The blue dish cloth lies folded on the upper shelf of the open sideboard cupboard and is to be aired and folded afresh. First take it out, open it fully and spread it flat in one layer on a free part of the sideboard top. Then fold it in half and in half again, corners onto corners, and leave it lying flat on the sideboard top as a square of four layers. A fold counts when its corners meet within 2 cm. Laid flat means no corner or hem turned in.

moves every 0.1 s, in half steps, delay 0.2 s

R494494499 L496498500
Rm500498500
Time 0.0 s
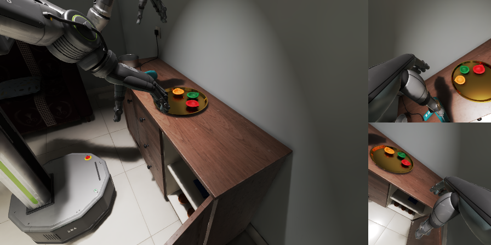C538 R468576362500600500586500552114t518487647i525624648m505625649r485625645l467623622e405480285 L460536502500600500414500448114t518513647i525376648m505376649r485375645l467377622e382546491

Ri497500500m500477498r500488501l500497501
Ri495500500m500448482r500451492l502474508
Ri494500499m502436454r502430465l507437495
Rm503454449r503441437l509429462
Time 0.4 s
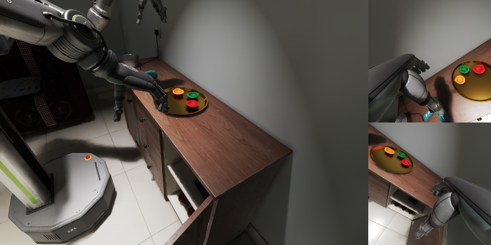C538 R468576362500600500586500552112t518487647i523624648m505609648r485617646l467620624e405480285 L460536502500600500414500448114t518513647i525376648m505376649r485375645l467377622e382546491

Rm502481464r502473445l506454446
R493496497r501495470l501487457
Rm500499493l500500484
Ri499501500m500500495l500502493
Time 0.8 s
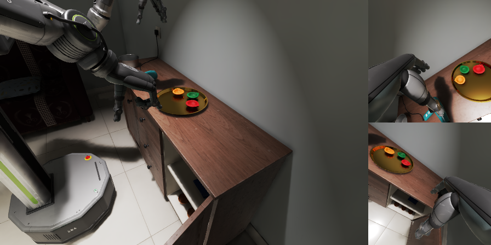C538 R468576362500600500586500552081t518487647i519619649m507552595r488547583l475544583e405480285 L460536502500600500414500448114t518513647i525376648m505376649r485375645l467377622e382546491

R497496495501500497500t500503501i499498500 L494494502501504497500
R497498492501500494500t500507501i500494500l501501497 L487488501501508494500
R500500488503500491500t500510501i500491500 L476478504502516489500
R499502487504500488500t500511500i500490499 L467468505502526484500
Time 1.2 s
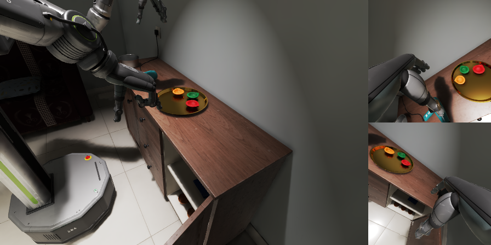C538 R468576362500600500585499552078t518489647i518617650m507552589r488547579l474547571e405480285 L460536502500600500414501449114t518513647i525376648m505376649r485375645l467377622e382546491

R497502485503500486500t500510500i500490500e514450525 L464464507504530483500
R496504483503500486500t500510500i500490500e516454525 L464464507502530484500
R496504486504500488500t500511500i500490500e517458527 L466466506502528484500
R497506485506498487500t500511500i500490500e512474518 L464466507502528484500
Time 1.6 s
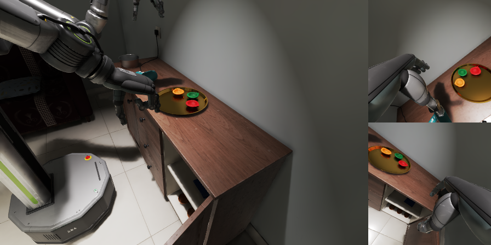C538 R470577360508600502585492552058t518502648i518604649m507552589r488547579l475547571e406474288 L455531503510600501408509463114t518513647i525376648m505376649r485375645l467377622e380549493

R498506482506498484500t500510500i500489500e497500499 L462464508501532483500
R498506478507498481500t500510500i500489500 L459460507502534482500
R496508476507500478500t500510500i500495500 L457458507503536479500
R499508477507500478500t500505500i500499500 L455456508503538479500
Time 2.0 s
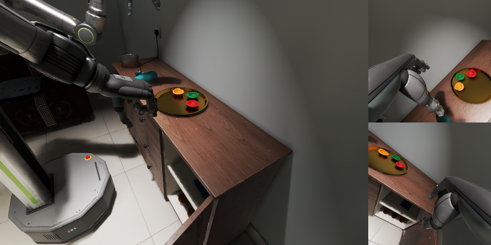C538 R470580358516599505584483552038t518515648i518591649m507552589r488547579l475547571e408469291 L450525504520598500404519480114t518513647i525376648m505376649r485375645l467377622e378552499

R499508477507498478500t500506499i500491498m500500499r500501499l500500499 L453454509502540477500
R501506480507498481500t500499500i500498500m501500500r500501500l501500500 L454456510501538480500
R499506484505500485500t500502500i500499500m500500501l501500500 L457460511501536480500
R500504488504500488500t500505500i500497500m500500501l501500500 L463466510501530483500
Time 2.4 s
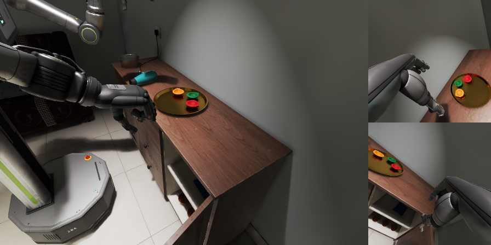C538 R472582354529595510580471552026t518524648i518584648m507552588r488548578l475547571e400481282 L444517505533594497406533503114t518513647i525376648m505376649r485375645l467377622e375553512

R500502488503500491500t501517497i502484497m500500497r500500497l500500497 L471474507500524488500
R499500491503500493500t500501500i500501500m500500499r500499500l499500500 L479482504500516493500
Ri499506501m500500501r500500501l500500501
R498498497501500497500 L494494502499504498500
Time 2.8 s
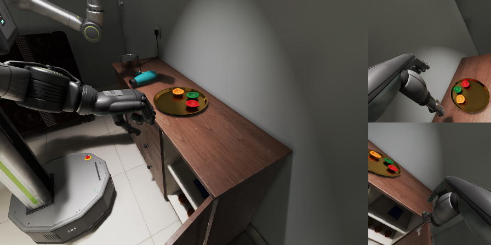C538 R472583352535593512578464551012t519534647i519575648m508552587r488548577l475547569e394489278 L438511506540591491411541520114t518513647i525376648m505376649r485375645l467377622e371553525

R496496498m500500501
hold
L496498500
hold
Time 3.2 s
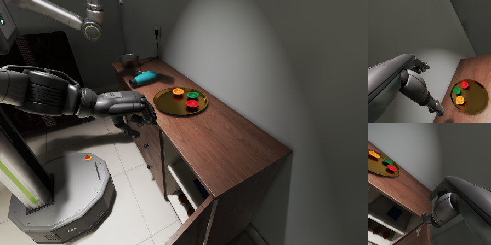C538 R473583352537592512578462551024t518526648i518585649m508552589r488548579l475547571e392491277 L438511506541591490412542522114t518513647i525376648m505376649r485375645l467377622e370552529

hold
L496498500
L494496502
hold
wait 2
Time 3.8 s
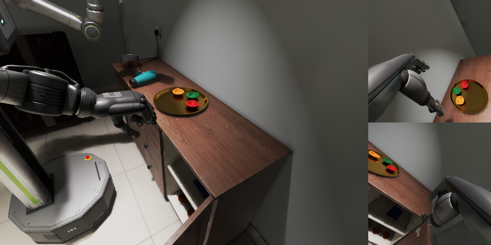C538 R473583352537592512578462551024t518526648i518585649m508552589r488548579l475547571e393491277 L438511506541591490412542522114t518513647i525376648m505376649r485375645l467377622e370552529

hold
R497498499 L496500500
R497504499e499514498 L496506500e501510497
R496514498e500520500 L496516500e501520497
R494522499e503526501 L496526500e501528497
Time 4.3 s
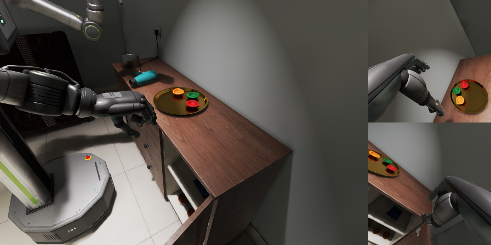C538 R473583352536592512578463551024t518526648i518585649m508552589r488548579l475547571e392491277 L437511506541591490412542522114t518513647i525376648m505376649r485375645l467377622e370552529

R496532500e501536502 L497534502e501536497
R496540500e500546500 L497542502e501544497
R497548499e496562498 L498550501e500552496
R497556499e488580493 L497556499e497560492
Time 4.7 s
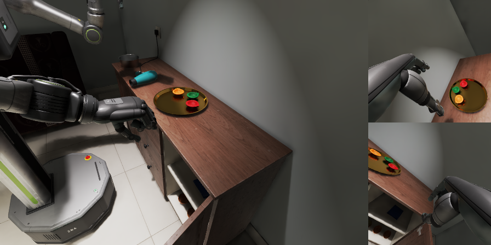C538 R472588352537592512578462551024t518526648i518585649m508552589r488548579l475547571e392495277 L437516506541591490412542522114t518513647i525376648m505376649r485375645l467377622e370556529

R497560499e485590491 L496562500e496564491
R497558499e488582493 L496560500e497564492
R496554500e492572495 L496558500e498560494
R496550500e497562499 L497554502e500556496
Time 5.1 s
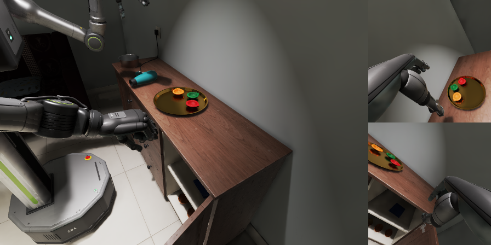C538 R473599352536592512578463551024t518526648i518585649m508552589r488548579l475547571e391508276 L437526506541591490412542522114t518513647i525376648m505376649r485375645l467377622e370566528

R496548500e499558498 L497552502e500554496
R497546499e503550501 L496548500e502550496
R496546498e503550501 L497548499e502552496
R496550498e499558498 L497550499e501554494
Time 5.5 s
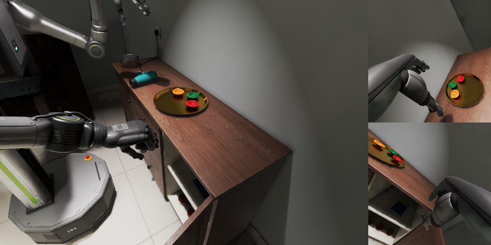C538 R472609352537592512578462551024t518526648i518585649m508552589r488548579l475547571e390519276 L437536507541591490412542522114t518513647i525376648m505376649r485375645l467377622e369576528

R496548498e500554500 L498550501e501552497
R497550499e497560499 L496552500e501554497
R497546499e503552501 L496550500e502552499
R497550499e499560498 L496552500e501554497
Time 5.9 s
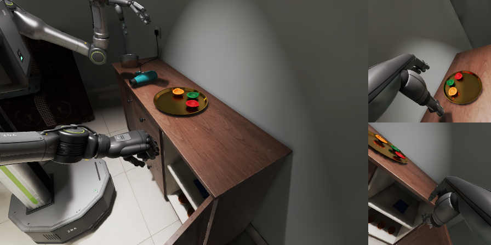C538 R472618352537592513578462551024t518526648i518585649m508552589r488548579l475547571e390528276 L438545506541591490412542522114t518513647i525376648m505376649r485375645l467377622e369586528

R497548499e501552502 L497550502e501552497
R497550499e500558500 L497552502e501554497
R497548499e503550501 L497550502e502552499
R497548499e501554502 L497552499e501554497
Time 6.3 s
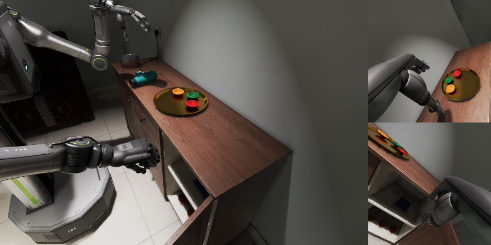C538 R473627352537592512578462551024t518526648i518585649m508552589r488548579l475547571e390537276 L437555506541591490412542522114t518513647i525376648m505376649r485375645l467377622e369595528

R497550499e499558498 L497552499e500556496
R496552498e496562498 L497552499e500556496
R496548498e500552500 L496550500e501554497
R497546499e501550502 L496548500e501552497
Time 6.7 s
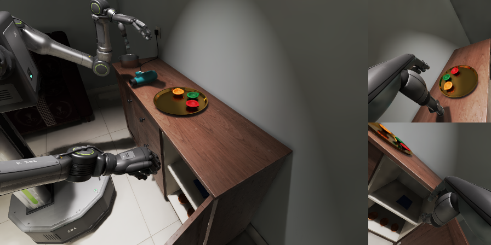C538 R473637352537592512578462551024t518526648i518585649m508552589r488548579l475547571e390547276 L437564506541591490412542522114t518513647i525376648m505376649r485375645l467377622e370604528

R496546500e503550501 L497548502e501552497
R496550500e497560499 L497552502e501554497
R497552499e496562498 L498554501e500556496
R497550499e499560498 L497554499e500556496
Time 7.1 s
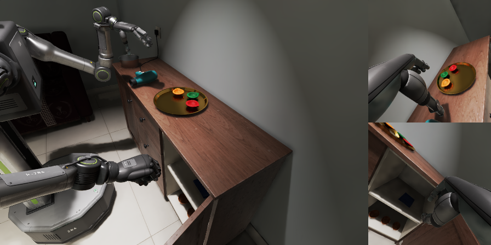C538 R472646352537592512578462551024t518526648i518585649m508552589r488548579l475547571e390556276 L437573507541591490412542522114t518513647i525376648m505376649r485375645l467377622e370613528

R497548499e500552500 L497550499e501554497
R497546499e503550501 L496550500e501552497
R496548498e500554500 L497550502e501552497
R496548498e499556498 L497550502e501554497
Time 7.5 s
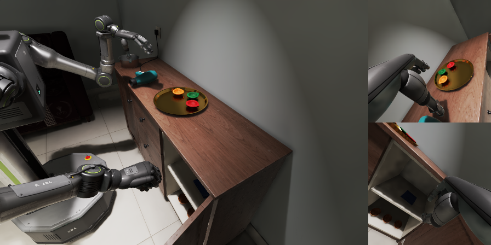C538 R472655352537592512578462551024t518526648i518585649m508552589r488548579l475547571e390565276 L437583506541591490412542522114t518513647i525376648m505376649r485375645l467377622e369623528

R496546498e501548502 L498546501e502550499
R497538499e512528507 L497540499e504544502
R497530499e518512510 L497532499e507536503
R497520499e513508508 L497522502e504526502
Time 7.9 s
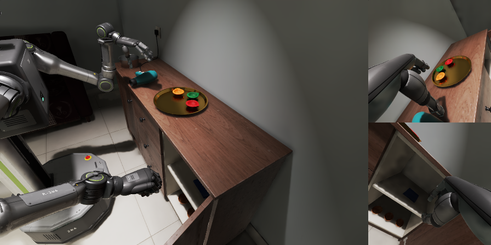C538 R472664352537592512578462551024t518526648i518585649m508552589r488548579l475547571e390574276 L437591506541591490412542522114t518513647i525376648m505376649r485375645l467377622e369632528

R497510499e505510504 L497512502e502516499
Re500510500
hold
hold
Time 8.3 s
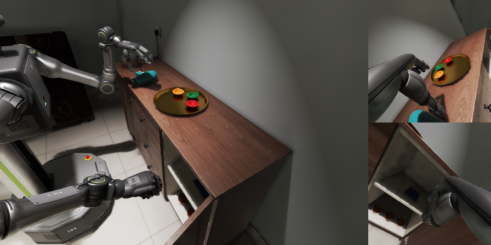C538 R473668352537592512577462551024t518526648i518585649m508552589r488548579l475547571e393576277 L437595507541591490412542522114t518513647i525376648m505376649r485375645l467377622e370637529

hold
R510506501501500497500
R524516504501498494500
R537526509500498493500
R544530512502496492500
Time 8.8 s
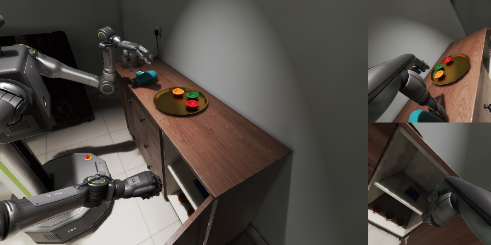C538 R473669352537592512577462551024t518526648i518585649m508552589r488548579l475547571e392578277 L437596507541591490412542522114t518513647i525376648m505376649r485375645l467377622e370637529

R544532517502496492500
R545534518502496492500 L498500501
R548538519502496492500
R552542521500494493500
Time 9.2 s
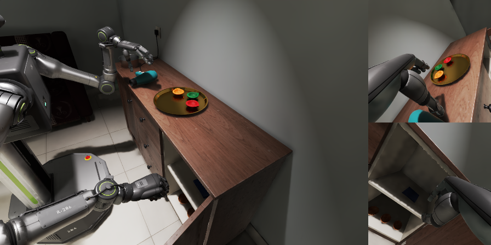C538 R481674353540591514575459552024t518526648i518585649m508552589r488548579l475547571e386602275 L437596506541591490412542522114t518513647i525376648m505376649r485375645l467377622e370637529

R556546523500494493500
R560548526500494493500
R563550528500494493500
R566554529500494493500
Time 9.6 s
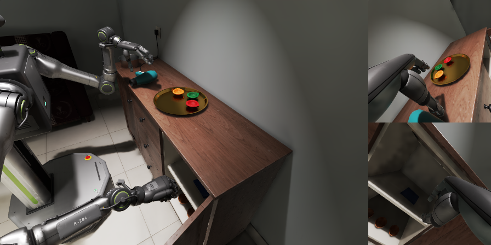C538 R490682357543589515572456554024t518526648i518585649m508552589r488548579l475547571e385623282 L437596506541591490412542522114t518513647i525376648m505376649r485375645l467377622e370637529

R567556533500494493500
R567556533499494491500
R567556533497494492500
R568556532497494492500
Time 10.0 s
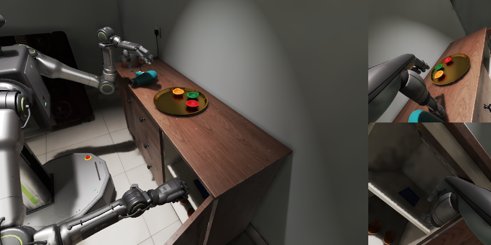C538 R502691362546587517568453556024t518526648i518585649m508552589r488548579l475547571e390642293 L437596506541591490412542522114t518513647i525376648m505376649r485375645l467377622e370637529

R567556533498494494500
R565556534498494494500
R565554534497494492500
R561552532497494492500
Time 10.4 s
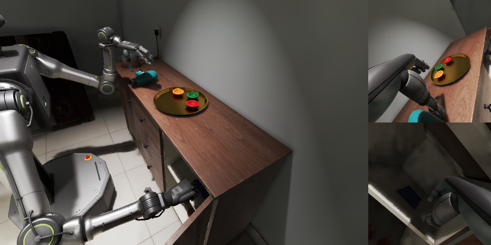C538 R515702367548585519564451559024t518526648i518585649m508552589r488548579l475547571e397654308 L437596506541591490412542522114t518513647i525376648m505376649r485375645l467377622e370637529

R551542527497496492500
R535532520498498494500
R519516511 L496498500
R508506505
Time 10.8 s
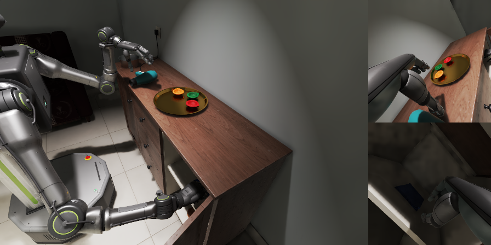C538 R526711373551584520560449562024t518526648i518585649m508552589r488548579l475547571e406660322 L437596506541591490412542522114t518513647i525376648m505376649r485375645l467377622e370637529

hold
hold
hold
hold
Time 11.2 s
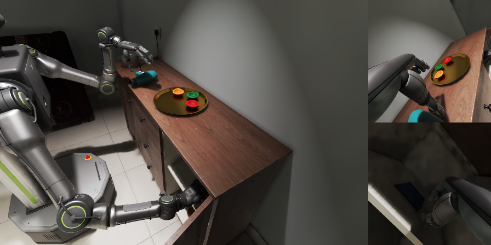C538 R529714374552583520559448562024t518526648i518585649m508552589r488548579l475547571e408661326 L437596506541591490412542522114t518513647i525376648m505376649r485375645l467377622e370637529

hold
R497494499
R496492500
hold
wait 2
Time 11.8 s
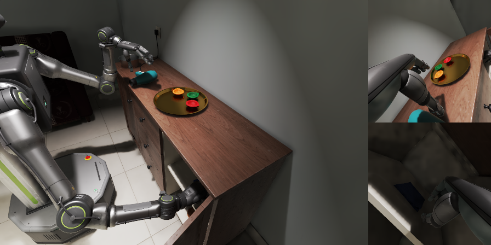C538 R529714374552583520559448562024t518526648i518585649m508552589r488548579l475547571e408661326 L437596506541591490412542522114t518513647i525376648m505376649r485375645l467377622e370637529

hold
R501500502
R504504502
R508506505
R508506505
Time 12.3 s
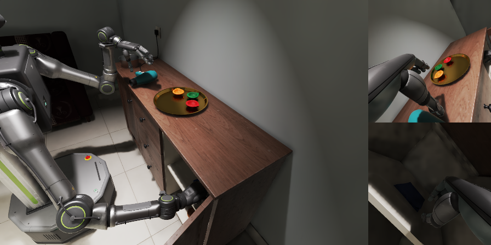C538 R529714374552583520559448562024t518526648i518585649m508552589r488548579l475547571e408661326 L437596506541591490412542522114t518513647i525376648m505376649r485375645l467377622e370637529

R508506505
R508506505
R506504506
R506506506
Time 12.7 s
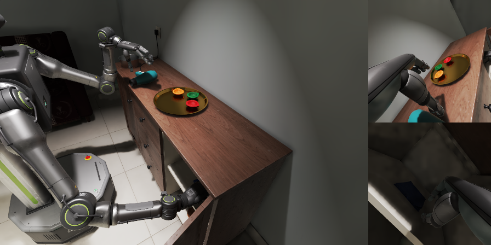C538 R530716375552583520559448562024t518526648i518585649m508552589r488548579l475547571e410661328 L437596506541591490412542522114t518513647i525376648m505376649r485375645l467377622e370637529

R506506506
R508506505
R508506505
R505504504
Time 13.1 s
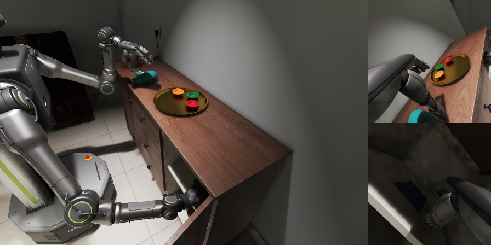C538 R532717376552583520559448562024t518526648i518585649m508552589r488548579l475547571e412661331 L437596506541591490412542522114t518513647i525376648m505376649r485375645l467377622e370637529

R501504502
R498502501
R497502499
R497502499
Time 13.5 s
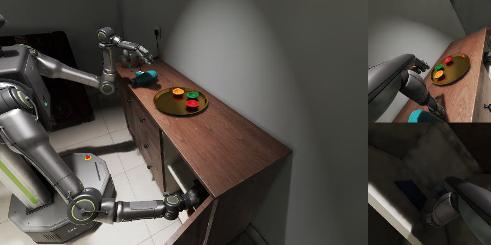C538 R533719376552583520559448562024t518526648i518585649m508552589r488548579l475547571e413661333 L437596506541591490412542522114t518513647i525376648m505376649r485375645l467377622e370637529

R497502499
R498496501
hold
hold
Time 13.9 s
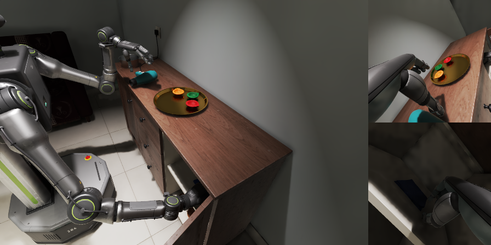C538 R533719376552583520559448562023t518527648i518585649m508552589r488548579l475547571e413661333 L437596506541591490412542522114t518513647i525376648m505376649r485375645l467377622e370637529

hold
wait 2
R504492509
R509490518500498500500t500499500
R513490527
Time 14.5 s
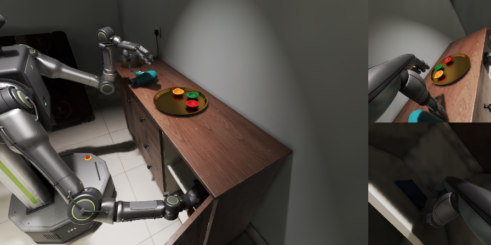C538 R533719376552583520559448562024t518527648i518585649m508552589r488548579l475547571e413661333 L437596506541591490412542522114t518513647i525376648m505376649r485375645l467377622e370637529

R512492530
R508494531
R507494529
R504494521
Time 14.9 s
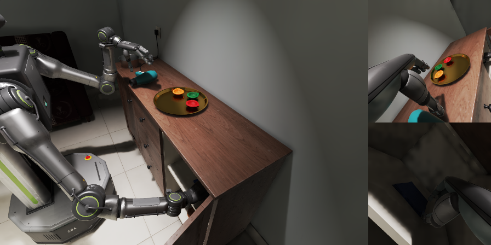C538 R535718380552583520559448562024t518526648i518585649m508552589r488548579l475547571e415661336 L437596507541591490412542522114t518513647i525376648m505376649r485375645l467377622e370637529

hold
hold
hold
Rt500502500i500498500
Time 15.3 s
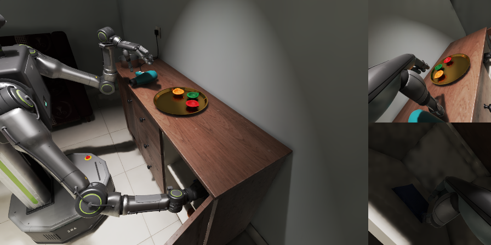C538 R537718384552583520559448563024t518526648i518585649m508552589r488548579l475547571e417661339 L437596506541591490412542522114t518513647i525376648m505376649r485375645l467377622e370637529

Rt500505500i500495500
Ri500495500
Rt500504500i500495500
Rt500504500i500495500
Ri500495500
Rt500504500i500494500
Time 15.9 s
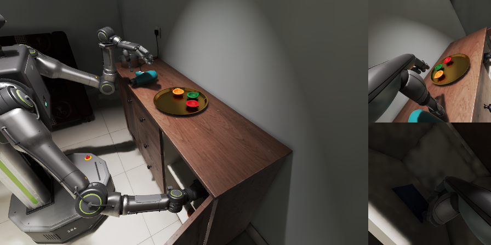C538 R537718384552583520559448563016t518531648i518579649m508552589r488548579l475547571e417662339 L437596506541591490412542522114t518513647i525376648m505376649r485375645l467377622e370637529

Rt500504500i500494500
Rt500504500i501494500
Rt500504500i501494500
Rt500504500i501494500
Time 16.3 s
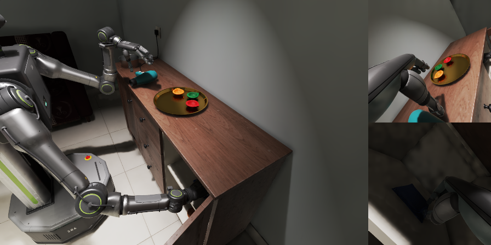C538 R537718384552583520559448563008t518536648i518572650m508552589r488548579l475547571e417662339 L437596506541591490412542522114t518513647i525376648m505376649r485375645l467377622e370637529

Rt499504500i500494500
Rt499504500i500494500
Rt500504500i501494499
Rt500505500i501493498
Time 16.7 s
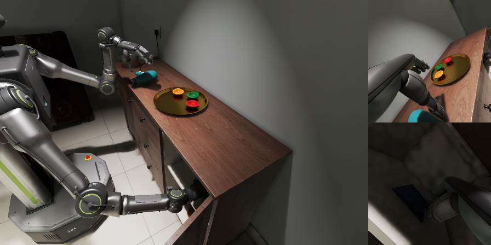C538 R537718384552583520559448563000t518541648i519565650m508552589r488548579l475547571e417662339 L437596506541591490412542522114t518513647i525376648m505376649r485375645l467377622e370637529

Rt500505500
Rt500506500
Rt500507499
Rt500504499i500499500
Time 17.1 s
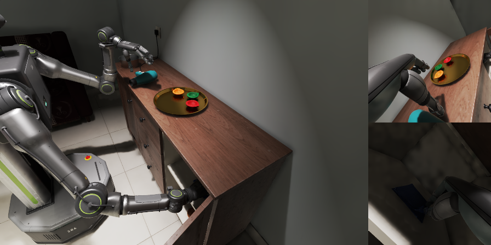C538 R537718384552583520559448563000t518544649i520561649m508552589r488548579l475547571e417662339 L437596506541591490412542522114t518513647i525376648m505376649r485375645l467377622e370637529

Rt502516494i503486495m500500498r500500498l500500498
Rt503529488i505472488m500500496r500500496l500500497
Rt505538482i507464481l501500497
Rm500500496r500500496l501501497
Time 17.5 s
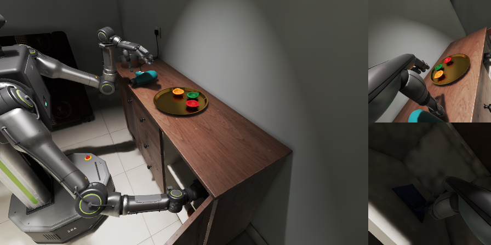C538 R537718384552583520559448563000t518545649i521561650m508552587r488548578l475547570e417662339 L437596506541591490412542522114t518513647i525376648m505376649r485375645l467377622e370637529

Rt505540481i507464480m500500496r500500497l501501497
R497498499m500500496r500500497l501501497
Rm500500496r500501497l500500497
R498500501m500500496r500501497l500500497
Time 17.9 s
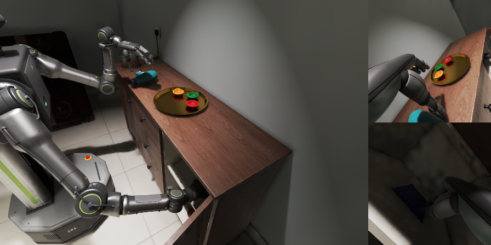C538 R537718384552583520559448563000t517545649i520560649m508552582r488548573l475548566e417662339 L437596506541591490412542522114t518513647i525376648m505376649r485375645l467377622e370637529

R498500501m500500496r500501497
R498500501r500501497l500501498
R498500501m500501498l500501498
R498500501m500501498r499501498
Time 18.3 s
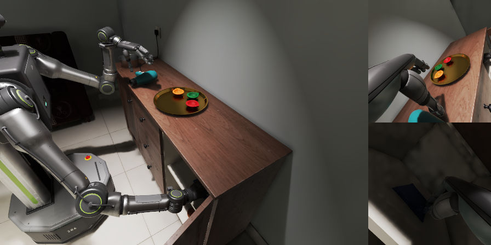C538 R537719384552583520559448563000t517545649i520560649m508552577r489549569l475548563e417662339 L437596506541591490412542522114t518513647i525376648m505376649r485375645l467377622e370637529

Rm500502498r499501498l500501499
Rr499502499
Rr500502499
hold
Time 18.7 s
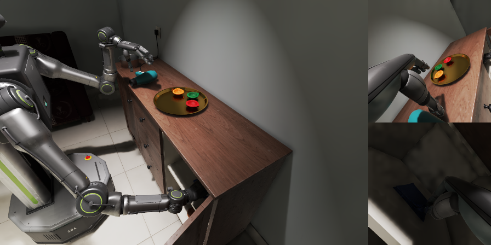C538 R537719384552583520559448563000t517545649i520560649m508554574r488551567l474550561e417662340 L437596506541591490412542522114t518513647i525376648m505376649r485375645l467377622e370637529

hold
R497480499
R496460500
R494440499502502499500
R490432499
R484428498503504501500
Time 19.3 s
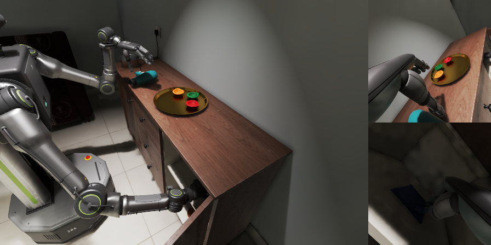C538 R536716384552583520559448563000t517545649i520560649m508554574r488551567l474550561e416661338 L437596506541591490412542522114t518513647i525376648m505376649r485375645l467377622e370637529

R476426496502506503500
R468428495503508505500
R464430492504510507500
R461436492504510507500
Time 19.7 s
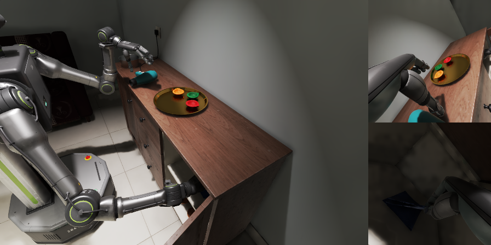C538 R534704383552583519561448560000t517545649i520560649m508554574r488551567l474550561e413660330 L437596506541591490412542522114t518513647i525376648m505376649r485375645l467377622e370637529

R464444492504508507500
R470454493503508505500
R480470499
hold
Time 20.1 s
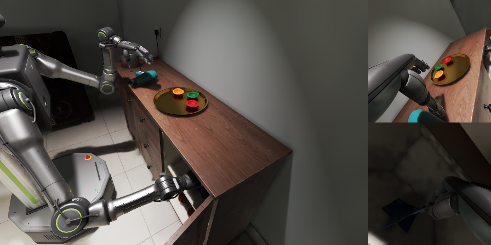C538 R528694382549585518566450556000t517545649i520560649m508554574r488551567l474550561e409657321 L437596506541591490412542522114t518513647i525376648m505376649r485375645l467377622e370637529

R496494500
hold
hold
hold
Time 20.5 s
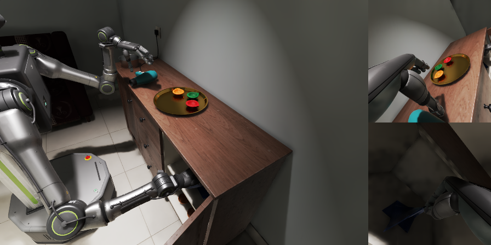C538 R526692381549585518568450554000t517545649i520560649m508554574r488551567l474550561e408656318 L437596507541591490412542522114t518513647i525376648m505376649r485375645l467377622e370637529

R498496501
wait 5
R483490489501502502500
R466484477502504503500
R443474460503506505500
R427468450505508504500
R417464442506510506500
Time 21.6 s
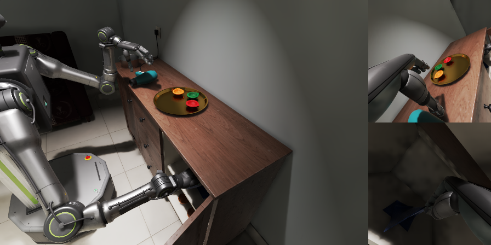C538 R524691380548586518569450553000t517545649i520560649m508554574r488551567l474550561e406655316 L437596507541591490412542522114t518513647i525376648m505376649r485375645l467377622e370637529

R413462439504510507500
R413458439505510508500
R413454439505510508500
R418448443505510508500
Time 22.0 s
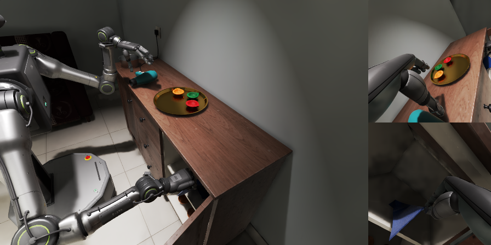C538 R510685370547587518573451548000t517545649i520560649m508554574r488551567l474550561e396646300 L437596506541591490412542522114t518513647i525376648m505376649r485375645l467377622e370637529

R425442446504510509500
R435440454502508511500
R443440460502508511500
R452442469502508511500
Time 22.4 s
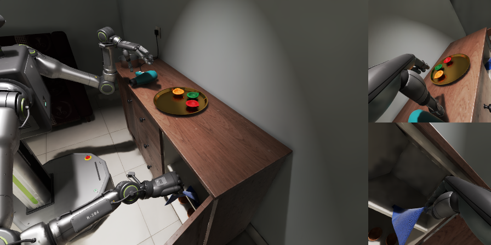C538 R496677360544588518578453541000t517545649i520560649m508554574r488551567l474550561e389626284 L437596506541591490412542522114t518513647i525376648m505376649r485375645l467377622e370637529

R460448476501506509500
R469458485500504507500
R482474490499502506500
R490486495
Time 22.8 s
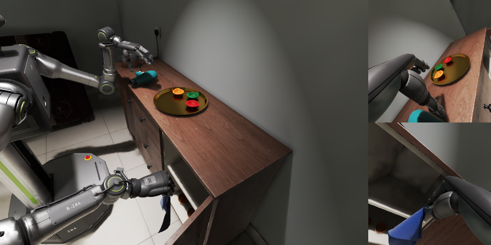C538 R487668354539590517583457537000t517545649i520560649m508554574r488551567l474550561e390599277 L437596506541591490412542522114t518513647i525376648m505376649r485375645l467377622e370637529

hold
hold
hold
hold
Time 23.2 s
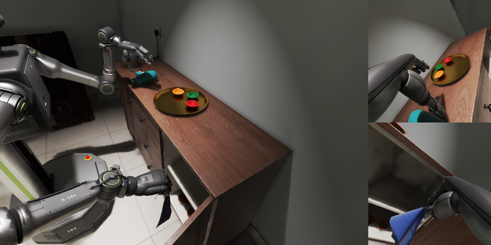C538 R485665353537591517584459536000t517545649i520560649m508554574r488551567l474550561e393588277 L437596507541591490412542522114t518513647i525376648m505376649r485375645l467377622e370637529

hold
hold
hold
R496494498
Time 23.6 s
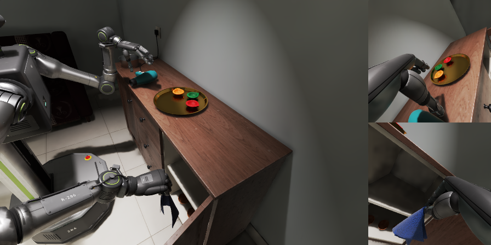C538 R485665353537591516584460536000t517545649i520560649m508554574r488551567l474550561e393588277 L437596506541591490412542522114t518513647i525376648m505376649r485375645l467377622e370637529

hold
hold
hold
hold
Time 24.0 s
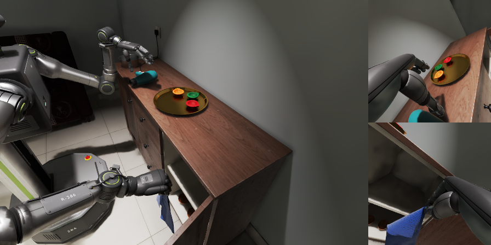C538 R485665353537591516584460536000t517545649i520560649m508554574r488551567l474550561e393587277 L437596506541591490412542522114t518513647i525376648m505376649r485375645l467377622e370637529

hold
hold
hold
R497492499 L497494499
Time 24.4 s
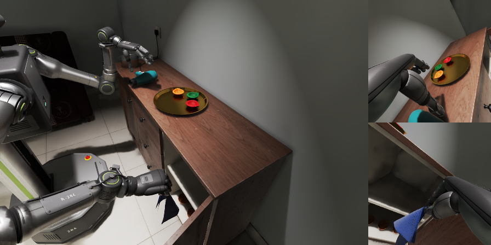C538 R485665353537591516584460536000t517545649i520560649m508554574r488551567l474550561e393587277 L437596506541591490412542522114t518513647i525376648m505376649r485375645l467377622e370637529

R497484499e497494499 L497484499e501488497
R497470499e497482499 L497470502e501474497
R496454498e499464498 L497456502e501458497
R496440498e504440502 L497444502e503446501
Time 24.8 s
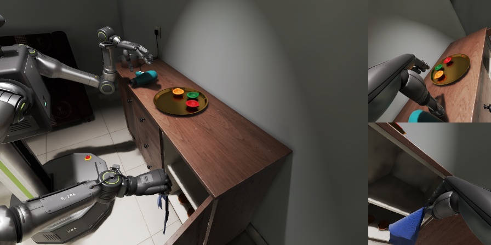C538 R485664353537591516584460536000t517545649i520560649m508554574r488551567l474550561e393586277 L437595506541591490412542522114t518513647i525376648m505376649r485375645l467377622e370636529

R496434498e507428503 L496438500e504442502
R496434498e507430503 L498438501e506440501
R497438499e503442501 L498442501e502446499
R497442499e500452500 L498446501e501448497
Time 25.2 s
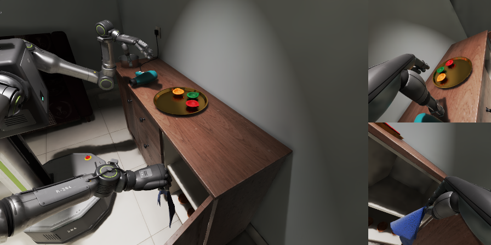C538 R485655353537591516584460536000t517545649i520560649m508554574r488551567l474550561e394576277 L437586506541591490412542522114t518513647i525376648m505376649r485375645l467377622e371628530

R496444500e499454498 L496446500e501450497
R494444499e499452498 L496446500e501450497
R494442499e500448500 L496444500e501448497
R496442498e499452498 L497446499e501448497
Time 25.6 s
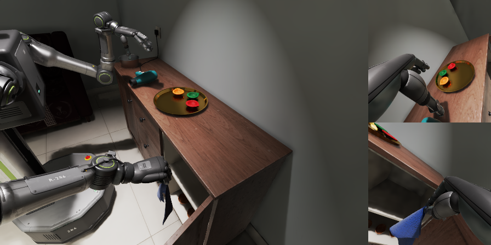C538 R485646353537591516584460536000t517545649i520560649m508554574r488551567l474550561e394566278 L437577506541591490412542522114t518513647i525376648m505376649r485375645l467377622e371618530

R496442498e500450500 L498444501e502446496
R496444498e499456498 L498446501e500450496
R497442499e499452498 L497444502e501448497
R497446499e496462498 L496450500e500452496
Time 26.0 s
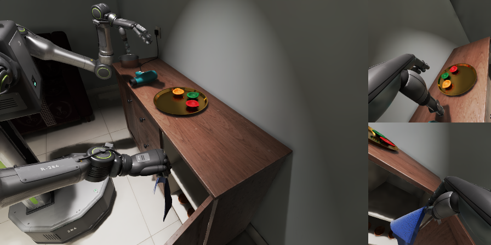C538 R485636353537591516584460536000t517545649i520560649m508554574r488551567l474550561e394556278 L437567506541591490412542522114t518513647i525376648m505376649r485375645l467377622e371609530

R497454499e491480497 L496458500e496460491
R496470498e490496495 L497472499e496474491
hold
hold
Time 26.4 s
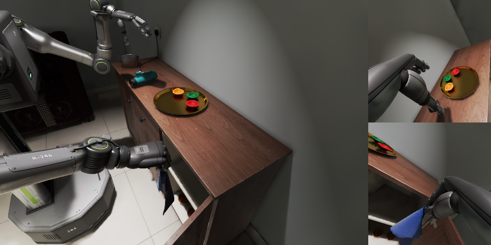C538 R485628353537592516584460536000t517545649i520560649m508554574r488551567l474550561e394549277 L437559507541591490412542522114t518513647i525376648m505376649r485375645l467377622e371600530

hold
hold
hold
hold
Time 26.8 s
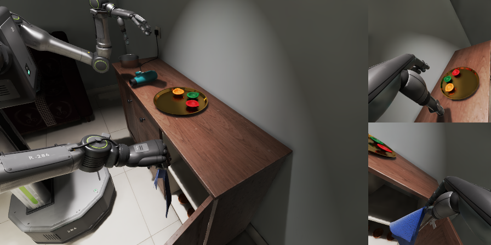C538 R485626353537591516584460536000t517545649i520560649m508554574r488551567l474550561e393549277 L437557506541591490412542522114t518513647i525376648m505376649r485375645l467377622e370599529

hold
hold
hold
hold
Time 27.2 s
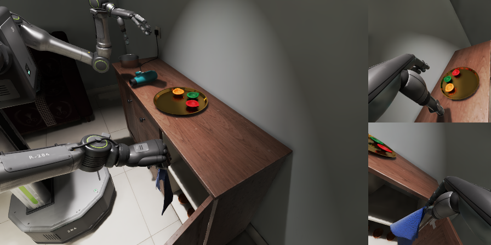C538 R485626353537591516584460536000t517545649i520560649m508554574r488551567l474550561e393549277 L437557506541591490412542522114t518513647i525376648m505376649r485375645l467377622e370598529

hold
hold
R509482503500502500500
R523468509501504497500
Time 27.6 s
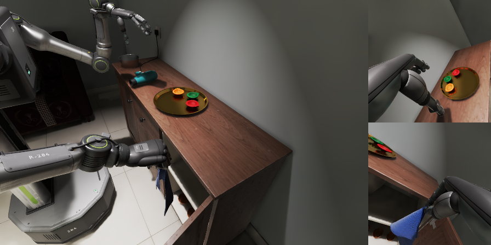C538 R485626353537591516584460536000t517545649i520560649m508554574r488551567l474550561e393549277 L437557506541591490412542522114t518513647i525376648m505376649r485375645l467377622e370598529

R543448515501506497500
R555436519501508494500
R565424520501510494500
R566420521501510494500
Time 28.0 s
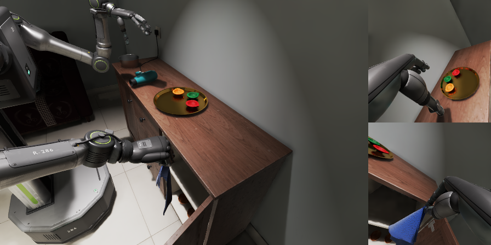C538 R489622354538591516584459535000t517545649i520560649m508554574r488551567l474550561e395547278 L437557506541591490412542522114t518513647i525376648m505376649r485375645l467377622e370598529

R566416521501510494500 L496498500
R564412521500510496500
R560410519500510496500
R557406518501510497500
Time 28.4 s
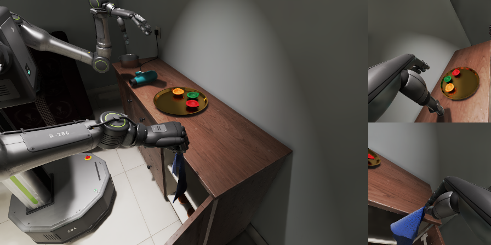C538 R501609358541590514585457529000t517545649i520560649m508554574r488551567l474550561e402545281 L437557506541591490412542522114t518513647i525376648m505376649r485375645l467377622e370598529

R557406518502510496500
R557406518502510496500
R557408518501510494500
R557412518500510496500
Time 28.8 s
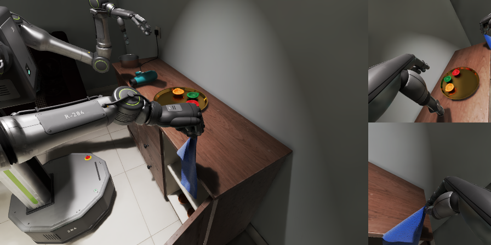C538 R513594361543590512586456524000t516545649i520560649m508554574r488551567l474550561e408545285 L437557506541591490412542522114t518513647i525376648m505376649r485375645l467377622e370598529

R560418519501510497500
R562424519501512497500
R566432521501514497500
R567438523501514497500
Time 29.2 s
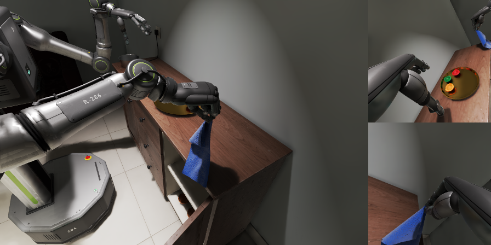C538 R524579363545589509587454519000t516545649i520560649m508554574r488551567l474550561e417552291 L437557506541591490412542522114t518513647i525376648m505376649r485375645l467377622e370598529

R570446524501514497500
R570452524501514497500i507465481
R572456523498516497500
R569460522498516497500
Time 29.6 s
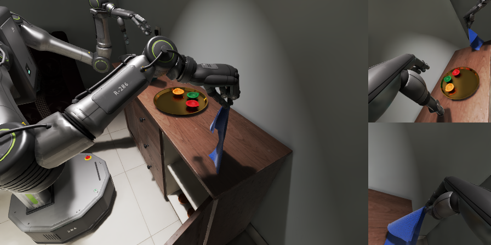C538 R536568367546589506588454512000t516545649i520560649m508554574r488551567l474550561e430563305 L437557506541591490412542522114t518513647i525376648m505376649r485375645l467377622e370598529

R558466520499514498500
R543474515499512498500
R524482508
hold
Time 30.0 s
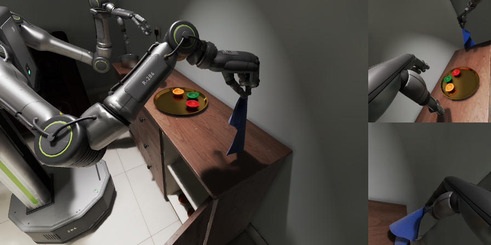C538 R549561370546589503589454504000t516545649i520560649m508554574r488551567l474550561e442569322 L437557507541591490412542522114t518513647i525376648m505376649r485375645l467377622e370598529

R500494500
hold
hold
hold
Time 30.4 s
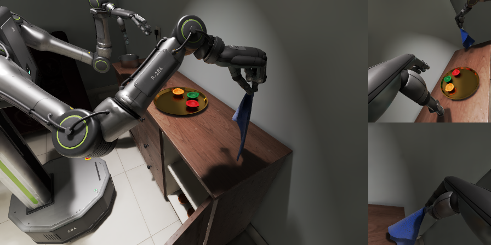C538 R552559371546589501589454502000t516545649i520560649m508554574r488551567l474550561e445569327 L437557506541591490412542522114t518513647i525376648m505376649r485375645l467377622e370598529

hold
hold
hold
hold
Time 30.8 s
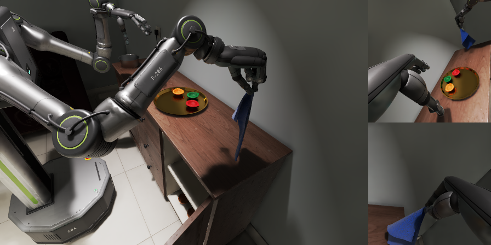C538 R552560371547588501588453502000t516545649i520560649m508554574r488551567l474550561e445569327 L437557506541591490412542522114t518513647i525376648m505376649r485375645l467377622e370598529

hold
hold
hold
hold
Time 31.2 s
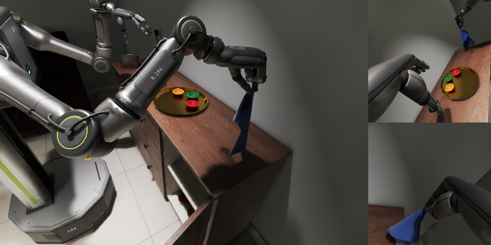C538 R552560371547588501588453502000t516545649i520560649m508554574r488551567l474550561e445569327 L437557506541591490412542522114t518513647i525376648m505376649r485375645l467377622e370598529

hold
hold
hold
hold
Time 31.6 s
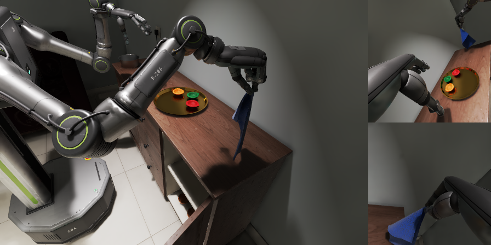C538 R552560371547588501588453502000t516545649i520560649m508554574r488551567l474550561e445569327 L437557506541591490412542522114t518513647i525376648m505376649r485375645l467377622e370598529

hold
hold
hold
hold
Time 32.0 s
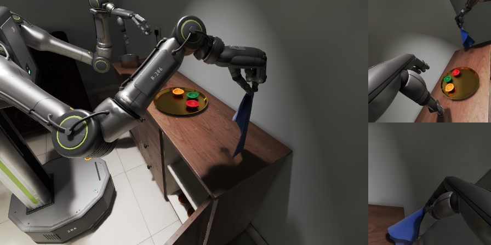C538 R552560371547588501588453502000t516545649i520560649m508554574r488551567l474550561e445569327 L437557506541591490412542522114t518513647i525376648m505376649r485375645l467377622e370598529

hold
hold
hold
hold
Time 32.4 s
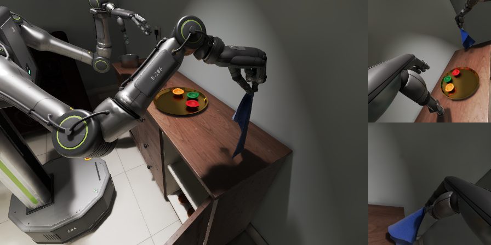C538 R552560371547588501588453502000t516545649i520560649m508554574r488551567l474550561e445569327 L437557506541591490412542522114t518513647i525376648m505376649r485375645l467377622e370598529

hold
hold
hold
hold
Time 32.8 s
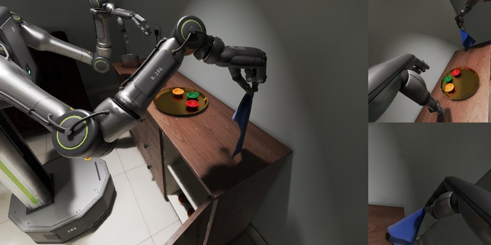C538 R552560371547588501588453502000t516545649i520560649m508554574r488551567l474550561e445569327 L437557506541591490412542522114t518513647i525376648m505376649r485375645l467377622e370598529

hold
hold
hold
hold
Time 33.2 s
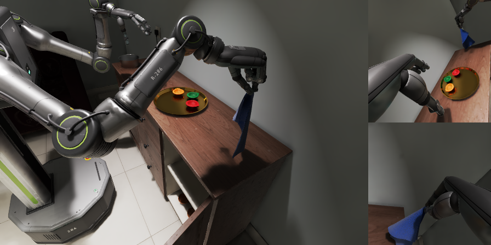C538 R552560371547588501588453502000t516545649i520560649m508554574r488551567l474550561e445569327 L437557506541591490412542522114t518513647i525376648m505376649r485375645l467377622e370598529

Rt506539482
hold
hold
hold
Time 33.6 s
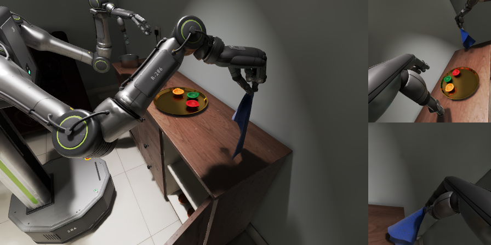C538 R552560371547588501588453502000t516545649i520560649m508554574r488551567l474550561e445569327 L437557506541591490412542522114t518513647i525376648m505376649r485375645l467377622e370598529

hold
hold
hold
hold
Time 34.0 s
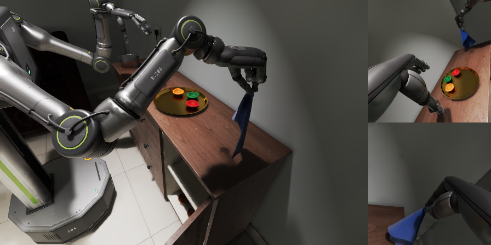C538 R552560371547588501588453502000t516545649i520560649m508554574r488551567l474550561e445569327 L437557506541591490412542522114t518513647i525376648m505376649r485375645l467377622e370598529

hold
hold
hold
hold
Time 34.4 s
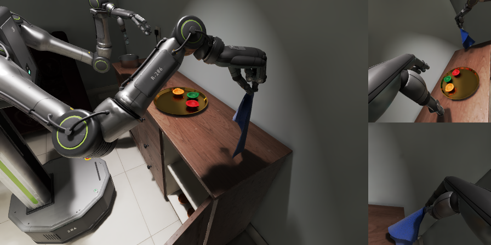C538 R552560371547588501588453502000t516545649i520560649m508554574r488551567l474550561e445569327 L437557506541591490412542522114t518513647i525376648m505376649r485375645l467377622e370598529

hold
hold
hold
hold
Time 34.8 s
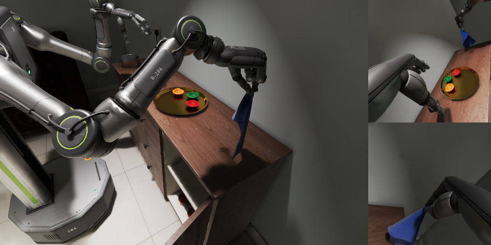C538 R552560371547588501588453502000t516545649i520560649m508554574r488551567l474550561e445569327 L437557506541591490412542522114t518513647i525376648m505376649r485375645l467377622e370598529

hold
hold
hold
hold
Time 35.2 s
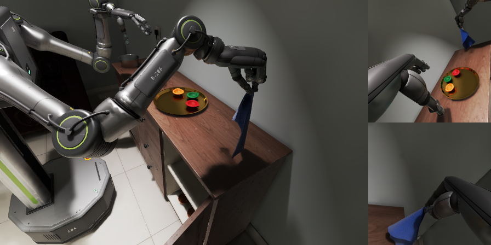C538 R552560371547588501588453502000t516545649i520560649m508554574r488551567l474550561e445569327 L437557506541591490412542522114t518513647i525376648m505376649r485375645l467377622e370598529

hold
hold
hold
hold
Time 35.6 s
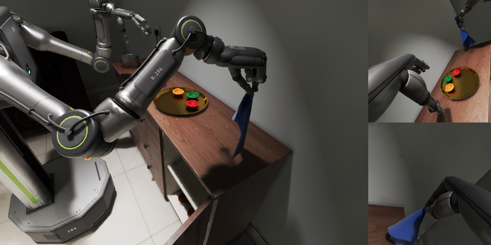C538 R552560371547588501588453502000t516545649i520560649m508554574r488551567l474550561e445569327 L437557506541591490412542522114t518513647i525376648m505376649r485375645l467377622e370598529

hold
hold
hold
hold
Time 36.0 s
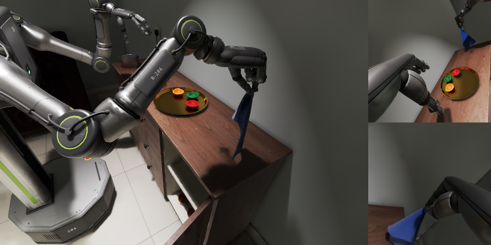C538 R552560371547588501588453502000t516545649i520560649m508554574r488551567l474550561e445569327 L437557506541591490412542522114t518513647i525376648m505376649r485375645l467377622e370598529

hold
hold
hold
hold
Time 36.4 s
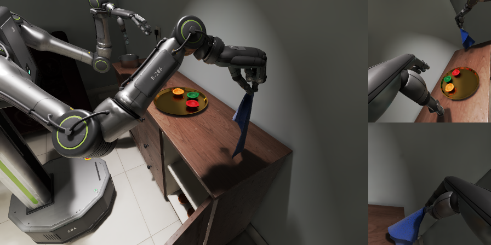C538 R552560371547588501588453502000t516545649i520560649m508554574r488551567l474550561e445569327 L437557506541591490412542522114t518513647i525376648m505376649r485375645l467377622e370598529

hold
hold
hold
hold
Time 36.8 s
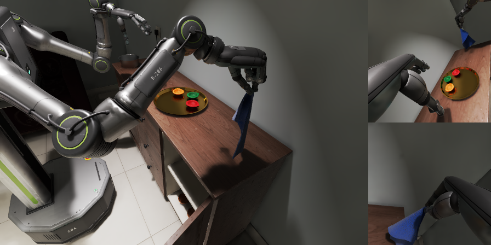C538 R552560371547588501588453502000t516545649i520560649m508554574r488551567l474550561e445569327 L437557506541591490412542522114t518513647i525376648m505376649r485375645l467377622e370598529

hold
R503496501502506499500
R511496502502514499500
R522496507500524500500
R528498510500532500500
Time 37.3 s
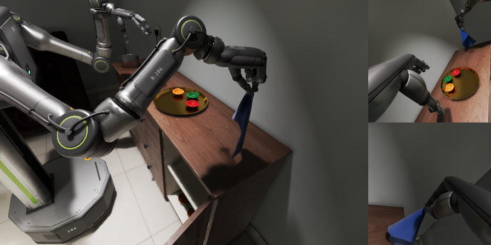C538 R553559371547588500588453501000t516545649i520560649m508554574r488551567l474550561e445570327 L437557506541591490412542522114t518513647i525376648m505376649r485375645l467377622e370598529

R524504518499536498500
R509512525499540498500
R483522537499538498500
R459534548499536498500
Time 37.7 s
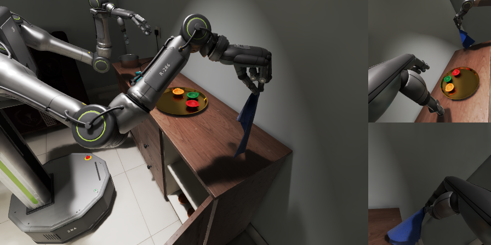C538 R557560372546588493587453486000t516546649i520560649m508554574r488551567l474550561e450572339 L437557507541591490412542522114t518513647i525376648m505376649r485375645l467377622e370598529

R444540553499532498500
R439544556498532501500
R439544556498532501500
R439546556498532501500
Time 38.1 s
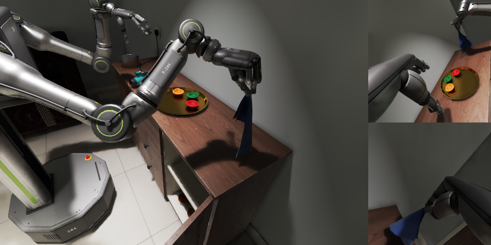C538 R553565379545588484582452468000t516546648i520560649m508554574r488551567l474550561e452581353 L437557506541591490412542522114t518513647i525376648m505376649r485375645l467377622e370598529

R443548559498530501500
R448550560498526501500
R458552563497520499500
R467554567497514499500
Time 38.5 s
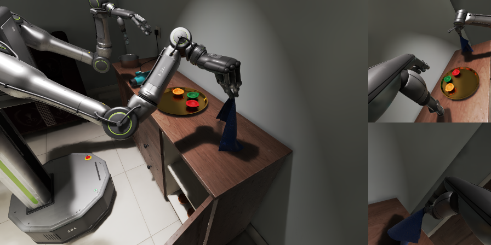C538 R543574388541588476575452453000t515546648i520560649m508554574r488551567l474550561e450591367 L437557507541591490412542522114t518513647i525376648m505376649r485375645l467377622e370598529

R475558568498508497500
R482560569498506497500
R485560569498504497500
R485558569496502498500
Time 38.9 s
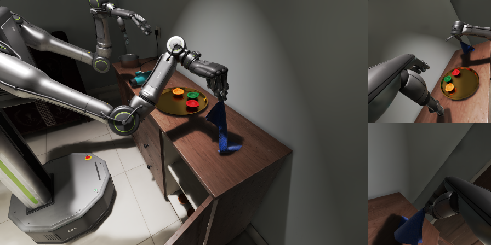C538 R538584399539587471569451447000t515546648i520560649m508554574r488551567l474550561e446600382 L437557506541591490412542522114t518513647i525376648m505376649r485375645l467377622e370598528

R485558569495502496500
R484558567
R478560562497502495500
R472562552
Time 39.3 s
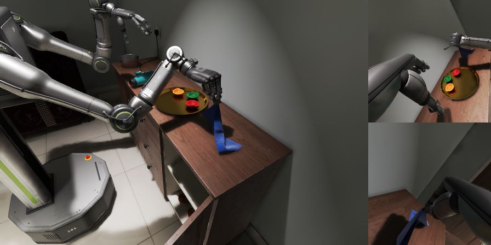C538 R536594411540586469568449447000t515546648i520560649m508554574r488551567l474550561e440607394 L437557506541591490412542522114t518513647i525376648m505376649r485375645l467377622e370598528

R461562535
R450560518498500497500
R443556504
R438556497498500497500
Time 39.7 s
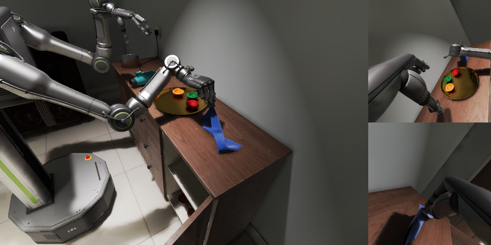C538 R532606421541585467566447447000t515546648i520560649m508554574r488551567l474550561e432613402 L437557507541591490412542522114t518513647i525376648m505376649r485375645l467377622e371598528

R439554494
R441552493
R441552493499500498500
R442550495
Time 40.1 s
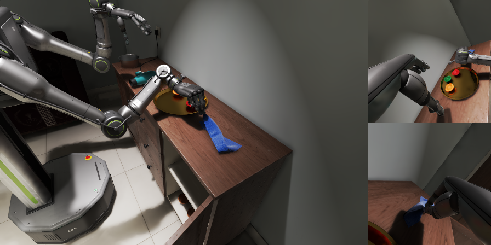C538 R522616421543584466565445448000t515546648i520560649m508554574r488551567l474550561e422624402 L437557506541591490412542522114t518513647i525376648m505376649r485375645l467377622e371598528

R449544495499502498500
R459534496499502498500
R476520496
R487508499
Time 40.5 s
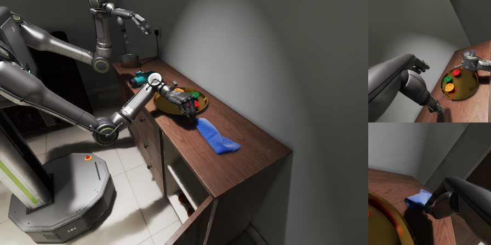C538 R512625420544583466565444448000t515546648i520559649m508554574r488551567l474550561e411632402 L437557506541591490412542522114t518513647i525376648m505376649r485375645l467377622e370598528

hold
hold
hold
hold
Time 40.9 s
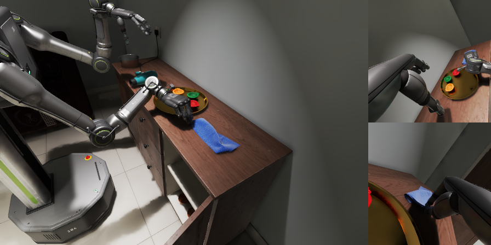C538 R509628420544583465564444448000t515546648i520559649m508554574r488551567l474550561e408634402 L437557507541591490412542522114t518513647i525376648m505376649r485375645l467377622e370598528

hold
R498498501
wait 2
R487498487500494500500
R473498470501486502500
R461498454502480503500
R452496445500478504500
R449496443500476504500
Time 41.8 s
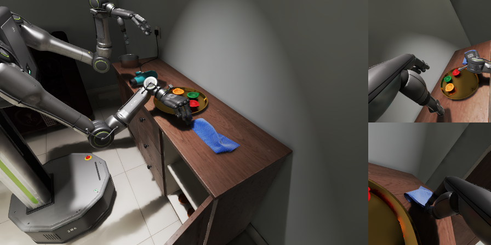C538 R508628418545583467566444450000t515546648i520559649m508554574r488551567l474550561e406636399 L437557507541591490412542522114t518513647i525376648m505376649r485375645l467377622e370598528

R449496443502476506500
R447498444503476505500
R448498446503478505500
R452498452503480505500
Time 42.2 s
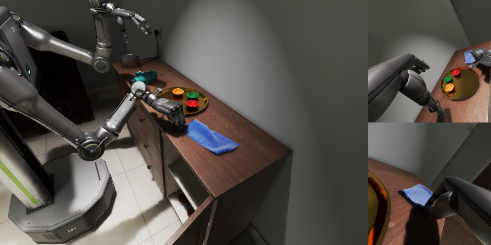C538 R500628409547585474574447459000t515546648i520559649m508554574r488551567l474550561e399642386 L437557506541591490412542522114t518513647i525376648m505376649r485375645l467377622e370598528

R461498461502484503500
R475498476
hold
hold
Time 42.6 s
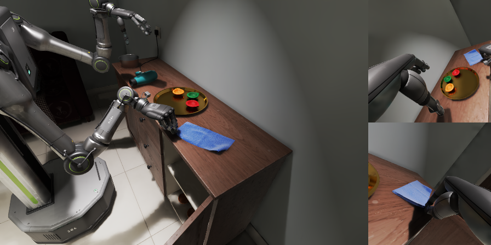C538 R491628401547586481580449468000t515546648i520559649m508554574r488551567l474550561e393645371 L437557506541591490412542522114t518513647i525376648m505376649r485375645l467377622e370598528

hold
hold
hold
hold
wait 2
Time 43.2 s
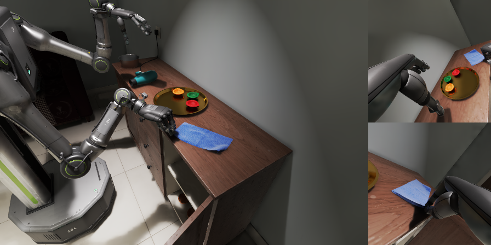C538 R490628400547586482581450469000t515547648i520559649m508554574r488551567l474550561e393645368 L437557506541591490412542522114t518513647i525376648m505376649r485375645l467377622e370598528

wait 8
Rt507534484i506469483m500499501
Rt505515493i502488494m500498506r500497503l500500503
Rt503490499i499514500m500498509r500497510l501496505
Rt503480500i498525500m500497510r500498507l501497509
Rt503478501i498527500m500500507r500499504
Rt500486500i498516500m500501505r500500502
Rt500496500i499504500m500501502r500500502l500500502
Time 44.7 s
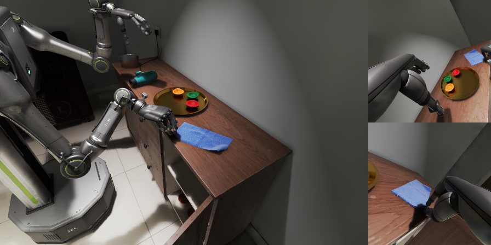C538 R490628400547586482581450469004t518539647i519571649m508551583r488548574l475546566e393645368 L437557506541591490412542522114t518513647i525376648m505376649r485375645l467377622e370598528

Rm500500502r500500502
Rr500500502
Ri500499500r500500502
R496490500
R489474502t500498500
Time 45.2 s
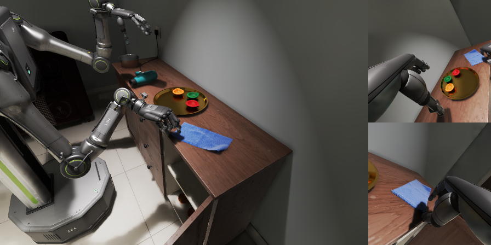C538 R490628400547586482581450469024t518527648i518586649m508551588r488548577l474546571e393645368 L437557506541591490412542522114t518513647i525376648m505376649r485375645l467377622e370598528

R487454506499496503500t500499500
R494440509499488506500
R507442510499476510500t500501500
R524458508498466516500
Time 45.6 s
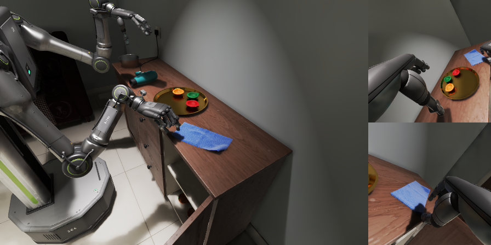C538 R489623400547587483582450470025t518525648i518586649m508551589r488548578l474546571e394644369 L437557506541591490412542522114t518513647i525376648m505376649r485375645l467377622e370598528

R538474507498462518500
R544484505499458520500
R545486504500458519500
R544486505500456519500
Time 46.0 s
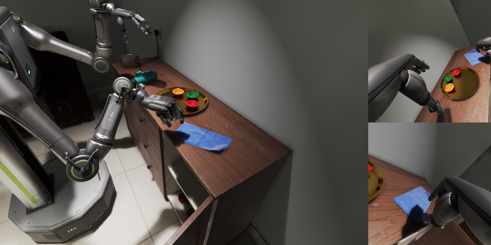C538 R493617402541590490590458488025t518526648i518586649m508551589r488548578l474546571e407636359 L437557506541591490412542522114t518513647i525376648m505376649r485375645l467377622e370598528

R545486507501458521500
R547488506501458521500
R547488506501458521500
R547486506502456518500
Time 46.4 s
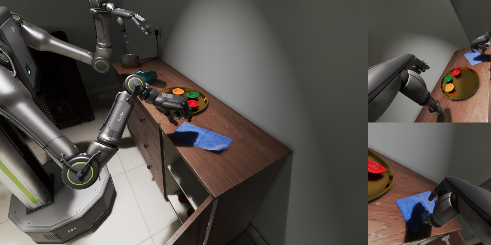C538 R501616403532595499594469511025t518526648i518586649m508551589r488548578l474546571e419622342 L437557506541591490412542522114t518513647i525376648m505376649r485375645l467377622e370598529

R547488506502456518500
R547490506501456516500
R546494508498456516500
R543500511496456512500
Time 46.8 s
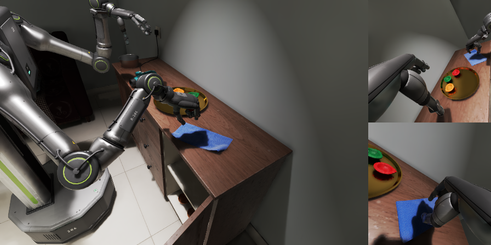C538 R509614405520598505591480536025t518526648i518586649m508551589r488548578l474546571e428608333 L437557506541591490412542522114t518513647i525376648m505376649r485375645l467377622e370598529

R540504510495456510500
R538508511494456509500
R538508511493456507500
R538508511493456507500
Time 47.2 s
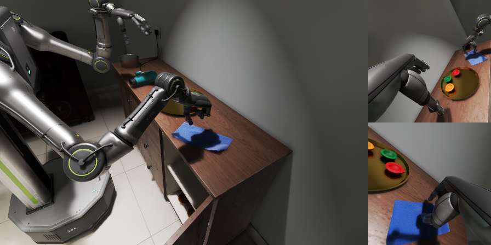C538 R517615406510599506580489560025t518526648i518586649m508551589r488548578l474546571e434601334 L437557506541591490412542522114t518513647i525376648m505376649r485375645l467377622e370598529

R535508510493458507500
R533508510493460507500
R527506509493466507500
R520504506494474506500
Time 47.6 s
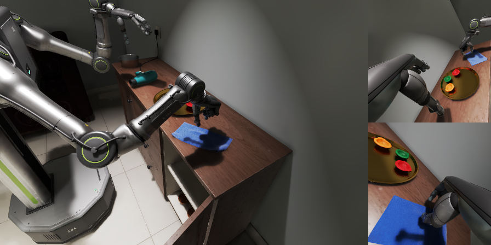C538 R523617407503600503561496579025t518526648i518586649m508551589r488548578l474546571e441596342 L437557506541591490412542522114t518513647i525376648m505376649r485375645l467377622e370598529

R510500505498484504500
R504498502498492501500
hold
hold
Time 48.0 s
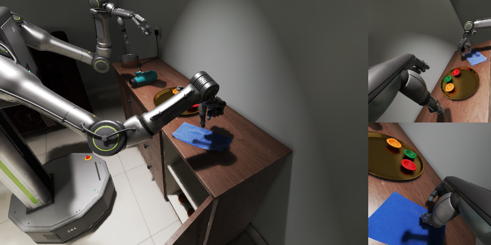C538 R527619408499600500549500587025t518526648i518586649m508551589r488548578l474546571e446592349 L437557506541591490412542522114t518513647i525376648m505376649r485375645l467377622e370598529

hold
R493506485
R487516468501500497500
R480532451
R477542446
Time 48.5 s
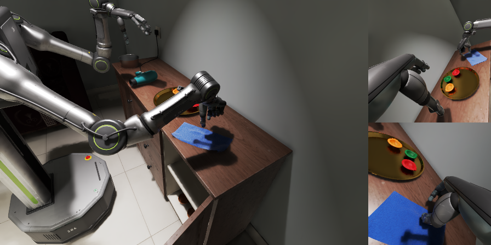C538 R527619408499600500548500588025t518526648i518586649m508551589r488548578l474546571e446592350 L437557506541591490412542522114t518513647i525376648m505376649r485375645l467377622e370598529

R481546460502500499500
R488542477
R493528493
hold
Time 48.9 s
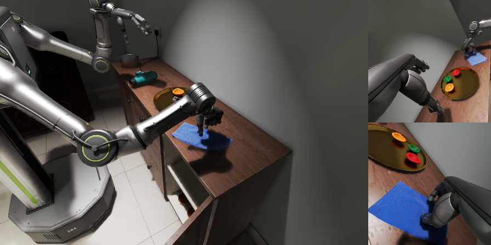C538 R524626400501600500548500588025t518526648i518586649m508551589r488548578l474546571e441595341 L437557506541591490412542522114t518513647i525376648m505376649r485375645l467377622e370598529

hold
hold
hold
hold
R498500501
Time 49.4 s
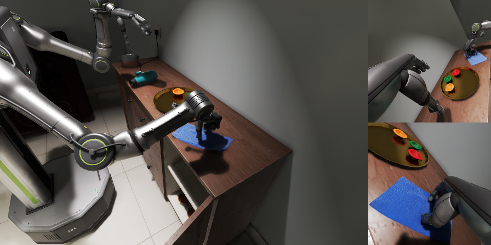C538 R523630399501600501548499588025t518526648i518586649m508551589r488548578l474546571e439597340 L437557506541591490412542522114t518513647i525376648m505376649r485375645l467377622e370598529

hold
R498502501
R497500499
R497500499
R497500499
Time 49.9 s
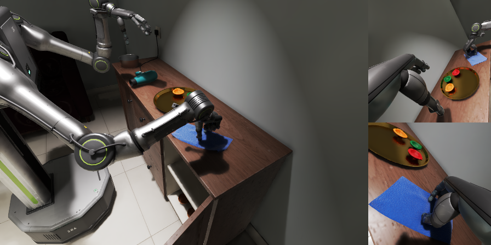C538 R523630399501600501548499588025t518526648i518586649m508551589r488548578l474546571e439597340 L437557506541591490412542522114t518513647i525376648m505376649r485375645l467377622e370598529

R497502499
hold
R496502500
Rt500501500
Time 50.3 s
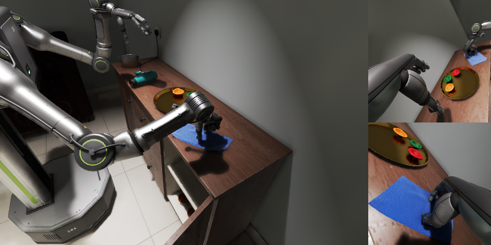C538 R523631398501600501548499588025t518526648i518586649m508551589r488548578l474546571e439597340 L437557506541591490412542522114t518513647i525376648m505376649r485375645l467377622e370598529

R497502502t500505499i500496499m500501498r500500499l501500499
R498502501t501509499i501491499m500500496r500500496l501500497
R498498501
Rt501506499m500500496r500500496l501501497
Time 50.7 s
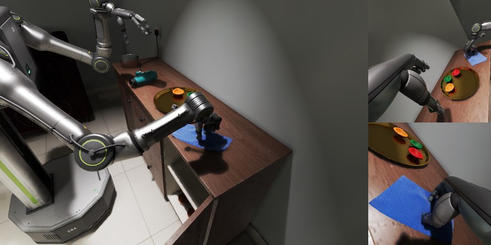C538 R523631399501600500548499588022t518528647i518584648m508552587r488548578l475546571e439597340 L437557506541591490412542522114t518513647i525376648m505376649r485375645l467377622e370598529

Rt500505499i500496499m500500496r500500497l501501497
R497496499i500496499m500500496r500500497l501501497
Rt500503500m500500496r500500497l500500497
Rt500502500i500498500m500500496r500501497l500500497
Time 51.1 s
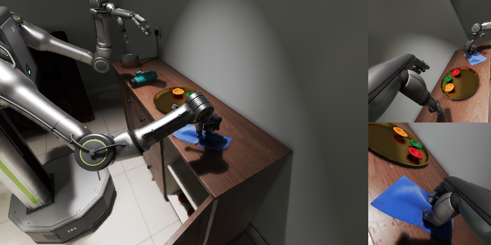C538 R523631399501600501548499588010t518536646i519576648m508552582r489548573l475547566e439597340 L437557506541591490412542522114t518513647i525376648m505376649r485375645l467377622e370598529

Rm500500496r500501497
Rt500500501i500501501m500501497l500501498
Rt500499501m500501499r499501499l500501499
R503496501500502500500t500498501i500502501m500501502r499501500l500501501
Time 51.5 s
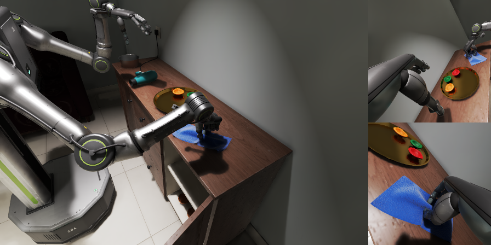C538 R523631398501600501548499588006t519538646i519574647m508552577r489549569l475547563e439597340 L437557506541591490412542522114t518513647i525376648m505376649r485375645l467377622e370598529

R511494502502506499500t499493501i499506501m500500505r499500504l501499504
R524494504502514499500t499489501i499510501m499499510r500499505l500499503
R537496505500520500500t499489501i499509501m499500506r501497505l500499507
R545496504500524500500t500493500m499501505r501498504l500499505
R554496506500528500500i500502500m500500503r500499503
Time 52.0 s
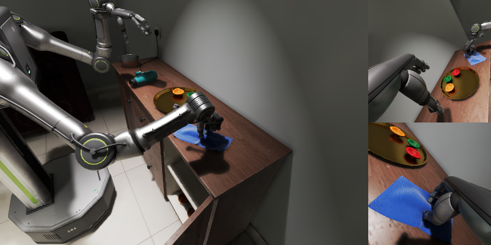C538 R526631399501600501551499586016t518532648i518581649m508552581r488549572l475547565e440597341 L437557506541591490412542522114t518513647i525376648m505376649r485375645l467377622e370598529

R557498506499530498500m500500503r500500502
R558496505499532498500r500501502
R555496507499532498500m500500501r500501502
R551496512499530498500m500500501
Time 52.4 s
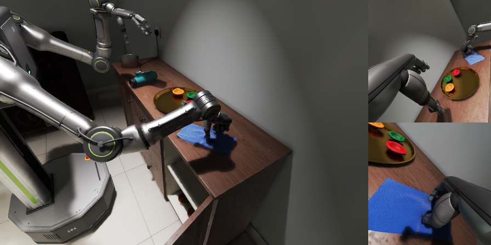C538 R535631399500600501564499577026t518525648i518586649m507552587r489547576l474546570e444595348 L437557506541591490412542522114t518513647i525376648m505376649r485375645l467377622e370598529

R536496527501526497500
R513496539499520498500
R494496549498514497500
R482496552
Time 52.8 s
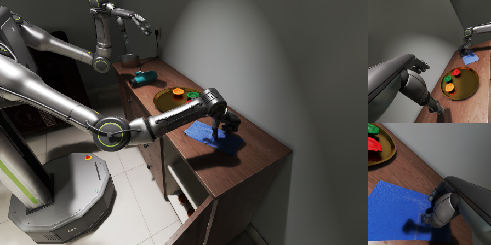C538 R544631401500600501577499564026t518525648i518586649m507552588r489548578l475546570e447592356 L437557506541591490412542522114t518513647i525376648m505376649r485375645l467377622e370598529

R477496549499506498500
R477498541
R481498529
hold
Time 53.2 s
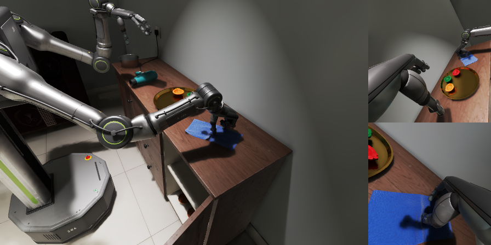C538 R543631410501600501581499559026t518525648i518586649m507552588r489548578l475546570e447595360 L437557506541591490412542522114t518513647i525376648m505376649r485375645l467377622e370598529

hold
hold
hold
R504498495502504499500
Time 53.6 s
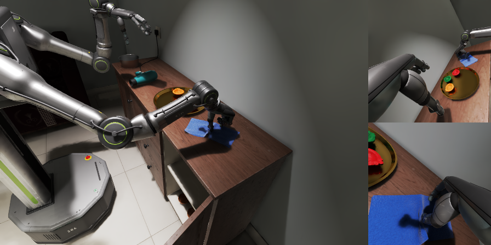C538 R541631413501600500582499558026t518525648i518586649m507552588r489548578l475546570e446597362 L437557506541591490412542522114t518513647i525376648m505376649r485375645l467377622e370598529

R510500489502508499500
R517500482502510499500
R522498479502512499500
R525498476499514498500
R525498476499514498500
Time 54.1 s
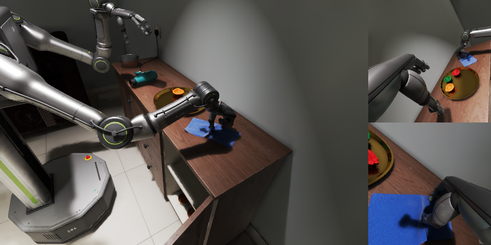C538 R543631412501600501584498555026t518525648i518586649m507552588r489548578l475546570e446596362 L437557506541591490412542522114t518513647i525376648m505376649r485375645l467377622e370598529

R525498476499514498500
R525498476500514500500
R525498479500514500500
R521498481499512498500
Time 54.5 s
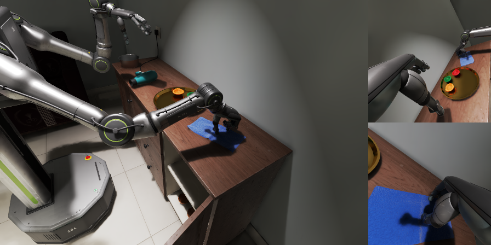C538 R548631408501600501588498548026t518525648i518586649m507552588r489548578l475546570e448594362 L437557506541591490412542522114t518513647i525376648m505376649r485375645l467377622e370598529

R513498487
Ri499499499
hold
hold
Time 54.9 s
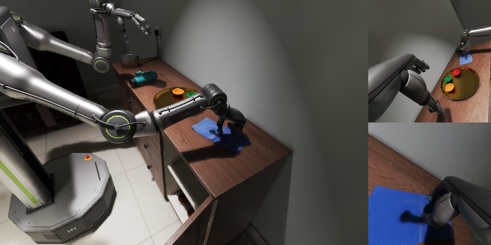C538 R552631404501600501591498541026t518525648i518586649m507552588r489548578l475546570e449591363 L437557506541591490412542522114t518513647i525376648m505376649r485375645l467377622e370598529

hold
R497486502i500501501
R496474505502496499500
R497472509502488499500
R495480515500478500500
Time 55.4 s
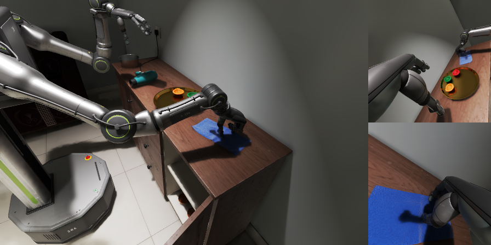C538 R552630404502600501591498541026t518525648i518586649m507552588r489548578l475546570e449591363 L437557506541591490412542522114t518513647i525376648m505376649r485375645l467377622e370598529

R494490520500470500500
R494494528500464500500
R494496528502462499500
R493498526502464499500
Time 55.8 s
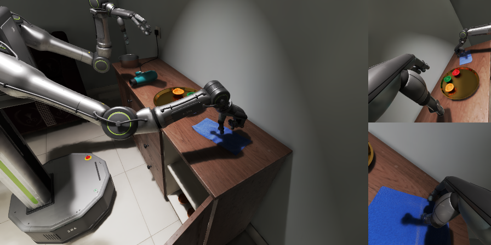C538 R552628407501600501585498553027t518525648i518587649m507552588r489548578l475546570e451589364 L437557506541591490412542522114t518513647i525376648m505376649r485375645l467377622e370598529

R494502520502470499500
R494508516500478500500
R495514510500486500500
R496518505
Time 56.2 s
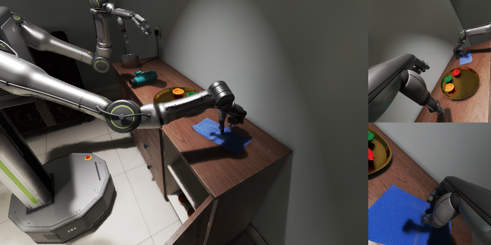C538 R551629411501600502572498570027t518525648i518587649m507552588r489548578l475546570e453585368 L437557506541591490412542522114t518513647i525376648m505376649r485375645l467377622e370598529

hold
hold
hold
hold
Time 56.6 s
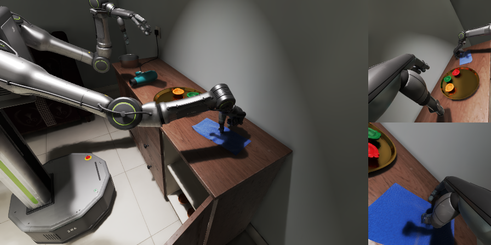C538 R551631412501600502569498573027t518525648i518587649m507552588r489548578l475546570e453583370 L437557506541591490412542522114t518513647i525376648m505376649r485375645l467377622e370598529

R497502499t500501500i500497500
R497504499499500498500t500505500i500494500
Ri500494500
R496504500i500494500
Rt500504500i500494500
R496504500t500504500i500494500
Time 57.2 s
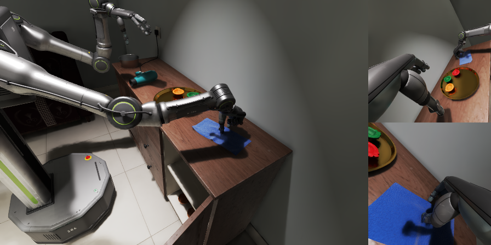C538 R552631412502600501568498573022t518527648i518582650m507552588r489548578l475546570e454583370 L437557506541591490412542522114t518513647i525376648m505376649r485375645l467377622e370598529

Rt500505500i500493500
Rt500505500i501493500
Rt500505500i501493500
Rt500506500i501493500
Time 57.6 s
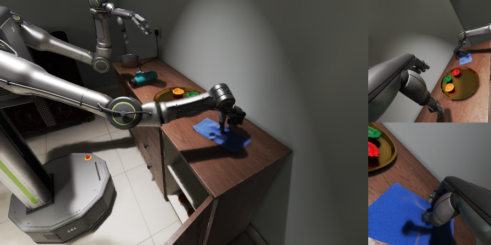C538 R551631412502600501568498573016t518530648i518576650m507552588r489548578l475546570e454583370 L437557506541591490412542522114t518513647i525376648m505376649r485375645l467377622e370598529

Rt500506500i501493500
Rt500506500i501493500
Rt500507500i501492499
Rt500507499i501492498
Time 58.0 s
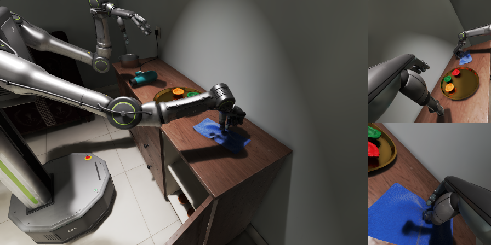C538 R551631412502600501568498573008t518534648i519567650m507552588r489548578l475546570e454583370 L437557506541591490412542522114t518513647i525376648m505376649r485375645l467377622e370598529

Rt500508499
Rt500507499
Rt500502499i500498499
Rt502516495i503485494m500500498r500500498l500500499
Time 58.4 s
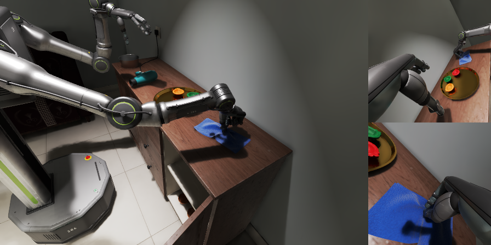C538 R552631412502600501568498573000t518540648i521558648m507552588r489548578l475546570e454583370 L437557506541591490412542522114t518513647i525376648m505376649r485375645l467377622e370598529

Rt503529488i505473486m500500496r500500496l501500497
Rt504538483i504467480
Rt505535484i501471482m500500496r500500496l501501497
Ri505470482m500500496r500500497l501501497
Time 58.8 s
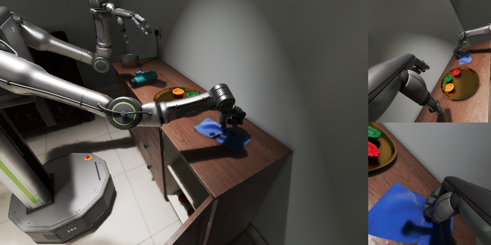C538 R552631412502600501568498573000t517542648i526553647m507552586r489548576l475546569e453583370 L437557506541591490412542522114t518513647i525376648m505376649r485375645l467377622e370598529

Rt510531486m500500496r499500497l501501497
Rt510520491i503485490m500500496r499500497l500501497
Rm500500496r500501497l500500497
Rr500501497l500500497
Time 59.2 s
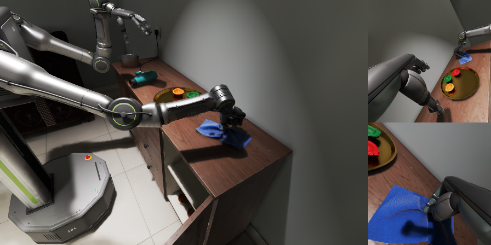C538 R552632412502600501568498573000t511557642i524540641m507552581r489548572l475547565e453584370 L437557506541591490412542522114t518513647i525376648m505376649r485375645l467377622e370598529

Rm500500497l500501498
Rm500501497r499501498
Rr500502498l500501499
Rm500501499r500502499l500501499
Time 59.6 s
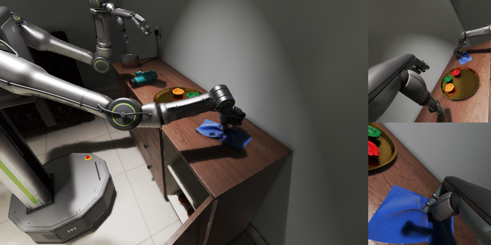C538 R552632412502600501569498573000t511557642i524540641m507552577r488548569l475548562e453584370 L437557506541591490412542522114t518513647i525376648m505376649r485375645l467377622e370598529

Rr500502499
hold
R496488500t509511496i501495496m500500502r499500501l500500501
R496476500t507491503i496523508m500499507r500498505l500499504
R496468500t504473506i495538509m500497510r500497510l501499506
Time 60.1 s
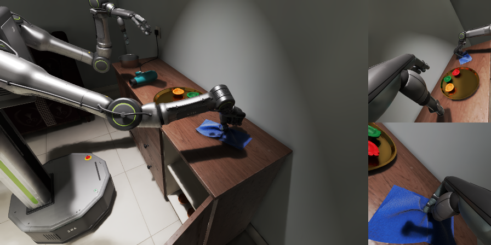C538 R552632412502600501569498573000t511557642i524540641m507553575r488551567l474550561e453584370 L437557506541591490412542522114t518513647i525376648m505376649r485375645l467377622e370598529

R496464500t504470506i495538508m500498509l501497508
R496468500t504473506i496532507m500500507
R497472499t505488501i498516501m500500503r500500503
R497478499m500501502l500500502
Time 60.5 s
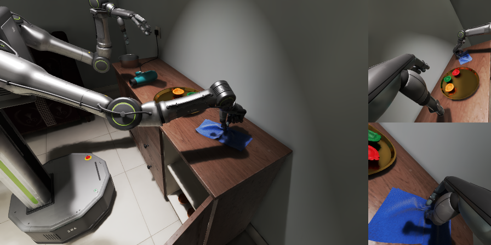C538 R551627412502600501569498573012t514533647i519574649m507551586r488548576l474547568e454583369 L437557506541591490412542522114t518513647i525376648m505376649r485375645l467377622e370598529

R496484500
R496488500
Rl501500500
hold
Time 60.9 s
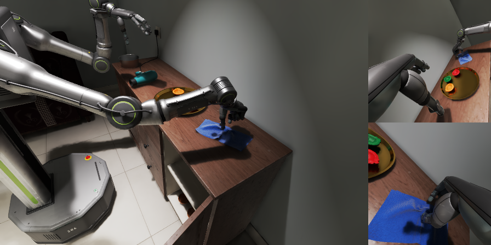C538 R551624412502600501569498573024t518526648i518584649m507552588r488548579l474546571e454582369 L437557506541591490412542522114t518513647i525376648m505376649r485375645l467377622e370598529

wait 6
R494496502
hold
hold
hold
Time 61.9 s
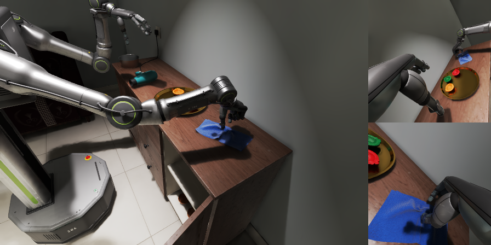C538 R551624412502600501569498573024t518526648i518585649m507552588r488548579l475546571e454582369 L437557506541591490412542522114t518513647i525376648m505376649r485375645l467377622e370598529

R492500503497496502500t500502501i500497500
R488504503496492505500t500504501i500494500
R484508505496488505500t500505500
R483512506496486505500t500506500i500496500
R486518504495488503500t501508498i501493498m500500499r500500499
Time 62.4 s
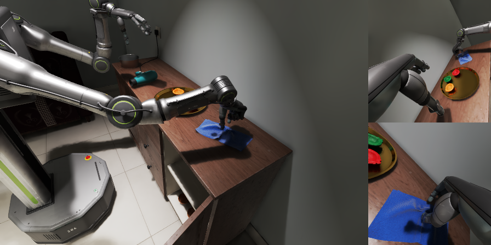C538 R551624412501600500567499574022t518528648i518582649m507552588r488548579l475546571e454581369 L437557506541591490412542522114t518513647i525376648m505376649r485375645l467377622e370598529

R489520502t500501500i500499500m499500500r500500501
R493520500t500501500i500498500m499500500r500500501
R494518499t500506499i500494499m500500498r500500498l500500498
R496510500t499500500i499501500m501500500r500500499l500500501
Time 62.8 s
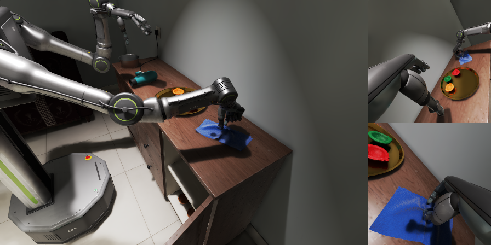C538 R549628413498600498562503579011t518535647i519576648m507552588r488548578l475546571e455580372 L437557506541591490412542522114t518513647i525376648m505376649r485375645l467377622e370598529

Rl500500501
Rm500500502r500500501l500500501
hold
Rt500499500
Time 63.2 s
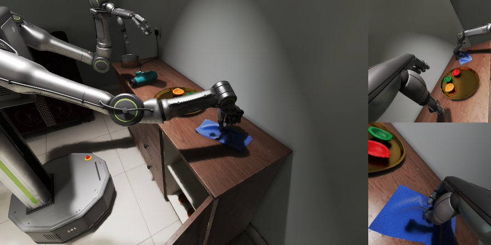C538 R549631413498600498562503579011t518535648i518576649m508552588r488548578l475546571e454581372 L437557506541591490412542522114t518513647i525376648m505376649r485375645l467377622e370598529

hold
Rt500504500i500497500
Ri500495500
Rt500504500
Rt500504500i500495500
Ri500495500
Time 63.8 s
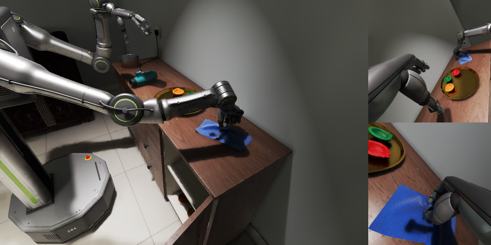C538 R549631413498600498562503579009t518536648i518575649m508552589r488548578l475546571e454581372 L437557506541591490412542522114t518513647i525376648m505376649r485375645l467377622e370598529

Rt500503500i500495500
Rt500504500i501495500
Rt500504500i501495500
Rt500504500i501495500
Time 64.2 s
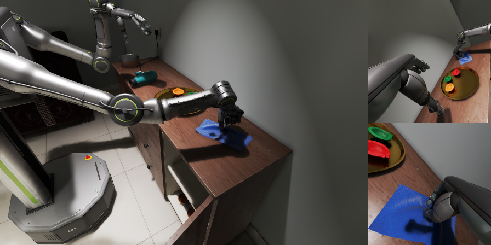C538 R549631413498600498562503579002t518540648i519569649m507552589r488548578l475546571e454581372 L437557506541591490412542522114t518513647i525376648m505376649r485375645l467377622e370598529

Rt500504500i500495500
Rt500504500i500495499
Rt500504500i501494499
Rt500505500i501494498
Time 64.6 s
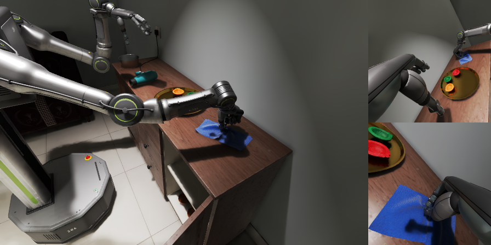C538 R549631413498600498562503579000t518545648i520564650m507552589r488548578l475546571e454581372 L437557506541591490412542522114t518513647i525376648m505376649r485375645l467377622e370598529

Rt500506500
Rt500507499
Rt501516495i502487496m500500498r500500499l500500499
R496498500t503529488i505474489m500500496r500500497l501500497
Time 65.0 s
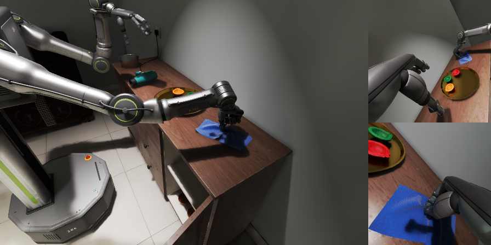C538 R549631413498600498562503579000t518546649i520561649m507552589r488548578l475546571e454581372 L437557506541591490412542522114t518513647i525376648m505376649r485375645l467377622e370598529

Rt505539481i507464481r500500496
Ri507465481m500500496l501501497
Rt507537482i507465480m500500496r500500497l501501497
Rm500500496r500500497l501501497
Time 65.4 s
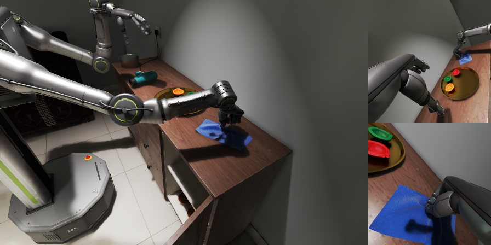C538 R549631413498600498562503579000t515550648i520558649m507552585r488548576l475546569e454581372 L437557506541591490412542522114t518513647i525376648m505376649r485375645l467377622e370598529

Rm500500496r500500497l500500497
Rm500500496r500501497l500500497
Rm500500496r500501497
Rm500500497r500501497l500501497
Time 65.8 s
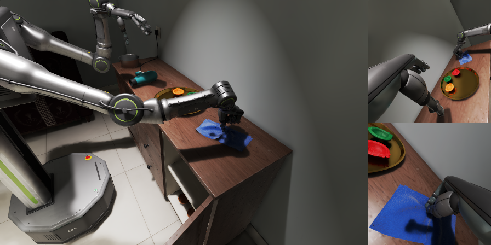C538 R549631413498600498562503579000t513550648i521558649m507552580r489548572l475548565e454581372 L437557506541591490412542522114t518513647i525376648m505376649r485375645l467377622e370598529

Rm500501497
Rr499501498
Rm500502499r499502499l500501499
Rr499502499
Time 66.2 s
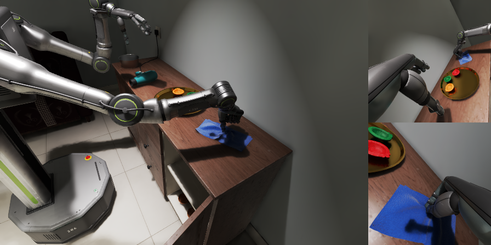C538 R549631413498600498562503579000t513550648i521558649m507552576r489549568l474548562e454581372 L437557506541591490412542522114t518513647i525376648m505376649r485375645l467377622e370598529

Rr500502499l500501499
R496494500
R497484502503500498500
R499474506507500496500
R500468507508498495500
R502468506508498495500
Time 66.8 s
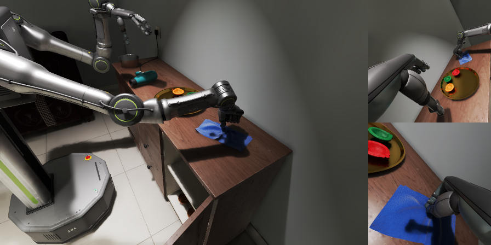C538 R549630413498600498562503579000t513550648i521558649m507554575r488551567l474550560e454581372 L437557506541591490412542522114t518513647i525376648m505376649r485375645l467377622e370598529

R500476504
R498486501502500496500
Rt505500500i499503501m500499502r500499502l501499502
Rm500498506r500498505l501498505
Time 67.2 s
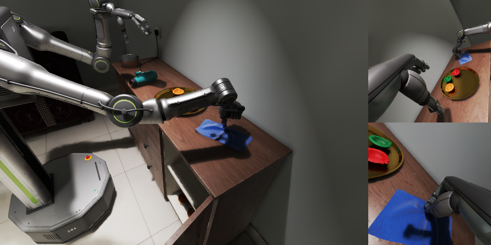C538 R550626414501600502561497579000t513550648i521558649m507554575r488551567l474550560e454581370 L437557506541591490412542522114t518513647i525376648m505376649r485375645l467377622e370598529

Rm500498509r500498508l501498507
Rt505519493i503483493m500500501r500500501l500500501
Rm500500496r500501497l500501497
Rt504513496i502489496m500500496r500501497l501501497
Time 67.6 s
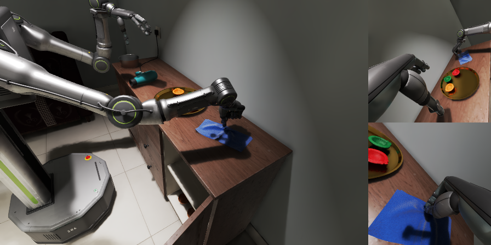C538 R550625414502600503561497579000t515548648i520562650m507552581r488549572l475548565e454581369 L437557506541591490412542522114t518513647i525376648m505376649r485375645l467377622e370598529

Rt503505498i500497499m500500497r500501497l500501497
R491496504t503502499i500500499r500500499l500500499
R484496508500502500500t503491500i499510501m500500504r500499502l501499502
R477496512t502478501i498522501m500498509r500497507l500499504
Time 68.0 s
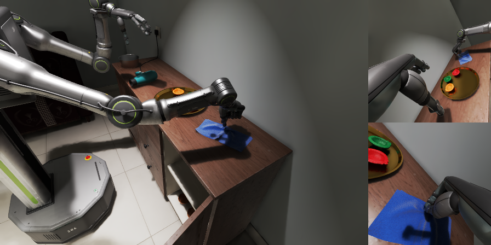C538 R550625414502600503561497579000t515549648i521561649m507552577r488550569l475549562e454581369 L437557506541591490412542522114t518513647i525376648m505376649r485375645l467377622e370598529

R475496516498502501500t501475500i497523501m500498509r500499505l501498508
R472498516t500483500i498517500m500500503
R473496517499502503500i499508499m500500503r500500502l500499505
R473498517499502503500m500501502r500500502l500500502
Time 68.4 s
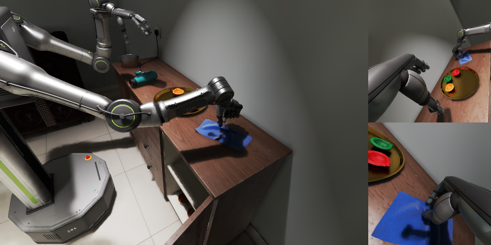C538 R547625416502600502562497579017t517531648i519580650m508550585r489548574l474547566e453585368 L437557506541591490412542522114t518513647i525376648m505376649r485375645l467377622e370598529

R475500516r500500502
R477504515498500501500t500501500m500501502r500500503
R482508512i500499500
R484514508
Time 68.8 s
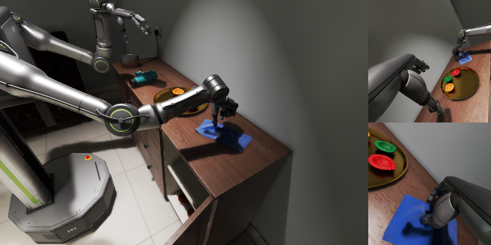C538 R543625419501600502563498578028t517524648i518588650m508551587r489548576l475546571e451588367 L437557506541591490412542522114t518513647i525376648m505376649r485375645l467377622e370598529

R489518505
R494518502500502500500i500499500
R496516500
R496512500
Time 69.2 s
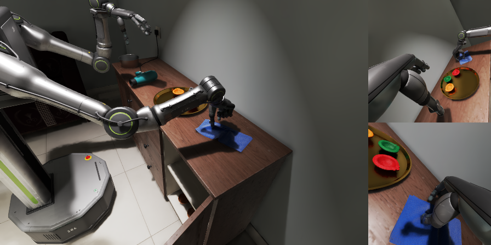C538 R541628420501600501563499578027t517525648i518587650m508552589r489548579l475546571e450591367 L437557506541591490412542522114t518513647i525376648m505376649r485375645l467377622e370598529

hold
hold
hold
R498498501497500502500t501502500i500497500
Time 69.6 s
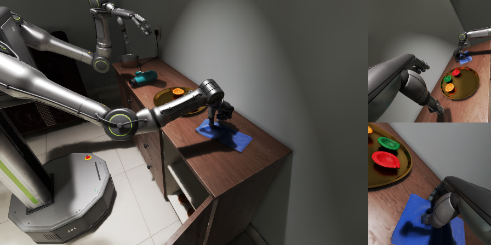C538 R540631421500600501563499577027t517525648i518587650m508552589r489548579l475546571e449593368 L437557506541591490412542522114t518513647i525376648m505376649r485375645l467377622e370598529

R498500501t501505500i500494500
R498498501497500502500
Rt500504500i499494500
R496498500t500504500i500494500
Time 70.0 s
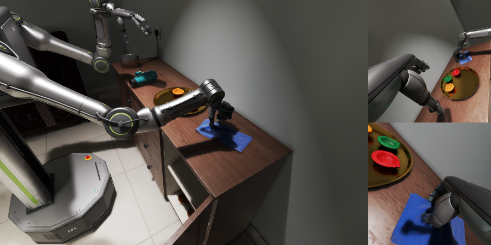C538 R541631421499600500563500577022t518528648i518583650m508552589r489548579l475546571e449592369 L437557506541591490412542522114t518513647i525376648m505376649r485375645l467377622e370598529

Rt500504500i500493500
Rt500504500i501493500
Rt500505500i501493500
Rt500505500i501492499
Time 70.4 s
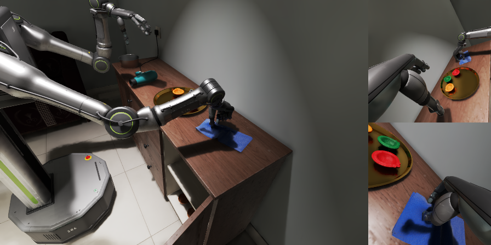C538 R541631421499600499563501577014t518532648i518577650m508552589r489548579l475546571e450592369 L437557506541591490412542522114t518513647i525376648m505376649r485375645l467377622e370598529

Rt499505500i500492499
Rt499505500i500493500
Rt500505500
Rt500505500i501494500
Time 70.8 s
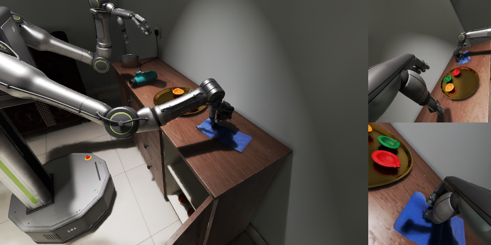C538 R540631421499600499563501577004t518538648i519568649m508552589r489548579l475546571e450592369 L437557506541591490412542522114t518513647i525376648m505376649r485375645l467377622e370598529

Rt500505500i501492499
Rt500505500i501492498
Rt500506500
Rt500507500
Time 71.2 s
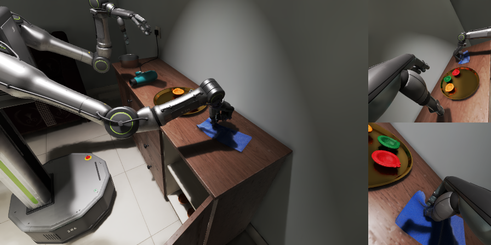C538 R540631421499600499563501577000t518543649i520562650m508552589r489548579l475546571e450592369 L437557506541591490412542522114t518513647i525376648m505376649r485375645l467377622e370598529

Rt500505498i500497499
Rt501512496i502489496m500500498r499500498l500500498
Rt502519493i504481493m500500496r499500496l501500497
Rt502523492i504478491
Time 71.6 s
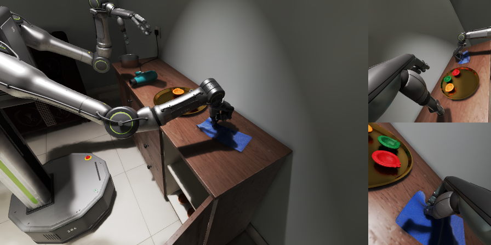C538 R540631421499600499563501577000t518544649i520563650m508552589r489548579l475546571e450592369 L437557506541591490412542522114t518513647i525376648m505376649r485375645l467377622e370598529

Rm500500496r500500497l501501497
Rm500500496r500500497l501501497
Rm500500496r500500497
Rm500500496r500501497l500500497
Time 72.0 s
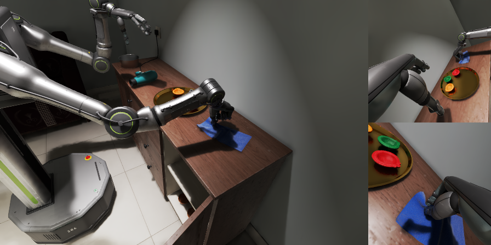C538 R540631421499600499563501577000t517545649i521561650m508552584r488548574l475547567e450592369 L437557506541591490412542522114t518513647i525376648m505376649r485375645l467377622e370598529

Rm500500496r500501497
R498494501m500500496r500501497l500501497
R499486503m500500497r500501497l500501497
R502478506m500501497r500501497
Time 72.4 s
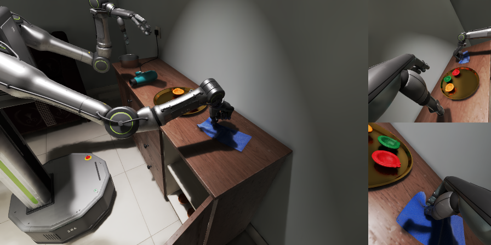C538 R540631421499600499563501577000t516545649i520561650m508552578r488549570l475548564e450592369 L437557506541591490412542522114t518513647i525376648m505376649r485375645l467377622e370598529

R503474512r500501498l500501498
R505476518502502499500m500501499r500502498
R506484524502504496500
R507490526504506495500
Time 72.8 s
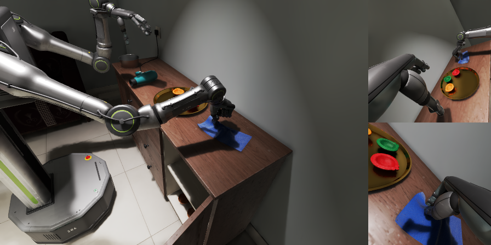C538 R541628422499600499563501577000t516545649i520561650m508553575r488550567l474549561e450590370 L437557506541591490412542522114t518513647i525376648m505376649r485375645l467377622e370598529

R509494525506506494500
R506496520
R503496512
R499496506501502497500
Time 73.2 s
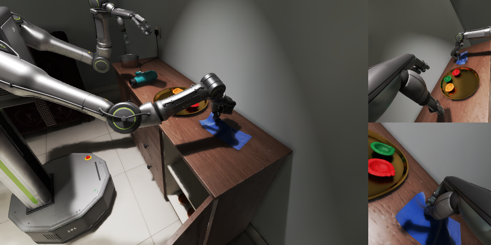C538 R543627426501600502566498575000t516545649i520562650m508553575r488551566l474549560e451590373 L437557506541591490412542522114t518513647i525376648m505376649r485375645l467377622e370598529

hold
hold
R497498499500500500500
hold
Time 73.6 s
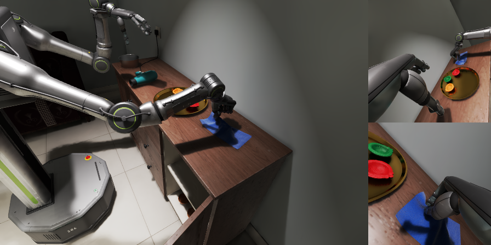C538 R544627427503600502566496575000t516545649i520562650m508553575r488551566l474549560e451590374 L437557506541591490412542522114t518513647i525376648m505376649r485375645l467377622e370598529

hold
R496496500
Rr499500500
Rt503516494i502485494m500500502r499499502l501499502
R494496499t502503498i500501499m500499507r500499504l501499503
R492496495t502492499i498515501m500499512r500497510l501498508
R491496494t502490500i499514500m500499510r500498506l500499505
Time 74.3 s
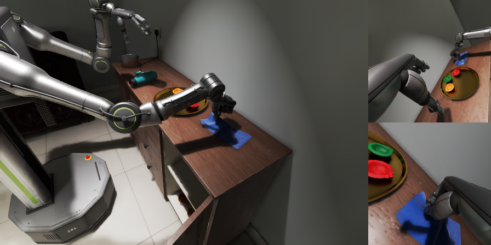C538 R544627427502600502566497575000t516545649i520562650m508553575r488551567l474549561e451590374 L437557506541591490412542522114t518513647i525376648m505376649r485375645l467377622e370598529

R490496492t501489500i498513499m500498505l500499503
R490496492t500496500i499504499m500500502r500500503l500500502
R490496492i499500500
R490496492l501500502
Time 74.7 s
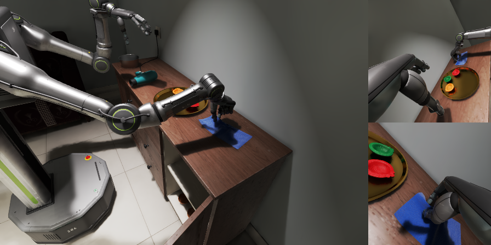C538 R543627426502600502566497575009t518536648i518575649m508551587r488548575l474547567e450591372 L437557506541591490412542522114t518513647i525376648m505376649r485375645l467377622e370598529

R490496492i500499500r500500502l501500502
R490498492
hold
hold
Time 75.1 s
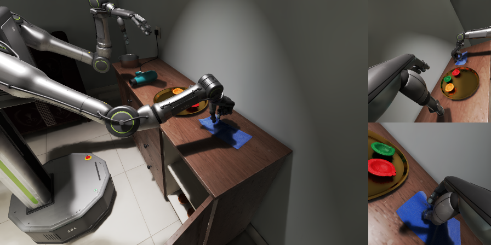C538 R542627425503600502566497575010t518536648i518576649m508552588r488548578l475547570e450592370 L437557506541591490412542522114t518513647i525376648m505376649r485375645l467377622e370598529

hold
R499482498t500498500i500502500
R506470494t500494500i500506500
R517470486500502500500t500491500i500509500
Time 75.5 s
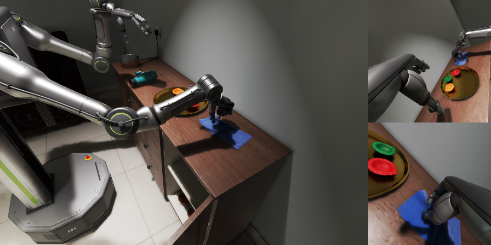C538 R541627424502600502566497575010t518536648i518576649m508552588r488548579l475547571e449593369 L437557506541591490412542522114t518513647i525376648m505376649r485375645l467377622e370598529

R529482479498504501500t500489500i500511500
R539490472
R544492472498504501500
R539494472498504501500
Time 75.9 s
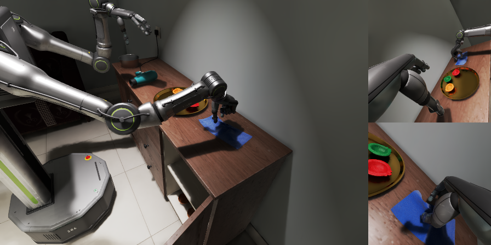C538 R545623422502600502567497574026t518525648i518586649m508552588r488548579l475547571e451589370 L437557506541591490412542522114t518513647i525376648m505376649r485375645l467377622e370598529

R532496477498504501500
R519496485
hold
hold
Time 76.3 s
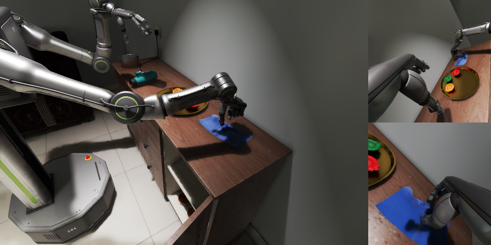C538 R552623417500600502569499573030t518523648i518589649m508552588r488548579l475547571e455580373 L437557506541591490412542522114t518513647i525376648m505376649r485375645l467377622e370598529

hold
hold
R499506503t500502500i500499500
R502514503t500505500i500495500
R503522505501502497500
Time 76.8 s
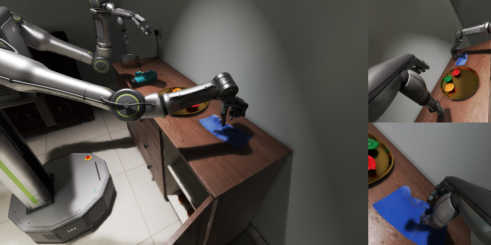C538 R553623416501600501569499572030t518523648i518589649m508552588r488548579l475547571e456578374 L437557506541591490412542522114t518513647i525376648m505376649r485375645l467377622e370598529

R502522506t500504500i500495500
R499522503t500503500i500496500
R498516501i500496499r500500499
R496514500t500499500i500499500r500500499
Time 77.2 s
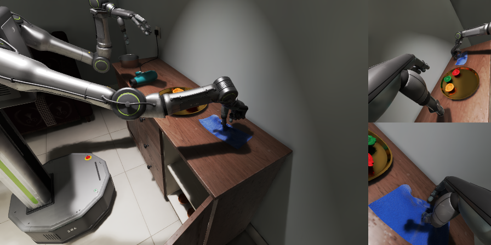C538 R555627417501600501570498572022t518528648i518583649m508552588r488548579l475547571e456578376 L437557506541591490412542522114t518513647i525376648m505376649r485375645l467377622e370598529

R496512500
R496508500t500506499i500494499m500500499r500500499l500500499
Rt500500501i499500500m499500500r500500501l500499500
Rt500501500i500499500
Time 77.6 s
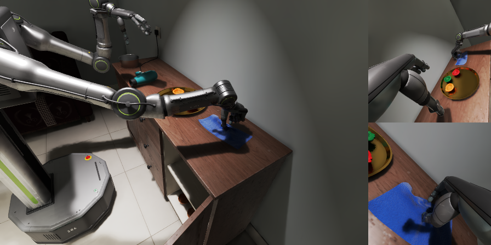C538 R555631417502600501570498572021t518528648i518582649m508552588r488548578l475547571e456578377 L437557506541591490412542522114t518513647i525376648m505376649r485375645l467377622e370598529

Rt500499501i500503501m500500501r500500501l500500501
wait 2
R496498500498500501500t500503500i500497500
Rt500506500i500494500
R494498502498500501500
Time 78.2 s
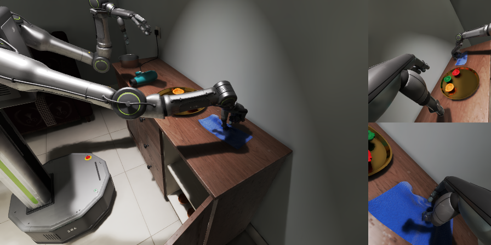C538 R555631417502600501570498572018t518531648i518581649m508552588r488548579l474547571e456578377 L437557506541591490412542522114t518513647i525376648m505376649r485375645l467377622e370598529

Rt500505500i500494500
Rt500505500i500494500
Rt500505500i500494500
Rt500505500i501494500
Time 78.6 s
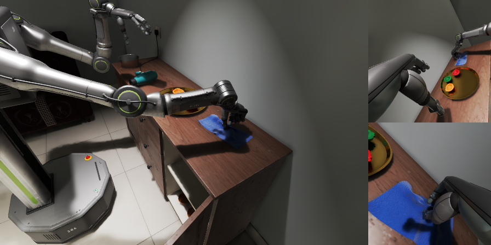C538 R555631417501600500570499572010t518536648i519575650m508552588r488548579l474547571e456577378 L437557506541591490412542522114t518513647i525376648m505376649r485375645l467377622e370598529

Rt500506500i501494500
Rt500506500i501493500
Rt500506500i500493500
Rt500506500i501493499
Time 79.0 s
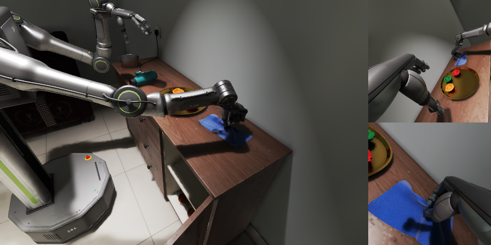C538 R555631417501600500570499572001t518541649i519568650m508552588r488548579l474547571e456577378 L437557506541591490412542522114t518513647i525376648m505376649r485375645l467377622e370598529

Rt500507499i501493498
Rt500505499i500497499
Rt501511496i502489496m500500499r500500498l501500499
Rt502518494i503482494m500500496r500500496l501500497
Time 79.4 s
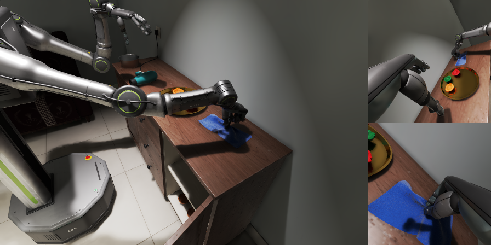C538 R555631417501600500570499572000t518545649i520563650m508552588r488548579l474547571e456577378 L437557506541591490412542522114t518513647i525376648m505376649r485375645l467377622e370598529

Rt502523491i504477491
Rm500500496r500500496l501500497
Rm500500496r500500497l501501497
Rm500500496r500500497
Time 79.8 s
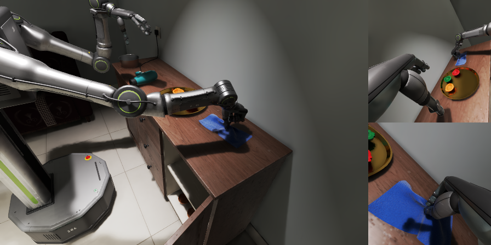C538 R555631417501600500570499572000t518545649i520563650m508552585r488548576l475547569e456577378 L437557506541591490412542522114t518513647i525376648m505376649r485375645l467377622e370598529

Rm500500496r500501497l500500497
R493492497502500499500m500500496r500501497l500500497
R491482494505500497500m500500496r500501497
R489472490506500494500m500500497r500501497l500501497
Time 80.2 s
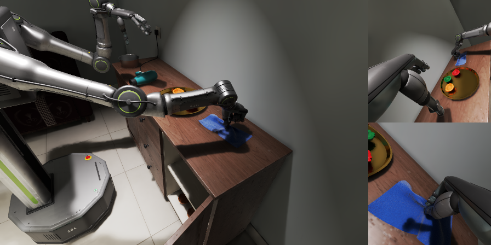C538 R555631417501600500570499572000t518545649i521563650m508552580r488548572l475548565e456577378 L437557506541591490412542522114t518513647i525376648m505376649r485375645l467377622e370598529

R486468490507498493500m500501497r500501497
R487472492
R490482495m500502499r499502498l500501499
R493492500503500501500
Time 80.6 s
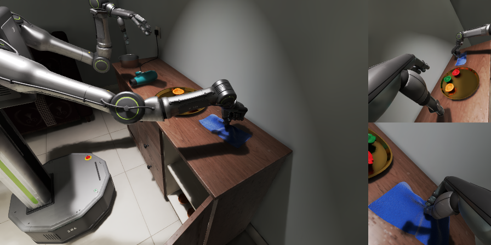C538 R554628416504600503569495572000t518545649i521563650m508552576r489549568l474548562e455581373 L437557506541591490412542522114t518513647i525376648m505376649r485375645l467377622e370598529

hold
Rl500501500
hold
hold
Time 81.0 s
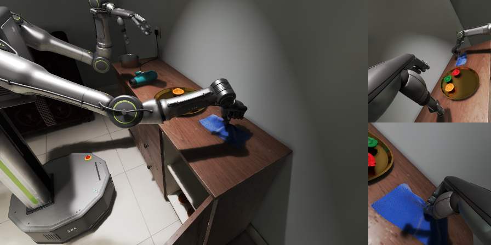C538 R553626416504600505569493572000t518545649i521563650m508554575r488551567l474549561e454582371 L437557506541591490412542522114t518513647i525376648m505376649r485375645l467377622e370598529

R496502500498500501500
R497508502495500503500
R497514502493500504500
R497516502492500505500
R497516502492500505500
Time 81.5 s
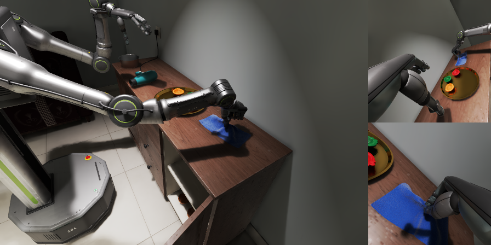C538 R553627416503600504569495572000t518545649i521563650m508554575r488551567l474550561e454582372 L437557506541591490412542522114t518513647i525376648m505376649r485375645l467377622e370598529

R498514501493500504500
R496508500
hold
R494498499497500499500
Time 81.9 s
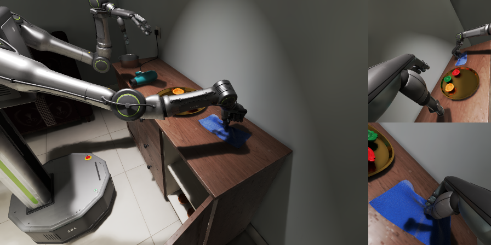C538 R554631416500600500569500572000t518545649i521563650m508554575r488551567l474550561e456578376 L437557506541591490412542522114t518513647i525376648m505376649r485375645l467377622e370598529

hold
hold
hold
hold
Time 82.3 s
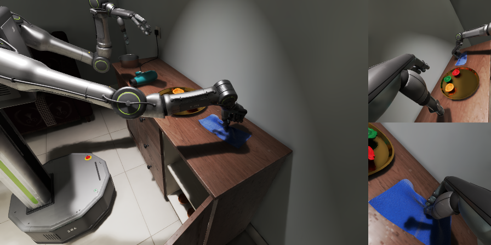C538 R554631416499600499569501572000t518545649i521563650m508554575r488551567l474550561e456578377 L437557506541591490412542522114t518513647i525376648m505376649r485375645l467377622e370598529

Rt501522492
Rt501513495i501488495m500499503r500499502l501499502
Rt500496498i498507499m500498509r500499504l501498506
Rt499484499i497520500m500499508r500498509l501498506
Rt499481500i497522500m500499509r500499506
Ri498520499m500498505r500500503
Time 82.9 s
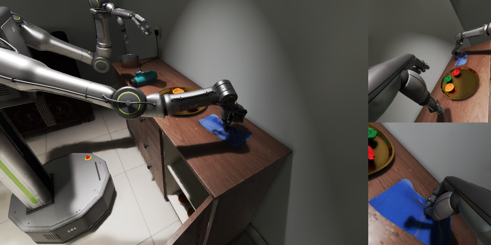C538 R554631416499600498569502572000t518544647i520565649m508552581r488550570l474548564e456578377 L437557506541591490412542522114t518513647i525376648m505376649r485375645l467377622e370598529

Rt500494500i499513498m500499504r500500502l500500502
Ri499508499r500500502
Ri500500501m500501501r500500502l500500502
Rt501508499i501497501m500501500r500499502l501499502
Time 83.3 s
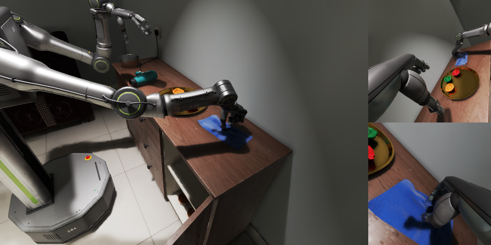C538 R554631416499600498569502572025t517527648i517589648m508551588r488549575l474548568e456578377 L437557506541591490412542522114t518513647i525376648m505376649r485375645l467377622e370598529

Rt502515497i502489499m500500497r500500499l501499499
Rt502521496i502484497m500500496r500500497l501501497
Rt501516496i502486497m500500496l501501497
Rt500507499i501493499m500500496r500500497l501501497
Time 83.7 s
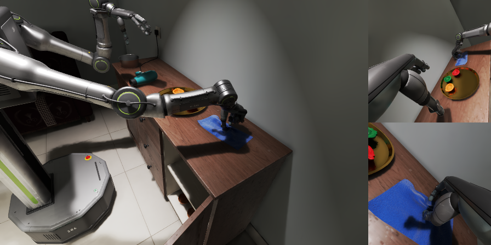C538 R554631416499600498569502572012t519537646i519583648m508552586r488548576l475547569e456578377 L437557506541591490412542522114t518513647i525376648m505376649r485375645l467377622e370598529

Rt499499501i499501501m500500496r500500497l500500497
Rt499496503i499504502m500500496r500501497
Rt499496502i499504501m500500496r500501497l500500497
Ri499503501m500501497r500501497l500501498
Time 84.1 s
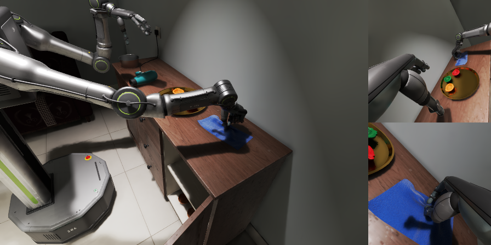C538 R554631416499600498569502572000t519547645i519574647m508552581r488548572l475548565e456578377 L437557506541591490412542522114t518513647i525376648m505376649r485375645l467377622e370598529

Rt500498501i499502501m500501500r500501499l501500500
Rt500498501i500502501m500500502r500500502l501500502
Rt500498501i500502500m500500504r500499503l501499503
Ri500501500m500500504r500499504l500499503
Rm500500504l500499503
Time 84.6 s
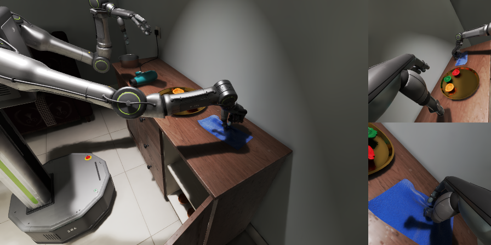C538 R554631416499600498569502572005t518543647i518579649m508552579r488550570l475548564e456578377 L437557506541591490412542522114t518513647i525376648m505376649r485375645l467377622e370598529

Rm500500503r500500503
Rt500499500m499500503l500500502
Rt500503499i500496499
Rt501510497i501490498m500500499r500500499l500500499
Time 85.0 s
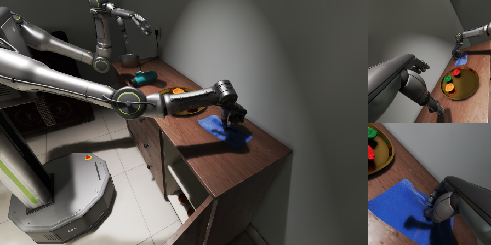C538 R554631416499600498569502572006t518542647i519580649m508552584r488549575l475547567e456578377 L437557506541591490412542522114t518513647i525376648m505376649r485375645l467377622e370598529

R494494502502500499500t502516495i502484496m500500496r500500497l501501497
R493492500t501514495
R493494500503500498500i501491497m500500496r500500497l501501497
R494494499t500506498m500500496r500501497l500501497
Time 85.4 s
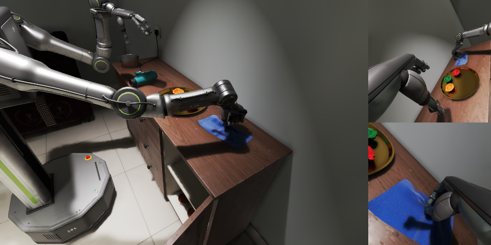C538 R554631416500600499569501572000t519553644i520568646m508552582r488549573l475548566e456578377 L437557506541591490412542522114t518513647i525376648m505376649r485375645l467377622e370598529

Rr500501497
Ri501494498m500500497r499501497l500501497
Rt501507498i501493498m500501497r499501497
Rl500501498
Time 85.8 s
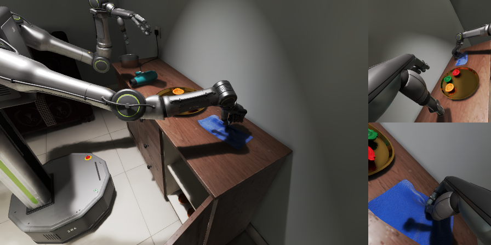C538 R554631416500600500569500572000t519554644i520568646m508552578r489550570l475549563e455579376 L437557506541591490412542522114t518513647i525376648m505376649r485375645l467377622e370598529

Rm500501498r500501498
Rt501508497i501491497m500501499
Rr500501499
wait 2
R496488500t500505498i501493498m500500501r500500501l500499501
R496482500t500493501i500502500m500500502r500497503l501498503
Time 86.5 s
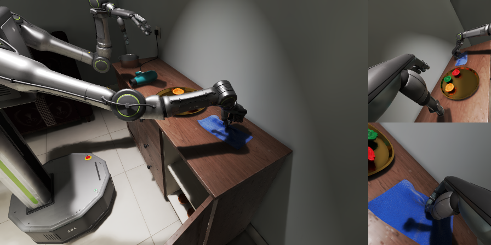C538 R554631416500600500569500572000t519555644i519568647m508554574r488551567l474550560e455579376 L437557506541591490412542522114t518513647i525376648m505376649r485375645l467377622e370598529

R493478497t499479503i499511502m500499507r500499506l501497508
R491480497t499475503i498514502m500499508r500498507l500498505
R491486497500502500500l500499503
Rt500491501r500500502l500500502
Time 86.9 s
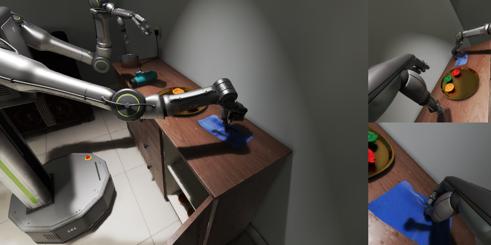C538 R553628416500600500569500572004t518542646i519574648m508553579r488549571l475547566e456579375 L437557506541591490412542522114t518513647i525376648m505376649r485375645l467377622e370598529

Rm500500503r500500502
Rr500500502l501500502
Rm500500503r500500502l501500502
Rm499500503r500500502
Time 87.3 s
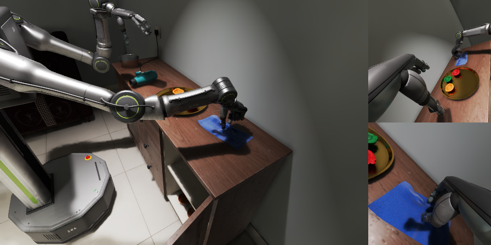C538 R553627415500600500570500572021t518528648i518582649m508552584r488548576l474547569e455580374 L437557506541591490412542522114t518513647i525376648m505376649r485375645l467377622e370598529

Rl500500502
Rm500500502r500499502
hold
Rm500500501
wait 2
R498504501495500503500
R499510503493498507500
R498514504493498507500
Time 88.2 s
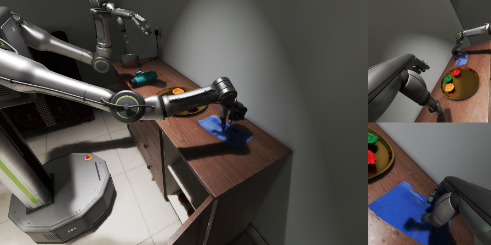C538 R553628415500600500570500572021t518528648i518583649m507552588r488547579l474547571e455580374 L437557506541591490412542522114t518513647i525376648m505376649r485375645l467377622e370598529

R494510502
R491506497
R487500492
R483498489
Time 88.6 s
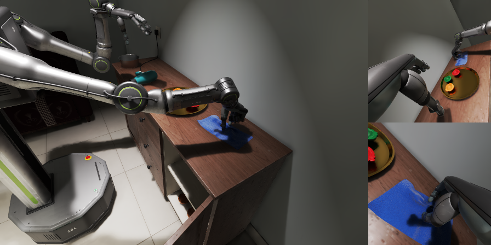C538 R553630416496600497569505572021t518528648i518583649m507552588r488547579l474547571e457574379 L437557507541591490412542522114t518513647i525376648m505376649r485375645l467377622e370598529

R483496489
R483496489
R486496490
R488496493
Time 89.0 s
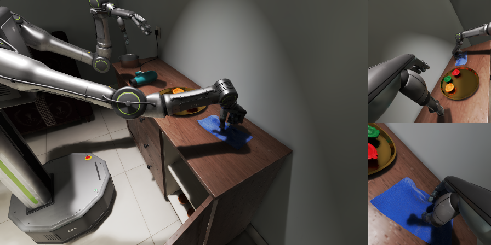C538 R552631414496600496569505572021t518528648i518583649m507552588r488547579l474547571e456578376 L437557506541591490412542522114t518513647i525376648m505376649r485375645l467377622e370598529

hold
hold
hold
R494496499t500502500
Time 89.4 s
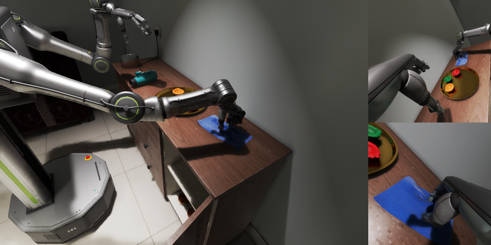C538 R551631413496600496569505572021t518528648i518583649m507552588r488547579l474547571e455580374 L437557506541591490412542522114t518513647i525376648m505376649r485375645l467377622e370598529

R493496497t500505500i500496500
R492496495
R492496495t500504500
Rt500504500i500496500
R493496500t500504500
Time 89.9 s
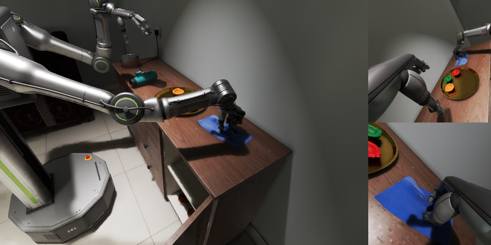C538 R550631412496600496569505572015t518533648i518580649m507552588r488547579l474547571e455581373 L437557506541591490412542522114t518513647i525376648m505376649r485375645l467377622e370598529

Rt500504500i500496500
Rt500504500i500496500
Rt499504500i500496500
Rt499504500i500496500
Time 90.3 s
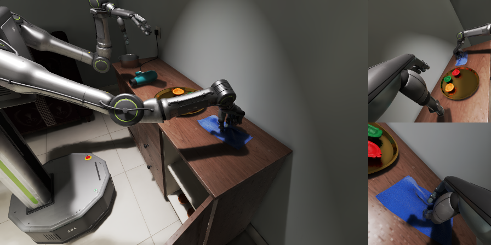C538 R550631412496600496569505572009t518537648i518576649m507552588r488547579l474547571e454582372 L437557506541591490412542522114t518513647i525376648m505376649r485375645l467377622e370598529

Rt500504500i501495500
Rt500504500
Rt500504500i500495500
Rt500504500i500495500
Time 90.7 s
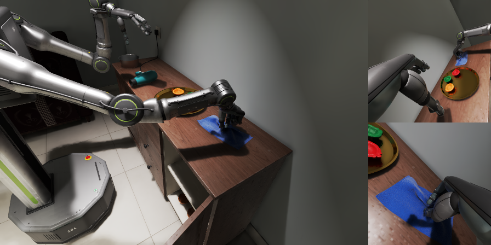C538 R550631412496600496569505572001t518542648i519571649m507552588r488547579l474547571e454582372 L437557506541591490412542522114t518513647i525376648m505376649r485375645l467377622e370598529

Rt500504500i500495500
Rt500504500i501495500
Rt500505500i501495500
Rt500506500i501494499
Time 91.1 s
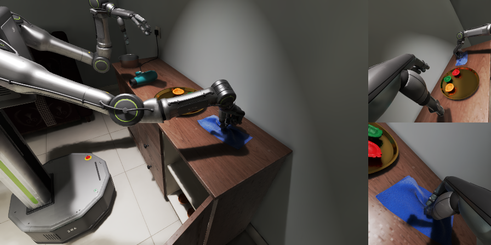C538 R550631412496600496569505572000t518547648i519566650m507552588r488547579l474547571e454582372 L437557506541591490412542522114t518513647i525376648m505376649r485375645l467377622e370598529

Rt500507499i501492498
Rt500507498i501493498r500500499
R496494500t501513495i502486495m500500497r500501497l501500497
R496490500t502519493i504480493m500500496r500500496
R496482498501502497500t502521492i504479492l501501497
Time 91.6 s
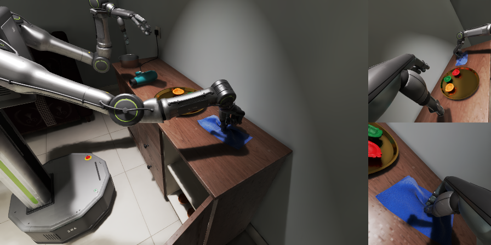C538 R550631412496600496569505572000t518547649i519565651m507552588r488547579l474547571e454582372 L437557506541591490412542522114t518513647i525376648m505376649r485375645l467377622e370598529

R492474495506502494500m500500496r500500497l501501497
R487470492511502491500m500500496r500500497l501501497
R482468488512502490500m500500496r500500497l500500497
R484472486511502491500m500500496r500500497l500500497
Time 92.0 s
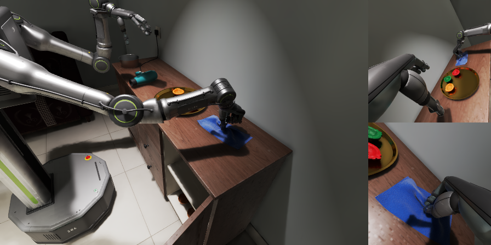C538 R550629412498600497569504572000t520547649i524564651m507552584r488548575l475547567e454582371 L437557507541591490412542522114t518513647i525376648m505376649r485375645l467377622e370598529

Rm500500496r500501497
Rr500501497l500501497
R496496500m500501497r499501497
Rl500501498
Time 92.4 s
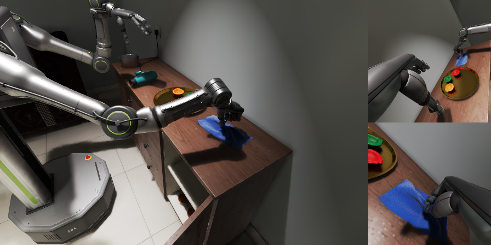C538 R548624410503600503570495571000t519548649i524564651m507552578r489548571l475548564e451587363 L437557506541591490412542522114t518513647i525376648m505376649r485375645l467377622e370598529

Rm500501498r499501498
Rr500502499l500501499
Rr500502499
Rr500502499
hold
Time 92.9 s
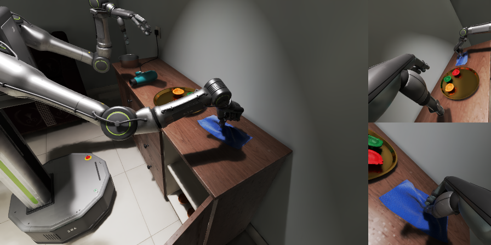C538 R548624410503600503570495571000t517548649i525563650m507553575r488550567l474550561e451587362 L437557506541591490412542522114t518513647i525376648m505376649r485375645l467377622e370598529

hold
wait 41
Ri498482493
hold
hold
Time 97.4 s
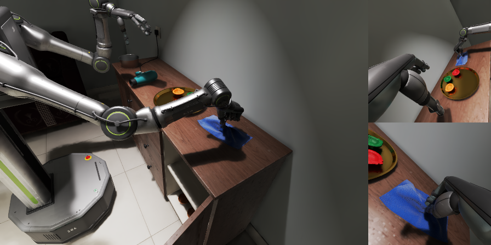C538 R548624410503600503570495571000t513550648i525562650m507553575r488551567l474550561e451587362 L437557506541591490412542522114t518513647i525376648m505376649r485375645l467377622e370598529

Ri503481493
hold
hold
hold
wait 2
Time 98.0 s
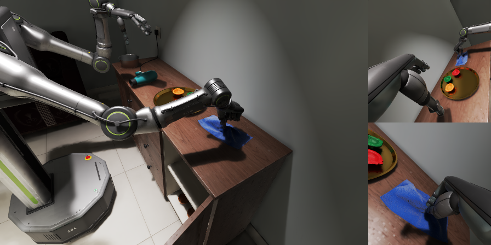C538 R548624410503600503570495571000t510549647i520562650m507553575r488551567l474550561e451587362 L437557506541591490412542522114t518513647i525376648m505376649r485375645l467377622e370598529

hold
hold
hold
hold
hold
hold
hold
hold
hold
hold
hold
Rt510520494
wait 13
R494496499502502499500
R488498493504502495500
R477500484508504490500
R462502470515504486500
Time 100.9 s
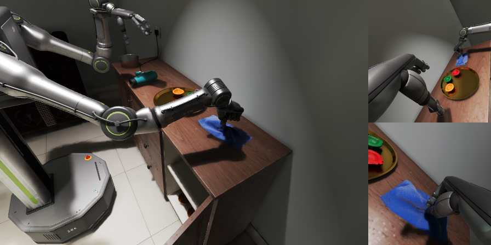C538 R548624410503600504570495571000t509549648i520560649m507553575r488551567l474550561e451587362 L437557506541591490412542522114t518513647i525376648m505376649r485375645l467377622e370598529

R447506458519506481500
R435508447524506478500
R427508442526506474500i503483493
R422510439528506473500
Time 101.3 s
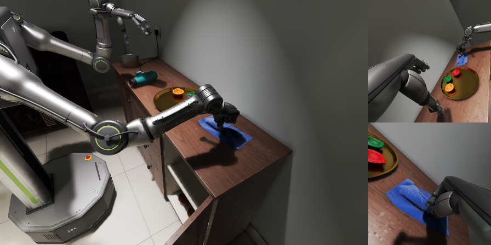C538 R543625406512599510572485568000t509549648i520560649m507553575r488551567l474550561e444595350 L437557506541591490412542522114t518513647i525376648m505376649r485375645l467377622e370598529

R419510438528504473500
R422512439524502478500
R428512444521500481500i495487494
R443510453516500487500
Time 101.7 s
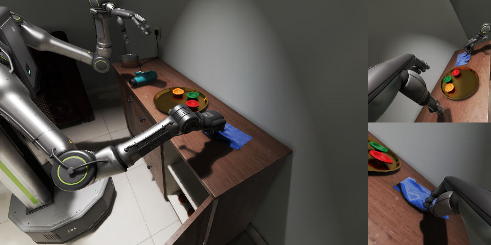C538 R531627396529593523570463562000t511554647i528556648m507553575r488551567l474550561e427603325 L437557506541591490412542522114t518513647i525376648m505376649r485375645l467377622e370598529

R458506465511500491500
R476502482
R488500493
hold
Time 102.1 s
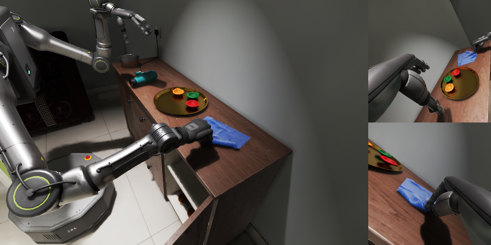C538 R521628388537587532566451557000t506559644i521554647m507554574r488551567l474550561e414602310 L437557506541591490412542522114t518513647i525376648m505376649r485375645l467377622e370598529

hold
hold
hold
hold
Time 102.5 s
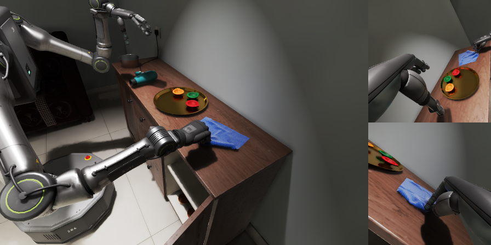C538 R520629387538586533565450557000t506559644i521551646m507554574r488551567l474550561e413602308 L437557506541591490412542522114t518513647i525376648m505376649r485375645l467377622e370598529

hold
hold
R498496501i501493497
hold
hold
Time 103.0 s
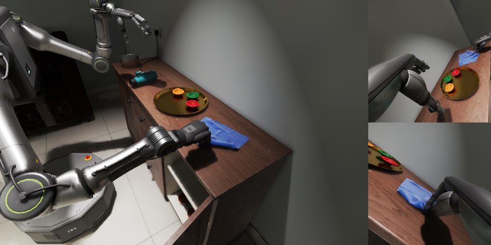C538 R520629387538587533565450557000t507559644i522549645m507554574r488551567l474550561e413602308 L437557506541591490412542522114t518513647i525376648m505376649r485375645l467377622e370598529

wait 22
R498494501i501495498
R498492501t510501500i499504501m501500502r500499502l501499502
R497488502t507483503i496523505m500498508r500499505l501497504
R496488500t506477503i497534505m500499509r500496508l501497508
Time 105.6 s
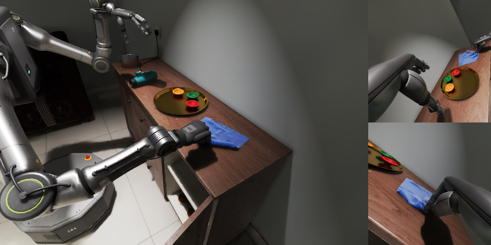C538 R520629387538587533565450557000t508559644i522548645m507554574r488551567l474550561e413602308 L437557506541591490412542522114t518513647i525376648m505376649r485375645l467377622e370598529

R496488500t506469504i495536505m500499510r500498509l500499505
R497486499t513465505i495540506m500500507l500500503
R498478501496500505500t507483501i498516500m500499504r500500503l500500502
R499468503492500510500t503497500i499503500r500500502
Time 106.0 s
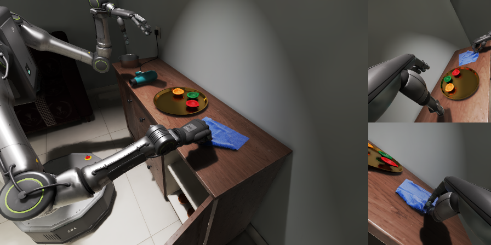C538 R520627387538587533565450557004t512541647i520572649m507553584r488547575l474547568e413601308 L437557506541591490412542522114t518513647i525376648m505376649r485375645l467377622e370598529

R504454507485500517500t499503500i500498501m500500501r500500501l501500502
R510446508477500524500i500496500l501500502
R518446512474500529500
R526452514470500531500t500501500
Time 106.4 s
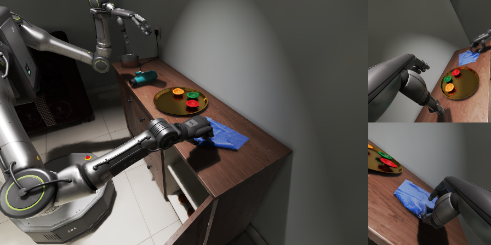C538 R520623387533590529568456559025t518526648i518586649m508552588r488548579l474547570e416597308 L437557506541591490412542522114t518513647i525376648m505376649r485375645l467377622e370598529

R528460518470500531500
R526466519474500529500
R520472516479500523500
R512480511485500517500
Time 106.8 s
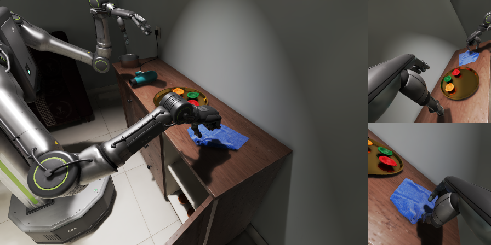C538 R524616389516598514574479564023t518527648i518584649m508552588r488548579l475547571e430592318 L437557506541591490412542522114t518513647i525376648m505376649r485375645l467377622e370598529

hold
R501492502
hold
hold
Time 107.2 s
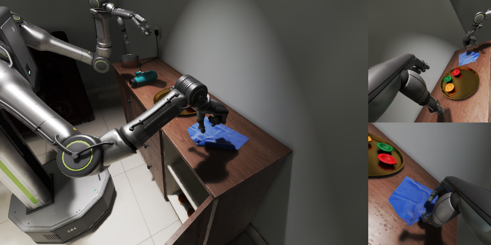C538 R527613391504600504575494565023t518527648i518584649m508552588r488548579l475547571e438589329 L437557506541591490412542522114t518513647i525376648m505376649r485375645l467377622e370598529

hold
R493510514498504501500
R489524526495510503500
R482544545491518508500
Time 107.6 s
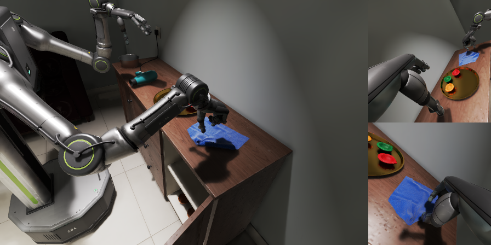C538 R527612391504600504575495565023t518527648i518584649m508552588r488548579l475547571e439589330 L437557506541591490412542522114t518513647i525376648m505376649r485375645l467377622e370598529

R479556556490524511500
R480564554490522511500
R484564541493516507500
R490554525495510503500
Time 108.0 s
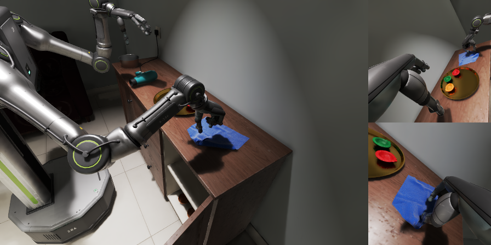C538 R525619397500600500581500558023t518527648i518584649m508552588r488548579l475547571e439595337 L437557506541591490412542522114t518513647i525376648m505376649r485375645l467377622e370598529

R493542512
R496524505
hold
R497500499
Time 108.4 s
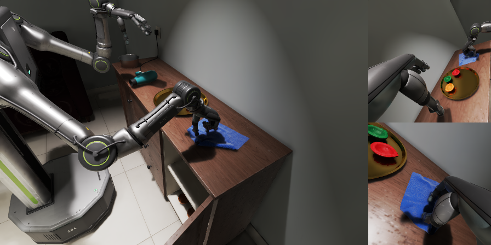C538 R523629402496600497585505552023t518527648i518584649m508552588r488548579l475547571e437603345 L437557506541591490412542522114t518513647i525376648m505376649r485375645l467377622e370598529

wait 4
Ri500500501
hold
hold
R499500498
hold
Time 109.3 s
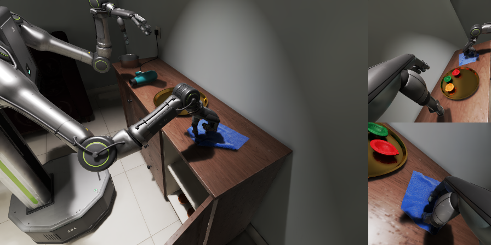C538 R523631402496600497585505552023t518527648i518584650m508552588r488548579l475547571e437604345 L437557506541591490412542522114t518513647i525376648m505376649r485375645l467377622e370598529

hold
R495500496t500501500i500496499
R492500495t500505500i500493499
R490500495
R490498495t500505500
R490498495t500504500i500496500
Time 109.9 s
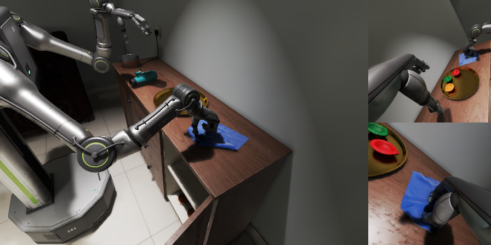C538 R523631402496600497585505552018t518530648i518580649m508552588r488548579l475547571e437604344 L437557506541591490412542522114t518513647i525376648m505376649r485375645l467377622e370598529

R490498495t500504500
R488498496t500504500i500496500
Rt499504500i500495500
R491498497t499504500
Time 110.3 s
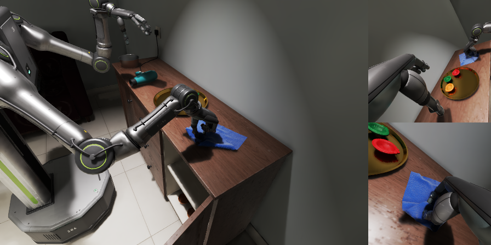C538 R521631401496600497585505552011t518535648i518576649m508552588r488548579l475547571e436604343 L437557506541591490412542522114t518513647i525376648m505376649r485375645l467377622e370598529

R491498497t500504500i501495500
R490498495t500504500i501495500
R490498495t500505500i500495500
R490498495t500504500i500494500
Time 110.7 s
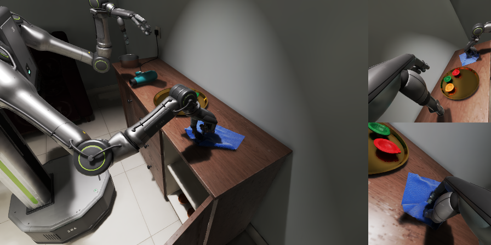C538 R520631400496600497585505552004t518540648i519571649m508552589r488548579l475547571e435604341 L437557506541591490412542522114t518513647i525376648m505376649r485375645l467377622e370598529

R491498497t500505500i501494500
Rt500505500i501494500
R494498499t500505500i501493499
Rt500506500i501493498
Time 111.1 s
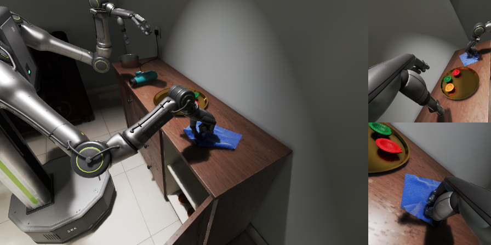C538 R519631399496600497585505552000t518545648i519565650m508552589r488548579l475547571e434604340 L437557506541591490412542522114t518513647i525376648m505376649r485375645l467377622e370598529

Rt500507499i501493498
Rt500506498
Rt501510497i502489497m500500498r500500498l500500498
Rt501514495i502485495m500500496r500500496l500500497
Ri502484495l501500497
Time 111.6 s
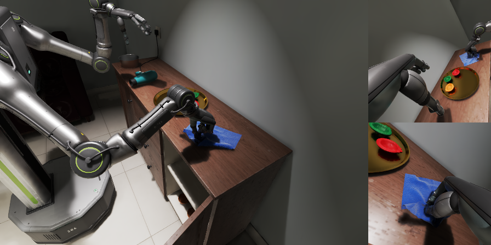C538 R518631399496600497585505552000t518546649i519564650m508552589r488548579l475547571e434604340 L437557506541591490412542522114t518513647i525376648m505376649r485375645l467377622e370598529

Rt501515495m500500496r500500496l501501497
Rm500500496r500500497l501501497
Rm500500496r500500497l501501497
R498494501m500500496r500501497l500500497
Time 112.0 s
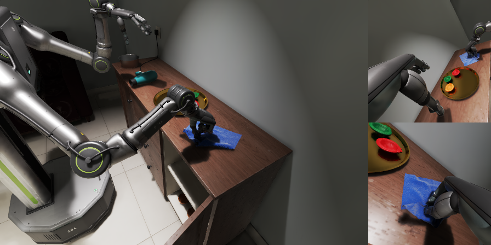C538 R518631399496600497585505552000t518545649i520562650m508552584r488548574l475547567e434604340 L437557506541591490412542522114t518513647i525376648m505376649r485375645l467377622e370598529

R498490501t501517495m500500496r500501497
R496482498502500496500r500501497l500500497
R492476495506500491500m500500497r500501497
R486474490510500486500m500501497l500501498
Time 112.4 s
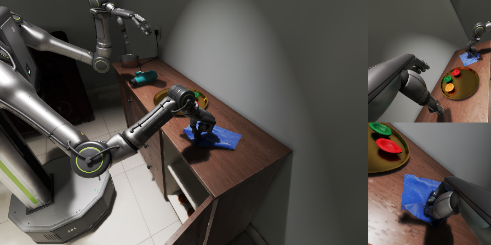C538 R518630399496600497585505552000t518545649i520562650m508552578r489548570l475548563e434604340 L437557506541591490412542522114t518513647i525376648m505376649r485375645l467377622e370598529

R480476487512500482500r499501498
R481480489511500483500r499502499l500501499
R486486493r499502499l500501499
hold
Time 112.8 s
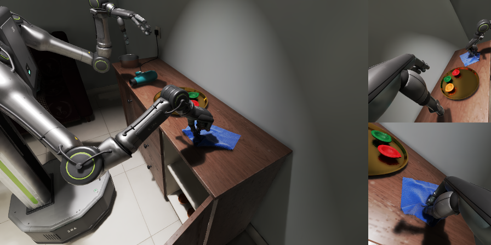C538 R517627398505600502585495552000t518545649i520562650m508553575r488549567l474549561e432603333 L437557506541591490412542522114t518513647i525376648m505376649r485375645l467377622e370598529

Rr500501499
hold
hold
hold
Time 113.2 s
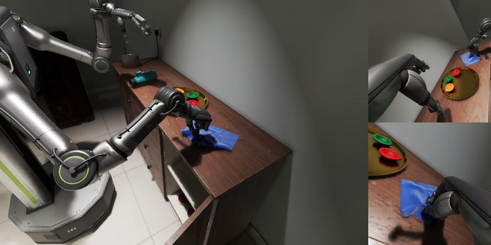C538 R516626397507600504585491552000t518545649i520562650m508553575r488551567l474549560e429603329 L437557507541591490412542522114t518513647i525376648m505376649r485375645l467377622e370598529

R498506501499500506500
R498512501497500509500t501508497i501495498m500500503r500499502l501499502
R499516503493500512500t500492499i498514502m500498508r500499505l501498506
R499514503492500510500t500481499i498522500m500500509r500496508l501498509
R499510503t500481499i498526500m500500507r500498509l501498507
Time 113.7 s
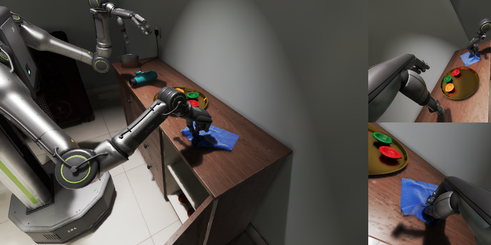C538 R516627397504600503585495552000t518544649i520562650m508553577r488550568l474549561e430603330 L437557506541591490412542522114t518513647i525376648m505376649r485375645l467377622e370598529

R497504502498500504500i499518498m500500503l500499505
Rt500495499i500507498m500500503r500500503
R497496499t500499500r500500502
Ri500499500m500500502
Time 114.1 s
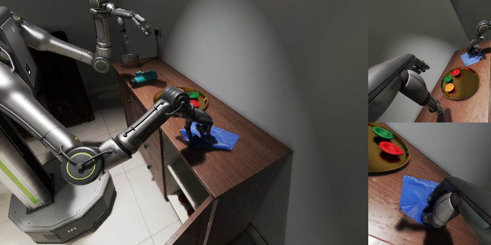C538 R516629398500600500586500552027t518525648i518587650m508552585r488548577l475546570e431604333 L437557506541591490412542522114t518513647i525376648m505376649r485375645l467377622e370598529

Rm500499502
hold
Ri500499500
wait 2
R497496502500494500500
R494496502498488501500
R492496503498482501500
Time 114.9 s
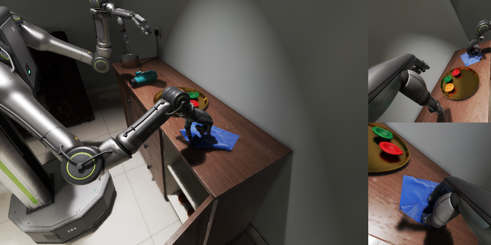C538 R516629397499600500585500552027t518525648i518587649m508551589r488548579l474546571e431604334 L437557506541591490412542522114t518513647i525376648m505376649r485375645l467377622e370598529

R491498504497476502500
R489498505497468502500
R487498506495464503500
R487498506495462503500
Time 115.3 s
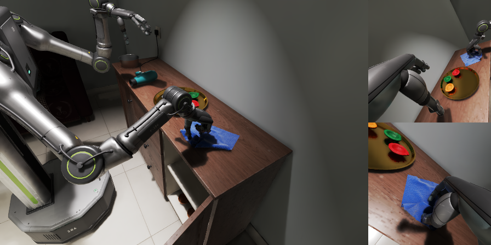C538 R515629398499600499579502562027t518525648i518587649m508551589r488548579l474546571e432603333 L437557506541591490412542522114t518513647i525376648m505376649r485375645l467377622e370598529

R485496507495464503500
R488496508495466503500
R489496505496470505500
R491498504498476504500
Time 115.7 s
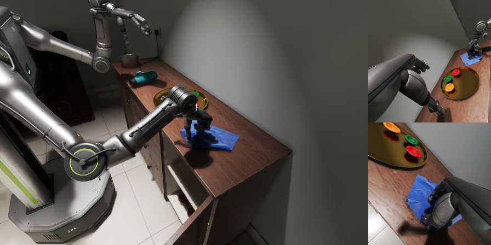C538 R513629399497600495563505577027t518525648i518587649m508551589r488548579l474546571e434601335 L437557506541591490412542522114t518513647i525376648m505376649r485375645l467377622e370598529

R492496503497484502500
R495496503
hold
hold
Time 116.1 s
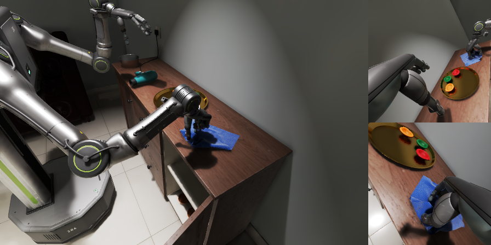C538 R512629399496600493552508585027t518525648i518587649m508551589r488548579l474546571e436600337 L437557506541591490412542522114t518513647i525376648m505376649r485375645l467377622e370598529

hold
R496498498501500502500t500504500i500496500
Rt500506500i500494500
R495498496
R495496496t500505500i500494500
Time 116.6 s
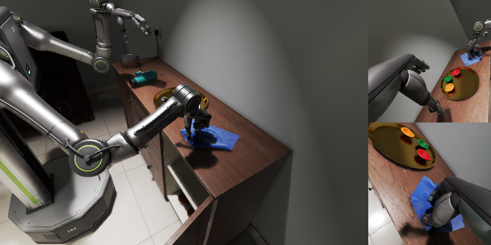C538 R512629399496600492551509586024t518527648i518585649m508551589r488548579l474546571e436600337 L437557506541591490412542522114t518513647i525376648m505376649r485375645l467377622e370598529

R495496496t500505500i500494500
R495496496t500505500i500494500
R495496496502500499500t500505500i500494500
R495494496503500498500t500505500i501494500
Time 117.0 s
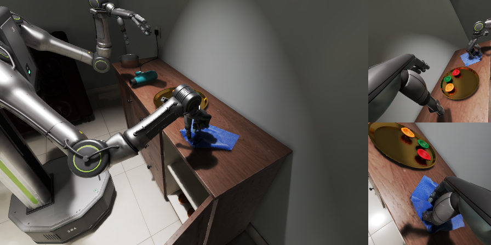C538 R511629399495600493551509586013t518533648i518577650m508551589r488548579l474546571e436600337 L437557506541591490412542522114t518513647i525376648m505376649r485375645l467377622e370598529

R495492496t500505500i501494500
R495492496505500497500t500505500i501494500
R495492496t499505500i500494500
R495492496505500497500t499505500i500494500
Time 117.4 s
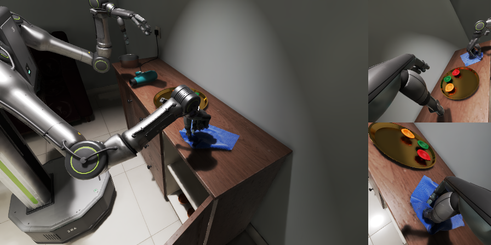C538 R511629398496600494551507586004t518539648i519570650m508551589r488548579l474546571e435600335 L437557506541591490412542522114t518513647i525376648m505376649r485375645l467377622e370598529

R495492496t500505500i501494500
R495492496503500498500t500506500i501493499
R495494496503500498500t500506499i501493498
R495496496503500498500t500507499
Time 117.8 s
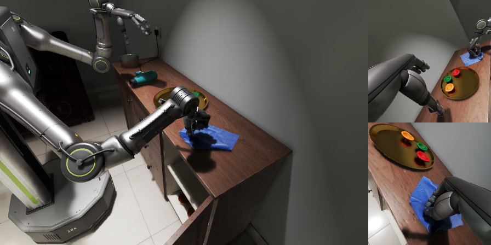C538 R511628397498600497551504586000t518545648i520564650m508551589r488548579l474546571e434599332 L437557506541591490412542522114t518513647i525376648m505376649r485375645l467377622e370598529

R496498498503500498500t500504499i500496499
Rt501508498i501492498m500500499r500500499l501500499
Rt501512496i502487496m500500496r500500496l501500497
Rt502514495i503486495
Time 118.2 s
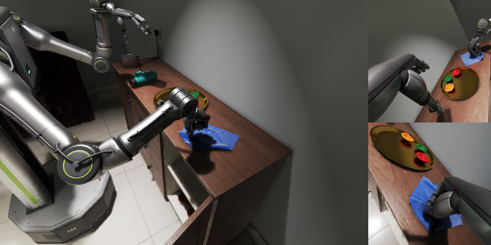C538 R510628397499600499551502586000t517546649i519564650m508551589r488548579l474546571e433599330 L437557506541591490412542522114t518513647i525376648m505376649r485375645l467377622e370598529

Rm500500496r500500496l501501497
Rm500500496r500500497l501501497
R497496499i501486495m500500496r500500497l501501497
Rm500500496r500500497l500500497
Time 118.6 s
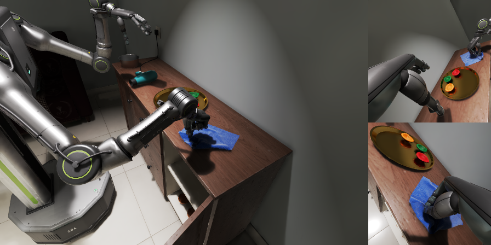C538 R510628397499600499551501586000t518546649i521563650m508551584r488548574l475547567e433599330 L437557506541591490412542522114t518513647i525376648m505376649r485375645l467377622e370598529

Rm500500496r500501497l500500497
Rm500500496r500501497
Rm500500497r500501497l500501498
Rm500501497l500501498
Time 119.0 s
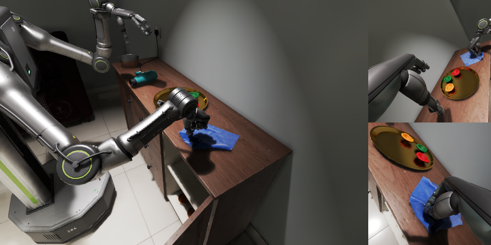C538 R510628397499600499551501586000t518546649i520562650m508552578r489548570l475547563e433599330 L437557506541591490412542522114t518513647i525376648m505376649r485375645l467377622e370598529

R497496502r499501498
Rm500502499l500501499
Rm500501499r499502499
Rr500502499l500501499
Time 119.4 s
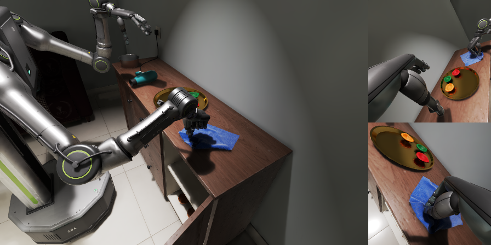C538 R510628397499600499551501586000t518546649i520562650m508553575r488549568l474548561e433599330 L437557506541591490412542522114t518513647i525376648m505376649r485375645l467377622e370598529

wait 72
R491494494505502497500
R481490486510502493500
R467486474518506488500
R455482467523508485500
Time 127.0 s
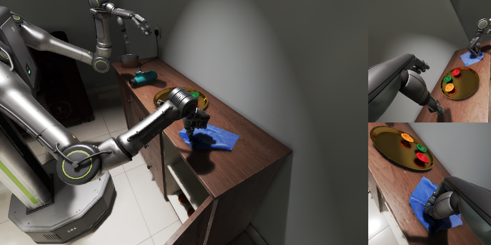C538 R510628397499600500551501586000t518546649i520562650m508553574r488551567l474550560e433599329 L437557506541591490412542522114t518513647i525376648m505376649r485375645l467377622e370598529

R444486458530508480500
R437492455534508478500
R433500453536508479500
R433506453535510480500
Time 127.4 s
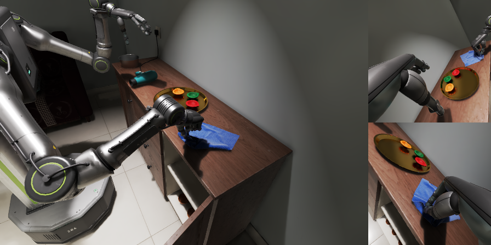C538 R504625392509599511554486583000t518546649i520562650m508553574r488551567l474550560e423595313 L437557506541591490412542522114t518513647i525376648m505376649r485375645l467377622e370598529

R436514453532510479500
R437520455529510482500
R447520463523508485500
R460516471517506489500
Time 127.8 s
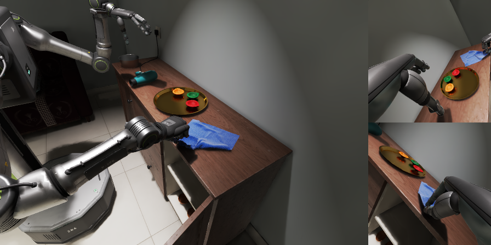C538 R494626385522593530555463575000t518546649i520562650m508553574r488551567l474550560e405586293 L437557506541591490412542522114t518513647i525376648m505376649r485375645l467377622e370598529

R476510485510502493500
hold
R494500499502500499500
hold
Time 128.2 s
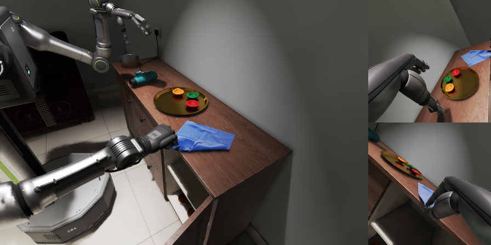C538 R487629380531587539554451568000t517546649i520562650m508553574r488551567l474550560e395583285 L437557506541591490412542522114t518513647i525376648m505376649r485375645l467377622e370598529

hold
hold
hold
hold
hold
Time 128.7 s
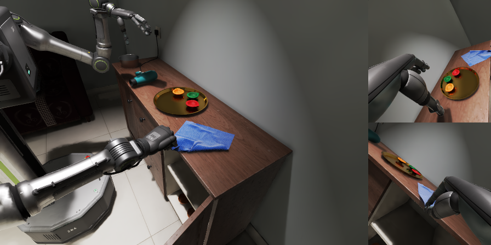C538 R486629380531587539554450568000t517546649i520562650m508553574r488551567l474550560e394583285 L437557506541591490412542522114t518513647i525376648m505376649r485375645l467377622e370598529

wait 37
R498500501t501513496i502488496m500500501l500500501
Rt501502498i500499499m500499505r500499502l501499502
R498502501t501488500i499516501m500498509r500498508l501498506
Rt500481499i498521500m500499508r500498507l501497509
R496498500t500481500i498523500m500500504r500499504
R496492500t500490500i499511499m500500503r500500502l500499505
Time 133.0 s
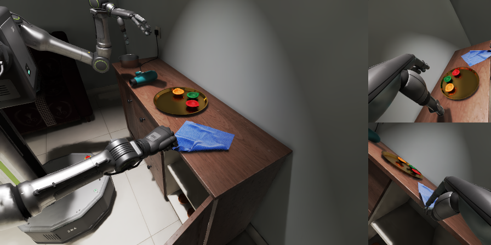C538 R486630380531587539554450568002t518541648i519570650m508552581r488549572l474548564e394584285 L437557506541591490412542522114t518513647i525376648m505376649r485375645l467377622e370598529

R497478502497498502500r500500502
R501462502493494504500m500500503r500500502
R509444503488488508500m499500503r500500502
R520434506482484509500r500500502
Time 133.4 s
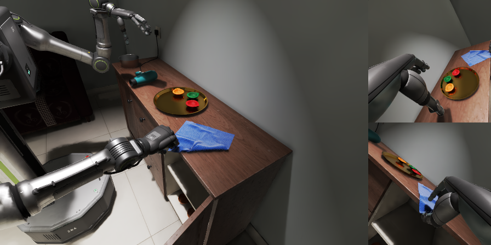C538 R486628380530587539554451568024t518526648i518586649m508552585r488549576l474546571e394583285 L437557506541591490412542522114t518513647i525376648m505376649r485375645l467377622e370598529

R541436512479480511500i500499500
R559446514476478511500r500499502
R572460515476476511500
R577472517478478510500
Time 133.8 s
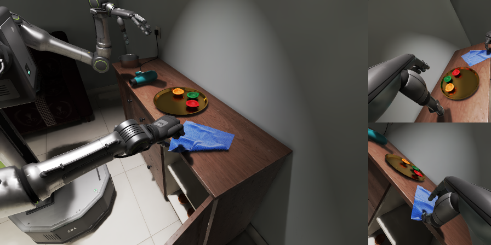C538 R491619380521592532549462578024t518526648i518586649m507551588r488549578l474546571e403573286 L437557506541591490412542522114t518513647i525376648m505376649r485375645l467377622e370598529

R579480518478478510500
R579484518478478510500
R581486519478478510500
R580486520477478508500
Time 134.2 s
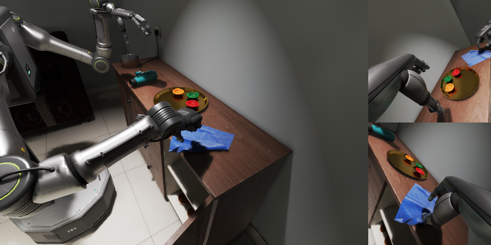C538 R505615382511597521540476589024t518526648i518586649m507551588r488548579l474546571e419580300 L437557506541591490412542522114t518513647i525376648m505376649r485375645l467377622e370598529

R577486519478480507500
R563488516480484506500
R546490513484488505500
R526492507489492502500
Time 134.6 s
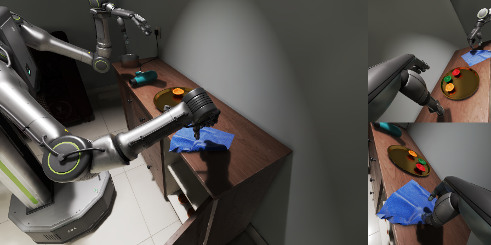C538 R519613385503599511528489595024t518526648i518586649m507551588r488548579l474546571e436584322 L437557507541591490412542522114t518513647i525376648m505376649r485375645l467377622e370598529

R511494502
hold
hold
hold
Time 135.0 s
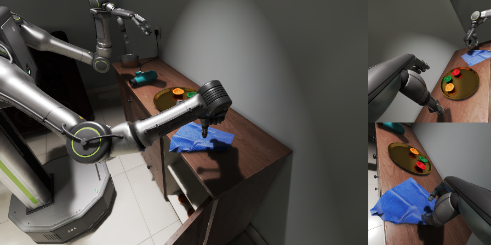C538 R524612386501600505524495597024t518526648i518586649m507551588r488548579l474546571e444582333 L437557506541591490412542522114t518513647i525376648m505376649r485375645l467377622e370598529

R502508511497498499500
R507518522496494500500
R512532537494490502500
R517542548491488501500
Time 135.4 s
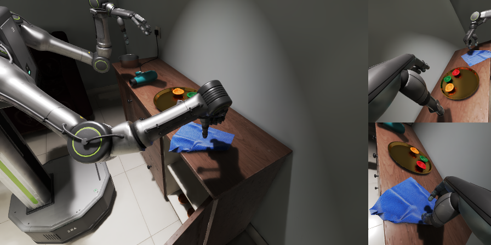C538 R524613386501600504523496597024t518526648i518586649m507551588r488548579l474546571e444582334 L437557506541591490412542522114t518513647i525376648m505376649r485375645l467377622e370598529

R518552553491486501500
R518554550490486499500
R513552539493490500500
R506546524494494499500
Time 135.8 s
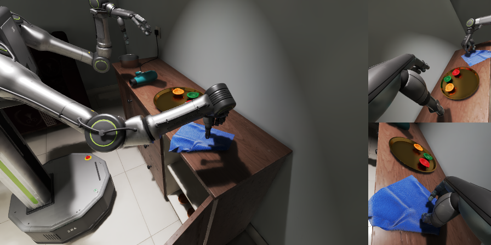C538 R528621394499600500516500599024t518526648i518586649m507551588r488548579l474546571e448584346 L437557506541591490412542522114t518513647i525376648m505376649r485375645l467377622e370598529

R500536512
R498528504
R498516501
hold
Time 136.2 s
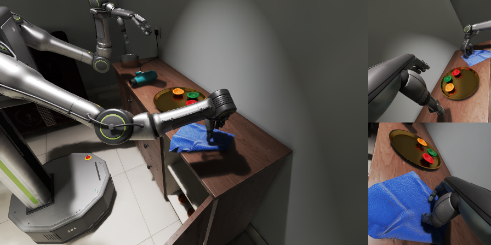C538 R530630398499600497512503599024t518526648i518586649m507551588r488548579l474546571e450585355 L437557506541591490412542522114t518513647i525376648m505376649r485375645l467377622e370598529

hold
hold
hold
Rt500504500i500497500
Rt500508500i500493500
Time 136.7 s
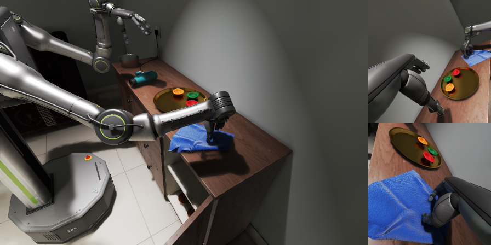C538 R530631398500600497512503599024t518526648i518584649m507551588r488548579l474546571e450586356 L437557506541591490412542522114t518513647i525376648m505376649r485375645l467377622e370598529

Rt500510500i500490500
Rt500501500i500496500
Rt500505499i500494499m500500499r500500499l501500499
Rt501510497i501490497m501500497r500500496l501500497
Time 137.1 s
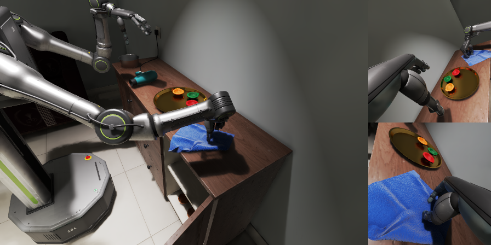C538 R530631399500600497512503599013t518535648i518579650m507551588r488548579l474546571e450586356 L437557507541591490412542522114t518513647i525376648m505376649r485375645l467377622e370598529

R494500499t501512497i501488497m501500496
Rm500500496r500500496l501501497
R496496500m500500496r500500496l501501497
Rt500502500i500498500m500500496l501501497
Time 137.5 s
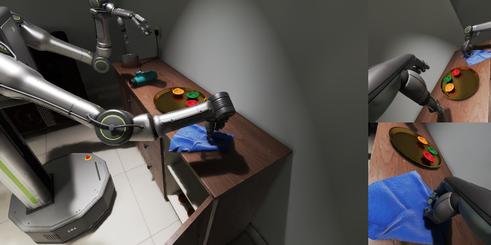C538 R530632398500600497512503599000t519544646i519569647m508551584r488547575l475546568e450586356 L437557506541591490412542522114t518513647i525376648m505376649r485375645l467377622e370598529

Rt500502500i500498500m500500496r500500497l500500497
Rt500503500i500498500m500500496r500501497l500500497
Rt500503500i500497500m500500496r500501497
Rt500503500m500501497r500501497l500501498
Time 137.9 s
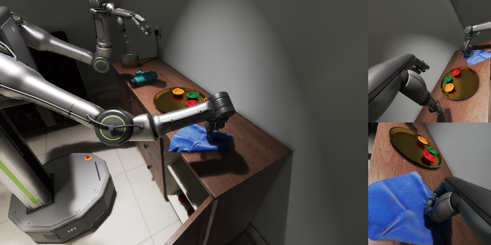C538 R530632398500600497512503599000t519547645i520566647m508552579r489547571l475547564e450586355 L437557506541591490412542522114t518513647i525376648m505376649r485375645l467377622e370598529

Rt500501500i500499500m500501498r499501498l500501498
Rt500500501i500501500m500502499r499501498
Rt499498501i499502501m500501501r499502500l500501500
Rt499497501i499503501m500500503r500501501l500500501
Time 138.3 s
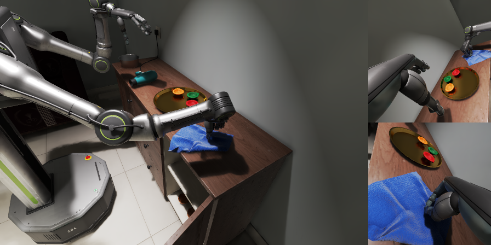C538 R530631398500600497512503599000t519549646i520564647m508553576r488549568l474548562e450586355 L437557506541591490412542522114t518513647i525376648m505376649r485375645l467377622e370598529

Rm500499504r500500503l501500503
Ri500502501m500499505r500499504l501499504
Rt500498501m499499504r500499504l501499504
Rt500498501i500502501l500500502
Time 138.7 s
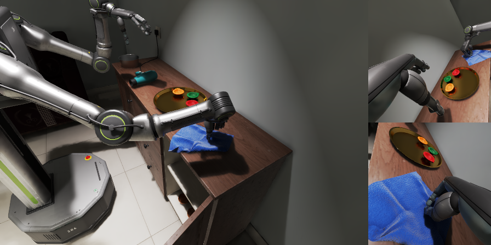C538 R530631398500600497512503599000t518546647i519567648m508553579r488549570l474548563e450586355 L437557506541591490412542522114t518513647i525376648m505376649r485375645l467377622e370598529

R496490500t500494501i499506501m500500503r500500502l500500502
R497484499t500487501i499513501m500499504r500500502l500499503
R496480498503500501500t500482500i499517500m500499504r500501504l501498504
R496480493504498500500t500486500m500500503r500500502
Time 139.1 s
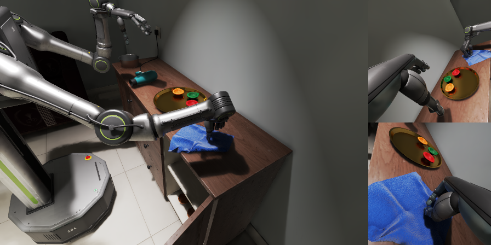C538 R530631398500600497512503599002t518542648i519571649m508552583r488549574l474548567e450586355 L437557506541591490412542522114t518513647i525376648m505376649r485375645l467377622e370598529

R496486491m500501503r500500502l500500502
R495492489t500497500r500499502
R496496491
R495498492
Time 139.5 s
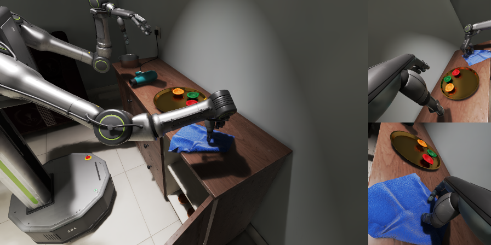C538 R530628397500600499511501599025t518526648i518586649m508552588r488549577l475546571e450585354 L437557506541591490412542522114t518513647i525376648m505376649r485375645l467377622e370598529

R496498493
R495496492
R496496491
R496496491
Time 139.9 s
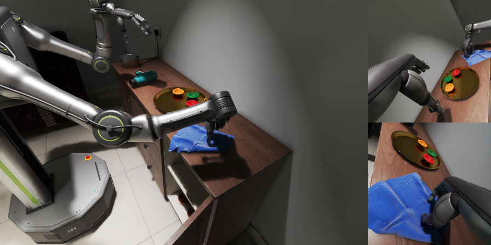C538 R530629396500600499511501599026t518526648i518586649m508552588r488548578l474546571e450585353 L437557506541591490412542522114t518513647i525376648m505376649r485375645l467377622e370598529

R496498491
R496498491
R496496493
hold
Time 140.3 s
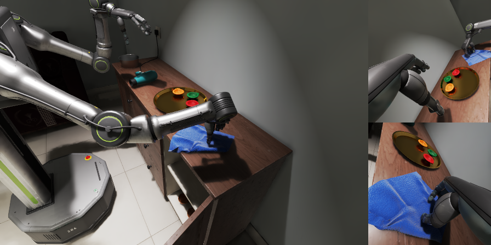C538 R529629394500600499511501599026t518526648i518586649m508552588r488548578l474546571e450585352 L437557506541591490412542522114t518513647i525376648m505376649r485375645l467377622e370598529

hold
hold
R496502505504502500500
R497508509506502498500
R497514509
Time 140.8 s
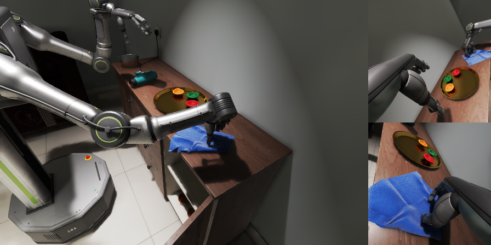C538 R529628393500600499511501599026t518526648i518586649m508552588r488548578l474546571e449585351 L437557506541591490412542522114t518513647i525376648m505376649r485375645l467377622e370598529

R497514507
R497510502
R498506501
hold
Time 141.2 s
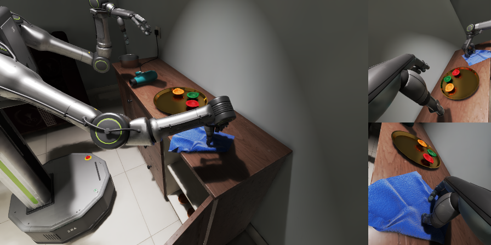C538 R529631395500600502512498599026t518525648i518586649m508552588r488548578l474546571e449586351 L437557506541591490412542522114t518513647i525376648m505376649r485375645l467377622e370598529

hold
R496504500
R496504500
R496504500503500501500
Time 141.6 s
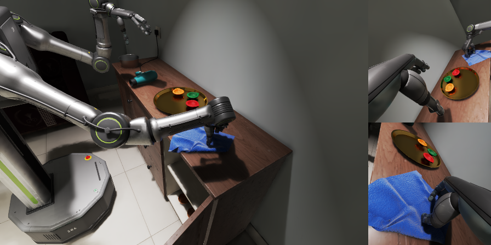C538 R530631395501600501512499599026t518525648i518586649m508552588r488548578l474546571e449586352 L437557506541591490412542522114t518513647i525376648m505376649r485375645l467377622e370598529

hold
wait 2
Rt500503500i500498500
Rt500507500i500494500
Rt500510500i500491500
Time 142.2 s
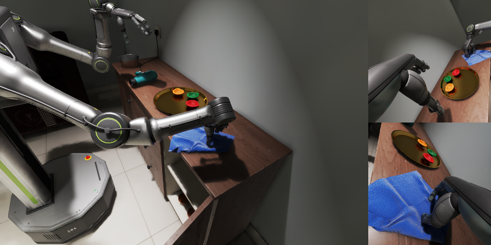C538 R529631395500600502512498599026t518525648i518586649m508552588r488548578l474546571e449586352 L437557506541591490412542522114t518513647i525376648m505376649r485375645l467377622e370598529

Rt500503500i500499500
Rt501507499i500495499m500500498r500500498l501500498
Rt501511498i501491498m500500496r500500496l501501497
Ri501490498
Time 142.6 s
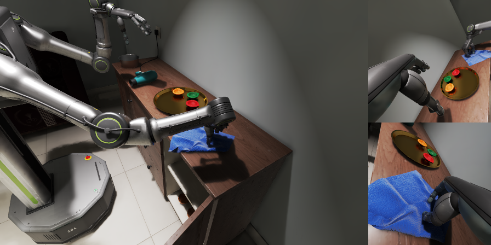C538 R529631394500600502512498599018t517531648i519580649m508552588r488548578l474546571e449586351 L437557506541591490412542522114t518513647i525376648m505376649r485375645l467377622e370598529

Rm500500496r500500497l501501497
Rt501505499i500496499m500500496r500500497l501501497
Rm500500496r500500497
Rt501504500i500497500m500500496r500501497l500500497
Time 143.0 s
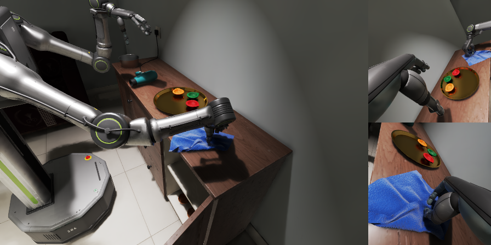C538 R529632395500600502512498599003t518541646i520571647m508552583r488548574l475548567e449586351 L437557506541591490412542522114t518513647i525376648m505376649r485375645l467377622e370598529

Rt500503500m500500496r500501497l500500497
Rt500502500r500501497
Rt500500501i500500501m500501497r499501497l500501497
Rt500498501i500502501l500501499
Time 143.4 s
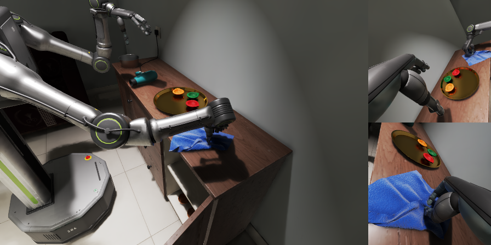C538 R529632395500600502512498599000t519545646i520567647m508552578r489549570l475548563e449586351 L437557506541591490412542522114t518513647i525376648m505376649r485375645l467377622e370598529

Rt500497501i499502501m500500501r500501500l500500501
Rm500499503r500500503l500499503
Ri499502501m500499505r500499504l501499503
Rt500497501m500500505r500499504l501499503
R497500499m500500505r500499504l501499503
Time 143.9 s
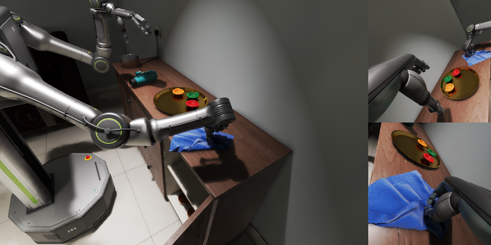C538 R529632395500600502512498599000t518544646i519569648m508552578r488550569l474548563e449586351 L437557507541591490412542522114t518513647i525376648m505376649r485375645l467377622e370598529

R497494499t500497501i500502500l500499503
R497488499498500501500m499500503r500500503
R497484502493500500500r500500502
R498482504488500500500t500498501l501500501
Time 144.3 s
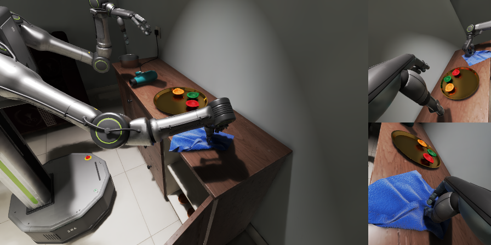C538 R529631395500600502512498599000t518543647i519570649m508552584r488548574l475547567e449586351 L437557506541591490412542522114t518513647i525376648m505376649r485375645l467377622e370598529

R495486503m500500501
Rt500496501i499503501m500500503r500500502l500500502
R496496500497500499500t500495500i499505501r500500502l500500502
hold
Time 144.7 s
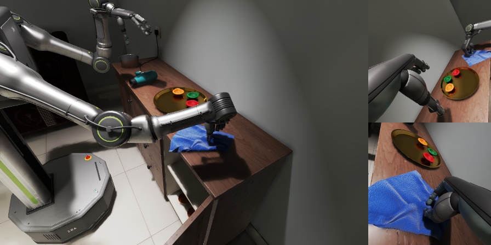C538 R530629395500600497512503599004t518540648i519571648m507552586r488548576l475547569e450585353 L437557506541591490412542522114t518513647i525376648m505376649r485375645l467377622e370598529

hold
hold
Rt500498500i500502500
Rt500495500i500505500
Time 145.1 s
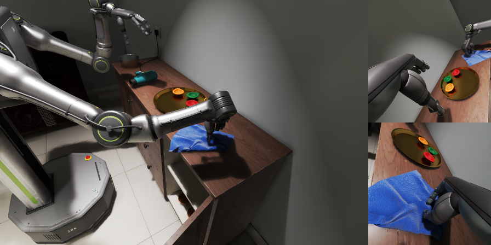C538 R529629395500600496512504599011t518535648i518576649m507552588r488548578l475547571e450585353 L437557506541591490412542522114t518513647i525376648m505376649r485375645l467377622e370598529

Rt500494500i500507500
Rt500495500
hold
hold
hold
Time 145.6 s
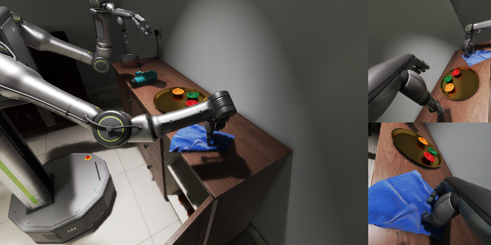C538 R529629395500600496512504599021t518529648i518583649m507552588r488548578l475547571e450585353 L437557506541591490412542522114t518513647i525376648m505376649r485375645l467377622e370598529

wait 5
R499498506502500499500
R499500510504500500500
R499502510
R499504506
hold
R496500500
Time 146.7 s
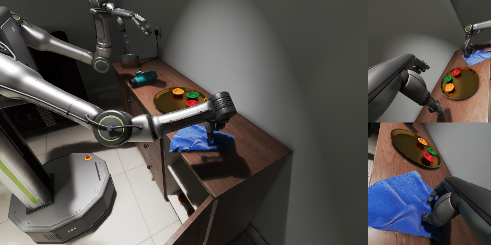C538 R530630396500600498512502599021t518529648i518583649m507552588r488548578l475547571e450585353 L437557506541591490412542522114t518513647i525376648m505376649r485375645l467377622e370598529

R496498500
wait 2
R496496498t500502500i499498500
R497496495t500505500i499494500
R496496493
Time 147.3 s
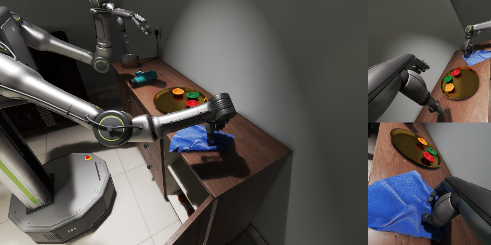C538 R530631396500600498512502599021t518529648i518583649m507552588r488548578l475547571e450586354 L437557506541591490412542522114t518513647i525376648m505376649r485375645l467377622e370598529

R495498492t500504500i500493499
R495498492t500503500i501493499
R496496491t500503500i501494500
R497496492t500503500
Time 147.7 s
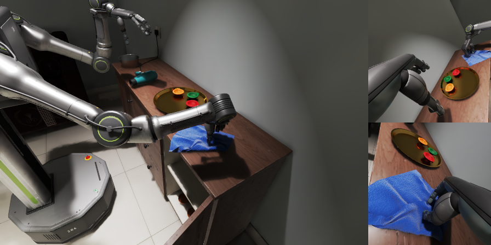C538 R530631395500600498512502599012t518534648i518576649m507552588r488548578l475547571e450586353 L437557506541591490412542522114t518513647i525376648m505376649r485375645l467377622e370598529

R495496492t500504500i500496500
R495496492t500504500i500495500
R495496492t500504500i501495500
R496494491t500504500i501495500
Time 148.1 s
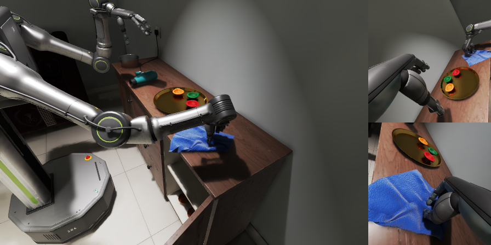C538 R530631393500600498512502599005t518538648i519570649m507552588r488548578l475547571e449585352 L437557506541591490412542522114t518513647i525376648m505376649r485375645l467377622e370598529

R496494491t500504500i501495500
R496494491t499504500i500495500
R496496493t499504500i500495499
R495494496t500504500i501494498
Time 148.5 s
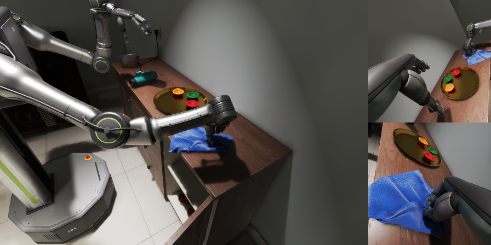C538 R529630392500600498512502599000t518543648i520564650m507552588r488548578l475547571e449585351 L437557506541591490412542522114t518513647i525376648m505376649r485375645l467377622e370598529

Rt500505500
Rt500506500
Rt500507500i500498500
Rt500506498i500496499
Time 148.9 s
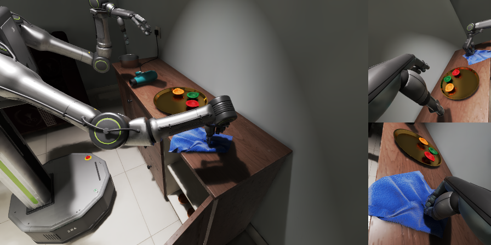C538 R529630391500600498512502599000t518545649i520562649m507552588r488548578l475547571e449585350 L437557506541591490412542522114t518513647i525376648m505376649r485375645l467377622e370598529

Rt501511496i501490497m500500497r500500498l500500498
Rt502515495i503485495m500500496r500500496l501500497
hold
Rm500500496r500500497l501501497
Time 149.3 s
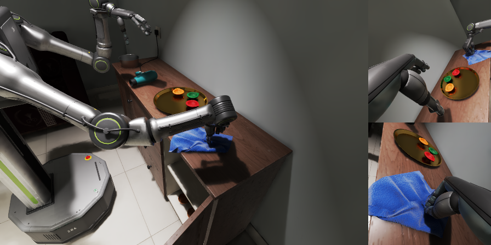C538 R529630391500600498512502599000t517546649i520562650m507552587r488548577l474547570e449585350 L437557506541591490412542522114t518513647i525376648m505376649r485375645l467377622e370598529

Rm500500496r500500497l501501497
Rt501516495m500500496r500500497l501501497
Rm500500496r500501497l500501497
Rm500500496r500501497l500500497
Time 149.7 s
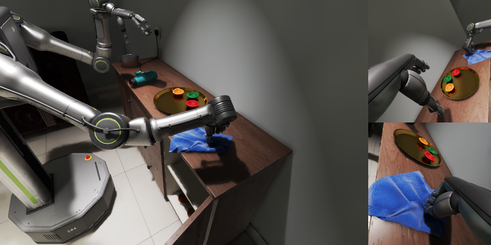C538 R529630391500600498512502599000t518546649i521562650m507552581r489548573l475547566e449585350 L437557506541591490412542522114t518513647i525376648m505376649r485375645l467377622e370598529

Rr499501497l500500497
Rm500501497r499501497l500501498
hold
R497494499m500501498r500501498l500501499
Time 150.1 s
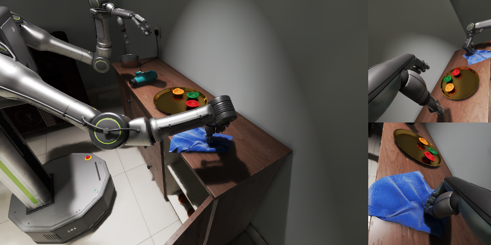C538 R529630391500600498512502599000t518546649i521562650m507552577r488549569l475548562e449585350 L437557506541591490412542522114t518513647i525376648m505376649r485375645l467377622e370598529

R497488499r500502498l500501499
R498480497502500499500
R496474491507502500500
R495472482513504499500
R496472472515508497500
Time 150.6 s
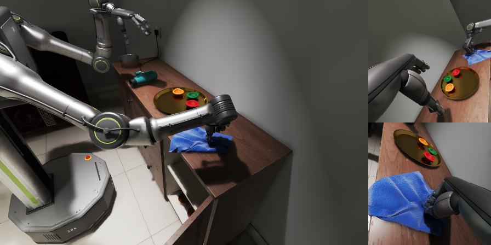C538 R529629391500600498512502599000t518546649i521562650m507553575r488551566l474550560e449585350 L437557506541591490412542522114t518513647i525376648m505376649r485375645l467377622e370598529

R496476472515508497500
hold
R497492492
hold
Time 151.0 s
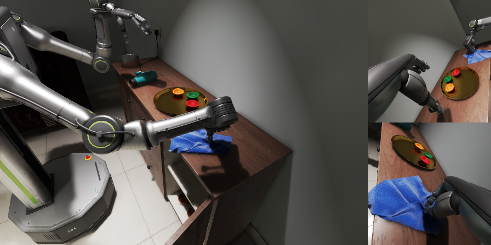C538 R529624387501600506515494599000t517546649i521561650m507553575r488551566l474550560e447584343 L437557506541591490412542522114t518513647i525376648m505376649r485375645l467377622e370598529

hold
hold
hold
hold
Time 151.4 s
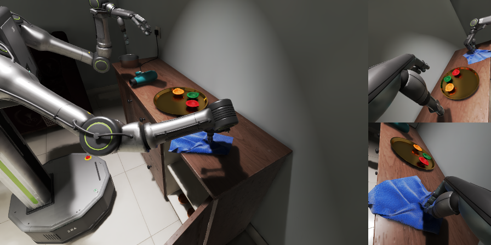C538 R529624386501600508516492598000t517547649i521561650m507553575r488551566l474550560e447584342 L437557507541591490412542522114t518513647i525376648m505376649r485375645l467377622e370598529

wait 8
R496496498502502499500
R495498484506504498500
R496500464509508496500
R495502441514514496500
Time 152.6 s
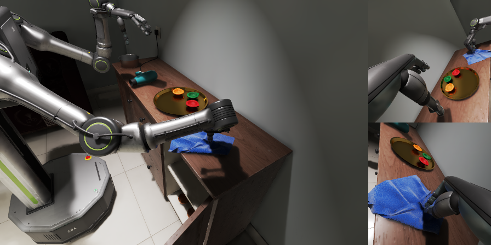C538 R529624386502600509517491598000t517547649i521561650m507553575r488551566l474550560e447584342 L437557506541591490412542522114t518513647i525376648m505376649r485375645l467377622e370598529

R495500422520518494500
R494502413523520495500
R495504408524522494500
R496508410523524492500
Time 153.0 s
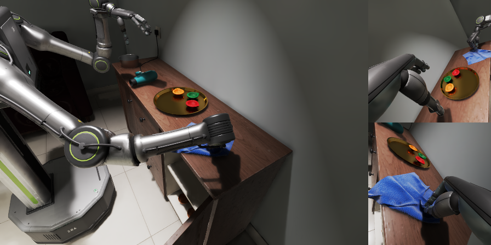C538 R529624376505598517524482595000t517547649i521561650m507553575r488551566l474550560e442584332 L437557506541591490412542522114t518513647i525376648m505376649r485375645l467377622e370598529

R497512411522524493500
R498514416519524492500
R502514422517522494500
R502514437515518493500
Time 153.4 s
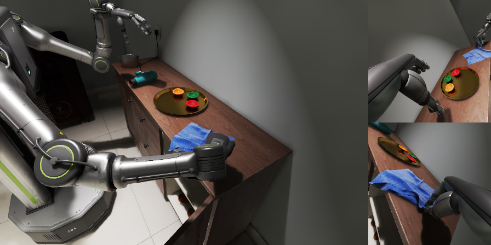C538 R529626361512595530536468588000t517547649i521561650m507553575r488551566l474550560e434584319 L437557506541591490412542522114t518513647i525376648m505376649r485375645l467377622e370598529

R503510453510514493500
R500506474
R499502487502504499500
R498498497
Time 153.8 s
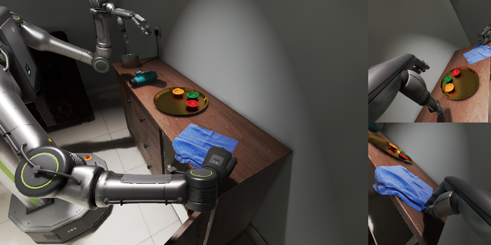C538 R530629350519591536544460580000t517547649i521561650m507553575r488551566l474550560e429585312 L437557506541591490412542522114t518513647i525376648m505376649r485375645l467377622e370598529

hold
hold
hold
hold
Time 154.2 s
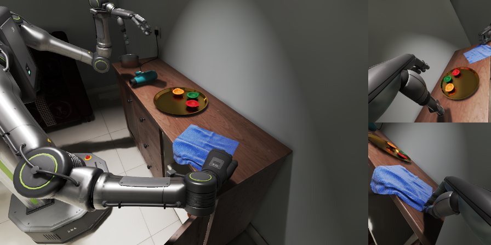C538 R530629349520591536544459580000t517547649i521561650m507553575r488551566l474550560e428585312 L437557506541591490412542522114t518513647i525376648m505376649r485375645l467377622e370598529

hold
R495496503
hold
hold
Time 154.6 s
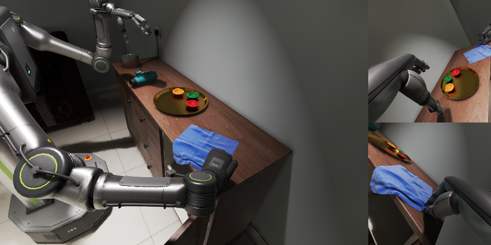C538 R530629349520591536544459580000t517547649i521561650m507553575r488551566l474550560e428585312 L437557506541591490412542522114t518513647i525376648m505376649r485375645l467377622e370598529

hold
hold
hold
hold
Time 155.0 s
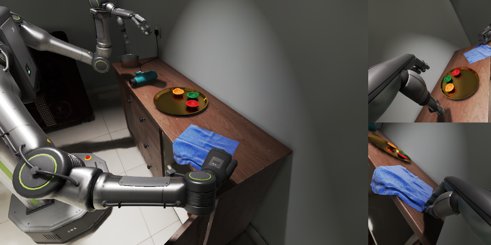C538 R530629350520591536544459580000t517547649i521561650m507553575r488551566l474550560e428585311 L437557506541591490412542522114t518513647i525376648m505376649r485375645l467377622e370598529

hold
hold
hold
R497494499t502509497i500493498m500500502r500499502l501499502
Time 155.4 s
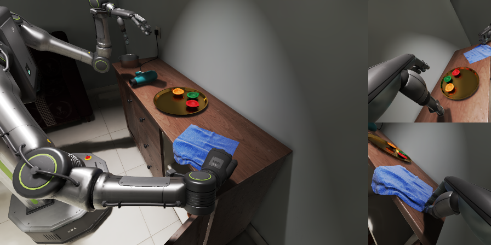C538 R530629350520591536544459580000t517547649i521561650m507553575r488551566l474550560e428585311 L437557506541591490412542522114t518513647i525376648m505376649r485375645l467377622e370598529

Rt501493499i497512501m500499507r500498505l501497504
Rt501480500i497517500m500497510r500497509l501498508
Rt501477499i497526500m500498510r500498506l501498508
R497496502t500483500i498522499m500500507
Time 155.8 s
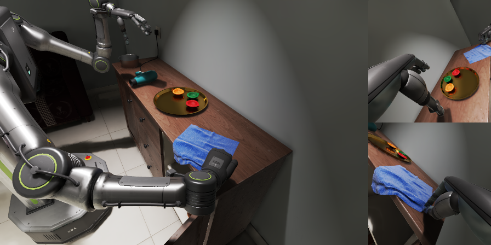C538 R530629350520591536544459580000t517544648i520564650m507552579r488550570l474548563e428585311 L437557506541591490412542522114t518513647i525376648m505376649r485375645l467377622e370598529

Ri499512499m500500503r500500502l500500502
Rt500494500i500503499m500501502r500500502l500500502
Rt501494500r500500502l500500501
Rt501494500r500500502
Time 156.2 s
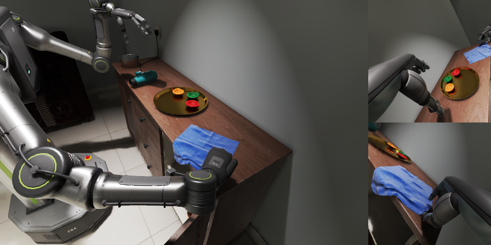C538 R530628350520591536544459580025t517527648i518588650m507551588r488548576l475547570e428585311 L437557506541591490412542522114t518513647i525376648m505376649r485375645l467377622e370598529

Rt501494500r500500502
R496498500t501494501
R496496500t500494501
R496494500
R497490499t500495501
R496480500498504501500
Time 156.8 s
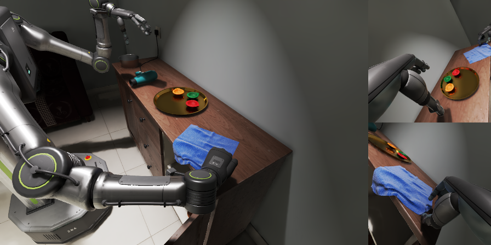C538 R530628350520591536544459580028t518524647i518588649m507552589r488548578l475546571e428584311 L437557506541591490412542522114t518513647i525376648m505376649r485375645l467377622e370598529

R497466502495506503500
R495448510487512506500t500502500
R492434517483516511500t500504500
R487434532482524512500
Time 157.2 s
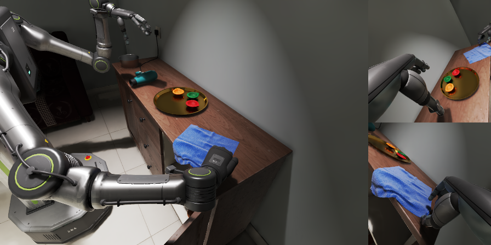C538 R530626350519592534546461580032t518519648i518588649m507552589r488548579l475546571e427583310 L437557506541591490412542522114t518513647i525376648m505376649r485375645l467377622e370598529

R484442546483528514500
R480456558484532513500
R479464564485534514500
R479468566487534513500
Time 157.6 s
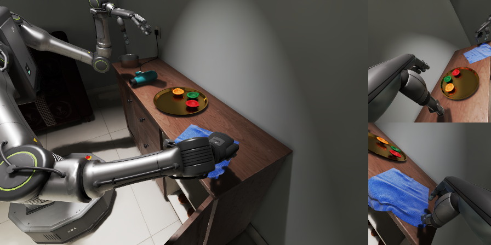C538 R529616354516596522558473577029t518523648i518588649m507552589r488548579l475546571e425577305 L437557506541591490412542522114t518513647i525376648m505376649r485375645l467377622e370598529

R479468566487534513500
R480472561487532513500
R481474555489530512500
R485478543491524508500
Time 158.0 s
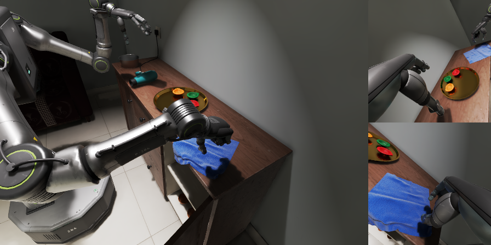C538 R525611365510599511575485565029t518523648i518588649m507552589r488548579l475546571e426577306 L437557506541591490412542522114t518513647i525376648m505376649r485375645l467377622e370598529

R489482531493518504500
R492488517497510502500
hold
hold
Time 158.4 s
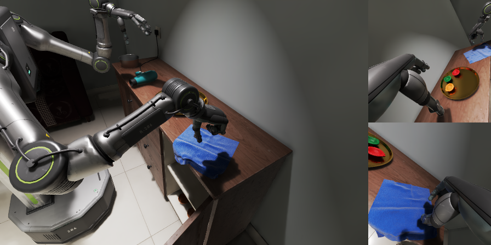C538 R523608372506600504585493553029t518523648i518588649m507552589r488548579l475546571e430580311 L437557506541591490412542522114t518513647i525376648m505376649r485375645l467377622e370598529

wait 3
R498498501
hold
R497500499
R496498500
R496498500
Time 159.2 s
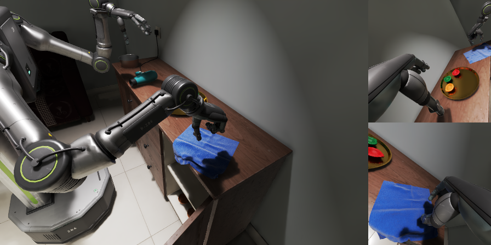C538 R523607373505600503586494551029t518523648i518588649m507552589r488548579l475546571e431580312 L437557506541591490412542522114t518513647i525376648m505376649r485375645l467377622e370598529

hold
hold
R494504513498494501500
R491512530498486501500
R486524552498476501500
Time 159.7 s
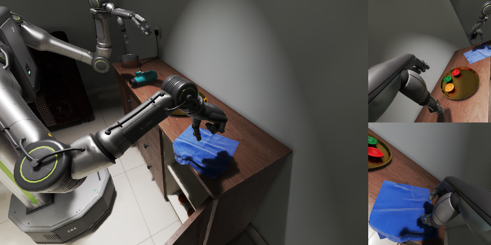C538 R523607373505600503586494551029t518523648i518588649m507552589r488548579l475546571e431580312 L437557506541591490412542522114t518513647i525376648m505376649r485375645l467377622e370598529

R481532570498468501500
R478540583498462504500
R476544592498458504500
R474546596498458504500
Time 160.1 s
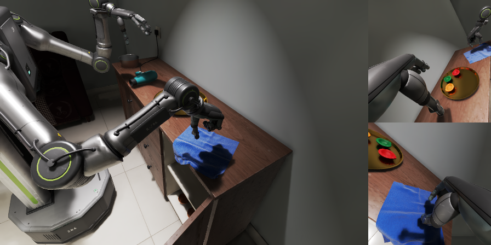C538 R521612382504600502577496564029t518523648i518588649m507552589r488548579l475546571e433585317 L437557506541591490412542522114t518513647i525376648m505376649r485375645l467377622e370598529

R474548593498458501500
R478548581498464501500
R481548562498472501500
R487546539498482501500
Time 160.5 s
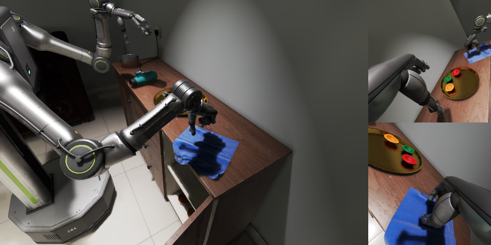C538 R517621399501600501558498581029t518523648i518588649m507552589r488548579l475546571e436595331 L437557506541591490412542522114t518513647i525376648m505376649r485375645l467377622e370598529

R493542519500492500500
R507532515500502500500
R518520517500510500500
R530510528500518500500
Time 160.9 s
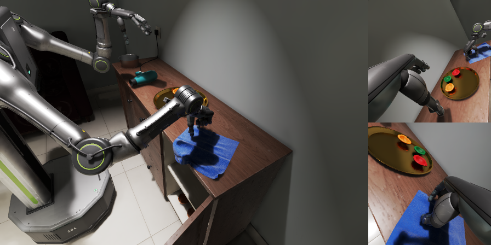C538 R516629405500600501550499587029t518523648i518588649m507552589r488548579l475546571e437601339 L437557506541591490412542522114t518513647i525376648m505376649r485375645l467377622e370598529

R542502535502522499500
R545502540502524499500t500502499
R549502539501526497500
R548502541499526498500
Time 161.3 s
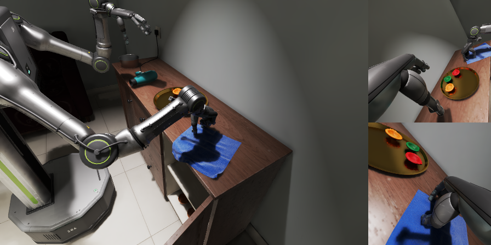C538 R521631410500600501558499581030t518522648i518588649m507552589r488548579l475546571e438602346 L437557506541591490412542522114t518513647i525376648m505376649r485375645l467377622e370598529

R548502541499526498500t500506500i500495500m500500498r500500499l500500499
R549500542501526497500t501510499i501492499m500500496r500500496l501500497
R548500541501526497500t501511499i501491499
R548500541501526497500t500507499i500495499m500500496r500500496l501501497
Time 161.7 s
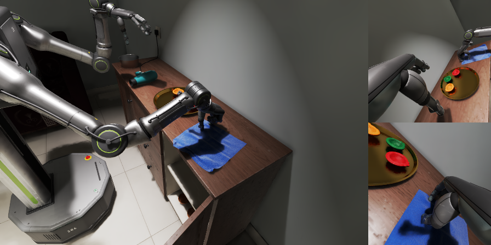C538 R530631417500600501570500571025t518525648i518584649m507552587r488548578l474547570e442601357 L437557506541591490412542522114t518513647i525376648m505376649r485375645l467377622e370598529

R546496537499524498500t500502500i500499500m500500496r500500497l501501497
R533476529499518498500m500500496r500500497
R516452514t500499501r500501498l500501498
R492434491500506496500i499501501
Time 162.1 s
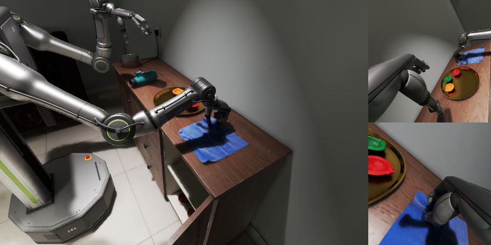C538 R539631423499600501580500560015t518533647i519578648m508552582r488548573l475547566e446598368 L437557506541591490412542522114t518513647i525376648m505376649r485375645l467377622e370598529

R470426469501506494500t500495501i499505501m500500508r500500507l500499506
R449432447502506496500t499492501i499508501
R438440433502506496500
R432448428502506499500t500496500
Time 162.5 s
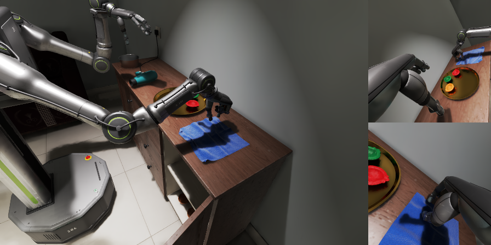C538 R538621422502600501583498556019t518530648i518582649m508551585r489548576l475547568e447596367 L437557506541591490412542522114t518513647i525376648m505376649r485375645l467377622e370598529

R434454431502506499500
R445462445503506501500
R461472461
R476484477501502502500
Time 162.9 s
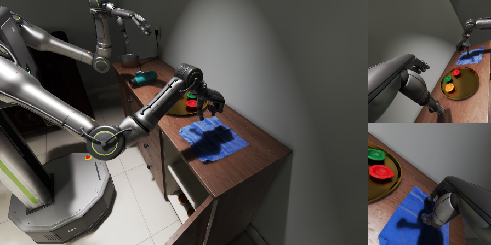C538 R527612410504600502585495553027t518524648i518587649m508552588r488548579l475547571e443597350 L437557506541591490412542522114t518513647i525376648m505376649r485375645l467377622e370598529

hold
hold
hold
hold
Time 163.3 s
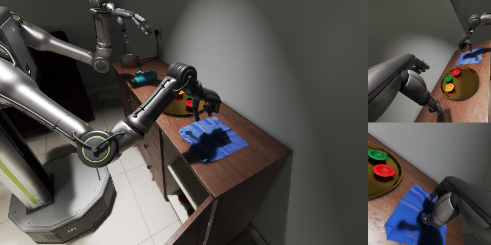C538 R523610406504600503585495552028t518524648i518587649m508552588r488548579l475547571e441596342 L437557506541591490412542522114t518513647i525376648m505376649r485375645l467377622e370598529

hold
hold
hold
R499496498
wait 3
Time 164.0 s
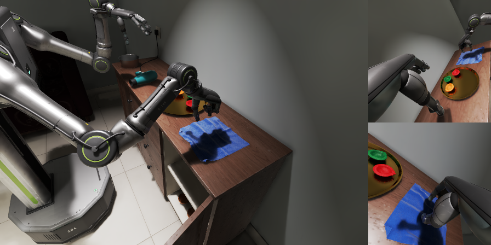C538 R523610406504600503585495552028t518524648i518587649m508552588r488548579l475547571e441595342 L437557506541591490412542522114t518513647i525376648m505376649r485375645l467377622e370598529

R481506500500506500500
R462518501498514501500
R436534501497522502500
R419544500498528504500
R407552500498532504500
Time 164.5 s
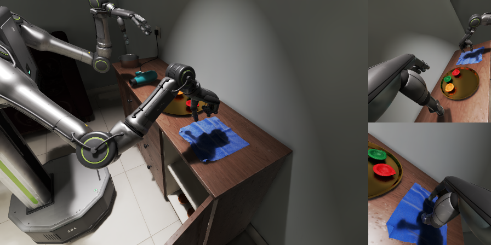C538 R521611406504600502587496549028t518524648i518587649m508552588r488548579l475547571e440597341 L437557506541591490412542522114t518513647i525376648m505376649r485375645l467377622e370598529

R405554500499534506500
R418556498498530504500
R438556500498522504500
R461552502498512504500
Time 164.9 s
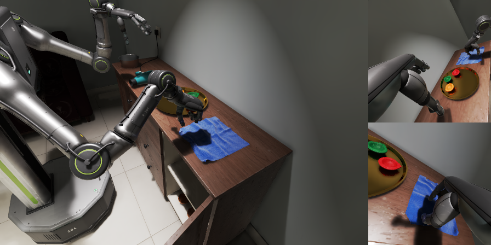C538 R506620406502600501595498532028t518524648i518587649m508552588r488548579l475547571e432608340 L437557506541591490412542522114t518513647i525376648m505376649r485375645l467377622e370598529

R477542501
R479526501
R472512504
R467500507
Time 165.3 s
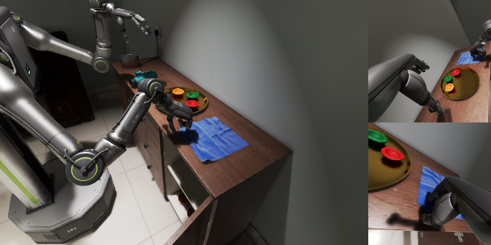C538 R498629406501600500597499523028t518524648i518587649m508552588r488548579l475547571e425617341 L437557506541591490412542522114t518513647i525376648m505376649r485375645l467377622e370598529

R464496507
R467498507
R470500505
R473498506
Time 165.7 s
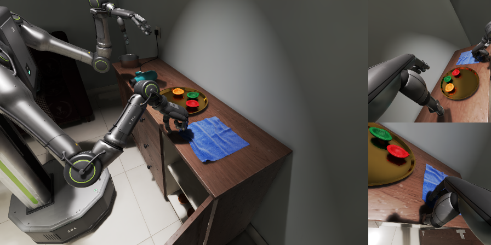C538 R493631407500600500597500523028t518524648i518587649m508552588r488548579l475547571e422619342 L437557506541591490412542522114t518513647i525376648m505376649r485375645l467377622e370598529

R474496505
R476496506
R476498504
R474498505
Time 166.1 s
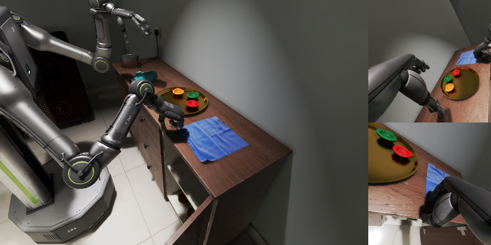C538 R489631408500600500597500523028t518524648i518587649m508552588r488548579l475547571e420621342 L437557506541591490412542522114t518513647i525376648m505376649r485375645l467377622e370598529

R477498505
R479492504
R483482504
R491462501
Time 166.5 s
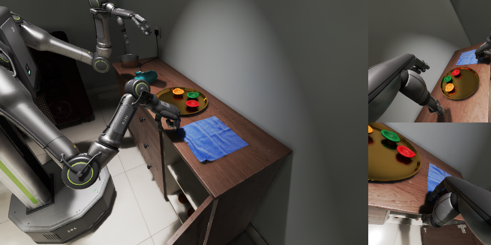C538 R485631408500600500597500523028t518524648i518587649m508552588r488548579l475547571e418623343 L437557506541591490412542522114t518513647i525376648m505376649r485375645l467377622e370598529

R502442496
R526430481499496498500
R551430465501492497500
R573436450502488496500
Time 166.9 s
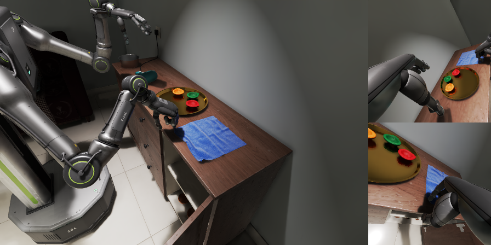C538 R483626409500600500597500523028t518524648i518587649m508552588r488548579l475547571e421621343 L437557506541591490412542522114t518513647i525376648m505376649r485375645l467377622e370598529

R585440443502486496500
R587446439504486495500
R582450442503488493500
R566458455503490493500
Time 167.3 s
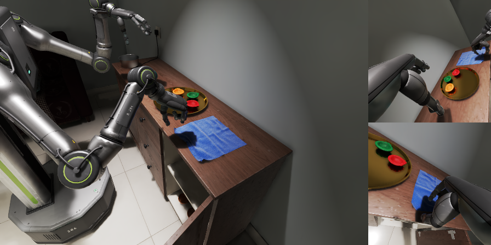C538 R495615401502600500596498529028t518524648i518587649m508552588r488548579l475547571e429605331 L437557506541591490412542522114t518513647i525376648m505376649r485375645l467377622e370598529

R548468467
R526482481501496497500
hold
hold
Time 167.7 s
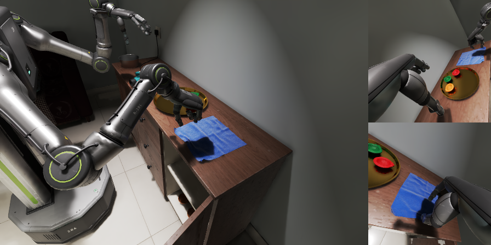C538 R507608393504600501594496535028t518524648i518587649m508552588r488548579l475547571e432592322 L437557506541591490412542522114t518513647i525376648m505376649r485375645l467377622e370598529

hold
hold
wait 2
R497498502
hold
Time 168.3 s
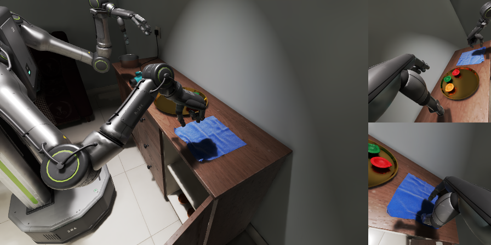C538 R509607391505600501593495536028t518524648i518587649m508552588r488548579l475547571e432591321 L437557506541591490412542522114t518513647i525376648m505376649r485375645l467377622e370598529

hold
hold
R493504507502506499500t500503500i500497500
R488514518501512497500t500507500i500494500
R479528530501522497500t500510500i500491500
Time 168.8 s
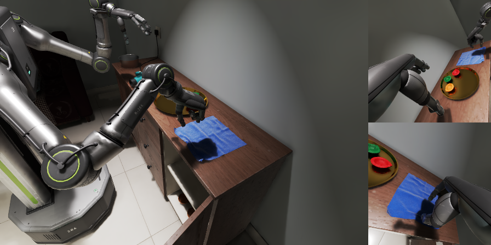C538 R509607392505600501593495536028t518524648i518587649m508552588r488548579l475547571e432591322 L437557506541591490412542522114t518513647i525376648m505376649r485375645l467377622e370598529

R472538542500530496500t500511500i500489500
R466546551500536496500t500504500i500494500
R464550554501540494500t500504500i501494500
R465550556501540494500t500500499i500498500
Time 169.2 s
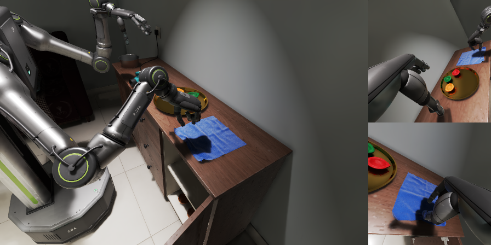C538 R506613397507600501597493523011t518535648i518577650m508552588r488548579l475547571e431599328 L437557506541591490412542522114t518513647i525376648m505376649r485375645l467377622e370598529

R465550553500538496500t500505499i501494499m500500499r500500499l500500499
R469548544500530496500t500501500i500498500m499500500l500499500
R473546532499522498500t500499500i500498499l500499500
R476542518499514498500t500503499i500496498m500500499l500500499
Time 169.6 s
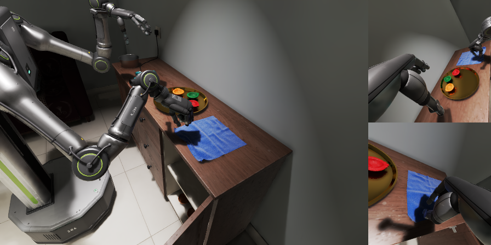C538 R501622406510600501600490499006t518538647i519572649m508552588r489548578l475547571e427617346 L437557506541591490412542522114t518513647i525376648m505376649r485375645l467377622e370598529

R478534510t500502500i500501500m501500500r500500501l500501500
R477524505
R476514504m500500501
R479510504
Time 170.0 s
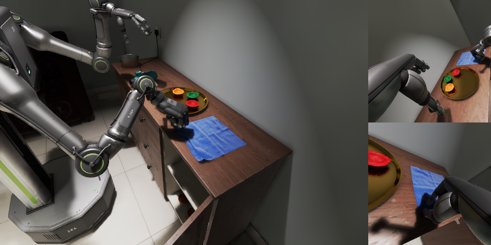C538 R497629409511599500599489491003t518540647i519570649m508552588r489548579l475547571e420626356 L437557506541591490412542522114t518513647i525376648m505376649r485375645l467377622e370598528

R482510502
R489508502
Rt500497501
Rt500495502
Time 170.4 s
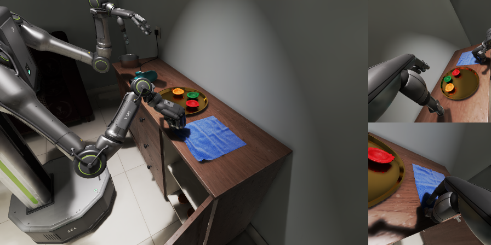C538 R494631410511599499599489491001t518543647i519572649m508552589r489548579l475547571e417629358 L437557506541591490412542522114t518513647i525376648m505376649r485375645l467377622e370598529

R497502499t500493502
R497490499t500492502
R500472496500498500500t500491502
R506452487498490501500t500492502
R514440477498482501500t500499500
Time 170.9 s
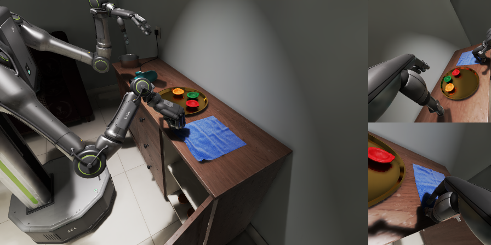C538 R493631410511599499599489491002t518543647i519572649m508552589r489548579l475547571e417629358 L437557506541591490412542522114t518513647i525376648m505376649r485375645l467377622e370598528

R523446461499472503500t500503499
R531458452499464503500
R535468444499460503500
R537472443502460503500
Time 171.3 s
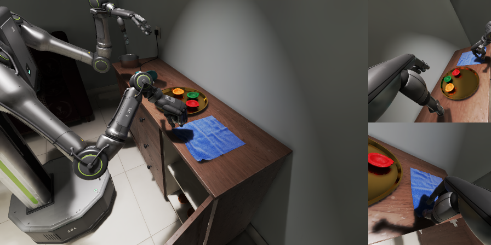C538 R496623407510599499599490501007t518537648i519572649m508552589r489548579l475547571e423621349 L437557506541591490412542522114t518513647i525376648m505376649r485375645l467377622e370598528

R536472441502460503500t500501500
R536472441502458503500
R537474443501458502500
R537474443501458502500
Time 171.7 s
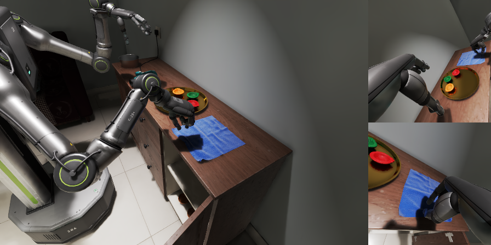C538 R502618397508600501597492525005t518539648i519572649m508552589r489548579l475547571e427606328 L437557506541591490412542522114t518513647i525376648m505376649r485375645l467377622e370598529

R535476447501462502500
R531476452501468502500
R522482464501476502500
R516486473502482499500
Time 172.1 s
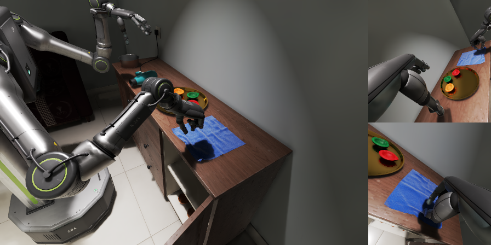C538 R508615387505600502587494548005t518540648i519572649m508552589r489548579l475547571e427591315 L437557506541591490412542522114t518513647i525376648m505376649r485375645l467377622e370598529

R507490486
hold
hold
R497496499500500500500
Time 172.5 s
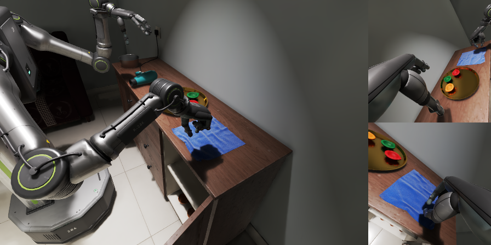C538 R512612382505600503581494559005t518540648i519572649m508552589r489548579l475547571e427585311 L437557506541591490412542522114t518513647i525376648m505376649r485375645l467377622e370598529

hold
hold
R501500502500506500500t500496500i499504500
R508502505500514500500t500492500i499507500
R516506506498524501500t500490500i499510500
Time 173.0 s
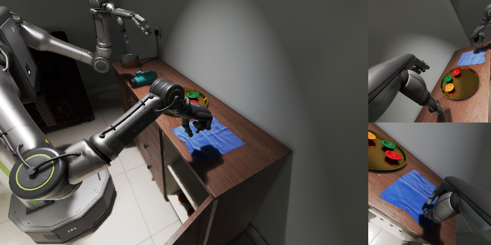C538 R512612381505600504581494559005t518539648i519572649m508552589r489548579l475547571e427584310 L437557506541591490412542522114t518513647i525376648m505376649r485375645l467377622e370598529

R523510506498534501500t500489500i499511500
R529512508498540501500t500491500i500509500
R530514507498544501500
R533512507498546501500
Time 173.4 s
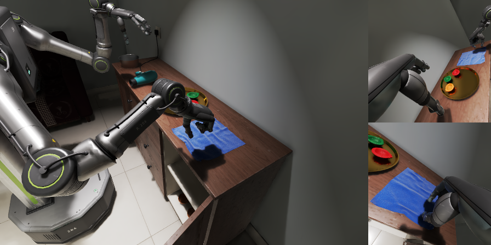C538 R515614382504600503589495546022t518528648i518584649m508552589r489548579l475547571e429588314 L437557506541591490412542522114t518513647i525376648m505376649r485375645l467377622e370598529

R533514507498546501500
R532514508498546501500
R532514508498546501500
R532512508498546501500
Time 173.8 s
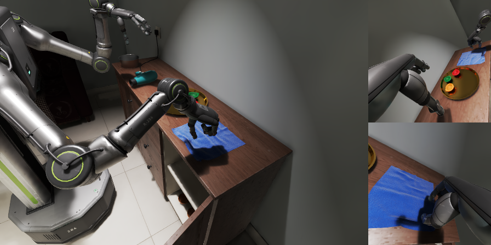C538 R522617383503600501598497520028t518524648i518587649m508552589r489548579l475547571e432594324 L437557506541591490412542522114t518513647i525376648m505376649r485375645l467377622e370598529

R533512507498546501500
R533514507498546501500
R532514508497546499500
R532516508497544499500
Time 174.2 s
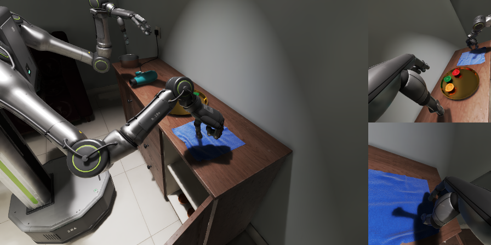C538 R528620384502600501600498492028t518524648i518587649m508552589r489548579l475547571e436599336 L437557506541591490412542522114t518513647i525376648m505376649r485375645l467377622e370598529

R529520508497542499500
R522532505498532501500
R512544504498522501500
R506546501497512499500
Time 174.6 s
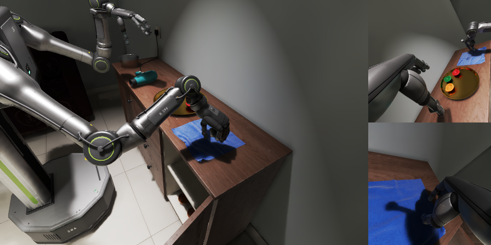C538 R534623385501600500594499467028t518524648i518587649m508552589r489548579l475547571e440601348 L437557506541591490412542522114t518513647i525376648m505376649r485375645l467377622e370598529

R501538502
R499522498499502498500
R500508493
R504502481
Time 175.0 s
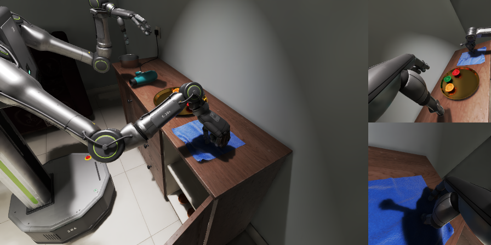C538 R535631385501600499592499460028t518524648i518587649m508552589r489548579l475547571e440604354 L437557506541591490412542522114t518513647i525376648m505376649r485375645l467377622e370598529

R509502466t500501500
R513502451
R517502439
R521502434
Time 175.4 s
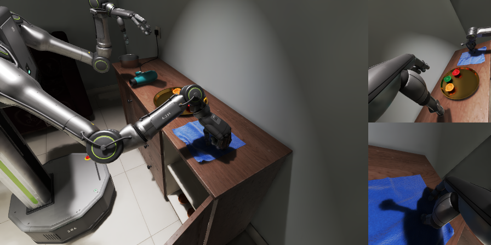C538 R536631382501600499592499460029t519523648i518587649m508552589r489548579l475547571e439604353 L437557507541591490412542522114t518513647i525376648m505376649r485375645l467377622e370598529

R523500428t498503500
R523500428
R521500427t497503500
R523500428
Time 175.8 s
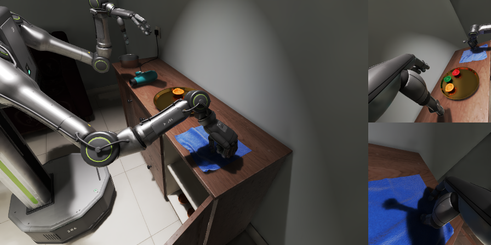C538 R540631371501600499592499460029t519523648i518587649m508552589r489548579l475547571e440600346 L437557506541591490412542522114t518513647i525376648m505376649r485375645l467377622e370598529

R520500432
R517500439t498502500
R514500448
R509500463
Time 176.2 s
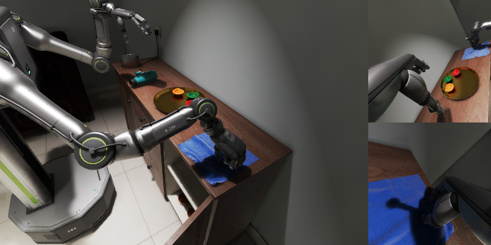C538 R544631359501600499592499460028t518524648i518587649m508552589r489548579l475547571e440596340 L437557506541591490412542522114t518513647i525376648m505376649r485375645l467377622e370598529

R505498478
R500486488
R498472494
R500456496500506500500t501500500
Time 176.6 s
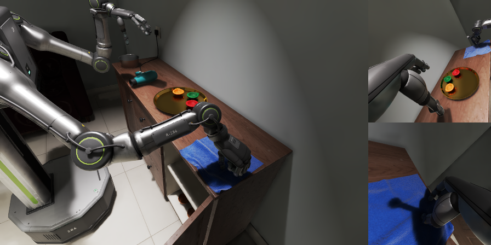C538 R546631353501600499592499460027t517525648i518587649m508552589r489548579l475547571e440593337 L437557506541591490412542522114t518513647i525376648m505376649r485375645l467377622e370598529

R501452497501512502500t501499500
R504462495503522505500
R506476491505530508500t501499500
R508486487507536510500
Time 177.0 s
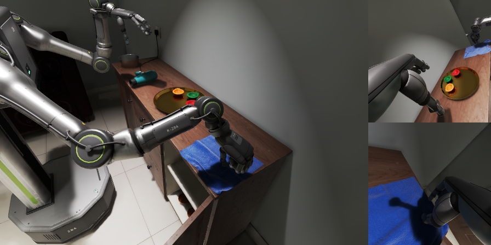C538 R547625352500600500590500456027t517525648i518587649m508552589r489548579l475547571e442590337 L437557506541591490412542522114t518513647i525376648m505376649r485375645l467377622e370598529

R508488487505536508500
R507488488504534507500
R505490490504530507500
R503492491503524505500
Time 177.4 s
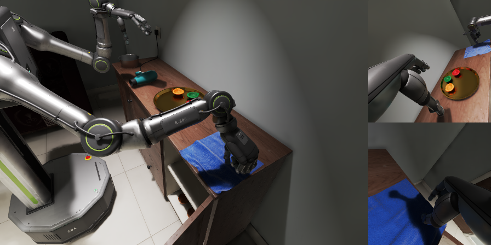C538 R548623350495600504578507438027t518524648i518587649m508552589r489548579l475547571e446585343 L437557506541591490412542522114t518513647i525376648m505376649r485375645l467377622e370598529

R501494494500516504500
R500494496499510503500
R497494499
hold
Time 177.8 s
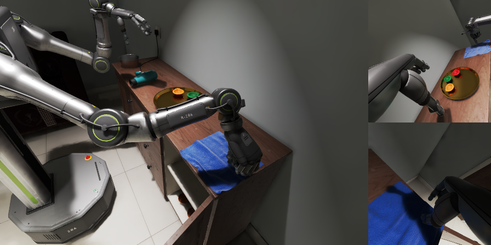C538 R549622349493599507569510428027t518524648i518587649m508552589r489548579l475547571e450581348 L437557506541591490412542522114t518513647i525376648m505376649r485375645l467377622e370598529

hold
hold
R503500512504500495500
R512502526507500493500
R524504544513500487500
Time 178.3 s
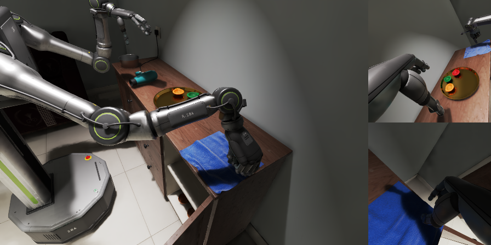C538 R550622349492599507568511427027t518524648i518587649m508552589r489548579l475547571e451580349 L437557506541591490412542522114t518513647i525376648m505376649r485375645l467377622e370598529

R533504558518498484500
R538506566521498481500
R537510569520500480500
R530520557518500484500
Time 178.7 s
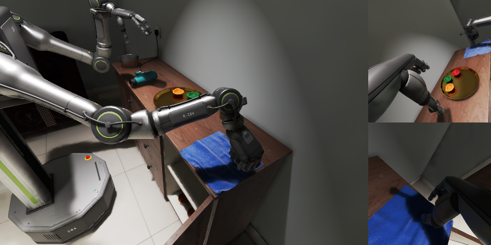C538 R554623355498599514569511428027t518524648i518587649m508552589r489548579l475547571e451581352 L437557506541591490412542522114t518513647i525376648m505376649r485375645l467377622e370598529

R519530540511500488500
R510532522507500493500
R502528511
R498516501
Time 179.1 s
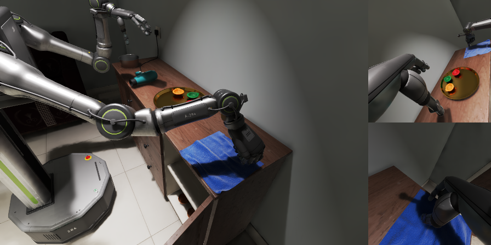C538 R561627366507597524570512430027t518524648i518587649m508552589r489548579l475547571e452582357 L437557507541591490412542522114t518513647i525376648m505376649r485375645l467377622e370598529

R498506497
R500500493501502497500
R504500488501504497500i499501500
R507500481
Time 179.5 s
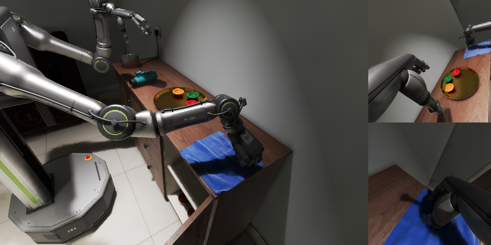C538 R562630367509596526570512430027t518524648i518586649m508552589r489548579l475547571e452583358 L437557506541591490412542522114t518513647i525376648m505376649r485375645l467377622e370598529

R510500479502506499500i499503501
R507500481
R504498488i499504501
R500488493
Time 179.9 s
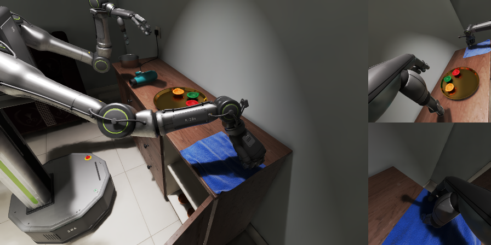C538 R564631364511596526569511429026t518524648i518585649m508552589r489548579l475547571e452582358 L437557506541591490412542522114t518513647i525376648m505376649r485375645l467377622e370598529

R497474495i499505500
R491462489501502502500
R483454480500502504500i500500499
R471466462500504512500i501498500
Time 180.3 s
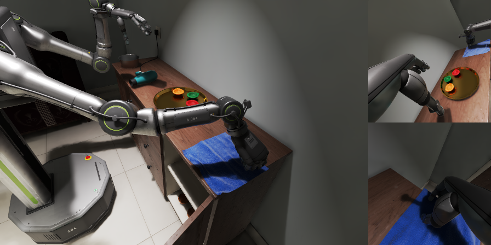C538 R565630363511596526568512428028t518524648i517589650m508552589r489548579l475547571e453580358 L438557506541591490412542522114t518513647i525376648m505376649r485375645l467377622e370598529

R462480446501504516500
R459492436501504521500
R459496436503504519500i500499500
R466494448501504516500
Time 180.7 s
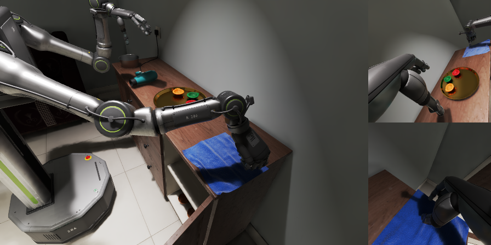C538 R561624357507596526566515426028t518524648i518588649m508552589r489548579l475547571e453577353 L437557506541591490412542522114t518513647i525376648m505376649r485375645l467377622e370598529

R473494462500504512500
R481494479
hold
hold
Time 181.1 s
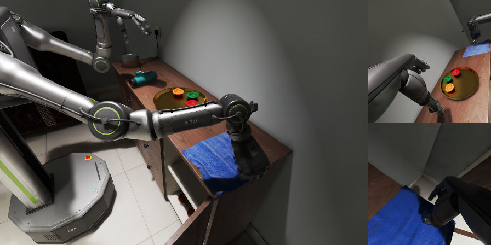C538 R555624347498596527562523425028t518524648i518588649m508552589r489548579l475547571e452575348 L437557506541591490412542522114t518513647i525376648m505376649r485375645l467377622e370598529

hold
R496496500
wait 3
R494496502
hold
hold
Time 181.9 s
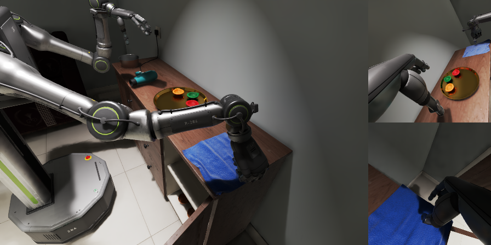C538 R554624346497596527561524425028t518524648i518588649m508552589r489548579l475547571e452575347 L437557506541591490412542522114t518513647i525376648m505376649r485375645l467377622e370598529

hold
R495504496501510497500
R496512493503520493500
R496522491507522496500
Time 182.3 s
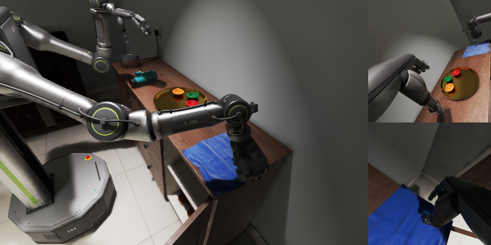C538 R554624346497596527561524425028t518524648i518588649m508552589r489548579l475547571e452575347 L437557506541591490412542522114t518513647i525376648m505376649r485375645l467377622e370598529

R497526492511518498500
R497530492514512503500
R496530493517510504500
R493524497515506505500
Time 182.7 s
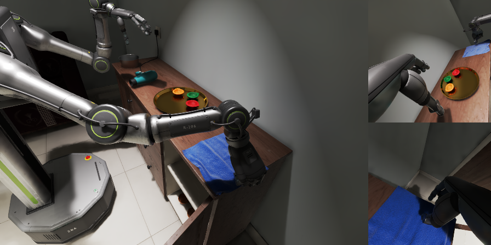C538 R554628345502595531552526419028t518524648i518588649m508552589r489548579l475547571e451577346 L437557506541591490412542522114t518513647i525376648m505376649r485375645l467377622e370598529

R493516500512502504500
R492508505
R489502509
R487500513
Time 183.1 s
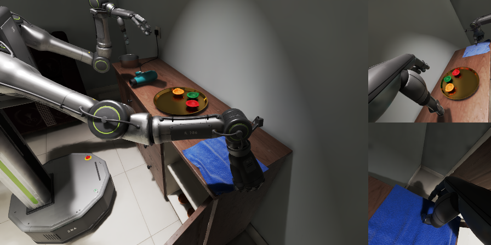C538 R554633345500592540549535420028t518524648i518588649m508552589r489548579l475547571e452574348 L437557506541591490412542522114t518513647i525376648m505376649r485375645l467377622e370598529

R487496513
R489494512492502495500
R489490509486500493500
R489488509480500487500
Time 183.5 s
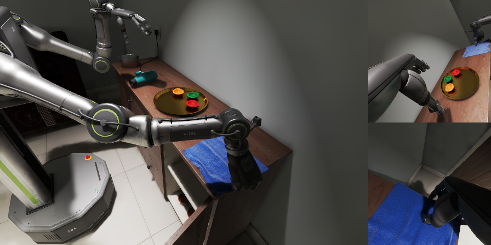C538 R553633347500592540549535420028t518524648i518588649m508552589r489548579l475547571e452576347 L437557506541591490412542522114t518513647i525376648m505376649r485375645l467377622e370598529

R491486508476500485500
R489488509476500485500
R490488511477500484500
R490490511480500487500
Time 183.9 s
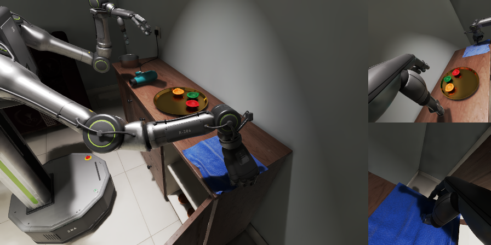C538 R552632348507596528551520416028t518524648i518588649m508552589r489548579l475547571e448583344 L437557506541591490412542522114t518513647i525376648m505376649r485375645l467377622e370598529

R490492511482500488500
R492494510488500493500
hold
hold
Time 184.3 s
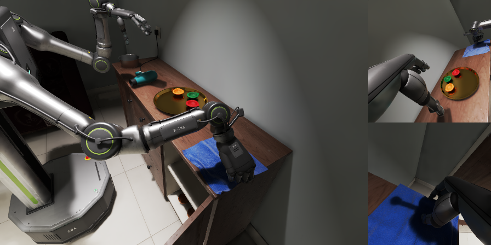C538 R551631349515598516552506415028t518524648i518588649m508552589r489548579l475547571e445589344 L437557506541591490412542522114t518513647i525376648m505376649r485375645l467377622e370598529

hold
R497488499510500505500
R499480498519500511500
R500474496527500516500
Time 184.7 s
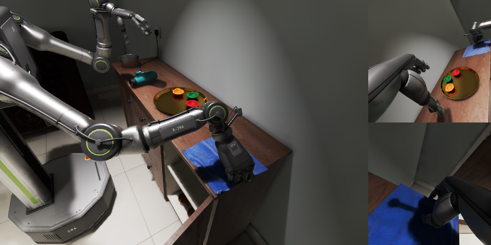C538 R551631349515598515552505415028t518524648i518588649m508552589r489548579l475547571e444591344 L437557506541591490412542522114t518513647i525376648m505376649r485375645l467377622e370598529

R498472494531500518500
R498474497532500520500
R500474496528500518500
R497482499519500511500
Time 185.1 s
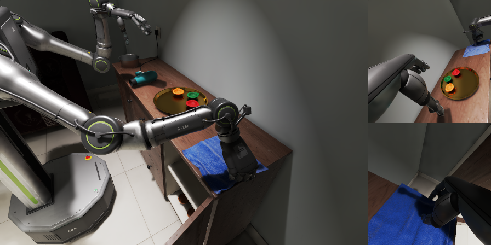C538 R551627349506595530551523417028t518524648i518588649m508552589r489548579l475547571e447584343 L437557506541591490412542522114t518513647i525376648m505376649r485375645l467377622e370598529

R496488498509500506500
hold
hold
hold
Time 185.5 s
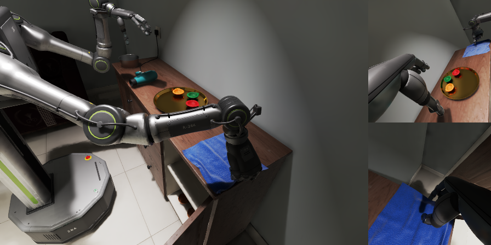C538 R551625349500591541549536420028t518524648i518588649m508552589r489548579l475547571e451576344 L437557506541591490412542522114t518513647i525376648m505376649r485375645l467377622e370598529

hold
R497498502499500498500t500504500i500496500
R495498503498500497500t500505500i500495500
R495500503t500505500i500495500
R496502500t500505500i500495500
R497502499t500504500i500495500
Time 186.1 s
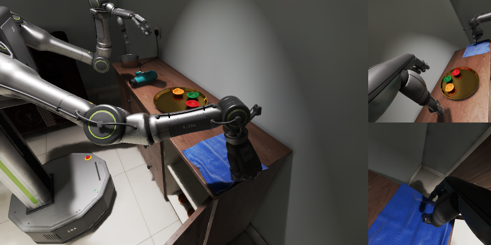C538 R551625349500592540549535420023t518527648i518585649m508552589r489548579l475547571e451576344 L437557506541591490412542522114t518513647i525376648m505376649r485375645l467377622e370598529

R497502499t500502499i500497499r500500499
R497500502t500506498i500493498m500500498r500500498l500500498
R497500502t499500500i500499500m499500500r499500500l500499500
Rt500503500i500497500m500500499r500500499l500500499
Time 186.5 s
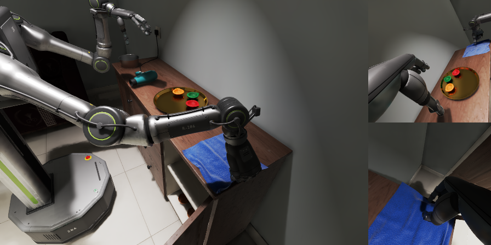C538 R551626349501592540549535420016t518532648i519580649m508552589r489548579l475547571e450577344 L437557506541591490412542522114t518513647i525376648m505376649r485375645l467377622e370598529

Rt500505499i500495499m500500497r500500497l501500498
Rt501509498i501491498m500500496l501501497
Rt500497501i499502501m500500502r500500502l500500501
Rm500500503r500500503
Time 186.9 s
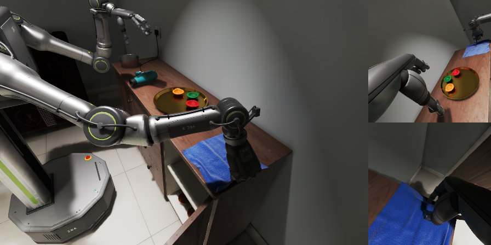C538 R551626350501592540549534420010t518536647i519575648m507552587r488548577l474547570e450577345 L437557506541591490412542522114t518513647i525376648m505376649r485375645l467377622e370598529

hold
Rm500500501
hold
hold
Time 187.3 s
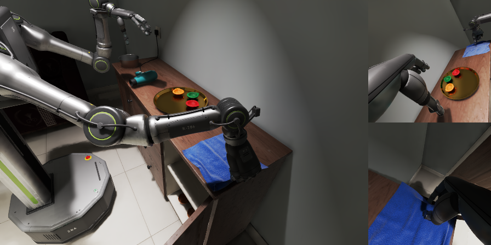C538 R551626350501592540549534420013t518534648i518577649m508552588r488548578l474547570e450577345 L437557506541591490412542522114t518513647i525376648m505376649r485375645l467377622e370598529

hold
hold
hold
hold
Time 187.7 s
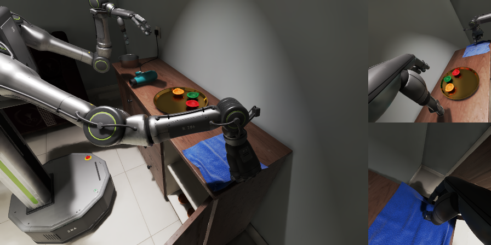C538 R551626350501592540549534420013t518533648i518577649m508551588r488548578l474547570e450577345 L437557506541591490412542522114t518513647i525376648m505376649r485375645l467377622e370598529

hold
hold
hold
hold
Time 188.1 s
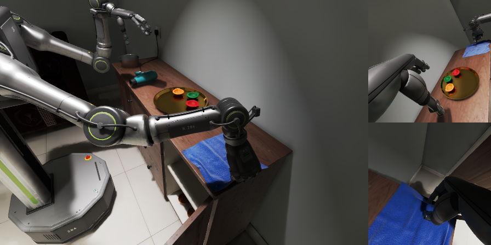C538 R551626350501592540549534420013t518533648i518577649m508551588r488548578l474547570e450577345 L437557506541591490412542522114t518513647i525376648m505376649r485375645l467377622e370598529

R496496500497500499500t500502500i500498500
R496496500496500498500t500506500i501495500
R496496500495502496500i501494500
R494496499492502495500t500505500i501494500
R496496500492500495500t500505500i500494500
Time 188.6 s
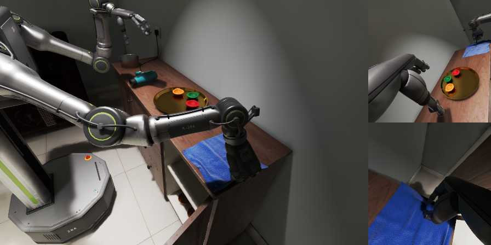C538 R551626349501592538549533419008t518537648i519574650m508551588r488548578l474547570e450577345 L437557506541591490412542522114t518513647i525376648m505376649r485375645l467377622e370598529

R496498500491500494500t500505500i500494500
R496498500491500494500t499505500i500494500
R496498500491500494500t500505500i501494500
Rt500505500i501494499
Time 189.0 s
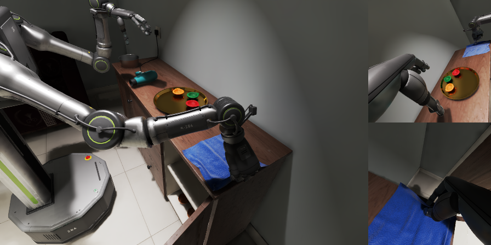C538 R551627349504594534550527418000t518543648i519567650m508551588r488548578l474547570e449580344 L437557506541591490412542522114t518513647i525376648m505376649r485375645l467377622e370598529

Rt500505500i501493499
R496498500t500506499i501494498
Rt500507499
Rt500506498i500496499
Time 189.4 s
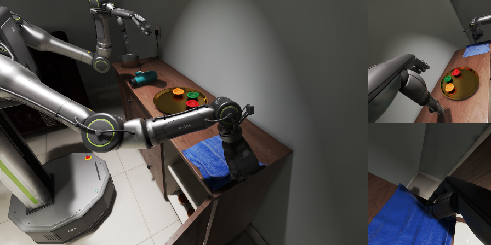C538 R551627349506595531550524417000t518546649i520563650m508551588r488548578l474547570e448582343 L437557506541591490412542522114t518513647i525376648m505376649r485375645l467377622e370598529

Rt501512497i501492498m500500499r500500499l501500499
Rt501516495i502488496m500500496r500500496l501500497
Rt502517495i503486495
Rm500500496r500500496l501501497
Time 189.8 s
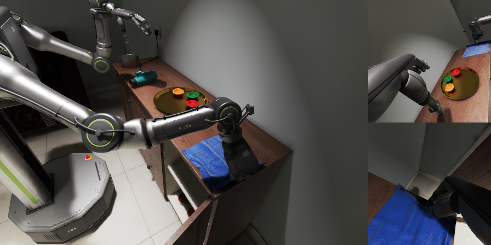C538 R551627349506595531550524417000t517547649i520562650m508551588r488548578l475547570e448582343 L437557506541591490412542522114t518513647i525376648m505376649r485375645l467377622e370598529

Ri502486495m500500496r500500497l501501497
Rm500500496r500500497
Rm500500496r500500497l500500497
Rm500500496r500501497l500500497
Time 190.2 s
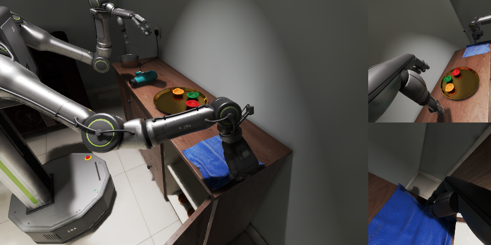C538 R551627349506595531550524417000t518547649i520562650m508552582r489548573l475548566e448582343 L437557506541591490412542522114t518513647i525376648m505376649r485375645l467377622e370598529

Rm500500496r500501497
Rm500501497r499501497l500501498
R495496503496500498500m500501498
R489496509483500492500m500502498r499501498l500501499
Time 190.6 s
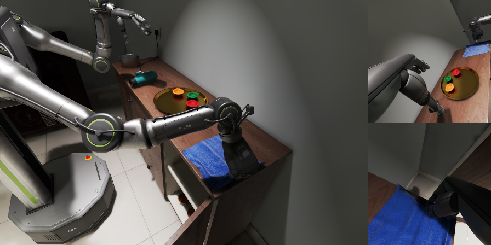C538 R551627349506595531550524417000t517547649i520562650m508552577r489549569l475548563e448582343 L437557506541591490412542522114t518513647i525376648m505376649r485375645l467377622e370598529

R484498520471500485500r500502499l500501499
R480498527464500478500r500502499
R478498533462500475500r500502499
R475500538462500475500
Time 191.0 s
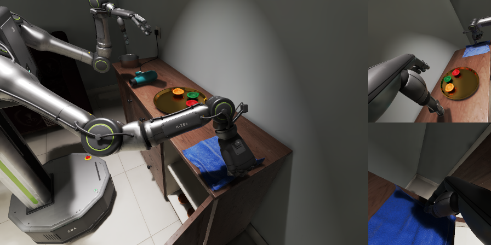C538 R550627350511597520551512415000t517547649i520562650m508554575r488550567l474549561e447586343 L437557506541591490412542522114t518513647i525376648m505376649r485375645l467377622e370598529

R474500541462500475500
R470500546460500476500
R468500550460500476500
R464500554463500476500
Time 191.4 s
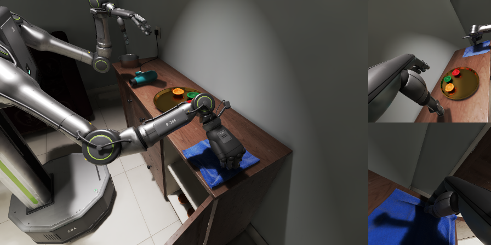C538 R547627356525597497551484415000t517547649i520562650m508554574r488551567l474550561e441598347 L437557506541591490412542522114t518513647i525376648m505376649r485375645l467377622e370598529

R460500559467500478500
R458498563475500483500
R457498566483500489500
R457498566
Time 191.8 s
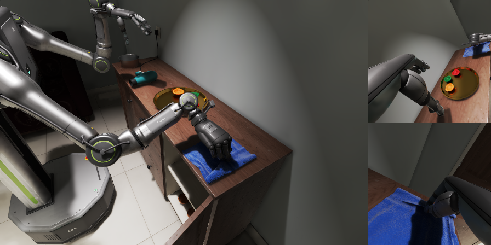C538 R541627364538590477548460422000t517547649i520562650m508554574r488551567l474550561e435611355 L437557506541591490412542522114t518513647i525376648m505376649r485375645l467377622e370598529

R457498566
R459498565
R461500561
R463502557
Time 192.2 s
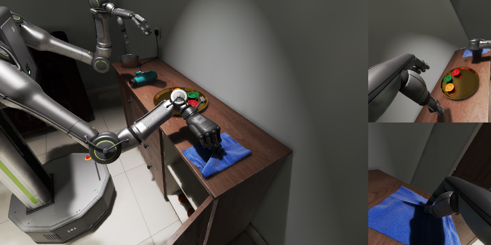C538 R535627375541587473546455424000t517547649i520562650m508554574r488551567l474550561e431618365 L437557506541591490412542522114t518513647i525376648m505376649r485375645l467377622e370598529

R467504548
R472504542
R477504531
R485502521
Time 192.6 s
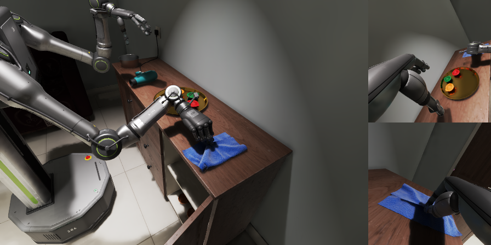C538 R529628385541587473546455424000t517547649i520562650m508554574r488551567l474550561e428622373 L437557506541591490412542522114t518513647i525376648m505376649r485375645l467377622e370598529

R490500514
hold
R497498502
hold
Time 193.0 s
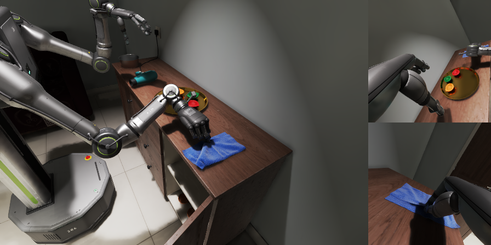C538 R527629389540587473546455424000t517547649i520562650m508554574r488551567l474550561e426624376 L437557506541591490412542522114t518513647i525376648m505376649r485375645l467377622e370598528

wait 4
R499496498
hold
hold
hold
R493496507
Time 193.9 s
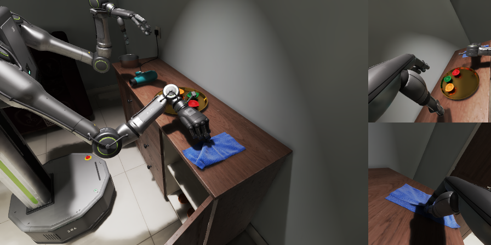C538 R527629389540587473546455424000t517547649i520562650m508554574r488551567l474550561e426624376 L437557506541591490412542522114t518513647i525376648m505376649r485375645l467377622e370598528

R490496514499500498500
R486498519
R486498519
R488498515
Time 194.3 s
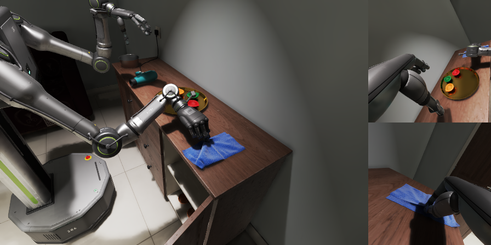C538 R526629390541587473546455424000t517547649i520562650m508554574r488551567l474550561e426624377 L437557506541591490412542522114t518513647i525376648m505376649r485375645l467377622e370598528

R492496510
hold
R497496502
hold
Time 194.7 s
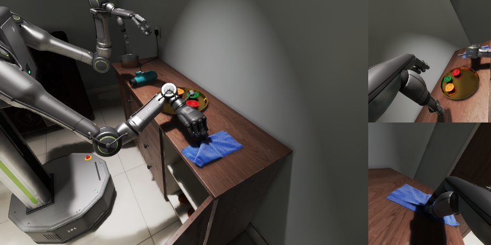C538 R525629392541587472546454424000t517547649i520562650m508554574r488551567l474550561e424625380 L437557506541591490412542522114t518513647i525376648m505376649r485375645l467377622e370598528

hold
R496496500507500503500t502512496i502489496m500499501r500500501
R496494500513500508500t501498499i500504500m500499506r500500503l501498503
R496492500517500511500t501482499i498521501m500501509r500496507l500499505
R496492500518500512500t501476499i498525500m500499511r500495508l501498506
R497494502519500511500i498522499m500499508r500498508l500499504
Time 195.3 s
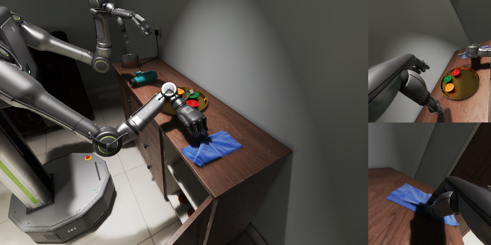C538 R524629393539589475547458423000t517547649i520563650m508553576r488551568l474549561e425625379 L437557506541591490412542522114t518513647i525376648m505376649r485375645l467377622e370598528

R497494502519500511500i500509499
R495496503519500511500t500497500r500500502l500500502
R495496503518500512500r500500501
R497496502518500512500l500500502
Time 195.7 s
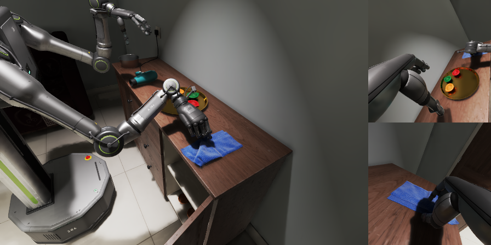C538 R524629393533593486549470418028t518524648i518588649m508552588r488548577l474547567e429621376 L437557506541591490412542522114t518513647i525376648m505376649r485375645l467377622e370598528

R497494502518500512500
R496480500513500508500l501500502
R498464501
R510452493503496505500l501499501
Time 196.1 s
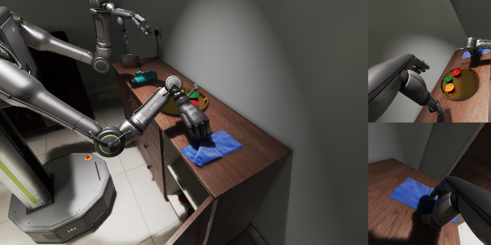C538 R523629394526596496551482416029t518523648i518588649m508552588r488548578l474547570e432618372 L437557506541591490412542522114t518513647i525376648m505376649r485375645l467377622e370598528

R527450487503490508500
R550464475503480515500
R566480466503474519500
R573492462503472519500
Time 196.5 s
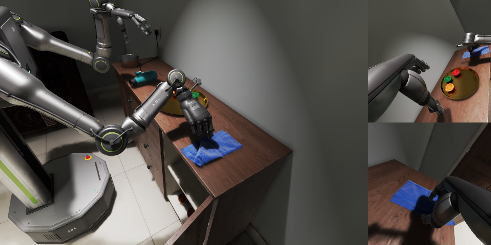C538 R525623394523597500553487416029t518523648i518588649m508552588r488548578l475546571e436612370 L437557507541591490412542522114t518513647i525376648m505376649r485375645l467377622e370598529

R568494465504474517500
R554494472504478514500
R536496479504484509500
R518496488
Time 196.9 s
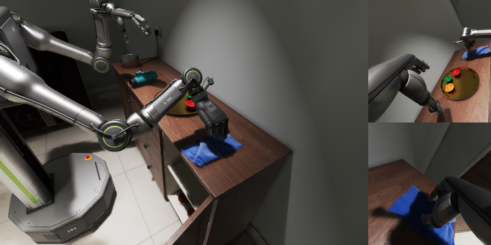C538 R537621388511599504567496426029t518523648i518588649m508552588r488548578l475546571e444601364 L437557506541591490412542522114t518513647i525376648m505376649r485375645l467377622e370598528

R506496494500496500500
R500496500
hold
hold
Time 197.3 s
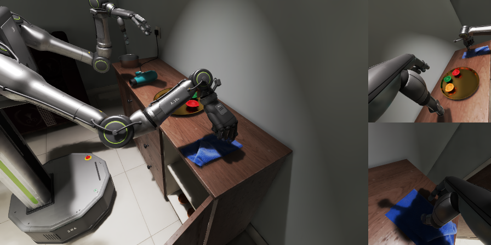C538 R542621385506600506572501430029t518523648i518588649m508552588r488548578l475546571e446596362 L437557506541591490412542522114t518513647i525376648m505376649r485375645l467377622e370598529

hold
hold
R499506510
R503514519
R505526530
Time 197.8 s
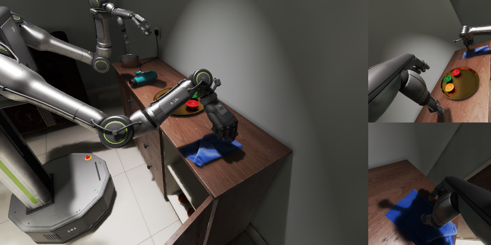C538 R542621385506600506572500431029t518523648i518588649m508552588r488548578l475546571e446596362 L437557506541591490412542522114t518513647i525376648m505376649r485375645l467377622e370598529

R505532530500500500500
R505534526
R500532514
R499526506
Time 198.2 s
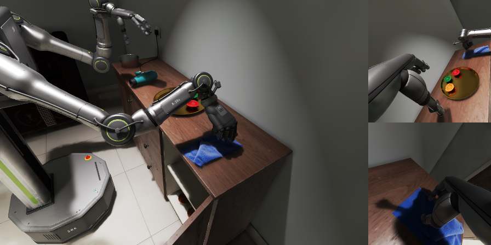C538 R543626390506600506572500431029t518523648i518588649m508552588r488548578l475546571e446598367 L437557507541591490412542522114t518513647i525376648m505376649r485375645l467377622e370598529

R497522502
R498512501
hold
hold
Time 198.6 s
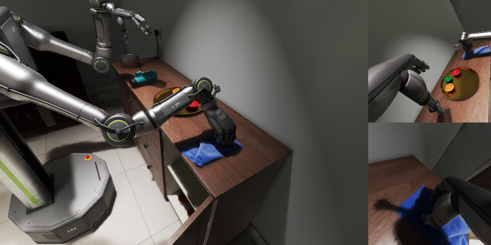C538 R544631391506600506572500431029t518523648i518588649m508552588r488548578l475546571e445599369 L437557506541591490412542522114t518513647i525376648m505376649r485375645l467377622e370598529

R496500500t500501500
R494500499i499500500
R488502496
R479504490501500502500
R470504484t499500500
R460506476i500499500
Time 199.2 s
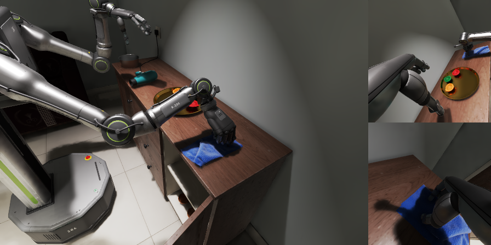C538 R543631391506600506572500431028t518524648i518588649m508552588r488548578l475546571e445600369 L437557506541591490412542522114t518513647i525376648m505376649r485375645l467377622e370598529

R453506471
R448508467
R445510467501500502500t499499500
R444510465
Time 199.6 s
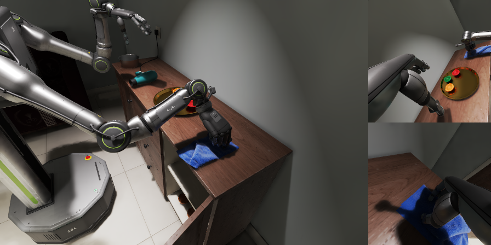C538 R538631388506600507572500431027t518525648i518587649m508552588r488548578l475546571e442604363 L437557506541591490412542522114t518513647i525376648m505376649r485375645l467377622e370598529

R441512464
R441512464
R441512464t498498501
R444512465
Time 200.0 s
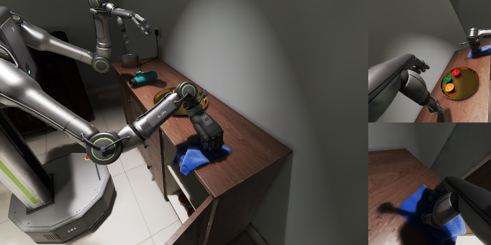C538 R529631382507599507572500431027t519525648i518587649m508552588r488548578l475546571e437608353 L437557506541591490412542522114t518513647i525376648m505376649r485375645l467377622e370598529

R445512467i499500500
R449512469t496497500
R455512472
R463512476
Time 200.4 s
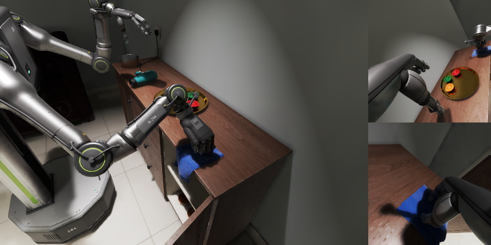C538 R520631377507599508572500431026t520525648i518587649m508552588r488548578l475546571e432609343 L437557506541591490412542522114t518513647i525376648m505376649r485375645l467377622e370598528

R472510482t496497500i500501500
R478510488
R485510491
hold
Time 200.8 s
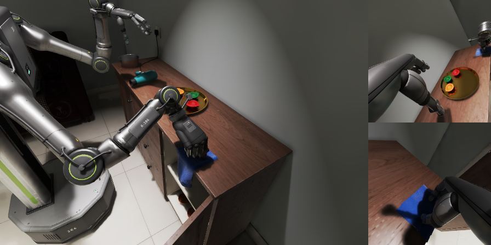C538 R514631373507599508572500431028t518524648i518587649m508552588r488548578l475546571e429610337 L437557506541591490412542522114t518513647i525376648m505376649r485375645l467377622e370598528

Rt497499500
hold
hold
R494508499i499501500
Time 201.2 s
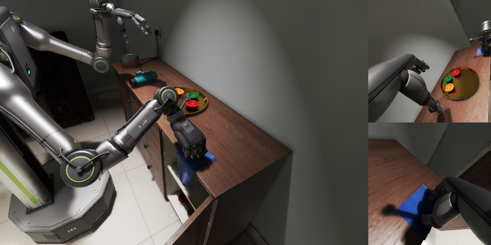C538 R513631372506600508572501431029t517523648i518587649m508552588r488548578l475546571e428610335 L437557506541591490412542522114t518513647i525376648m505376649r485375645l467377622e370598528

hold
R494506499t498500500
hold
Rt499500500
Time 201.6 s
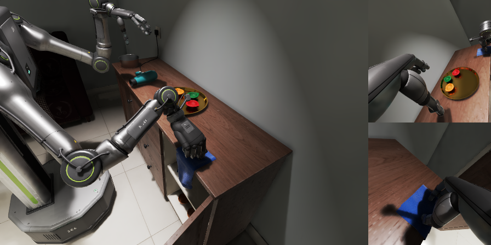C538 R512631372506600507572501431029t517523648i518587649m508552588r488548578l475546571e428610335 L437557506541591490412542522114t518513647i525376648m505376649r485375645l467377622e370598528

hold
hold
hold
R496506498i500500501
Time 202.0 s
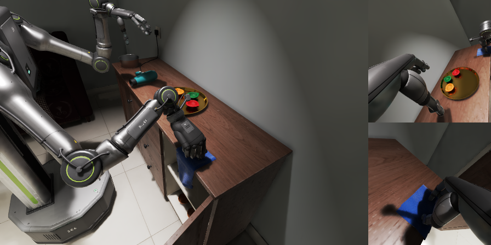C538 R512631372506600507572501431029t517523648i518588649m508552588r488548578l475546571e428610335 L437557506541591490412542522114t518513647i525376648m505376649r485375645l467377622e370598529

Rt500501500
hold
hold
Ri499501500
Rt501501500
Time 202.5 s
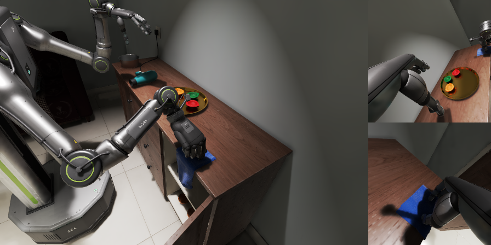C538 R512631372506600507572500431028t517524648i518587650m508552588r488548578l475546571e428610335 L437557506541591490412542522114t518513647i525376648m505376649r485375645l467377622e370598529

R501506502499500503500
R508506505
R517506511i499502500
R526506519498500501500
R535504525t501501500i500502500
R540504529
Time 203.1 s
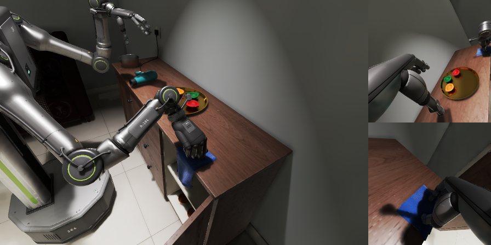C538 R514631373505600507572501431028t517524648i517586649m508552588r488548578l475546571e429610337 L437557506541591490412542522114t518513647i525376648m505376649r485375645l467377622e370598529

R544502531t502500500
R544502531i501501500
R546502530i501501501
R547500532
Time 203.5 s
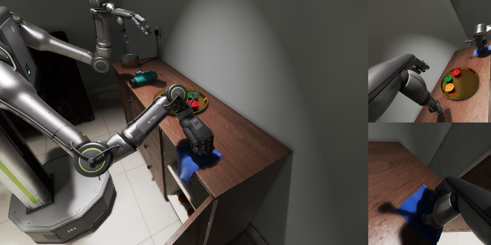C538 R521631377505600506572501431028t517524648i517588649m508552588r488548578l475546571e433609345 L437557506541591490412542522114t518513647i525376648m505376649r485375645l467377622e370598529

R544500531
R542502532
R539502527
R535502525t499500500
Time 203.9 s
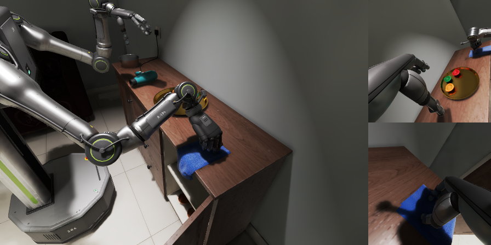C538 R529631382505600506572501431028t518524648i518588650m508552588r488548578l475546571e438607354 L437557506541591490412542522114t518513647i525376648m505376649r485375645l467377622e370598529

R531502523
R525502520
R519502514
R512502511i500500499
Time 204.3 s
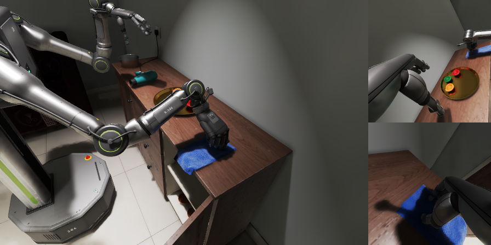C538 R536631386505600506572500431028t518524648i518588650m508552588r488548578l475546571e442604361 L437557506541591490412542522114t518513647i525376648m505376649r485375645l467377622e370598529

R507504507
hold
R499502503t501500500
Rt501501500
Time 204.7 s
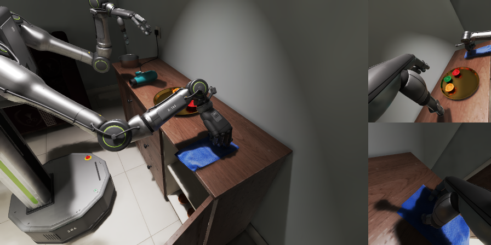C538 R539631388505600506572500431028t517524648i518588649m508552588r488548578l475546571e443602365 L437557506541591490412542522114t518513647i525376648m505376649r485375645l467377622e370598529

Rt501505500i500496500m500500499r500500499l500501499
Rt502509499i501492499m500500496r500500496l500500497
Rt501509499i501492499l501500497
Rm500500496r500500496l501501497
Rt500502500i500499500m500500496r500500497l501501497
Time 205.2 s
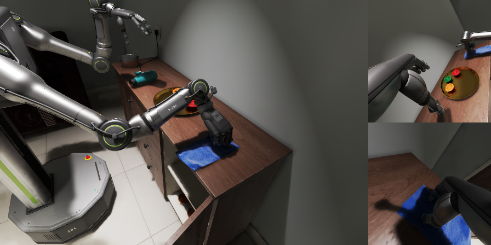C538 R540631389505600506572501431023t518527648i518585649m508552586r488548577l475547570e443602365 L437557506541591490412542522114t518513647i525376648m505376649r485375645l467377622e370598529

Rt500500501m500500496r500501497l500500497
R497498499t500499501i499502501m500500498l500501498
R497484499500502500500m500500501r500501500l500501500
R499466498502504499500i500500501m500500503r499501502l500500502
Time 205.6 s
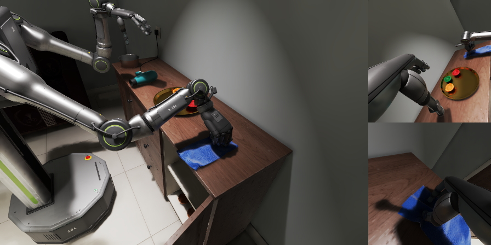C538 R540631389505600506572501431016t518532647i519580648m508552581r489548573l475547566e443602365 L437557506541591490412542522114t518513647i525376648m505376649r485375645l467377622e370598529

R505442497503506501500i500499500m500500503r500500503
R511430495504510502500t500495500i500503500m500500506r500499505l500499505
R517434494505512504500t500492500i500506500m500500506l501498503
R511460495m500500504l500499503
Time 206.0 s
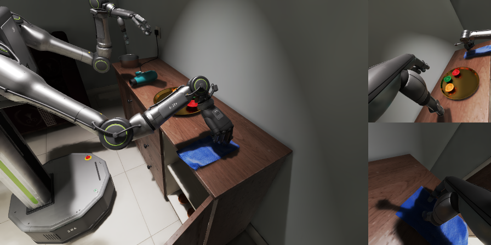C538 R540627388505600507571501430017t518532648i518582649m508552583r488548574l474548567e445600365 L437557506541591490412542522114t518513647i525376648m505376649r485375645l467377622e370598529

Rr500500502
R499492498501502502500t500499500
hold
hold
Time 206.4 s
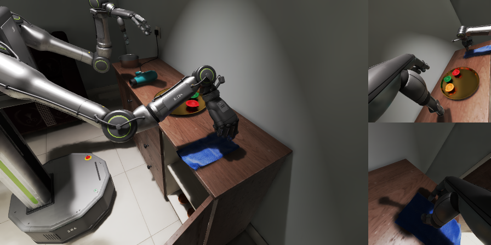C538 R543619388504600509567504426028t518524648i518587649m508552588r489547578l474546570e449593366 L437557506541591490412542522114t518513647i525376648m505376649r485375645l467377622e370598529

hold
R501504497499498498500t500497500i500503500
R504512495498496497500t500494500i500506500
R507518493497494495500t500491500i500509500
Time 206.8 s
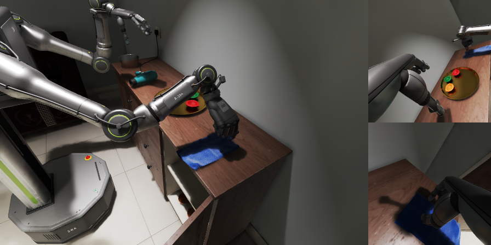C538 R543619387503600509567505426028t518524648i518588649m508552588r489548579l474546571e449593366 L437557506541591490412542522114t518513647i525376648m505376649r485375645l467377622e370598529

R510520493497494495500t500489500i500510500
R510518493498494494500t500491500i500508500
R510518493498494494500
R507518493497494495500
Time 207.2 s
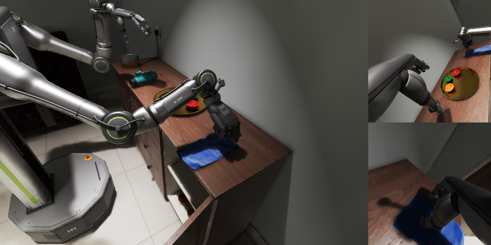C538 R545623386505600508569502428044t518513648i518598649m508552588r489548579l474546571e448594366 L437557506541591490412542522114t518513647i525376648m505376649r485375645l467377622e370598529

R507516493497494495500
R504510495
hold
hold
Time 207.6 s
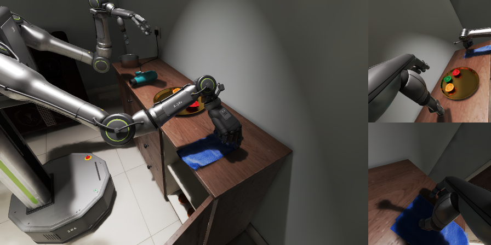C538 R547626385507600506572499431049t518510648i518601649m508552588r489548579l474546571e447596365 L437557506541591490412542522114t518513647i525376648m505376649r485375645l467377622e370598529

hold
R497504502498500497500
R495512503497500495500
R495518503
R495518503
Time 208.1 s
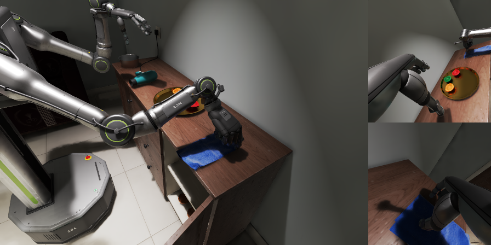C538 R547627385508599506572498431049t518510648i518601649m508552588r489548579l474546571e447597365 L437557506541591490412542522114t518513647i525376648m505376649r485375645l467377622e370598529

R496514500
R496510500
hold
hold
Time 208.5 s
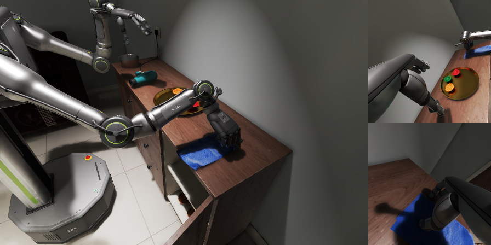C538 R547630385510599505572496431049t518510648i518601649m508552588r489548579l474546571e445599365 L437557506541591490412542522114t518513647i525376648m505376649r485375645l467377622e370598529

hold
R495498503t500505500i500496500
R492498505t500507500i500495500
R490498507i500495500
R490498507t500505500i500495500
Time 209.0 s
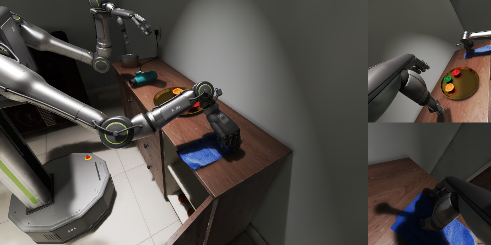C538 R547631385510599505572496431048t518510648i518600649m508552588r489548579l474546571e445599365 L437557506541591490412542522114t518513647i525376648m505376649r485375645l467377622e370598529

R492498505t500504500i500496500
R492498505t500502500r500500499
R493498504t500507500i500494500m500500498r500501498l501501498
Rt500511499i500489499m500500496r500500496l501501497
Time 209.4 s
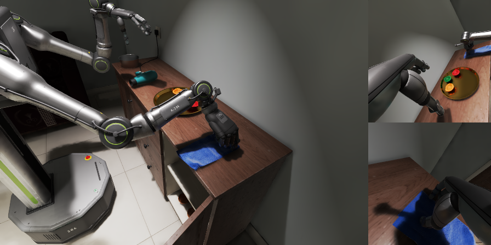C538 R545631386510599505572496431038t518517648i518594649m508552588r489548579l474546571e444600366 L437557506541591490412542522114t518513647i525376648m505376649r485375645l467377622e370598529

Rt500511499i500489499
Rm500500496r500500496l501501497
Rt500492501i500509501m499500503r500500503l500500502
Rt500488501m500499504r500500502l500500502
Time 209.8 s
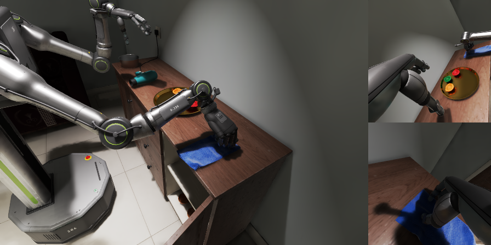C538 R545631387510599505572496431023t518527647i518584648m508552585r489548575l475547568e444601366 L437557506541591490412542522114t518513647i525376648m505376649r485375645l467377622e370598529

Rt500487501
Rt500491500m500500502r499500502l500499502
Rt500494500
hold
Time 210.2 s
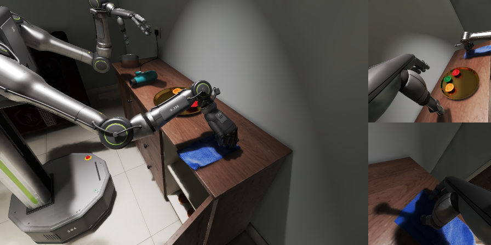C538 R545631387510599505572496431034t518519648i518592649m508551587r489548577l475547569e444601366 L437557506541591490412542522114t518513647i525376648m505376649r485375645l467377622e370598529

Rt500498500
R497496499t500498500i500502500
R496488500500498500500t499495500i499505500
R495476503500494500500t499493500i499506500
R494474506497484499500t500497500i500504500
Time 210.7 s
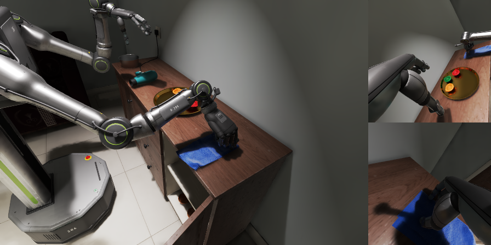C538 R545631387510599505572496431040t518515648i518593649m507551588r488547579l474546571e444601366 L437557506541591490412542522114t518513647i525376648m505376649r485375645l467377622e370598529

R491480508497472499500t500501500
R489490509497462499500t500503500
R488496510498456501500
R487498513497454502500
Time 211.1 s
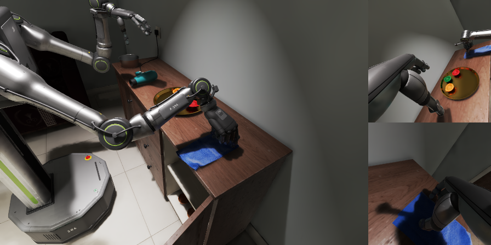C538 R544628388509599505578496437047t518510648i518598649m507551588r488547579l474546571e444600364 L437557506541591490412542522114t518513647i525376648m505376649r485375645l467377622e370598529

R485496514497454502500t500501500
R485496514498454501500
R487496513498454501500
R487496513498454501500
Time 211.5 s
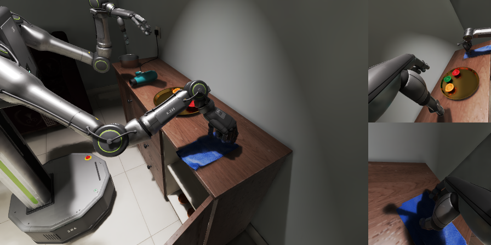C538 R543628390507600505592496460045t518512648i518598649m507551588r488547579l474546571e442602357 L437557506541591490412542522114t518513647i525376648m505376649r485375645l467377622e370598529

R487498513498454501500
R485498514498454501500
R487496513498456501500
R487496513498456501500
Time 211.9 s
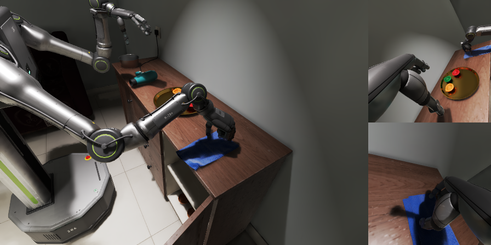C538 R541628392504600504599496488045t518512648i518598649m507551588r488547579l474546571e441602352 L437557506541591490412542522114t518513647i525376648m505376649r485375645l467377622e370598529

R487496513498454501500
R485498514498454501500
R487496513496454500500
R487496513496454500500
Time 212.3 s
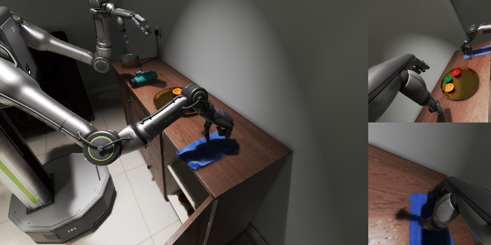C538 R539628395502600504599497515045t518512648i518598649m507551588r488547579l474546571e440600348 L437557506541591490412542522114t518513647i525376648m505376649r485375645l467377622e370598529

R488496515498454501500
R486496516498454501500
R485498514498456501500
R487496513498458501500
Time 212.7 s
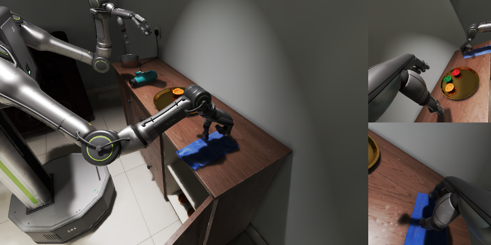C538 R537628397501600501591498542045t518512648i518598649m507551588r488547579l474546571e441598346 L437557506541591490412542522114t518513647i525376648m505376649r485375645l467377622e370598529

R489496512498460501500
R490502511498468501500
R493512507498478501500
R492516503
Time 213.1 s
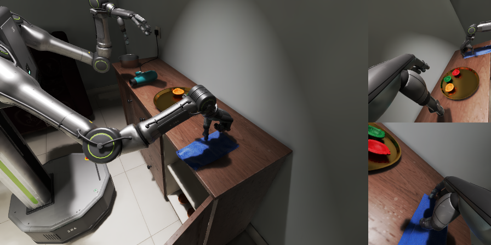C538 R535628399500600500576500565045t518512648i518598649m507551588r488547579l474546571e443596347 L437557506541591490412542522114t518513647i525376648m505376649r485375645l467377622e370598529

hold
R496502500500498500500
hold
hold
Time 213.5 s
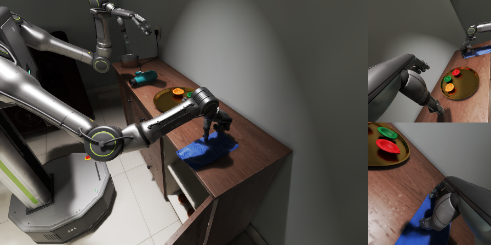C538 R534630400499600499570501572045t518512648i518598649m507551588r488547579l474546571e443596348 L437557506541591490412542522114t518513647i525376648m505376649r485375645l467377622e370598529

hold
R497498502498500501500
R495498503
R495500503
R496502500
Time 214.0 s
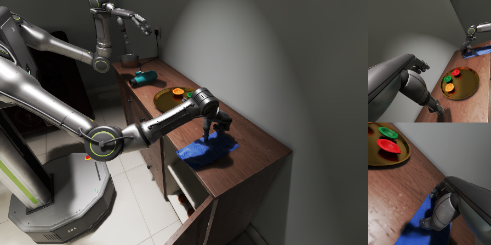C538 R534631400499600499569501572045t518512648i518598649m507551588r488547579l474546571e443596348 L437557506541591490412542522114t518513647i525376648m505376649r485375645l467377622e370598529

hold
hold
Rt500498500i500502500
R494500499t500496500i500505500
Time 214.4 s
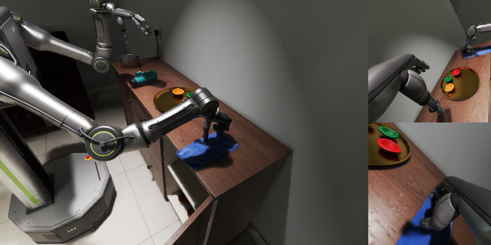C538 R534631400499600499569502572045t518512648i518599649m507551588r488547579l474546571e443596348 L437557506541591490412542522114t518513647i525376648m505376649r485375645l467377622e370598529

R493500497i500506500
R492500495498500501500
hold
hold
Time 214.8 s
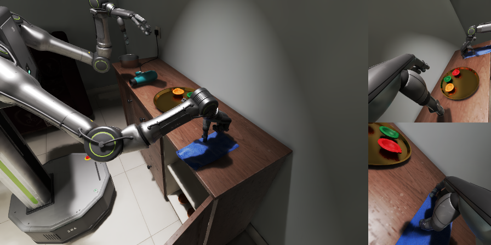C538 R533631400499600499569501572050t518509648i518603649m507551588r488547579l474546571e443596348 L437557506541591490412542522114t518513647i525376648m505376649r485375645l467377622e370598529

hold
R497502499502500499500i500501499
R497502499503500498500
Ri500500499
hold
Ri500498501
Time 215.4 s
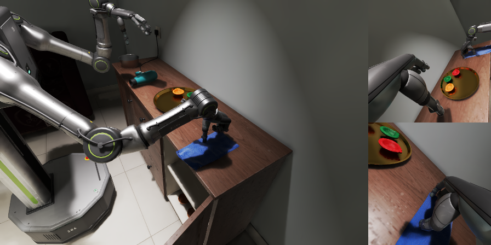C538 R533631400500600500569501572052t518508648i518604649m507551588r488547579l474546571e442597347 L437557506541591490412542522114t518513647i525376648m505376649r485375645l467377622e370598529

hold
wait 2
R494500499t500498500i500502500
Rt500497500
R493502497t501497500i500502500
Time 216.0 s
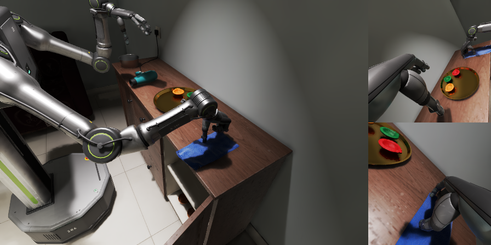C538 R533631400500600500569500572051t518508648i518603649m507551588r488547579l474546571e442597347 L437557506541591490412542522114t518513647i525376648m505376649r485375645l467377622e370598529

R495500496t501497500i500502500
Rt501497500
hold
Rt500497500
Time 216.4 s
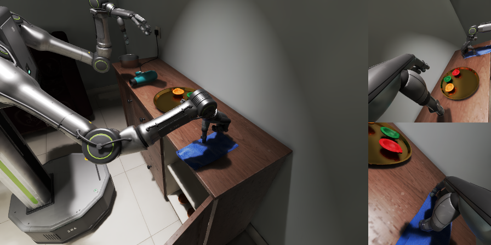C538 R533631399500600500569500572053t518507648i518606649m507551588r488547579l474546571e442597346 L437557506541591490412542522114t518513647i525376648m505376649r485375645l467377622e370598529

Rt500497500
Rt500497500
Rt500497500i501500500
Rt500495500i501502500
R496500498t500495500i501503500
Rt500495500i500503500
R494500499i500503500
R494500499
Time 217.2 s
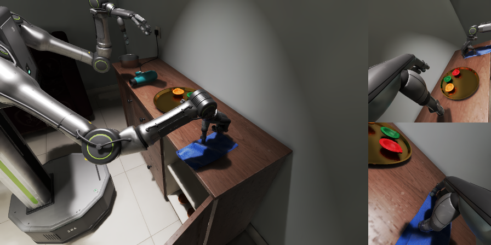C538 R533631399500600500569500572058t518503648i518607649m507551588r488547579l474546571e442597346 L437557506541591490412542522114t518513647i525376648m505376649r485375645l467377622e370598529

Rt500502500i500497500
Rt500508500i500492500m500500497r500501497l500501498
Rt500512500i500488500m500500496r500500496l501500497
Ri500490500l501501497
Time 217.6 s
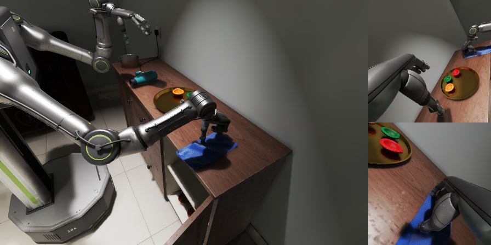C538 R532631399500600500569500572060t518501648i518608649m507551588r488547579l474546571e441597345 L437557506541591490412542522114t518513647i525376648m505376649r485375645l467377622e370598529

Rt500508500i500493500m500500496r500500497l501501497
Rt501506500i500495500m500500496r500500497l501501497
Ri500497500m500500496r500500497
Ri500497500m500501498r500501498l500500498
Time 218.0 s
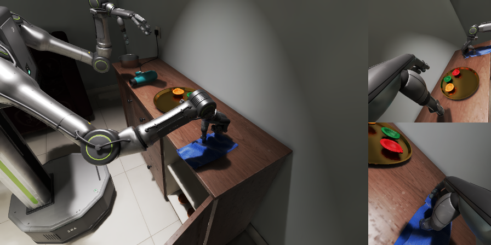C538 R532631399500600500569500572045t517511648i518597649m507551584r488548575l475547567e441597345 L437557506541591490412542522114t518513647i525376648m505376649r485375645l467377622e370598529

Rt500503500m500501500l500500499
Rm500500502r500501501l500500501
Rm500500503r500500502
Rt500499500i500502500m500500503r500500502l500500502
Rt500493500i500509500m500500504r500500502l500500502
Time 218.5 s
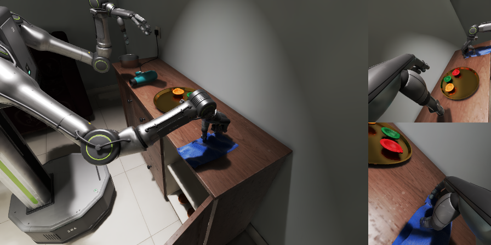C538 R532631399500600500569500572041t518514648i518594649m507552582r488549572l474548565e441597345 L437557506541591490412542522114t518513647i525376648m505376649r485375645l467377622e370598529

Rt500489500i500514500m500500505r500500505
Rt500489500i500513500r500499504l500500502
Rt500491500i500509500r500500503l500500502
Ri500505499
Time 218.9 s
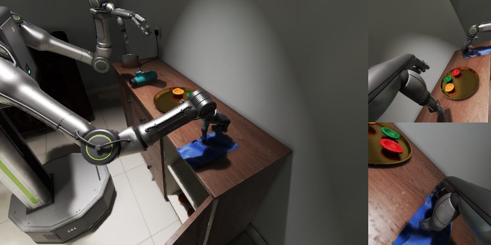C538 R532631399500600500569500572053t518507648i518605649m507552587r488548577l474548568e441597345 L437557506541591490412542522114t518513647i525376648m505376649r485375645l467377622e370598529

Rt500496499r500500501
Rl501499502
Rt500505500i500495501m500500499r500500499l501499501
Rt501511501i501489501m500500496r500500496l501500498
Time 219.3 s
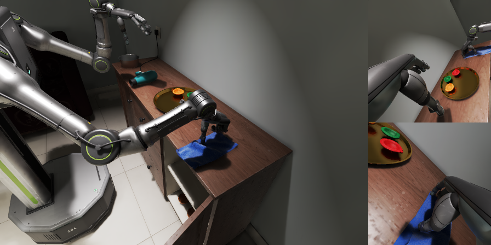C538 R532631399500600500569500572062t517502648i518611649m507552588r488548579l474548569e441597345 L437557506541591490412542522114t518513647i525376648m505376649r485375645l467377622e370598529

Rt500509501i500492501
Rt500505500m500500496r500500496l501500497
Rt500503500i500499500m500500496r500500497l500500497
Rt500502500r500501498
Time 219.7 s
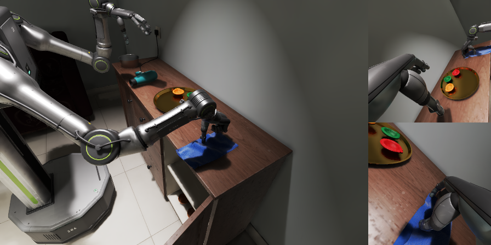C538 R532631399500600500569500572052t518508648i518603650m507552584r488548575l475547568e441597345 L437557506541591490412542522114t518513647i525376648m505376649r485375645l467377622e370598529

Rm500499500l500500499
Rm500500502r500501501l500500501
R497498499m500500503r500500502l500500502
hold
Rm500500502r500500502
Rl501500501
hold
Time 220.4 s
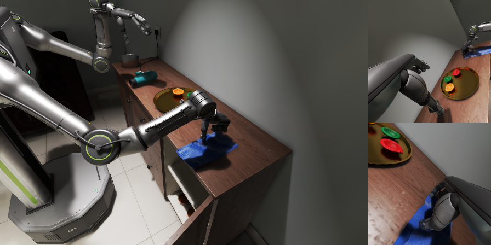C538 R532631399500600500569500572051t518509648i518603650m507552584r489548575l474547568e441597345 L437557506541591490412542522114t518513647i525376648m505376649r485375645l467377622e370598529

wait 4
Rt500499500i500502500m500500501l500499501
Rt500495500i500505500m500500502r500499502l500499502
Rt500492500i500507500m500500503r499500502
Ri500506500r500500502l500500502
Rt501494500i500504500r500500501
R497496502i500503499
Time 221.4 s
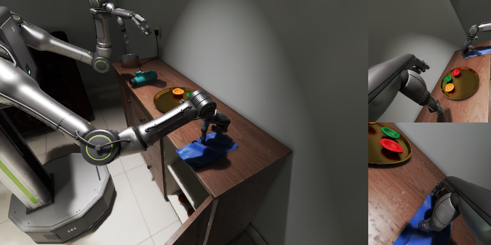C538 R532631399500600500569500572058t518504648i518608650m507552588r488548578l475546570e441597345 L437557506541591490412542522114t518513647i525376648m505376649r485375645l467377622e370598529

hold
Rt500503500i500499500
Rt500509500i500493501m500500497r500500498l501500498
R497496499t500511500i500490501m500500496r500500496l501500497
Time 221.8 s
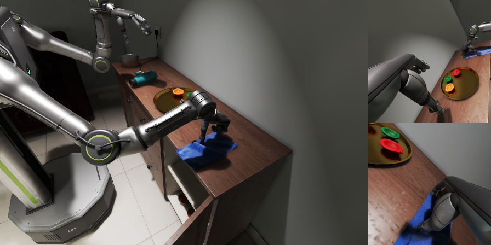C538 R532631399500600500569500572064t518500648i518612649m507552588r488548578l474546571e441597345 L437557506541591490412542522114t518513647i525376648m505376649r485375645l467377622e370598529

hold
Rm500500496r500500496l501500497
Rt500502500i500498500m500500496r500500497l500500497
Rr500501497l500501498
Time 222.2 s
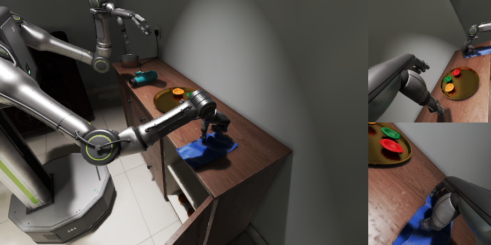C538 R532631399500600500569500572049t518510648i518602650m507552584r489548575l475547568e441597345 L437557506541591490412542522114t518513647i525376648m505376649r485375645l467377622e370598529

Rm500500499r499501499
R498494501m500500502r499501501l500501501
R498486501m500500503r500500502l500500502
R498480501m500500503r500500503
R497478499i500501500m500500503l501499502
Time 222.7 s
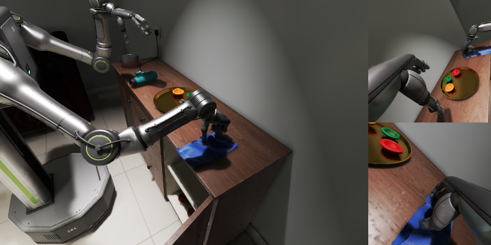C538 R532631399500600500569500572048t518511648i518601650m507552581r488549572l475548566e441597345 L437557506541591490412542522114t518513647i525376648m505376649r485375645l467377622e370598529

R497484499t500495500i500505500m500500505r500499504l501499503
Rt500491500i500508500r500500502
Rt500491500i500508500r500500503l500500502
hold
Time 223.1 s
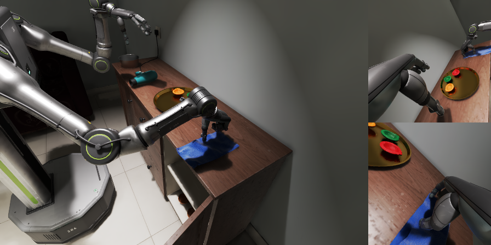C538 R532628399500600500569500572049t518510648i518602650m507552586r488548576l475547569e442596345 L437557506541591490412542522114t518513647i525376648m505376649r485375645l467377622e370598529

hold
hold
R496480498t500501500i500501500
R492462488t500505500i500498500
R485448467504506495500t500508500i500494499
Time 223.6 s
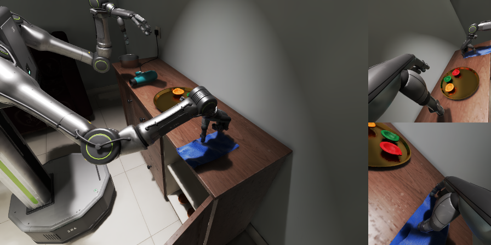C538 R532628399500600500569500572062t518501648i518610650m507552588r488548579l475547571e442596345 L437557506541591490412542522114t518513647i525376648m505376649r485375645l467377622e370598529

R477446439508514490500t500510500i500491500
R467454412512522485500t500504500i500491500
R459462396514528484500t500503500i500496500
R456470395515528483500t500503500i500497500
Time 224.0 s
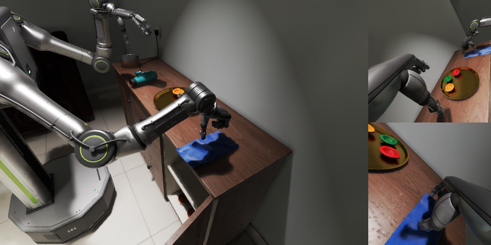C538 R531621394503600502571497570051t518509648i518604649m507552588r488548579l475547571e440593337 L437557507541591490412542522114t518513647i525376648m505376649r485375645l467377622e370598529

R458476406514526484500t500499500i500501500
R468480428511520488500t500503500i500496500m500500499r500500499l500500499
R476486451509514492500t500501500i500499500m500500499r500499500l501500500
R485492474m500500499
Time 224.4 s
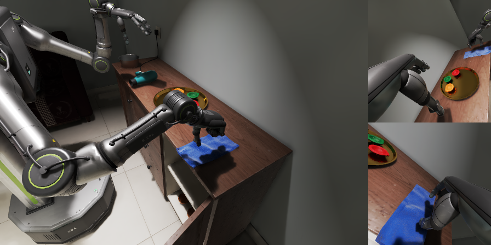C538 R524616376514599508581484557046t518512648i518599650m507552588r488548579l475547571e427587312 L437557506541591490412542522114t518513647i525376648m505376649r485375645l467377622e370598529

R492496488i500500499m500500501l500500501
Rm500500501
Rr500501500
hold
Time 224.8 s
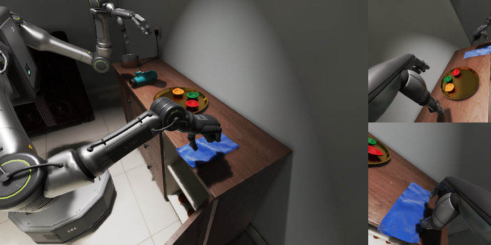C538 R522614370518598511583479551044t518513648i518598649m507552588r488547579l475547571e421581303 L437557507541591490412542522114t518513647i525376648m505376649r485375645l467377622e370598529

Ri500500501
R492498503501502497500
R485504510503506493500
R471512521506512487500
R456522535510518479500
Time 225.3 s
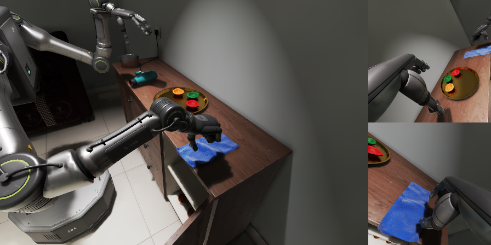C538 R522614370518598511584479551044t518513648i518598649m507552588r488548579l474547571e421581303 L437557506541591490412542522114t518513647i525376648m505376649r485375645l467377622e370598529

R449530543513520475500
R447536544514520474500
R458536534510516479500
R474538522506510487500
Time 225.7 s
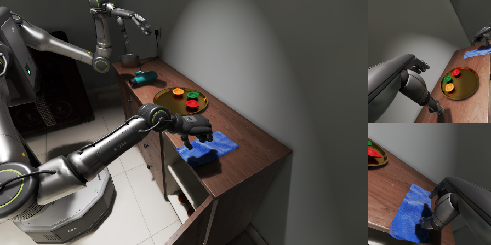C538 R516618375529595513585468541044t518513648i518597650m507552588r488548579l474547571e415587300 L437557506541591490412542522114t518513647i525376648m505376649r485375645l467377622e370598529

R488530510
R495518503502502499500
R496506500
hold
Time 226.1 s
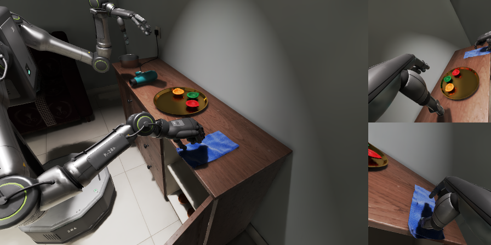C538 R512624380539591515584458533044t518513648i518597650m507552588r488548579l474547571e409599302 L437557506541591490412542522114t518513647i525376648m505376649r485375645l467377622e370598529

hold
hold
R493502500
R488504500
R483504504
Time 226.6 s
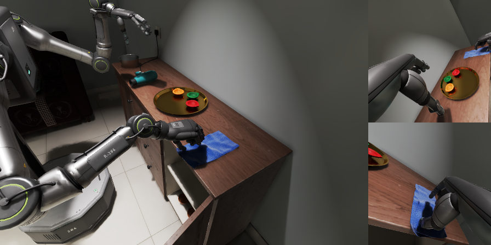C538 R511625380539591515585458533044t518513648i518597650m507552588r488548579l474547571e408600303 L437557506541591490412542522114t518513647i525376648m505376649r485375645l467377622e370598529

R482502505
R480500506
R480500506
R479500504
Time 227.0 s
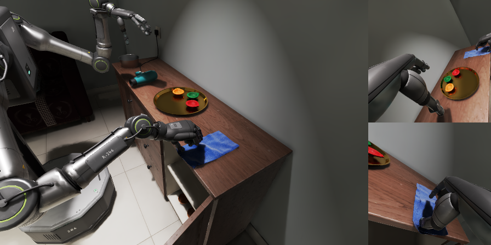C538 R509627380539591515585458533044t518513648i518597650m507552588r488548579l474547571e407601302 L437557506541591490412542522114t518513647i525376648m505376649r485375645l467377622e370598529

R481502503
R482504502t500499500
R486506500
hold
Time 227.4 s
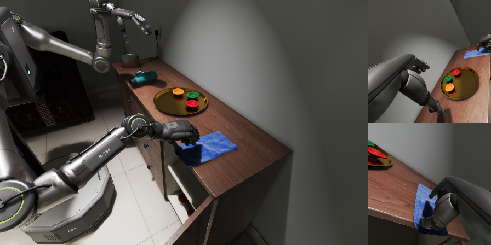C538 R506627381539591515585458533042t518515648i518597650m507552588r488548579l474547571e405601301 L437557506541591490412542522114t518513647i525376648m505376649r485375645l467377622e370598529

Rt500496500
Rt501494500
Rt501493500
Rt501492500
Rt501491500
R498498501t501491500
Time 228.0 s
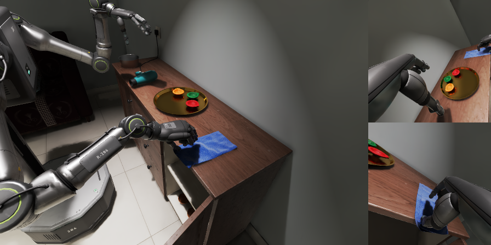C538 R505627381539591515585458533039t517518648i518597650m507552588r488548579l474547571e404601301 L437557506541591490412542522114t518513647i525376648m505376649r485375645l467377622e370598529

R503488505t501494500
R500486504
R492490505t500500501
R481500503t500504500
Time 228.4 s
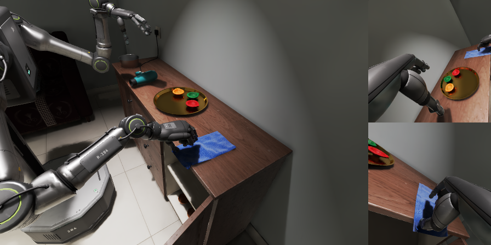C538 R505627381539591515585458533047t518510648i518597650m507552588r488548579l474547571e404601301 L437557506541591490412542522114t518513647i525376648m505376649r485375645l467377622e370598529

R475508502t499505500
R478514500
R483520499
R488522500
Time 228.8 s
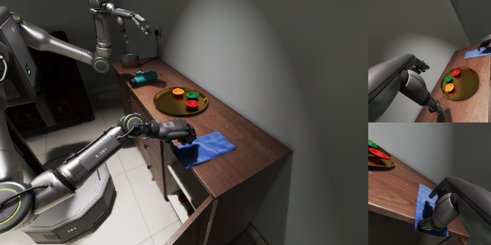C538 R503627382539591515585458533045t518512648i518597650m507552588r488548579l474547571e404602301 L437557506541591490412542522114t518513647i525376648m505376649r485375645l467377622e370598529

R493522500
R496516500
hold
hold
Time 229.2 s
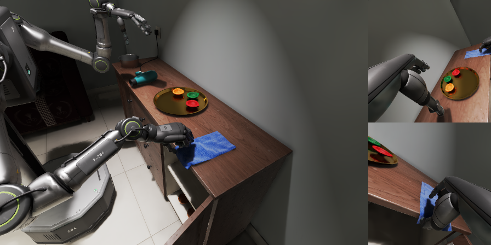C538 R501631382539591515585458533044t518513648i518597650m507552588r488548579l474547571e401605301 L437557506541591490412542522114t518513647i525376648m505376649r485375645l467377622e370598529

hold
R496498500503500491500
R494500502508500483500
R495502503506500484500
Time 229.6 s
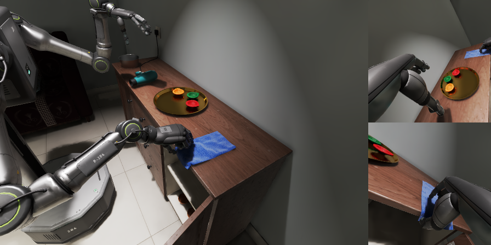C538 R501633382540591515584458533044t518513648i518597650m507552588r488548579l474547571e400606302 L437557506541591490412542522114t518513647i525376648m505376649r485375645l467377622e370598529

R499504506
hold
hold
hold
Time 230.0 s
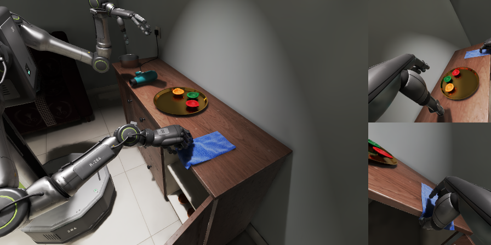C538 R501633383546587518581450531044t518513648i518597650m507552588r488548579l474547571e396609302 L437557506541591490412542522114t518513647i525376648m505376649r485375645l467377622e370598529

Rt500501500
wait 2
R486498490
R474500479
R468500466502500496500
R471500455503500491500
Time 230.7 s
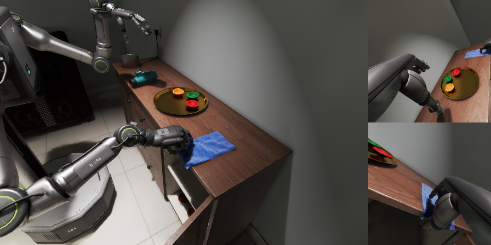C538 R500633382547587518581450531043t518514648i518597650m507552588r488548579l474547571e396609302 L437557506541591490412542522114t518513647i525376648m505376649r485375645l467377622e370598529

R487498444506500484500
R503496438509500477500
R510496446509500477500
R510498460507500481500
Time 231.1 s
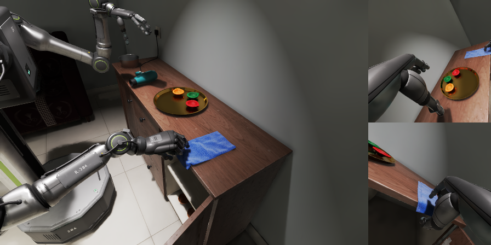C538 R497633374552583520577444530043t518514648i518597650m507552588r488548579l474547571e390604294 L437557506541591490412542522114t518513647i525376648m505376649r485375645l467377622e370598529

R505498478
hold
hold
hold
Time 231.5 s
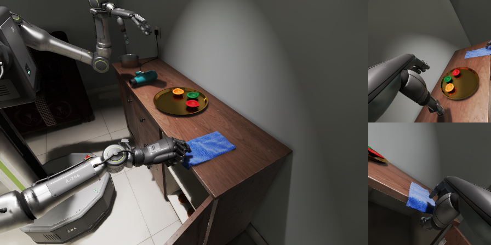C538 R499633367560577523572436528043t518514648i518597650m507552588r488548579l474547571e386600290 L437557506541591490412542522114t518513647i525376648m505376649r485375645l467377622e370598529

R502502503t500502500i500499499
R505506508t500505500i500496499
R510510512t500505500i500495500
R513510513t500502500i500498500l501500499
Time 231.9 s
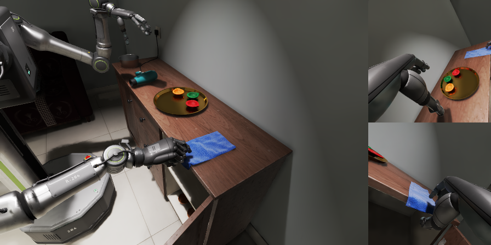C538 R500633367560577523572436528042t518515648i518596649m507552588r488548579l474547571e385601290 L437557506541591490412542522114t518513647i525376648m505376649r485375645l467377622e370598529

R515508512t500506500i500494500m500500498r500500498l501500498
R511502510t500502500i500499500m500500499r500499500l501500500
R508494509t500503500i500496500r500500499l500499500
R505492504t500499500i500501500m500500501r500500501l500500501
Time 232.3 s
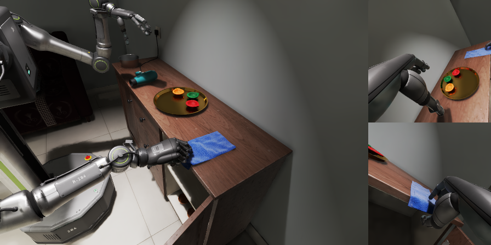C538 R502636370560577523572436528033t518520648i518591649m507552587r488548578l475547570e386605293 L437557506541591490412542522114t518513647i525376648m505376649r485375645l467377622e370598529

hold
hold
R498496501t500499500
hold
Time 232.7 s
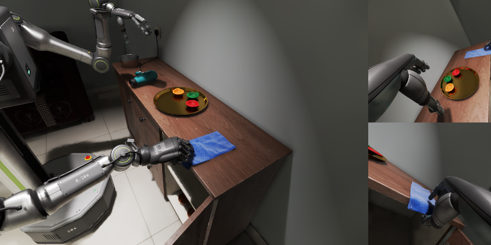C538 R504635370560577523572436528034t518520648i518591649m507552588r488548579l475547571e388606295 L437557506541591490412542522114t518513647i525376648m505376649r485375645l467377622e370598529

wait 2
R496492500t500504500i499497500
R494488499t501507500i500494500
R491484497t500510500i500491500
R488484496t500502500i500497500
R487484494t500503499i500496499m500500499r500500499l500500499
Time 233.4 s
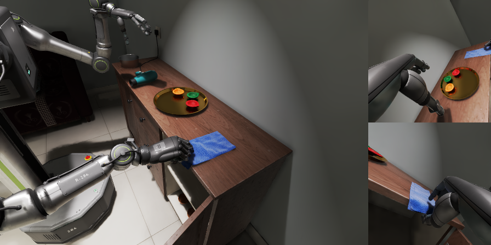C538 R503634370560577523571436528027t518525648i518587649m507552588r488548579l475547571e388605294 L437557506541591490412542522114t518513647i525376648m505376649r485375645l467377622e370598529

R488486496t500499500i500499500m500500501r499500500l500499500
R491488497t500503500i500496500l500499500
R492488498m500500501l500500501
R496488500t500504500i500496500l500501500
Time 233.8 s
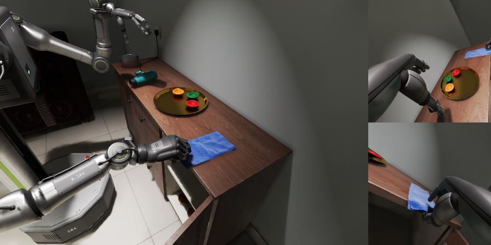C538 R502632370560577523572436528022t518528648i518583649m507552588r488548578l475546571e388602292 L437557506541591490412542522114t518513647i525376648m505376649r485375645l467377622e370598529

R497490502t500501500i500499500
R497492502t500505499i500495499m500500498r501500498l501500498
Rt500501500i500499500m500501500r501500500l501500500
R497496499t500501500i500499500m499500500
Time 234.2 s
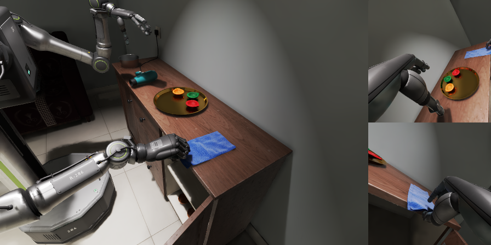C538 R501631370560577523572436528017t518531648i518580649m508552589r488548579l474547571e388601291 L437557506541591490412542522114t518513647i525376648m505376649r485375645l467377622e370598529

Rt500504499i500496499m500500498r500500499l500500499
Rt500499500i500501500m500500501r499500500l500500501
Rt500502500i500498500m501500500l500500499
Rt500505499i500495499m500500497r500501497l500501498
Rt501509498i501491498r500500496l501500497
Rt500499501i499501501m499500502r500500501l500500501
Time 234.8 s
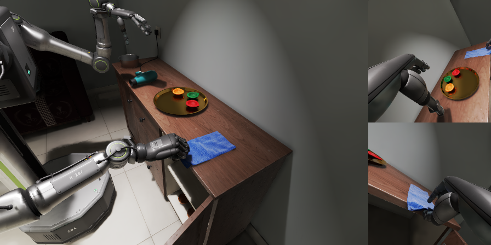C538 R501630370560577523572436528013t518534647i519577649m508552588r488548578l475547570e388600291 L437557506541591490412542522114t518513647i525376648m505376649r485375645l467377622e370598529

R494498499t499499502i499501502
R492498498t499499502i499501502r500500503
R492498498t500504500i500495500
R492498498t500506500i501494500
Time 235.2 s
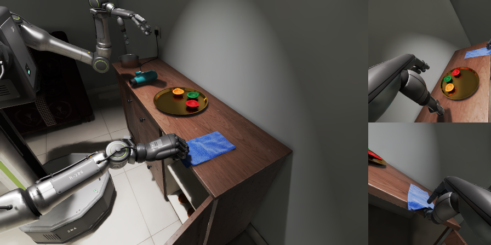C538 R501630369560577523572436528009t518536648i518575649m507552588r488548578l474547570e388600291 L437557506541591490412542522114t518513647i525376648m505376649r485375645l467377622e370598529

R492500498t500505500i501494500
R492500498t500504500i501494500
R492500498t500505500i500494500
Ri501494500
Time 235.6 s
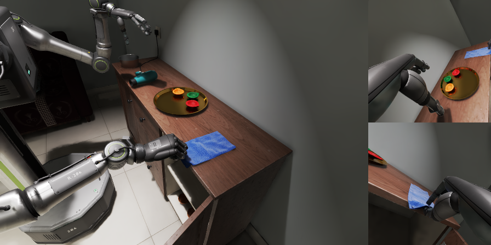C538 R500631369560577523571436528000t518542648i519568650m507552589r488548578l474547571e387600290 L437557506541591490412542522114t518513647i525376648m505376649r485375645l467377622e370598529

R494498499t500505500i501494499
Rt500505500i501493498
Rt500507499
Rt500504499i500496499
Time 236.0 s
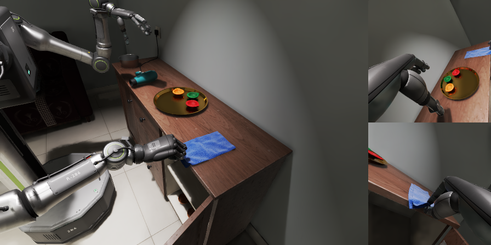C538 R499631369560577523572436528000t518545649i520564650m507552589r488548578l474547571e386600290 L437557506541591490412542522114t518513647i525376648m505376649r485375645l467377622e370598529

Rt501509497i501491497m500500498r500500499l501500499
Rt501513496i502487496m501500496r500500496l501500497
Rt502515495i503486495
Rm500500496r500500496l501501497
Ri502486495m500500496r500500497l501501497
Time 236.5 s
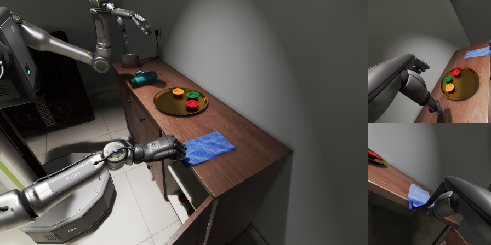C538 R499631369560577523572436528000t517545649i519563650m507552586r488548576l475547569e386600290 L437557506541591490412542522114t518513647i525376648m505376649r485375645l467377622e370598529

Rm500500496r500500497
Rm500500496r500501497l500500497
Rm500500496r500501497
Rm500500496r500501497l500501497
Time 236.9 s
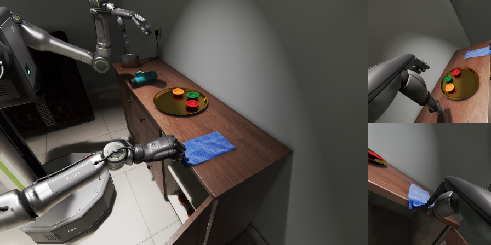C538 R499631369560577523572436528000t517546649i519563650m508552581r488548572l475548565e386600290 L437557506541591490412542522114t518513647i525376648m505376649r485375645l467377622e370598529

Rm500500497r500501497
Rm500501497l500501498
Rr499501498l500501498
Rm500501499r499502499
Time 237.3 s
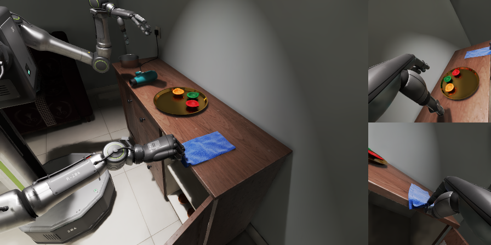C538 R499631369560577523571436528000t517546649i519563650m508552576r489549568l474549562e386600290 L437557506541591490412542522114t518513647i525376648m505376649r485375645l467377622e370598529

hold
Rr500502499
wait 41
R497494499
R490484495499500503500
R483472492495500508500
R483460492491500515500
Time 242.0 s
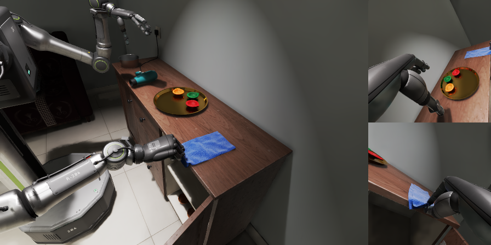C538 R499631369560577523572436528000t517546649i519563650m508553575r488551566l474550560e386600290 L437557506541591490412542522114t518513647i525376648m505376649r485375645l467377622e370598529

R490456495488500522500
R498456501482500528500
R506456506480500535500
R518456512477500539500
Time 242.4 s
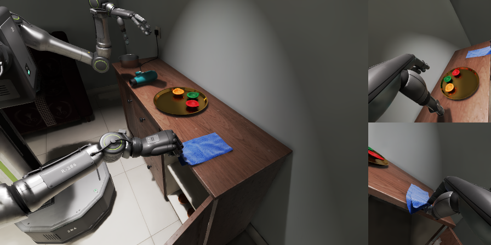C538 R497625367552583519577444530000t517546649i519563650m508553575r488551566l474550560e390589285 L437557506541591490412542522114t518513647i525376648m505376649r485375645l467377622e370598529

R526460519476500540500
R534464523477498541500
R539468527477498541500
R544474531477498539500
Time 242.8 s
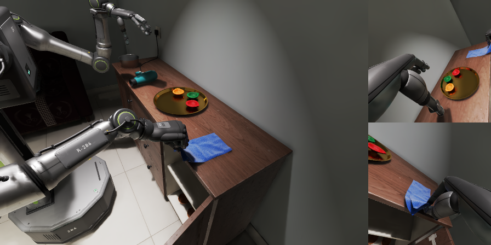C538 R500619369532594507588468536000t517546649i519563650m508553575r488551566l474550560e403577287 L437557506541591490412542522114t518513647i525376648m505376649r485375645l467377622e370599529

R546478534479498537500
R553482537478500536500
R558484538478500536500
R560488542480500535500
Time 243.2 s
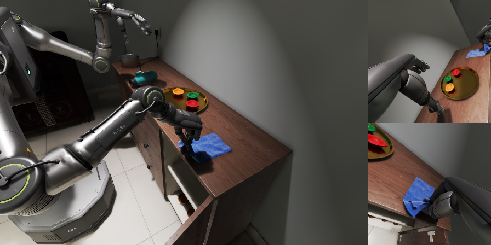C538 R508616373509599495592494539000t517546649i519563650m508553575r488551566l474550560e420584302 L437557506541591490412542522114t518513647i525376648m505376649r485375645l467377622e370598529

R562494544482500531500
R557498540483500525500
R548500533486500519500
R534500523489500512500
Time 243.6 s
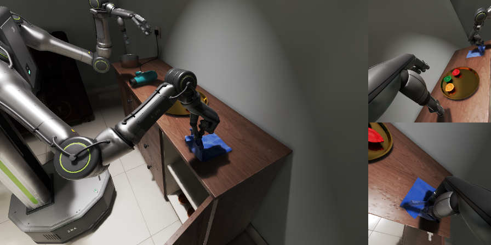C538 R518614379488598484590518539000t518546649i519563650m508553575r488551566l474550560e437590327 L437557507541591490412542522114t518513647i525376648m505376649r485375645l467377622e370598529

hold
R506500501
hold
hold
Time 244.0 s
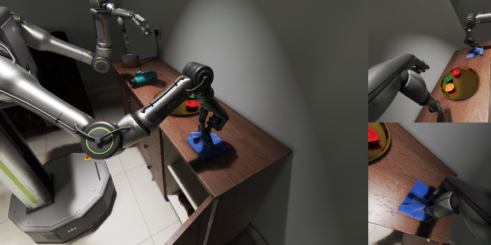C538 R523614383480596479588527538000t518546649i519563650m508553575r488551566l474550560e445589343 L437557507541591490412542522114t518513647i525376648m505376649r485375645l467377622e370598529

hold
hold
hold
hold
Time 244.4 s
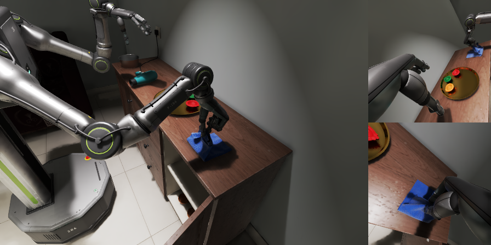C538 R524615383480596479589527538000t517546649i519563650m508553575r488551566l474550560e445589344 L437557506541591490412542522114t518513647i525376648m505376649r485375645l467377622e370598529

hold
hold
hold
hold
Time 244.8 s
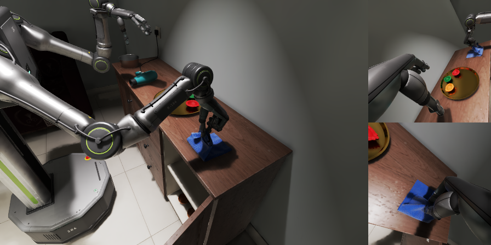C538 R524615383480596478589527538000t517546649i519563650m508553575r488551566l474550560e445589344 L437557506541591490412542522114t518513647i525376648m505376649r485375645l467377622e370598529

hold
hold
hold
hold
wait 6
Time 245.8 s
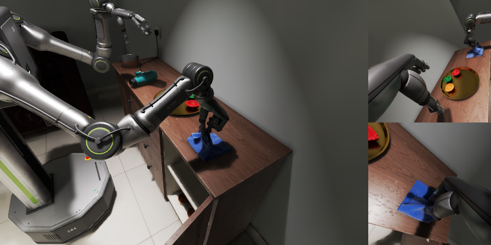C538 R524615383480596478589527538000t517546649i519563650m508553575r488551566l474550560e445589343 L437557506541591490412542522114t518513647i525376648m505376649r485375645l467377622e370598529

hold
hold
hold
hold
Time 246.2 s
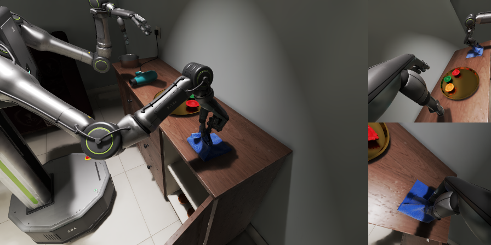C538 R524615383480596478589527538000t517546649i519563650m508553575r488551566l474550560e445589343 L437557506541591490412542522114t518513647i525376648m505376649r485375645l467377622e370598529

hold
hold
hold
hold
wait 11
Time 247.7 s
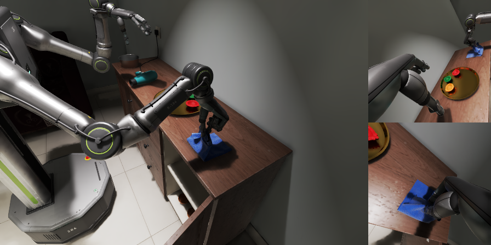C538 R524615383480596478589527538000t517546649i519563650m508553575r488551566l474550560e445589343 L437557506541591490412542522114t518513647i525376648m505376649r485375645l467377622e370598529

hold
hold
hold
hold
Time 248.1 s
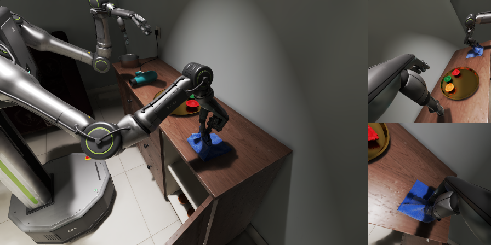C538 R524615383480596478589527538000t517546649i519563650m508553575r488551566l474550560e445589343 L437557506541591490412542522114t518513647i525376648m505376649r485375645l467377622e370598529

hold
hold
hold
hold
hold
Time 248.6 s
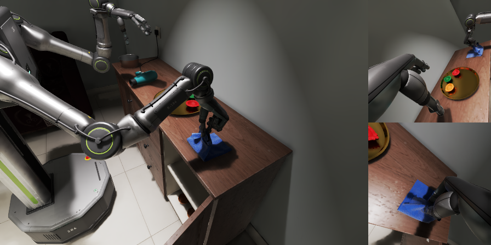C538 R524615383480596478589527538000t517546649i519563650m508553575r488551566l474550560e445589343 L437557506541591490412542522114t518513647i525376648m505376649r485375645l467377622e370598529

hold
hold
hold
hold
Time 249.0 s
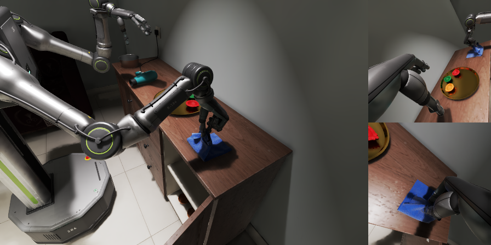C538 R524615383480596478589527538000t517546649i519563650m508553575r488551566l474550560e445589343 L437557506541591490412542522114t518513647i525376648m505376649r485375645l467377622e370598529

hold
hold
hold
hold
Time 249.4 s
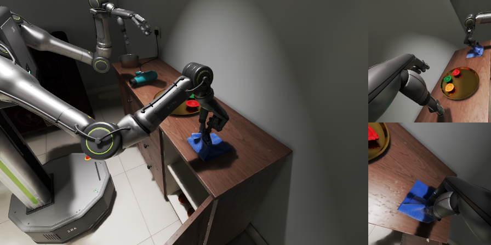C538 R524615383480596478589527538000t517546649i519563650m508553575r488551566l474550560e445589343 L437557506541591490412542522114t518513647i525376648m505376649r485375645l467377622e370598529

hold
hold
hold
hold
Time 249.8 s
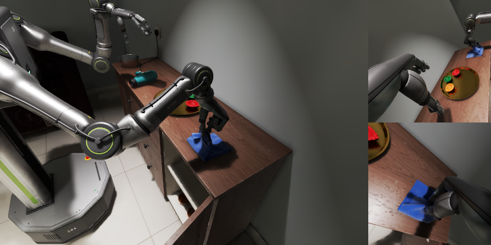C538 R524615383480596478589527538000t517546649i519563650m508553575r488551566l474550560e445589343 L437557506541591490412542522114t518513647i525376648m505376649r485375645l467377622e370598529

hold
hold
hold
hold
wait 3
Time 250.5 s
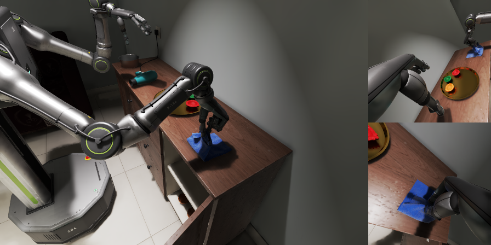C538 R524615383480596478589527538000t517546649i519563650m508553575r488551566l474550560e445589343 L437557506541591490412542522114t518513647i525376648m505376649r485375645l467377622e370598529

hold
hold
hold
hold
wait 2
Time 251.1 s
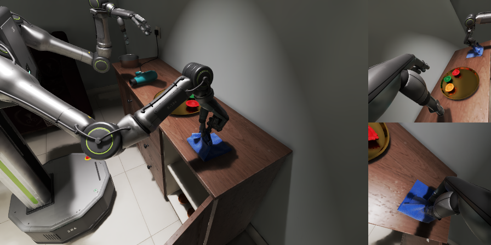C538 R524615383480596478589527538000t517546649i519563650m508553575r488551566l474550560e445589343 L437557506541591490412542522114t518513647i525376648m505376649r485375645l467377622e370598529

hold
hold
hold
hold
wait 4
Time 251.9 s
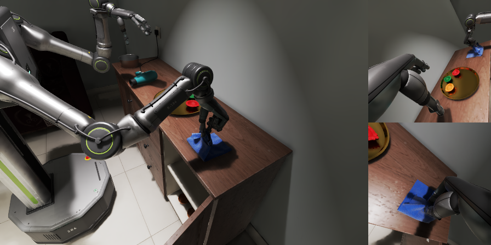C538 R524615383480596478589527538000t517546649i519563650m508553575r488551566l474550560e445589343 L437557506541591490412542522114t518513647i525376648m505376649r485375645l467377622e370598529

hold
hold
hold
hold
hold
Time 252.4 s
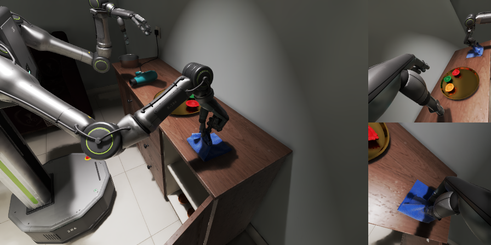C538 R524615383480596478589527538000t517546649i519563650m508553575r488551566l474550560e445589343 L437557506541591490412542522114t518513647i525376648m505376649r485375645l467377622e370598529

hold
hold
hold
hold
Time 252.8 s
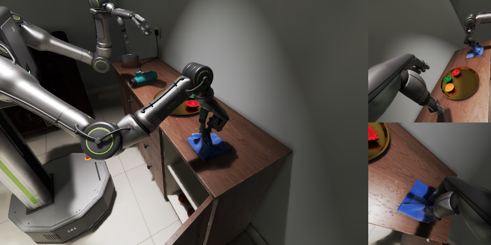C538 R524615383480596478589527538000t517546649i519563650m508553575r488551566l474550560e445589343 L437557506541591490412542522114t518513647i525376648m505376649r485375645l467377622e370598529

hold
hold
hold
hold
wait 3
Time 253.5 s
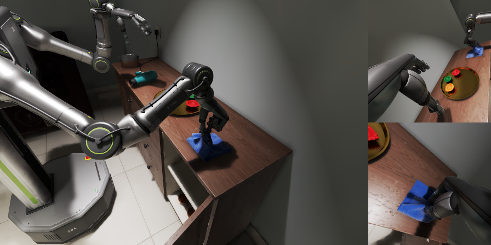C538 R524615383480596478589527538000t517546649i519563650m508553575r488551566l474550560e445589343 L437557506541591490412542522114t518513647i525376648m505376649r485375645l467377622e370598529

hold
hold
hold
hold
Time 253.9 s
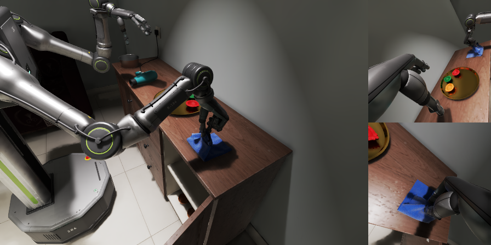C538 R524615383480596478589527538000t517546649i519563650m508553575r488551566l474550560e445589343 L437557506541591490412542522114t518513647i525376648m505376649r485375645l467377622e370598529

hold
hold
hold
hold
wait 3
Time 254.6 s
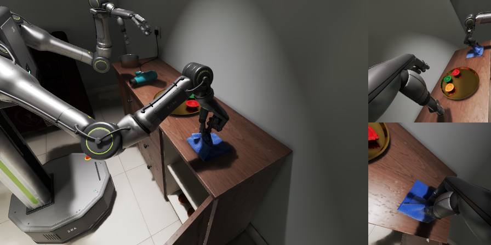C538 R524615383480596478589527538000t517546649i519563650m508553575r488551566l474550560e445589343 L437557506541591490412542522114t518513647i525376648m505376649r485375645l467377622e370598529

hold
hold
hold
hold
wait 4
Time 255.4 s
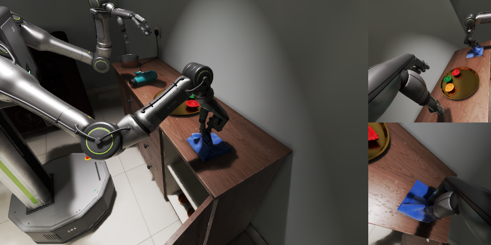C538 R524615383480596478589527538000t517546649i519563650m508553575r488551566l474550560e445589343 L437557506541591490412542522114t518513647i525376648m505376649r485375645l467377622e370598529

hold
hold
hold
hold
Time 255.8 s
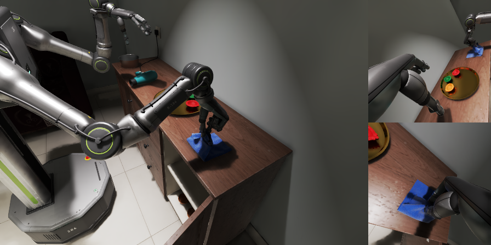C538 R524615383480596478589527538000t517546649i519563650m508553575r488551566l474550560e445589343 L437557506541591490412542522114t518513647i525376648m505376649r485375645l467377622e370598529

hold
hold
hold
hold
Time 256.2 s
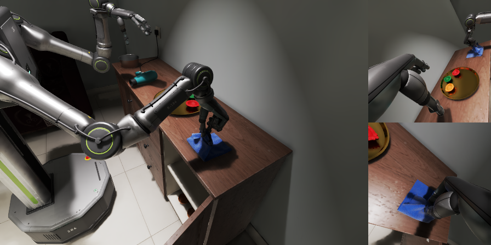C538 R524615383480596478589527538000t517546649i519563650m508553575r488551566l474550560e445589343 L437557506541591490412542522114t518513647i525376648m505376649r485375645l467377622e370598529

hold
hold
hold
hold
hold
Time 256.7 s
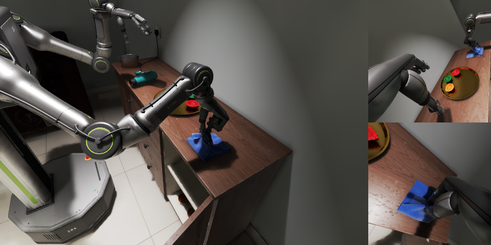C538 R524615383480596478589527538000t517546649i519563650m508553575r488551566l474550560e445589343 L437557506541591490412542522114t518513647i525376648m505376649r485375645l467377622e370598529

hold
hold
hold
hold
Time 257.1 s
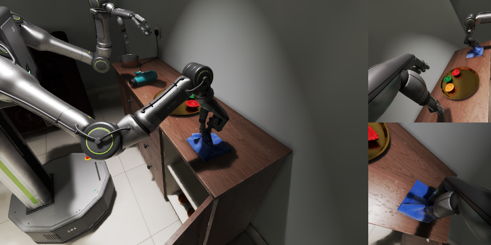C538 R524615383480596478589527538000t517546649i519563650m508553575r488551566l474550560e445589343 L437557506541591490412542522114t518513647i525376648m505376649r485375645l467377622e370598529

hold
hold
hold
hold
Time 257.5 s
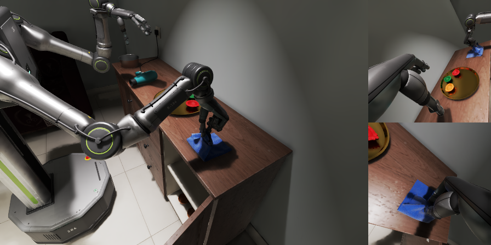C538 R524615383480596478589527538000t517546649i519563650m508553575r488551566l474550560e445589343 L437557506541591490412542522114t518513647i525376648m505376649r485375645l467377622e370598529

hold
hold
hold
hold
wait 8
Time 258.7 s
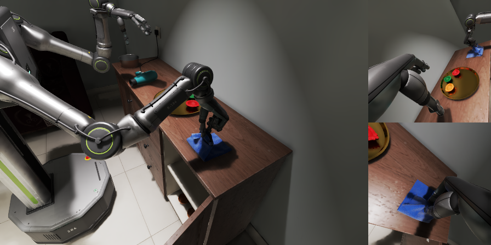C538 R524615383480596478589527538000t517546649i519563650m508553575r488551566l474550560e445589343 L437557506541591490412542522114t518513647i525376648m505376649r485375645l467377622e370598529

hold
hold
hold
R511500510498500504500
R525504517495500508500
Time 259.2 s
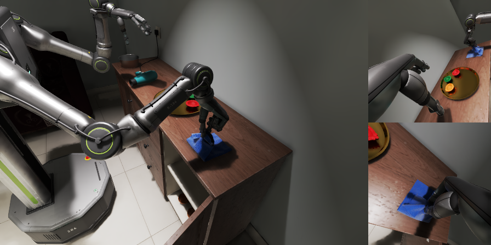C538 R524615383480596478589527538000t517546649i519563650m508553575r488551566l474550560e445589343 L437557506541591490412542522114t518513647i525376648m505376649r485375645l467377622e370598529

R537510524493500512500
R541512526492500513500
R542516525492500513500
R541518526492500510500
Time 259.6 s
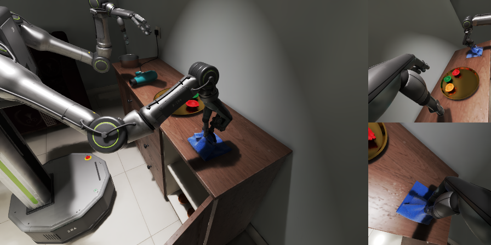C538 R527616384476594477588531537000t517546649i519563650m508553575r488551566l474550560e448587351 L437557506541591490412542522114t518513647i525376648m505376649r485375645l467377622e370598529

R534520523494500509500
R527518520494500506500
R516510514
hold
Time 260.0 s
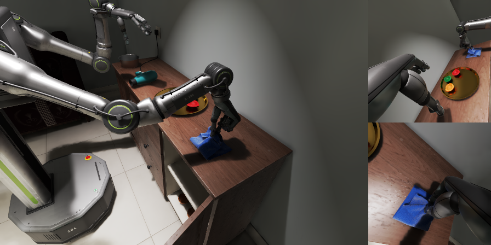C538 R535619388468591473585540535000t517546649i519563650m508553575r488551566l474550560e454581365 L437557506541591490412542522114t518513647i525376648m505376649r485375645l467377622e370598529

R500498500
hold
hold
hold
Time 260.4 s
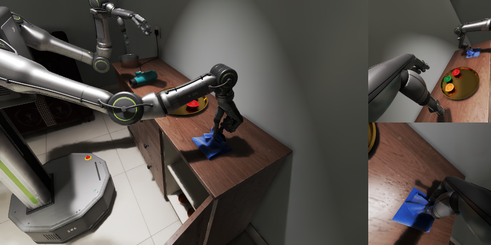C538 R537621390467590472584542535000t517546649i519563650m508553575r488551566l474550560e455579370 L437557506541591490412542522114t518513647i525376648m505376649r485375645l467377622e370598529

hold
hold
hold
hold
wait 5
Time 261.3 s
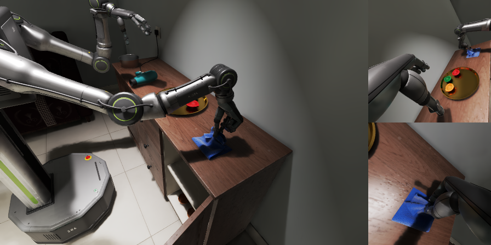C538 R537621390467590472584541535000t517546649i519563650m508553575r488551566l474550560e455579369 L437557506541591490412542522114t518513647i525376648m505376649r485375645l467377622e370598529

hold
hold
hold
hold
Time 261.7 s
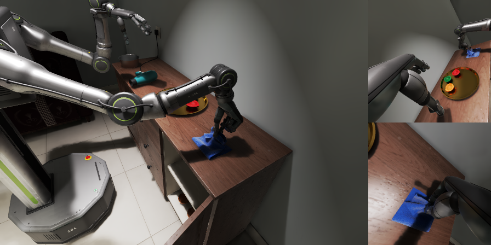C538 R537621390467590472584541535000t517546649i519563650m508553575r488551566l474550560e455579369 L437557506541591490412542522114t518513647i525376648m505376649r485375645l467377622e370598529

hold
hold
hold
hold
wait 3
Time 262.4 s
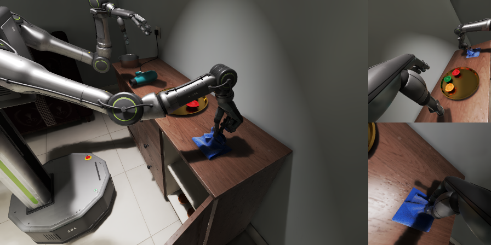C538 R537621390467590472584541535000t517546649i519563650m508553575r488551566l474550560e455579369 L437557506541591490412542522114t518513647i525376648m505376649r485375645l467377622e370598529

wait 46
R503500505498500501500
R510506508498500504500
R515510512498500504500
R515514512496500505500
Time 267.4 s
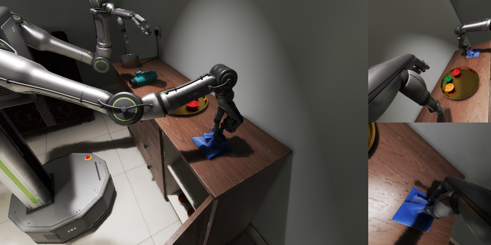C538 R538621390467590471584542535000t517546649i519563650m508553575r488551566l474550560e455578370 L437557506541591490412542522114t518513647i525376648m505376649r485375645l467377622e370598529

R513516508
R510514508
R503510505
hold
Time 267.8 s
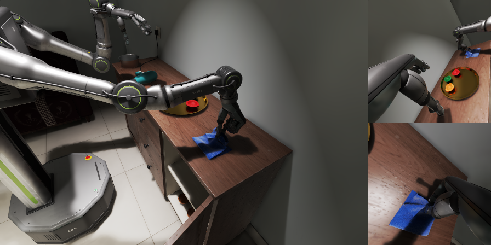C538 R541624391464588470583545534000t517546649i519563650m508553575r488551566l474550560e458572378 L437557507541591490412542522114t518513647i525376648m505376649r485375645l467377622e370598529

hold
hold
R494496499
hold
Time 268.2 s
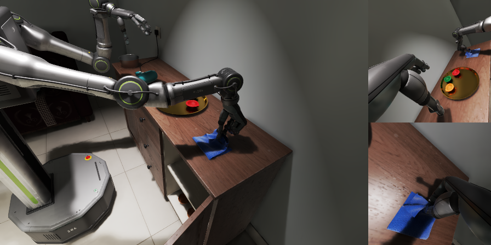C538 R542626392464588470583545534000t517546649i519563650m508553575r488551566l474550560e458570380 L437557506541591490412542522114t518513647i525376648m505376649r485375645l467377622e370598529

hold
R492496498
hold
hold
hold
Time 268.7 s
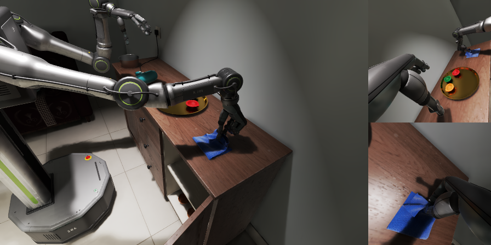C538 R542626392464588470583545534000t517546649i519563650m508553575r488551566l474550560e458570379 L437557506541591490412542522114t518513647i525376648m505376649r485375645l467377622e370598529

R494496502
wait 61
R496502500
R497506502
R498510504
R498512504
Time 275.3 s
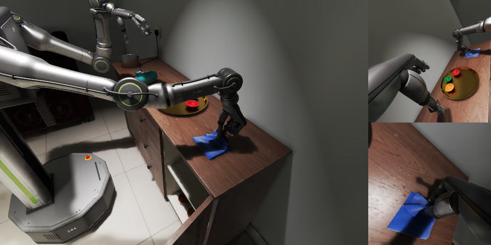C538 R542626392464588470583545534000t517546649i519563650m508553575r488551566l474550560e458571379 L437557506541591490412542522114t518513647i525376648m505376649r485375645l467377622e370598529

R495510503
R494506502
hold
hold
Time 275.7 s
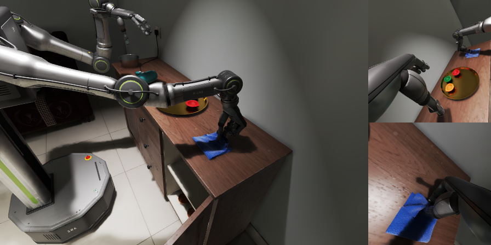C538 R542629393464588470583545534000t517546649i519563650m508553575r488551566l474550560e458570381 L437557506541591490412542522114t518513647i525376648m505376649r485375645l467377622e370598529

hold
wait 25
R496496500504500495500i502486495
R494496499507500488500t501507497i501494498m500500503r500499502l501499502
R494496499509500485500t501494499i499508500m500498508r500498505l501499504
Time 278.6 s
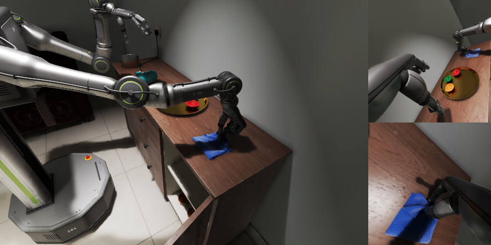C538 R542629393464588470583545534000t517546649i519563650m508553575r488551566l474550560e458570381 L437557506541591490412542522114t518513647i525376648m505376649r485375645l467377622e370598529

R493496497510500482500t500485499i498518500m500499509r500496508l501497508
R494496499511500481500t500484500i498521500r500498509l500498505
R493496500511500481500i499513499
R496496500512500482500t500496500i500504499m500500503r500500503l500500502
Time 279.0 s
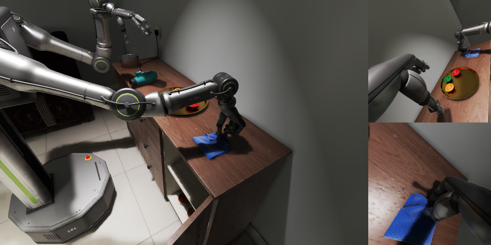C538 R543629393472592474586536536002t518541648i519569650m508552582r488549572l475548565e455579374 L437557506541591490412542522114t518513647i525376648m505376649r485375645l467377622e370598529

R496496500511500483500r500500502
R497496499510500486500m500500503
R497498499510500486500i500499500l501500502
R501496502508500487500
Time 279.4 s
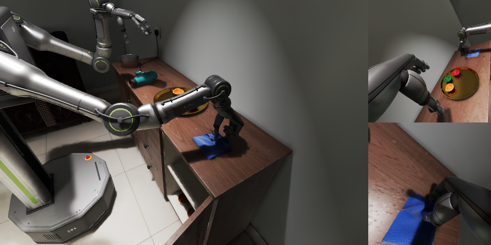C538 R543629393483596479589524538019t518530648i518582649m508552586r488548578l474547569e451587365 L437557506541591490412542522114t518513647i525376648m505376649r485375645l467377622e370598529

R502496503507500488500
R502496503l500500501
R501496502
hold
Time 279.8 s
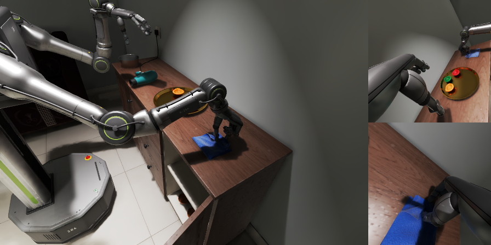C538 R544629393491598484591515539019t518530648i518582649m508552588r488548579l475547570e449591360 L437557506541591490412542522114t518513647i525376648m505376649r485375645l467377622e370598529

R498496501
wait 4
R499496503
hold
hold
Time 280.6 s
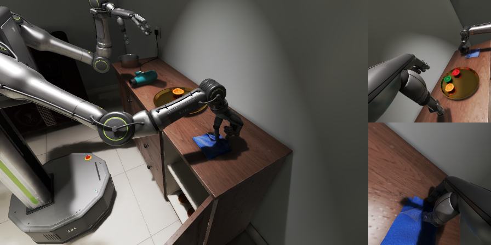C538 R545629394492599485591514539019t518530648i518582649m508552588r488548579l475547571e449591360 L437557506541591490412542522114t518513647i525376648m505376649r485375645l467377622e370598529

hold
hold
R496494498504500495500t501496500i500504500
R492490495507500488500t501492500i500508500
R489486490514500481500t500491500i500509500
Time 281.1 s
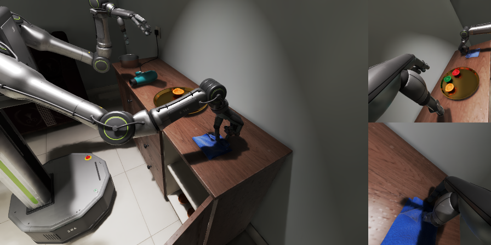C538 R545629394492599485591513539019t518530648i518582649m508552588r488548579l475547571e449591361 L437557506541591490412542522114t518513647i525376648m505376649r485375645l467377622e370598529

R486484485520500475500
R482482483524500470500
R476482482524500468500m500500501
R468486480525498465500t500499500
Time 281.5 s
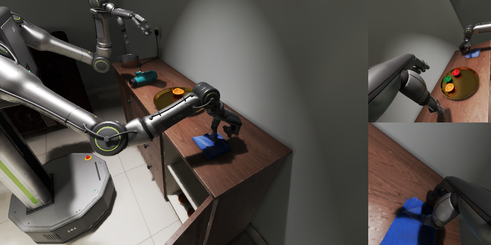C538 R544627393504600493592499540033t518521648i518591649m508552588r488548579l475547571e445595352 L437557506541591490412542522114t518513647i525376648m505376649r485375645l467377622e370598529

R463488476525498465500
R460492476525498465500
R461492480525498465500
R462496496520498468500
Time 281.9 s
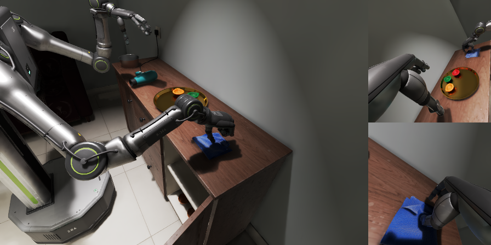C538 R540625390525597507589474538034t518520648i518591649m508552589r488548579l475547571e434601335 L437557506541591490412542522114t518513647i525376648m505376649r485375645l467377622e370598529

R468498513516498473500
R480498527510498479500
R493498533507500486500
R504496536
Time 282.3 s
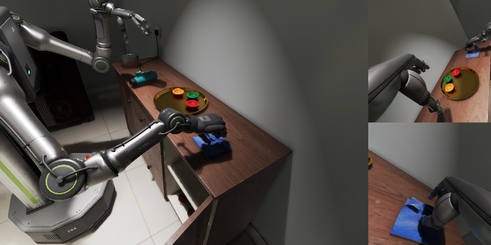C538 R535624390542589518582454535034t518520648i518591649m508552589r488548579l475547571e423606323 L437557506541591490412542522114t518513647i525376648m505376649r485375645l467377622e370598529

R508496535
R513494535
R513494532
R512494533
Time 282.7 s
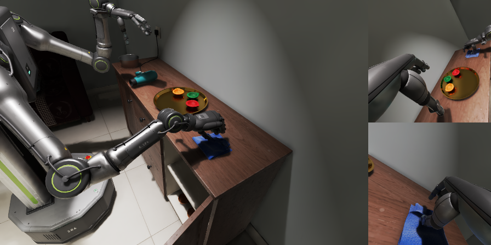C538 R536624396546587520580450534034t518520648i518591649m508552589r488548579l475547571e423610327 L437557506541591490412542522114t518513647i525376648m505376649r485375645l467377622e370598529

R511496531
R510500530
R510504527
R509504525
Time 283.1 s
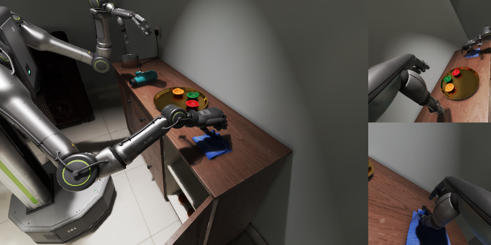C538 R539624401546587520580450534034t518520648i518591649m508552589r488548579l475547571e425611333 L437557506541591490412542522114t518513647i525376648m505376649r485375645l467377622e370598529

R507504522
R503502515
hold
hold
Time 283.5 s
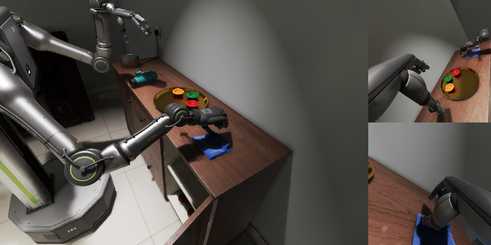C538 R541625405546587520580450534034t518520648i518591649m508552589r488548579l475547571e427613339 L437557506541591490412542522114t518513647i525376648m505376649r485375645l467377622e370598529

hold
R498482501
R502466496499498503500
R514458481495496510500
R527462464490494518500
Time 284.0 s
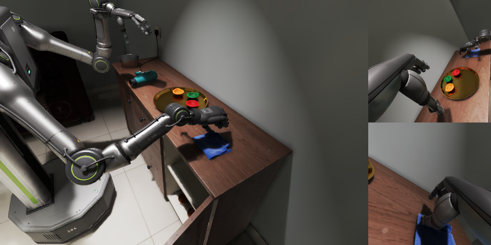C538 R541625406546587520580450534034t518520648i518591649m508552589r488548579l475547571e427613340 L437557506541591490412542522114t518513647i525376648m505376649r485375645l467377622e370598529

R540472448486492526500
R550478437482490531500
R555482434481488534500
R553484435481488534500
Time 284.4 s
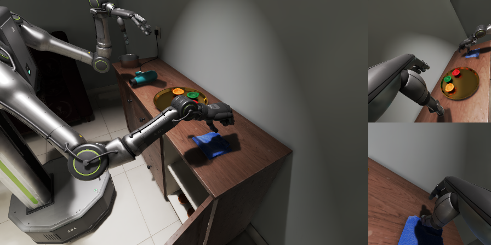C538 R545619401537591517583459539034t518520648i518591649m508552589r488548579l475547571e434604338 L437557506541591490412542522114t518513647i525376648m505376649r485375645l467377622e370598529

R548486438483490533500
R542488447484492530500
R530490459488494522500
R519490474491494515500
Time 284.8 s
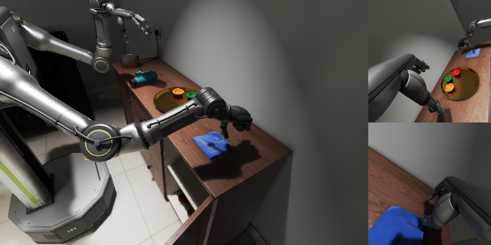C538 R554618389516598509586482548034t518520648i518591649m508552589r488548579l475547571e446588344 L437557506541591490412542522114t518513647i525376648m505376649r485375645l467377622e370598529

R506494484
hold
hold
hold
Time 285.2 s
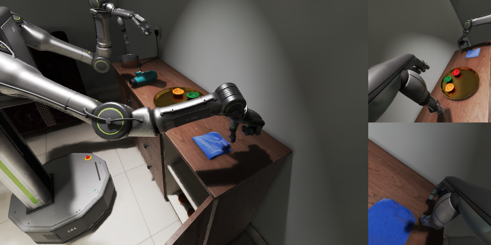C538 R558617382504600504585494552034t518520648i518591649m508552589r488548579l475547571e453577352 L437557506541591490412542522114t518513647i525376648m505376649r485375645l467377622e370598529

R498496501
hold
hold
hold
R492498498501502494500
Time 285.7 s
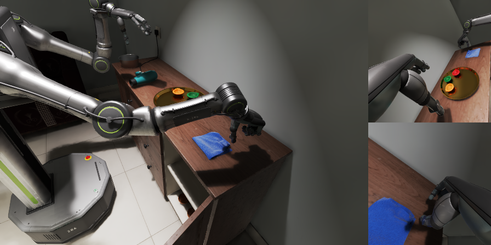C538 R559617382504600503585495552034t518520648i518591649m508552589r488548579l475547571e453577352 L437557506541591490412542522114t518513647i525376648m505376649r485375645l467377622e370598529

R487500499505504490500
R481502496510506482500
R476504496514508474500
R472506497517510467500
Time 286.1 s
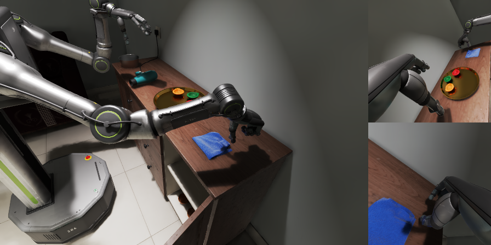C538 R558617382508600504586491551034t518520648i518591649m508552589r488548579l475547571e451579350 L437557506541591490412542522114t518513647i525376648m505376649r485375645l467377622e370598529

R467508497519512466500
R467510497520512465500
R468510499520510465500
R474510500518508469500
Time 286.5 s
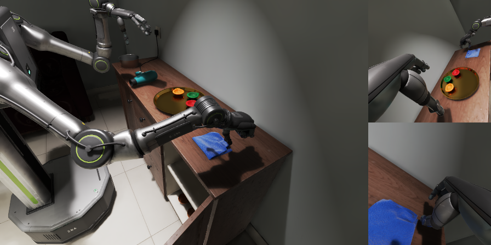C538 R555618382527595512585470543034t518520648i518591649m508552589r488548579l475547571e441590337 L437557506541591490412542522114t518513647i525376648m505376649r485375645l467377622e370598529

R481510503515506476500
R492514505509504485500
R503518508
R511516510
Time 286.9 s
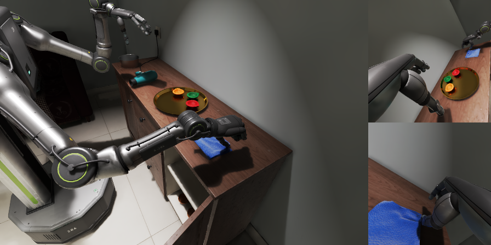C538 R552620382544588519580452535034t518520648i518591649m508552589r488548579l475547571e431599327 L437557506541591490412542522114t518513647i525376648m505376649r485375645l467377622e370598529

R514512510
R513508508
R513508508
R512506507
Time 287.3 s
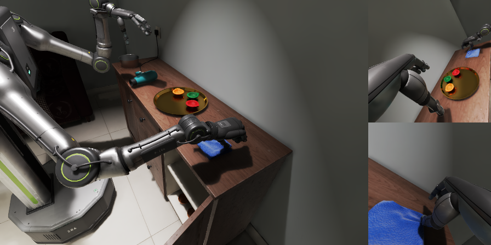C538 R554623383546587520579450535034t518520648i518591649m508552589r488548579l475547571e431601330 L437557506541591490412542522114t518513647i525376648m505376649r485375645l467377622e370598529

R513506508
R512506507
R509504506
hold
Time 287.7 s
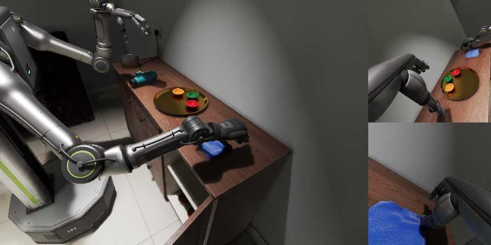C538 R557625385546587520580450535034t518520648i518591649m508552589r488548579l475547571e433602333 L437557506541591490412542522114t518513647i525376648m505376649r485375645l467377622e370598529

R499498503
hold
hold
R502498503
R506500506
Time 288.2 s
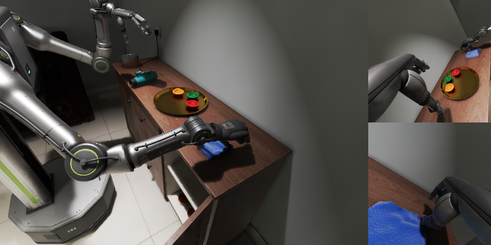C538 R558626385546587520579450535034t518520648i518591649m508552589r488548579l475547571e434602335 L437557506541591490412542522114t518513647i525376648m505376649r485375645l467377622e370598529

R506498506
R503494505
R500478504
R498464504500502500500
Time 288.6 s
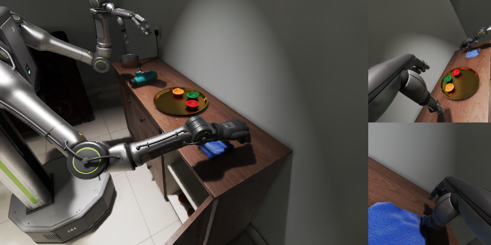C538 R559626386546587520580450535034t518520648i518591649m508552589r488548579l475547571e435602337 L437557506541591490412542522114t518513647i525376648m505376649r485375645l467377622e370598529

R494456506500510500500
R490460511500518500500
R488476515500528500500
R488488518500536500500
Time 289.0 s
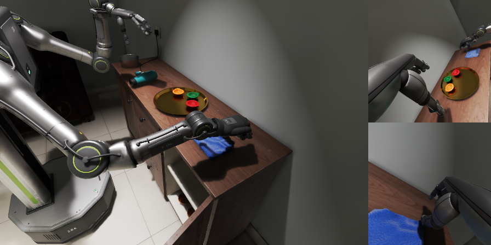C538 R559621387546587518581450532034t518520648i518591649m508552589r488548579l475547571e435600336 L437557506541591490412542522114t518513647i525376648m505376649r485375645l467377622e370598529

R487494520500542500500
R485496521500546500500
R485496521500548500500
R485496521500548500500
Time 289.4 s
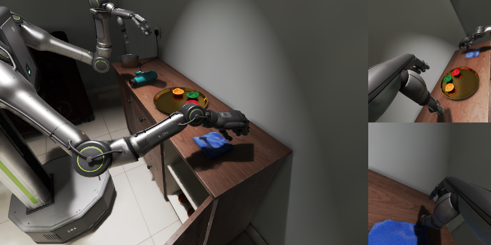C538 R558620389548587509586451514034t518520648i518591649m508552589r488548579l475547571e435604340 L437557506541591490412542522114t518513647i525376648m505376649r485375645l467377622e370598529

R485496521498548501500
R485496521498546501500
R485498524498546501500
R486498523498546501500
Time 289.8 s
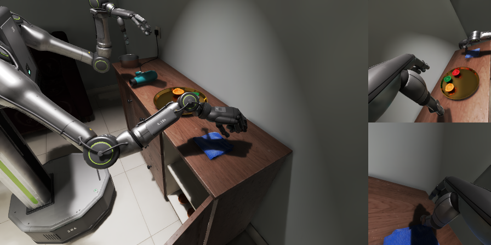C538 R556619392549587495587451489034t518520648i518591649m508552589r488548579l475547571e435609352 L437557506541591490412542522114t518513647i525376648m505376649r485375645l467377622e370598529

R486498523498548501500
R486498523499548503500
R486500523499548503500
R486500523498546504500
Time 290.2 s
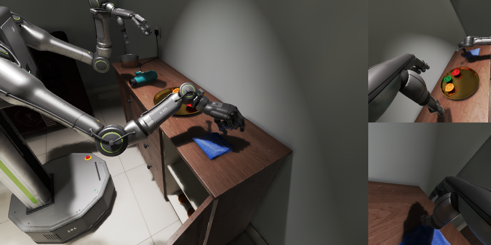C538 R554619395545588482580452465034t518520648i518591649m508552589r488548579l475547571e437611367 L437557506541591490412542522114t518513647i525376648m505376649r485375645l467377622e370598529

R487500520497544502500
R489498519497540502500
R489498517498532501500
R492496513498524501500
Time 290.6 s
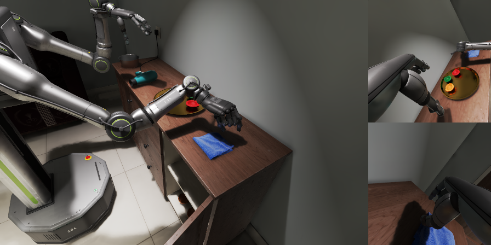C538 R552620398537588471568453444034t518520648i518591649m508552589r488548579l475547571e440608383 L437557506541591490412542522114t518513647i525376648m505376649r485375645l467377622e370598528

R492498505498514501500
R495496503
hold
hold
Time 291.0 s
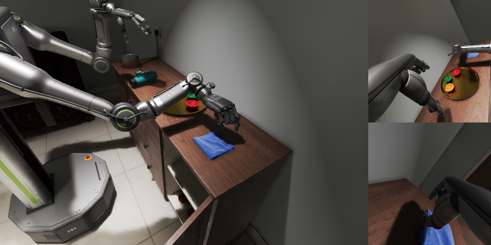C538 R551620399533588466561453436034t518520648i518591649m508552589r488548579l475547571e442603392 L437557506541591490412542522114t518513647i525376648m505376649r485375645l467377622e370598528

hold
R491506501
R487514501
R482520502
R483520504
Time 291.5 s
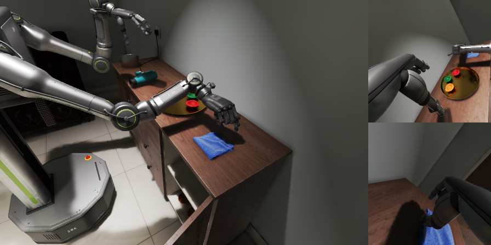C538 R550620400533588466561453436034t518520648i518591649m508552589r488548579l475547571e442603392 L437557506541591490412542522114t518513647i525376648m505376649r485375645l467377622e370598528

R485518503
R488514500
R492510498
R492506495
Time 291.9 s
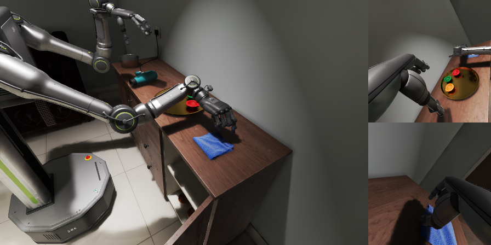C538 R548624400532588466561453436034t518520648i518591649m508552589r488548579l475547571e440606392 L437557506541591490412542522114t518513647i525376648m505376649r485375645l467377622e370598528

R492504495
R492502495
R492502495
R493502497
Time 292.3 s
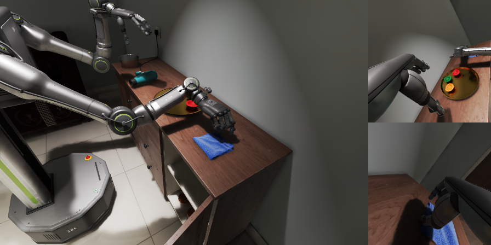C538 R547626400533588466561453436034t518520648i518591649m508552589r488548579l475547571e439608392 L437557506541591490412542522114t518513647i525376648m505376649r485375645l467377622e370598528

hold
hold
hold
hold
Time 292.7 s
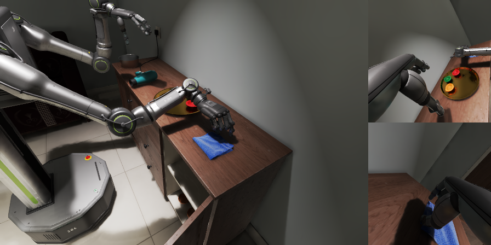C538 R546627399532588466561453436034t518520648i518591649m508552589r488548579l475547571e439609391 L437557506541591490412542522114t518513647i525376648m505376649r485375645l467377622e370598528

R496498498
hold
hold
R497500499
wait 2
R497488499t500498500
R496478498
R492466491
R486460483t500500501
R477462472t500501500
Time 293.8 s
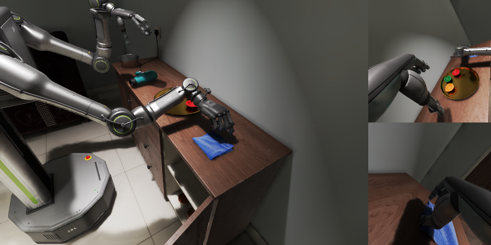C538 R546626399532588466561453436034t518519648i518591649m508552589r488548579l475547571e439609390 L437557506541591490412542522114t518513647i525376648m505376649r485375645l467377622e370598528

R472466464t500501500
R472472464
R477476468
R484484479
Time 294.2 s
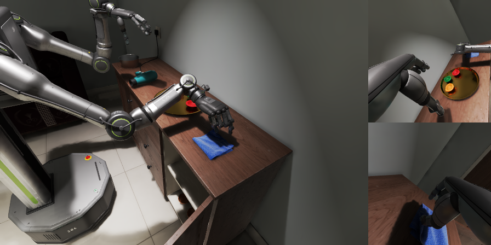C538 R543620395533588466561453436034t518520648i518591649m508552589r488548579l475547571e438610385 L437557506541591490412542522114t518513647i525376648m505376649r485375645l467377622e370598528

hold
hold
hold
R490498495507504503500t500498500i500502500
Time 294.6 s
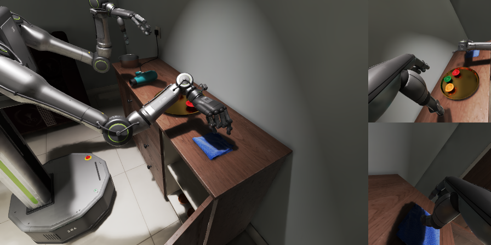C538 R540617390533588466561453436034t518520648i518591649m508552589r488548579l475547571e438611381 L437557506541591490412542522114t518513647i525376648m505376649r485375645l467377622e370598529

R482500488513506506500t500494500i500506500
R471504481522508507500t500491500i500509500
R461508473528510510500t500492500i500508500
R453510468535512513500t500495500
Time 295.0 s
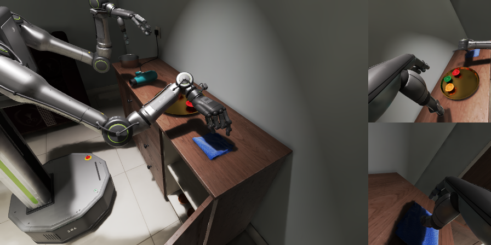C538 R539618389530590469560457432039t518516648i518595649m508552589r488548579l475547571e438611379 L437557507541591490412542522114t518513647i525376648m505376649r485375645l467377622e370598528

R451510465537514517500
R450512463538514518500
R449512466538514518500
R454516470533512514500
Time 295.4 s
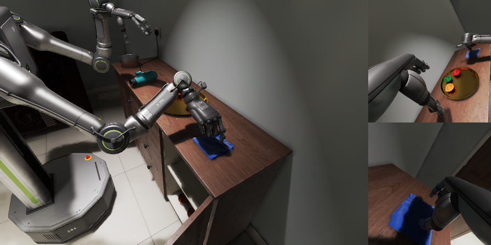C538 R531621385522597487557476421049t518510648i518601649m508552589r488548579l475547571e438610369 L437557506541591490412542522114t518513647i525376648m505376649r485375645l467377622e370598529

R464520478526510511500
R477528486515506509500
R488528493
R493526497
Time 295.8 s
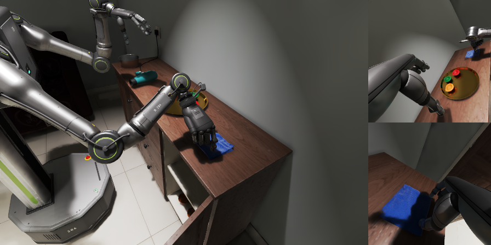C538 R523625380515599504552496415049t518510648i518601649m508552589r488548579l475547571e437608357 L437557506541591490412542522114t518513647i525376648m505376649r485375645l467377622e370598529

R493520497
R493514497
R494512499
hold
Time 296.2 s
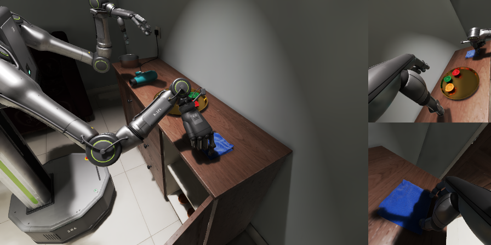C538 R522629380513599505552498415049t518510648i518601649m508552589r488548579l475547571e436610355 L437557507541591490412542522114t518513647i525376648m505376649r485375645l467377622e370598529

R496504500
hold
R497500499
hold
hold
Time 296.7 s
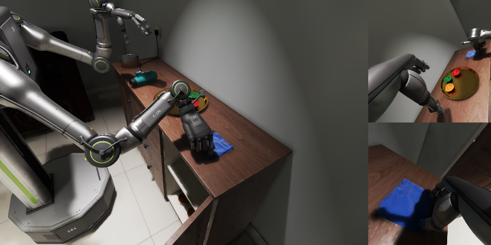C538 R522631380513599506552498415049t518510648i518601649m508552589r488548579l475547571e435611354 L437557506541591490412542522114t518513647i525376648m505376649r485375645l467377622e370598529

R497486499i499501500
R497472499t499499500
R499458498499496498500
R501452497498490497500
R502458496495480496500
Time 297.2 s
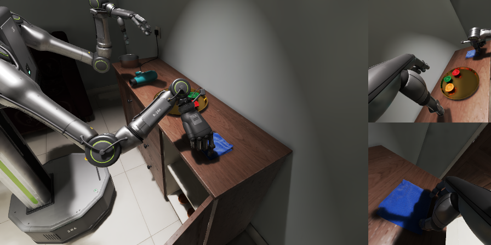C538 R522628380512599505552498415050t518509648i517602649m508552589r488548579l475547571e435610354 L437557506541591490412542522114t518513647i525376648m505376649r485375645l467377622e370598529

R505468492493470497500t501500500i501500500
R508476490491462497500
R508476487491460497500
R508476487490458495500
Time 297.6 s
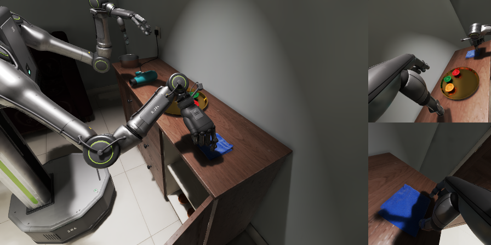C538 R523622379514599504563495422050t518509648i518602649m508552589r488548579l475547571e436607351 L437557506541591490412542522114t518513647i525376648m505376649r485375645l467377622e370598529

R507476488491458494500
R508476490491458494500
R507476488492458495500
R510476489491458497500
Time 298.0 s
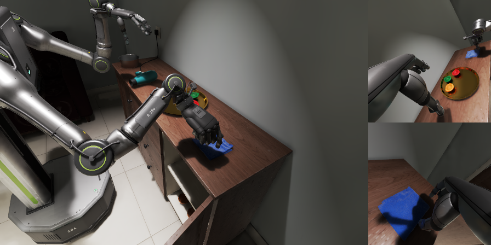C538 R525619376515599501580488441050t518509648i518602649m508552589r488548579l475547571e435605342 L437557506541591490412542522114t518513647i525376648m505376649r485375645l467377622e370598529

R508476487490458495500
R508476487491458494500
R507476488491458494500
R507478488492462495500
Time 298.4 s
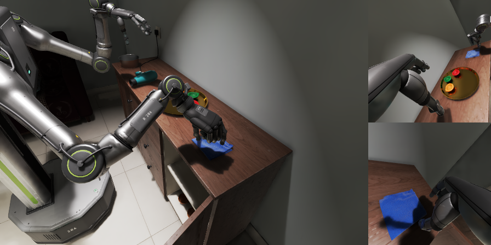C538 R527615374517598499592484464050t518509648i518602649m508552589r488548579l475547571e433601333 L437557506541591490412542522114t518513647i525376648m505376649r485375645l467377622e370598529

R506480491492466495500
R505484492495474496500
R501488494498480497500
hold
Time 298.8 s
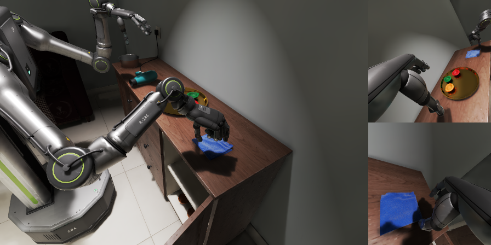C538 R529612372520598498597480487050t518509648i518602649m508552589r488548579l475547571e431596325 L437557506541591490412542522114t518513647i525376648m505376649r485375645l467377622e370598529

R499494498
hold
R498496501500500500500
hold
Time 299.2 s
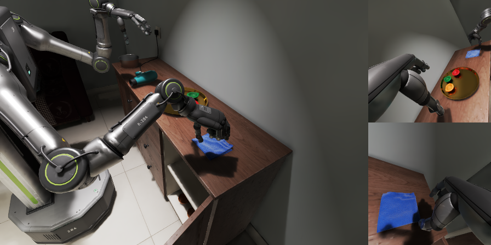C538 R529611372521598499598479494050t518509648i518602649m508552589r488548579l475547571e430594321 L437557506541591490412542522114t518513647i525376648m505376649r485375645l467377622e370598529

hold
R480486499t500497500i500503500
R462474496499500498500t500494500i500507500
R437458491500500496500t500490500i500510500
R417446489498500494500t500489500i500510500
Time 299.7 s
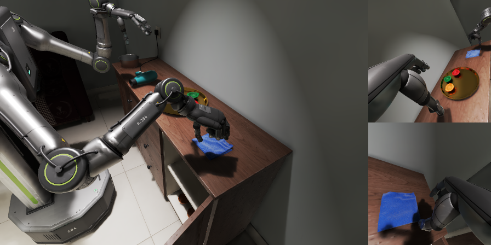C538 R528610372521598499598479494052t518508648i518604649m508552589r488548579l475547571e430593321 L437557506541591490412542522114t518513647i525376648m505376649r485375645l467377622e370598529

R404436488500500493500t500489500i500510500
R397430488500500493500t500489499i500510499
R395430489500500496500t500491499i500508499
R396430486500500496500
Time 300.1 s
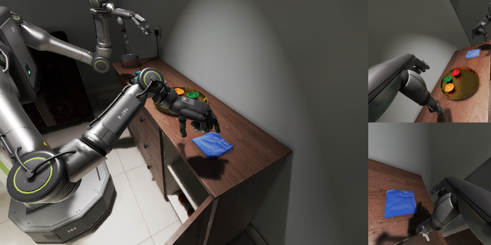C538 R514601370526597498596474493073t518494648i518618649m508552589r488548579l475547571e426586310 L437557506541591490412542522114t518513647i525376648m505376649r485375645l467377622e370598529

R401434488500500496500
R409438488500500496500
R424450492
R442462495499498498500
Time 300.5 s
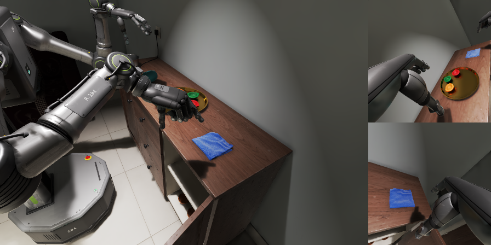C538 R497589368530595498595470493082t518487647i518622648m508552589r488548579l475547571e419565295 L437557506541591490412542522114t518513647i525376648m505376649r485375645l467377622e370598529

R465476497
hold
R493494500501500502500
hold
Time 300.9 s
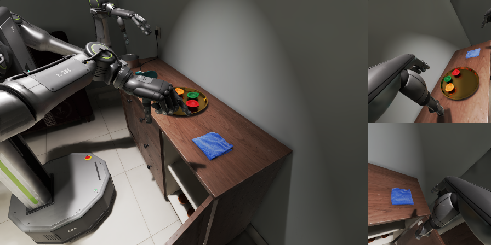C538 R488584367531595498595468494083t518487647i518622648m508552589r488548579l475547571e414542289 L437557507541591490412542522114t518513647i525376648m505376649r485375645l467377622e370598529

hold
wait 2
R496496498
R496494498
hold
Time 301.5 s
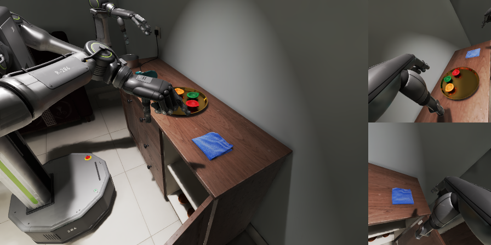C538 R488584367531595498595469494083t518487647i518622648m508552589r488548579l475547571e414540289 L437557506541591490412542522114t518513647i525376648m505376649r485375645l467377622e370598529

hold
hold
hold
hold
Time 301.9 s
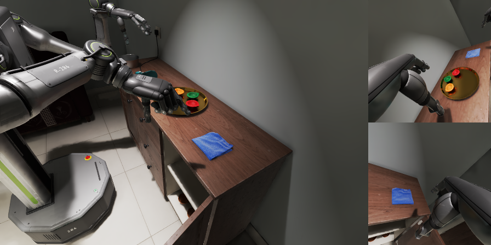C538 R488583367531595498595469494083t518487647i518622648m508552589r488548579l475547571e414539289 L437557506541591490412542522114t518513647i525376648m505376649r485375645l467377622e370598529

hold
hold
hold
hold
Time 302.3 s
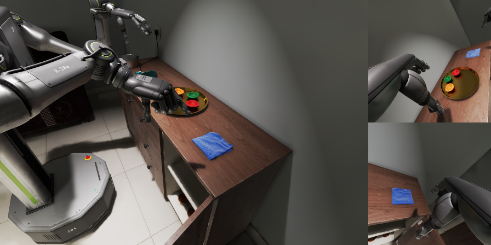C538 R488583367531595498595469494083t518487647i518622648m508552589r488548579l475547571e414539289 L437557506541591490412542522114t518513647i525376648m505376649r485375645l467377622e370598529

hold
hold
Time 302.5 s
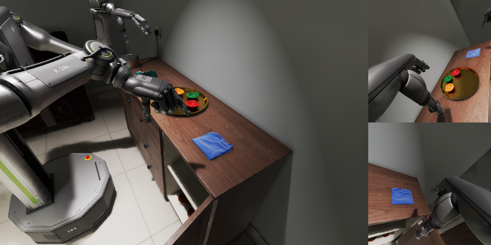C538 R488583367531595498595469494083t518487647i518622648m508552589r488548579l475547571e414539289 L437557506541591490412542522114t518513647i525376648m505376649r485375645l467377622e370598529

hold
hold
hold
hold
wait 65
done
